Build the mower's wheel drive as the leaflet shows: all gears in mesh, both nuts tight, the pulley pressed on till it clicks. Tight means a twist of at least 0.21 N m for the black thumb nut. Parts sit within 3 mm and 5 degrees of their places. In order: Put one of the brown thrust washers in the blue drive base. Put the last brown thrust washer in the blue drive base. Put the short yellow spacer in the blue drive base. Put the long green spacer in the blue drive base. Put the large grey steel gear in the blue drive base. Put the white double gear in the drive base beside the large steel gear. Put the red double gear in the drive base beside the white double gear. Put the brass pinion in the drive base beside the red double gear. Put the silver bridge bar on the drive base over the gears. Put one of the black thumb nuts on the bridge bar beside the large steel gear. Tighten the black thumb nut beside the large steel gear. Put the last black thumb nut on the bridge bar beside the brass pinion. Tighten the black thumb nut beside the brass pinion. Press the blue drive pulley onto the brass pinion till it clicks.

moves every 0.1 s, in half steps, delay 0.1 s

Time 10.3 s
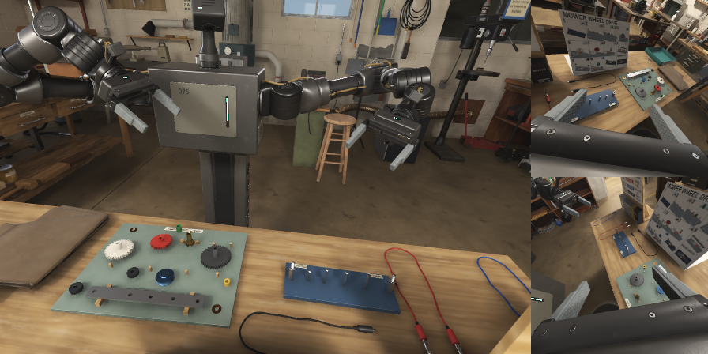C529 R441547401577559477467507406110e332532413 L564562396434550445431487571110e606531502

hold
R500496500 L500496500
R500486500e500486500 L500486500e500486500
R500472500e500472500 L500474500e500472500
R500458500e500460500 L500460500e500460500
R498450502e500452500 L498448502e500456500
R500444502e500448500 L498444502e500452500
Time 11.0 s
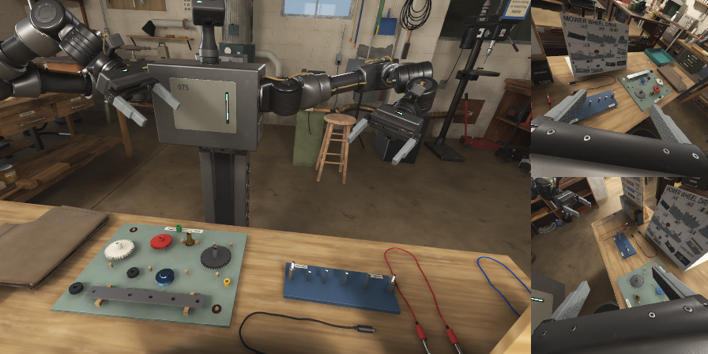C529 R441541401577559477467507406110e332524413 L564556396434550445431487571110e606524502

R500446500e500446500 L498446500e500450500
R500452500e500450500 L500452500e500450500
R500452500e500452500 L500450500e500452500
R500452500e500454500 L500450500e500452500
R500452500e500454500 L500452500e500454500
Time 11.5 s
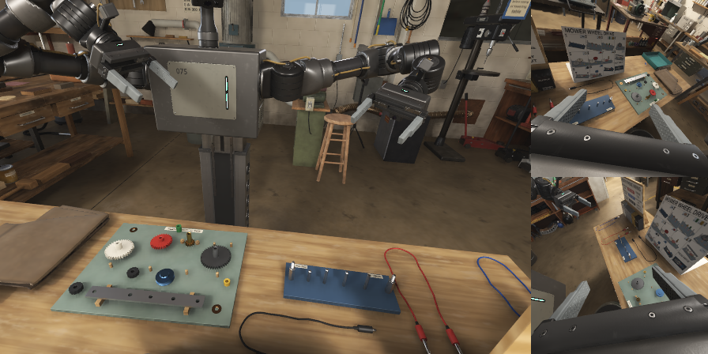C529 R441528401577559477467507406110e332512413 L564543396434550445431486571110e606512502

R498458500e500458500 L500458500e500456500
R500456500e500456500 L500456500e500456500
R500458500e500458500 L500458500e500458500
R500460500e500458500 L500460500e500458500
R500458500e500458500 L500458500e500456500
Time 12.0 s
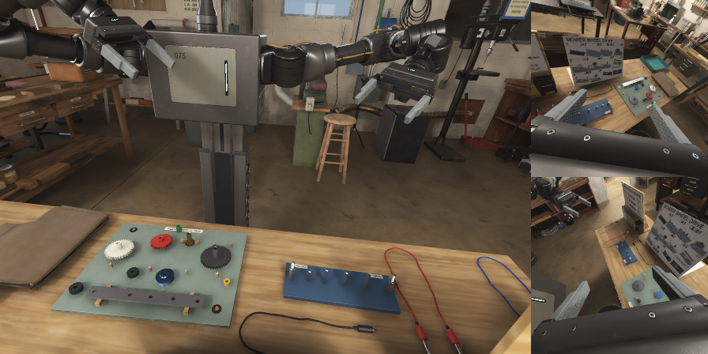C529 R441517401577559477467507406110e332501413 L564532396434550445431486571110e606501502

R500458500e500458500 L498456500e500456500
R500460500e500460500 L498462500e500460500
R498472502e498470500 L500474500e500464500
Re498484500 L500486500e502478500
R500496500
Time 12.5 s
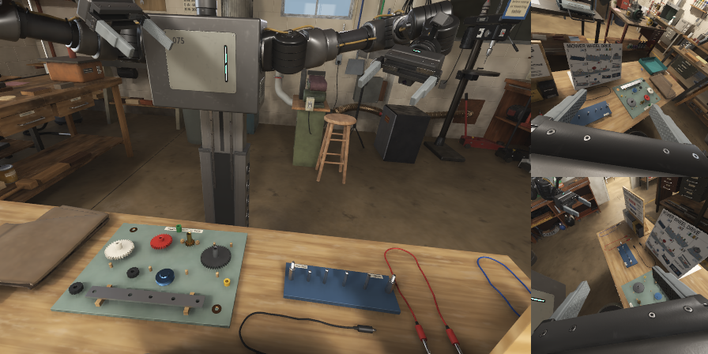C529 R441508401577559477467507406110e332493413 L564523396434550445431487571110e606492502

hold
hold
hold
hold
B496500500
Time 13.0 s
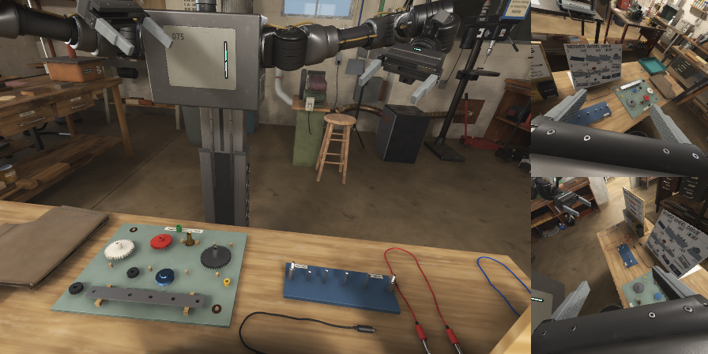C529 R441508401577559477467507406110e332493412 L564523396434550445431486571110e606492501

B485500500
B471500500
B464500500
B467500500
B481500499
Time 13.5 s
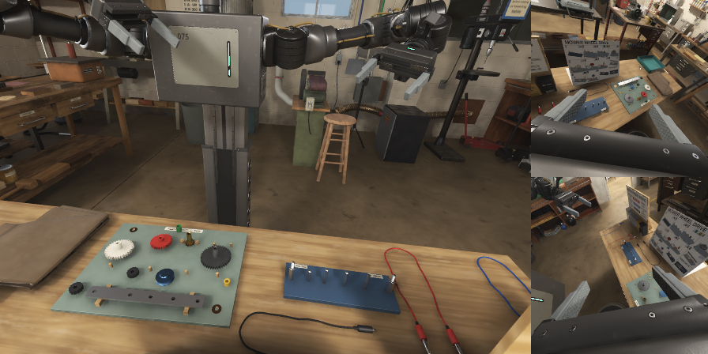C529 R442508413577559477467507406110e333493423 L566523408433550445431486571110e607492512

B494500492
B501500477
R495508478 B501500461
R494500500 B501500454
B500500460
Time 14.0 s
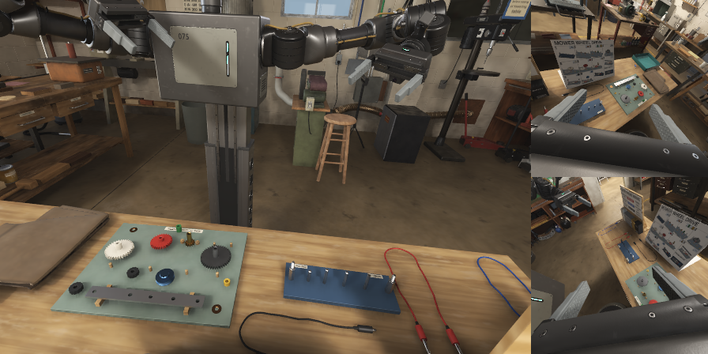C529 R433509416574560470458507410110e326493440 L555524398428550452438486577110e608492501

L499494514 B499500477
hold
L506504494
R506502492
hold
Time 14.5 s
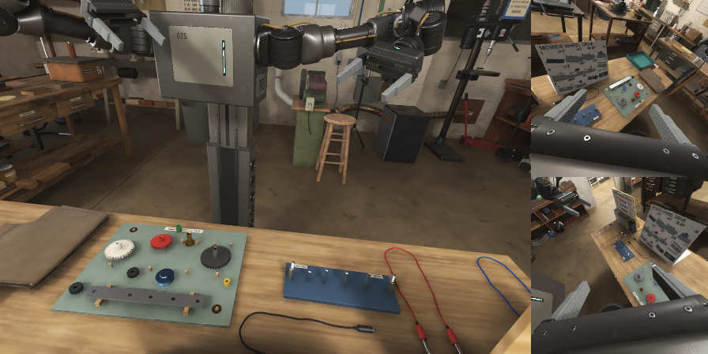C529 R430508418573560467454507411110e323493446 L551523396426550455441486580110e607492495

hold
hold
hold
hold
hold
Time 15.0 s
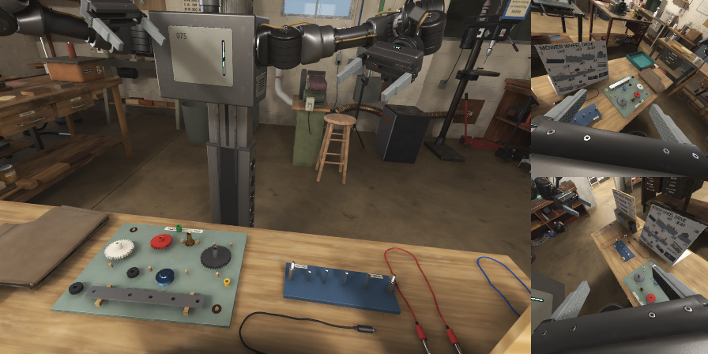C529 R429508419573559467454507411110e323493446 L551523397426550454441487580110e607492496

hold
L498502498500500500460
L501518476502500498460
L504540448502502494460
L505562424507504488460
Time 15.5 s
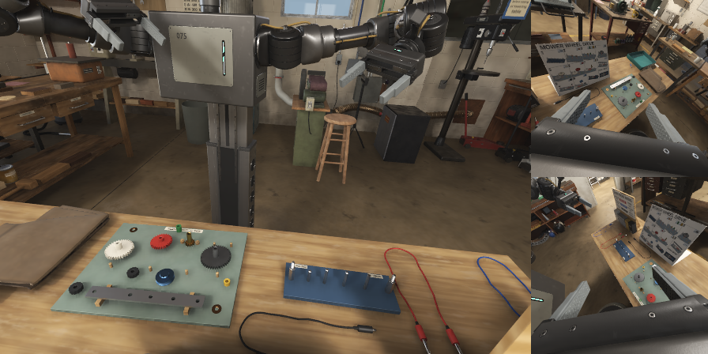C529 R429508419573559466454506411110e323493445 L551525394427551455441486580090e607492494

L504574412509504482460
L494580412511504478464
L484580415511504476500
L473580421511506476500
L469582423511506476500
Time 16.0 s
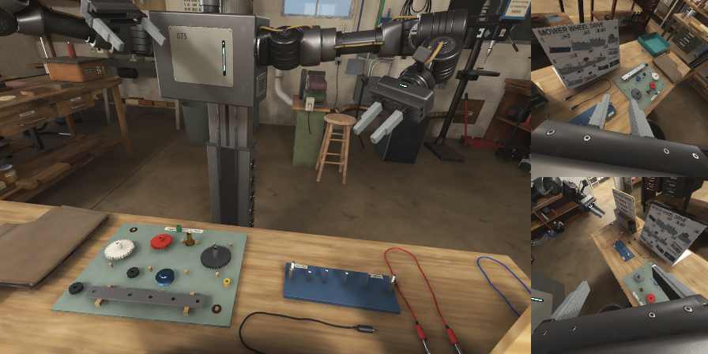C529 R429508419573559467454506411110e323493446 L550544373434565463443489581033e608497466

L461584424509506480500
L453584428505504486500
L443580431500504492500
L437578437498506494500e455554424
L430578445496506496500e455552432
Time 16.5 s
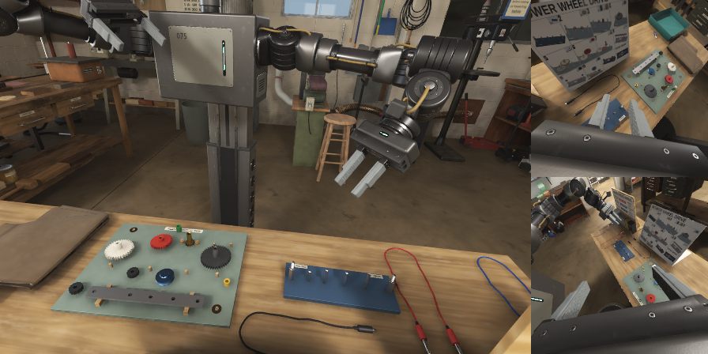C529 R429508419573560467454507411110e323493446 L537566354440574470447491584033e598519434

L426578449496506496500
L424578457500506492500
L424578463505506484500
L419578470509506474500
L415578478511506468500
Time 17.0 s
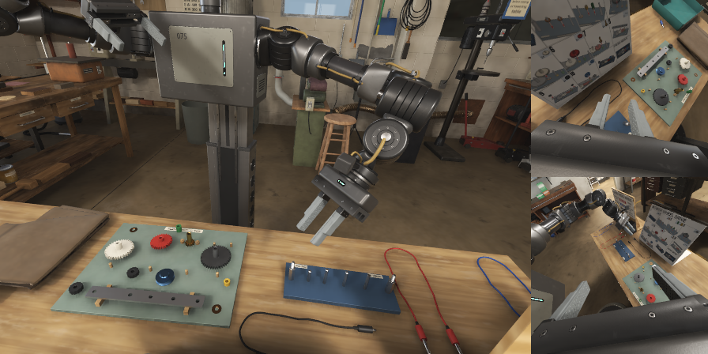C529 R430508419573560467454506411110e323493446 L518586344446581475451494587033e582531416

L413574484514506465500
L412574490514506465500e388508417
L414572494514506463500e381494423
L414572500514506463500e371486426
L413568510514506465500e365486436
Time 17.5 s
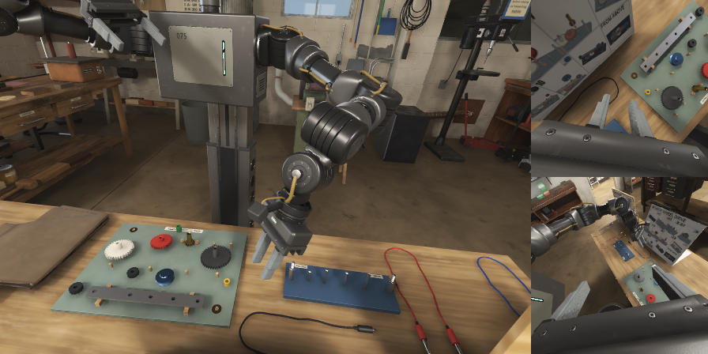C529 R429508419573560467454507411110e323493446 L497605341472595488455498589033e554532396

L411566520514508465500e354484445
L423566523511508466500e354490457
L437564519509506468500e361502476
L463558512507504476500
L484548507505502486500
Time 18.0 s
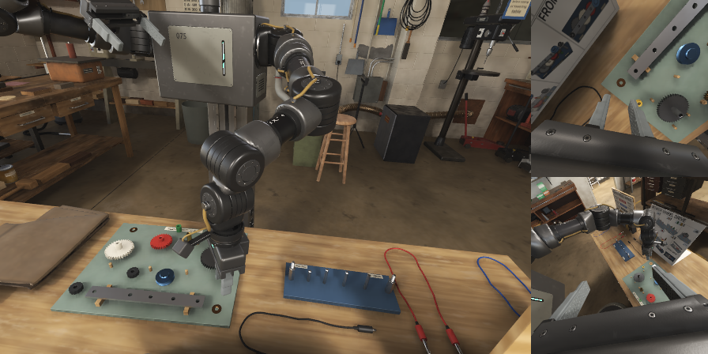C529 R429508419573559467454507411110e323493446 L480621345497600499460500592033e521532387

L500530504502502494500
L502512502
hold
hold
hold
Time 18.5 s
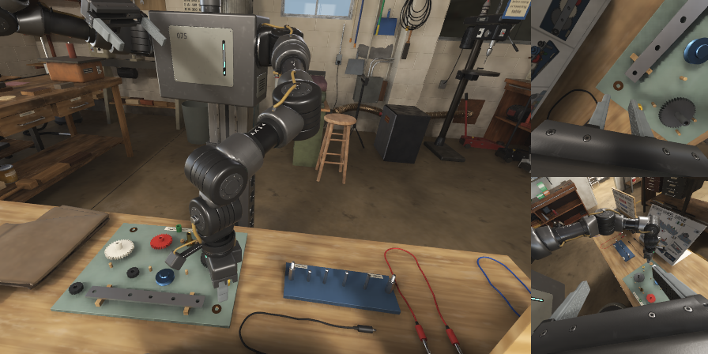C529 R430508419573559467454507411110e323493445 L480625346500600500461500592033e517534388

hold
hold
L492514492
L485528485
L487542487
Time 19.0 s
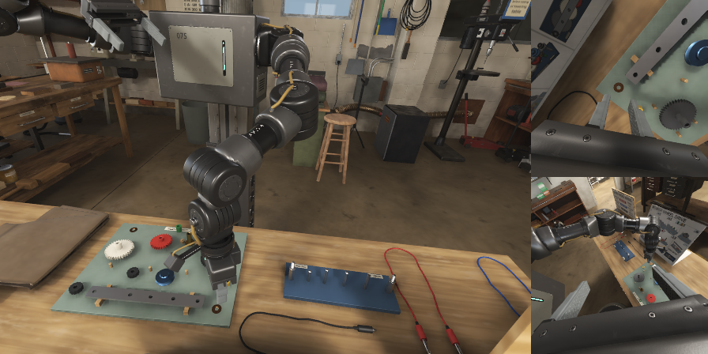C529 R430508419573560467454506411110e323493446 L478627344500600500460500592033e513535388

L494546494
L500542498
L502530500500498500500
L502520500
L500514500
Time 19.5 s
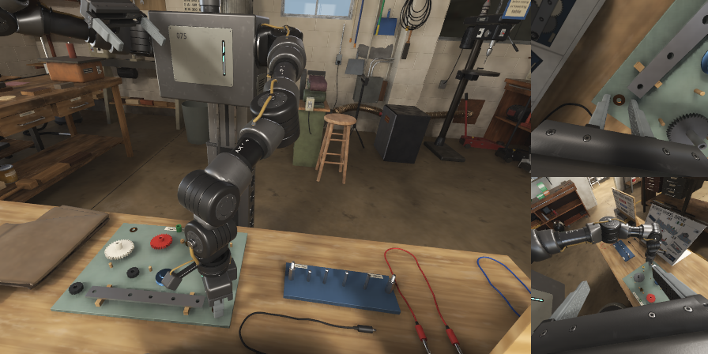C529 R429508419573559467454507411110e323493446 L478636344500600501460499592033e506540390

L498510500
L498508500
L500506500
hold
hold
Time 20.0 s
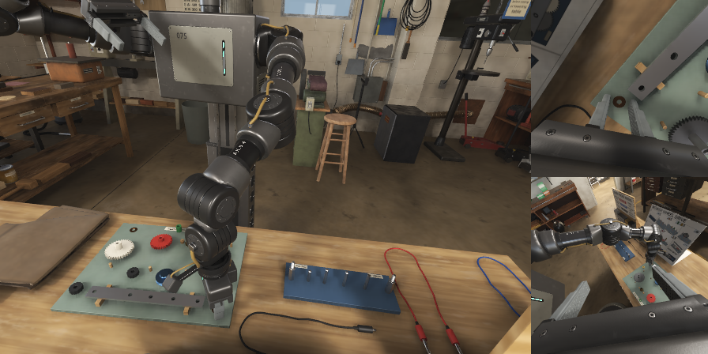C529 R429508419573559467454506411110e323493445 L478637344500600500460500592032e504541390

hold
hold
L500506500500500500482
L500504500
hold
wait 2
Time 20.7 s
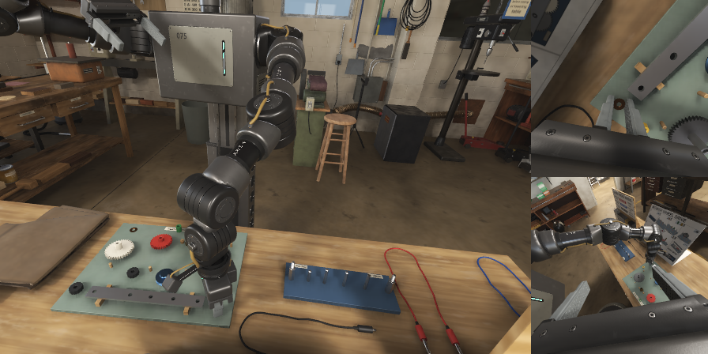C529 R429508419573559467454507411110e323493446 L477637344500600500460500592020e505541390

hold
L500504500500500500494
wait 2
L510476500500498500490
L526452503500492500500
L558446507500480500500
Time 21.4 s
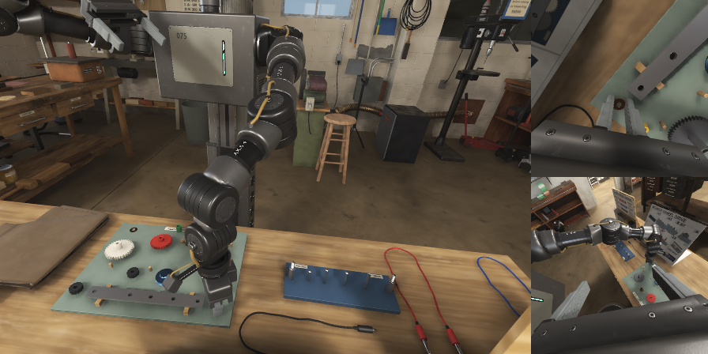C529 R429508419573559467454507411110e323493446 L478635344500600500459500591019e511538389

L587464518502470500500
L607476521500464500500
L611480521500464500500
L611482519500464500500
L609480519502464500500
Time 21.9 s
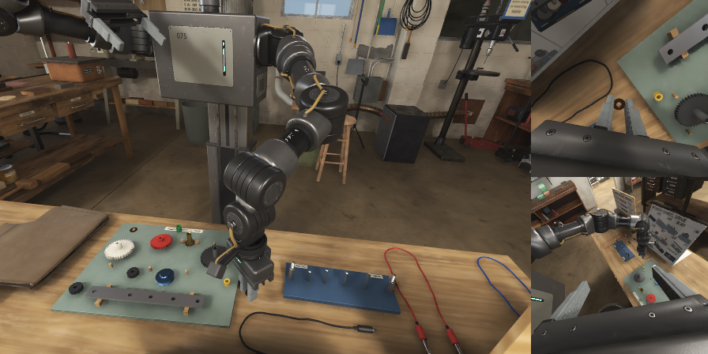C529 R429508419573559467454507411110e323493446 L498627347500600500439501579019e534536390

L609480519502462500500e597474528
L611480521500462500500
L609482521500464500500
L609484519500464500500
L609484517502464500500
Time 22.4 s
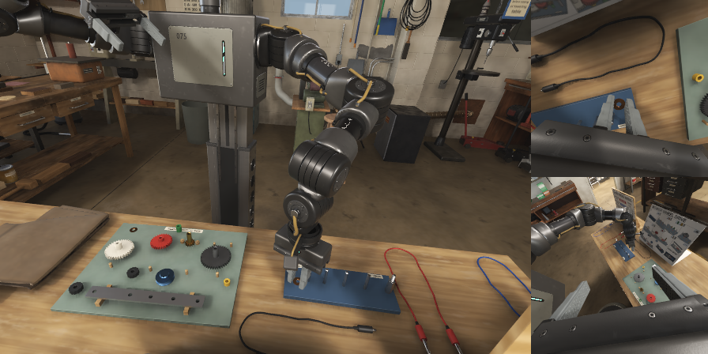C529 R429508419573559467454507411110e323493446 L528622352500600500416500554019e562531399

L609484517500464500500
L607482519500464500500
L607482519500464500500
L601486517500466500500
L593492516500470500500
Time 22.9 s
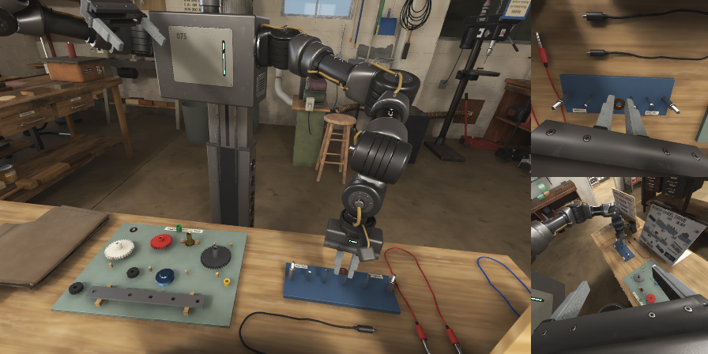C529 R429508419573559467454507411110e323493446 L554618357500600500403500525019e577527409

L568506511500478500500
L542516508500486498500
L518516503
hold
L500500500500500500500
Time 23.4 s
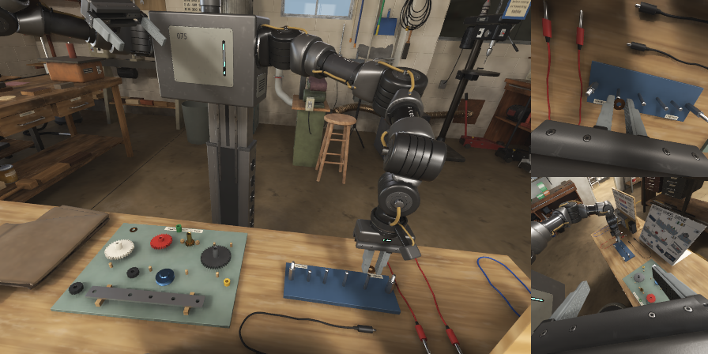C529 R429508419573559467454507411110e323493446 L567619359500600500401500511019e580527413

hold
hold
L500500500
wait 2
L500502500
L500506500
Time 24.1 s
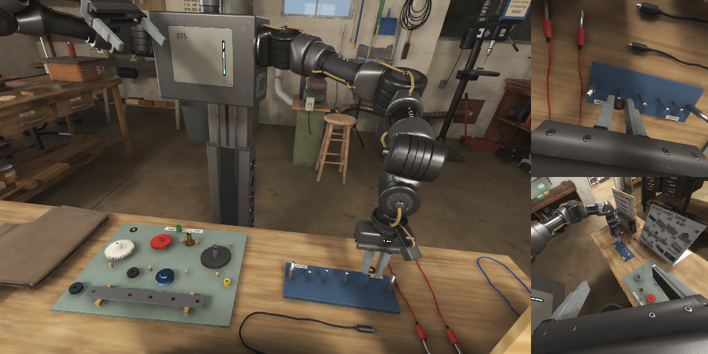C529 R429508419573559467454507411110e323493446 L567620359500600500401500511019e580528413

L500508500500500502500
L498510500
L498512500
L498512500
L500510500
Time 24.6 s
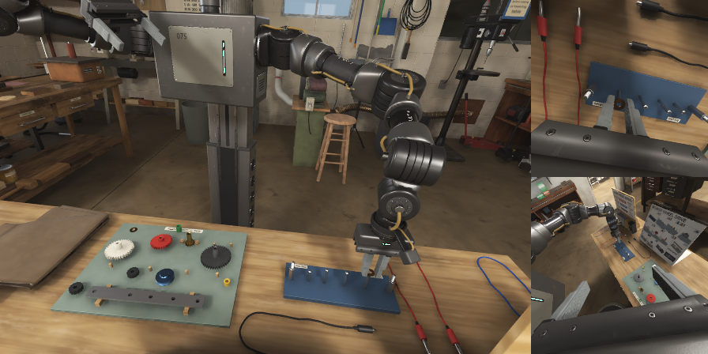C529 R429508419573559467454507411110e323493446 L567622359499600500401499511019e579529412

L500508502
L500506502
L500504502
hold
L502502504
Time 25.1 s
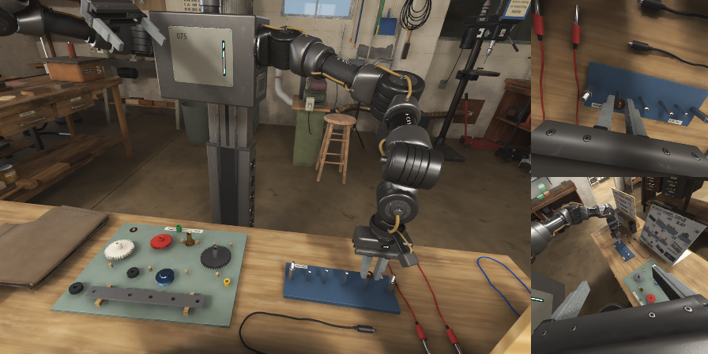C529 R429508419573559467454507411110e323493446 L567624359499600500401499511019e579530412

hold
L500502500
hold
L498502500
hold
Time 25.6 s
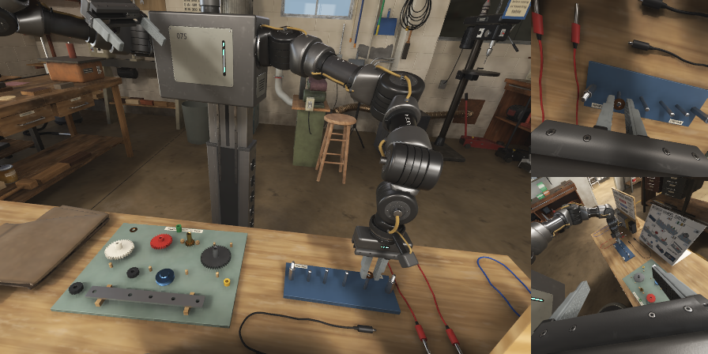C529 R429508419573559467454507411110e323493446 L567624359500600500401500511019e579530412

L500502500
L500504500
L500508502
L500510502
L500500500
hold
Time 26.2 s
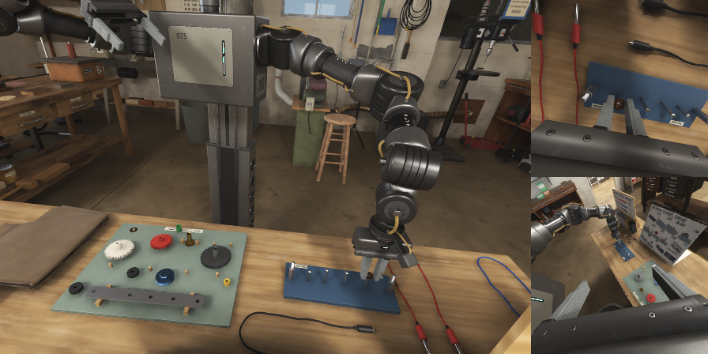C529 R429508419573559467454507411110e323493446 L567625359500600500401500511019e579530412

hold
hold
hold
hold
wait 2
L502502500
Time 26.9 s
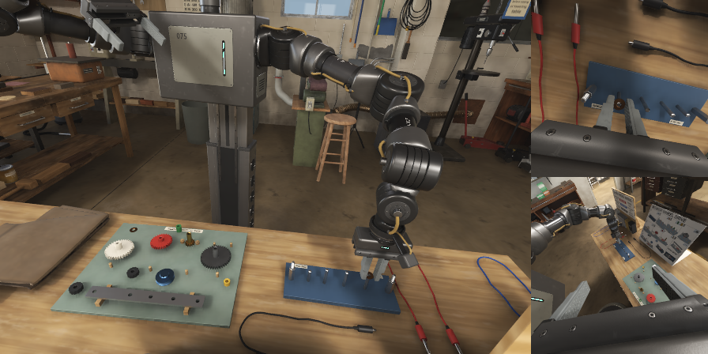C529 R429508419573559467454507411110e323493446 L567625359499600500401499511019e579530412

hold
L502504500500500498500
L500506500
L500508500
L500508500
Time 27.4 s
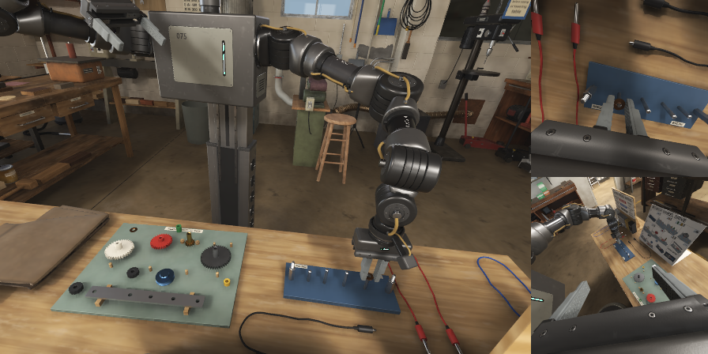C529 R429508419573559467454507411110e323493446 L567626359500600500401500511019e579531412

L500508500
hold
hold
hold
L500522502
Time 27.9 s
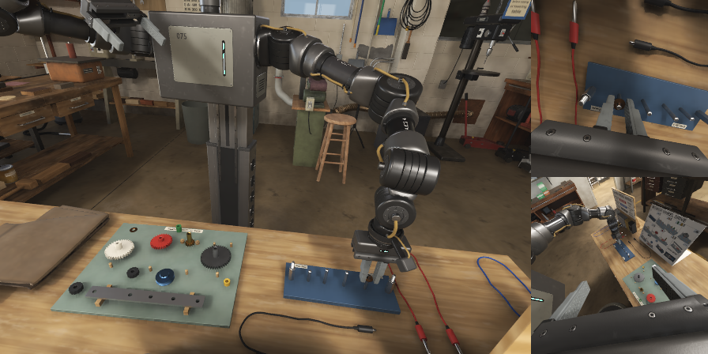C529 R429508419573559467454507411110e323493446 L567627359500600500401500511019e578531412

L500542502
L500548500
L502540500
L500524500
hold
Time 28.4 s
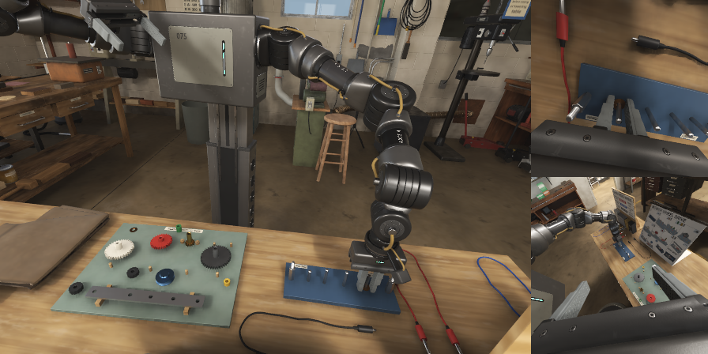C529 R429508419573559467454507411110e323493446 L567636359500600501401500512019e575536411

hold
hold
hold
L500502500500500502514
L500500500500500500510
L500500500500500500500
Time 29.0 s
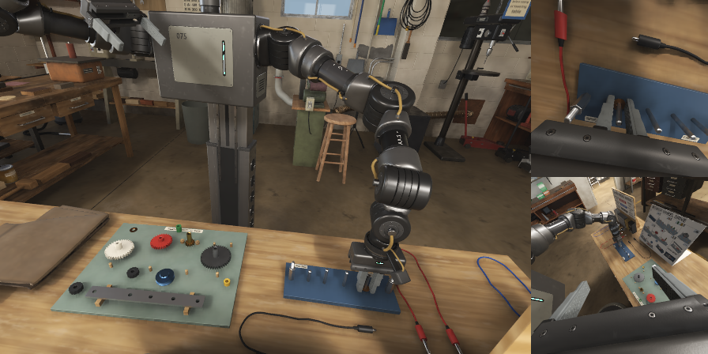C529 R429508419573559467454507411110e323493446 L567636359499600500401499511023e575536411

hold
hold
hold
L500468500498500500504
L498434500494500502500
L486406501486500501500
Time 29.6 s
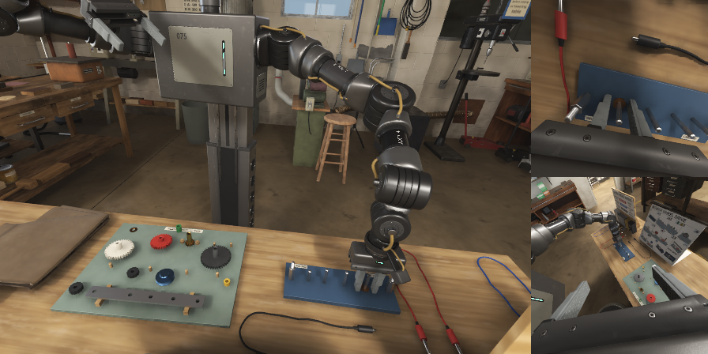C529 R429508418573559467454507411110e323493446 L567632359500600499401500511029e579533413

L468402507480500503500
L437422513476500503500
L409450522474500503500
L391478525474500503500
L385490525476500505500
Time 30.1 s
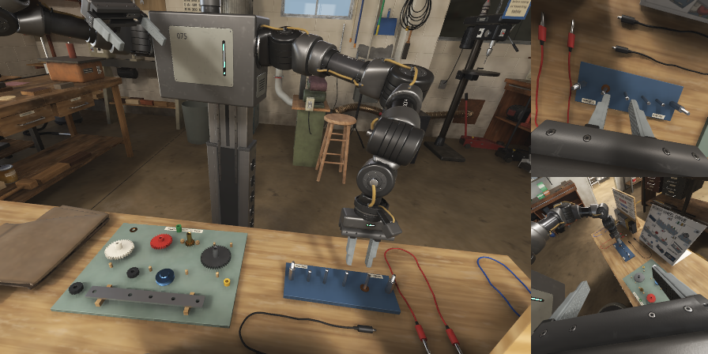C529 R429508419573559467454507411110e323493446 L553614362498598480401501511033e589526422

L385496525476500505500
L385496527476500505500
L387496527474500503500e469526473
L385496527474500503500e458530462
L385494527474500503500e446534454
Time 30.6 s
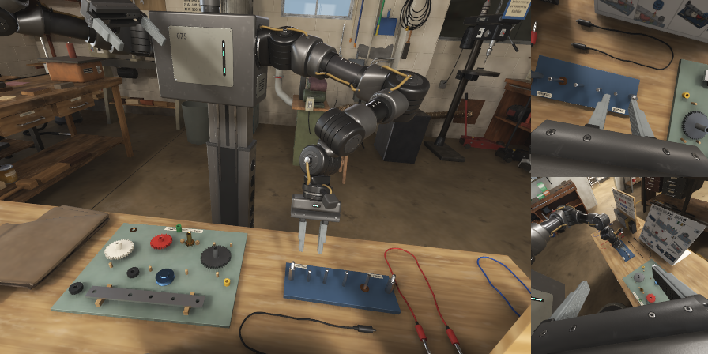C529 R429508419573559467454507411110e323493446 L528613367496592462401500511033e585531419

L387494527476500503500
L385494527476500503500
L387494527476500503500e377526420
L395496525484500503500e354496411
L401496524492502502500e326450402
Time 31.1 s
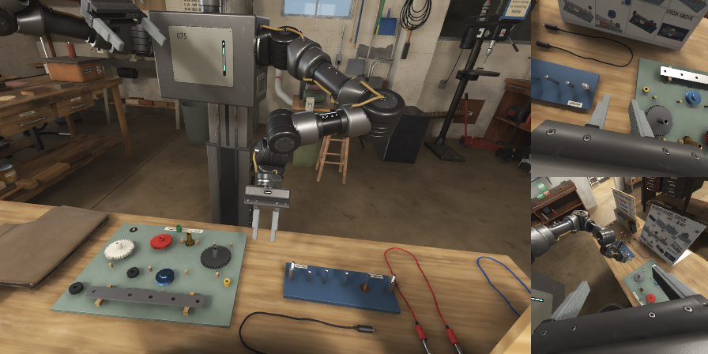C529 R430508419573560467454506411110e323493445 L497611375493581442401499511033e558539400

L403498526e296416405
L403496526502498496500e285408426
L399498528510498496500e301418463
L392500533518498495500e329424484
L392500539524498495500e356428498
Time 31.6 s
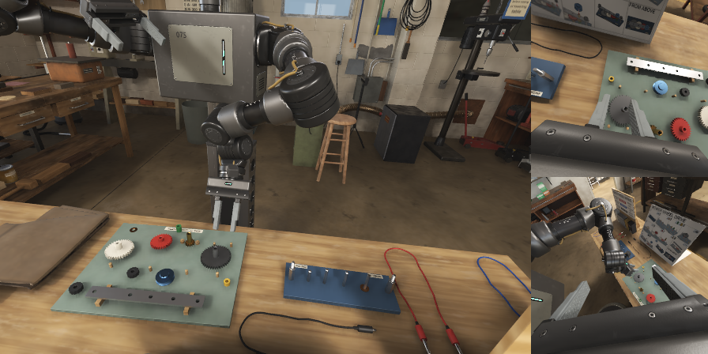C529 R429508419573559467454507411110e323493446 L472611382492582443401499512033e510520385

L390498541526498495500e383446509
L390500543528500497500e413474514
L388500541528500497500e427494517
L388500541528500497500e431500517
L386498539526500497500e427502523
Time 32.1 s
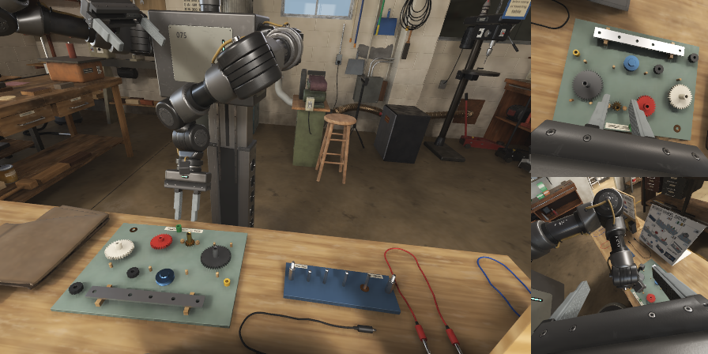C529 R429508419573559467454507411110e323493446 L445611392496593462401500511033e487514389

L388500539526500499500e427508529
L388500541526500499500e424510533
L388502541526500499500e420514539
L388512541524502497500e418522546
L402528536524500497500e420532550
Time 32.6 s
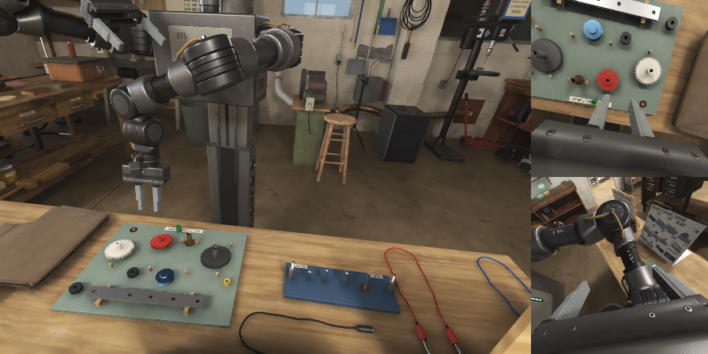C529 R429508419573560467454507411110e323493446 L420611400498598482401500511033e471516395

L427554527522500499500e442554545
L453566518518500501500e462562536
L480564509512500501500
L496546502506500500500
hold
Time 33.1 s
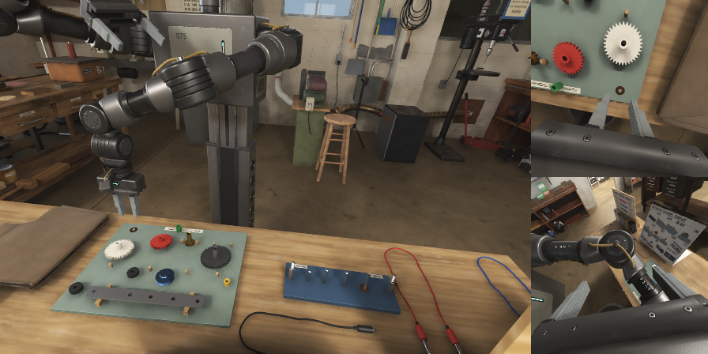C529 R429508419573559467454507411110e323493446 L403624407500600499401500511033e457528406

L502508500
L500500500500500500500
hold
hold
hold
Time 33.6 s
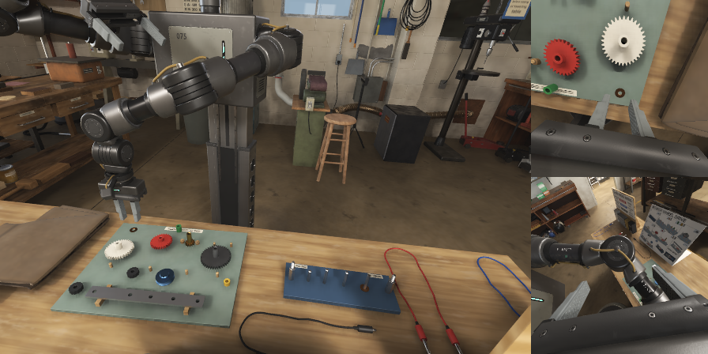C529 R429508419573559467454507411110e323493446 L403626407500600500401500511033e457529407

L500522502
L498544502
L498550504
L498540502
L500526500
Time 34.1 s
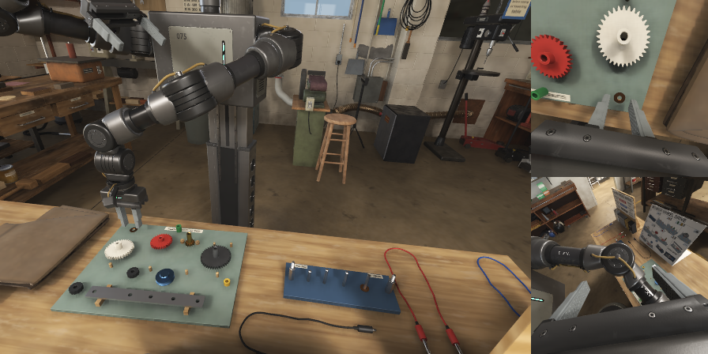C529 R429508419573559467454507411110e323493446 L403634407500600500401500511033e456534409

L500516498
L500510500
L500508500
hold
hold
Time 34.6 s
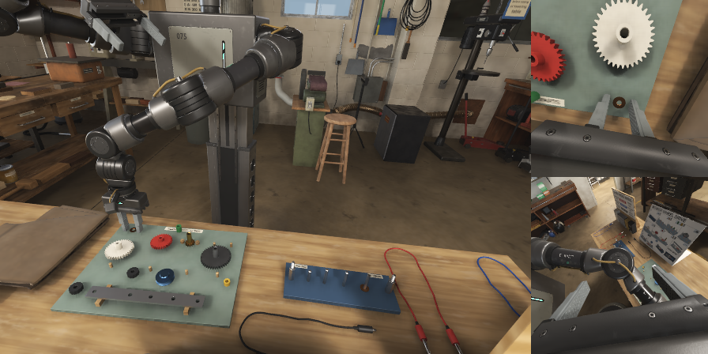C529 R429508419573559467454507411110e323493446 L403637407500600500401500511033e455537411

L502502500
L502504500
L502504500502502500500
hold
L500504500500500500500
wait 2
L502504500500500500481
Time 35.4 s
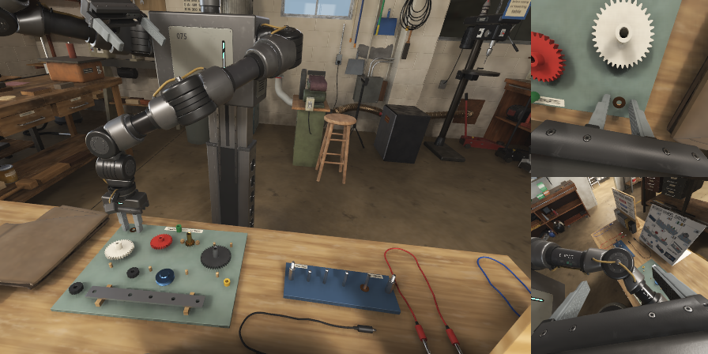C529 R429508419573559467454507411110e323493446 L403637407500600500401500511033e455537411

hold
hold
hold
hold
hold
L500504500500500500493
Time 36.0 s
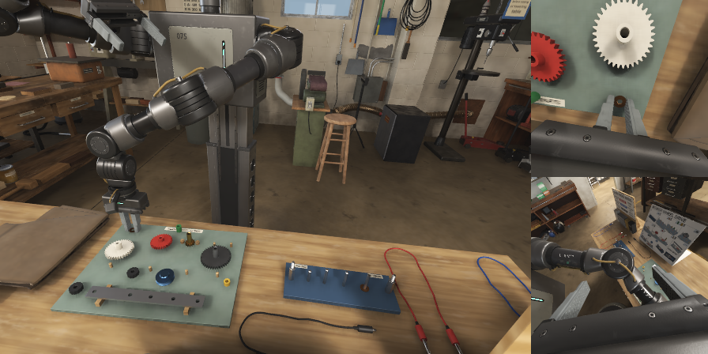C529 R429508419573559467454506411110e323493446 L403637407500600500401500512020e455537411

L500504500500500500504
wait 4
L512476497500500500490
L528450491
L561444481
L591460474502500500500
L614474467
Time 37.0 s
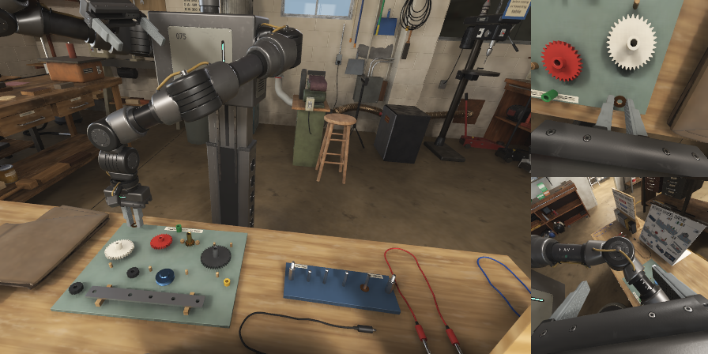C529 R429508419573559467454507411110e323493446 L411629405500600500401500512019e467530400

L618480467e613472439
L618480467
L616480467
L614480465
L614480465
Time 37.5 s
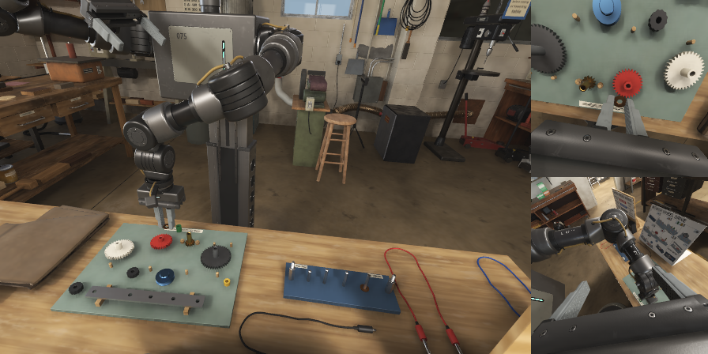C529 R429508419573559467454507411110e323493446 L439624396499600500401499512019e494525388

L614480463
L616482465
L614484467e608470493
L614486467
L614486467
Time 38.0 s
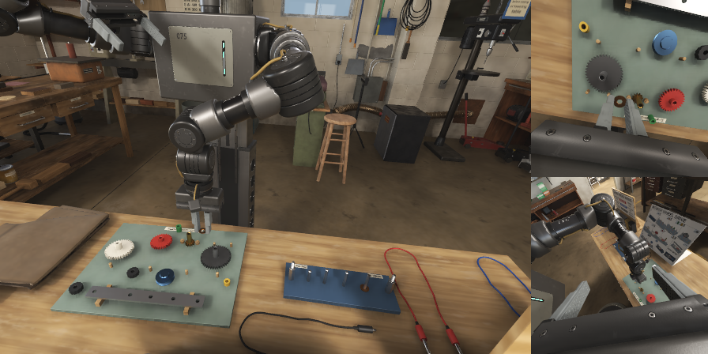C529 R429508419573559467454507411110e323493446 L467620388500600500401500512019e522518385

L616488465
L616490465
L618492465
L616492465
L614494467e589484534
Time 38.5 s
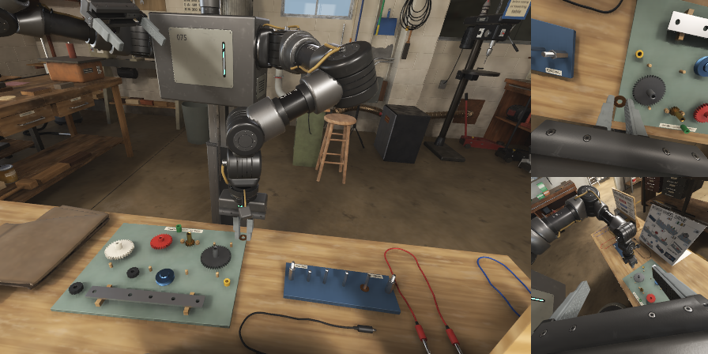C529 R429508419573559467454507411110e323493446 L496617379500600501401500512019e548514391

L616496465e584482538
L618498465e576486537
L614500467e568488539
L616498465
L616498465
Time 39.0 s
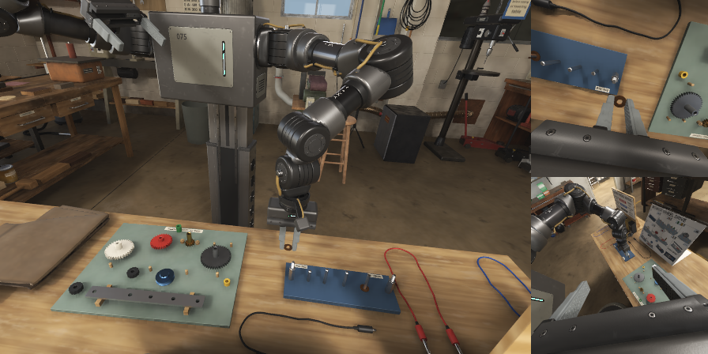C529 R429508419573559467454507411110e323493446 L524616371500600501401499512019e567511400

L616500467
L610500467
L599502470
L571514479e519520517
L545522488e510524508
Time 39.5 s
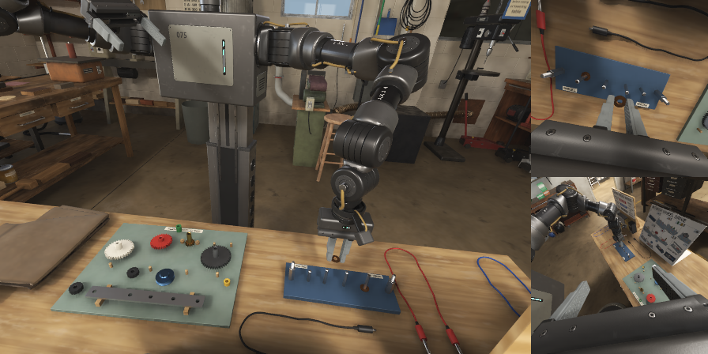C529 R429508419573559467454507411110e323493446 L551616363500600501401499512019e576512406

L520518495
hold
L500500500
hold
hold
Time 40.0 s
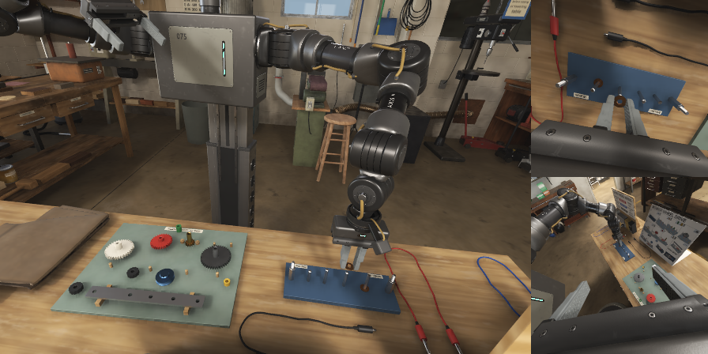C529 R429508419573559467454507411110e323493446 L555619362500600501401500512019e576514407

hold
hold
L498504500
L498508500
L498510500498498500500
L500510498
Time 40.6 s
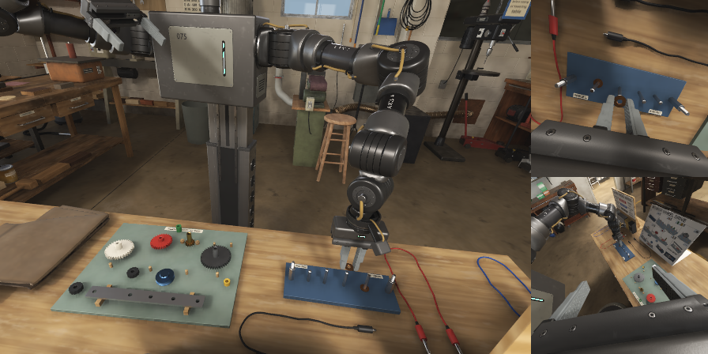C529 R429508419573559467454507411110e323493446 L554620362500600500401500511019e576515407

L500510500
L500510500
L498508500
L500508500
L500508500
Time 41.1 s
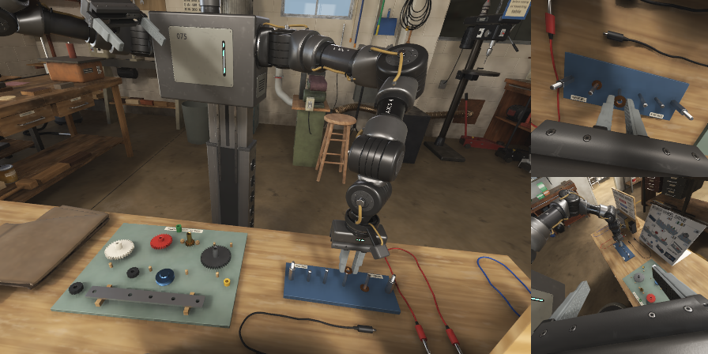C529 R429508419573559467454507411110e323493446 L554623362500600500401500511019e575516406

L500508500
hold
hold
L500502502
L500502504
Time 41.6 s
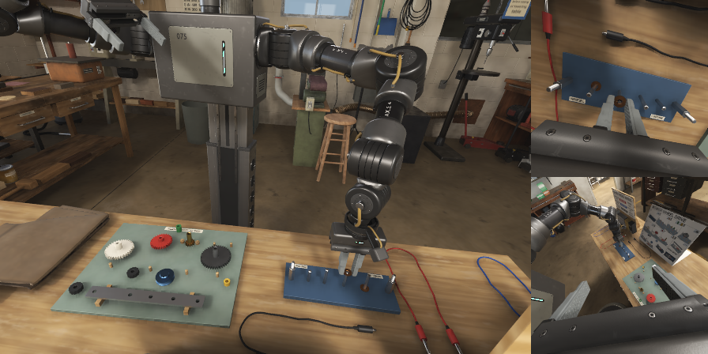C529 R429508419573559467454507411110e323493446 L554624361500600500401500511019e575517406

hold
L500500500
hold
L500502500
hold
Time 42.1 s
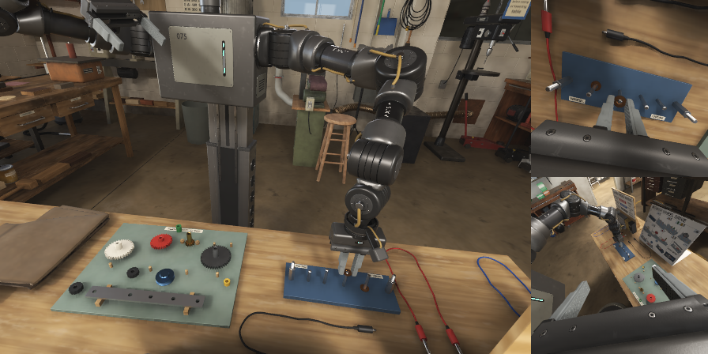C529 R429508419573559467454507411110e323493446 L554625362500600500401500511019e575517406

L500502500
L500504500
L500508500
L500510500
L500508500
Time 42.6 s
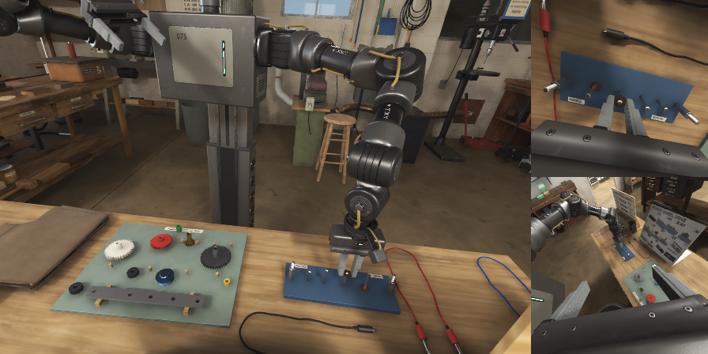C529 R429508419573559467454507411110e323493446 L554626362500600500401500511019e575518406

L500504500
L500502500
hold
hold
hold
L500520500500502500500
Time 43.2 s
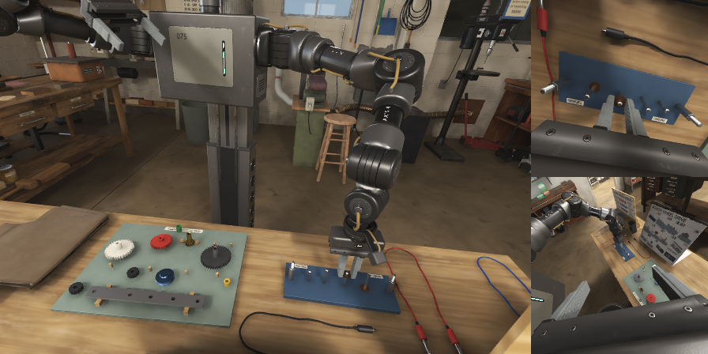C529 R429508419573559467454507411110e323493446 L554627362500600500401500511019e574519406

L500540500
L500546500
L500538500
L500522500500500500500
hold
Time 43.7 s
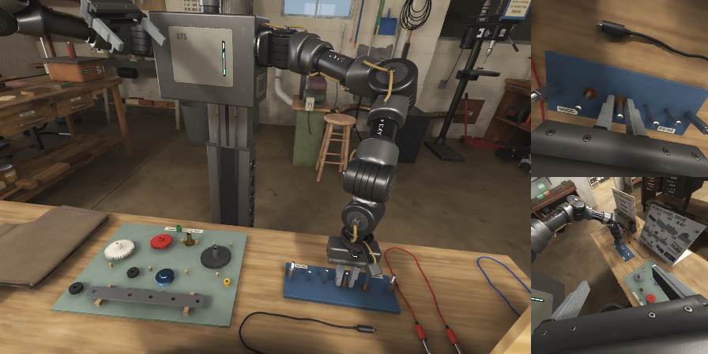C529 R429508419573559467454507411110e323493446 L554636362500600500401500512019e572524404

L500500500
hold
hold
L500500500500500500515
L500500500500500500510
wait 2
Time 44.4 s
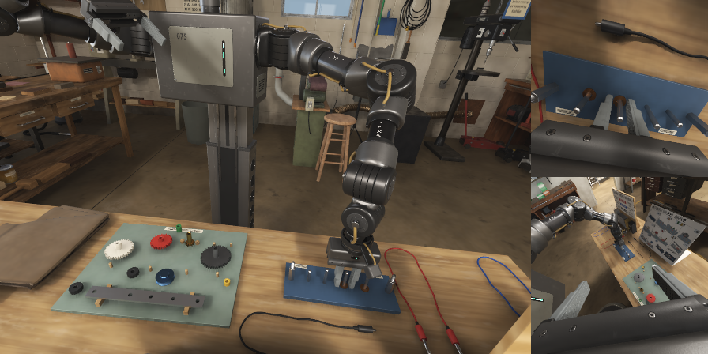C529 R429508419573559467454507411110e323493446 L554636362500600500401500512029e571524404

hold
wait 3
L500468500496502500500
L498438498488504501500
L494420494476506503500
L484422493468508505500
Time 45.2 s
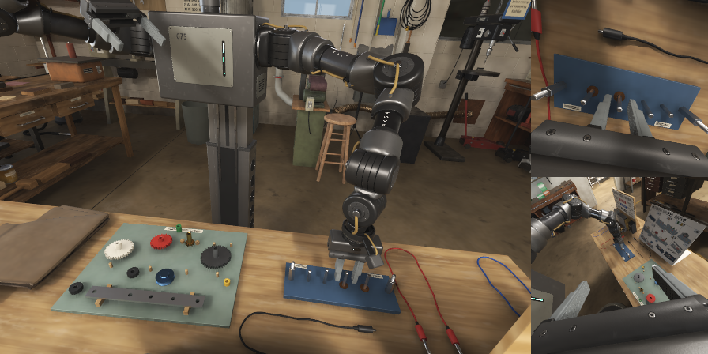C529 R429508418573559467454507411110e323493446 L554626361499600492401500514029e578519409

L464434492462508506500e554470550
L440450491460510508500e538484540
L424472493462510508500e523500525
L416488492462510508500e513514515
L414498492462510510500e504522506
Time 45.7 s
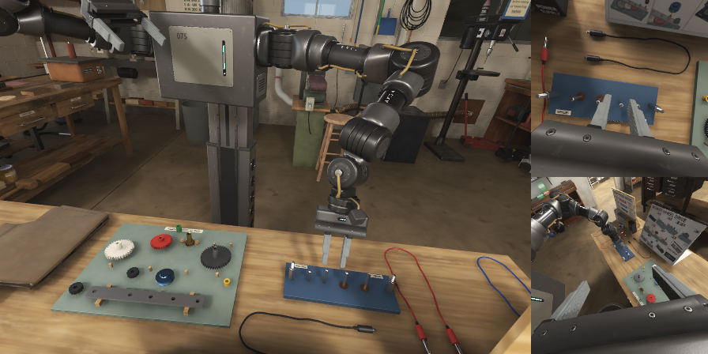C529 R429508419573559467454507411110e323493446 L540616359492592461402500522029e587516417

L414502494462510510500
L408504498470512509500
L398508503480512507500
L384510503490514504500
L378512505496514502500
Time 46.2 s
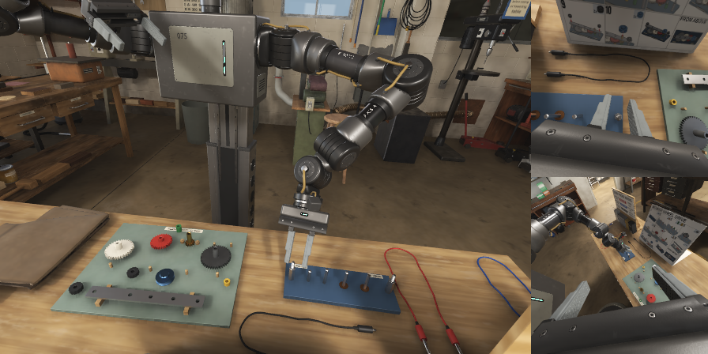C529 R430508419573560467454506411110e323493446 L516617359482580443405500531029e581523412

L374510504498516500500e419518434
L376512506500514500500
L382510505494514502500
L394514505490512506500
L422520503488510507500
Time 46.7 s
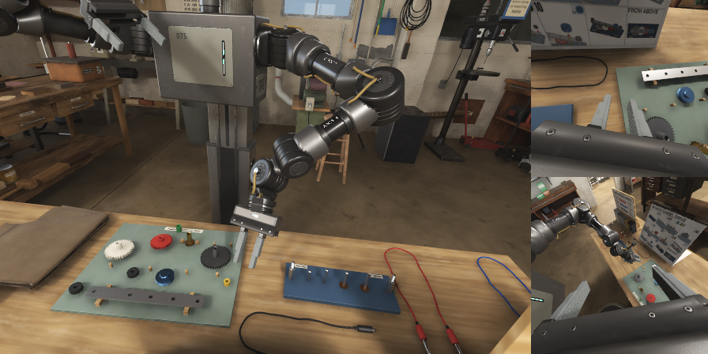C529 R429508419573559467454507411110e323493446 L486620360474578443409500542029e561530399

L452526502490506506500
L480520501
L492508500
hold
L500500500
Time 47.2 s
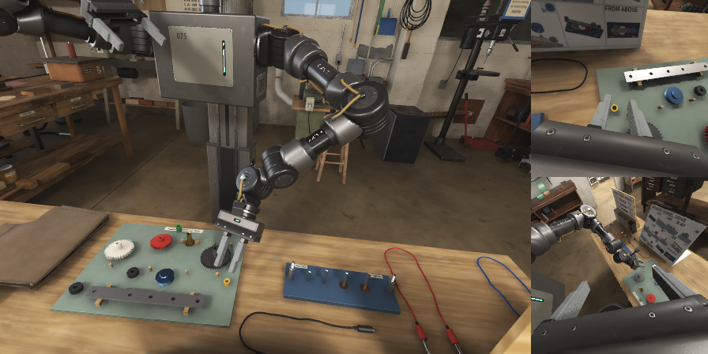C529 R429508419573559467454507411110e323493446 L480623360470574440410500545029e557535398

hold
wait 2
L500516498500502500497
L502532496500502500507
L502544496e486524501
L500542496e484522499
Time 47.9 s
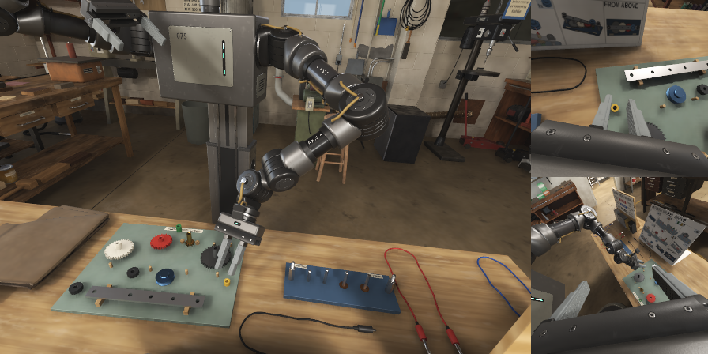C529 R429508419573559467454507411110e323493446 L480627359470574440411500545026e556538399

L498536500e484520499
L500526500
L500516502
hold
L500500500
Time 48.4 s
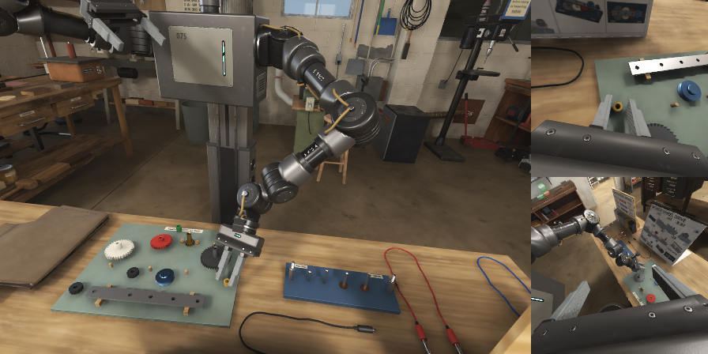C529 R429508419573559467454507411110e323493446 L480635359470575441411500545026e554541399

hold
hold
L500500500500500500482
hold
L500502500
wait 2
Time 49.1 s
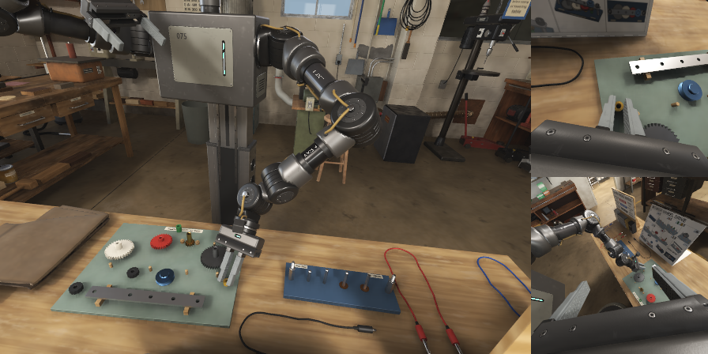C529 R429508419573559467454507411110e323493446 L480635359470574440411500545015e554541399

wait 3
L510470500500494500500
L526440501500488500500
L560428499500478502500
L590438502500470500500
L610448503500464500500e567458529
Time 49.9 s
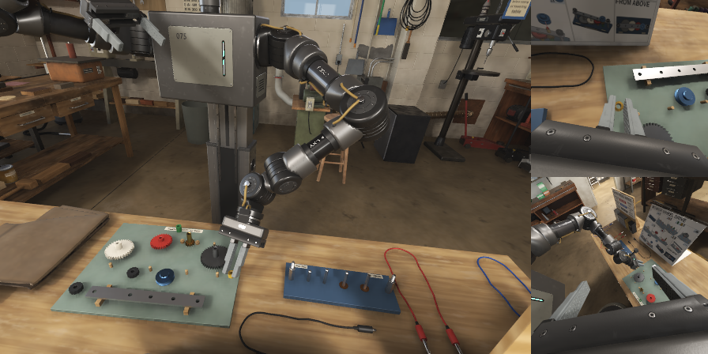C529 R429508419573559467454507411110e323493446 L488625359476574438407500536015e563534402

L612454501500462500500
L616464501500462500500
L620472503500462500500
L622480505500462500500
L622486505500462500500
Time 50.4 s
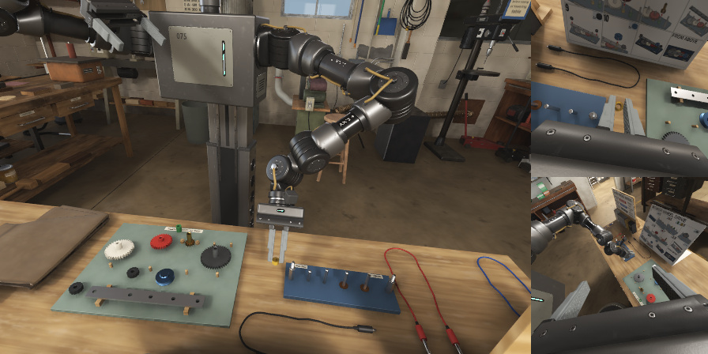C529 R429508419573559467454507411110e323493446 L516615360496574433400499505015e579527412

L618494505500464498500e540480536
L608502505500466498500
L580514504500474500500
L552522502500484500500
L524518503
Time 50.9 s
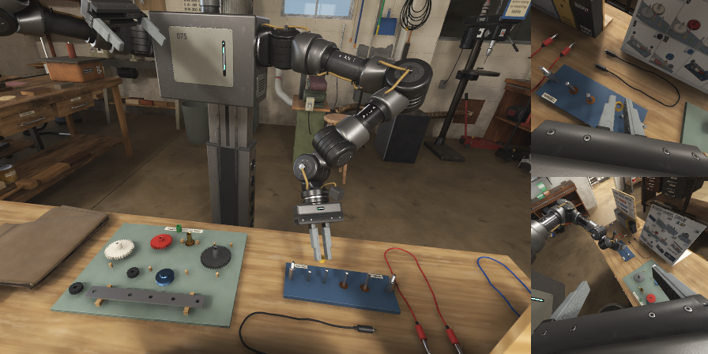C529 R429508419573559467454507411110e323493446 L541615361514574435402499478015e587525419

hold
hold
hold
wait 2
L500500498
L500504498502498500500
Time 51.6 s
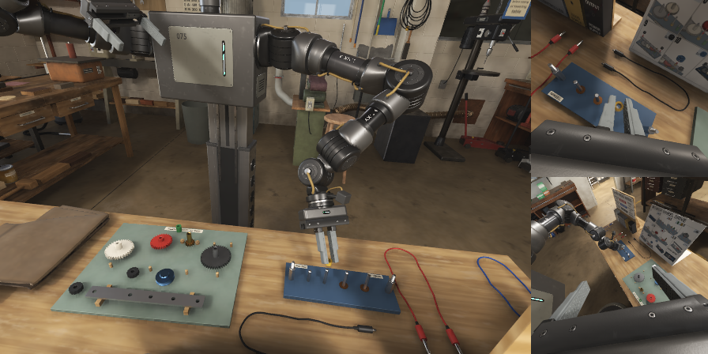C529 R429508419573559467454507411110e323493446 L543617361515574435403499477015e587525420

L500508496502498498500
L498510498
L500512500
L502512500
L502512500
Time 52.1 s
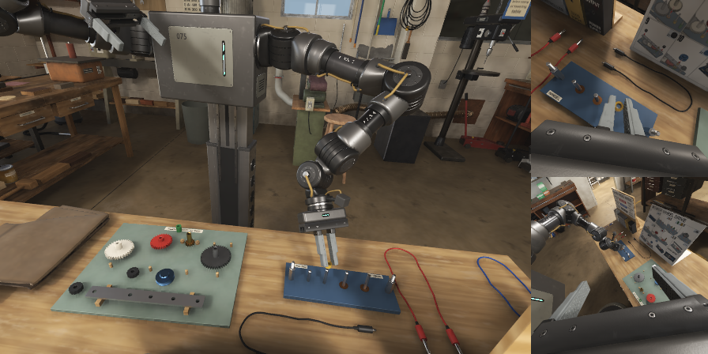C529 R429508419573559467454507411110e323493446 L543619361516575435403500476015e586526418

L500512502
L500512502
L500508498
L500504496
L498502500
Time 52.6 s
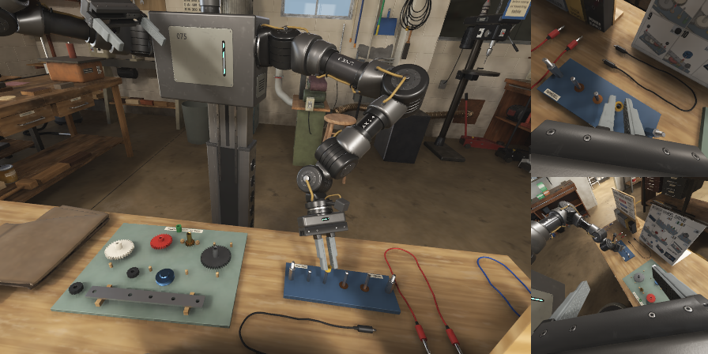C529 R429508419573559467454507411110e323493446 L543622361516575435403500476015e585527418

hold
L500504502
L500504504
L500506502
L500508500
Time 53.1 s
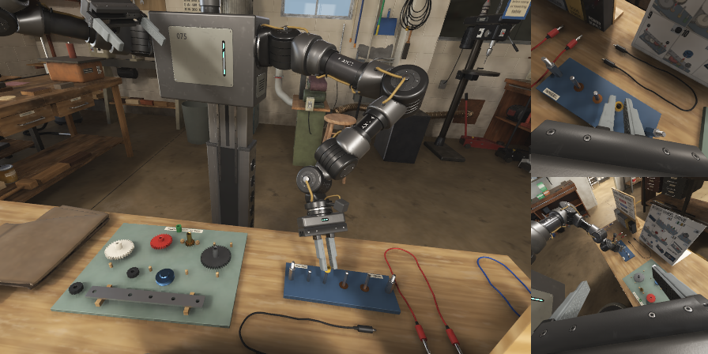C529 R429508419573559467454507411110e323493446 L543622361516575435403500476015e585528418

L500510498
L500510500
hold
hold
hold
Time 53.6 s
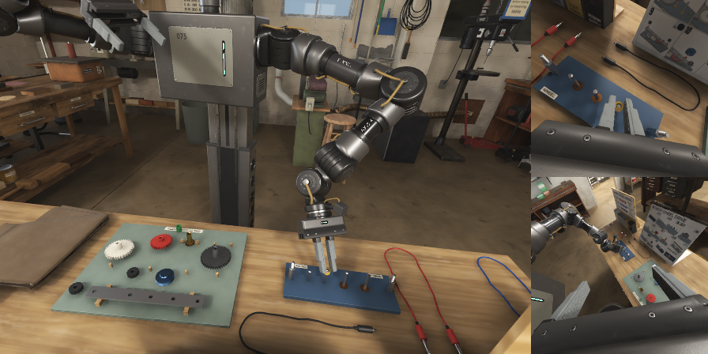C529 R429508419573559467454507411110e323493446 L543624361516575435403500476015e585529418

hold
L500520500
L500542500
L500550498498502500500
L500542498
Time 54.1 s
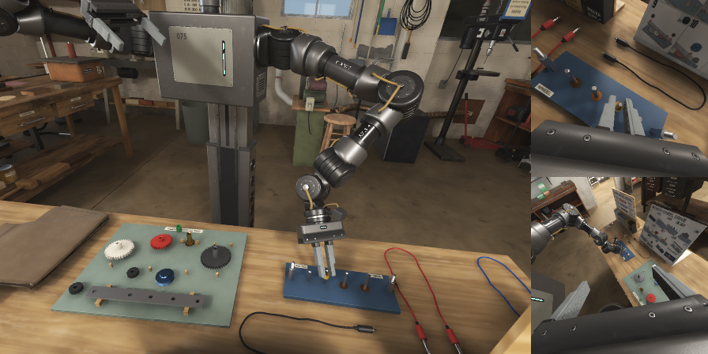C529 R429508419573559467454507411110e323493446 L543630361516575435403500477015e583532417

L500524498e488510491
hold
hold
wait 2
L500500500500500500515
L500500500500500500509
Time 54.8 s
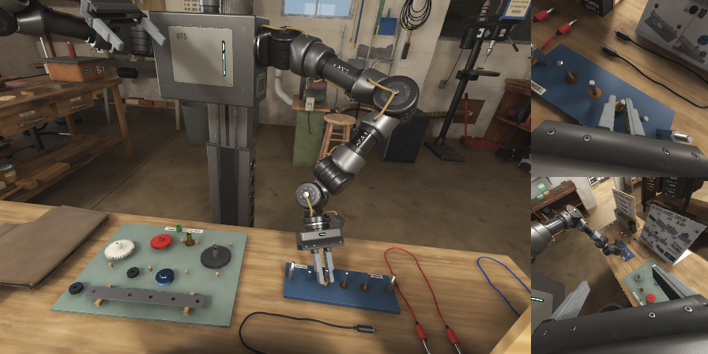C529 R429508419573559467454507411110e323493446 L543633361515574435403500477015e581533416

hold
hold
hold
L500498500
hold
hold
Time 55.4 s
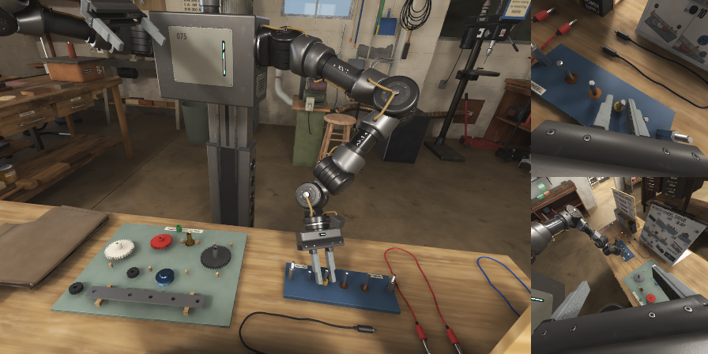C529 R429508419573559467454507411110e323493446 L543633361515574435403500477024e581533416

hold
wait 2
L500468500500502500503
L498432500500506500500
L490402492500512502500
L479392483500518500500
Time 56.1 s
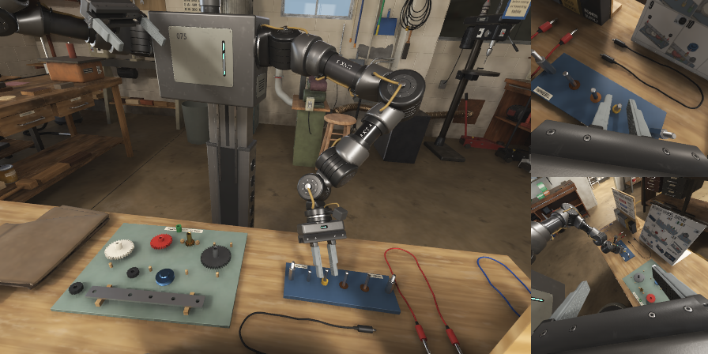C529 R429508419573559467454507411110e323493446 L543625361514574435402500480027e584530417

L460398464500522500500e508448498
L440412447502524500500
L418430442502524500500
L406446452502522500500
L391460473500522500500
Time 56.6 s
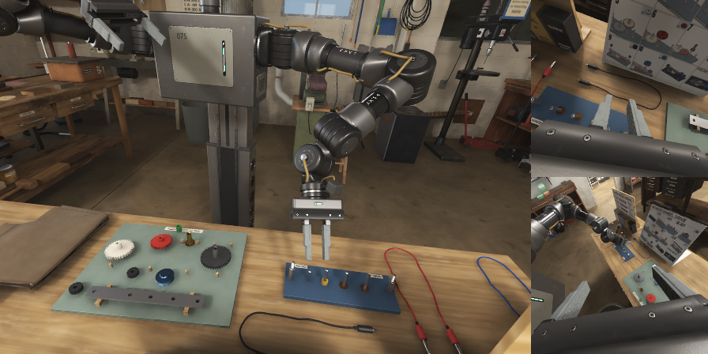C529 R429508419573559467454507411110e323493446 L527602349499575434400500500027e582518413

L382470495500522500500e435486439
L379480515500522500500
L381488525502522500500
L382494533502522500500
L382496539502522500500
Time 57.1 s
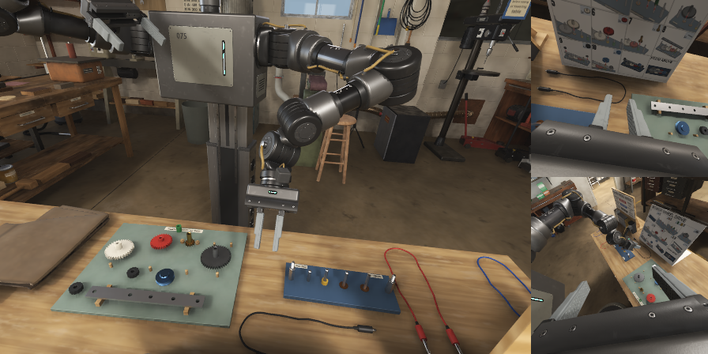C529 R429508419573559467454507411110e323493446 L498597352487575436402500519027e566517400

L382498543500522500500e412502452
L382500545500524500500e408502458
L384502549500524500500e406504462
L386504553500524500500
L389506557502522500500
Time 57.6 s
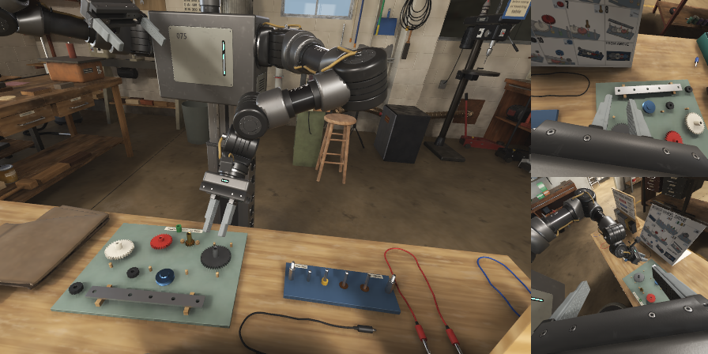C529 R429508419573559467454507411110e323493446 L469598364475575439408500538027e544518389

L391510561502522500500
L397514567500522500500
L405520576500524500500e400520492
L420530585500524498500e410526496
L436538591502522498500e422538503
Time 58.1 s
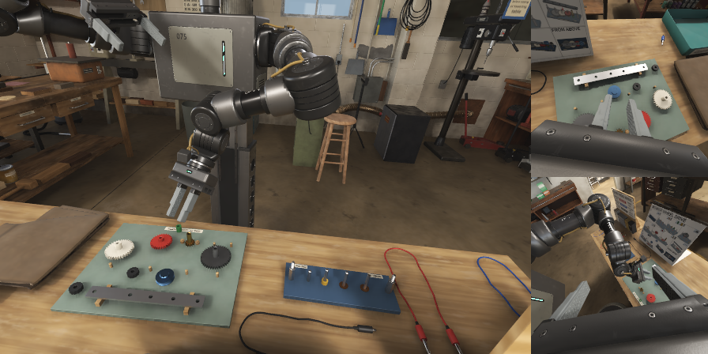C529 R429508419573559467454507411110e323493446 L445602381464576446417500555027e519523385

L455548602502522500500e442554509
L471554605500522500500
L482562591500522500500
L485570573500520500500
L492566544502514500500e529548515
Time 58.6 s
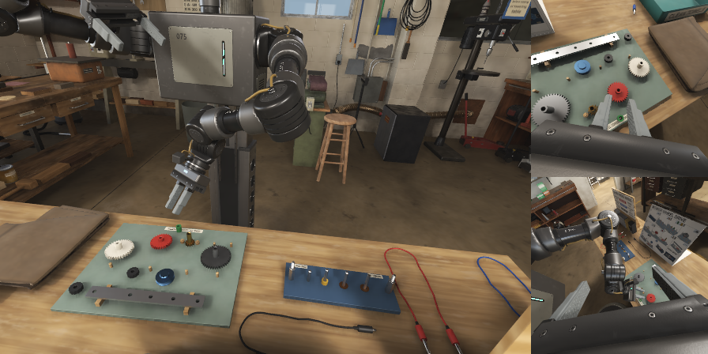C529 R429508419573559467454507411110e323493446 L437616404455576454428500570027e511539389

L497552520500508500500
L500528504500504502500
L500512500
hold
hold
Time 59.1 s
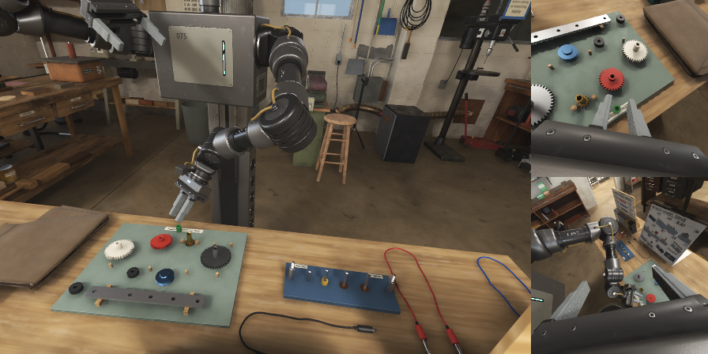C529 R429508419573559467454507411110e323493446 L436624406453576455431500572027e514542390

hold
L500514500
L500530502500502498500
L500542502e504526510
L500540502e513536515
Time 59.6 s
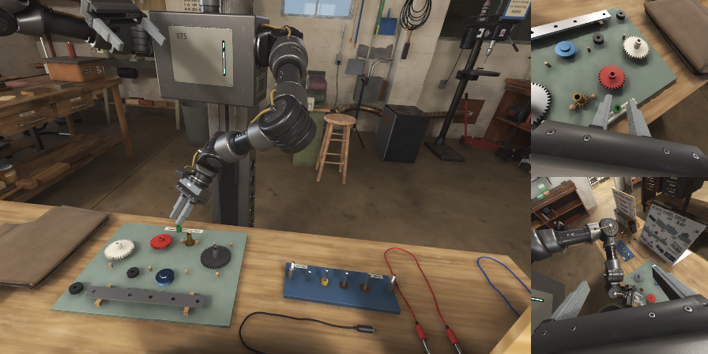C529 R429508419573559467454507411110e323493446 L436627407453577456431500573027e513543391

L502534500e515534515
L500526500e510524510
L500514500e506514506
L500506500
hold
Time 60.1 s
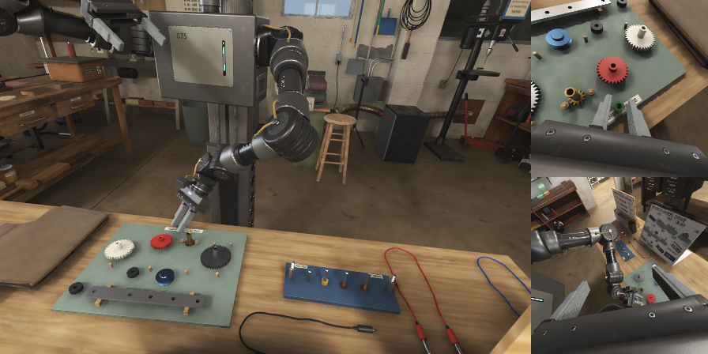C529 R429508419573559467454507411110e323493446 L436634407453577456432500573027e516550393

hold
hold
L500500500500500500481
Le508508504
hold
hold
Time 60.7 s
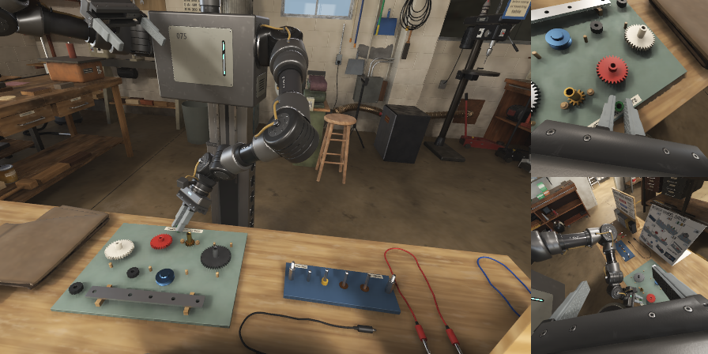C529 R429508419573559467454507411110e323493446 L436634407454577456432500573015e517551394

hold
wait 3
L512472493500496500500
L531446485500490500500
L566446467500478500500
L596464454500470500500
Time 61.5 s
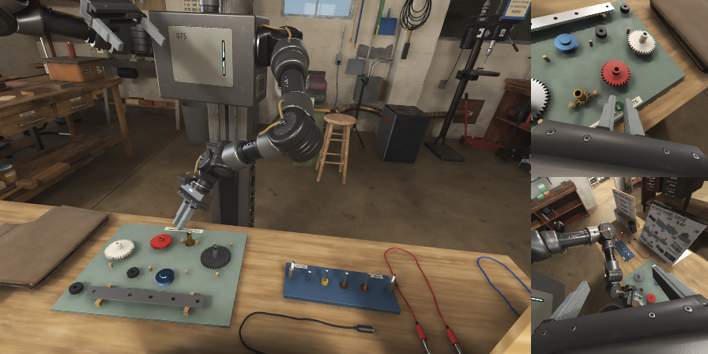C529 R429508419573559467454507411110e323493446 L440628405455577454428500570015e524549393

L614478447500464500500
L619482445500464500500
L616484447500462500500
L614484447500464500500e587478524
L614484447500464500500
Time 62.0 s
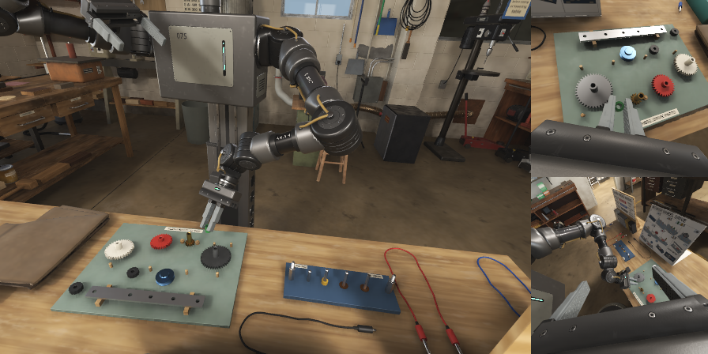C529 R429508419573559467454507411110e323493446 L468622392471577443411499545015e549544398

L617484445500464500500
L618484447500462498500
L618484447500462498500
L616486449500462498500
L618488449500464498500
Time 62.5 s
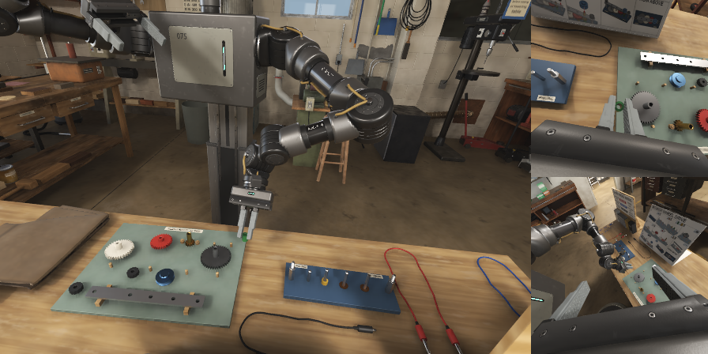C529 R429508419573559467454507411110e323493446 L496618379489577437401499516015e566537404

L616484447500464500500e557462529
L618484447500464500500e551458528
L610484451500466500500
L602490456500468498500
L576504467500476498500
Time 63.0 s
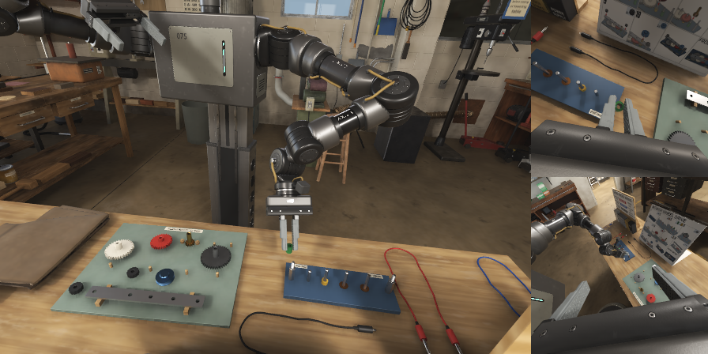C529 R429508419573559467454507411110e323493446 L524614366508577437401499486015e578529411

L549516478498484500500
L523516489
hold
L500500500
hold
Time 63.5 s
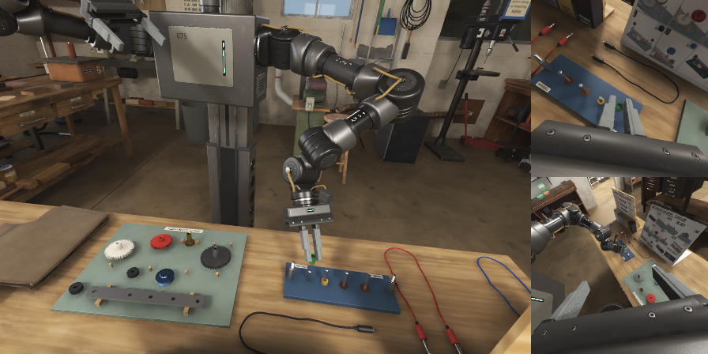C529 R429508419573559467454507411110e323493446 L533616362515577438403500477015e581529414

hold
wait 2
L500502500
L498506498502500498500
L498510498
L498512498500500500500
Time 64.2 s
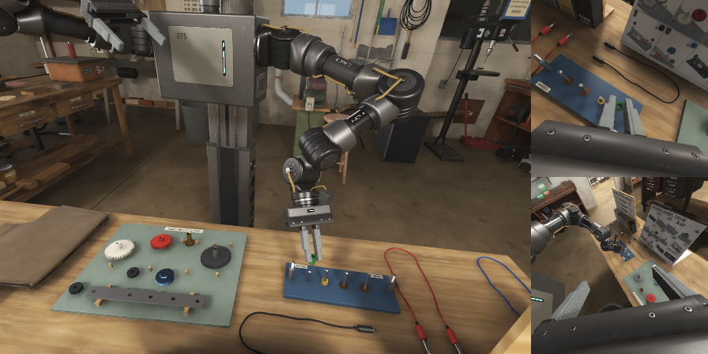C529 R429508419573559467454507411110e323493446 L533617362515577438403500477015e580530413

L500512500
L500512502
L500510502
L500510500
L500510500
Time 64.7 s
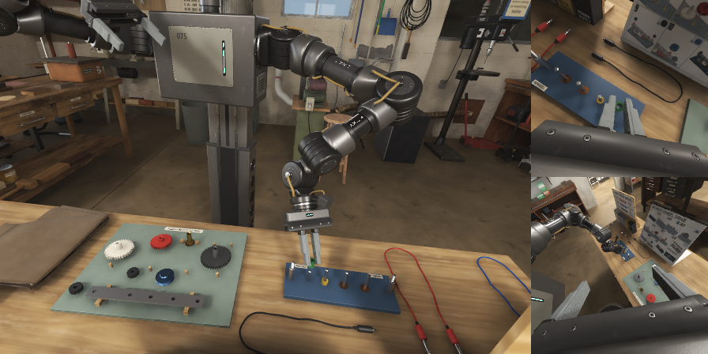C529 R429508419573559467454507411110e323493446 L533620362515577438403500477015e580531413

L500512500
L500512502
L500510502
L500510500
L500510500
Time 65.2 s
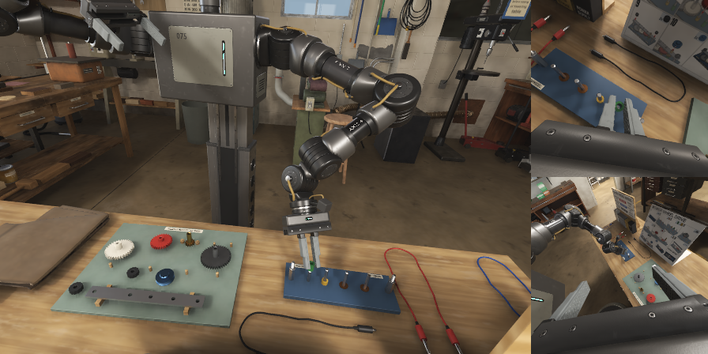C529 R429508419573559467454507411110e323493446 L533623362515577438403500477015e580533414

L500508498
hold
L498502498
L498502502
hold
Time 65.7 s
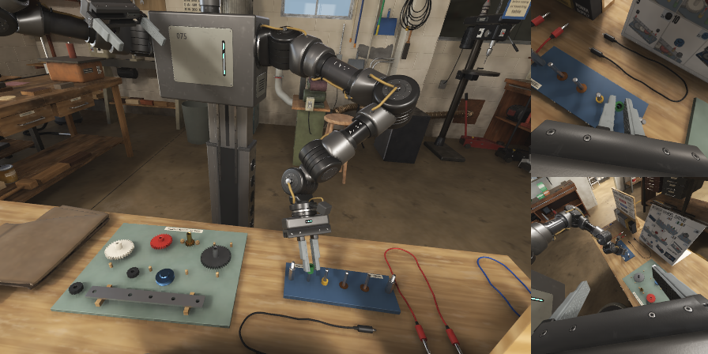C529 R429508419573559467454507411110e323493446 L533624362515577438403500477015e579533413

L500502504
L500506504
L500510502
L500510500
L500510500
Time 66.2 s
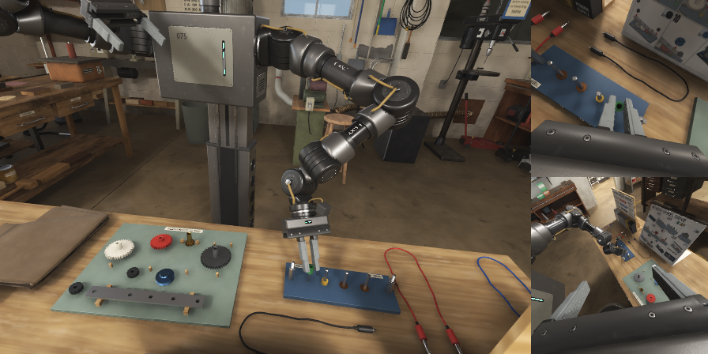C529 R429508419573559467454507411110e323493446 L533626362515577438403500477015e579534414

hold
hold
hold
L500514500
L500528500
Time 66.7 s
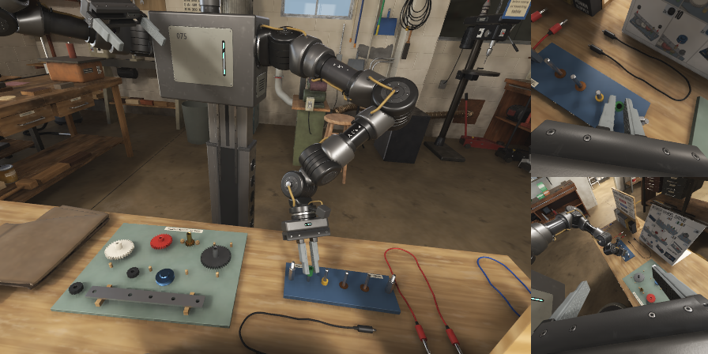C529 R429508419573559467454507411110e323493446 L533627362515577438403500477015e579535414

L500532500
L500526498
hold
L500506500
hold
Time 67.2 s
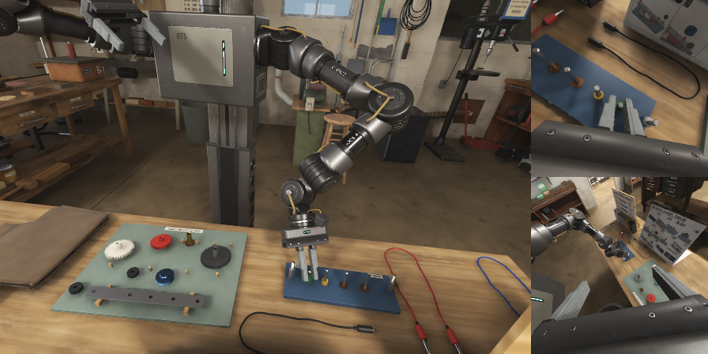C529 R429508419573559467454507411110e323493446 L533633362515577438403500477015e577537413

hold
hold
L500498500500500500514
L500498500500500500509
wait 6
L498466500500502500503e508478498
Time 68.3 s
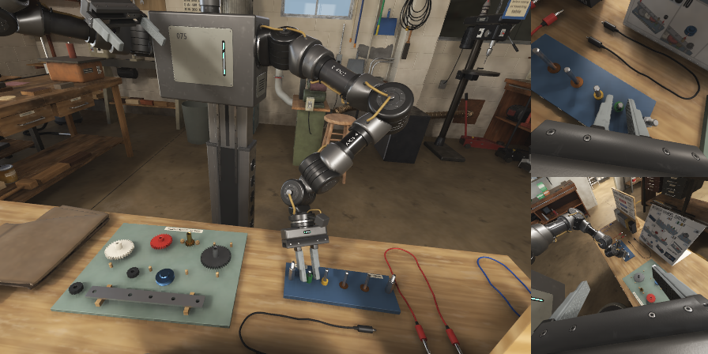C529 R429508419573559467454507411110e323493446 L533633362515577438403500477024e577537413

L494432500500504500500
L480406505498508500500
L459408512498512498500
L429436521500516498500
L401470526500516500500e429506441
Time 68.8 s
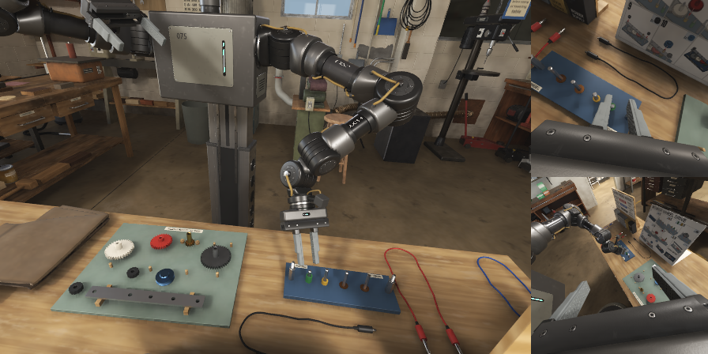C529 R430508419573559467454506411110e323493446 L528615363511576436401500483027e578530411

L389498531500516500500
L384510533498516498500
L382516535500516498500e359534430
L380516535500516500500e335512429
L382516533498516500500e321492434
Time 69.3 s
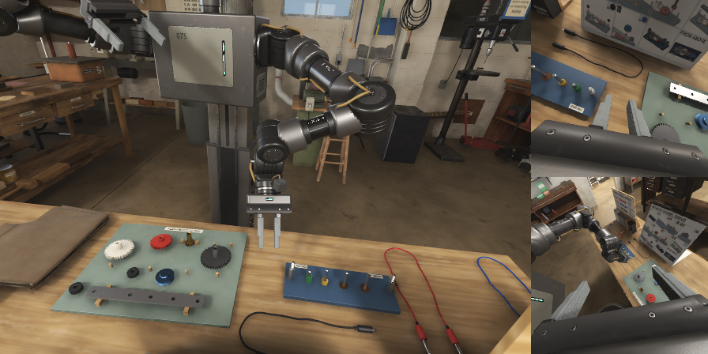C529 R429508419573560467454507411110e323493446 L500616371502576435400500497027e549536395

L384516533498514498500e312482446
L391516531500514498500e317472466
L403518530500512498500e335470481
L431524521500510500500e380480499
L455526514500506500500
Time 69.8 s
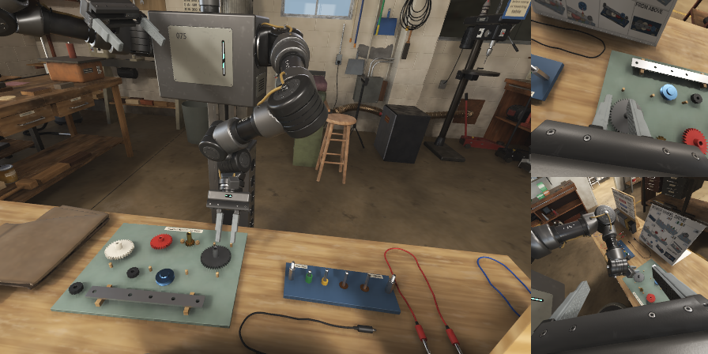C529 R429508419573559467454507411110e323493446 L474620379494576435400500509027e508531387

L482522507
L494510504
hold
hold
hold
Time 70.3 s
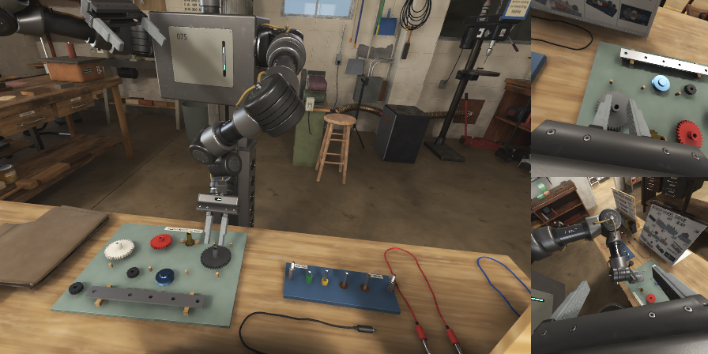C529 R430508419573559467454507411110e323493446 L470623380493576435401500511027e505532388

L502516500
L504532498
L504538498
L502528498e520520505
L500516500e516516507
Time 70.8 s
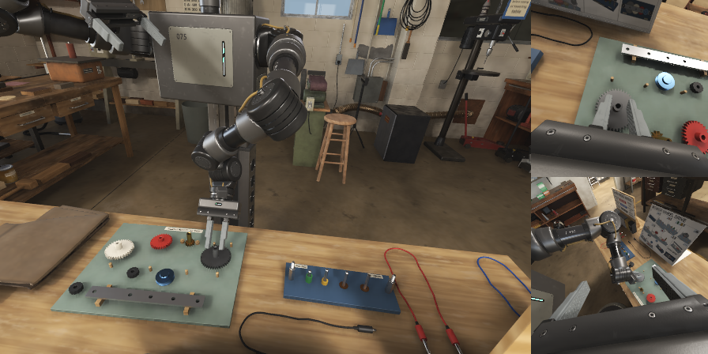C529 R429508419573559467454507411110e323493446 L470629380493576435401500511027e508536388

hold
hold
hold
L500500500
hold
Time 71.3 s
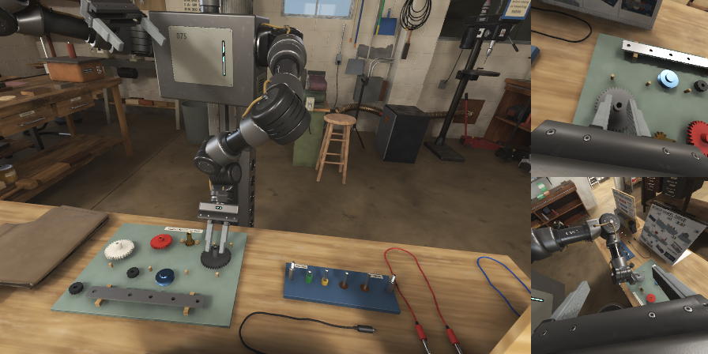C529 R429508419573559467454507411110e323493446 L470630380493576435401500511027e509537389

hold
hold
L500500500498500500482
hold
L500502502
hold
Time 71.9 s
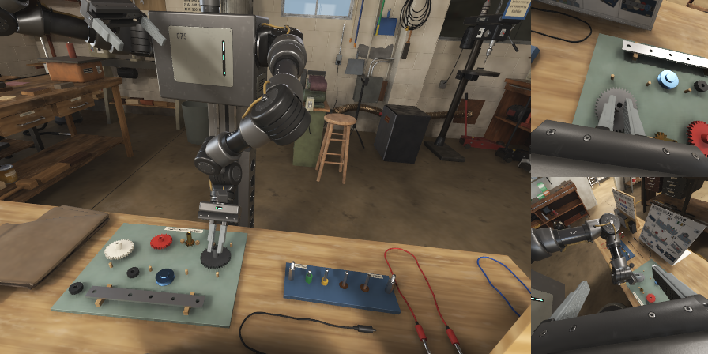C529 R429508419573559467454507411110e323493446 L470630380493575434401500511015e509537389

hold
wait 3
L504468502502498500500
L512436499502496500500e484456489
L545424488500490500500e483420481
L581434480498486500500e501406484
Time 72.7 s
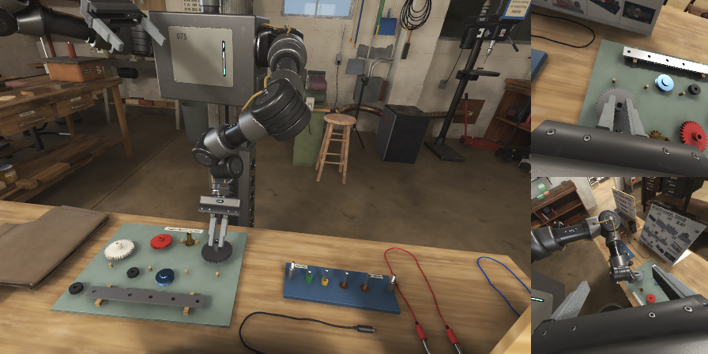C529 R429508419573559467454507411110e323493446 L474621380494576435400500508016e507530387

L609450473498482500500e549418484
L619462471500480500500e592440492
L623472471500480500500e626460502
L623474473500482500500e667480519
L621476473500482500500e700502545
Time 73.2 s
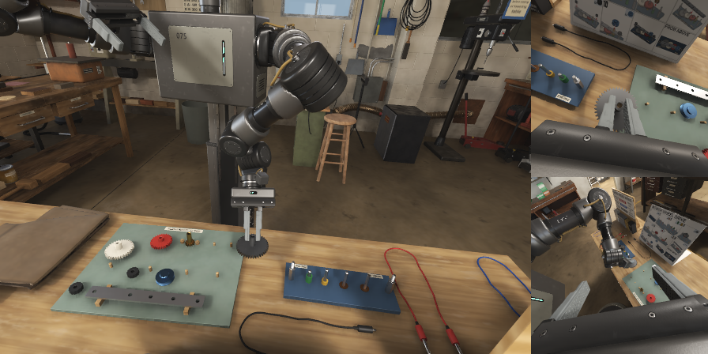C529 R429508418573559467454507411110e323493446 L502612373505576435400500493016e532516386

L623478473500482500500e717516574
L625482474500482500500e698514593
L627486476498482500500e664502599
L623490473498484500500e634488598
L619492471498484500500
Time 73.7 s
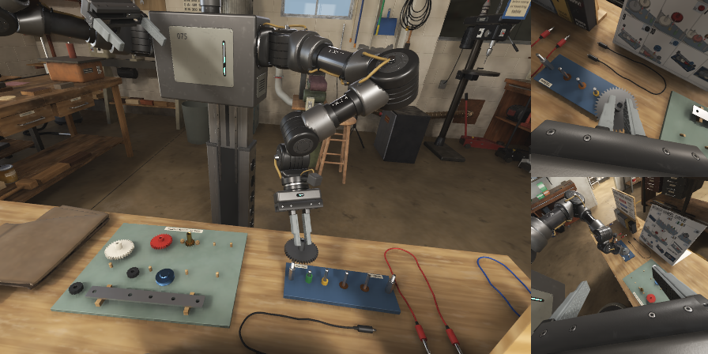C529 R430508419573559467454507411110e323493446 L533609366515576437403500477016e576518407

L619496471500482500500e592498590
L619498473500482500500
L615502473500484500500
L605504475498486500500
L579514481498488500500
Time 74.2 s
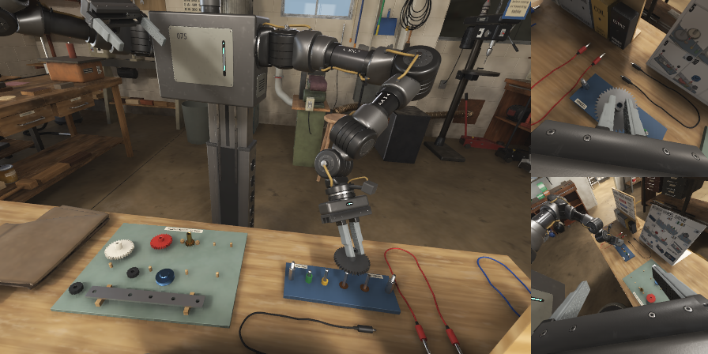C529 R430508419573559467454507411110e323493446 L561610359524576439407500464016e593517425

L548522490
L520518497500496500500
hold
hold
hold
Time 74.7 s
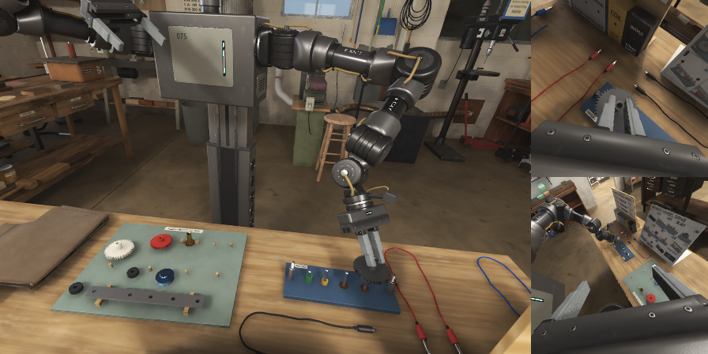C529 R429508419573559467454507411110e323493446 L568613358526576440408500460016e594518427

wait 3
L500500500
L500502502
L500506502
L498508502
L498508502
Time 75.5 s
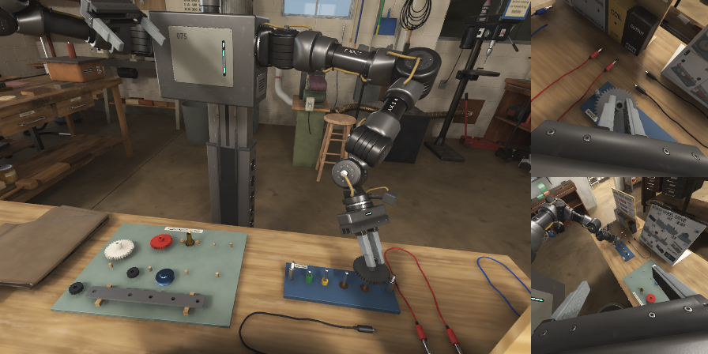C529 R429508419573559467454507411110e323493446 L568614358526576440408500460016e594518427

L500508502
L500506502
L500508502
L500506500
L500504498
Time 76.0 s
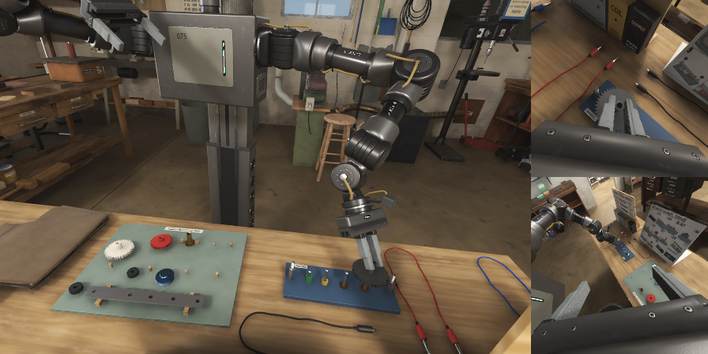C529 R429508419573559467454507411110e323493446 L568617358526576440408500460016e593520426

hold
L498500502
hold
L498500506
L498500504
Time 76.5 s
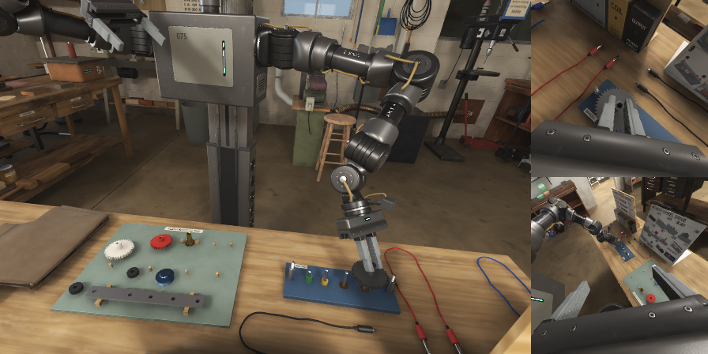C529 R429508419573559467454507411110e323493446 L568617358526576440408500460016e593520426

L500504502
L500508502
L500512502
L500508502
L500502502500500500500
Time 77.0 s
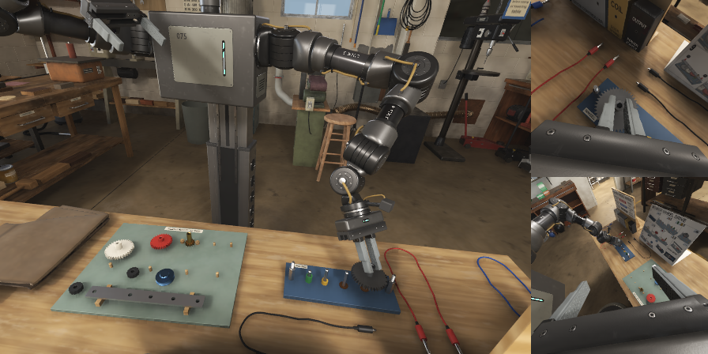C529 R429508419573559467454507411110e323493446 L568619358526576440408500460016e592521425

hold
hold
hold
L500518502
L500538502
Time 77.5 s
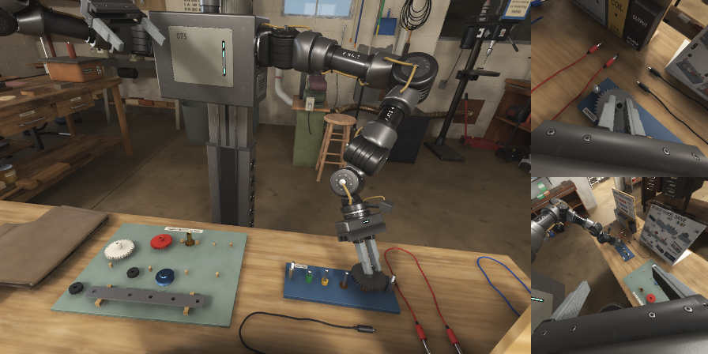C529 R429508419573559467454507411110e323493446 L568620358526575440408500460016e592521425

L500546502
L500536502
L500520502
L500506502
hold
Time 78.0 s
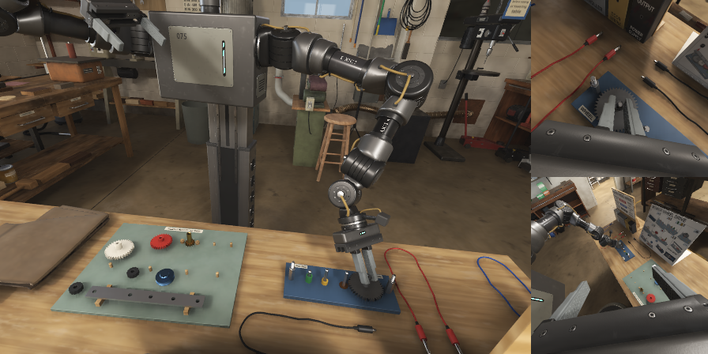C529 R429508418573560467454507411110e323493446 L568628358526576440408500460016e589526422

hold
hold
L500498502500500500515
L500498500500500500508
hold
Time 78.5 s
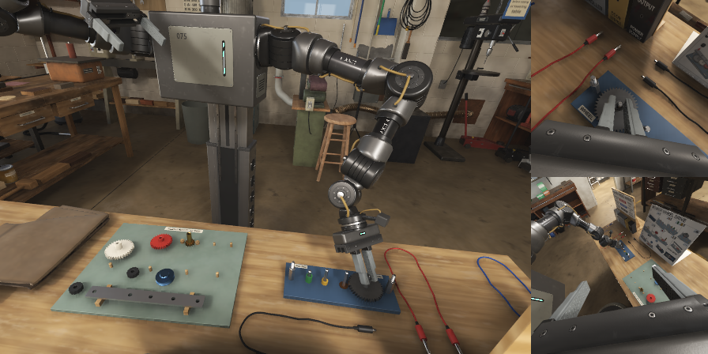C529 R429508419573559467454507411110e323493446 L568628358526575440408500460028e589526422

hold
hold
hold
L494466502500504500503
L480436505500508500500
L446436510500514500500
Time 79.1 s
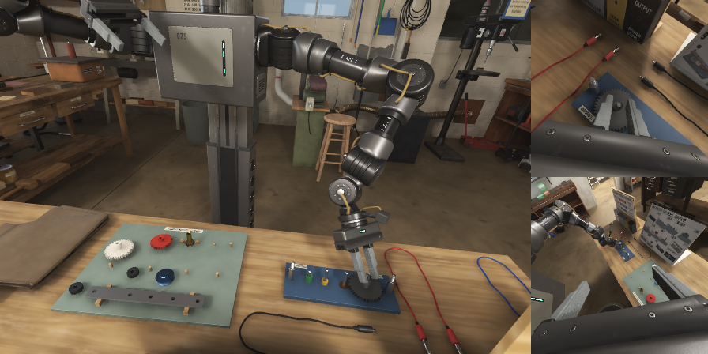C529 R429508418573560467454507411110e323493446 L567622358524576439407500462027e592523425

L407460514500522500500
L381480515500526500500
L371490514498526500500
L371492516498526500500
L373492518498526500500e450512446
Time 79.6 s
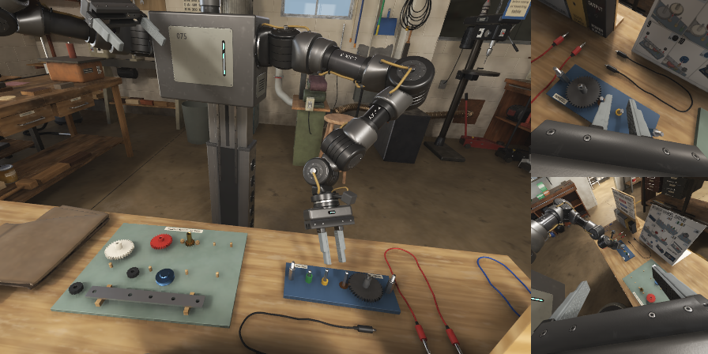C529 R429508419573559467454507411110e323493446 L539616362512575435402500482027e586524418

L373490518498528500500
L371492518500526500500
L371494518500526500500
L371496516500526500500
L373498518500528500500e416518446
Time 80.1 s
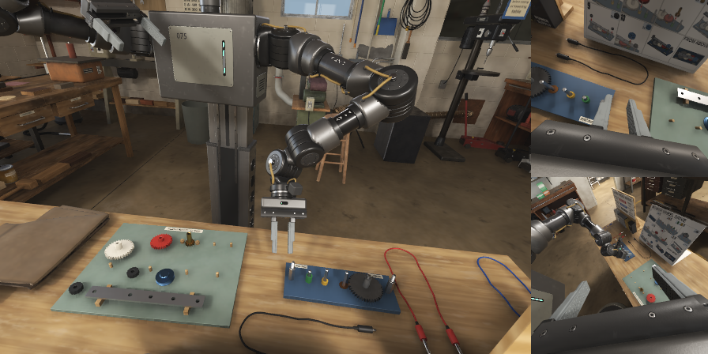C529 R429508419573559467454507411110e323493446 L508615367497574433400500505027e570528404

L375496518498526500500e410518446
L373496518498526500500e406518450
L373500518498526500500e406520456
L373502520500526502500e405518466
L375506522500526502500e407518472
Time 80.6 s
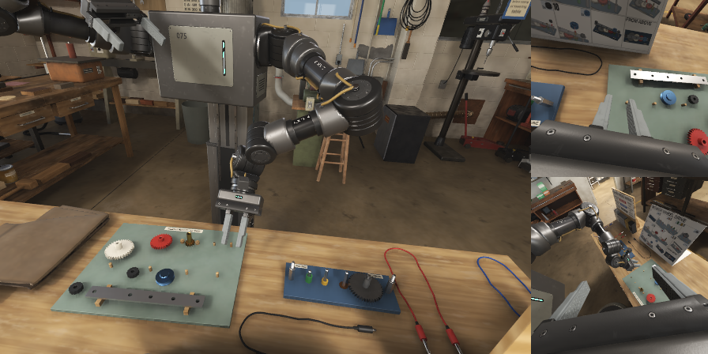C529 R429508419573559467454507411110e323493446 L477614371482574435404500527027e547533393

L375506520500528500500
L375508520498528500500
L375508520498526500500
L375508522500526502500e406508492
L373508522500526502500e406502492
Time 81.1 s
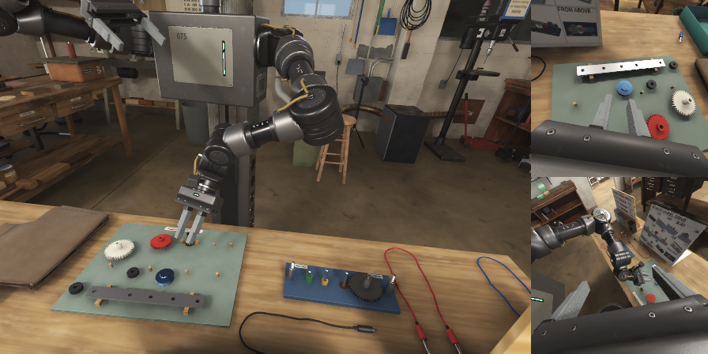C529 R429508419573559467454507411110e323493446 L449616376469573439411500546027e529537389

L375508520500528502500
L375510522500528502500
L377508521500526502500
L383510521498526502500
L393514519498524500500
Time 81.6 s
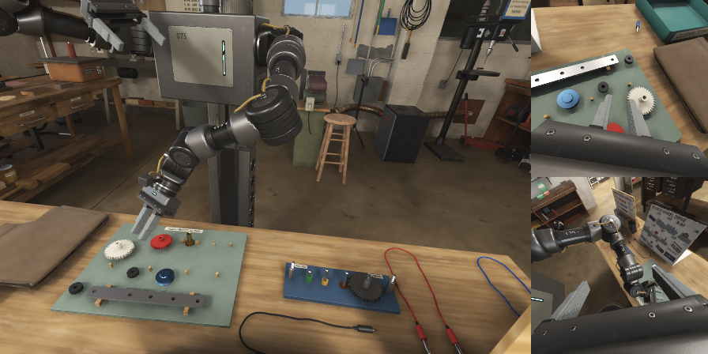C529 R429508419573559467454507411110e323493446 L415619381454572449425500566027e501538390

L423522515500518500500
L454526510500510500500
L482520503500504502500
L494508500500502502500
hold
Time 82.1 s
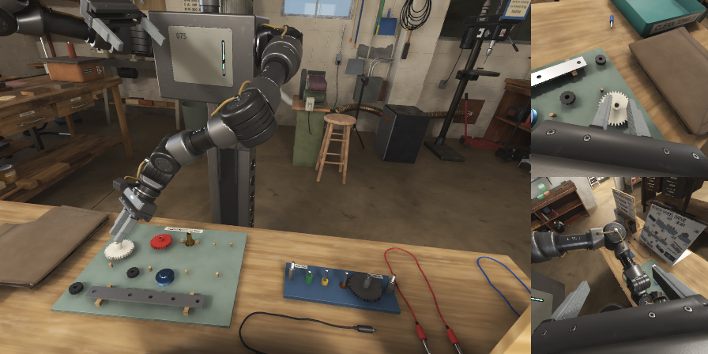C529 R429508419573559467454507411110e323493446 L404624383449572452431500573027e493541393

L502500500
hold
hold
hold
L498516496e490502504
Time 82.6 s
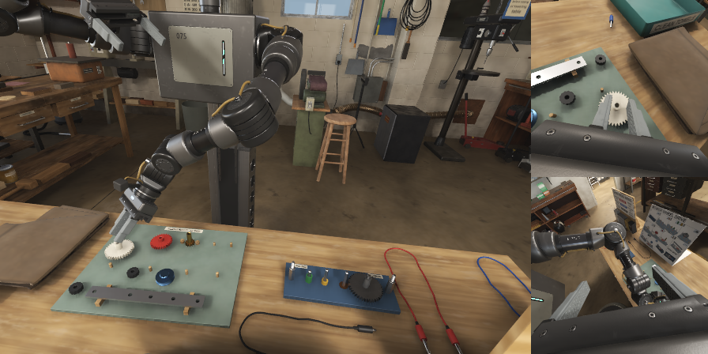C529 R429508419573559467454507411110e323493446 L404624383449572453431499573027e493541393

L496530494
L496534494
L498528498
L500516500
hold
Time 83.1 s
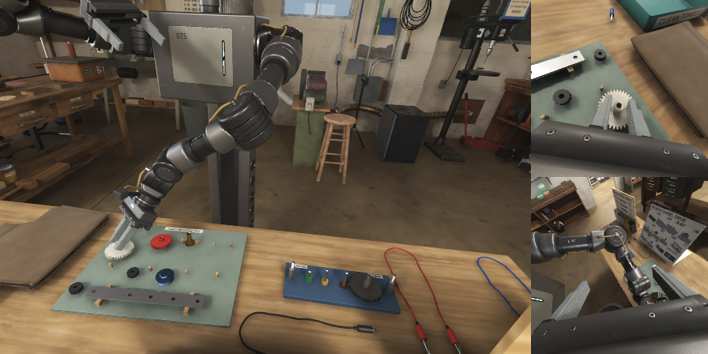C529 R429508419573559467454507411110e323493446 L403630382449572453431499573027e491544394

hold
hold
hold
L500500500500500500482
hold
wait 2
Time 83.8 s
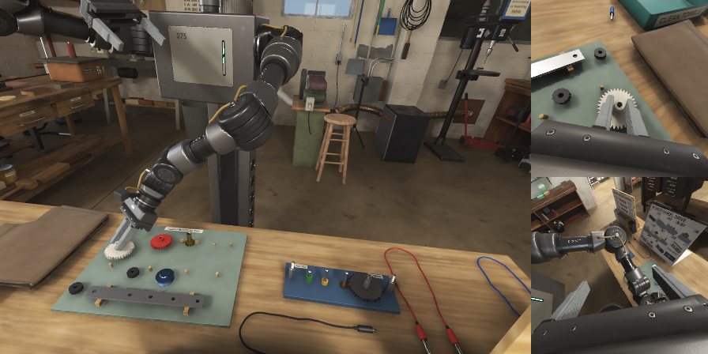C529 R429508419573559467454507411110e323493446 L403630382449572453431499573015e491544394

hold
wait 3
L514470499500496500500
L532444495500492500500
L567440487500486500500
L599460484500480498500
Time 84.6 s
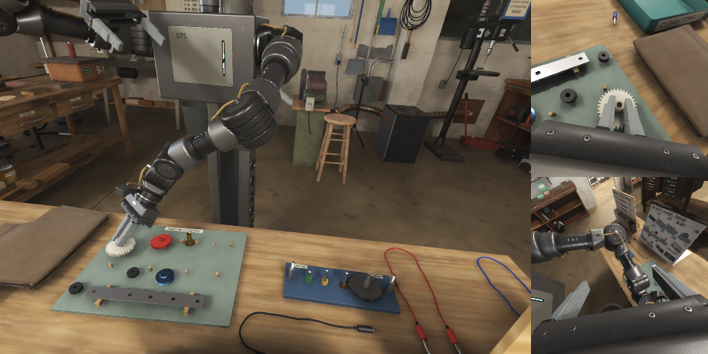C529 R429508419573559467454507411110e323493446 L407624382451572451429499570015e497540391

L617472479500476498500
L621476479500476500500e591486488
L623478479498476500500e592486492
L625478480498474500500e594488496
L625480480500474500500e594490504
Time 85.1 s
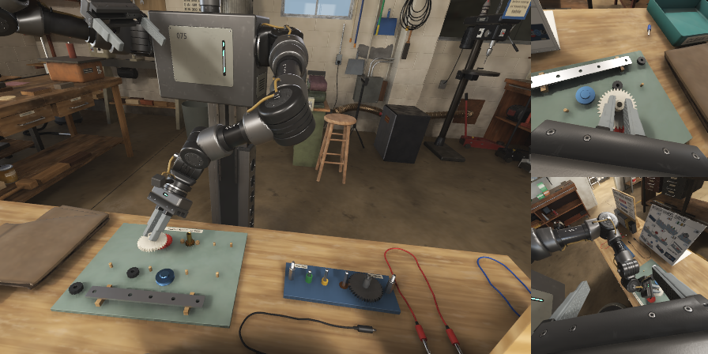C529 R429508419573559467454507411110e323493446 L432617377460572443418500557015e515537389

L625482480500474500500e594488506
L627482480500474500500e594484512
L627484482500474498500
L627484480500474498500
L625488482500476498500
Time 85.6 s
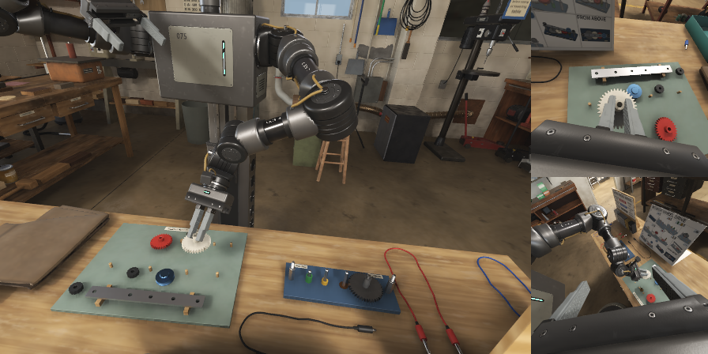C529 R429508419573559467454507411110e323493446 L466612372475572435407500536015e543533392

L627490480500476500500e599474534
L625490482500476500500
L627492482500474500500
L627494482498474500500
L627496484498476500500e593476562
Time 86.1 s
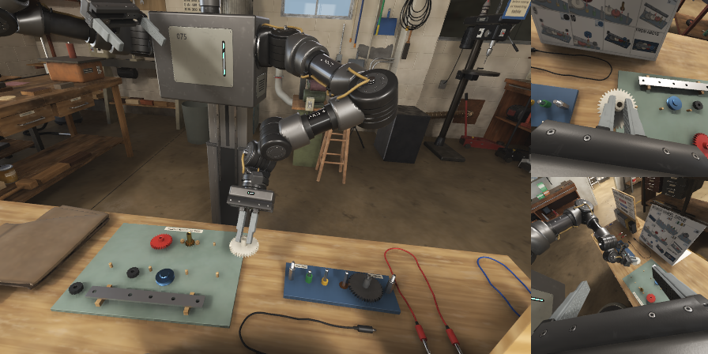C529 R429508419573559467454507411110e323493446 L494610368488572432402500518015e562528399

L625496486500476500500e585476562
L623494483500476500500e577478563
L623496483500476500500e569482565
L625496484498476500500e563478565
L625496482498474500500e557480561
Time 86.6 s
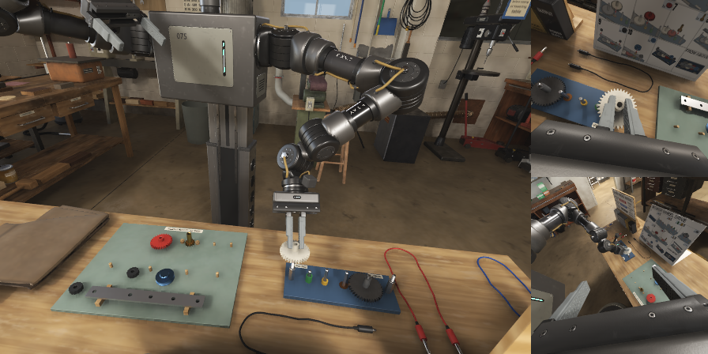C529 R429508419573559467454507411110e323493446 L528609363504572431400500495015e586522418

L617498483500476500500
L607504485500478498500
L580514492500484498500
L548522494500490500500
L522518497500496500500
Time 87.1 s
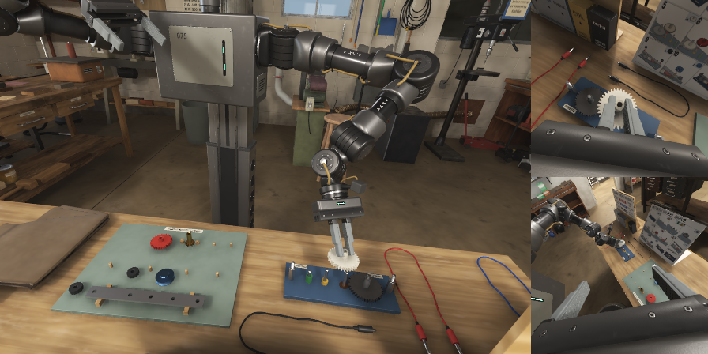C529 R429508419573559467454507411110e323493446 L553610360516572432403500478015e594520427

hold
hold
hold
hold
L500502502
L500506502
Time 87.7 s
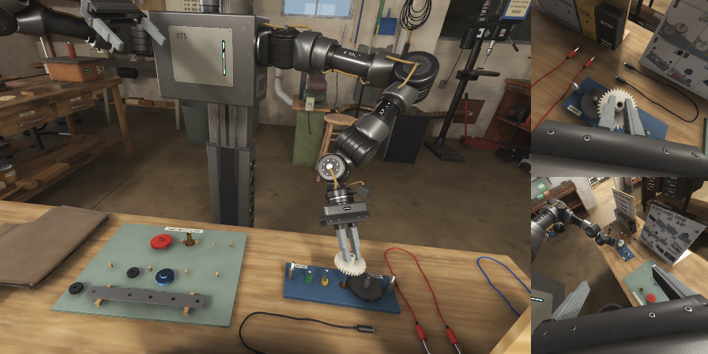C529 R429508419573559467454507411110e323493446 L555612360517572432403501477015e594521427

L500510502500500502500
L500510502
L500510502
L500508500
L500508500
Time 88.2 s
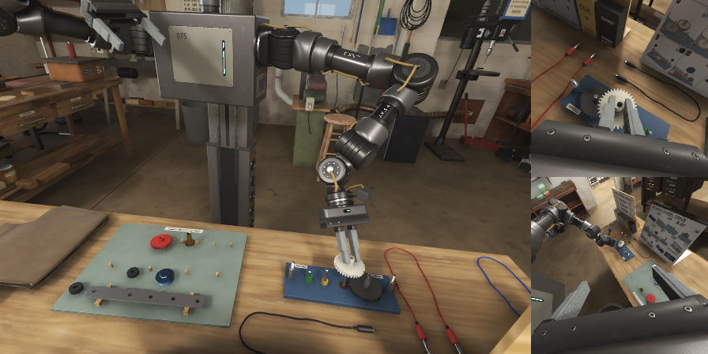C529 R429508419573559467454507411110e323493446 L555615360516572432403500477015e593522427

L502508500
L502510500
L502510500
L500508500
L500504498
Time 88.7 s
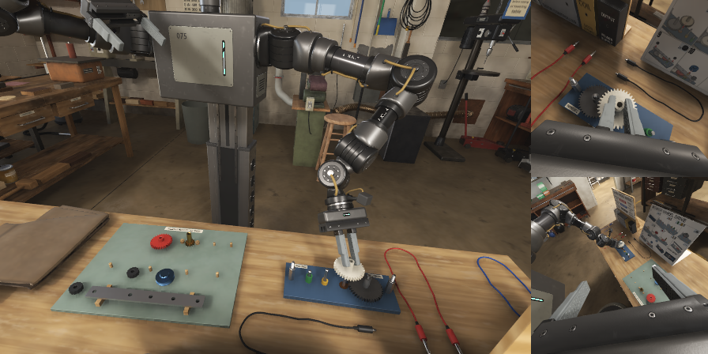C529 R429508419573559467454507411110e323493446 L555617360516572432403500477015e593523427

L498502498
L498502500
L498502502
L500502504
L502506504
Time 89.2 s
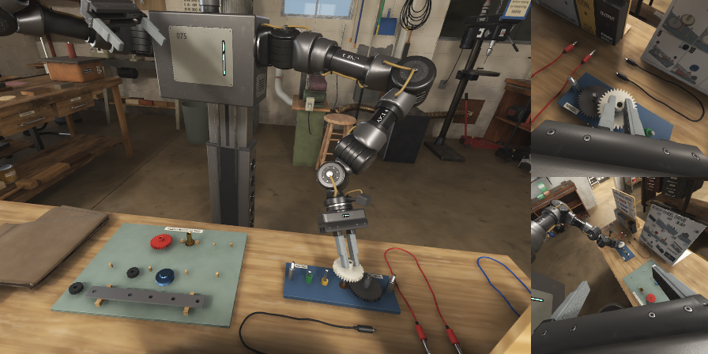C529 R429508419573559467454507411110e323493446 L555618360516572432403500477015e592523426

L502508502
L500512502
L500512502
L500514502
L502512502
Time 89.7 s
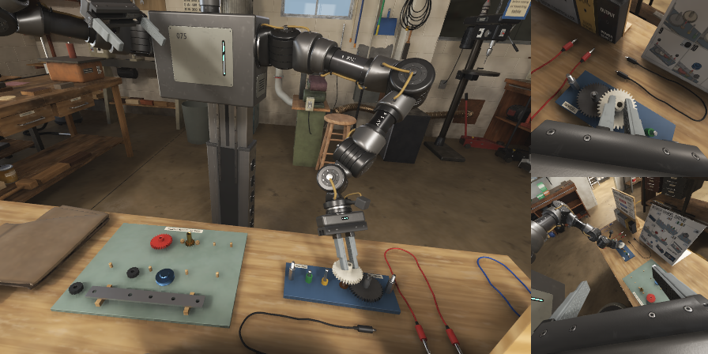C529 R429508419573559467454507411110e323493446 L555620360516572432403500477015e592525425

L502512502
L500510502
L500512502
L502512502
L502512502
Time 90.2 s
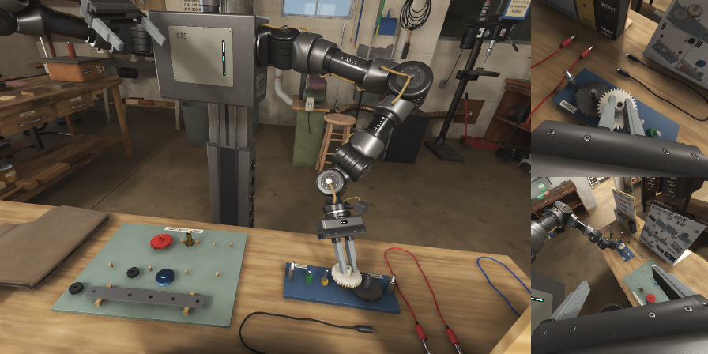C529 R429508419573559467454507411110e323493446 L555623360516572432403500477015e591526425

L502510502
L502512502
L502512502
L502514500
L502512500e492500490
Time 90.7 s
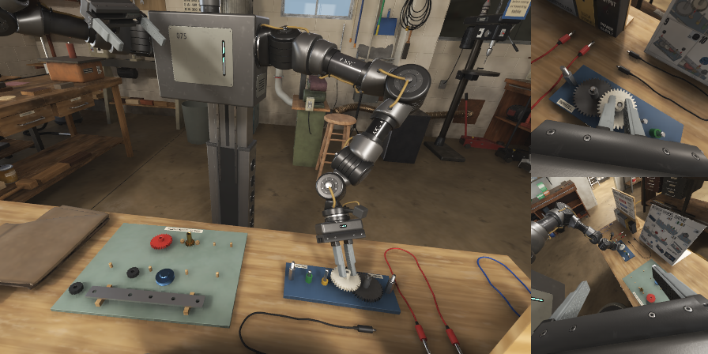C529 R429508419573559467454507411110e323493446 L555626360516572432403500477015e590528424

L502512500e492500490
L502512502e496508498
L502514502e498512502
L502502498500500500500
L502502500502500500500
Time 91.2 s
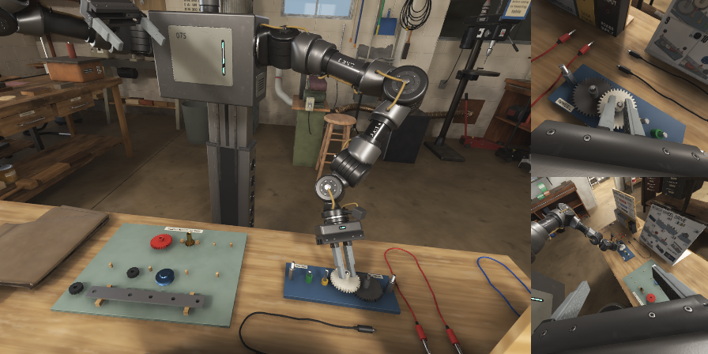C529 R429508419573559466454506411110e323493446 L555627360516571431403500477015e589529423

hold
hold
hold
hold
hold
L502500500502500500500
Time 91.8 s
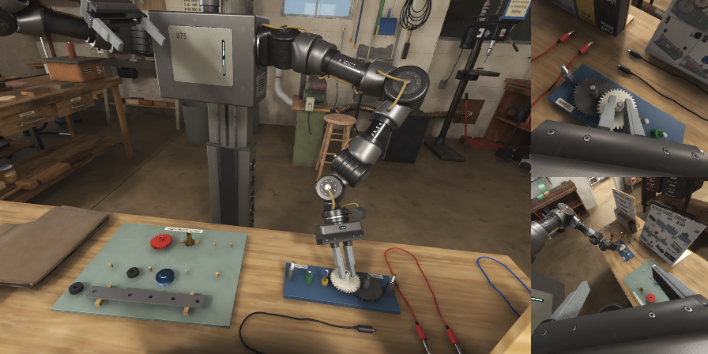C529 R429508419573559467454507411110e323493446 L555627360516571432403500477015e589528423

L502498502
L502496502500506500500
L500496502500516500500
L500496500500524500500e517498523
L500498500500526500500
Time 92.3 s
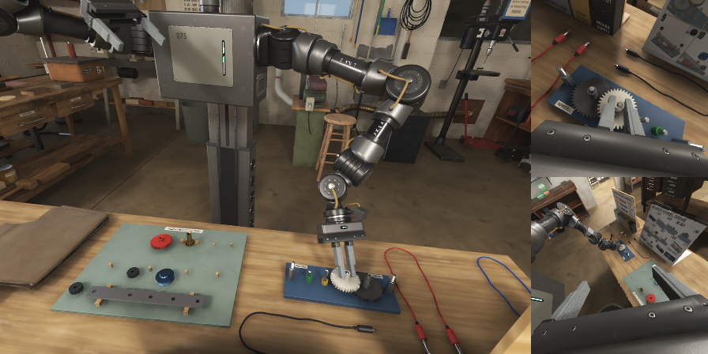C529 R429508419573559467454507411110e323493446 L555627360510572431401499486015e591528426

L500498500500526500500
L500498502500524498500
L500500502500518498500
L500504502
L500508502500502500500
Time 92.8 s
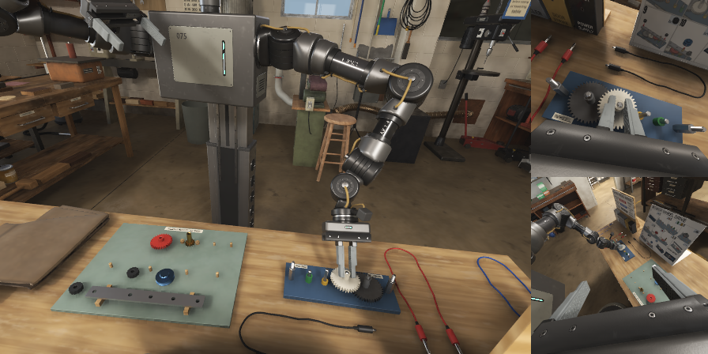C529 R429508419573559467454507411110e323493446 L554627360498572430400500503015e593527429

L502510502
L502510500
L500510500
hold
hold
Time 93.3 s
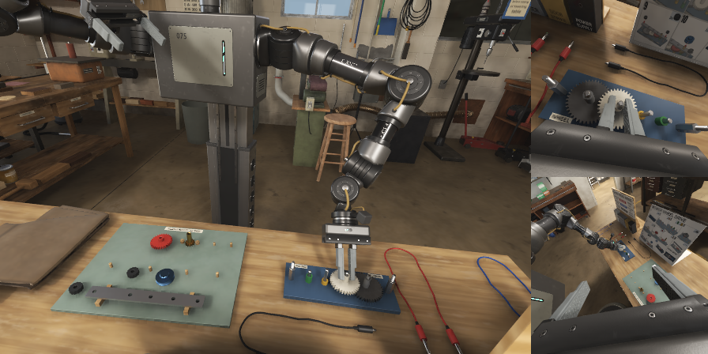C529 R429508419573559467454507411110e323493446 L554629360498572430400500503015e593528428

hold
L500500500500500500500
hold
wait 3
L500502500500500500514
L502504500502500500509
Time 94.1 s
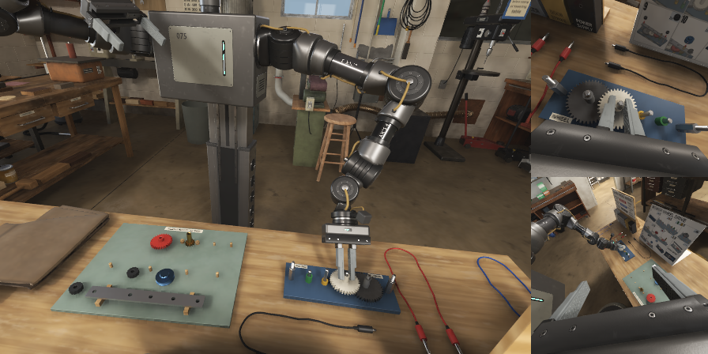C529 R429508419573559467454507411110e323493446 L554629360498572430400500503015e593528428

hold
hold
hold
hold
hold
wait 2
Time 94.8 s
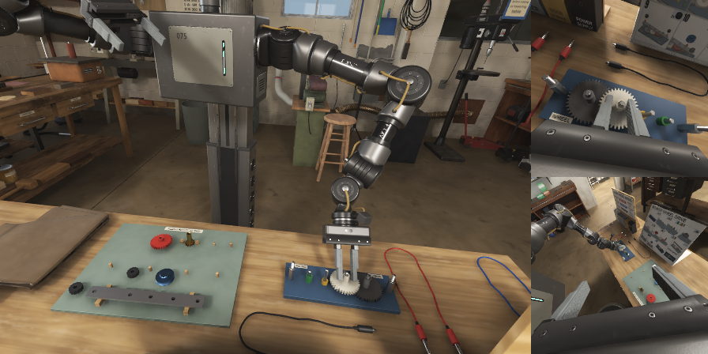C529 R429508419573559467454507411110e323493446 L555629360498572431400500503024e593528428

L496468502500502500500
L486440505500504500500
L451436514500508500500
L415454522500512500500
L391472525500516500500
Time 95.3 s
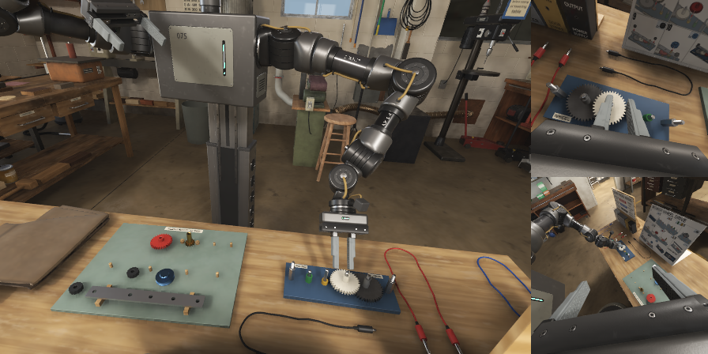C529 R430508419573559467454506411110e323493446 L546619362495572431400500508024e595524430

L387484525500516500500e472512461
L385492527502516500500e462514450
L387492527502516500500
L385492529502516500500
L385494531500516500500
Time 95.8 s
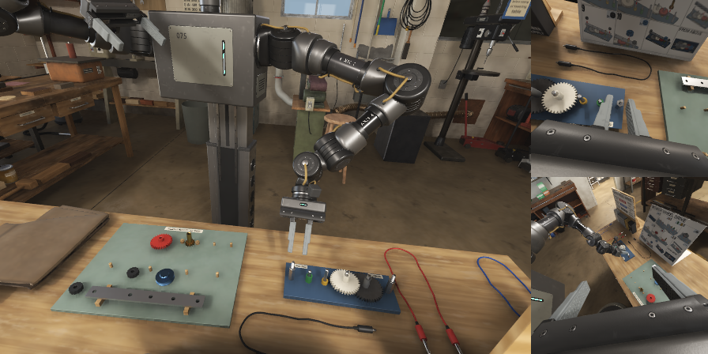C529 R429508419573559467454507411110e323493446 L518616369485573433402500521024e586528419

L385494529500516500500e440524443
L387496529502516500500e431522441
L385498529502516500500e419522438
L385500527500516500500e415522440
L383504529500516500500
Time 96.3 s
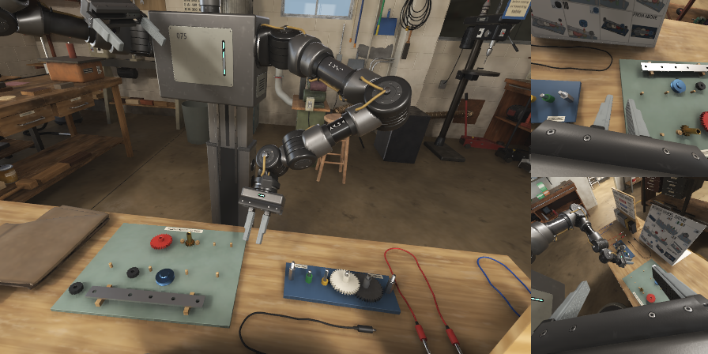C529 R429508419573560467454507411110e323493446 L493615375478573436406500533024e573533408

L385506529502516500500
L385508531502516500500
L385508531500516498500
L387510531500516498500e383534469
L387510531502516500500e387532481
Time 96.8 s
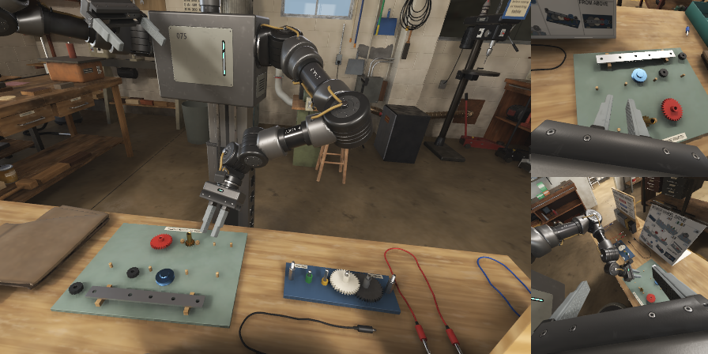C529 R429508419573560467454507411110e323493446 L461617383468573440412500547024e542542394

L389512531502516500500e392534491
L389512531502514500500e396534497
L395514529500514500500
L405516526500514500500
L433522519500510498500
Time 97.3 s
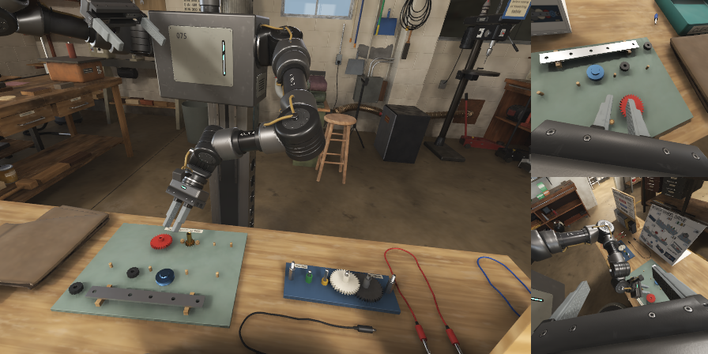C529 R429508419573559467454507411110e323493446 L435620390461574445418500557024e518549393

L457526512500506500500
L482520505
hold
hold
hold
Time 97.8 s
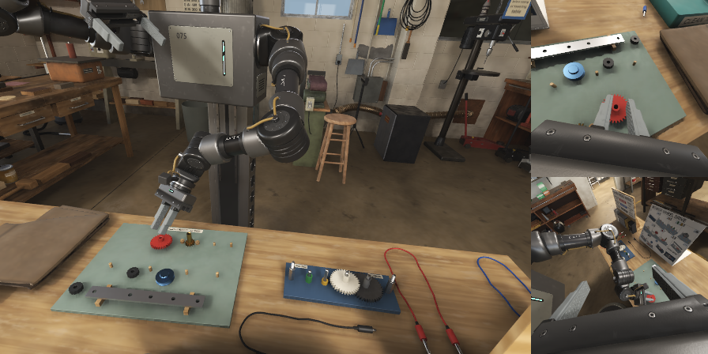C529 R429508419573559467454507411110e323493446 L429624392460574446420500559024e512550394

hold
L500514498502500500503
L502528496
L500532496
L500526498
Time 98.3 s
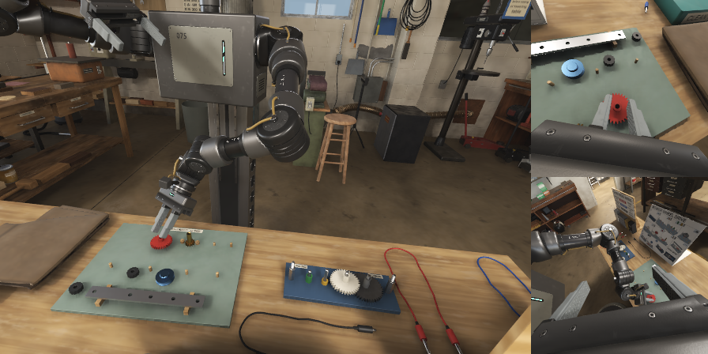C529 R429508419573559467454507411110e323493446 L429628391460575447420500559027e511550394

hold
L500504500
L500500500
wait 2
L500500500500500498481
hold
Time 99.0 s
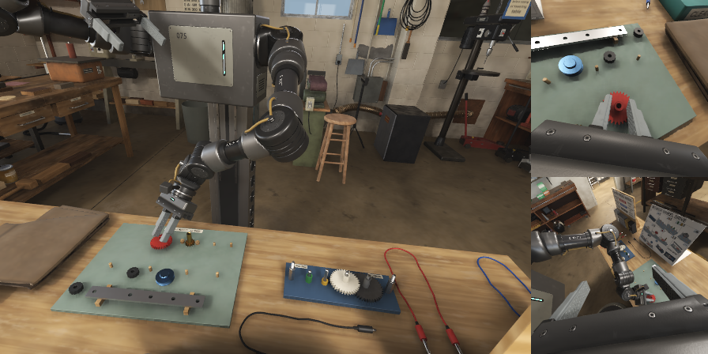C529 R429508419573559467454507411110e323493446 L429630391460575447420499560027e511550394

L500500502500500500500
hold
hold
hold
hold
hold
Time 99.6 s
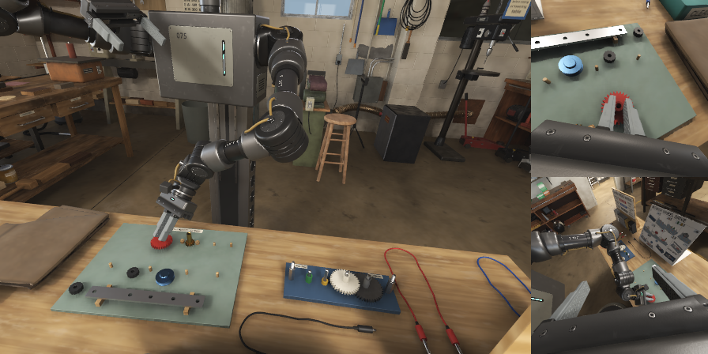C529 R429508419573559467454507411110e323493446 L429630391460575447420500560015e511550394

L502470500500498500500
L510440498500494500500
L541428488500486500500
L575442479500480500500e553526516
L601458470498476500500e559522515
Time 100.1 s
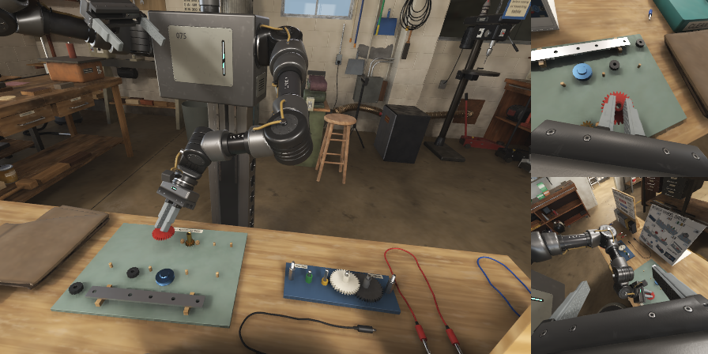C529 R429508419573559467454507411110e323493446 L436619390464575444415499553015e518553395

L614468467498474500500e558512511
L616476467500474498500e544482496
L616478467500474498500e531444477
L618480467498474498500e529416467
L619484469500474498500e537406472
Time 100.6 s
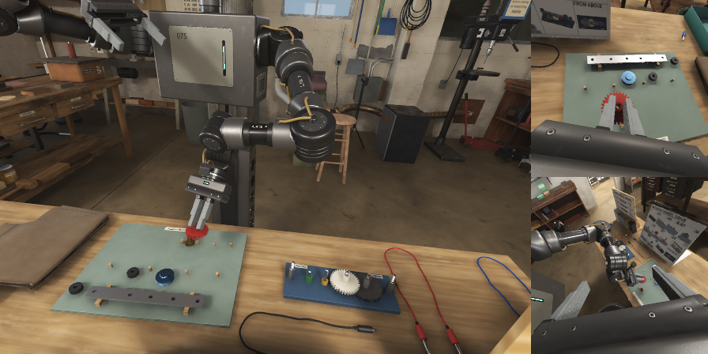C529 R429508419573559467454507411110e323493446 L463612382476574437406499535015e530546393

L620486467500474498500e551408478
L622486467500474498500e563412487
L622488467500474500500e584426508
L619488469502474500500e611454529
L617492471502474500500e628482550
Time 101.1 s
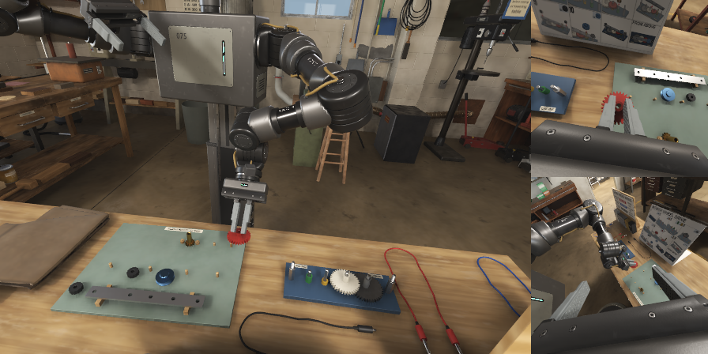C529 R429508419573559467454507411110e323493446 L493609374491574434401500514015e549527392

L617494471500476500500e629490566
L617498471500476500500
L615498471500476500500
L615498471498476500500
L613500473498476500500
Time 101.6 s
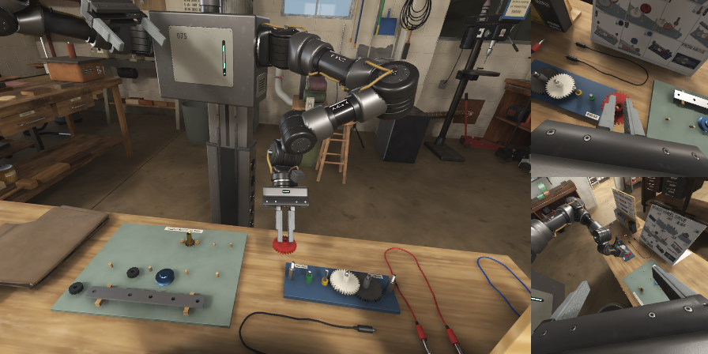C529 R429508419573559467454507411110e323493446 L521608367505575434400500493015e577524409

L609504473500478500500
L597508474500480500500e548486548
L571516483500486500500e529492531
L544522490498490500500
L520518495
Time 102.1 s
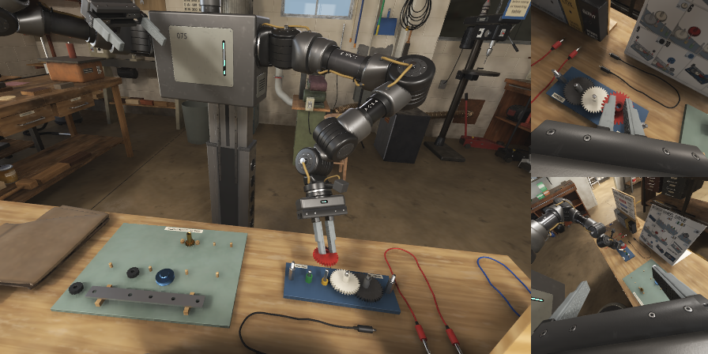C529 R430508419573559467454507411110e323493446 L541610362514575435402500478015e587522419

hold
hold
hold
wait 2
L498502500
L498506500502500500500
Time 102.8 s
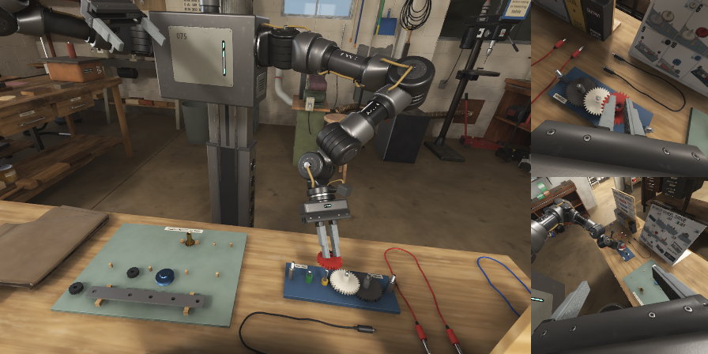C529 R429508419573559467454507411110e323493446 L543612362515574435403500477015e588523420

L500508498
L500510498
L500510500
L500510502
L500510502
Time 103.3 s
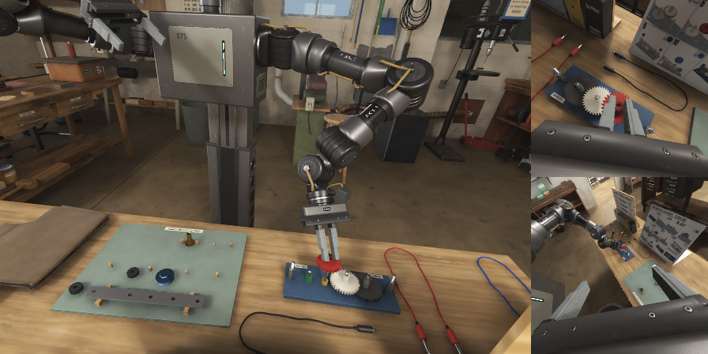C529 R429508419573559467454507411110e323493446 L543615361515575435403500477015e587524419

L500510500
L500510500
L500510500
L500508500
hold
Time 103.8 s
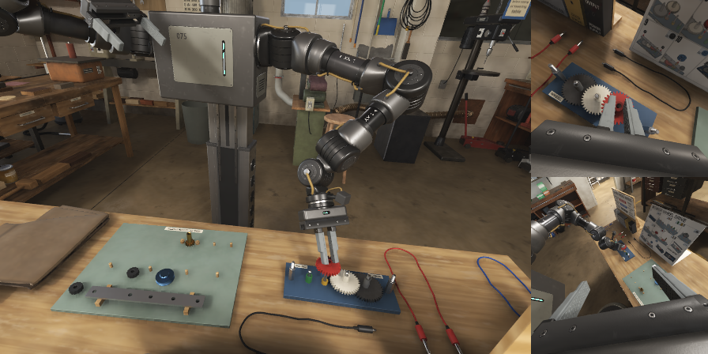C529 R429508419573559467454507411110e323493446 L543617361515575435403500477015e587525419

L498504500
hold
L498502502
L500502504
L500504504
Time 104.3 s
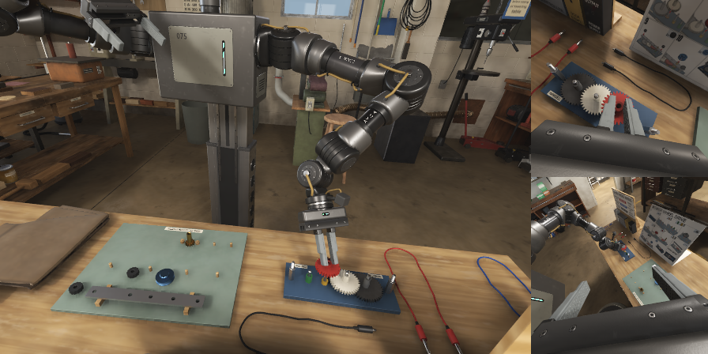C529 R429508419573559467454507411110e323493446 L543618361516574435403500477015e586526419

L500508504
L500510502
L500512502
L500510502
L500510502
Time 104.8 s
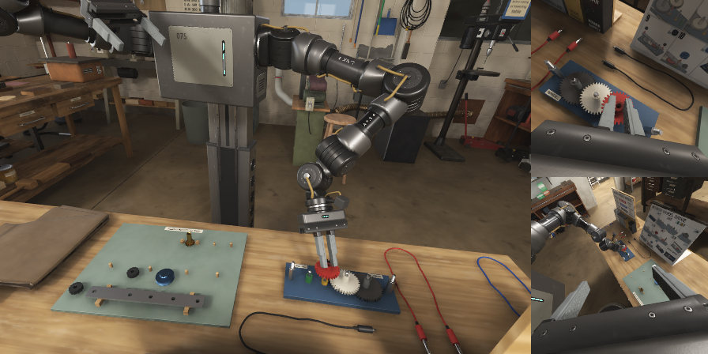C529 R429508419573559467454507411110e323493446 L543620361515574435403500477015e586527419

L500510502
L500512502
L500510502
L500510502
L500510502
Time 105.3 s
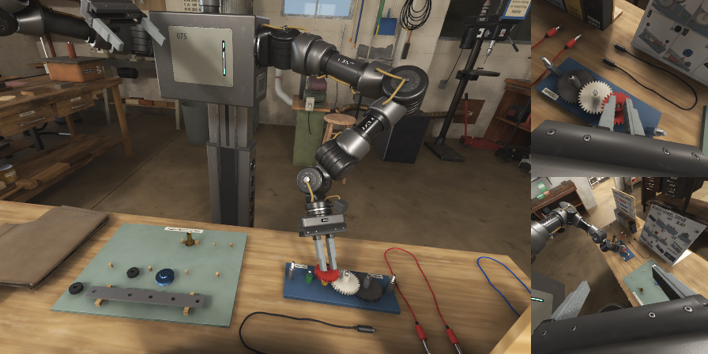C529 R429508419573559467454507411110e323493446 L543623361515574435403500477015e585528418

L500512502
L500512502
L500510502
L500510502
L500510502
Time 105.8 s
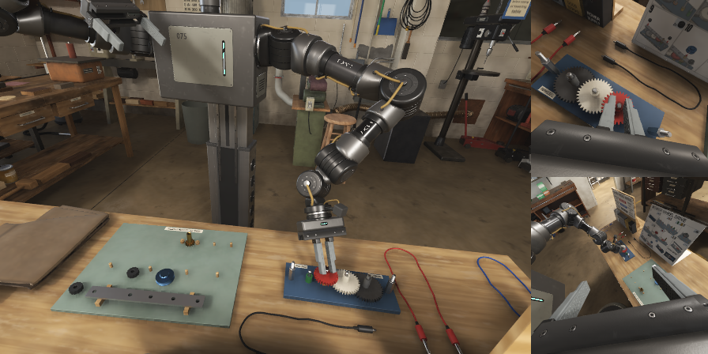C529 R429508419573559467454507411110e323493446 L543626361515575435403500477015e584530418

L500508502
hold
hold
hold
L500500500500500500500
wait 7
L500500500500500500514
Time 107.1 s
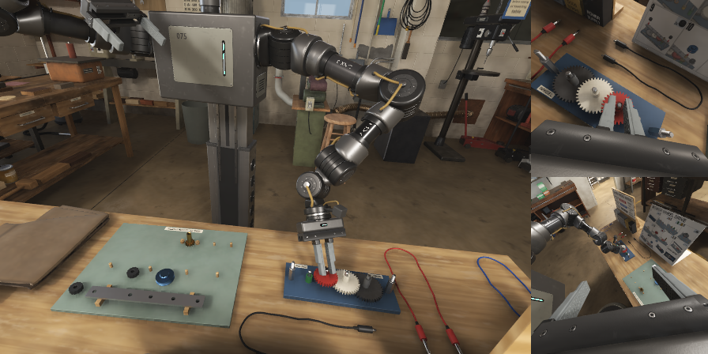C529 R429508419573559467454507411110e323493446 L543626361516574435403500477015e584530418

L500502500500500500509
L500504502502500500500
hold
hold
hold
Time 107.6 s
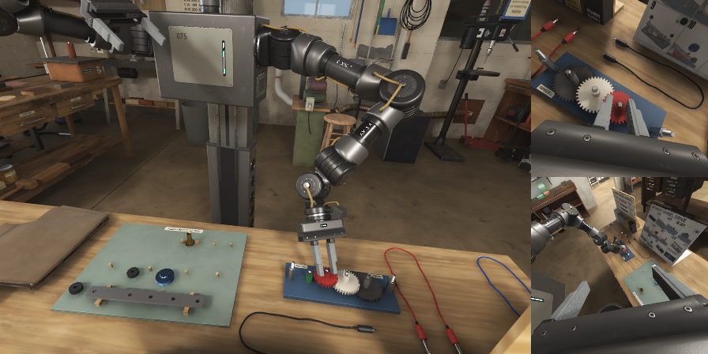C529 R429508419573559467454507411110e323493446 L543627361515575435403500477024e584530418

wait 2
L496468502500502500500
L484438505500506500500
L449436516500510500500
L415456528500514500500
L388476535500518500500e446508446
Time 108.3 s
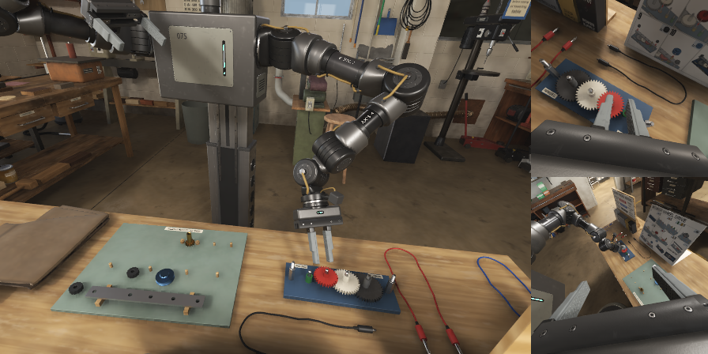C529 R430508419573559467454506411110e323493446 L534616365511575435401500483024e584527417

L380486537502518500500
L380492539502518500500
L380494541502518500500e370530416
L382498541502518500500e330514406
L380500539502518500500e290490403
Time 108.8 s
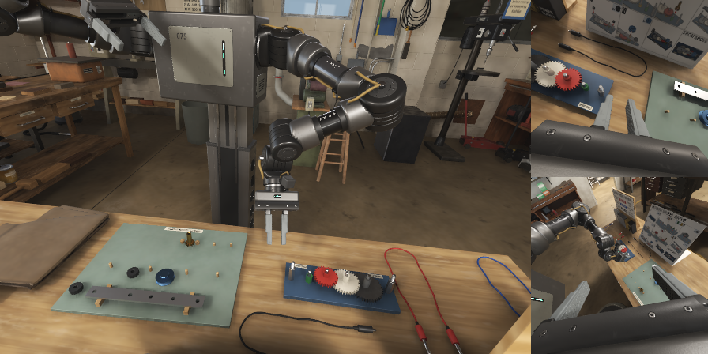C529 R430508419573560467454506411110e323493446 L505614375500576435400499499024e558532398

L380504537500516498500e262468413
L384506535500516498500e252454443
L386508537500516498500e265456474
L388512539502516498500e292464503
L386512539502516498500e313466524
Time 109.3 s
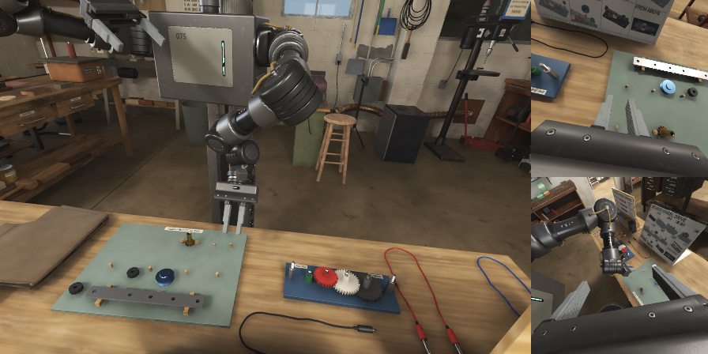C529 R429508419573559467454507411110e323493446 L476615384490576436401499514024e503523386

L388518539502518498500e336472537
L390520539500518498500e370492538
L400522536500516500500e418514532
L427526527502510500500e469530517
L457532516502506500500
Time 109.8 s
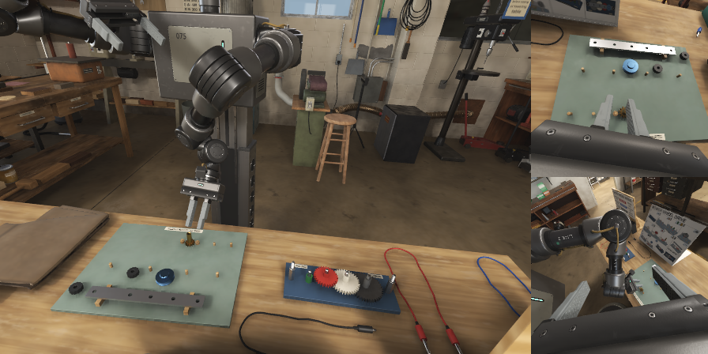C529 R429508419573559467454507411110e323493446 L451621392483576438404500527024e476523394

L482524507
hold
hold
L500498502500502500500
hold
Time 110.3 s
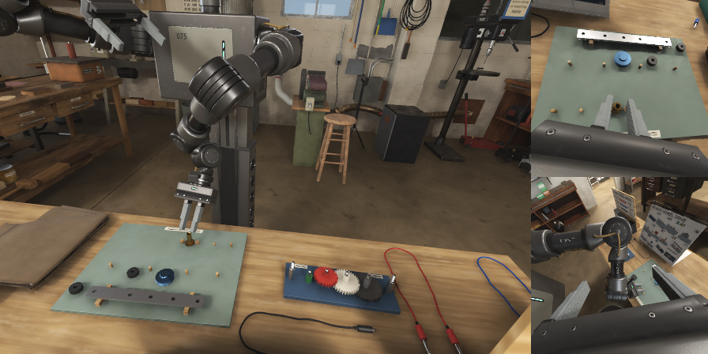C529 R429508419573559467454507411110e323493446 L449624393482577438404500528024e476526395

hold
hold
L500516498
L498530496e522530497
L500534498e530540497
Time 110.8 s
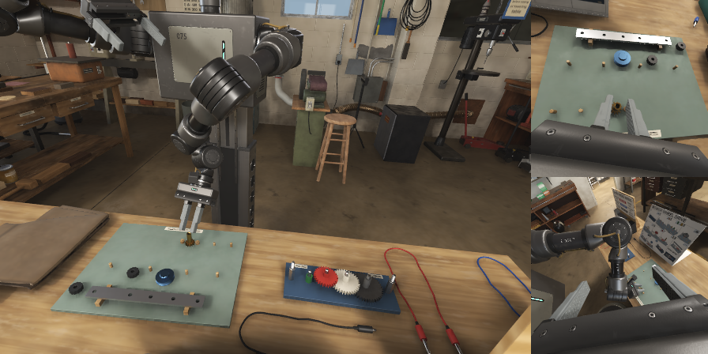C529 R429508419573559467454507411110e323493446 L449626393482577438404500529024e478529394

L502526498e528534499
L502516500500500502500e518520499
hold
hold
hold
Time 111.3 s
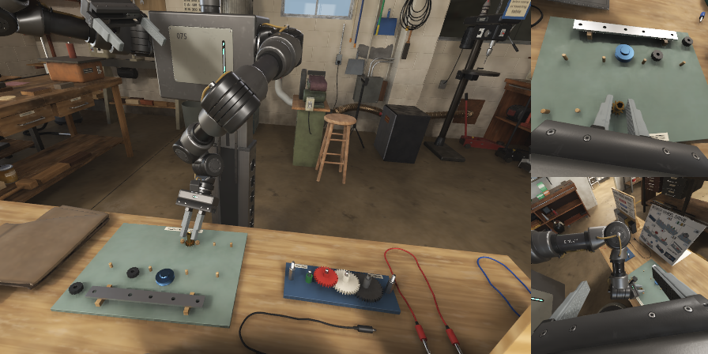C529 R429508419573559467454507411110e323493446 L449630393481576438404500528024e482533394

hold
L500500500500500500483
Le506506500
hold
Le510508498
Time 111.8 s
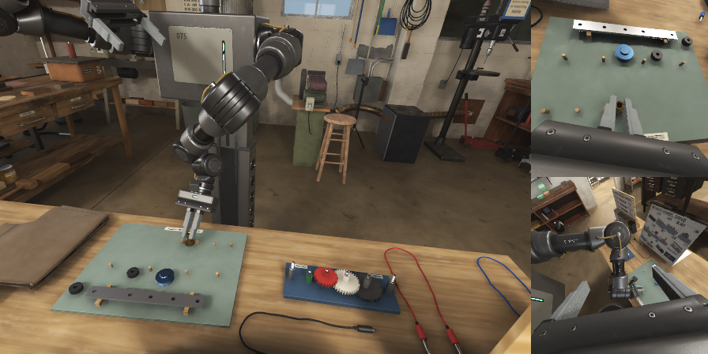C529 R429508419573559467454507411110e323493446 L449630393481576438404500529012e482534394

hold
hold
hold
L512470497500498500500
L528442491500496500500e497450488
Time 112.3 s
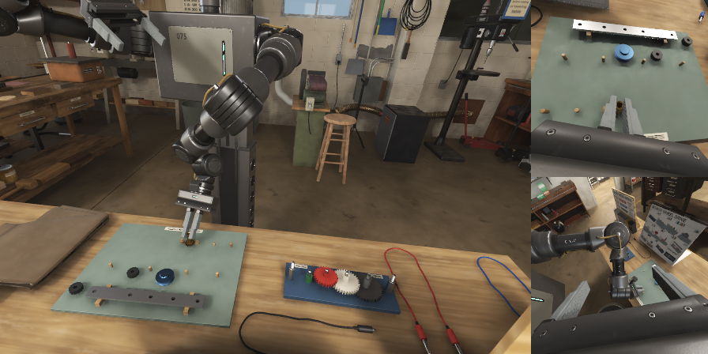C529 R429508419573559467454507411110e323493446 L450629393482577438404499528012e483534393

L559436477500492500500e509428480
L590450466500488498500e541436474
L608460457500486498500e581450472
L614466457500486500500e615464469
L614468457500486500500e637466472
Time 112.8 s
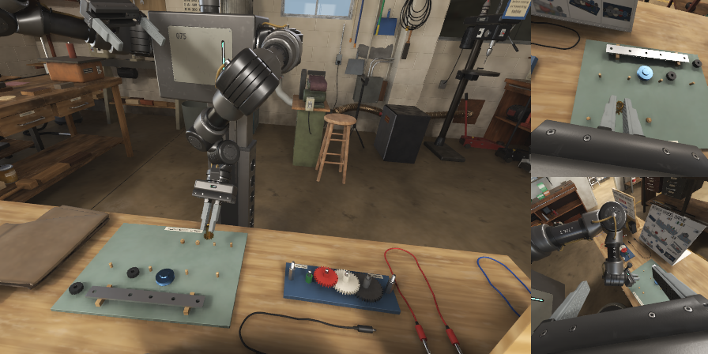C529 R429508419573559467454507411110e323493446 L467617386487577437402500521012e491522388

L614472459500486500500e669478485
L612472459500486500500e708494505
L614478461500486500500e739518533
L618482459500486500500e747528565
L620486457498488500500e722514586
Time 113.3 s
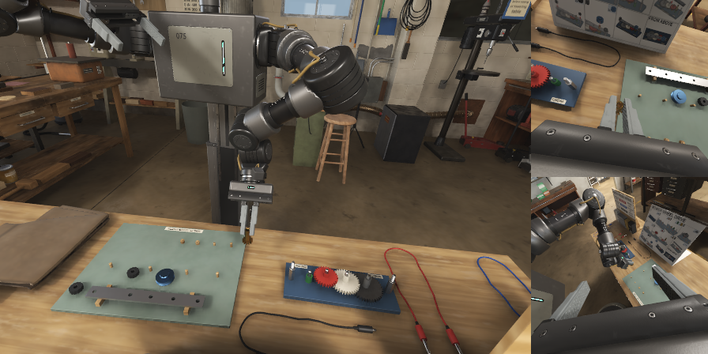C529 R429508419573559467454507411110e323493446 L495611376495577437400500508012e535518387

L620490457498488500500
L616492457498488502500
L608496461500488502500
L600500464500490500500
L573512473500492500500
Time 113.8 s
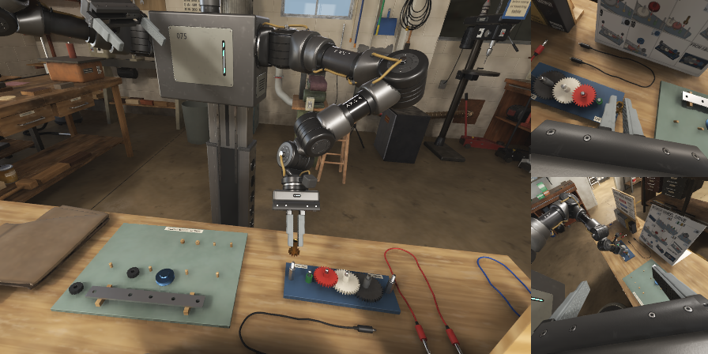C529 R429508419573559467454507411110e323493446 L526609365502577436400500497012e581519412

L547522482
L522520493
L508508498500498500500
hold
hold
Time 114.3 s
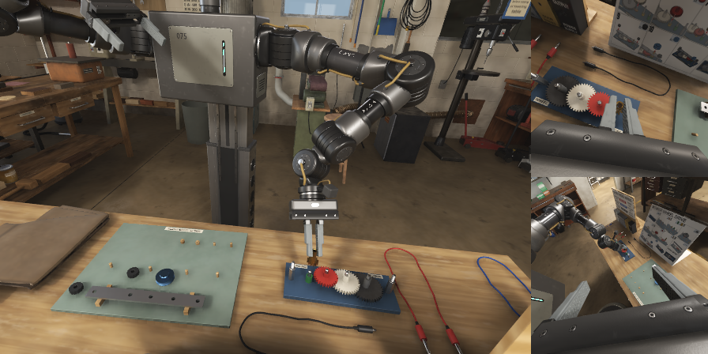C529 R429508419573559467454507411110e323493446 L533612362504577436400500494012e585520416

hold
hold
L498502500
L496506502
L496508502498500500500
L498510502
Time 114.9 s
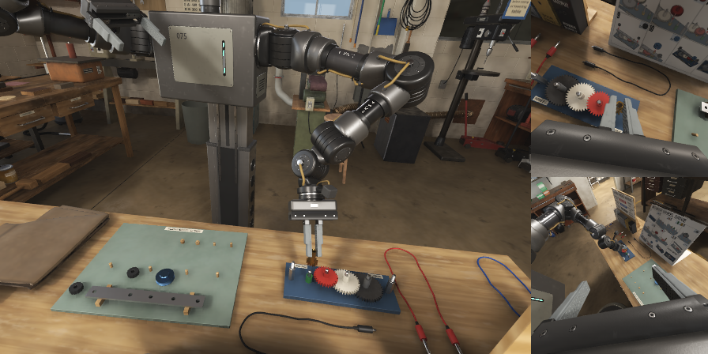C529 R429508419573559467454507411110e323493446 L532613362504577436400500494012e585521416

L500510500
L500510500
L500510500e502512504
L500510500e504514506
L500510500e502512504
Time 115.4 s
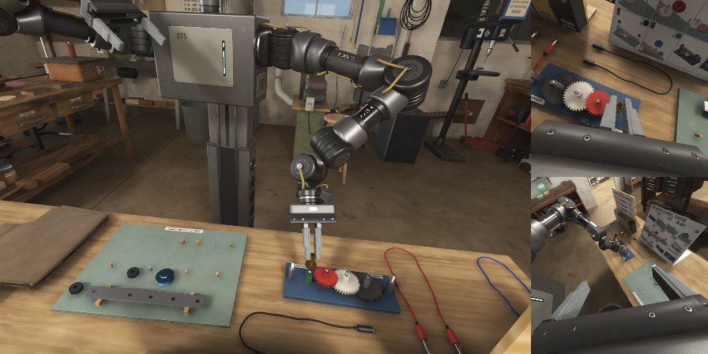C529 R429508419573559467454507411110e323493446 L532616362504576436400500494012e585523416

L500510502e500506500
L500510500
L500510500
L500510502
L500510502
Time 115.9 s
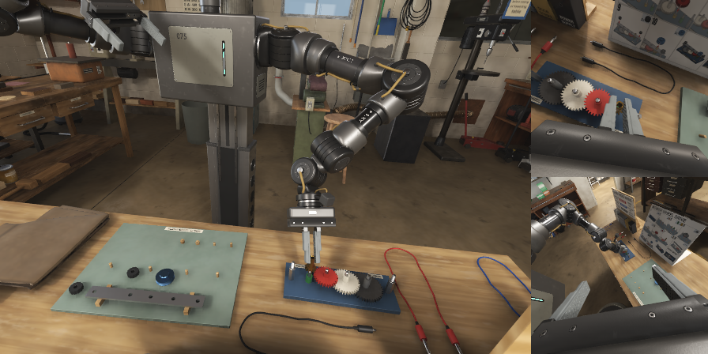C529 R429508419573559467454507411110e323493446 L532618362504576436400500494012e584524416

L500510500
L498506498
hold
L498500500
L498502502
L498502504
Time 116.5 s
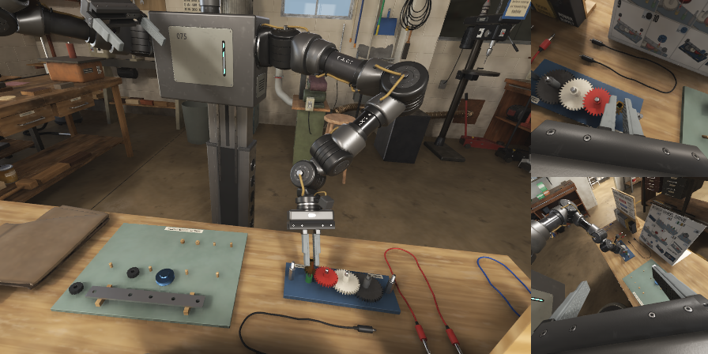C529 R429508419573559467454507411110e323493446 L532620362504576436400500494012e583526416

L498506504
L498510504502502502500
L498514502
L498518502
L498516502
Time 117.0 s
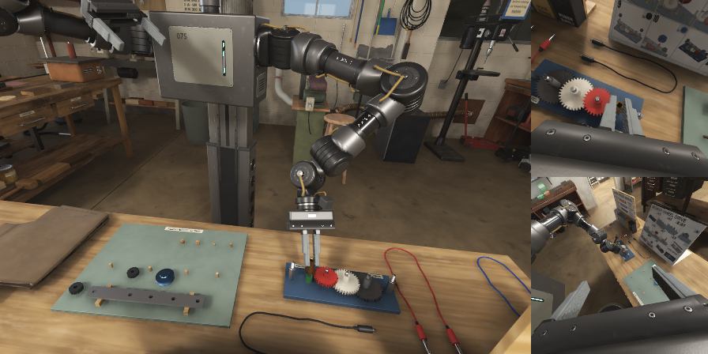C529 R429508419573559467454507411110e323493446 L532622362504576435400500494012e583527416

L498512502
L498514502
L500500500502500500500
hold
L498500500
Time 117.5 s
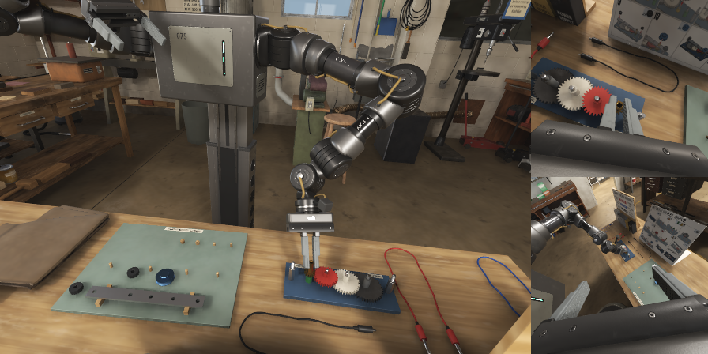C529 R429508419573559467454506411110e323493446 L532622362504576435400501494012e583527416

hold
hold
hold
L498500502
L498496502502500502500
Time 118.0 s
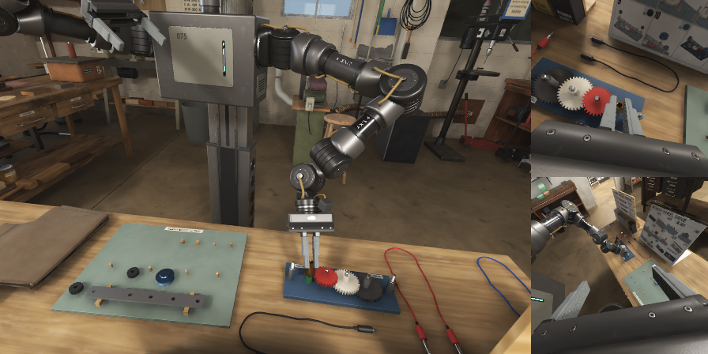C529 R429508419573559467454507411110e323493446 L532622362504576435400501494012e583527415

L498496502502504502500
L496496502500512502500
L496496502498520502500
L496496502500524502500
L496496502500526500500
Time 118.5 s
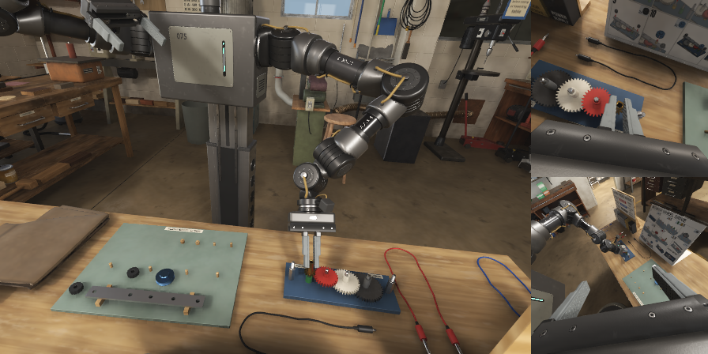C529 R430508419573559467454507411110e323493446 L532622362498576435400500503012e586526419

L496498502500526500500
L496500502500524500500
L496504502e509508514
L498508502
L498512502
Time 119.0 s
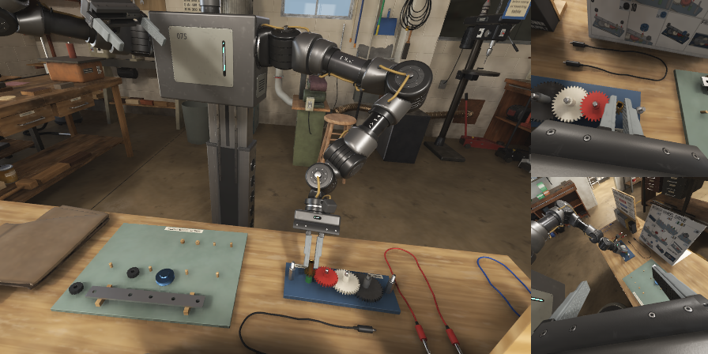C529 R429508419573559467454507411110e323493446 L532622362488576437402500520012e589527422

L498510502
L498506502
hold
hold
L498502502500502500514
L498500502500500500509
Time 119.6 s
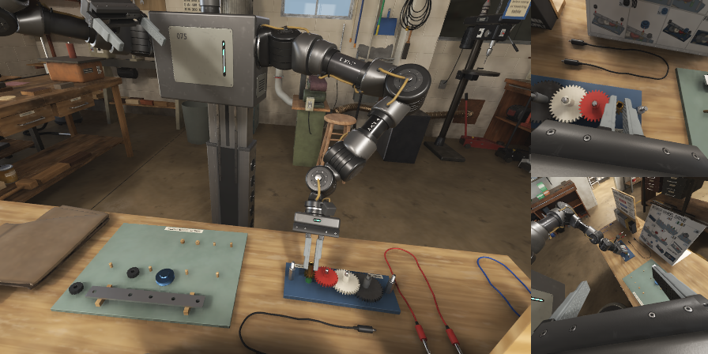C529 R429508419573559467454507411110e323493446 L532624362487576437402500520012e589527422

hold
hold
hold
L500500500
hold
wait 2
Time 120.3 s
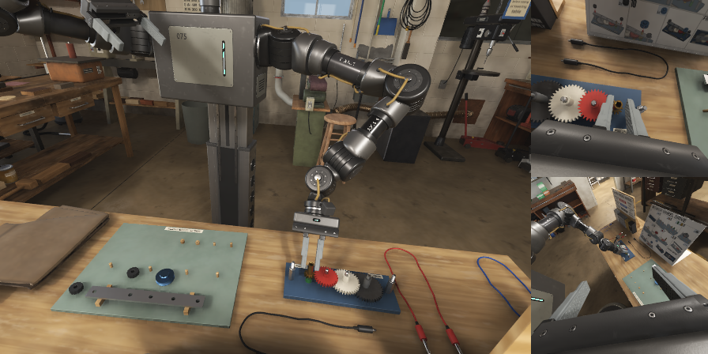C529 R429508419573559467454507411110e323493446 L532624363487576437402500520021e589527422

hold
L498470500504492500518
L492446498508482500500
L472452491508468500500
L452478488508458498500
L439494481508450498500
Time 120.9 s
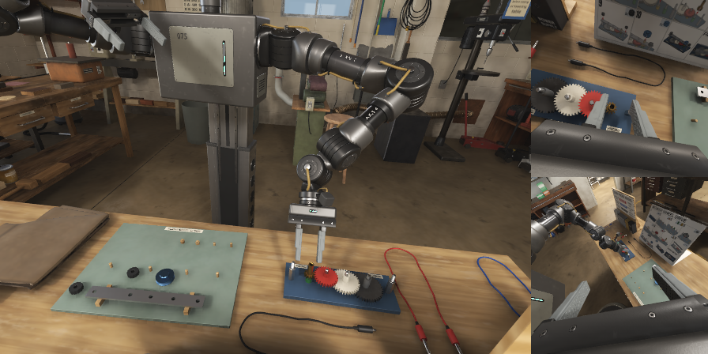C529 R430508419573559467454506411110e323493446 L527616362498579439400499502039e583524415

L433502475504446498500
L433506475502444498500
L429508479500442498500e312530410
L421510480500434498500e287510418
L411510480502426498500e273488434
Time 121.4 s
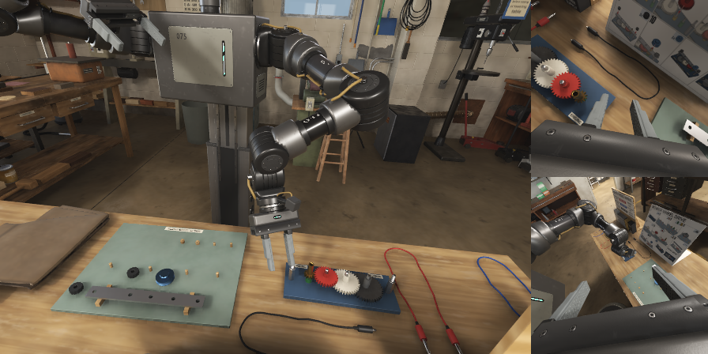C529 R430508419573560467454506411110e323493446 L510618356525581447410499456039e544529391

L405510480508424502500e286476458
L407510484514428509500e329472482
L408512488521432523500e372474494
L412514490523436533500e416490502
L412514488520440541500e448506506
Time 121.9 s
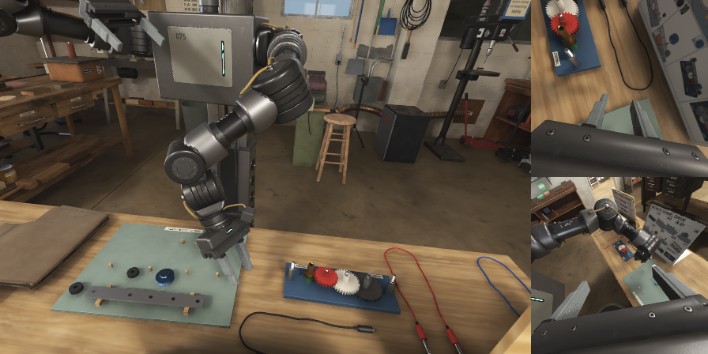C529 R429508419573559467454507411110e323493446 L489621353539589476447500415039e509524386

L409516486518442545500
L407514482514440547500
L407512480508444544500
L415510480502450538500
L431508485501462528500
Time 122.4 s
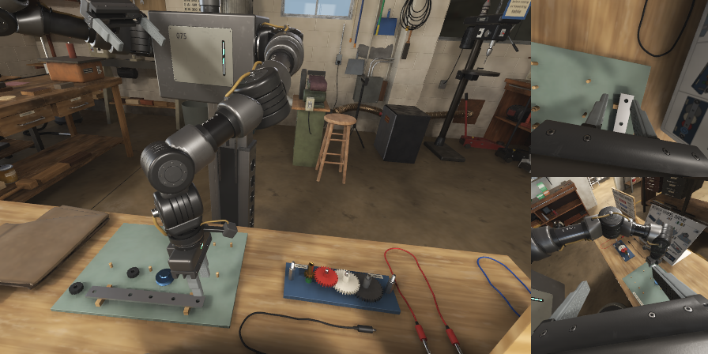C529 R429508419573559467454507411110e323493446 L465625348507600500498500400039e497530388

L462504490499480516500
hold
hold
hold
L500500502
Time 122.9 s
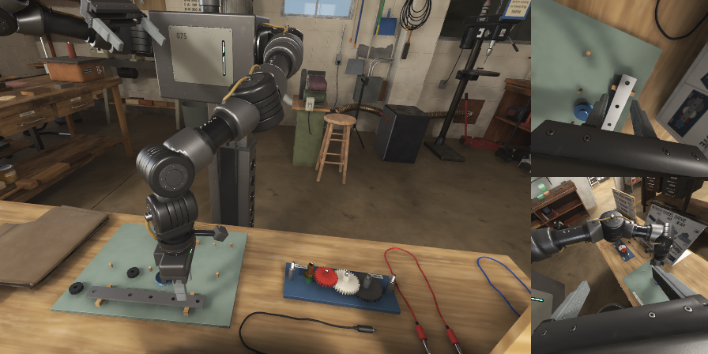C529 R429508419573559467454507411110e323493446 L460625347500600500507500400039e496531389

hold
B500500497
B500500484
L500500500 B500500467
L496500502 B500500456
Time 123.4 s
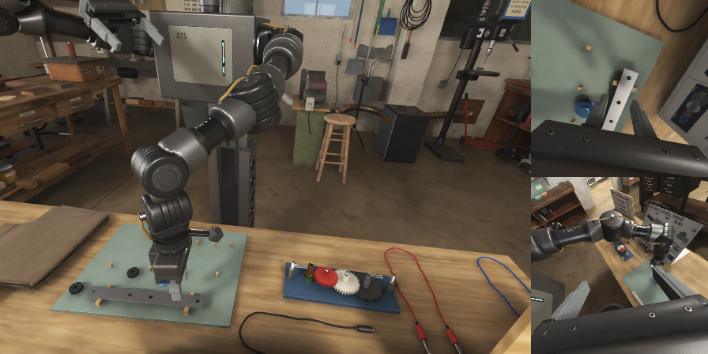C529 R426508420571560463450507414110e320493452 L453626347499600500502500400039e490531387

R492500504 L494498502 B500500456
L496498502 B500500469
B500500487
R510500496 L510502496
hold
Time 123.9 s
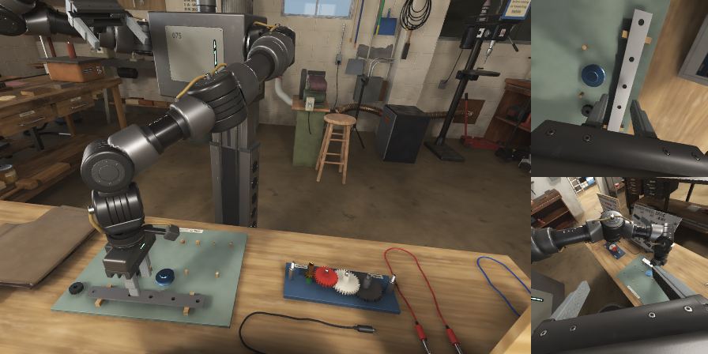C529 R416508424568559457442507419110e315493465 L436625348500600500493500400039e478531385

hold
hold
R494498504 L494498504
hold
hold
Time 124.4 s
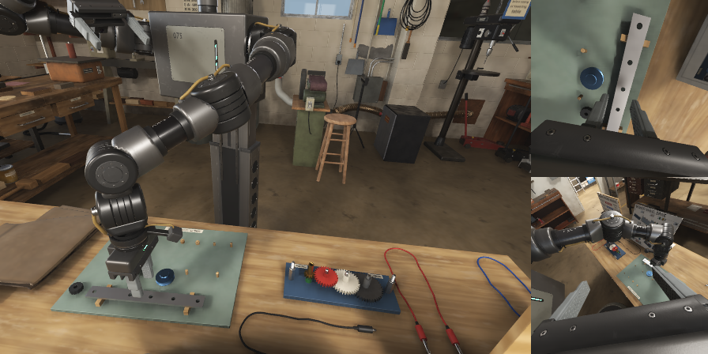C529 R416508424568559457442507419110e315493465 L436625348500600500493500400039e478531385

hold
hold
hold
L500520496
L502540492
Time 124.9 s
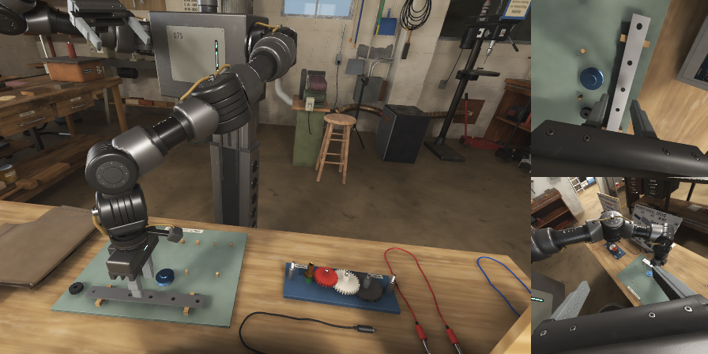C529 R416508423568559457442507419110e315493465 L437626348500600500493500400039e478532385

L502550494
L500538496498500500500
L500524500
hold
hold
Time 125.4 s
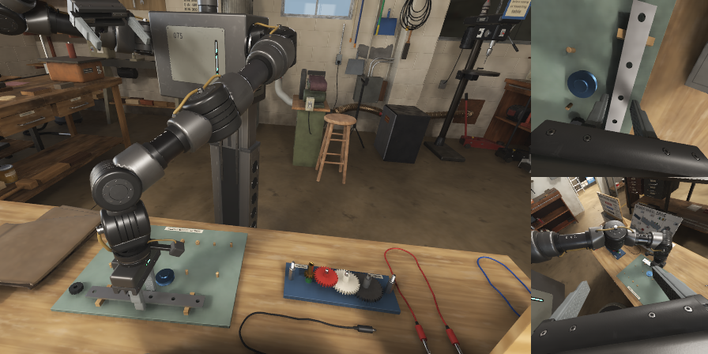C529 R416508423568559457442507419110e315493465 L437635347500600500493500400039e473538389

hold
hold
L500500498500500500481
hold
hold
hold
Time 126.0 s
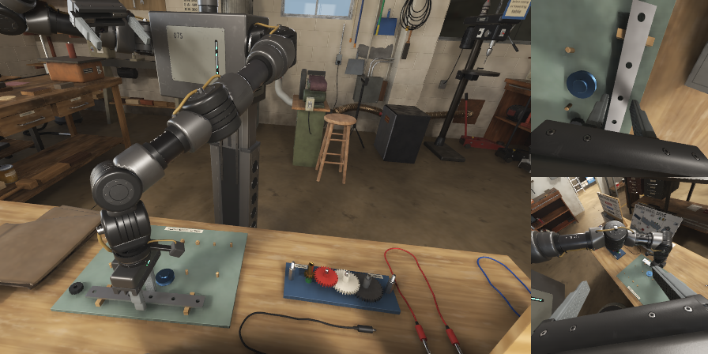C529 R416508423568559457442507419110e315493465 L437635347500600500493500400028e472538389

hold
hold
hold
L500500500500500500490
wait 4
L510472502
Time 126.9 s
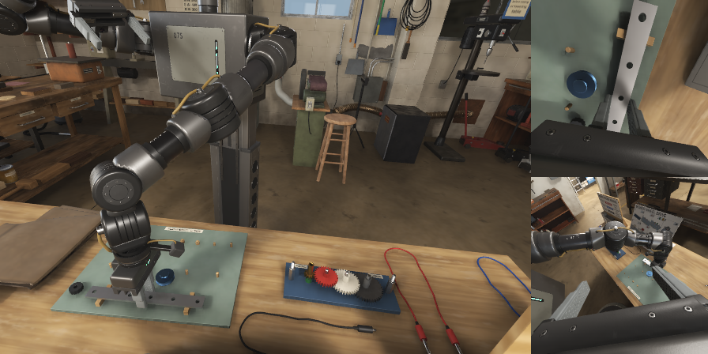C529 R416508423568559457442507419110e315493465 L437635347500600500493500400027e472538389

L526446505
L560440507
L592454512
L610466513
L614472513502502500500e629472480
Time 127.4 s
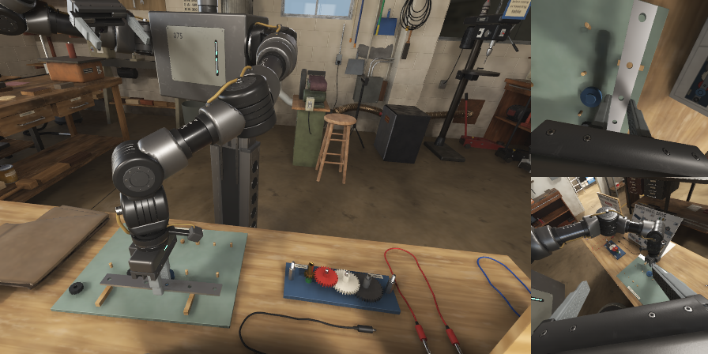C529 R417508423568559457442507419110e315493465 L453624349500600499493499400027e499530380

L611476515
L611476515
L611476515500502500500
L615478515
L615482515
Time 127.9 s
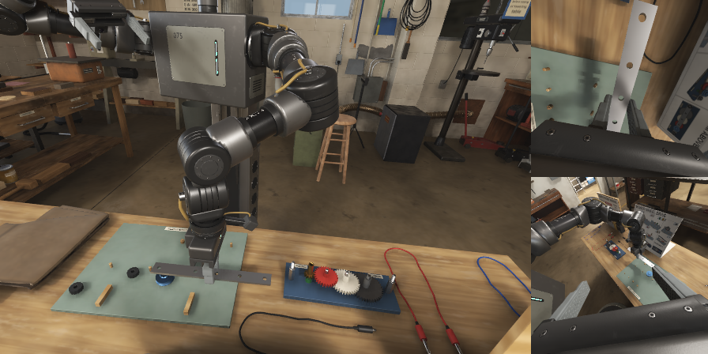C529 R416508423568559457442507419110e315493465 L480618352500600499491499400027e529525380

L613484515
L611488515502502500500
L613488515
L613492517
L613494517500502500500e584482542
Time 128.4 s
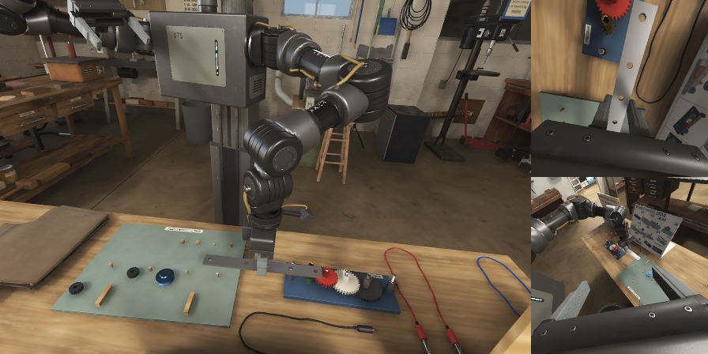C529 R416508423568559457442507419110e315493465 L505615356500600500490500401027e549522386

L615498517
L613498515
L615498515
L611498515500502498500
L606500513
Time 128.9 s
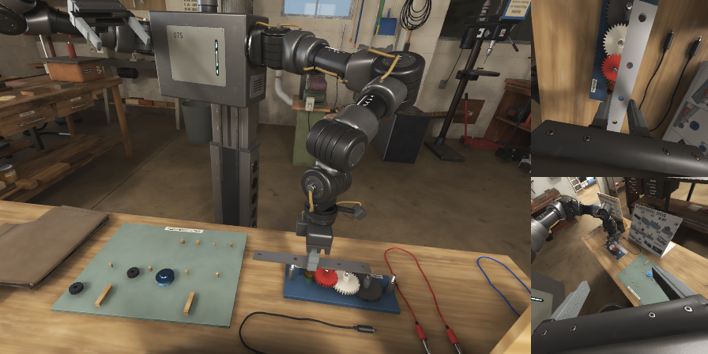C529 R417508423568559457442507419110e315493465 L534615359500600500489500401027e569519398

L594506510
L570514507
L542522506
L518516503
L506508500
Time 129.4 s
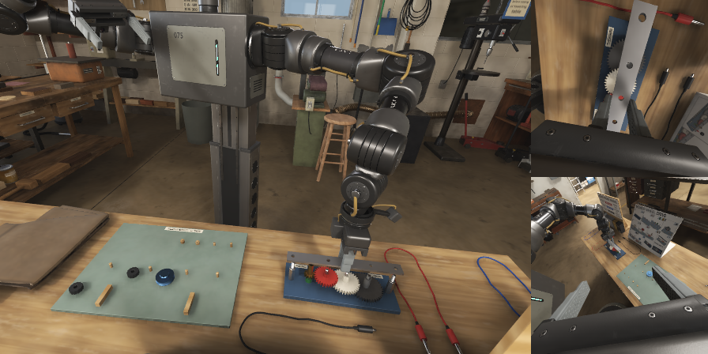C529 R417508423568559457442507419110e315493465 L552618362500600500488500401027e578519407

hold
L500498500
hold
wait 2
L500502500
L498506502500502502500
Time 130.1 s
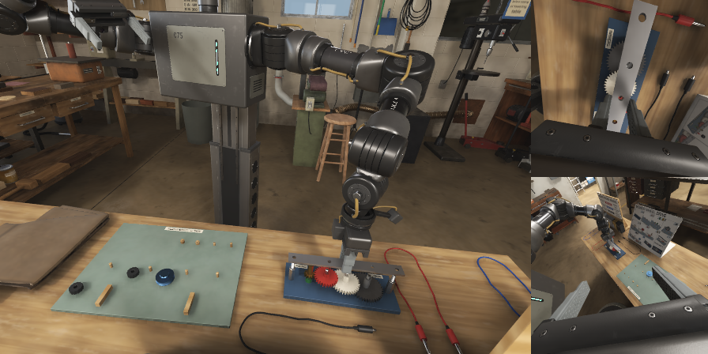C529 R417508423568559457442507419110e315493465 L552619361500600500488500401027e579519407

L498510502
L500510502
L502510502
L502510502
L500506500
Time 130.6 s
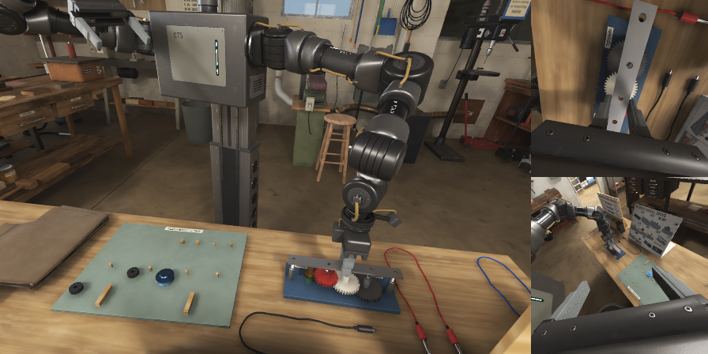C529 R417508423568559457442507419110e315493465 L552621362499600500487500401027e578520407

L498504498
L496502498
L496502500
L498502502
L500502504
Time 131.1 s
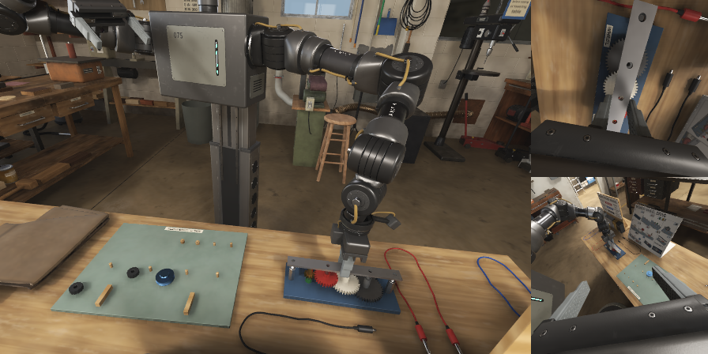C529 R417508423568559457442507419110e315493465 L551622362499600500487500401027e578520406

L502500504
L504500500
L502502500
L498502498
L496504498
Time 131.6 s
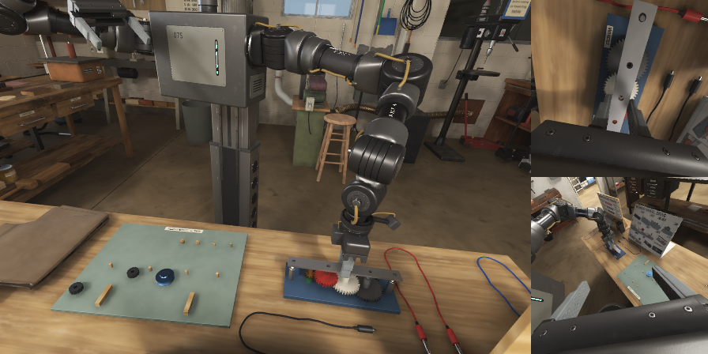C529 R417508423568559457442507419110e315493465 L552623362499600500487500401027e578520406

L498504500
L500504504
L500504504
L502506502
L502508500
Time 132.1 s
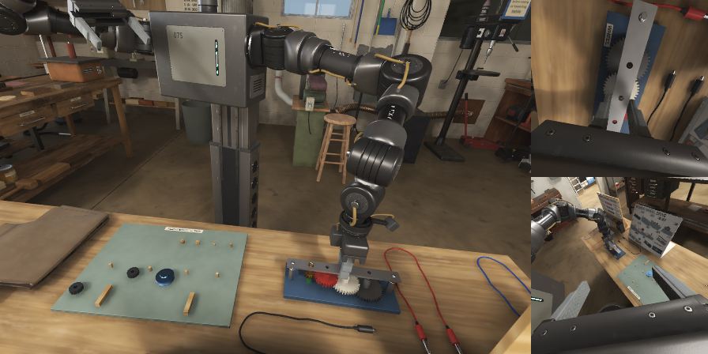C529 R417508423568559457442507419110e315493465 L551624362499600500487500401027e578521406

L500510500
L500510500
L500510500
L500510500
L498508500
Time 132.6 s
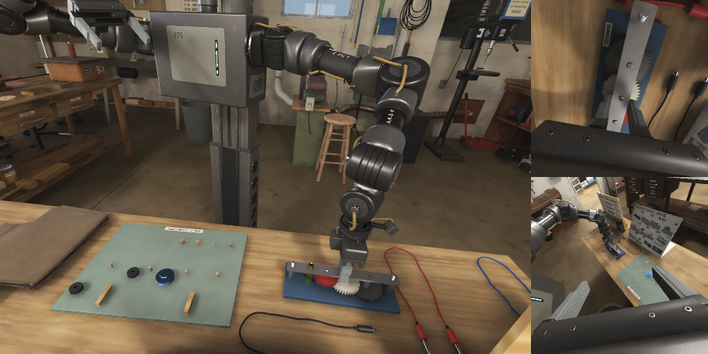C529 R417508423568559457442507419110e315493465 L552627362500600500487500401027e577522405

hold
hold
hold
L500500498
hold
hold
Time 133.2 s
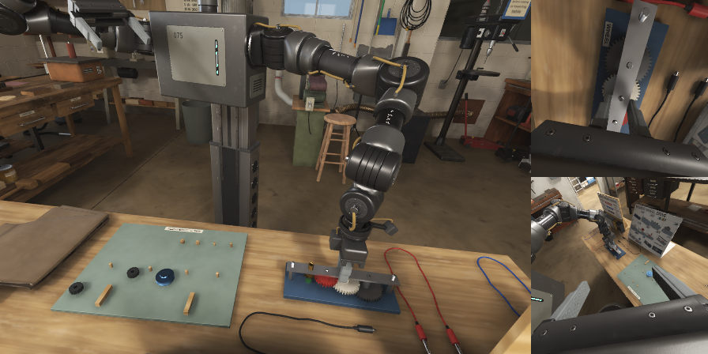C529 R417508423568559457442507419110e315493465 L552627362500600500487500401027e577522405

hold
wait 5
L500502500500500500514
L500504502500500500508
L500506502
hold
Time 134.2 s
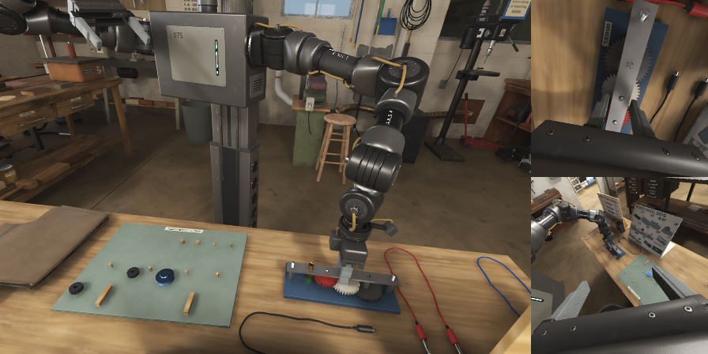C529 R416508423568559457442507419110e315493465 L552627362500600500487500401035e576523405

hold
hold
L496466502500500496500
L486438501498500492505
L454438502497498486500
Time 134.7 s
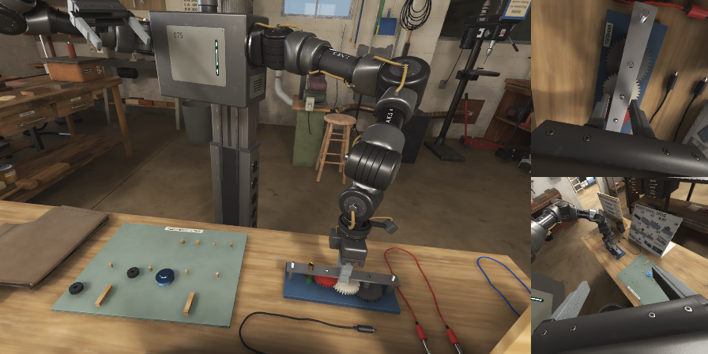C529 R417508423568559457442507419110e315493465 L551622362502600500487500401035e577520406

L420458504497496478500
L394478503499496472497e409498422
L384486501499496472500e382486409
L384490499497496470500e360476408
L388490501497496472500e342468415
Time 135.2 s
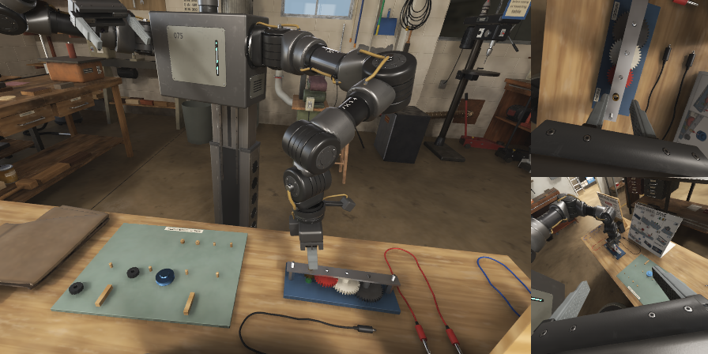C529 R416508423568560457442507419110e315493465 L527616362523597498491500400038e556517389

L390490501497494472500e323466426
L390490503499494472500e310464444
L390492503499494472500e305476463
L388494501499496476500e311486482
L384500503499496484500e334494503
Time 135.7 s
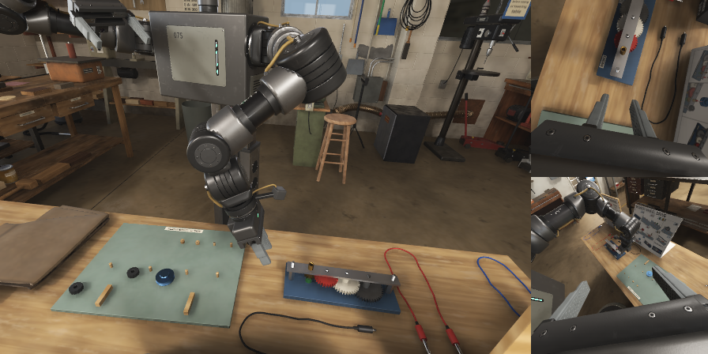C529 R416508423568559457442507419110e315493465 L500614363545589498495500400038e511511377

L382502503500496496500e363498510
L380506503502494510500e403502514
L378508503501496522500e440506509
L378512505501496528500e460506510
L378514507501496530500
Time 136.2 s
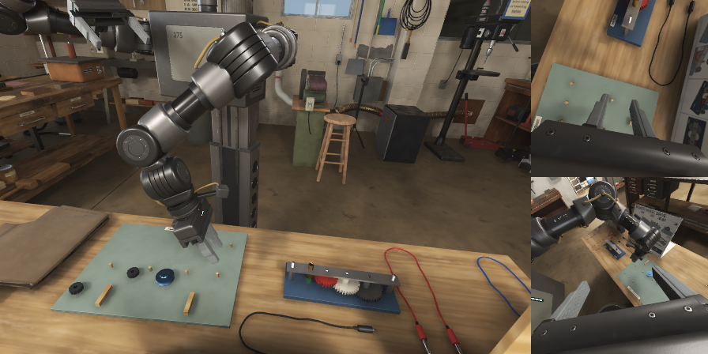C529 R416508423568559457442507419110e315493465 L470615363537593500499500400038e488512379

L376514504499496530500
L378516505499494528500
L378516505499494528500
L378516503499496528500
L384516501499496528500
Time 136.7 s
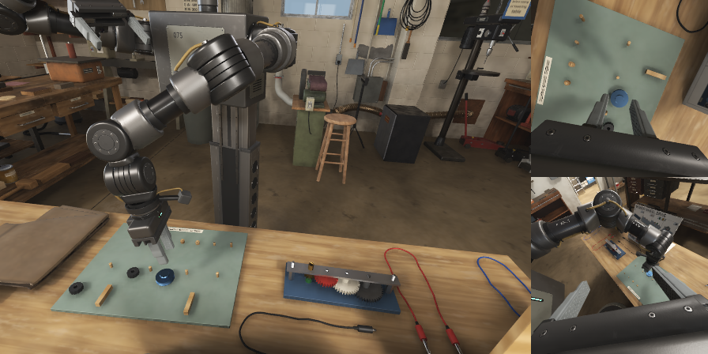C529 R416508423568559457442507419110e315493465 L442619364516599501503500400038e479515382

L398520501499496526500
L426524501499498520500
L454530500499498512500
L480522499
hold
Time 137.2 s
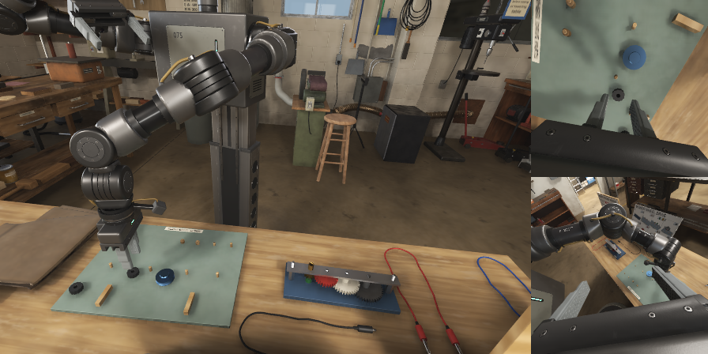C529 R416508423568559457442507419110e315493465 L423625365500600501506501400038e470524386

hold
hold
hold
L498516502
L496532502498500502500
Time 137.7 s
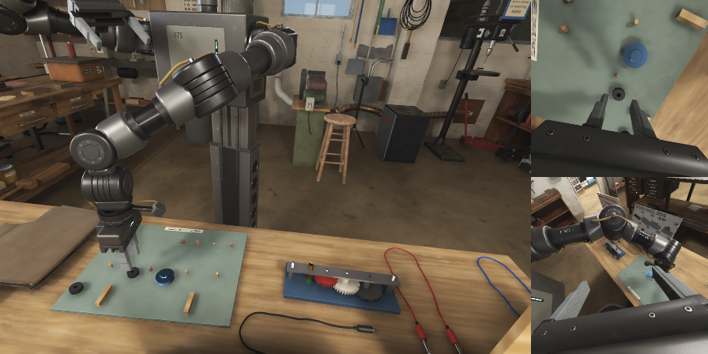C529 R417508423568559457442507419110e315493465 L422626365500600500506500400038e470524387

L496542502
L496540498
L498536500
L498528500
L498516500
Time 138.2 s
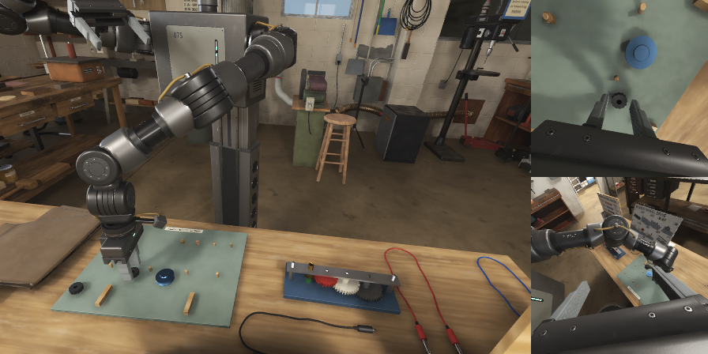C529 R416508423568559457442507419110e315493465 L422634365499600500506500400038e468531389

hold
L500500500
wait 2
L500500500500500500482
hold
L500502500
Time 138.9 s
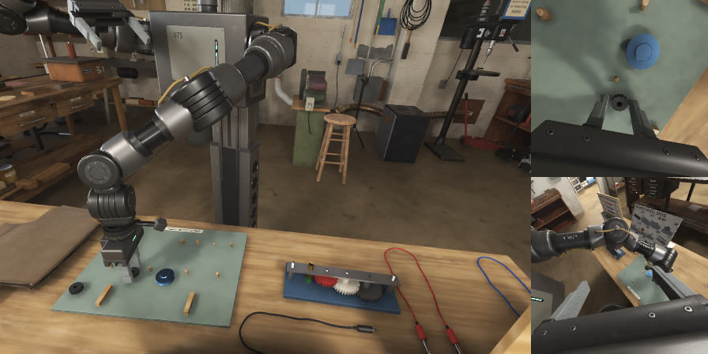C529 R416508423568559457442507419110e315493465 L421636365499600500506500400029e467532390

hold
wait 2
L502502500500500500490
L504496500
L512472501500494500500
L528446499500486500500
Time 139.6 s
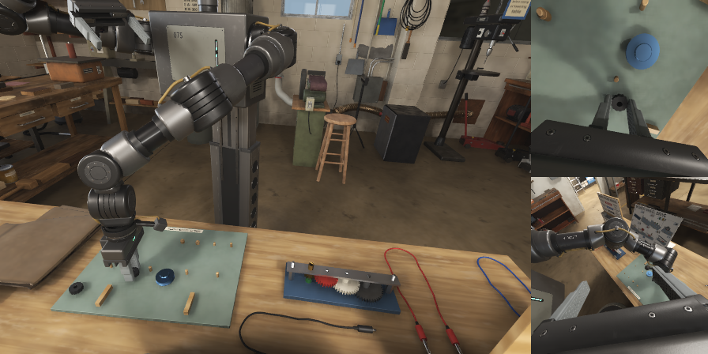C529 R416508423568559457442507419110e315493465 L422635365499600500506500400027e469531389

L564444497500472500500e578452453
L598462496500460500500
L618476495502452500500
L622478495502450500500
L620480495502452500500
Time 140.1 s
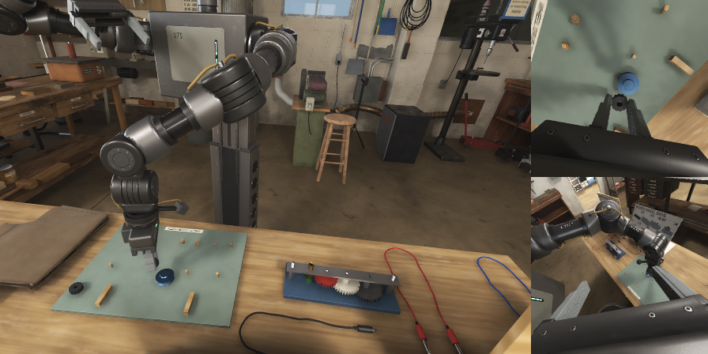C529 R416508423568559457442507419110e315493465 L442625364499600499535499406027e495523379

L620480495502452498500e621484489
L620480495502450498500e618482497
L620480497500450500500e616482503
L620480497500452500500
L622482495500452500500
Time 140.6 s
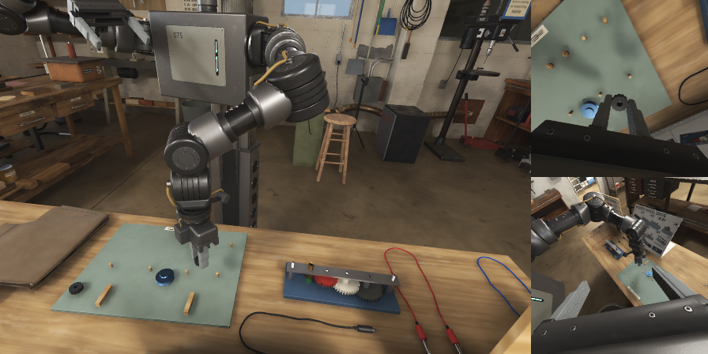C529 R416508423568559457442507419110e315493465 L471620363500600499570499429027e525520378

L620484493502450500500
L620486495502450500500
L622488495500450498500
L620490495500452498500e592488538
L620492493500452500500e588484542
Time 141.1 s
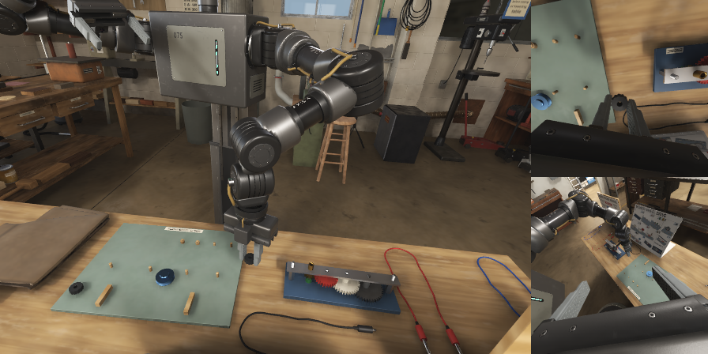C529 R417508423568559457442507419110e315493465 L501616361500600499593499464027e551518386

L622492493500452500500
L622492495500450500500
L622494497500450500500
L622494497500452500500
L622496497500452498500
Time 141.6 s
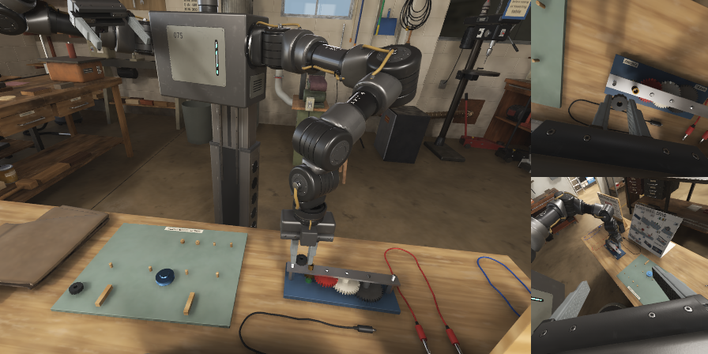C529 R417508423568559457442507419110e315493465 L531615360500600500600500506027e571516399

L622498497500452498500
L622498495500450500500
L620496493500450500500
L620498493500452500500e529494531
L614500495500454498500e519494521
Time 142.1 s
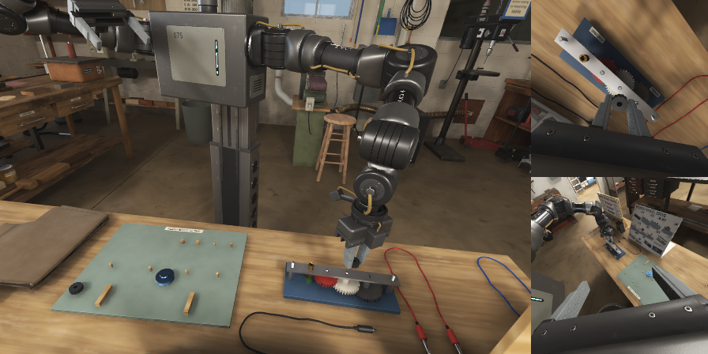C529 R417508423568559457442507419110e315493465 L561614359500600500589500546027e581515409

L604502495498458498500
L572512495498470498500
L546524498500482500500
L520520499500492500500
hold
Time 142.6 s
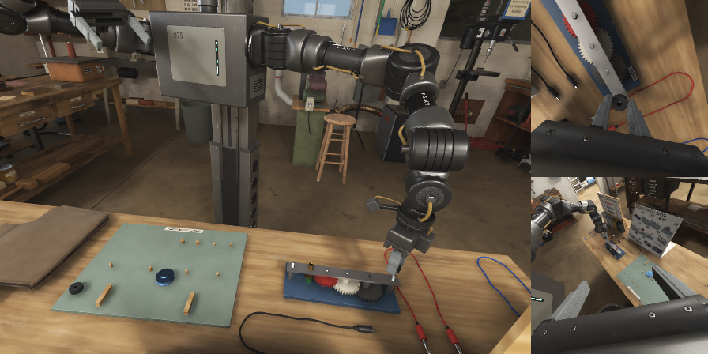C529 R417508423568559457442506419110e315493465 L580616358500600500574500568027e582516411

L500500500
hold
hold
hold
L500500500
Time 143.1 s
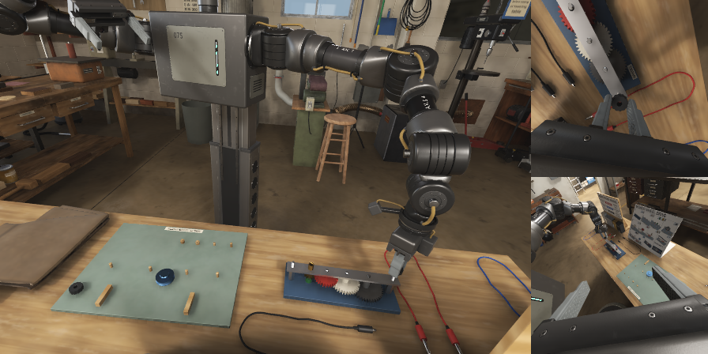C529 R417508423568559457442507419110e315493465 L581618358500600500573500568027e582517411

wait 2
L500502500
L500506500
L498508498500498500500
L498508498
L498508498
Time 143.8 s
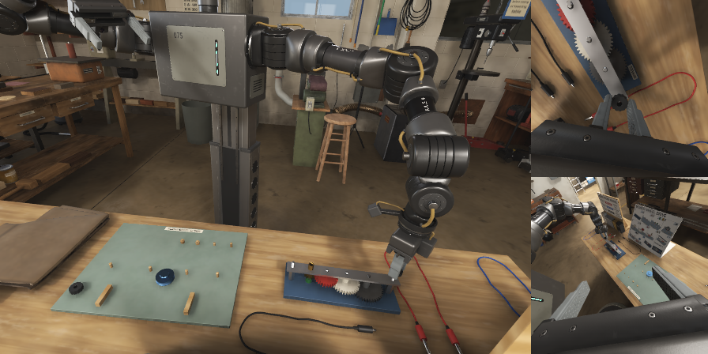C529 R417508423568559457442507419110e315493465 L581619358500600500572500569027e582517410

L500508500
L500506502
L498504504
hold
L502504502
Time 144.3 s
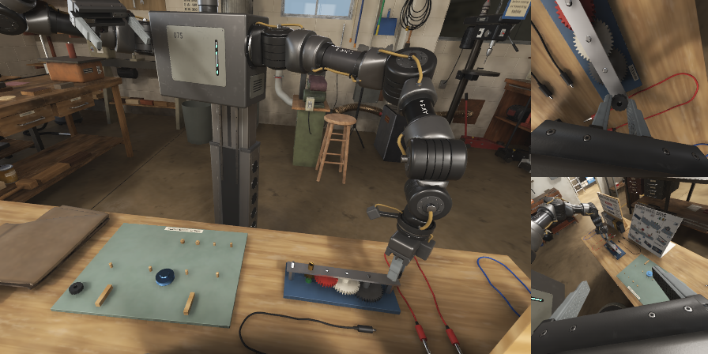C529 R417508423568559457442507419110e315493465 L581620358501600500572499569027e582518410

L502504500
L502502498
L500502496
L500506498
L498510500
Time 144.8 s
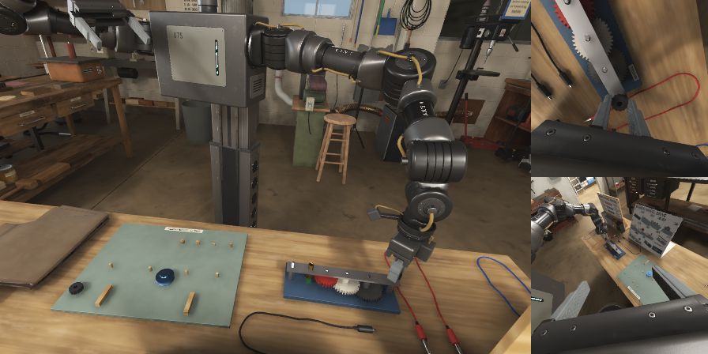C529 R416508424568559457442507419110e315493465 L581621358500600500572499569027e581518409

L498512500
L500510500
hold
hold
hold
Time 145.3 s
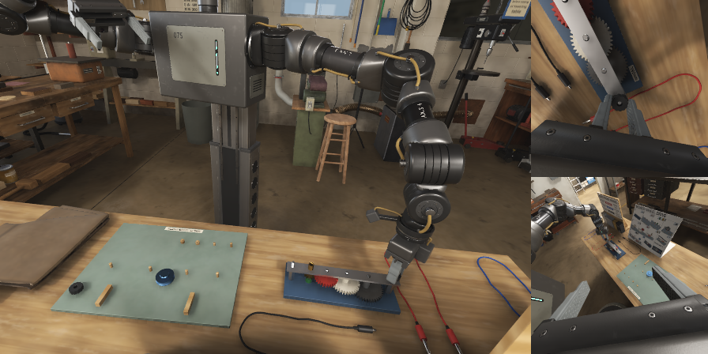C529 R416508424568559457442507419110e315493465 L581622358501600500572499569027e581519409

hold
L498506500500544500500
L498506500500588500500
L498506500500614500500
L498506500500618500500e496488494
L498506500500618500500
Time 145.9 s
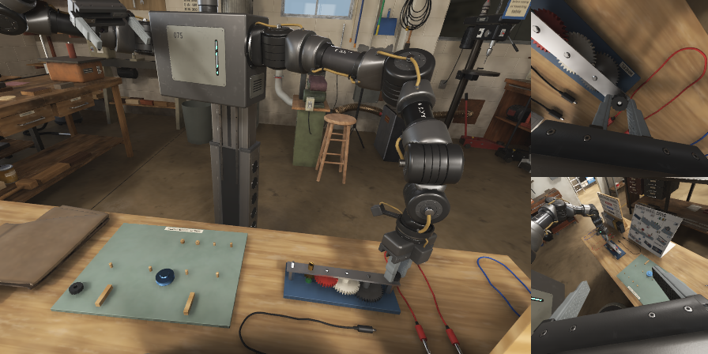C529 R416508424568559457442507419110e315493465 L581622358501600500598500520027e581518409

L498506500502618500500
L500506500502618500500
L500506500502618500500
L500506500500618500500e500504498
L500506500500618500500
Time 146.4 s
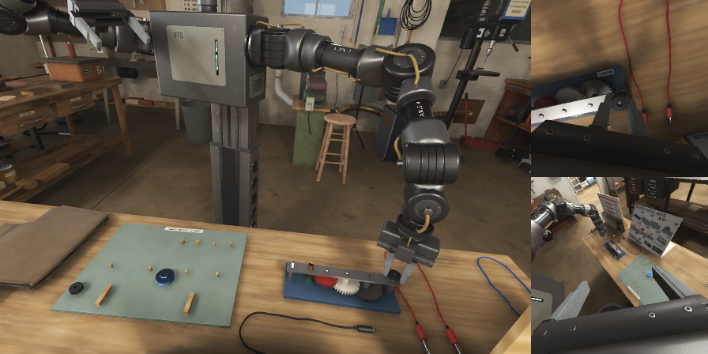C529 R416508424568559457442507419110e315493465 L581622358500600500571500429027e580516408

L500506500500618500500
L500506500500618500500e500502500
L500506500500616500500
L500506500500616500500e502510500
L500506500500618500500
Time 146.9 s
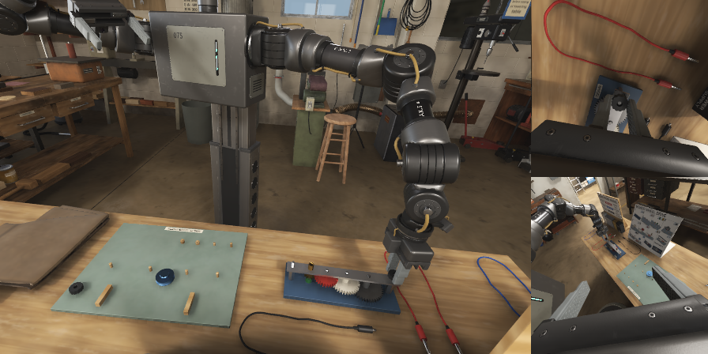C529 R416508424568559457442507419110e315493465 L581622358500600500480500402027e580516408

L500506500500618500500
L502506500500618500500
L500506500500618500500
L500506498500618498500e498504496
L500506498500618500500
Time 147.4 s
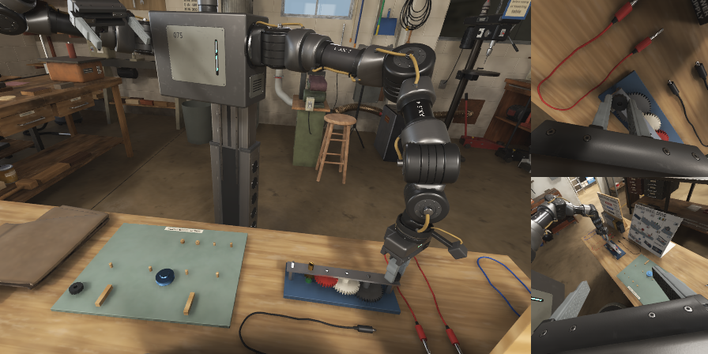C529 R416508424568559457442507419110e315493465 L581622358500600500411500454027e580516408

L500506498500618500500
L500506498500618500500e498502500
L500506498500618500500
L500506498500618500500e500506500
L500506498500618500500
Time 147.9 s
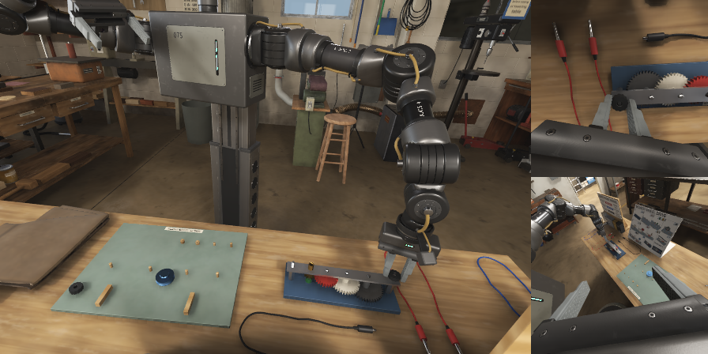C529 R416508424568559457442506419110e315493465 L581623358500600500418500557027e580516408

L500506498500616500500
L498506498500616500500
L498506498500610500500
L498506498500576500500
hold
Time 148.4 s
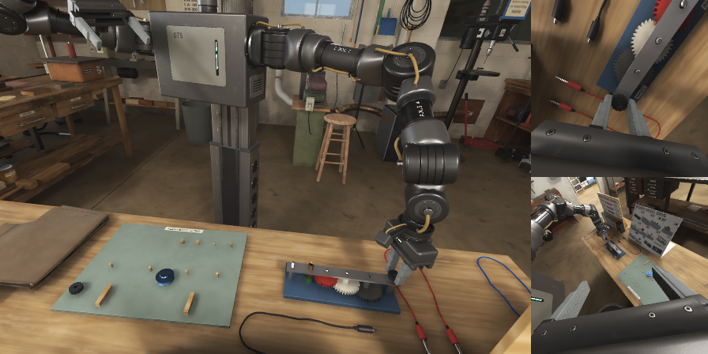C529 R416508424568559457442506419110e315493465 L581623358500600500490500600027e580516408

hold
hold
L500502498
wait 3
L500500500
hold
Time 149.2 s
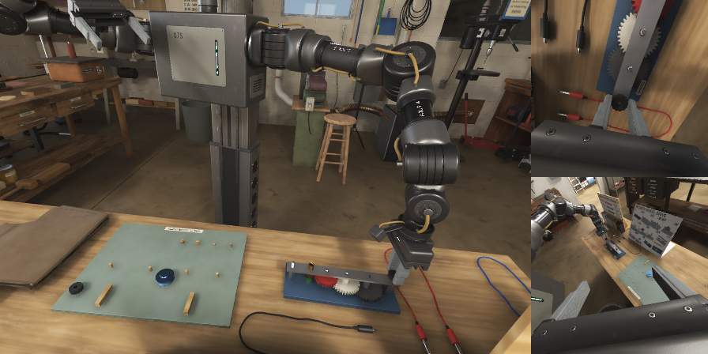C529 R416508424568559457442507419110e315493465 L581623358500600500505500600027e580515407

hold
hold
L500500500500500500514
L500504498500496500509
L498506498500492500500
L498504500500484500500
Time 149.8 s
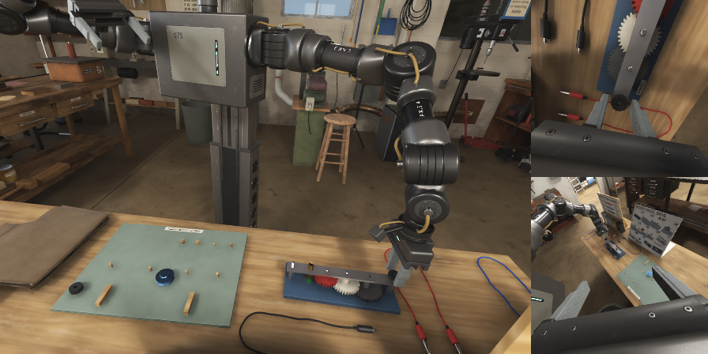C529 R417508423568559457442507419110e315493465 L581623358500600500504500600041e580515407

L500500500500474500500
L502500502500440500500
L500500502500408500500
L500500500500388500500
L500500500500384500500
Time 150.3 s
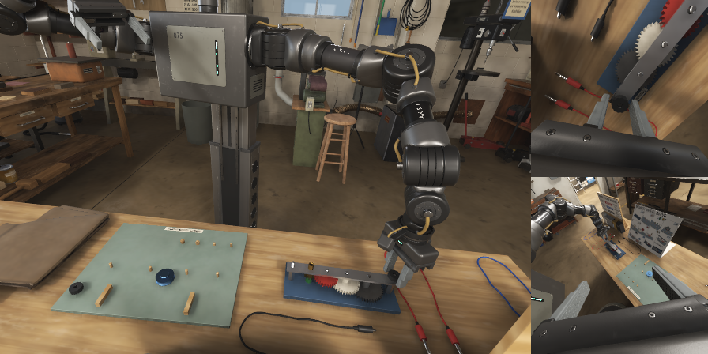C529 R417508423568559457442507419110e315493465 L581623358500600500456500590036e580517408

L500500500500382500500
L500500500500382500500
L500500500500382500500
L500500500500382500500
L500500502500382500500e502502500
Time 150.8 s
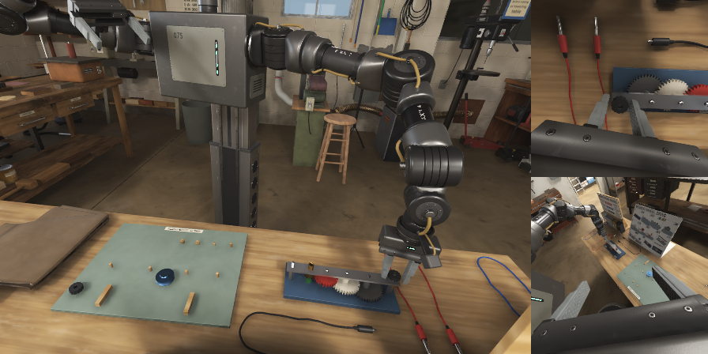C529 R417508423568559457442507419110e315493465 L581623358500600500401500511036e581520409

L500500500500382500500
L498498500500382500500
L500500502500382498500
L500500500500384500500
L500500500500382500500
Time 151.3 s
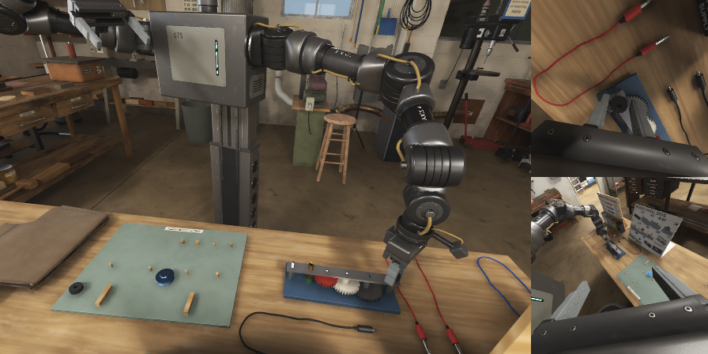C529 R417508423568559457442507419110e315493465 L581623358500600500437500422036e581521410

L500500500500382500500
L500500500500382500500
L500500500500382500500
L500498500500382500500
L500500502500382500500e500500498
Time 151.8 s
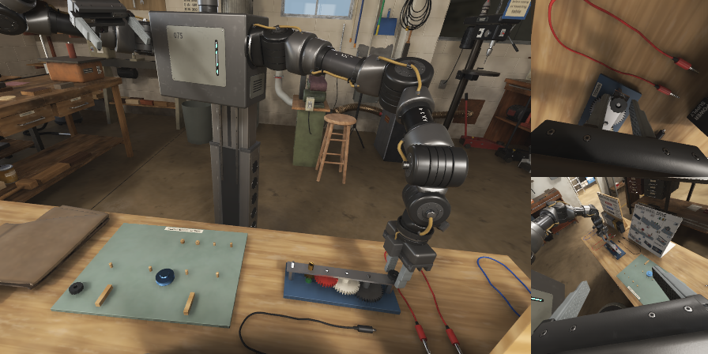C529 R417508423568559457442507419110e315493465 L581624358500600500532500405036e581523411

L500500502500382500500
L500500500500380500500
L500500500500380500500
L500500500500382500500
L500500500500382500500
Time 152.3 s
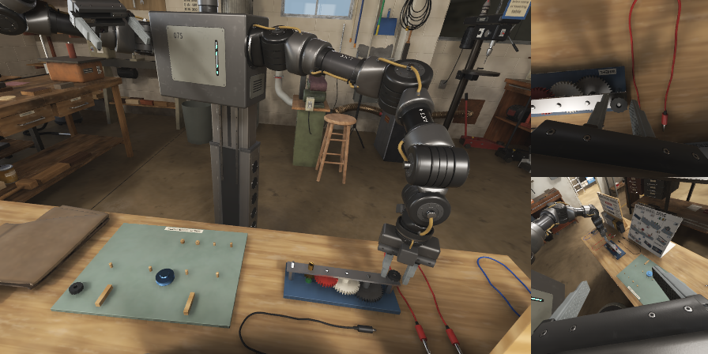C529 R417508423568559457442507419110e315493465 L581624358500600500597500476036e581524411

L500500500500382500500
L498500500500382500500
L500498502500382500500
L500498500498388500500
L500500500498426500500
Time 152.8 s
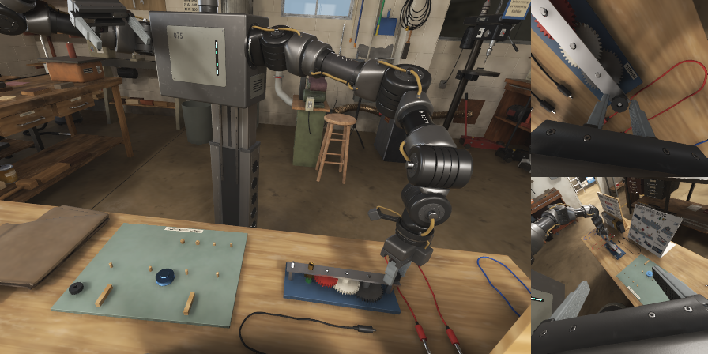C529 R417508423568559457442507419110e315493465 L581623358501600500572499569036e582527412

hold
hold
hold
L500498500500546500479
L500498500500590500500e500488498
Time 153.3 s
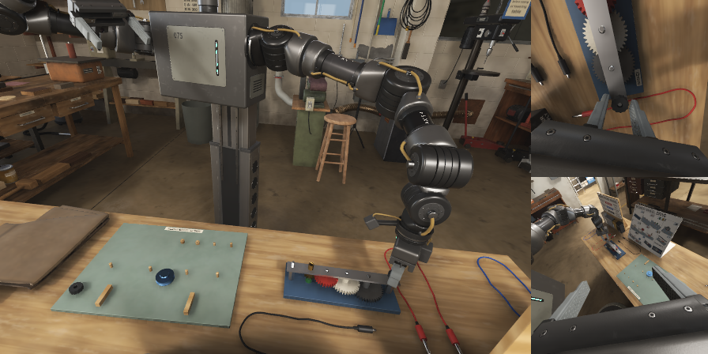C529 R417508423568559457442507419110e315493465 L581624358500600500556500583036e582527412

L500500502500614500500
L498500500500616500500
L500500502502618500500
L500500502502618500500
L500500502500616500500
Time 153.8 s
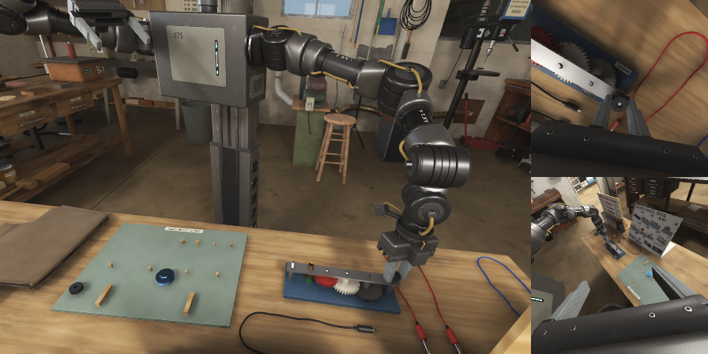C529 R417508423568559457442507419110e315493465 L581624358500600500600500501026e581525411

L500500500500618500500
L500500500500618500500e498490496
L502500500500618500500
L502500500500618500500
L502500500500616500500
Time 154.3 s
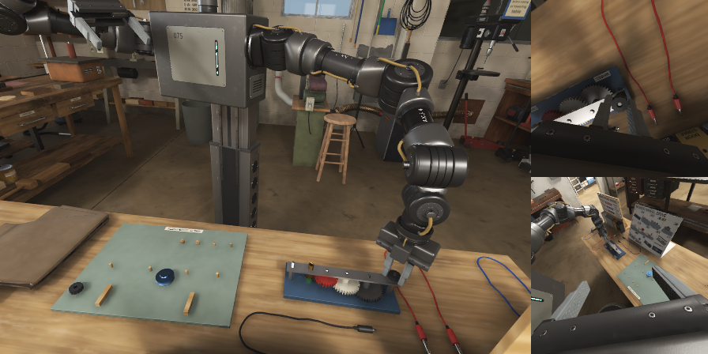C529 R416508424568559457442507419110e315493465 L581624358500600500563500422026e581523411

L502500500500618500500
L502500498500618500500
L504500498500618500500
L502500498500618500500e496490494
L502500498498616500500
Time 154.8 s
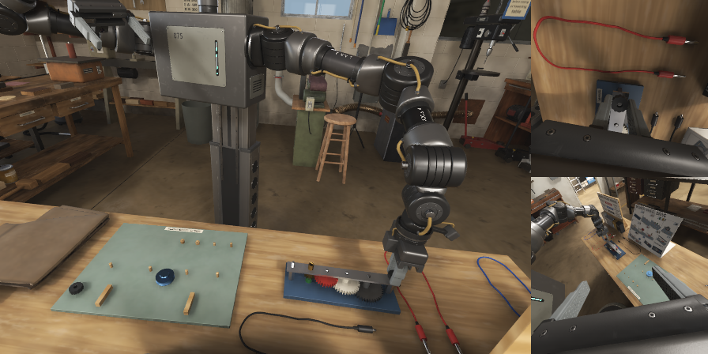C529 R416508424568559457442507419110e315493465 L581624358499600500468500405026e581522410

L502500496498618500500
L502500496498618500500
L502500496498618500500
L502500496498618500500
L502500496498618500500e498486494
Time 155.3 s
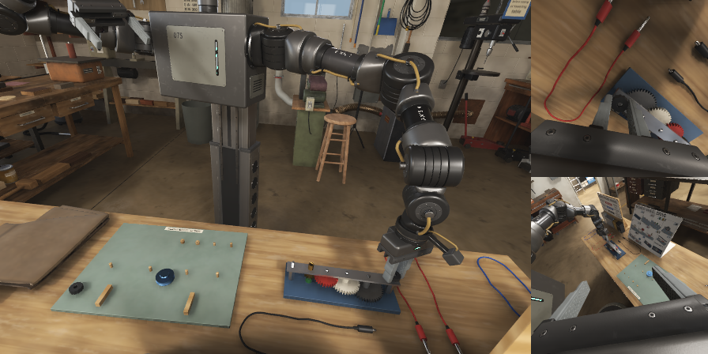C529 R416508424568559457442507419110e315493465 L581624358500600501403500476026e581520409

L500500496498618500500
L500500496500618500500
L500500496500616500500
L498500496500616500500
L498500496500618502500
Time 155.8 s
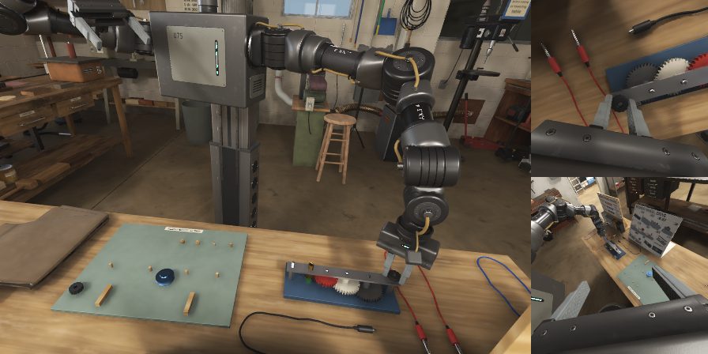C529 R417508423568559457442507419110e315493465 L581624358500600500434500576026e580517408

L498500498500612502500
L498500498500574500500
L498500498500532500500
hold
hold
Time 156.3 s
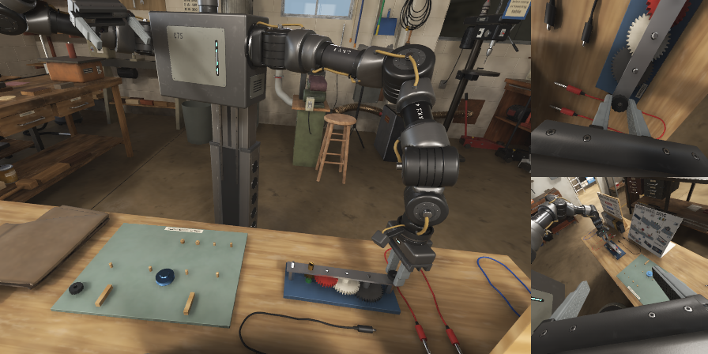C529 R417508423568559457442507419110e315493465 L581624358500600500491500600026e580517408

L498500498500496500514
L498500498500492500509
L498500498500484500500
L498500498500472500500
L500500502500438500500
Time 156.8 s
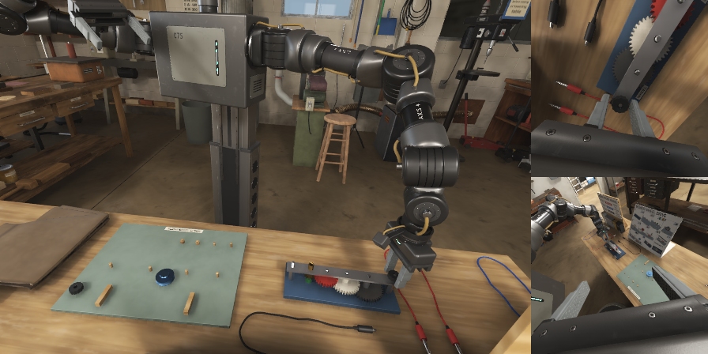C529 R417508423568559457442507419110e315493465 L581624358500600500484500599035e579517407

L500500502500406500500
L502498502500388500500
L500498500500382500500e500500502
L500500500500382500500
L498500498498382500500
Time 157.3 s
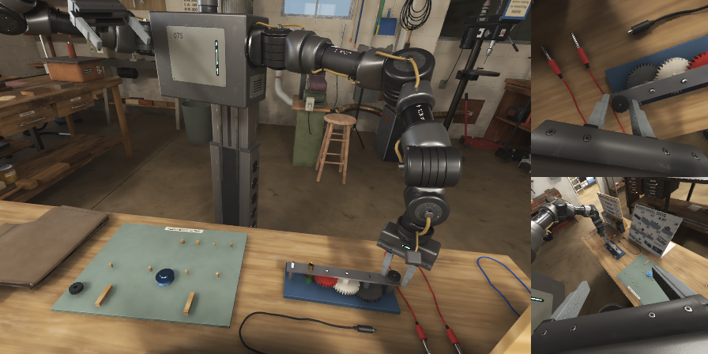C529 R417508423568559457442507419110e315493465 L581624358500600501416500555035e580518408

L500500502500382500500
L500498502500382500500
L500498500500382500500
L500500500500382500500
L500500500500382500500
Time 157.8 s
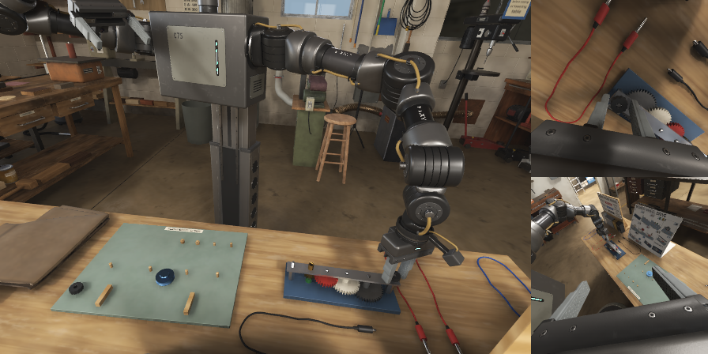C529 R417508423568559457442507419110e315493465 L581624358500600500409500459035e581520409

L500500502500382500500
L500500500500382500500
L500500500500382500500
L500500500500382500500e500502502
L500498500500382500500
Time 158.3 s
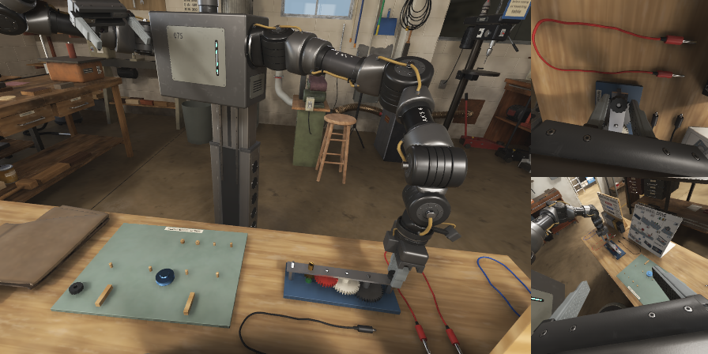C529 R417508423568559457442507419110e315493465 L581624358500600500486500401035e581522410

L500498500500382500500
L500500500500380500500
L500500502500382500500
L500500500500382500500
L500500500500382500500
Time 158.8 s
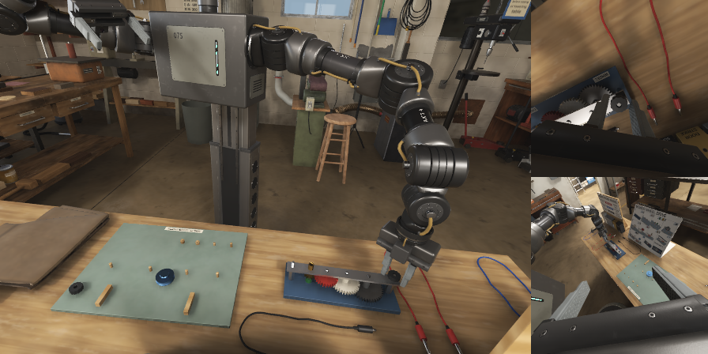C529 R417508423568559457442507419110e315493465 L581624358500600500576500435035e582524411

L500500500500382500500
L500498502500382500500e500502498
L500498500500382502500
L498498500500382502500
L500500502500382500500
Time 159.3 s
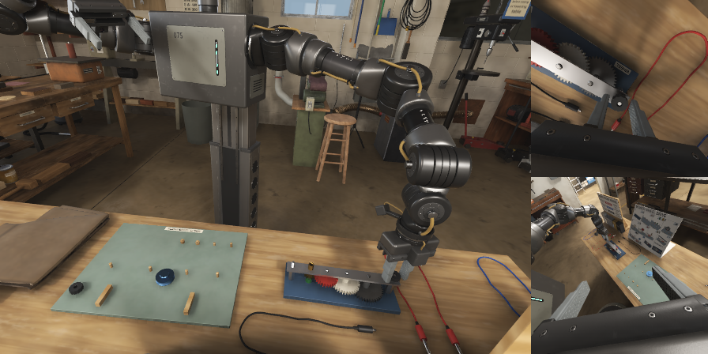C529 R417508423568559457442507419110e315493465 L581623358500600500595500530035e582525411

L500500500500384500500
L500500500500390500500
L500500500500428500500
L500500502500468500500
hold
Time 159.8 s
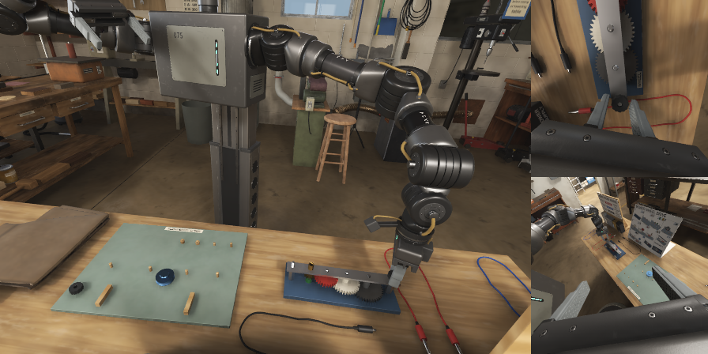C529 R417508423568559457442507419110e315493465 L581624358500600500543500590035e582527412

hold
hold
L500498500500546500479
L500498500500592500500
L498500500500616500500e498488494
L498500500500620500500
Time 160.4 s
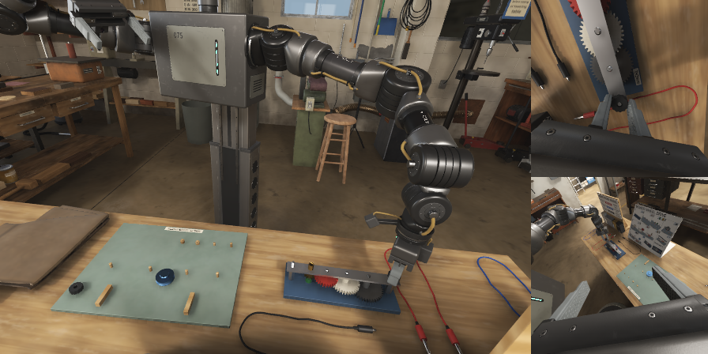C529 R417508423568559457442507419110e315493465 L581623358500600500566500575027e582527412

L500500500500620500500
L500500500500620500500
L500500500500620500500
L500500500500622500500
L500500500500622500500
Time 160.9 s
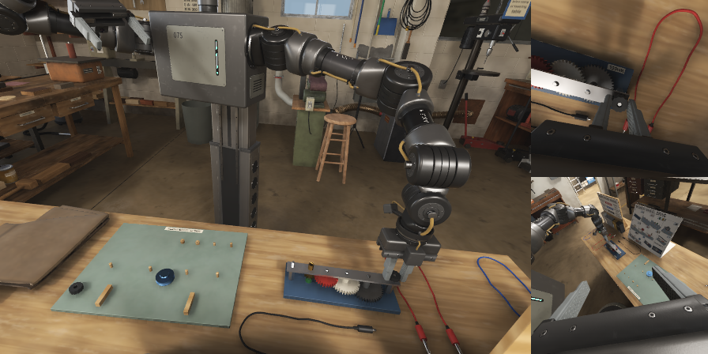C529 R416508423568559457442507419110e315493465 L581624358500600500596500473027e581524411

L500500500500620500500
L502500500500620500500
L502500500500620500500e498486494
L502500500500620500500
L502500498500622500500
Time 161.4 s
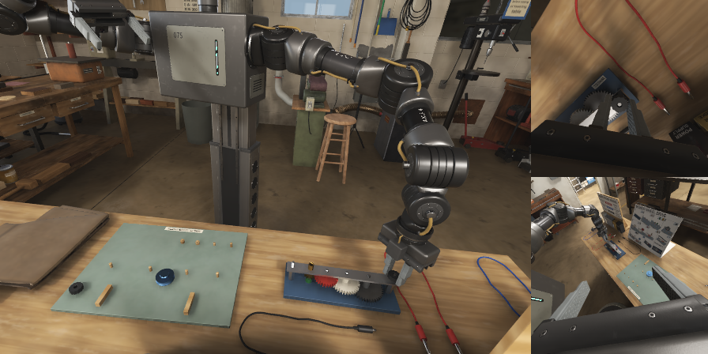C529 R416508424568559457442507419110e315493465 L581624358500600500527500404027e581522410

L502500498500622500500
L502500498500622500500
L502500498500620500500
L502500498500620500500
L502500498500620500500
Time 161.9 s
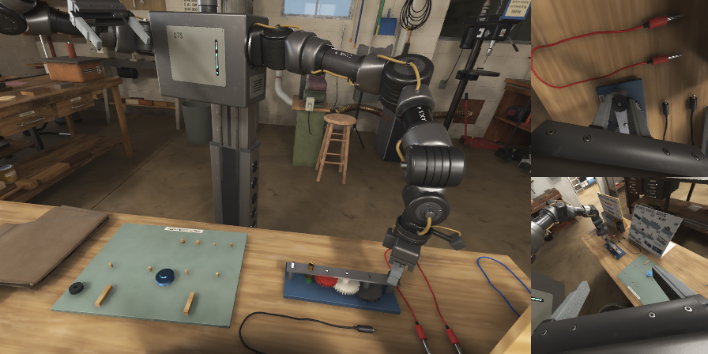C529 R416508424568559457442507419110e315493465 L581624358500600500431500428027e581521410

L502500498500620500500
L502500496498620500500
L500500496498620500500e498488494
L500500496500620500500
L500500496500622500500
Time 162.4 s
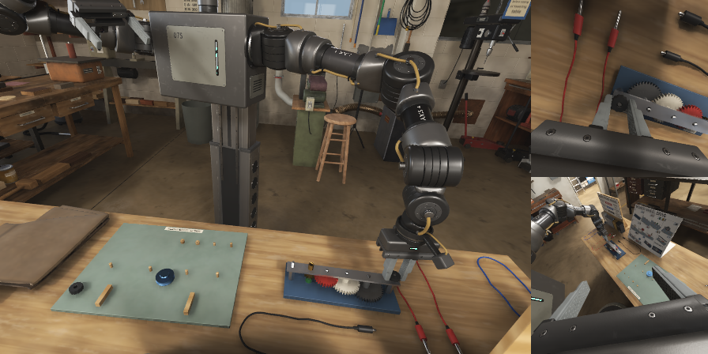C529 R416508424568559457442507419110e315493465 L581624358500600500402500521027e580519408

L500500496500620500500
L500500498500622500500
L500500498500622502500
L498500498500614502500
L498500498500576500500
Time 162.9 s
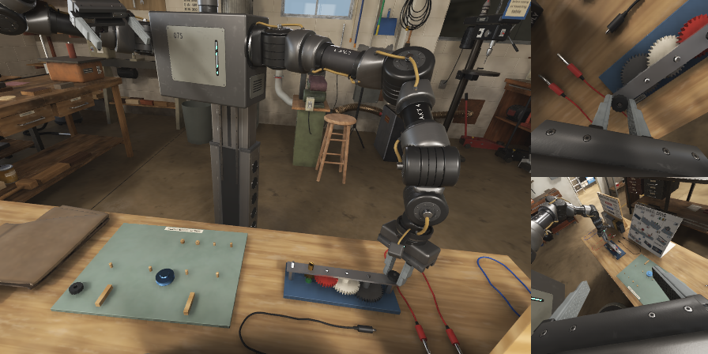C529 R416508423568559457442507419110e315493465 L581624358500600500468500595027e580517408

L498500498500532500500
hold
hold
L498500498500496500514
L498500498500490500509
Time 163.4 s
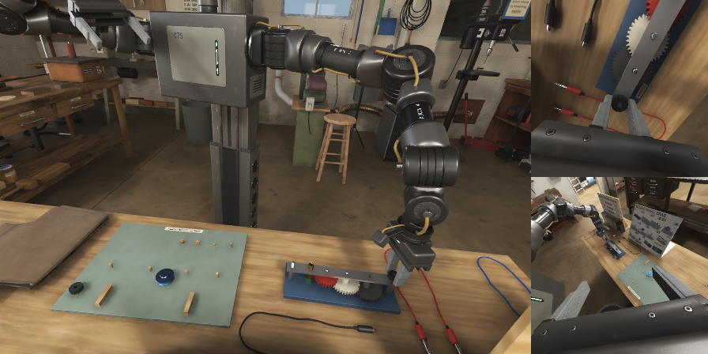C529 R417508423568559457442507419110e315493465 L581624358500600500490500600027e580517408

L498500498500484500500
L500500500500472500500
L500500502500440500500e500498498
L502500502500406500500
L500498500500388500500
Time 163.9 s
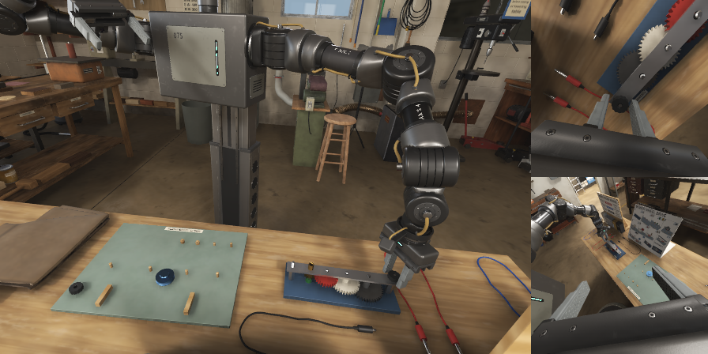C529 R417508423568559457442507419110e315493465 L581624358500600500453500588036e580517408

L502500500500382500500
L500500500500382500500
L500500500500382500500
L500500500500382500500
L500500500500382500500
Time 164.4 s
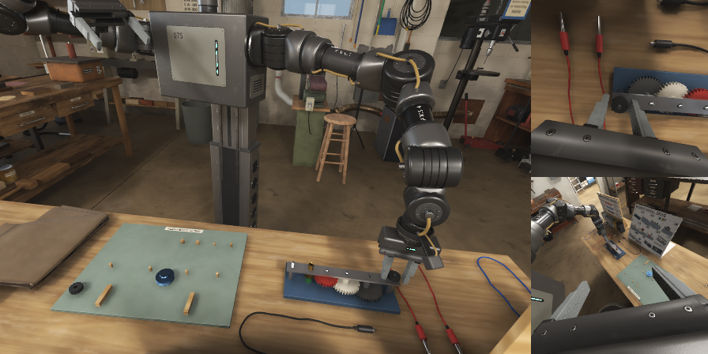C529 R417508423568559457442507419110e315493465 L581624358500600500400500507036e580520409

L500498500500382500500
L500498500500382500500
L500500502500384500500
L500500502500384500500e502502502
L500500500500382500500
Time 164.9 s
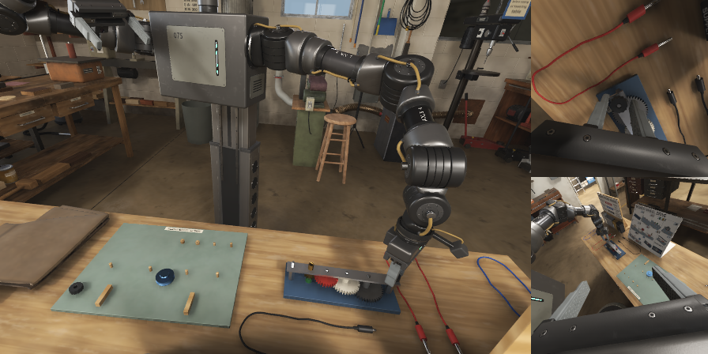C529 R417508423568559457442507419110e315493465 L581624358500600500441500419036e581521410

L500498500500382500500
L500500500500382500500
L500498500500382500500
L500500500500382500500
L500500500500382500500
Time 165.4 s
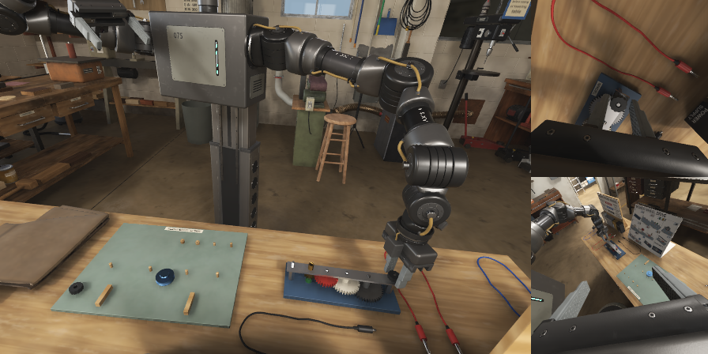C529 R417508423568559457442507419110e315493465 L581624357500600499536500407036e581523411

L500500500500382500500
L500498500500382500500e500502500
L500498500500382500500
L500498500500382500500
L500500500500380500500
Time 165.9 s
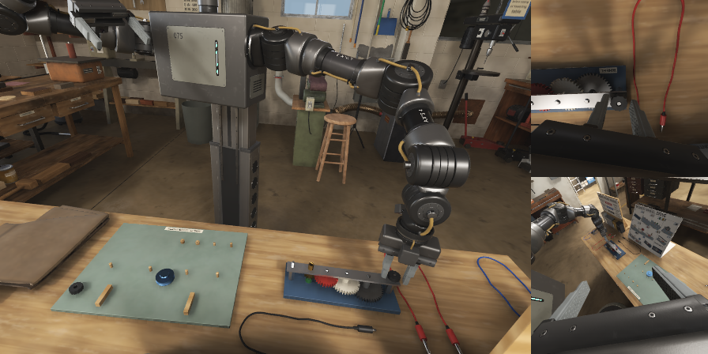C529 R417508423568559457442507419110e315493465 L581623357500600500596499471036e581524411

L500500502500382502500
L498500500500384502500
L500500500500384500500
L500500500500382500500
L500500500500390500500e500500502
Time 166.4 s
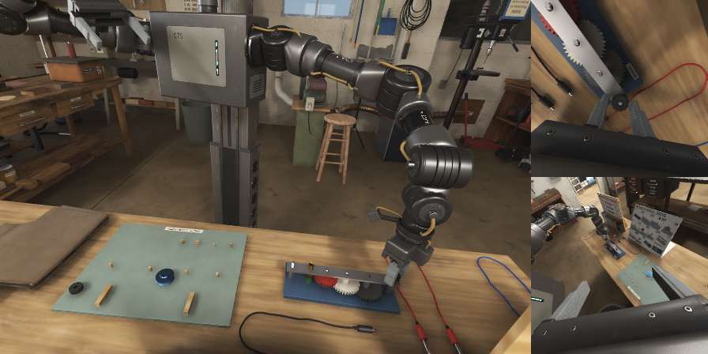C529 R417508423568559457442507419110e315493465 L581624357500600500569500573036e582527412

L500498500500426500500
hold
L500500500500494500500
hold
hold
L498500500500546500479
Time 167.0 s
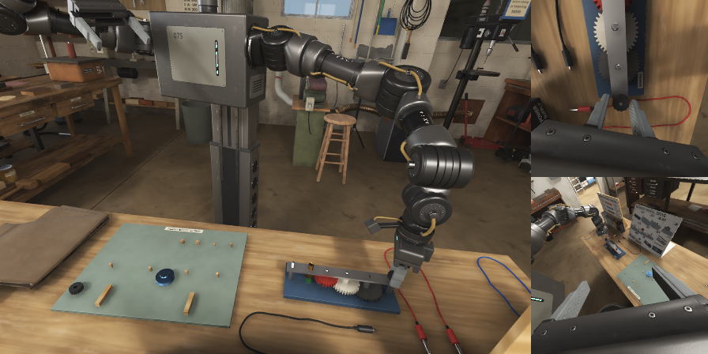C529 R417508423568559457442507419110e315493465 L581624357500600500541500591036e581527412

L498498500500592500500
L500498500500618500500
L500498498500620500500
L500498498500622500500
L500498498500622500500
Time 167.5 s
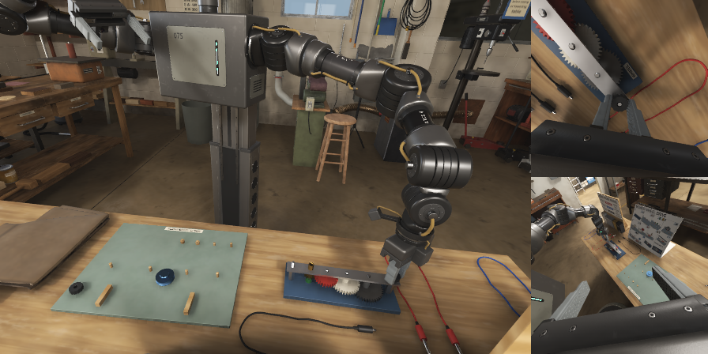C529 R417508423568559457442507419110e315493465 L581624358500600500594500534026e581526411

L500498498500622500500
L502498498500620500500
L502498498500620500500e498486494
L502498498500622500500
L502498498500622500500
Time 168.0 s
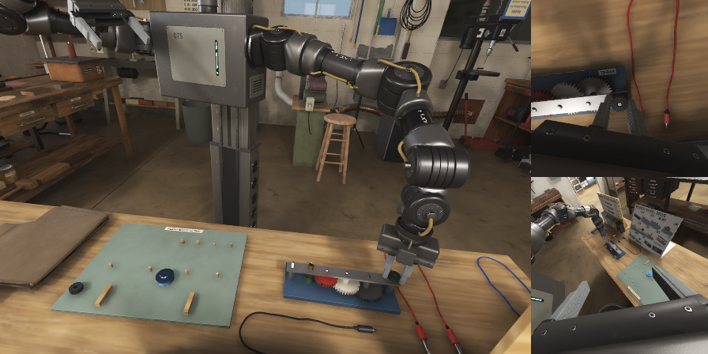C529 R416508423568559457442507419110e315493465 L581624358500600500584500445026e581524411

L504498498500622500500
L504498498500622500500
L504498498500622500500
L504498496500620500500
L504498496500620500500
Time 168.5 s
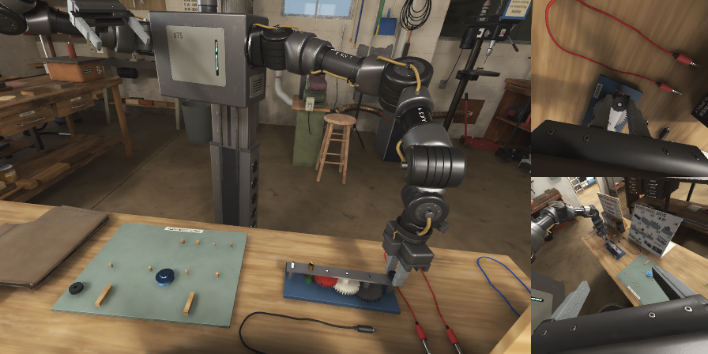C529 R416508424568559457442507419110e315493465 L581624358500600500486500401026e581522410

L504498496500622500500
L504498494500622500500e494486492
L504498494500620500500
L502498494498622500500
L502498494498622500500
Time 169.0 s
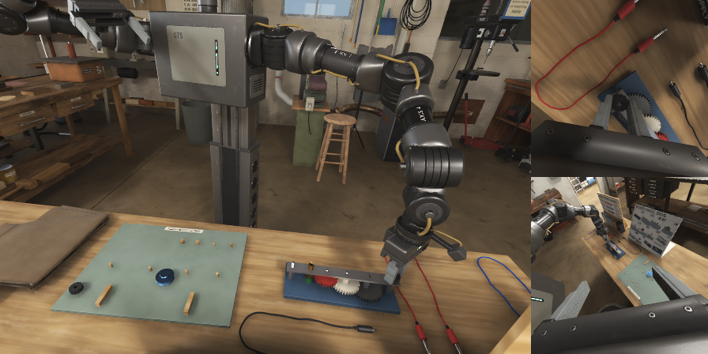C529 R416508424568559457442507419110e315493465 L581624358499600501408500461026e580520409

L502498494498622500500
L502498494498620500500
L500498494498620500500
L500498494498622502500
L500498494498622502500
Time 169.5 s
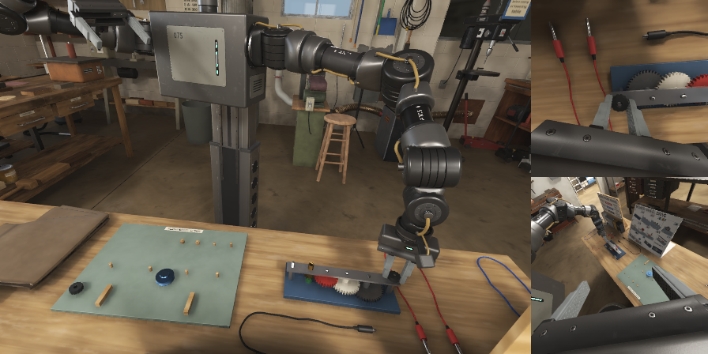C529 R416508424568559457442507419110e315493465 L581624358501600501413500550026e580519408

L500498494498622502500e496484492
L498498496500614502500
L498498496500574500500
L498498496500532500500
hold
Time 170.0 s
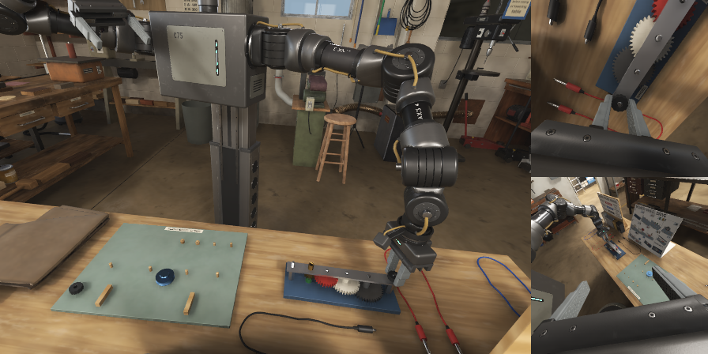C529 R417508423568559457442507419110e315493465 L581624358501600500490500600026e579516407

hold
hold
L500500500500500500500
hold
hold
hold
L500500500500500500500
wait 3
L500500498500496500515
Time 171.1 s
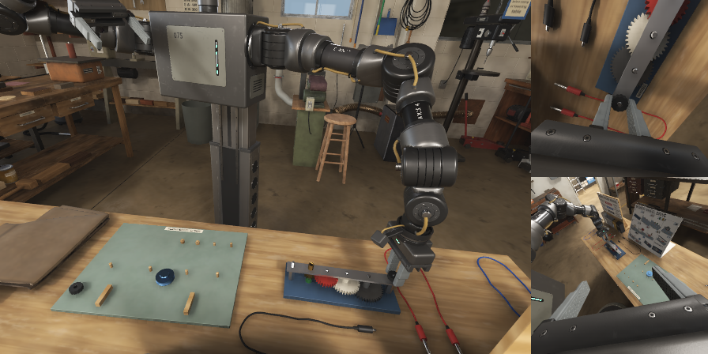C529 R417508423568559457442507419110e315493465 L581624358501600500492500600026e579516407

L498498496500490502510
L498498496500482502500
L498498496500472500500
L500500500500440500500
L500500502500408500500
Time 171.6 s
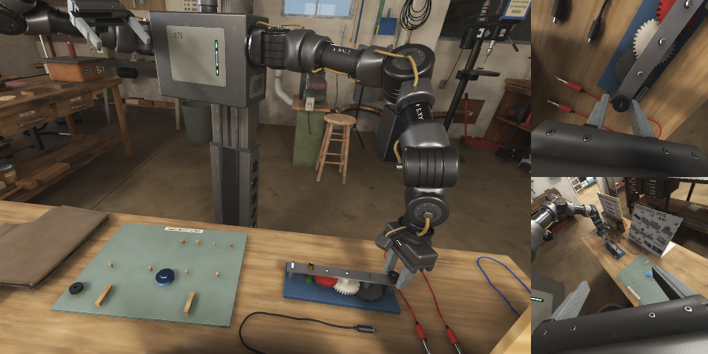C529 R417508423568559457442507419110e315493465 L581624357500600500470500595036e579517407

L502500502500388500500
L500498502500384500500
L500498500500382500500
L500500500500382500500
L500500500500382500500
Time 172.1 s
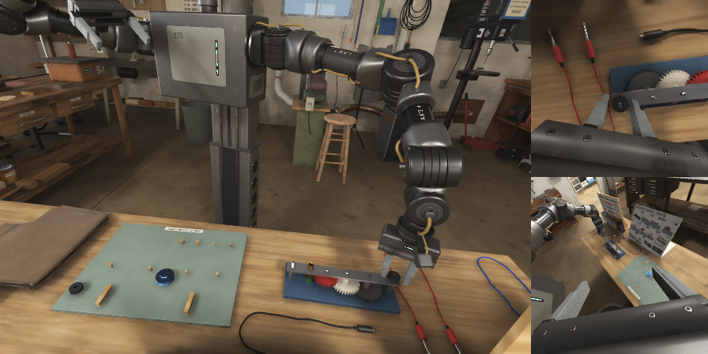C529 R417508423568559457442507419110e315493465 L581624358500600500404500528036e580519409

L500500500500382500500
L498500500500382500500e500502500
L498500500500382498500
L498500500500382500500
L500500500500382500500
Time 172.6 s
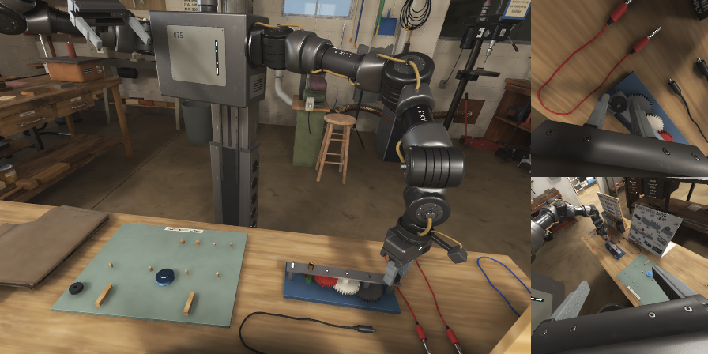C529 R417508423568559457442507419110e315493465 L581624357500600500425500434036e580521409

L502498500500382500500
L500498500500382500500
L500498500500382500500
L500500502500382500500
L500500500500382500500
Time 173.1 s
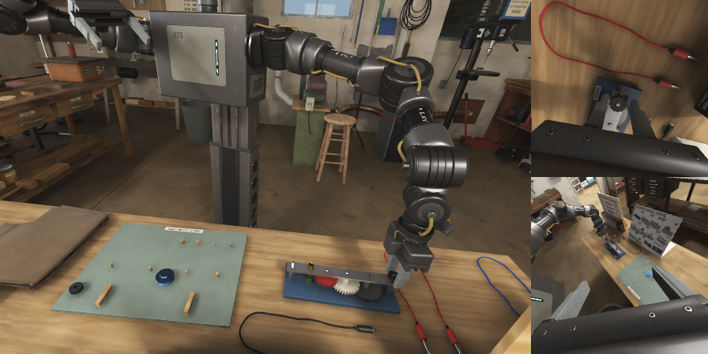C529 R417508423568559457442507419110e315493465 L581624357500600500506500400036e581522410

L500500500500382500500
L500500500500382500500e500502500
L500500500500382500500
L500498500500384500500
L500498502500382500500
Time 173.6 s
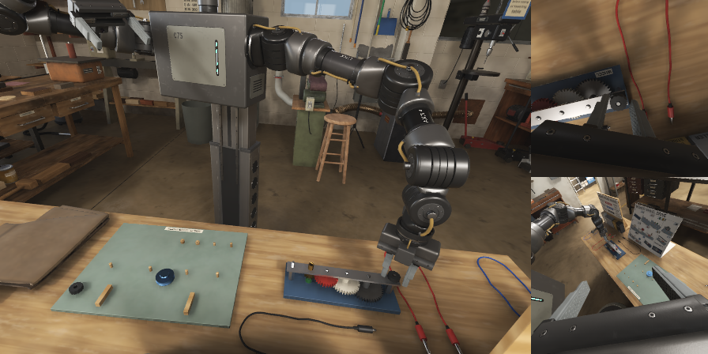C529 R417508423568559457442507419110e315493465 L581624357500600500592500461036e581524411

L500498502500380500500
L500500500500382500500
L500500500500382502500
L500500500500384500500
L500498500500382500500e500502500
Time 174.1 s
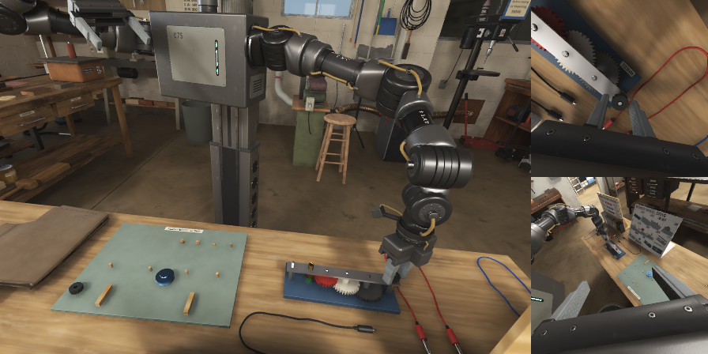C529 R417508423568559457442507419110e315493465 L582623357500600500582500557036e581526412

L498500500500390500500
L498498500500428500500
L500500502500468500500
hold
hold
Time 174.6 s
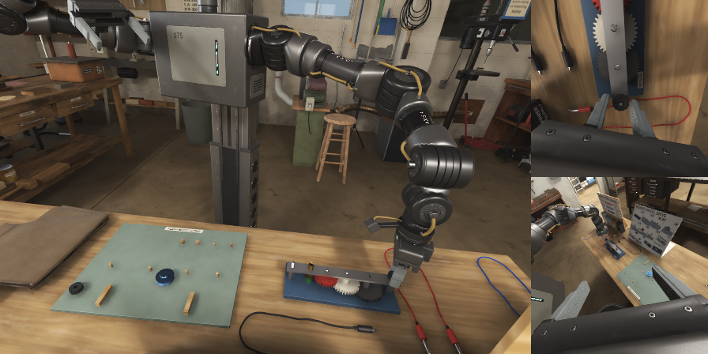C529 R417508423568559457442507419110e315493465 L581623357500600500542500591036e581527412

hold
L500500500500546500479
L500500500500592500500
L498500500500618500500
L498500498500620500500
L498500500500622500500
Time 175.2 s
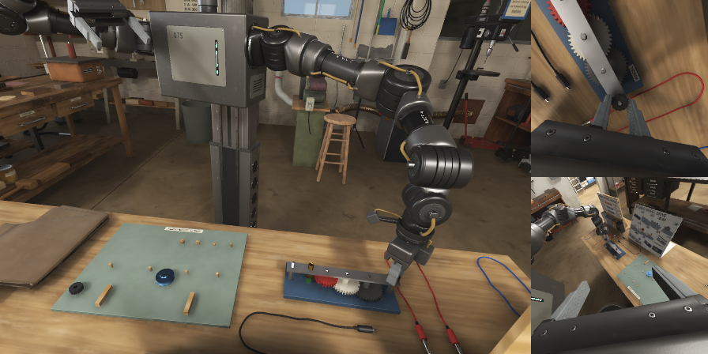C529 R417508423568559457442507419110e315493465 L581624358500600500580500560027e581526411

L500500500500620500500
L500500500500620500500e500488498
L502500500500620500500
L502498500500620500500
L502498500500622500500
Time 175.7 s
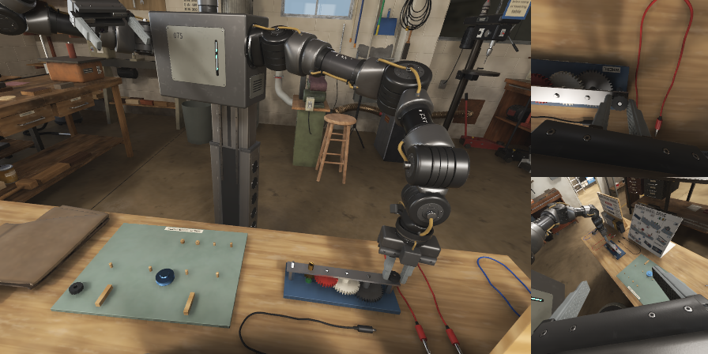C529 R416508423568559457442507419110e315493465 L581624357500600500593500463027e581524411

L504498500500620500500
L504498500500620500500
L504498498500620500500e496486492
L504498498500620500500
L506498496500620498500
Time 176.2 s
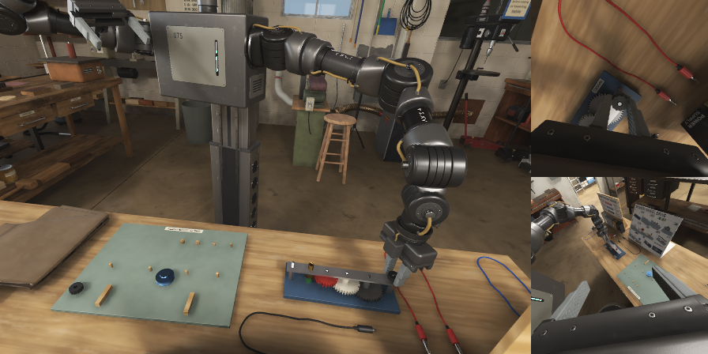C529 R416508424568559457442507419110e315493465 L581624358499600500506500400027e581522410

L506498496500620498500
L506498496500622498500
L506498494498620498500
L504500494498620500500
L504500494498622500500
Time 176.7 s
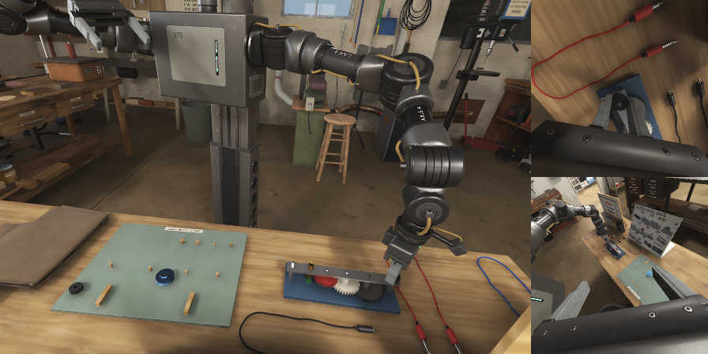C529 R416508424568559457442507419110e315493465 L581624358499600501418500443027e581520409

L502500494498622500500
L502500498498618498500
L500500500500486500500
hold
hold
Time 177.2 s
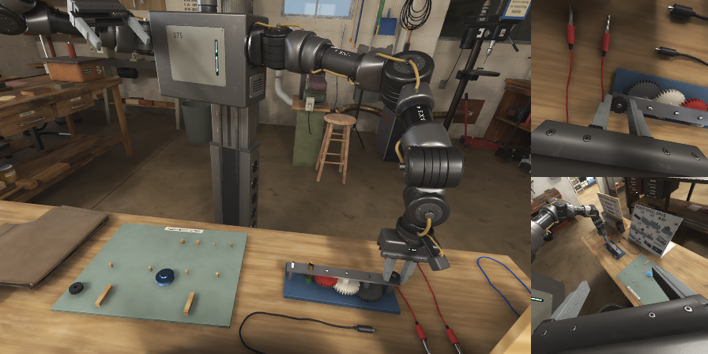C529 R416508423568559457442507419110e315493465 L581624357499600500400499492027e580520409

hold
hold
L500500502500510500500
L500500502500520500500
L500500502500518500500
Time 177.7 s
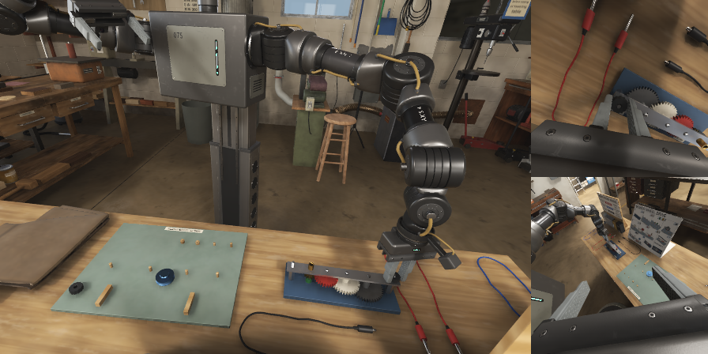C529 R416508423568559457442507419110e315493465 L581624357499600500401500488026e580520409

L500500502500510500500
hold
hold
L500500502500504500515
L500498502500504500511
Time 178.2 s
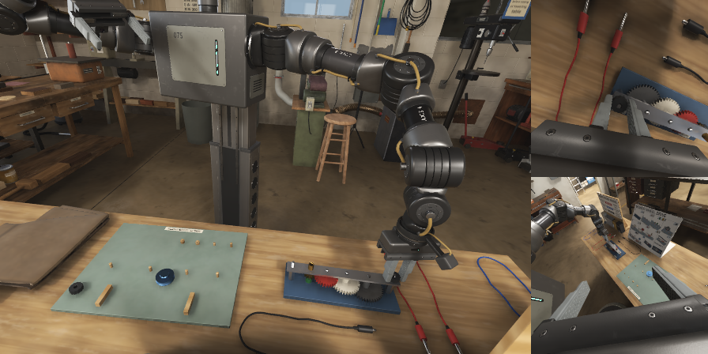C529 R417508423568559457442507419110e315493465 L581624358499600500400499494030e581520409

hold
hold
hold
hold
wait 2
L494466498496494500500
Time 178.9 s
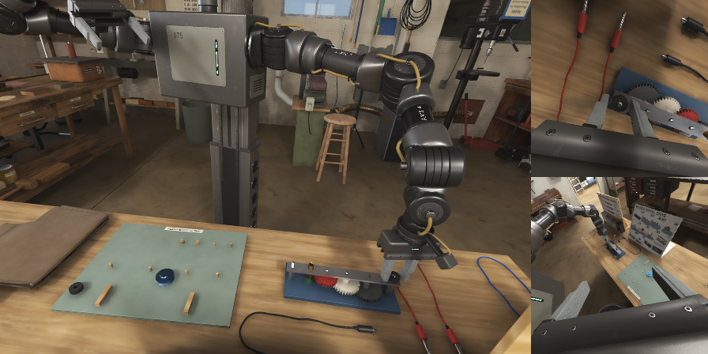C529 R417508423568559457442507419110e315493465 L581624358499600500400499495037e581520409

L480440495492486500500
L446446488484474497500
L409476482476464495500
L385498477472458493500
L381508477472456493500e477508473
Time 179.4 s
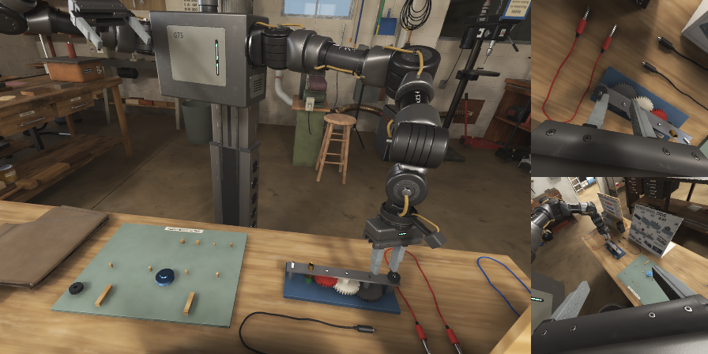C529 R417508424568559457442506419110e315493465 L566615355504599486404500472037e584517413

L383510475472456491500e458510452
L385510475472456489500
L385508477475456485500
L387510481477456485500
L385510481485458487500
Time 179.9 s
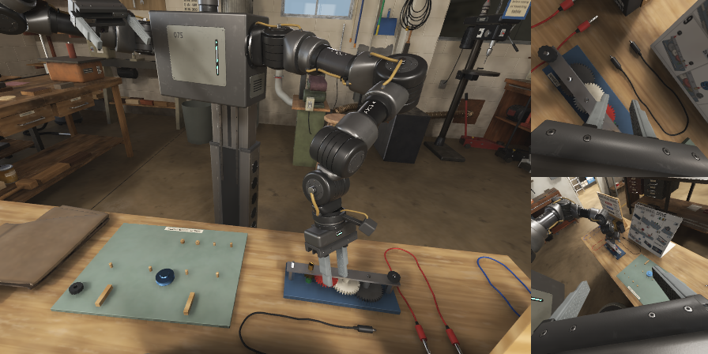C529 R417508423568560457442506419110e315493465 L538618349523592469421500439037e567522397

L383512485494456494500e350514413
L378512487506456504500e347490423
L378510489511456515500e362478442
L378510491515456521500e386492463
L378512491515456525500e399510475
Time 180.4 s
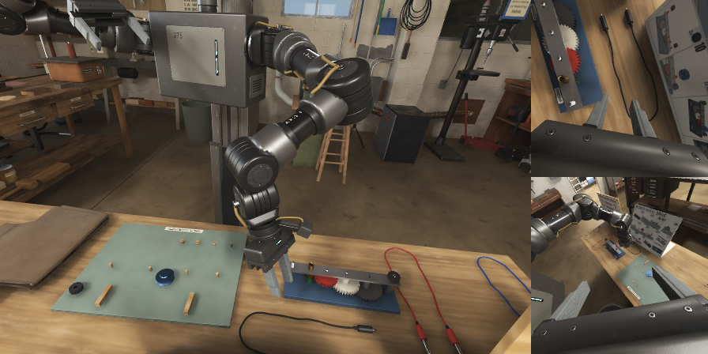C529 R416508423568559457442507419110e315493465 L508621345528594483448500414037e533522381

L376512491513456527500
L374514490511456529500
L374514488509456528500
L374514486507458528500
L388512487505466524500
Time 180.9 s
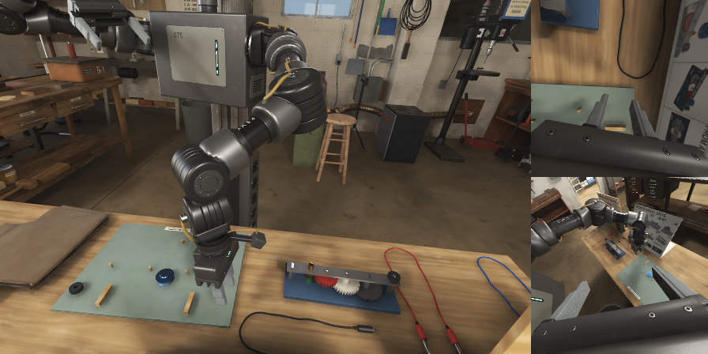C529 R416508423568559457442507419110e315493465 L477624342509600499484500401037e512528379

L408508488501474520500
L446504494500484510500
L478500497500494504500
hold
hold
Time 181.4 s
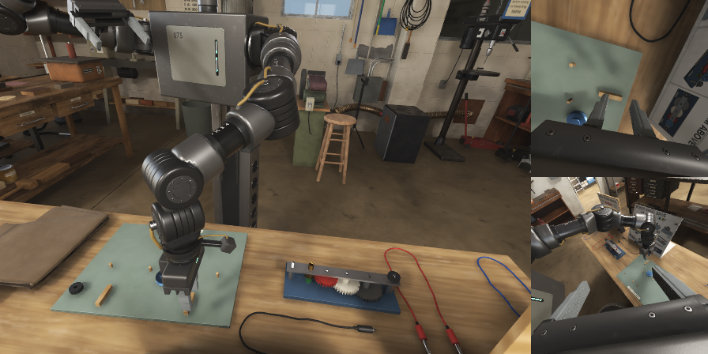C529 R416508423568559457442507419110e315493465 L465625341500600500496500400037e504531379

L502500500
hold
B500500499
B500500492
B500500477
B500500460
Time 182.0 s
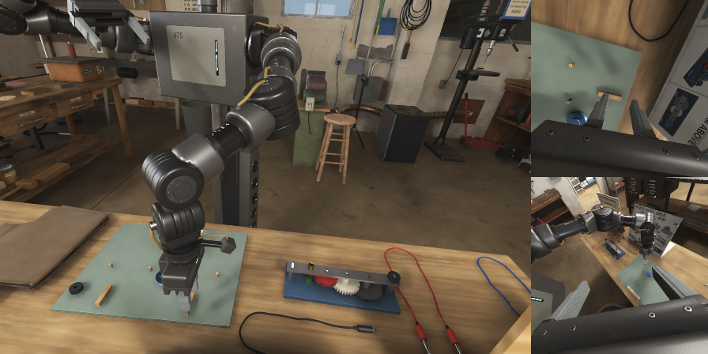C529 R416508424567560456442507419110e315493466 L464625341500600500495500400037e503531379

R494500504 L494498502 B500500447
L492498504 B500500438
B500500431
R500498502 B500500430
B500500433
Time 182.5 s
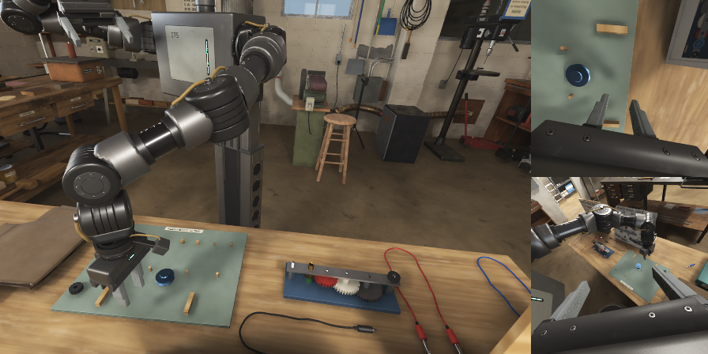C529 R396508435556559442425507434110e308493503 L424625344500600500472500404037e467531372

B500500442
B500500452
B500500466
L502500498 B500500482
R504500496 L504500496
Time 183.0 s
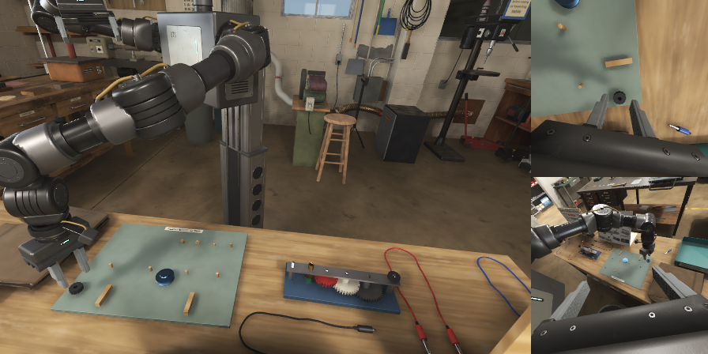C529 R383508448545559433414507449110e308493527 L394625353500600500455500410037e445531372

L506500496
R504500496
L500500500
hold
hold
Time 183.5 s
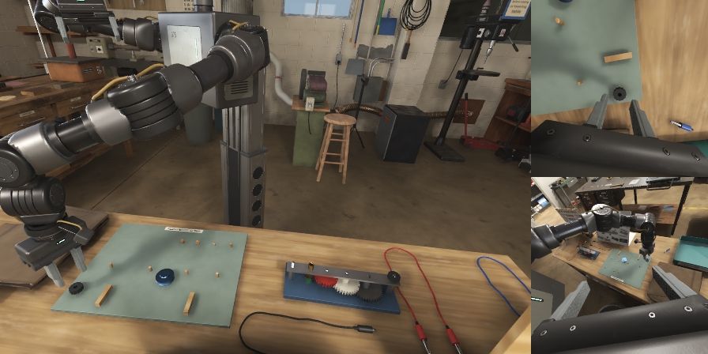C529 R384508447544559433414507449110e308493526 L394625352500600500455500411037e446531371

hold
hold
L500516500
L496532500
L496542500
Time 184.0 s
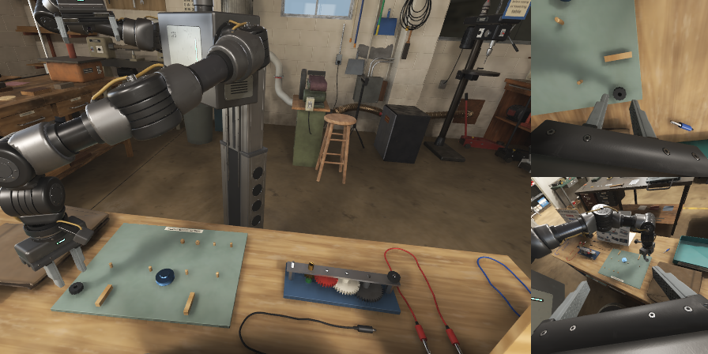C529 R384508447544559433414507449110e308493526 L394627352500600500455500411037e445533373

L496542500
L498536500
L500528500
hold
L500506500
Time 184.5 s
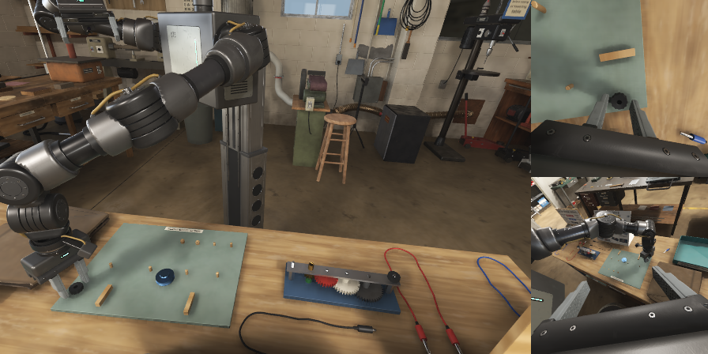C529 R384508447544559433414507449110e308493526 L394635352500600500455500411037e442537376

hold
hold
hold
L502500500500500500482
hold
hold
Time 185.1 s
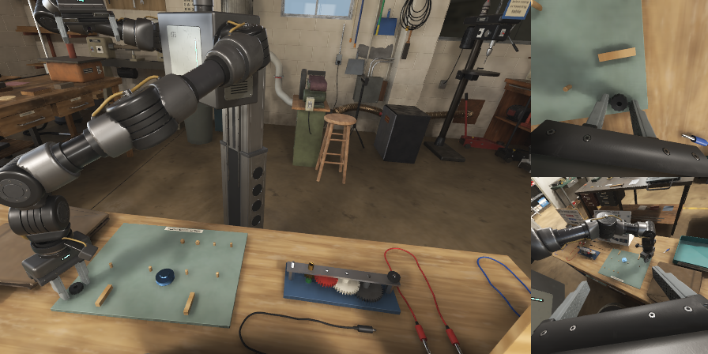C529 R384508447544559433414507449110e308493526 L394636352500600500455500411037e441538376

hold
hold
hold
hold
L500500500500500500490
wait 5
L506474502500492500500
L518450507500482500500
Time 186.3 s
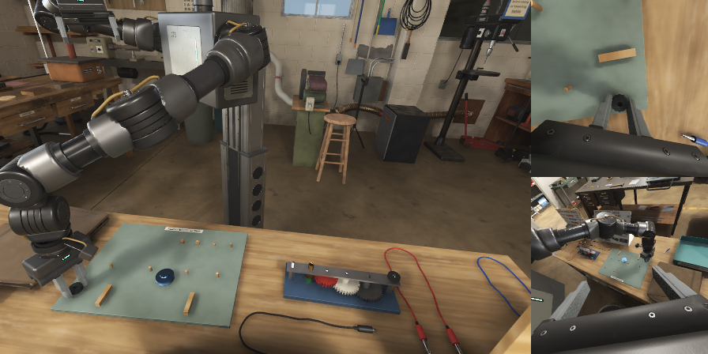C529 R384508447544559433414507449110e308493526 L394636352500600500455500411027e441538376

L538446512500462502500
L557462521500442502500
L569476525500430500500
L573482525502428500500e583494470
L573486525502428500500e577484473
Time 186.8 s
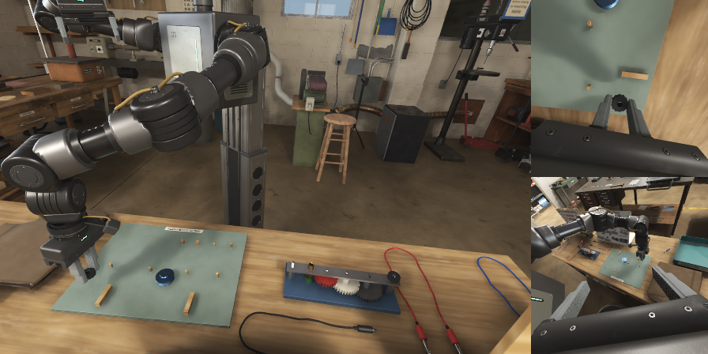C529 R384508447544559433414507449110e308493526 L405626357499600499496499400027e463534366

L573486527502428500500e573474475
L573486529502428500500e571480481
L573484529502428500500e569480485
L573486529502428500500e569484489
L571486525502428500500
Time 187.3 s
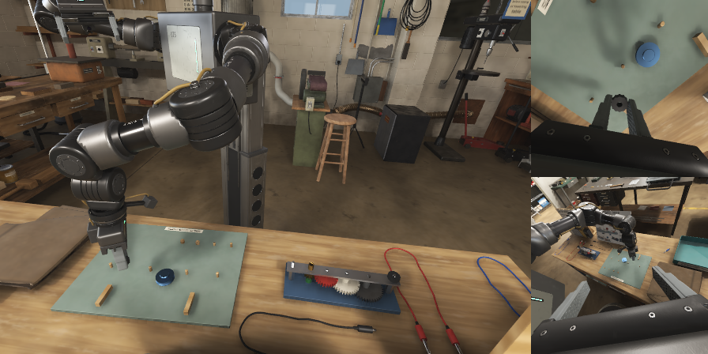C529 R384508447544559433414507449110e308493526 L421623362499600499549500413027e477530362

L573486525502426500500
L573486525502428500500
L569486525500438500500
L561486523500450498500
L541492516500470498500
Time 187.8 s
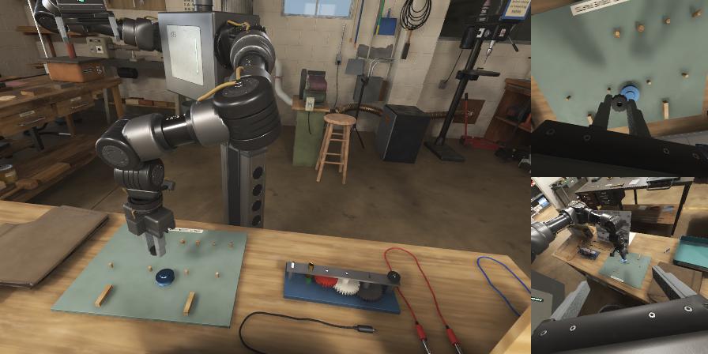C529 R384508447544559433414507449110e308493526 L440619369499600499591500460027e498529361

hold
hold
hold
hold
hold
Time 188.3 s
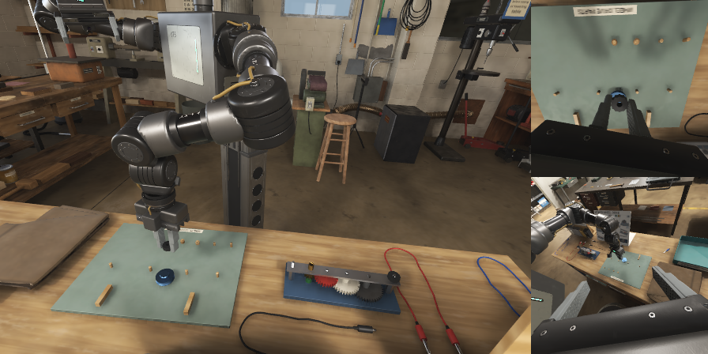C529 R384508447544559433414507449110e308493526 L444618371500600499595500468027e499528361

B500500507
B500500520
L502500498 B500500535
R504500496 L504500498500498502500 B500500547
B500500557
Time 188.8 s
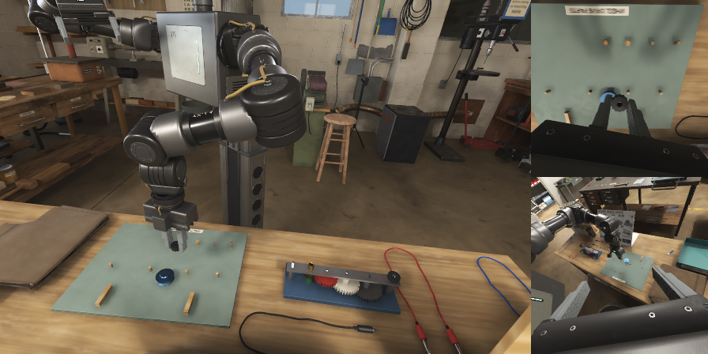C529 R388508443549559436418507443110e307493512 L454618370500600499597500475027e514528366

L504500500 B500500565
B500500571
B500500574
R500500500 B500500574
L502500500 B500500570
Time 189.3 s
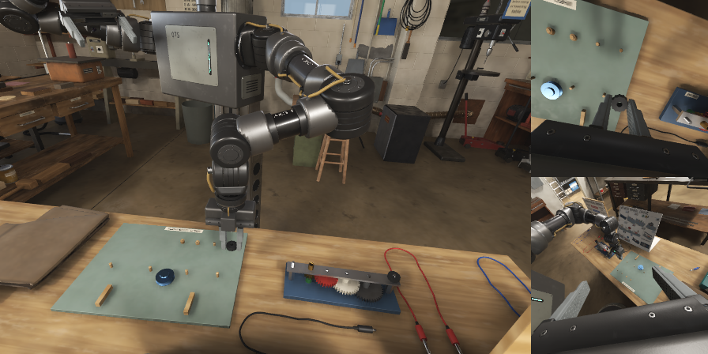C529 R409508427564559451435507424110e313493473 L491618374500600499600500501027e550528386

B500500564
B500500555
L498498502 B500500544
L496498502 B500500532
R496500502 L496498500 B500500517
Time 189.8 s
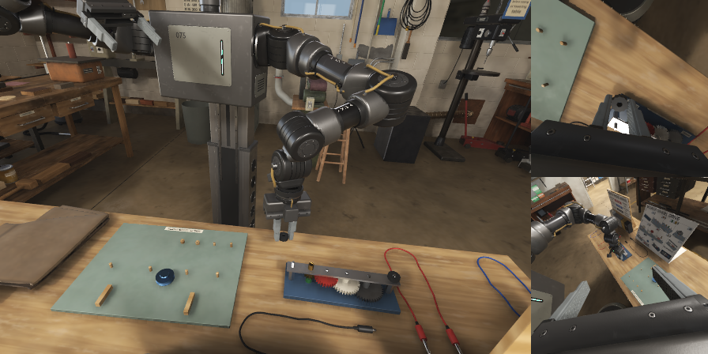C529 R428508419572560465453507412110e323493447 L520618385500600499598501522027e573528406

hold
R496500502 L496500498
R496498502 L496500500
hold
hold
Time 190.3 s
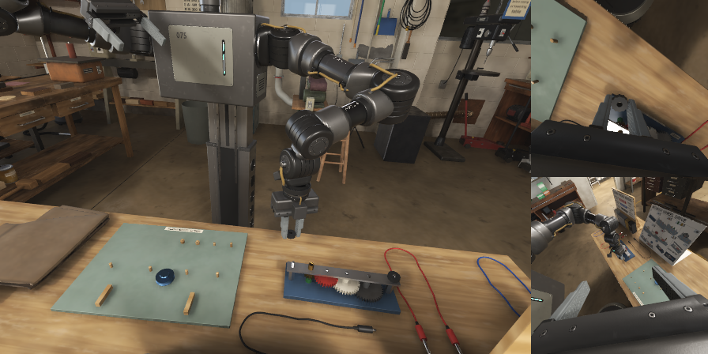C529 R429508419573559467454507411110e323493445 L521618386500600499597500524027e574528407

R502500500
hold
hold
L499494470e489486487
L501488436e479474477
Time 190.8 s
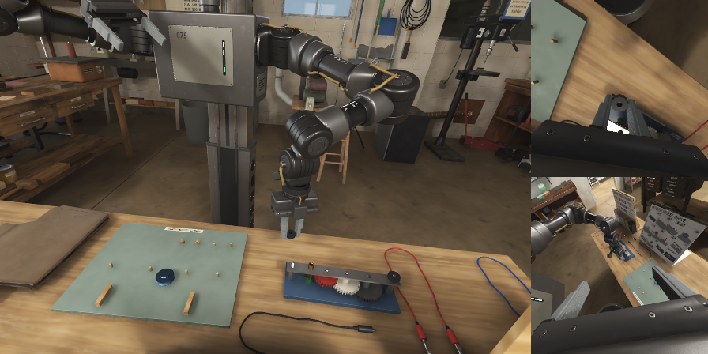C529 R429508419573559467454507411110e323493446 L521618385500600499597500524027e573528407

L502484414502500500500e469472471
L502486412e463484470
L501500430
L502514454
L501514480
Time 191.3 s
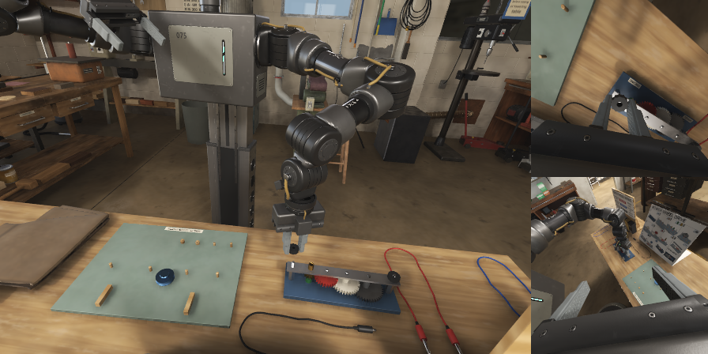C529 R429508418573559467454507411110e323493446 L521616367500600500597500524027e565525400

hold
L500500500
hold
hold
L500502500
L502506498
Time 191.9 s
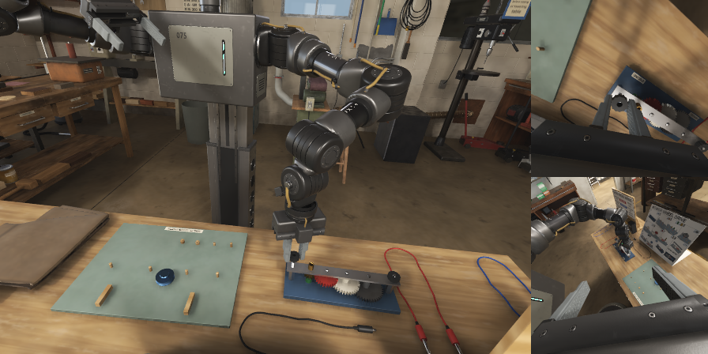C529 R429508419573559467454507411110e323493446 L522618365500600500597500524027e565525400

L502508498
L500508500
L498506500
L498506500
L500506500
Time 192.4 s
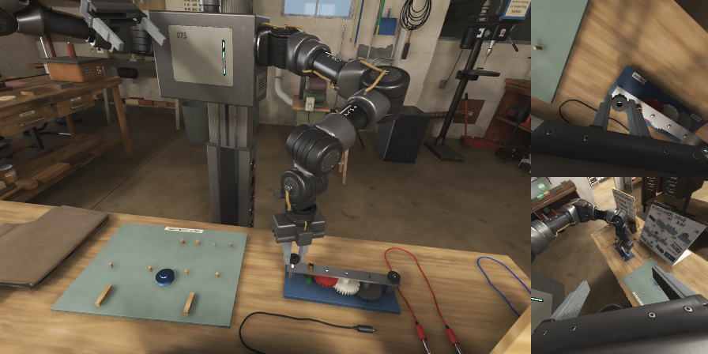C529 R429508419573559467454507411110e323493446 L522620365500600500597500524027e564526400

L502504504
L502502502
L502502500
L502502498
L500502496
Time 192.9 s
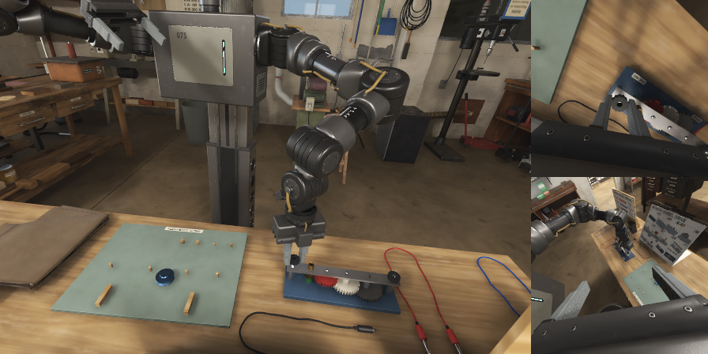C529 R429508419573559467454507411110e323493446 L522620365500600500597500524027e565527400

L500506496
L500508496
L500512498
L500516498
L500512498
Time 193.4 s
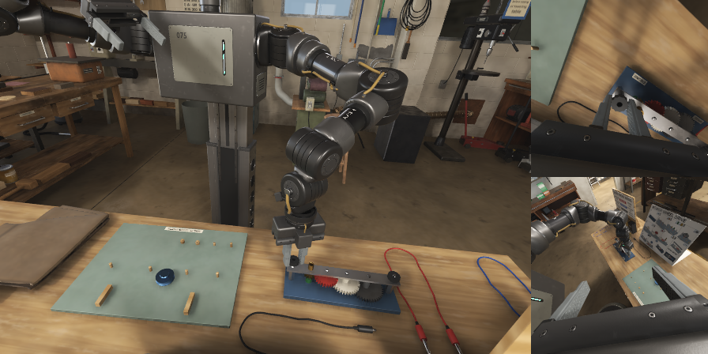C529 R429508419573559467454506411110e323493446 L522622365500600500597500523027e564527400

hold
L502502498
L502502498500500498500
hold
hold
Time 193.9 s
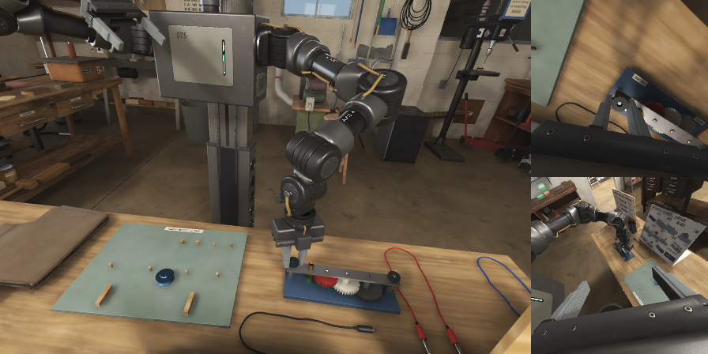C529 R429508419573559467454507411110e323493446 L522623365500600500597500523027e564528400

L500502498500546500500
L500502498500590500500
L502502498500614500500e496482494
L502502498500616500500
L502502498500618500500
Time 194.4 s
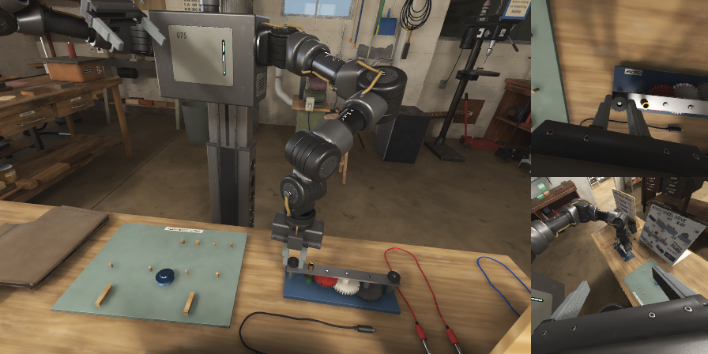C529 R429508419573559467454507411110e323493446 L522623365500600500591500458027e563526399

L502502498500620500500
L504502498500620500500e492482492
L504502498500618500500
L504502498500618500500
L504502496500618500500
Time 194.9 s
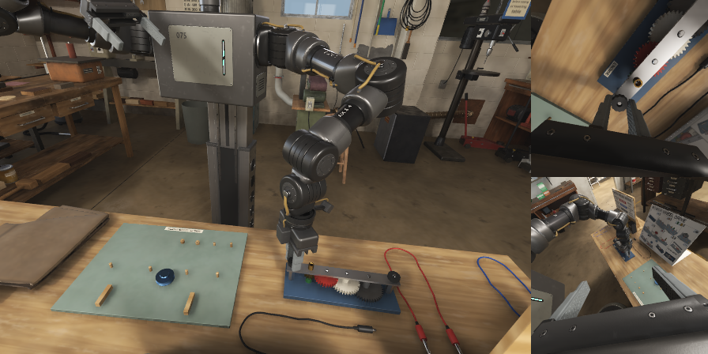C529 R429508419573559467454506411110e323493446 L521623365500600500514500401027e562522398

L504502496500620500500e490480492
L504502496500618500500
L504502496500618500500
L504502496500616500500
L504504494498618500500e486478489
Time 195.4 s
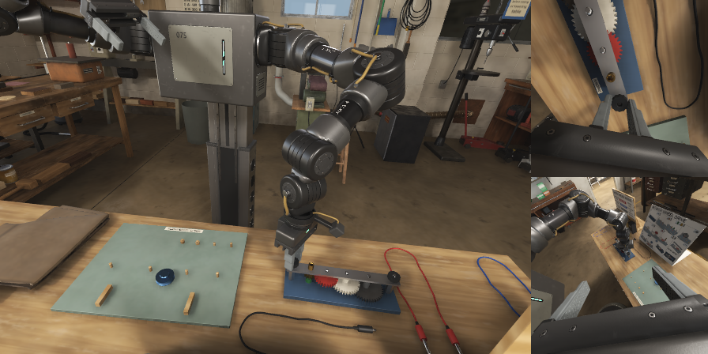C529 R429508419573559467454506411110e323493446 L521623366500600501425500434027e560518396

L504504494498620500500e494486496
L504504494498620500500
L504504494500618500500e502504502
L504504494500618500500
L502504494498616502500e498500498
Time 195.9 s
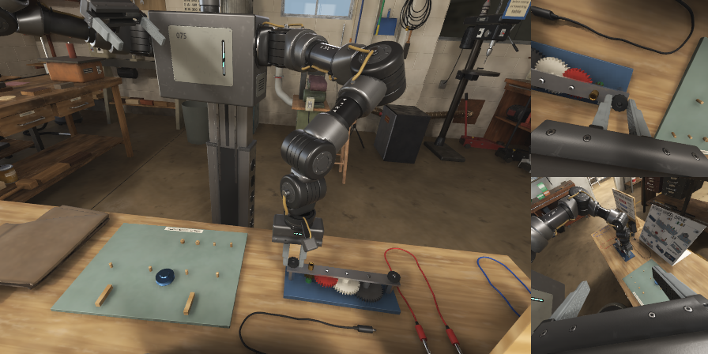C529 R429508419573559467454506411110e323492445 L522623366500600501404500528027e559516395

L502504494498618502500e502506500
L502504494500618502500
L500504494500618502500e500502500
L500504494500618500500
L500504494500618500500e502510502
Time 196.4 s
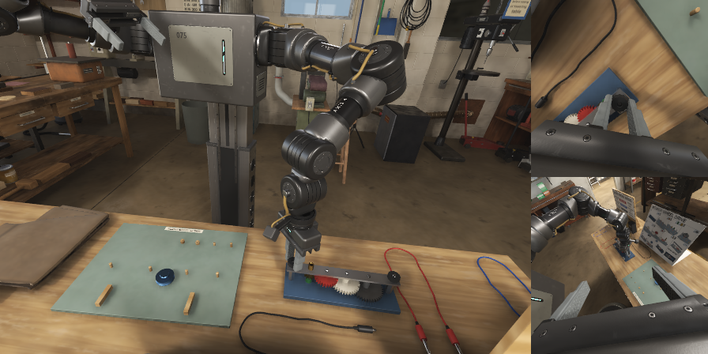C529 R429508419573559467454506411110e323493445 L522623366501600501471499596027e558515395

L500504494500618502500
L500504496500618502500
L500504496500610500500
L500504496500574500500
L500504496500534500500
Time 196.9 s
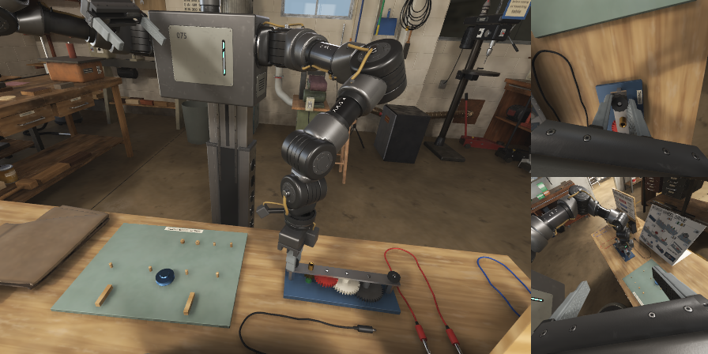C529 R429508419573559467454506411110e323493446 L522623365500600501557499582027e558514395

hold
hold
hold
L500502498
hold
hold
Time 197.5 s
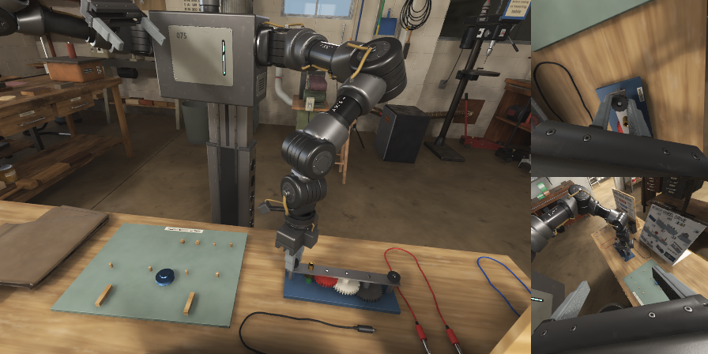C529 R429508419573559467454507411110e323493446 L522623365500600501560499580027e558514395

hold
L500502498500496500514
L500504498500490500509
L500504496500484500500
L500502498500474500500
L500498500500440500500
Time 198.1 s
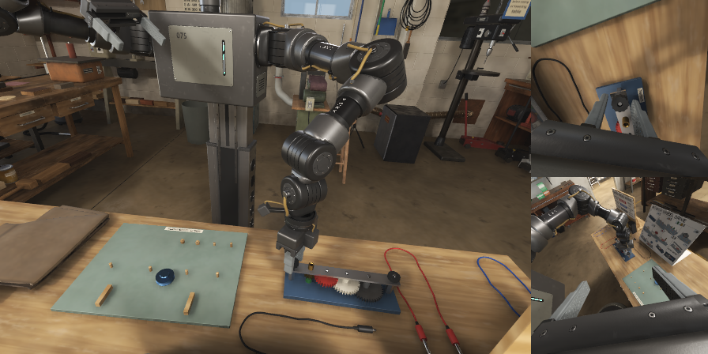C529 R429508419573559467454507411110e323493446 L522624365500600501555499584041e558515395

L500498502498406500500
L500500502498388500500
L500500500500384500500
L502500500500382500500
L500500500500380500500
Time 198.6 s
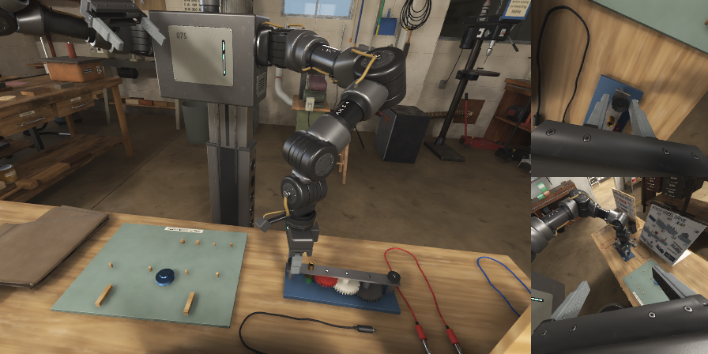C529 R429508419573559467454507411110e323493446 L522623365500600500474500597036e561519397

L500500502500382500500e502514502
L500500500500382500500
L500500500500382500500
L500500500500382500500
L500500500500382500500
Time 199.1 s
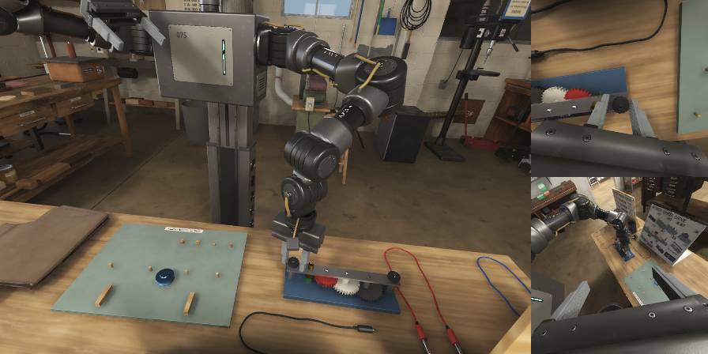C529 R429508419573559467454507411110e323493446 L522623365500600500404500530036e563523398

L500500500500382498500
L500500500500382498500
L498500500500382500500e500514502
L500500500500382500500
L500500500500382500500
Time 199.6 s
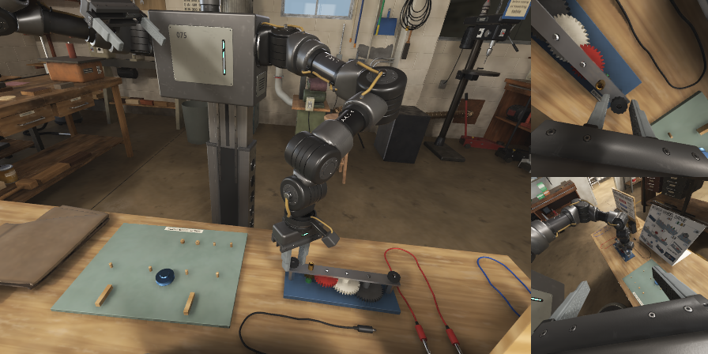C529 R429508419573559467454507411110e323493446 L522623365500600500424500435036e563528400

L500500500500384500500
L500500500500382500500
L500500500500382500500e502510504
L500500502500382500500
L500500500500382500500e500502500
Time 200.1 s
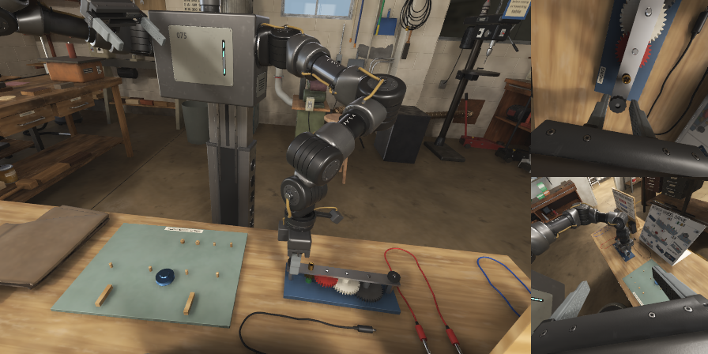C529 R429508419573559467454507411110e323493446 L522623365500600500515500401036e564531401

L500500502500382500500e498500498
L500500500500382500500
L500500502500384500500e500500500
L502500500500384500500
L500498500500382500500e500500500
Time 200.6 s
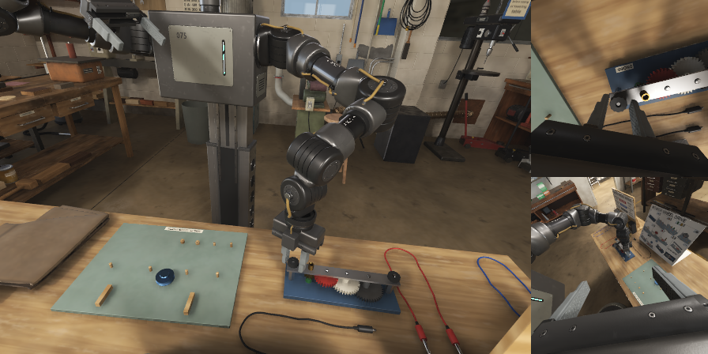C529 R429508419573559467454507411110e323493446 L522624365500600500587500450036e564532401

L500500500500382500500
L498500500500390500500
L500500500500428500500
L500500500500468500500
hold
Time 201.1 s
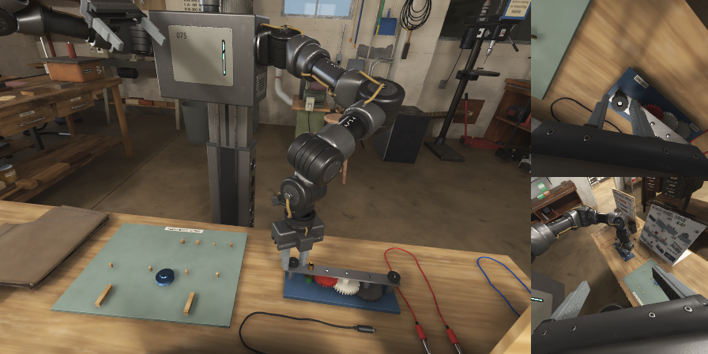C529 R429508419573559467454507411110e323493446 L522623365500600500592500539036e564533402

hold
hold
L500500502500546500479
L500500500500590500500
L500498500500616500500e500478494
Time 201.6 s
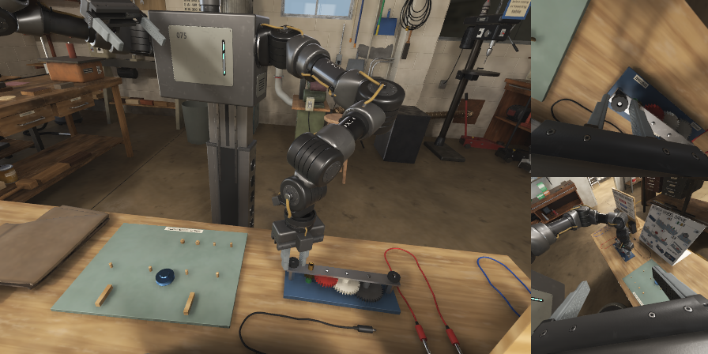C529 R429508419573559467454507411110e323493446 L522624365500600500597500523028e564533402

L502498500500620500500
L502498500500620500500
L502500500500620500500
L504500500500622500500
L504500500500622500500
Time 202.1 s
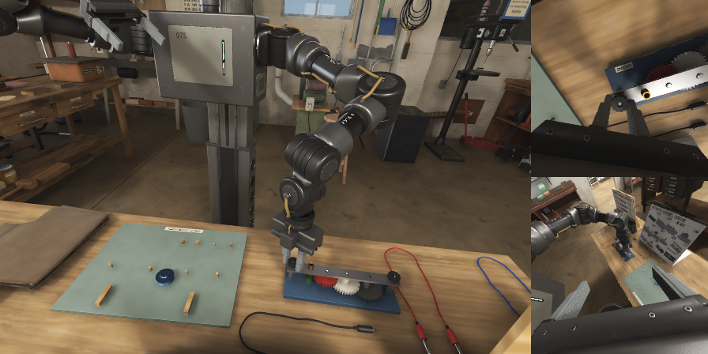C529 R429508419573559467454507411110e323493446 L521624365500600500562500422027e563529400

L504500498500618500500e496476492
L506500498500618500500
L506500498500618500500
L506500496500620498500
L506500496500620498500
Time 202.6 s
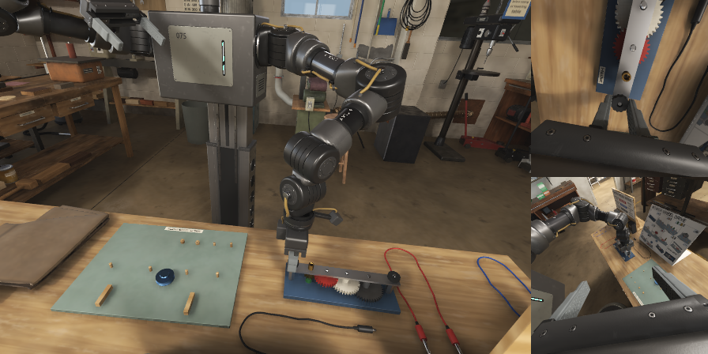C529 R429508419573559467454507411110e323493446 L521624366499600500466500406027e563525399

L506500494500620498500
L506500494498618500500
L506500494498618500500e492476492
L504500492498620500500
L504500492498620500500
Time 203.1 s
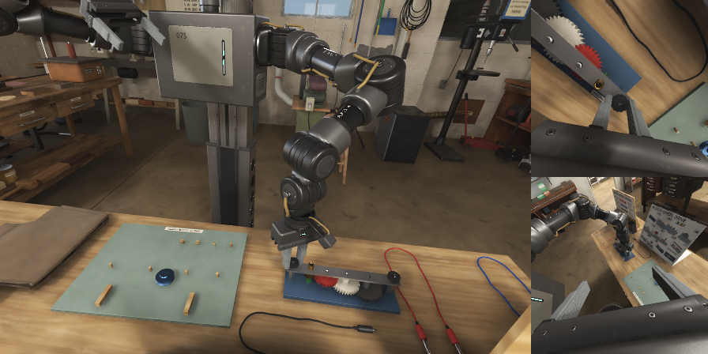C529 R429508419573559467454506411110e323493445 L521624366500600501402500479027e561520397

L502500492498620500500
L502500492498618500500
L502500492498618500500
L500500492498620502500
L500500494500622502500e494490496
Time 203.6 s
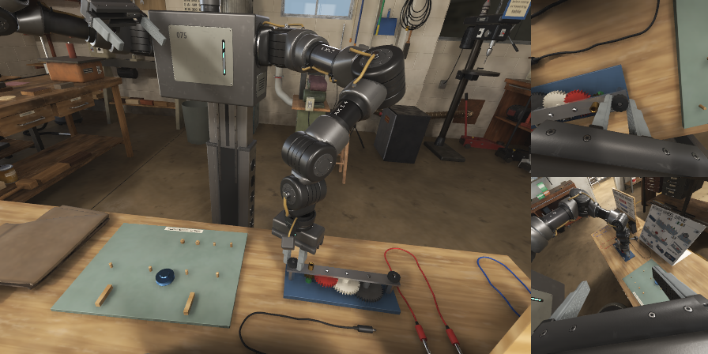C529 R429508419573559467454506411110e323493445 L522624366501600501431500572027e559517396

L500500494500620502500e500498500
L498500494500620502500
L498498496500620502500e498498498
L498498496500620502500e504502502
L498498496500612502500
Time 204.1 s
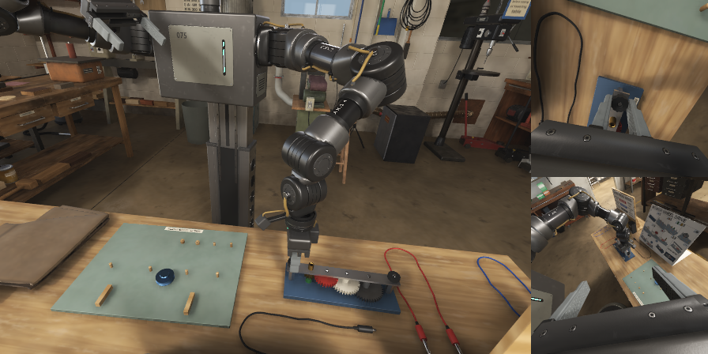C529 R429508419573559467454507411110e323493446 L522624365501600500526499597027e559516395

L498498498500574500500
L498498498500534500500
hold
hold
hold
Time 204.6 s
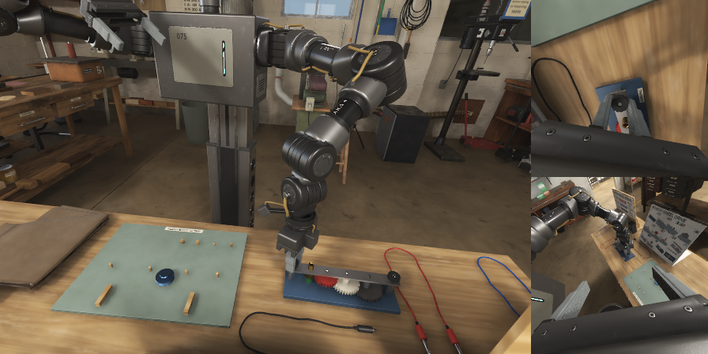C529 R429508419573559467454507411110e323493446 L522624365500600500556499583027e558515395

L498498498500494500514
L498498498500490500509
L498498498500484500500
L498498498500472500500
L500502502500440500500
L502502502500406500500
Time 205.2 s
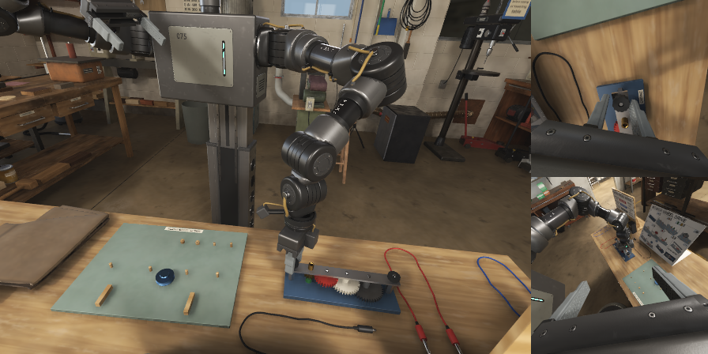C529 R429508419573559467454507411110e323493446 L522624365500600500543499590036e559516395

L502500500500386500500
L502498500500382500500
L500498500500382500500
L500500500500382498500
L500500500500382498500e502512504
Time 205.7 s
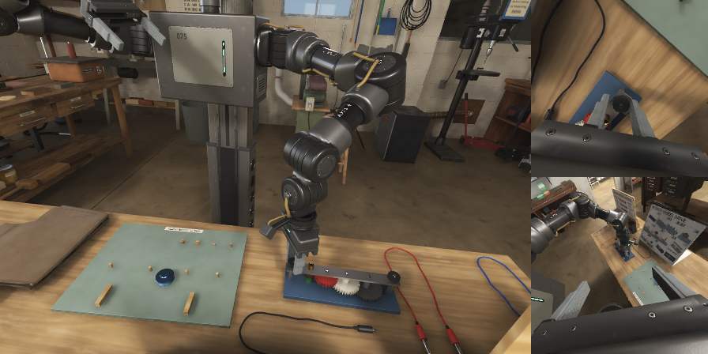C529 R429508419573559467454507411110e323493446 L522624365500600501451499587036e561522397

L500500502500382500500
L500500500498382500500
L500500502500380500500
L500500500500382500500
L500500500500382500500
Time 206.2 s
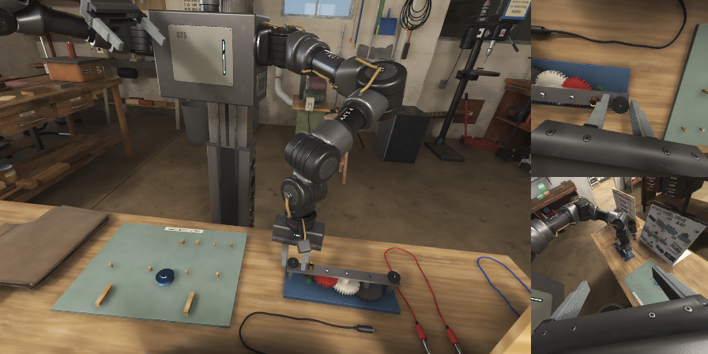C529 R429508419573559467454507411110e323493446 L522624365500600500400500505036e563526399

L500500500500382498500
L500500500500382498500e500510502
L498500500500382500500
L498500502500384500500
L500498502500382500500
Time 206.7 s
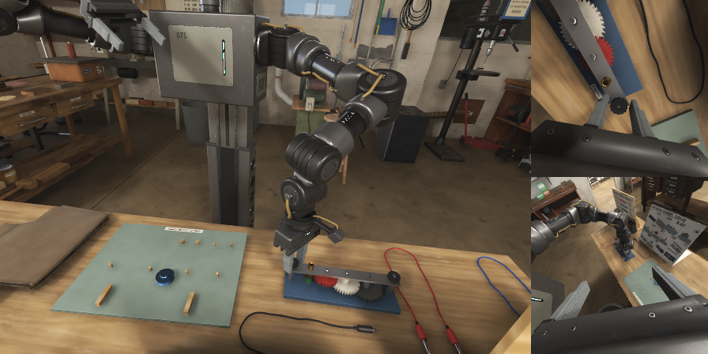C529 R429508419573559467454507411110e323493446 L522624365500600500443500418036e564529400

L500498500500382500500
L500500500500382500500
L500500500500384500500e500502500
L500500500500382500500e498494496
L500498498500380500500
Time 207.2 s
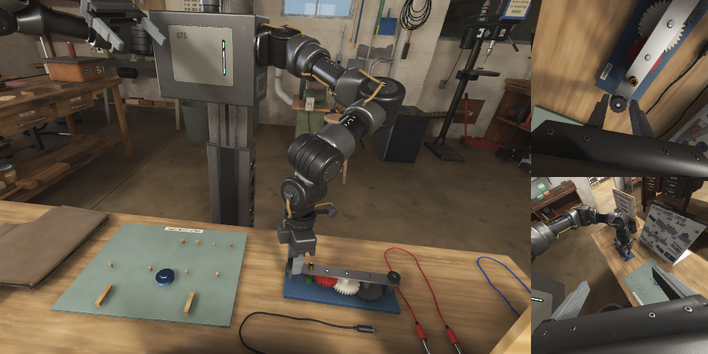C529 R429508419573559467454507411110e323493446 L522624365500600500538500407036e564531401

L500500502500380500500e498496498
L500500502500380500500
L500498500500382500500
L500500500500382500500
L500500500500382500500e500510502
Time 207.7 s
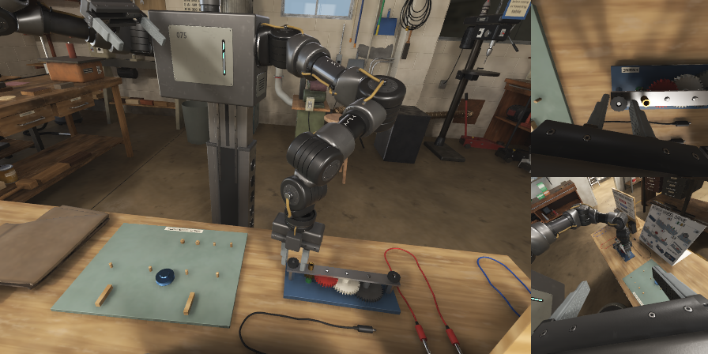C529 R429508419573559467454507411110e323493446 L522623365500600500596500473036e564532401

L500500500500388500500
L500498500500426500500
hold
hold
hold
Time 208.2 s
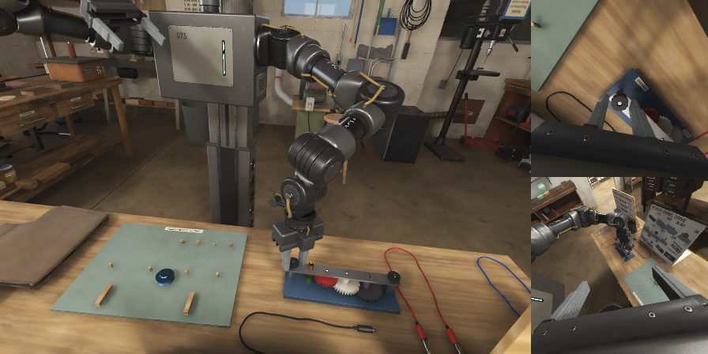C529 R429508419573559467454507411110e323493446 L522623365500600500589500545036e564534402

L500500500500546500479
L500500500500592500500
L500500500500618500500
L502500500500620500500e498482494
L502500500500622500500
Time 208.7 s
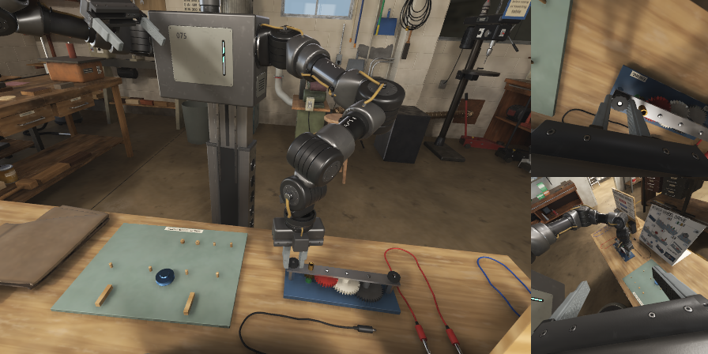C529 R429508419573559467454507411110e323493446 L522623365500600500599500487026e564532401

L504500500500622500500
L504500500500620500500
L504500500500620500500e498482494
L506500498500620500500
L506500498500622500500
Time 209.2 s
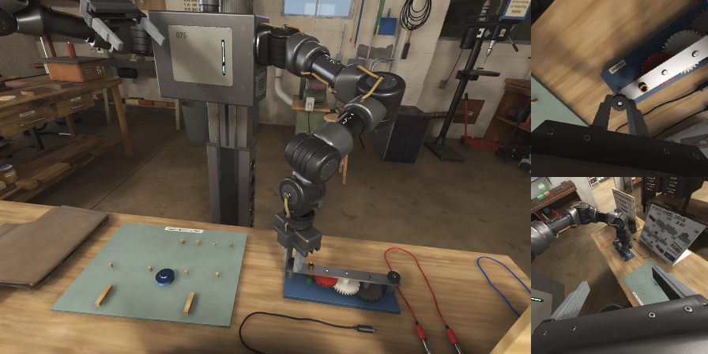C529 R429508419573559467454507411110e323493446 L521624365500600500540500408026e563528400

L506500496500622500500
L506500496500622498500e496478494
L506500496500620498500
L508500494498620498500
L506500494498620500500
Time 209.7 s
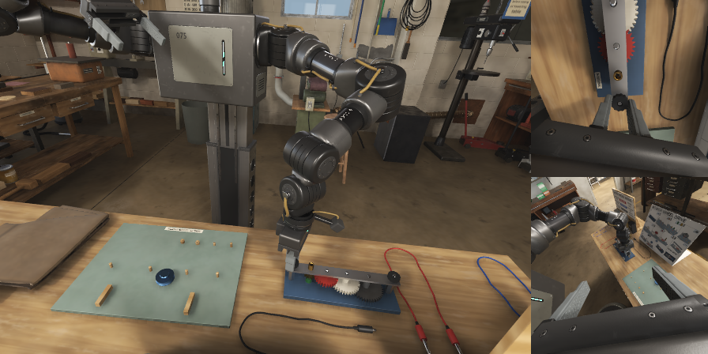C529 R429508419573559467454506411110e323493446 L521624366499600501442500419026e562524398

L506500492498620500500e492478492
L506500492498620500500e492476492
L504500492498620500500e488476489
L504500492498620500500
L502500492498622500500
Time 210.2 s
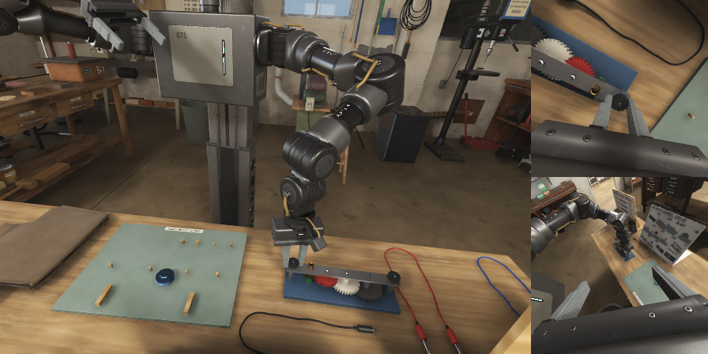C529 R429508419573559467454506411110e323492445 L522624366500600501400500507026e560519397

L502500492498622502500
L500500492500622502500
L500500492500620502500
L498500492500620502500e494492496
L498500494500620502500e498500498
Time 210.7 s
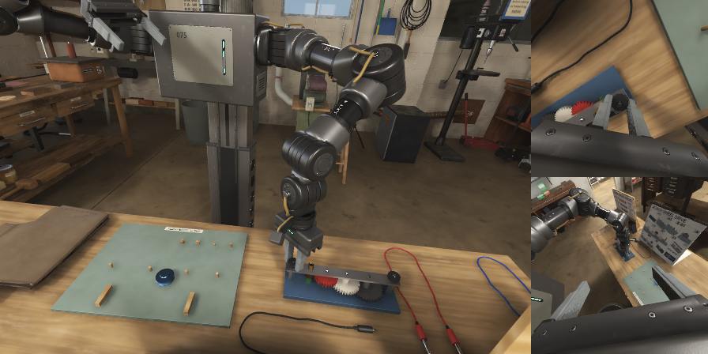C529 R429508419573559467454506411110e323493445 L522624366501600501455500589026e559516395

L498500494500620502500e500500500
L498500496500622502500
L498500496500614502500
L498500498500576502500
L498500498
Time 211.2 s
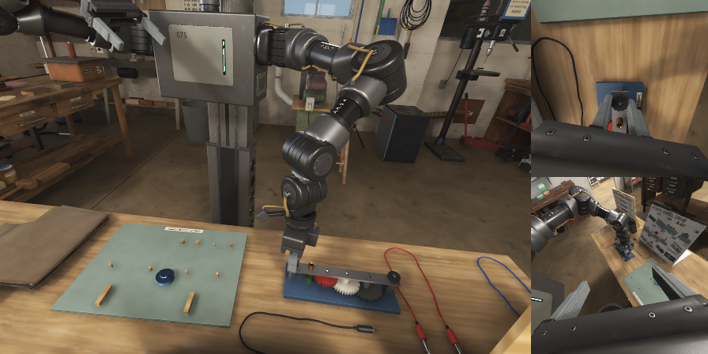C529 R429508419573559467454506411110e323493446 L522624365501600500550500587026e558514395

hold
hold
L498500498500496500514
L498500498500492500510
L498500498500484500500
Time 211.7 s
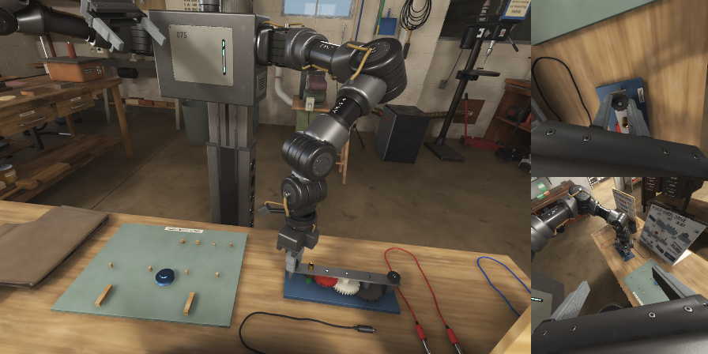C529 R429508419573559467454507411110e323493446 L522624365501600500555500584027e558514395

L500500500500472500500
L500500502500440500500
L500500502500406500500
L500500500500388500500
L500500500500384500500
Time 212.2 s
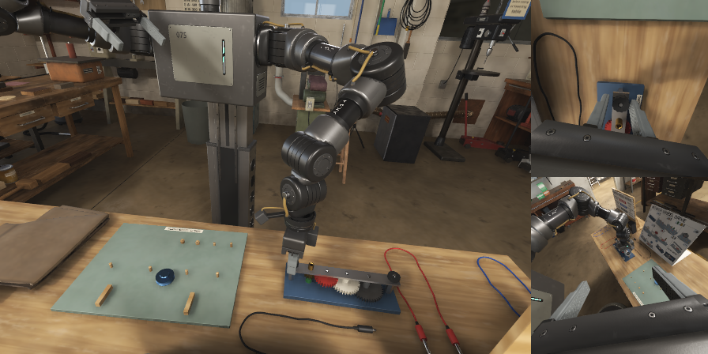C529 R429508419573559467454507411110e323493446 L522624365500600500519500598036e559516395

L502500502500384500500
L500500500500382500500
L500500500500382500500
L500500502500380500500e506512504
L500500500500380498500
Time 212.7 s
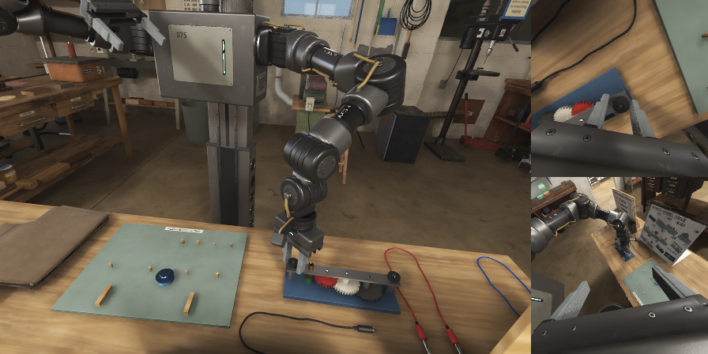C529 R429508419573559467454507411110e323493446 L522624365500600501421499561036e562522398

L500500500500382498500
L500498500500382500500
L500498500500382500500
L500500500500382500500
L500500500500384498500
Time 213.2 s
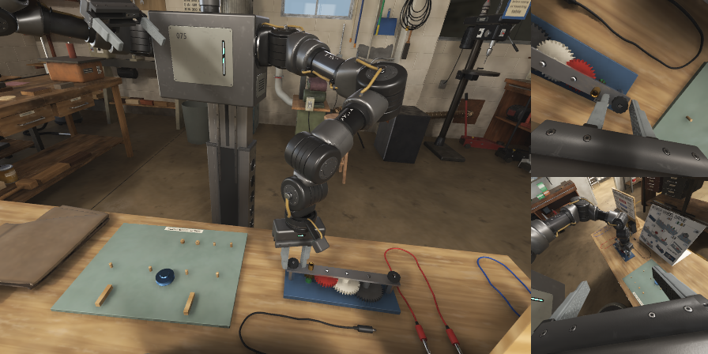C529 R429508419573559467454507411110e323493446 L522624365500600501403500475036e563525399

L500500500500382498500e502512504
L498500500500382500500
L500500500500382500500
L500498502500382500500
L500500502500384498500
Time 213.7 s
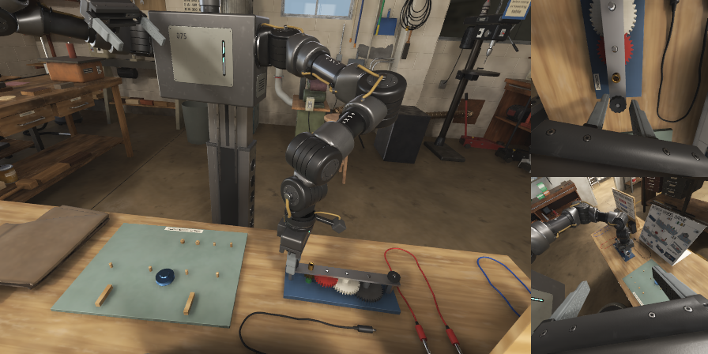C529 R429508419573559467454507411110e323493446 L522624365500600500479500402036e564530401

L500500500500384500500e502510504
L500500500500384500500e500500500
L500498500500380500500e498498498
L500500500500382500500
L500500500500382500500e500500500
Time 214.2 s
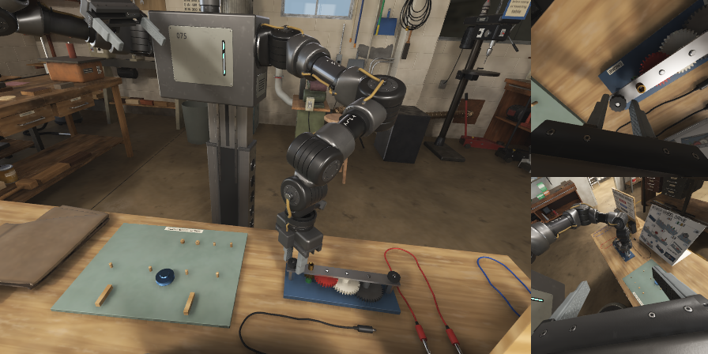C529 R429508419573559467454507411110e323493446 L522623365500600500571500430036e564532401

L500500500500382500500e498498498
L500498500500382500500
L500500502500382500500
L500500502500388500500e502510504
L500500500500426500500
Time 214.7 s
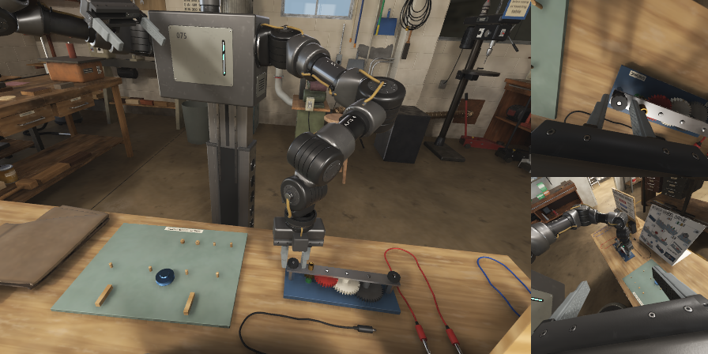C529 R429508419573559467454507411110e323493446 L522623365500600500597500523036e564533402

hold
L500500500
hold
hold
L500500500500546500479
L500500500500592500500
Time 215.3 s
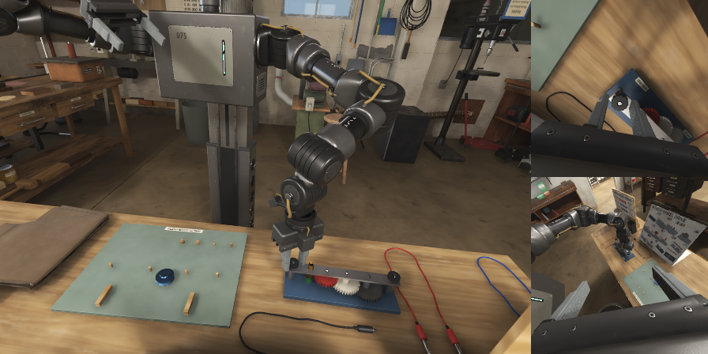C529 R429508419573559467454507411110e323493446 L522623365500600500591500542036e564533402

L500500500500616500500
L500498500500620500500
L502498502500622498500e498480494
L504498502500622500500
L504498500500620500500
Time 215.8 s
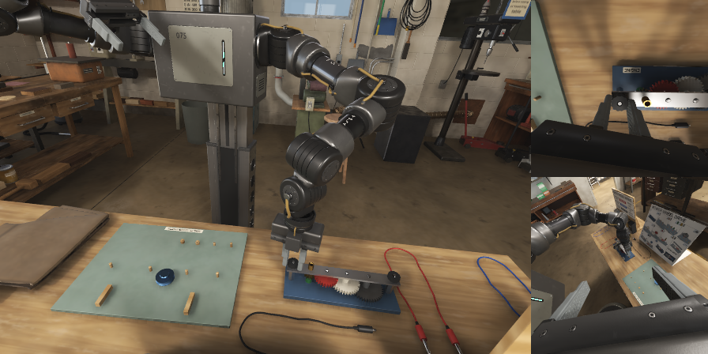C529 R429508419573559467454507411110e323493446 L521624365500600500590500457026e564531401

L504498500500620500500
L506498500500622500500e496478492
L506498498500620500500
L506498498500618498500
L506498496498620498500
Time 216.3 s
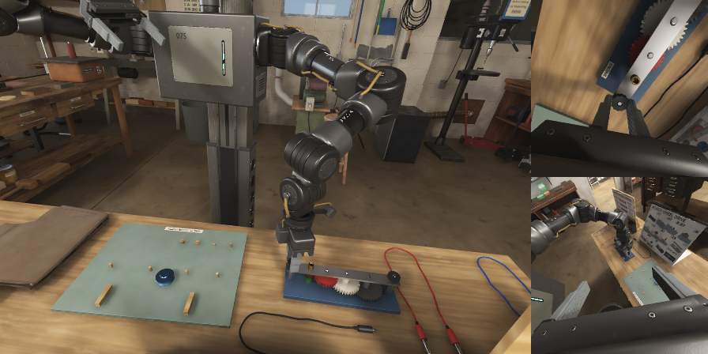C529 R429508419573559467454507411110e323493446 L521624365499600501500501400026e563526399

L506498496498622500500
L506498494498620500500e492478492
L506498494498620500500
L504498494498620500500
L504498492498622500500
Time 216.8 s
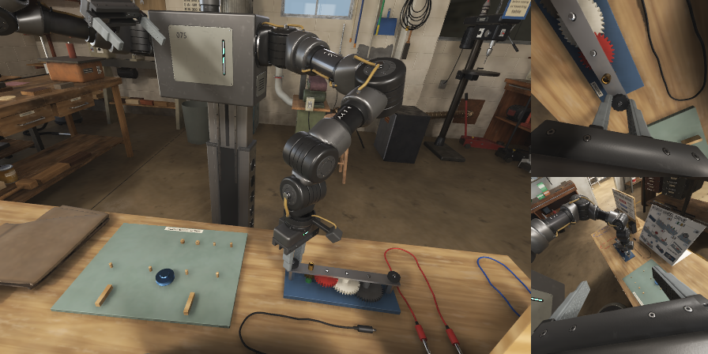C529 R429508419573559467454506411110e323493445 L521624366500600501414500449026e561521397

L504498492498622500500e494478494
L502498492498620500500e490476492
L502500492498620502500e490476492
L502500492498622502500
L500498492498622502500e498492498
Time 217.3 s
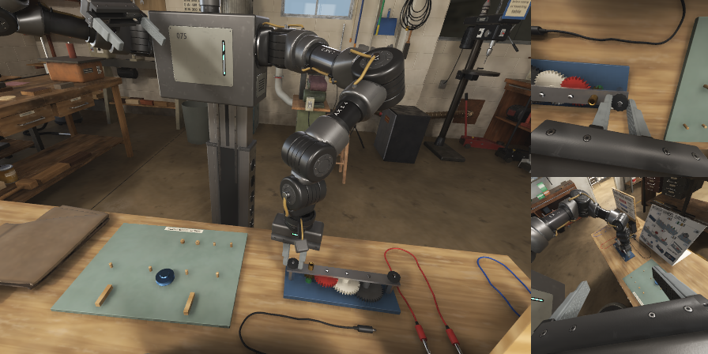C529 R429508419573559467454506411110e323493446 L522624366500600501407500538026e559518396

L500498494498620502500e502498500
L500498494498620502500e502502500
L498498494500620502500
L498498496500620502500e500498500
L498500496500622502500
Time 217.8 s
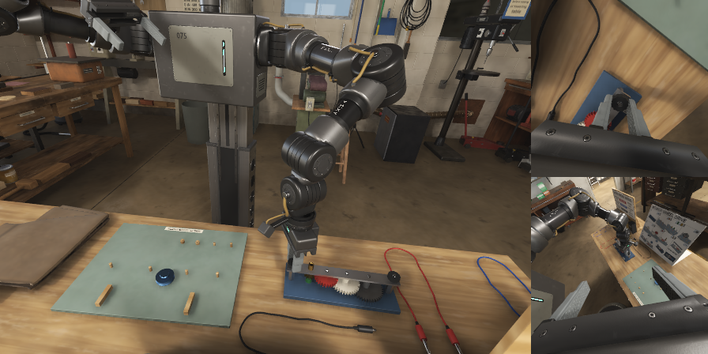C529 R429508419573559467454506411110e323493445 L522624366501600501485500599026e559516395

L498500496500614502500e500494500
L498500498500574502500
L498500498500532500500
hold
hold
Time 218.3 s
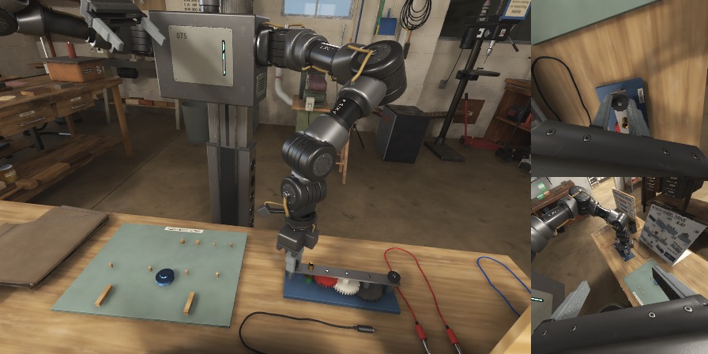C529 R429508419573559467454507411110e323493446 L522624365501600500556500583026e558515395

L498498498500496500515
L498498498500490500510
L498498498500484500500
L500500500500472500500
L502500502500440500500
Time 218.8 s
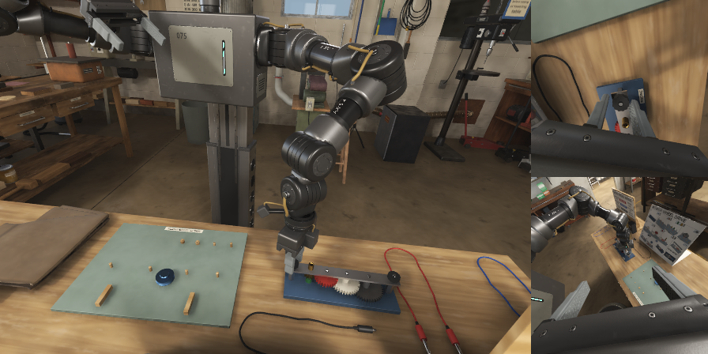C529 R429508419573559467454507411110e323493446 L522624365500600500550500587036e558515395

L502500502500406500500
L500500500500388500500
L500500500500384500500
L500500498500382500500
L500500500500380500500
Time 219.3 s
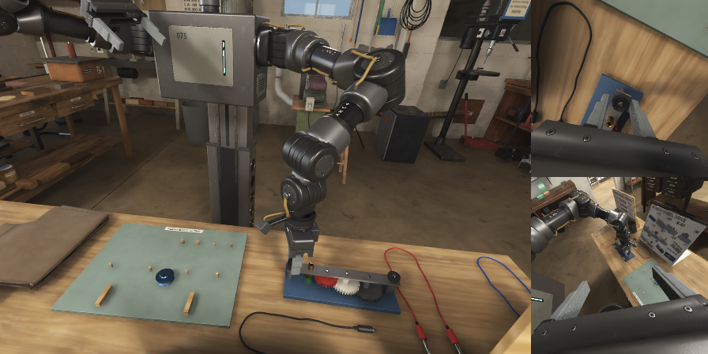C529 R429508419573559467454507411110e323493446 L522624365500600500470500595036e561520397

L500500502500382500500
L500500502500382500500e504514504
L500500500500382500500
L500498500500382500500
L500500502500382498500
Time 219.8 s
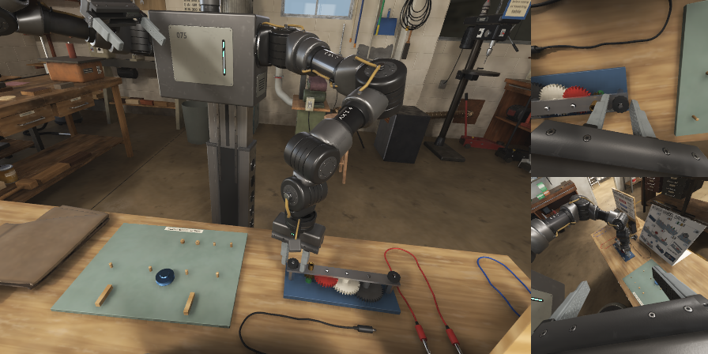C529 R429508419573559467454507411110e323493446 L522624365500600501406500535036e562523398

L500498500500380498500
L500500500500382500500
L500500500500382500500e504512504
L500500500500382500500
L500498500500382498500
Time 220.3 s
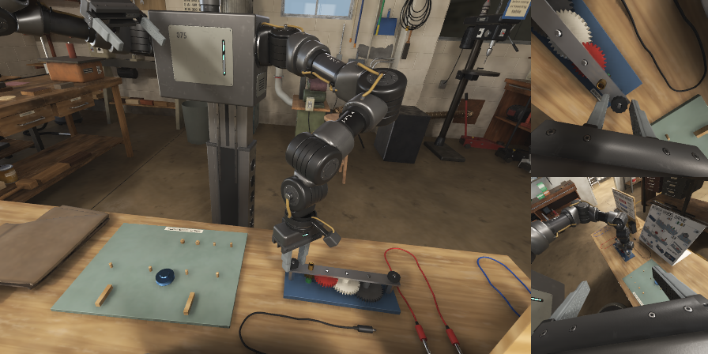C529 R429508419573559467454507411110e323493446 L522624365500600500421500439036e563528400

L500498500500382498500
L500500502500382500500
L500500500500382500500
L500500502500382500500e500500500
L498500500500382500500
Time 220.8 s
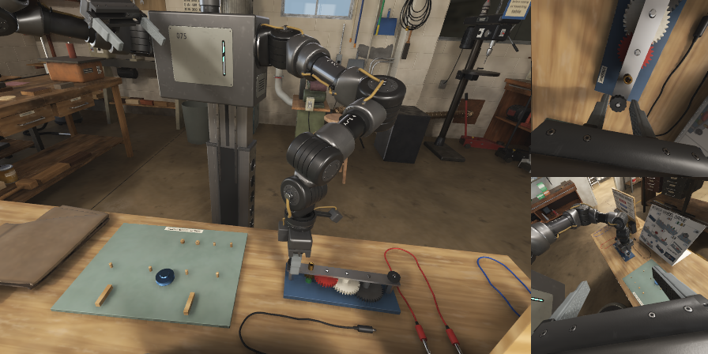C529 R429508419573559467454507411110e323493446 L522623365500600500519500402036e564532401

L500500500500382500500e500500500
L500500500500382500500e500498500
L500500500500382500500e500492498
L500500500500382500500
L500500502500382500500
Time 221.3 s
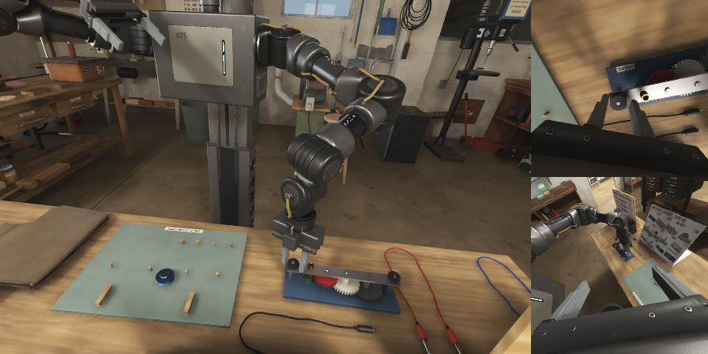C529 R429508419573559467454507411110e323493446 L522624365500600500589500454036e564531401

L500498500500382500500
L500500500500388500500
L500500500500426500500
L500500500500468500500
L500498500
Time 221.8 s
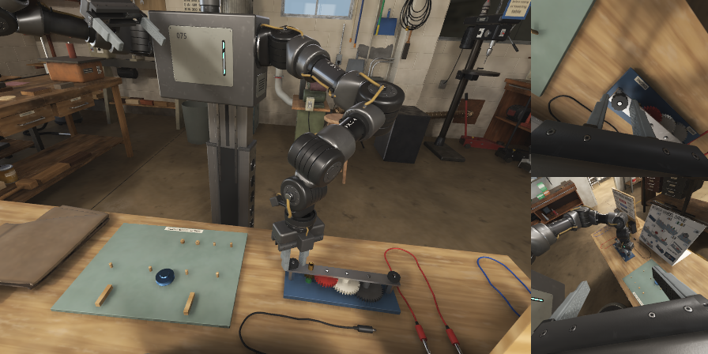C529 R429508419573559467454507411110e323493446 L522624365500600500590500544036e564534402

hold
hold
L500500500500546500479
L500500500500592500500e498484494
L500500500500618500500
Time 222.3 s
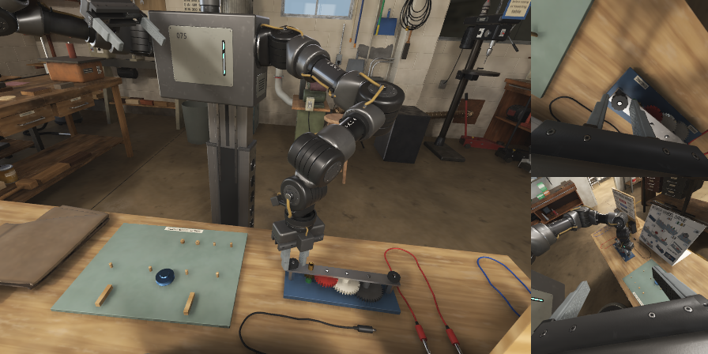C529 R429508419573559467454507411110e323493446 L522624365500600500598500517027e564533402

L500500500500622500500
L502500500500622500500
L502500500500620500500
L504500500500620500500e496480492
L504500500500620500500
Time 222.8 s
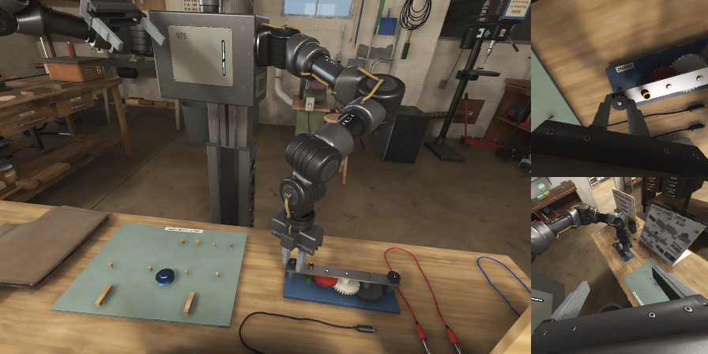C529 R429508419573559467454507411110e323493446 L521624365500600500566500425027e563530400

L504500498500620500500
L506500498500620500500
L506500498500622500500
L506500496500622498500e492480492
L506500496498620498500
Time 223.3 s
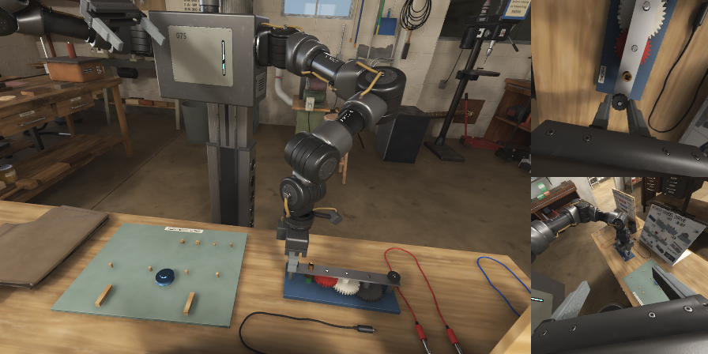C529 R429508419573559467454507411110e323493446 L521624366499600501469501405027e563526399

L506500494498618500500
L506500494498620500500e496478494
L506500492498620500500
L504500492498622500500
L504500492498620500500
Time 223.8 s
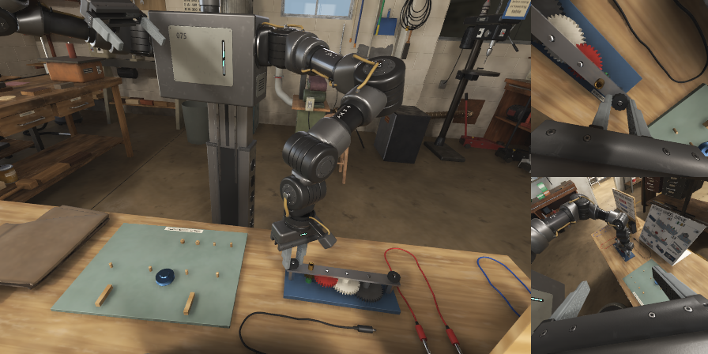C529 R429508419573559467454506411110e323493446 L521624366500600502403500478027e561521397

L504500492498620500500
L502500492498616502500e490476492
L502500496498590500500e492480494
L504500500498564500500
L500500500500492500500
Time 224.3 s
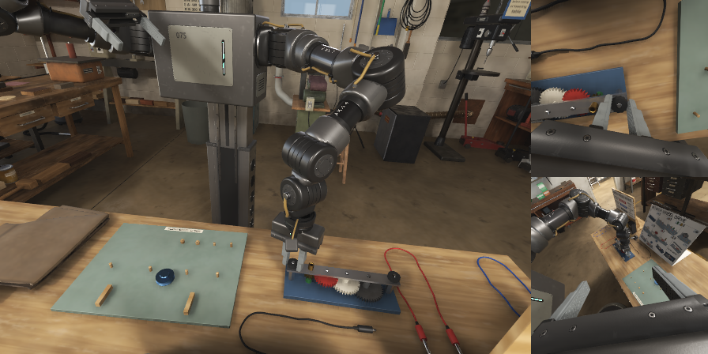C529 R429508419573559467454507411110e323493446 L521624365500600501415499553026e560518396

hold
hold
L500500500
hold
L500500500500498500500
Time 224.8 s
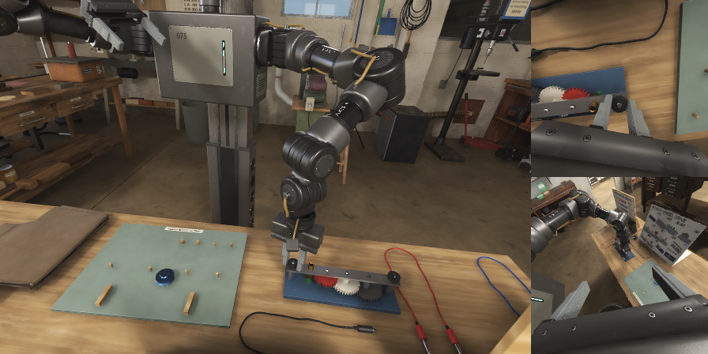C529 R429508419573559467454507411110e323493446 L521624365500600501412499547026e560518396

L500500500500508500500
L500500500500518500500
L500500500500520500500
hold
hold
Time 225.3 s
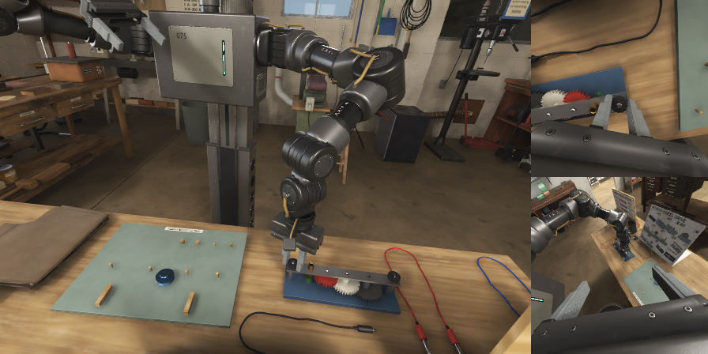C529 R429508419573559467454507411110e323493446 L521624365500600501416499554026e560518396

hold
L502500500500502500515
L502498500500502500511
hold
L500498500
hold
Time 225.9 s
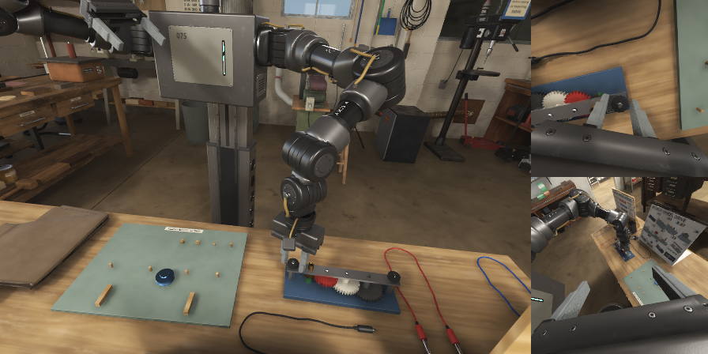C529 R429508419573559467454507411110e323493446 L522624365500600501416499554037e560518396

hold
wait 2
L480478499494500506518
L454460496483500511500
L416466494467498521500
L388484493455496530500e519514513
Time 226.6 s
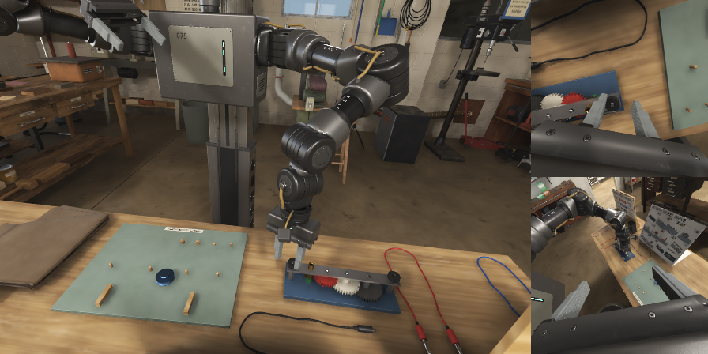C529 R429508418573559467454507411110e323493446 L513618364493599490416499555055e562516397

L372496490446494534500
L370498488444494536500
L372500490451494532500
L376502493461494524500
L376502497475494515500
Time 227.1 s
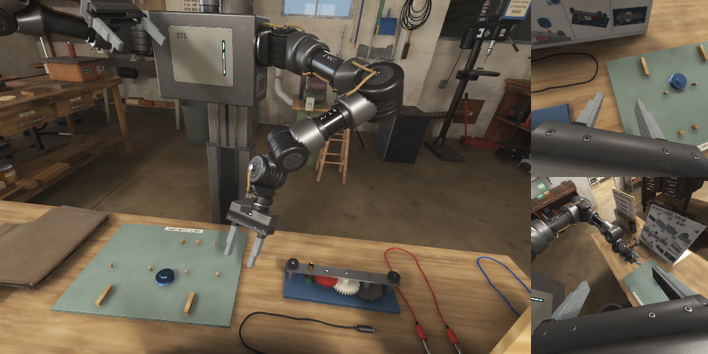C529 R430508419573560467454507411110e323493446 L482618362471582451414499551055e559528398

L378506501488494505500e396536463
L378506503496494502500e380522461
L380506503
L388506501496496502500
L398508501492496504500
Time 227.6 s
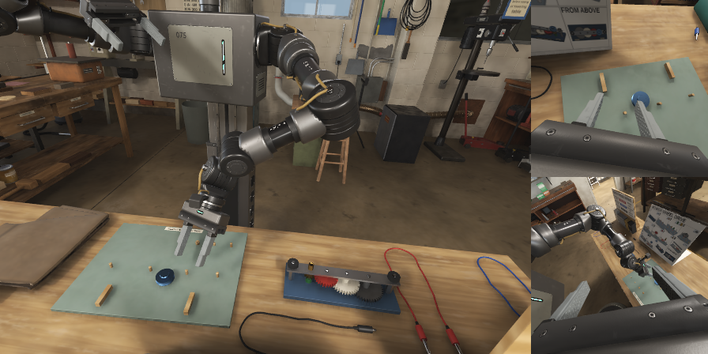C529 R429508419573559467454507411110e323492446 L456619362470579446412500547055e538534391

L426518501492496504500
L452522500492496504500
L480518499
hold
L500500500
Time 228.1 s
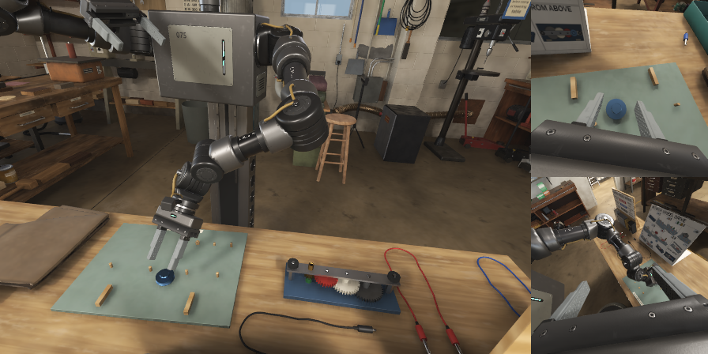C529 R429508419573559467454507411110e323492446 L442623361470575440411500545055e521541390

L500500502500502502500
hold
hold
hold
L500516500
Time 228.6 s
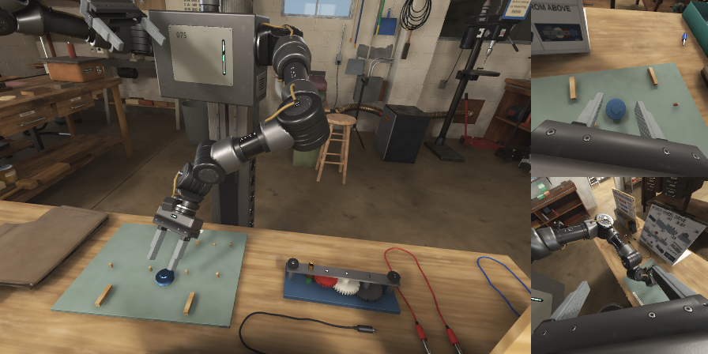C529 R429508419573559467454507411110e323493446 L442623362469574441411499545055e522541390

L498534500500498500500
L498546502
L498544502
L500536502498500498500
L500528502
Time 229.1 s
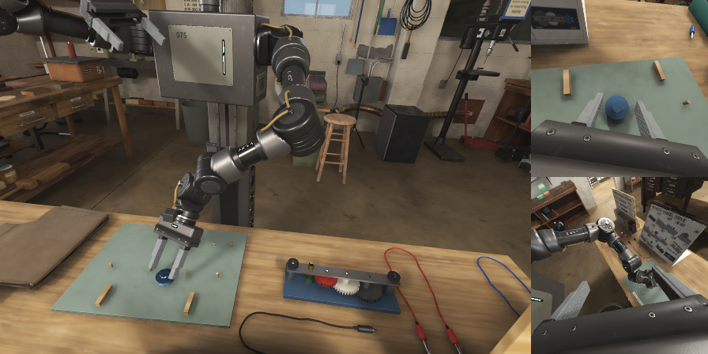C529 R429508419573559467454507411110e323493446 L441632362470574440410500545055e519546392

L500516500
hold
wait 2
L502500500500500500478
hold
L500502502
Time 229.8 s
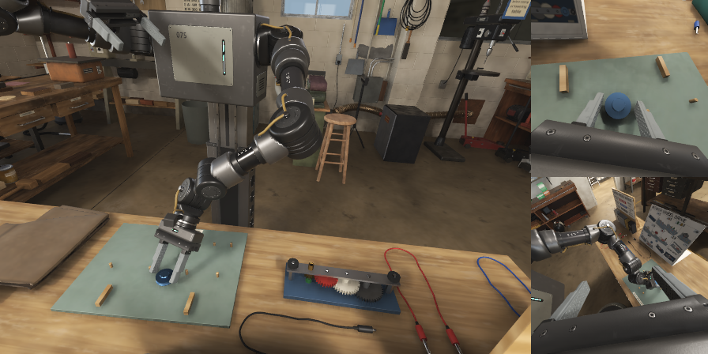C529 R429508419573559467454507411110e323493446 L441635362471574440410501545055e519547392

hold
hold
hold
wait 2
L514472501500496500500e514484493
L534448500500488500500e530476491
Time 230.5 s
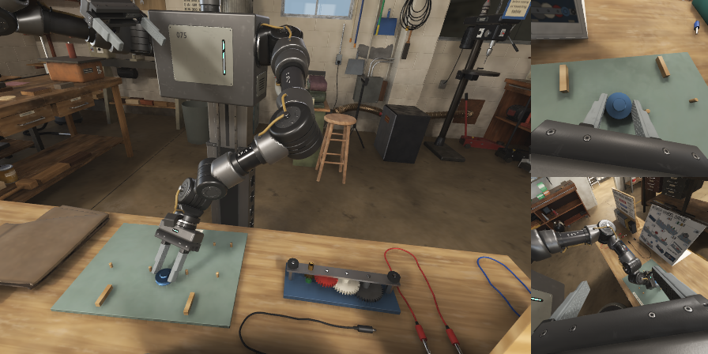C529 R429508419573559467454507411110e323493446 L441634362471574440410500544043e519546392

L568442497500476502500e556480496
L602458499502466500500
L622472497500460500500
L626476496500458500500
L628480496500458500500
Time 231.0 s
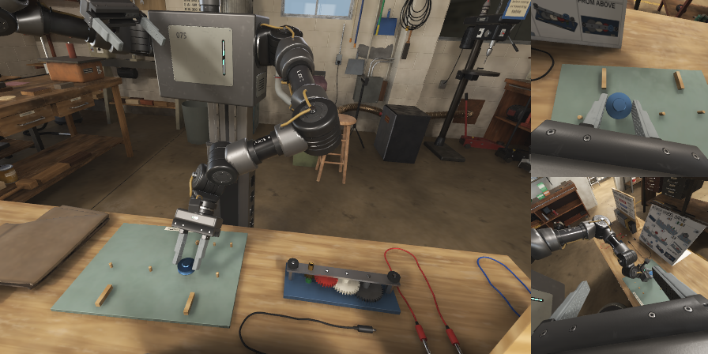C529 R429508419573559467454507411110e323493446 L462624362485575435402500522043e536546394

L628480496500458498500
L630482498500458498500e547520524
L628480498498458498500e532502511
L620482497500460498500e515460487
L614484497500460498500e498420466
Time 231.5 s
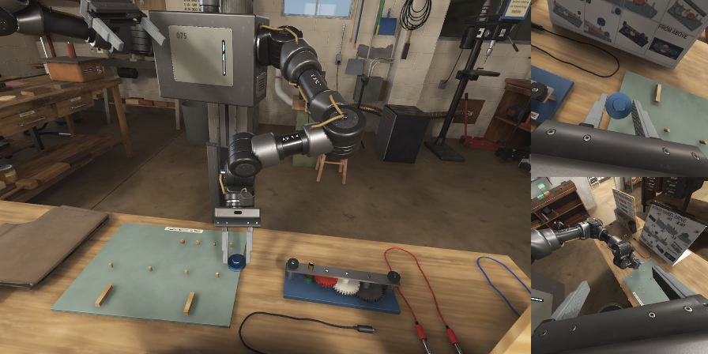C529 R429508419573559467454507411110e323493446 L490619362505575434400499491043e547548399

L616484499500460498500e496402462
L624480502500458498500e509408472
L624480503500460498500e519424487
L620484503500460500500e524432495
L598498502500468500500e524454501
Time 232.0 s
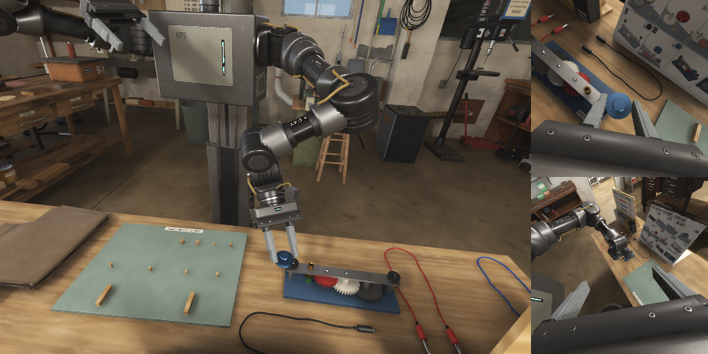C529 R429508419573559467454507411110e323493446 L522615362529575440410500457043e551526393

L566512499502478500500e522482507
L534516500e516502509
L512508499500496500500e506504504
hold
hold
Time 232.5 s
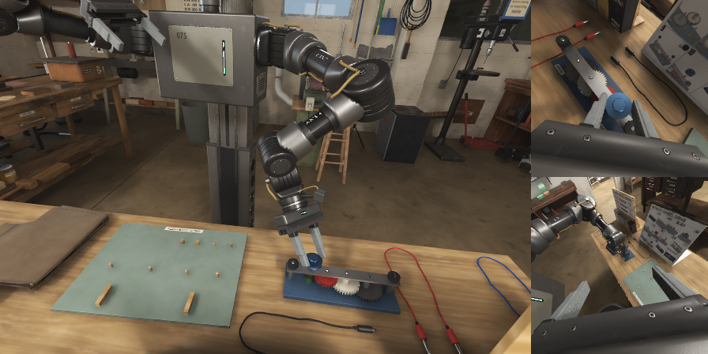C529 R429508419573559467454507411110e323493446 L534617362536575444416500445043e554524394

hold
L500500500504500502500
L502504500512500507500
L502506498521500513500
L502508498523500515500
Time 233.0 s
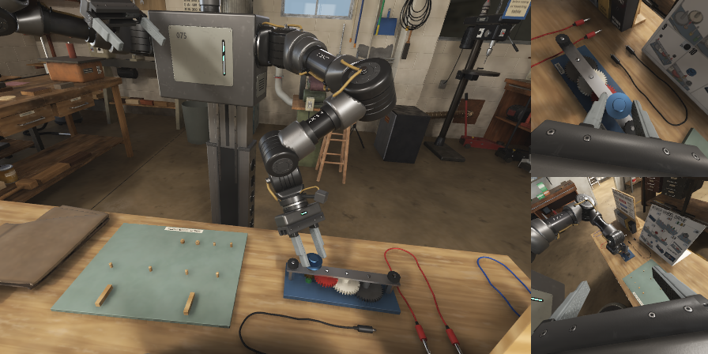C529 R429508419573559467454507411110e323493446 L534617362535578448417500445043e558522396

L500508498521500515500
L500508500514500511500
L498506500
L496504502
L496504504
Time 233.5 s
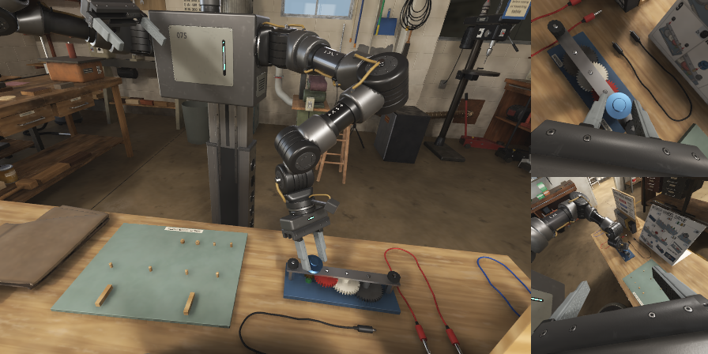C529 R429508419573559467454507411110e323493446 L534619362527587459417500445043e563520398

L498502506
L498504506
L498504504498500498500
L498502500494500496500
L498502500490500494500
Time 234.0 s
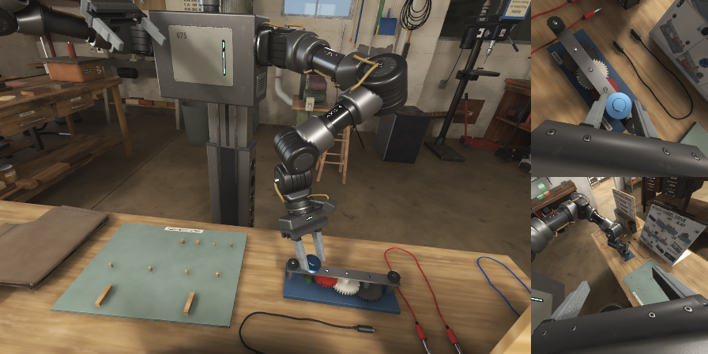C529 R429508419573559467454507411110e323493446 L533620363528586458417500445043e562521398

L500502502488500491500
L500502502486500491500
L500502500484500489500
L502504500484500489500
L500506500486500491500
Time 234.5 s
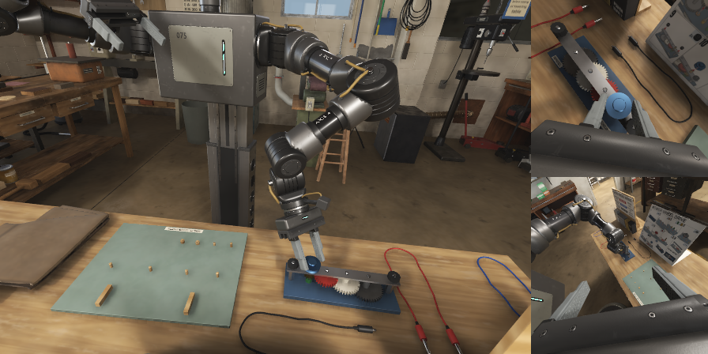C529 R429508419573559467454507411110e323493446 L533620363533580450417500445043e557524396

L500506500490500494500
L500508500
L502504500498500498500
hold
hold
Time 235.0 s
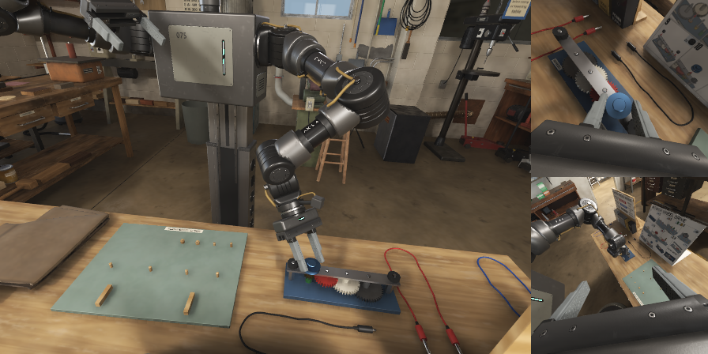C529 R429508419573559467454506411110e323493446 L533622363537574444416500445043e553528394

hold
L500500500
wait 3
L500500500500500500515
L500500498500500500509
L500502498
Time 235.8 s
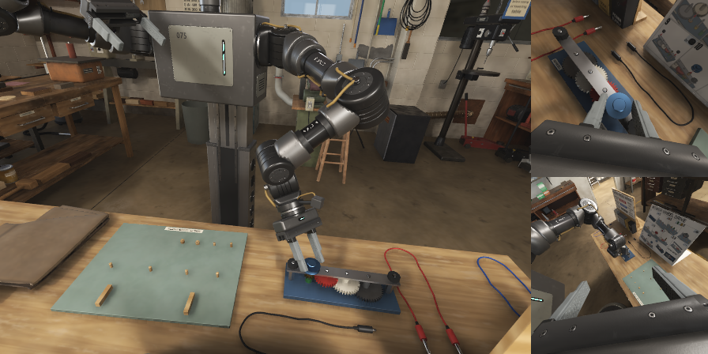C529 R429508419573559467454507411110e323493446 L533622363537574444416500445044e553528394

hold
hold
hold
L500468502504500502500
L498436502510500506500e524440499
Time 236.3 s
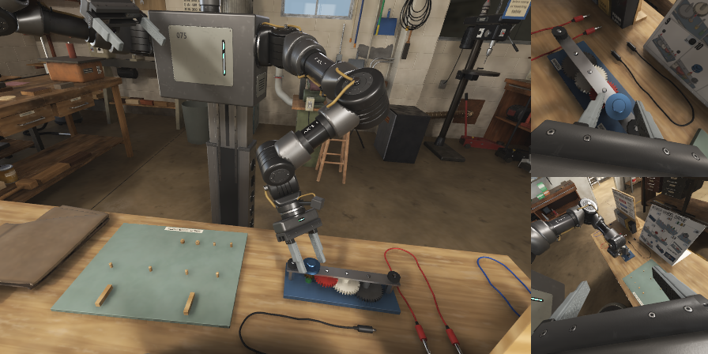C529 R429508419573559467454507411110e323493446 L533622363537574444417500445052e553528394

L498414504517500513500e544406504
L498410506525500517500e557404519
L496416506525500517500e557422525
L496430506521500515500e541436522
L498458504e518456511
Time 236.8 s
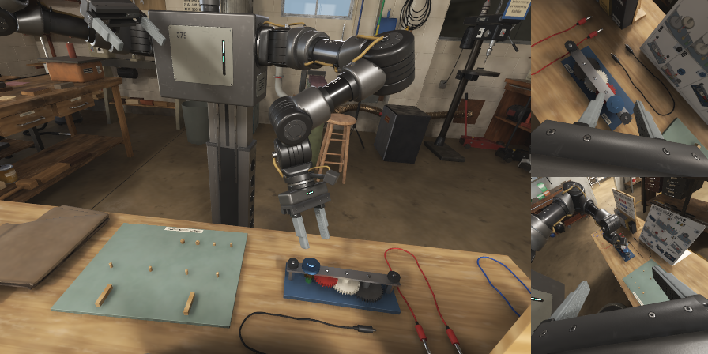C529 R429508419573559467454506411110e323493446 L533600364527587458416499445052e564507398

L500482500
L500496500502500500500
L500500500
hold
hold
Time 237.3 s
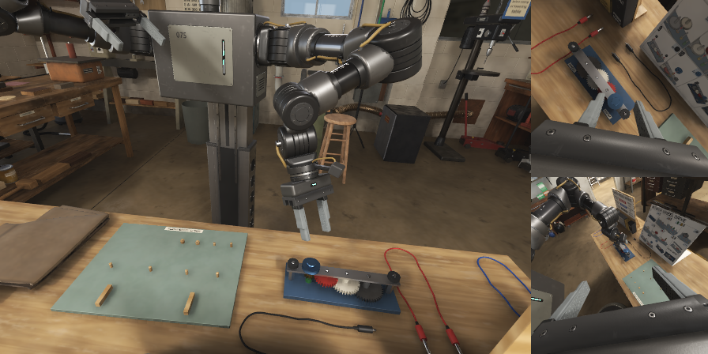C529 R429508419573559467454507411110e323493446 L533598364526588461416500445052e565504399

hold
hold
hold
hold
hold
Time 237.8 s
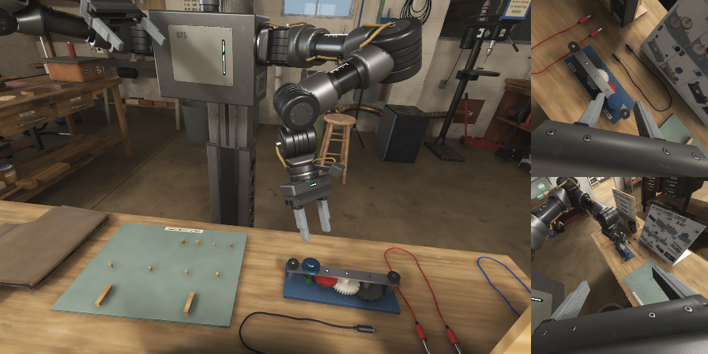C529 R429508419573559467454507411110e323493446 L532598364526588461416500445052e565504399

hold
hold
hold
hold
hold
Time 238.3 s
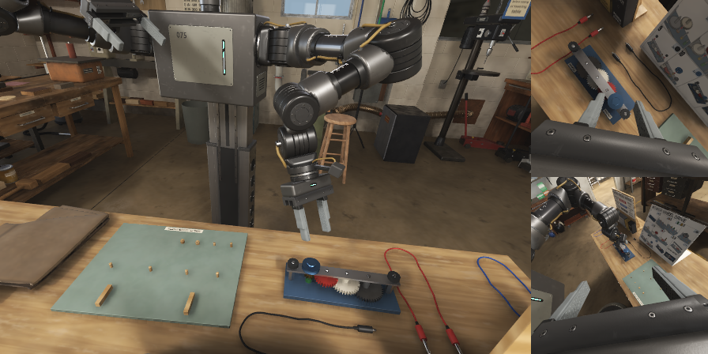C529 R429508419573559467454507411110e323493446 L533598364526588461416500445052e565504399

done
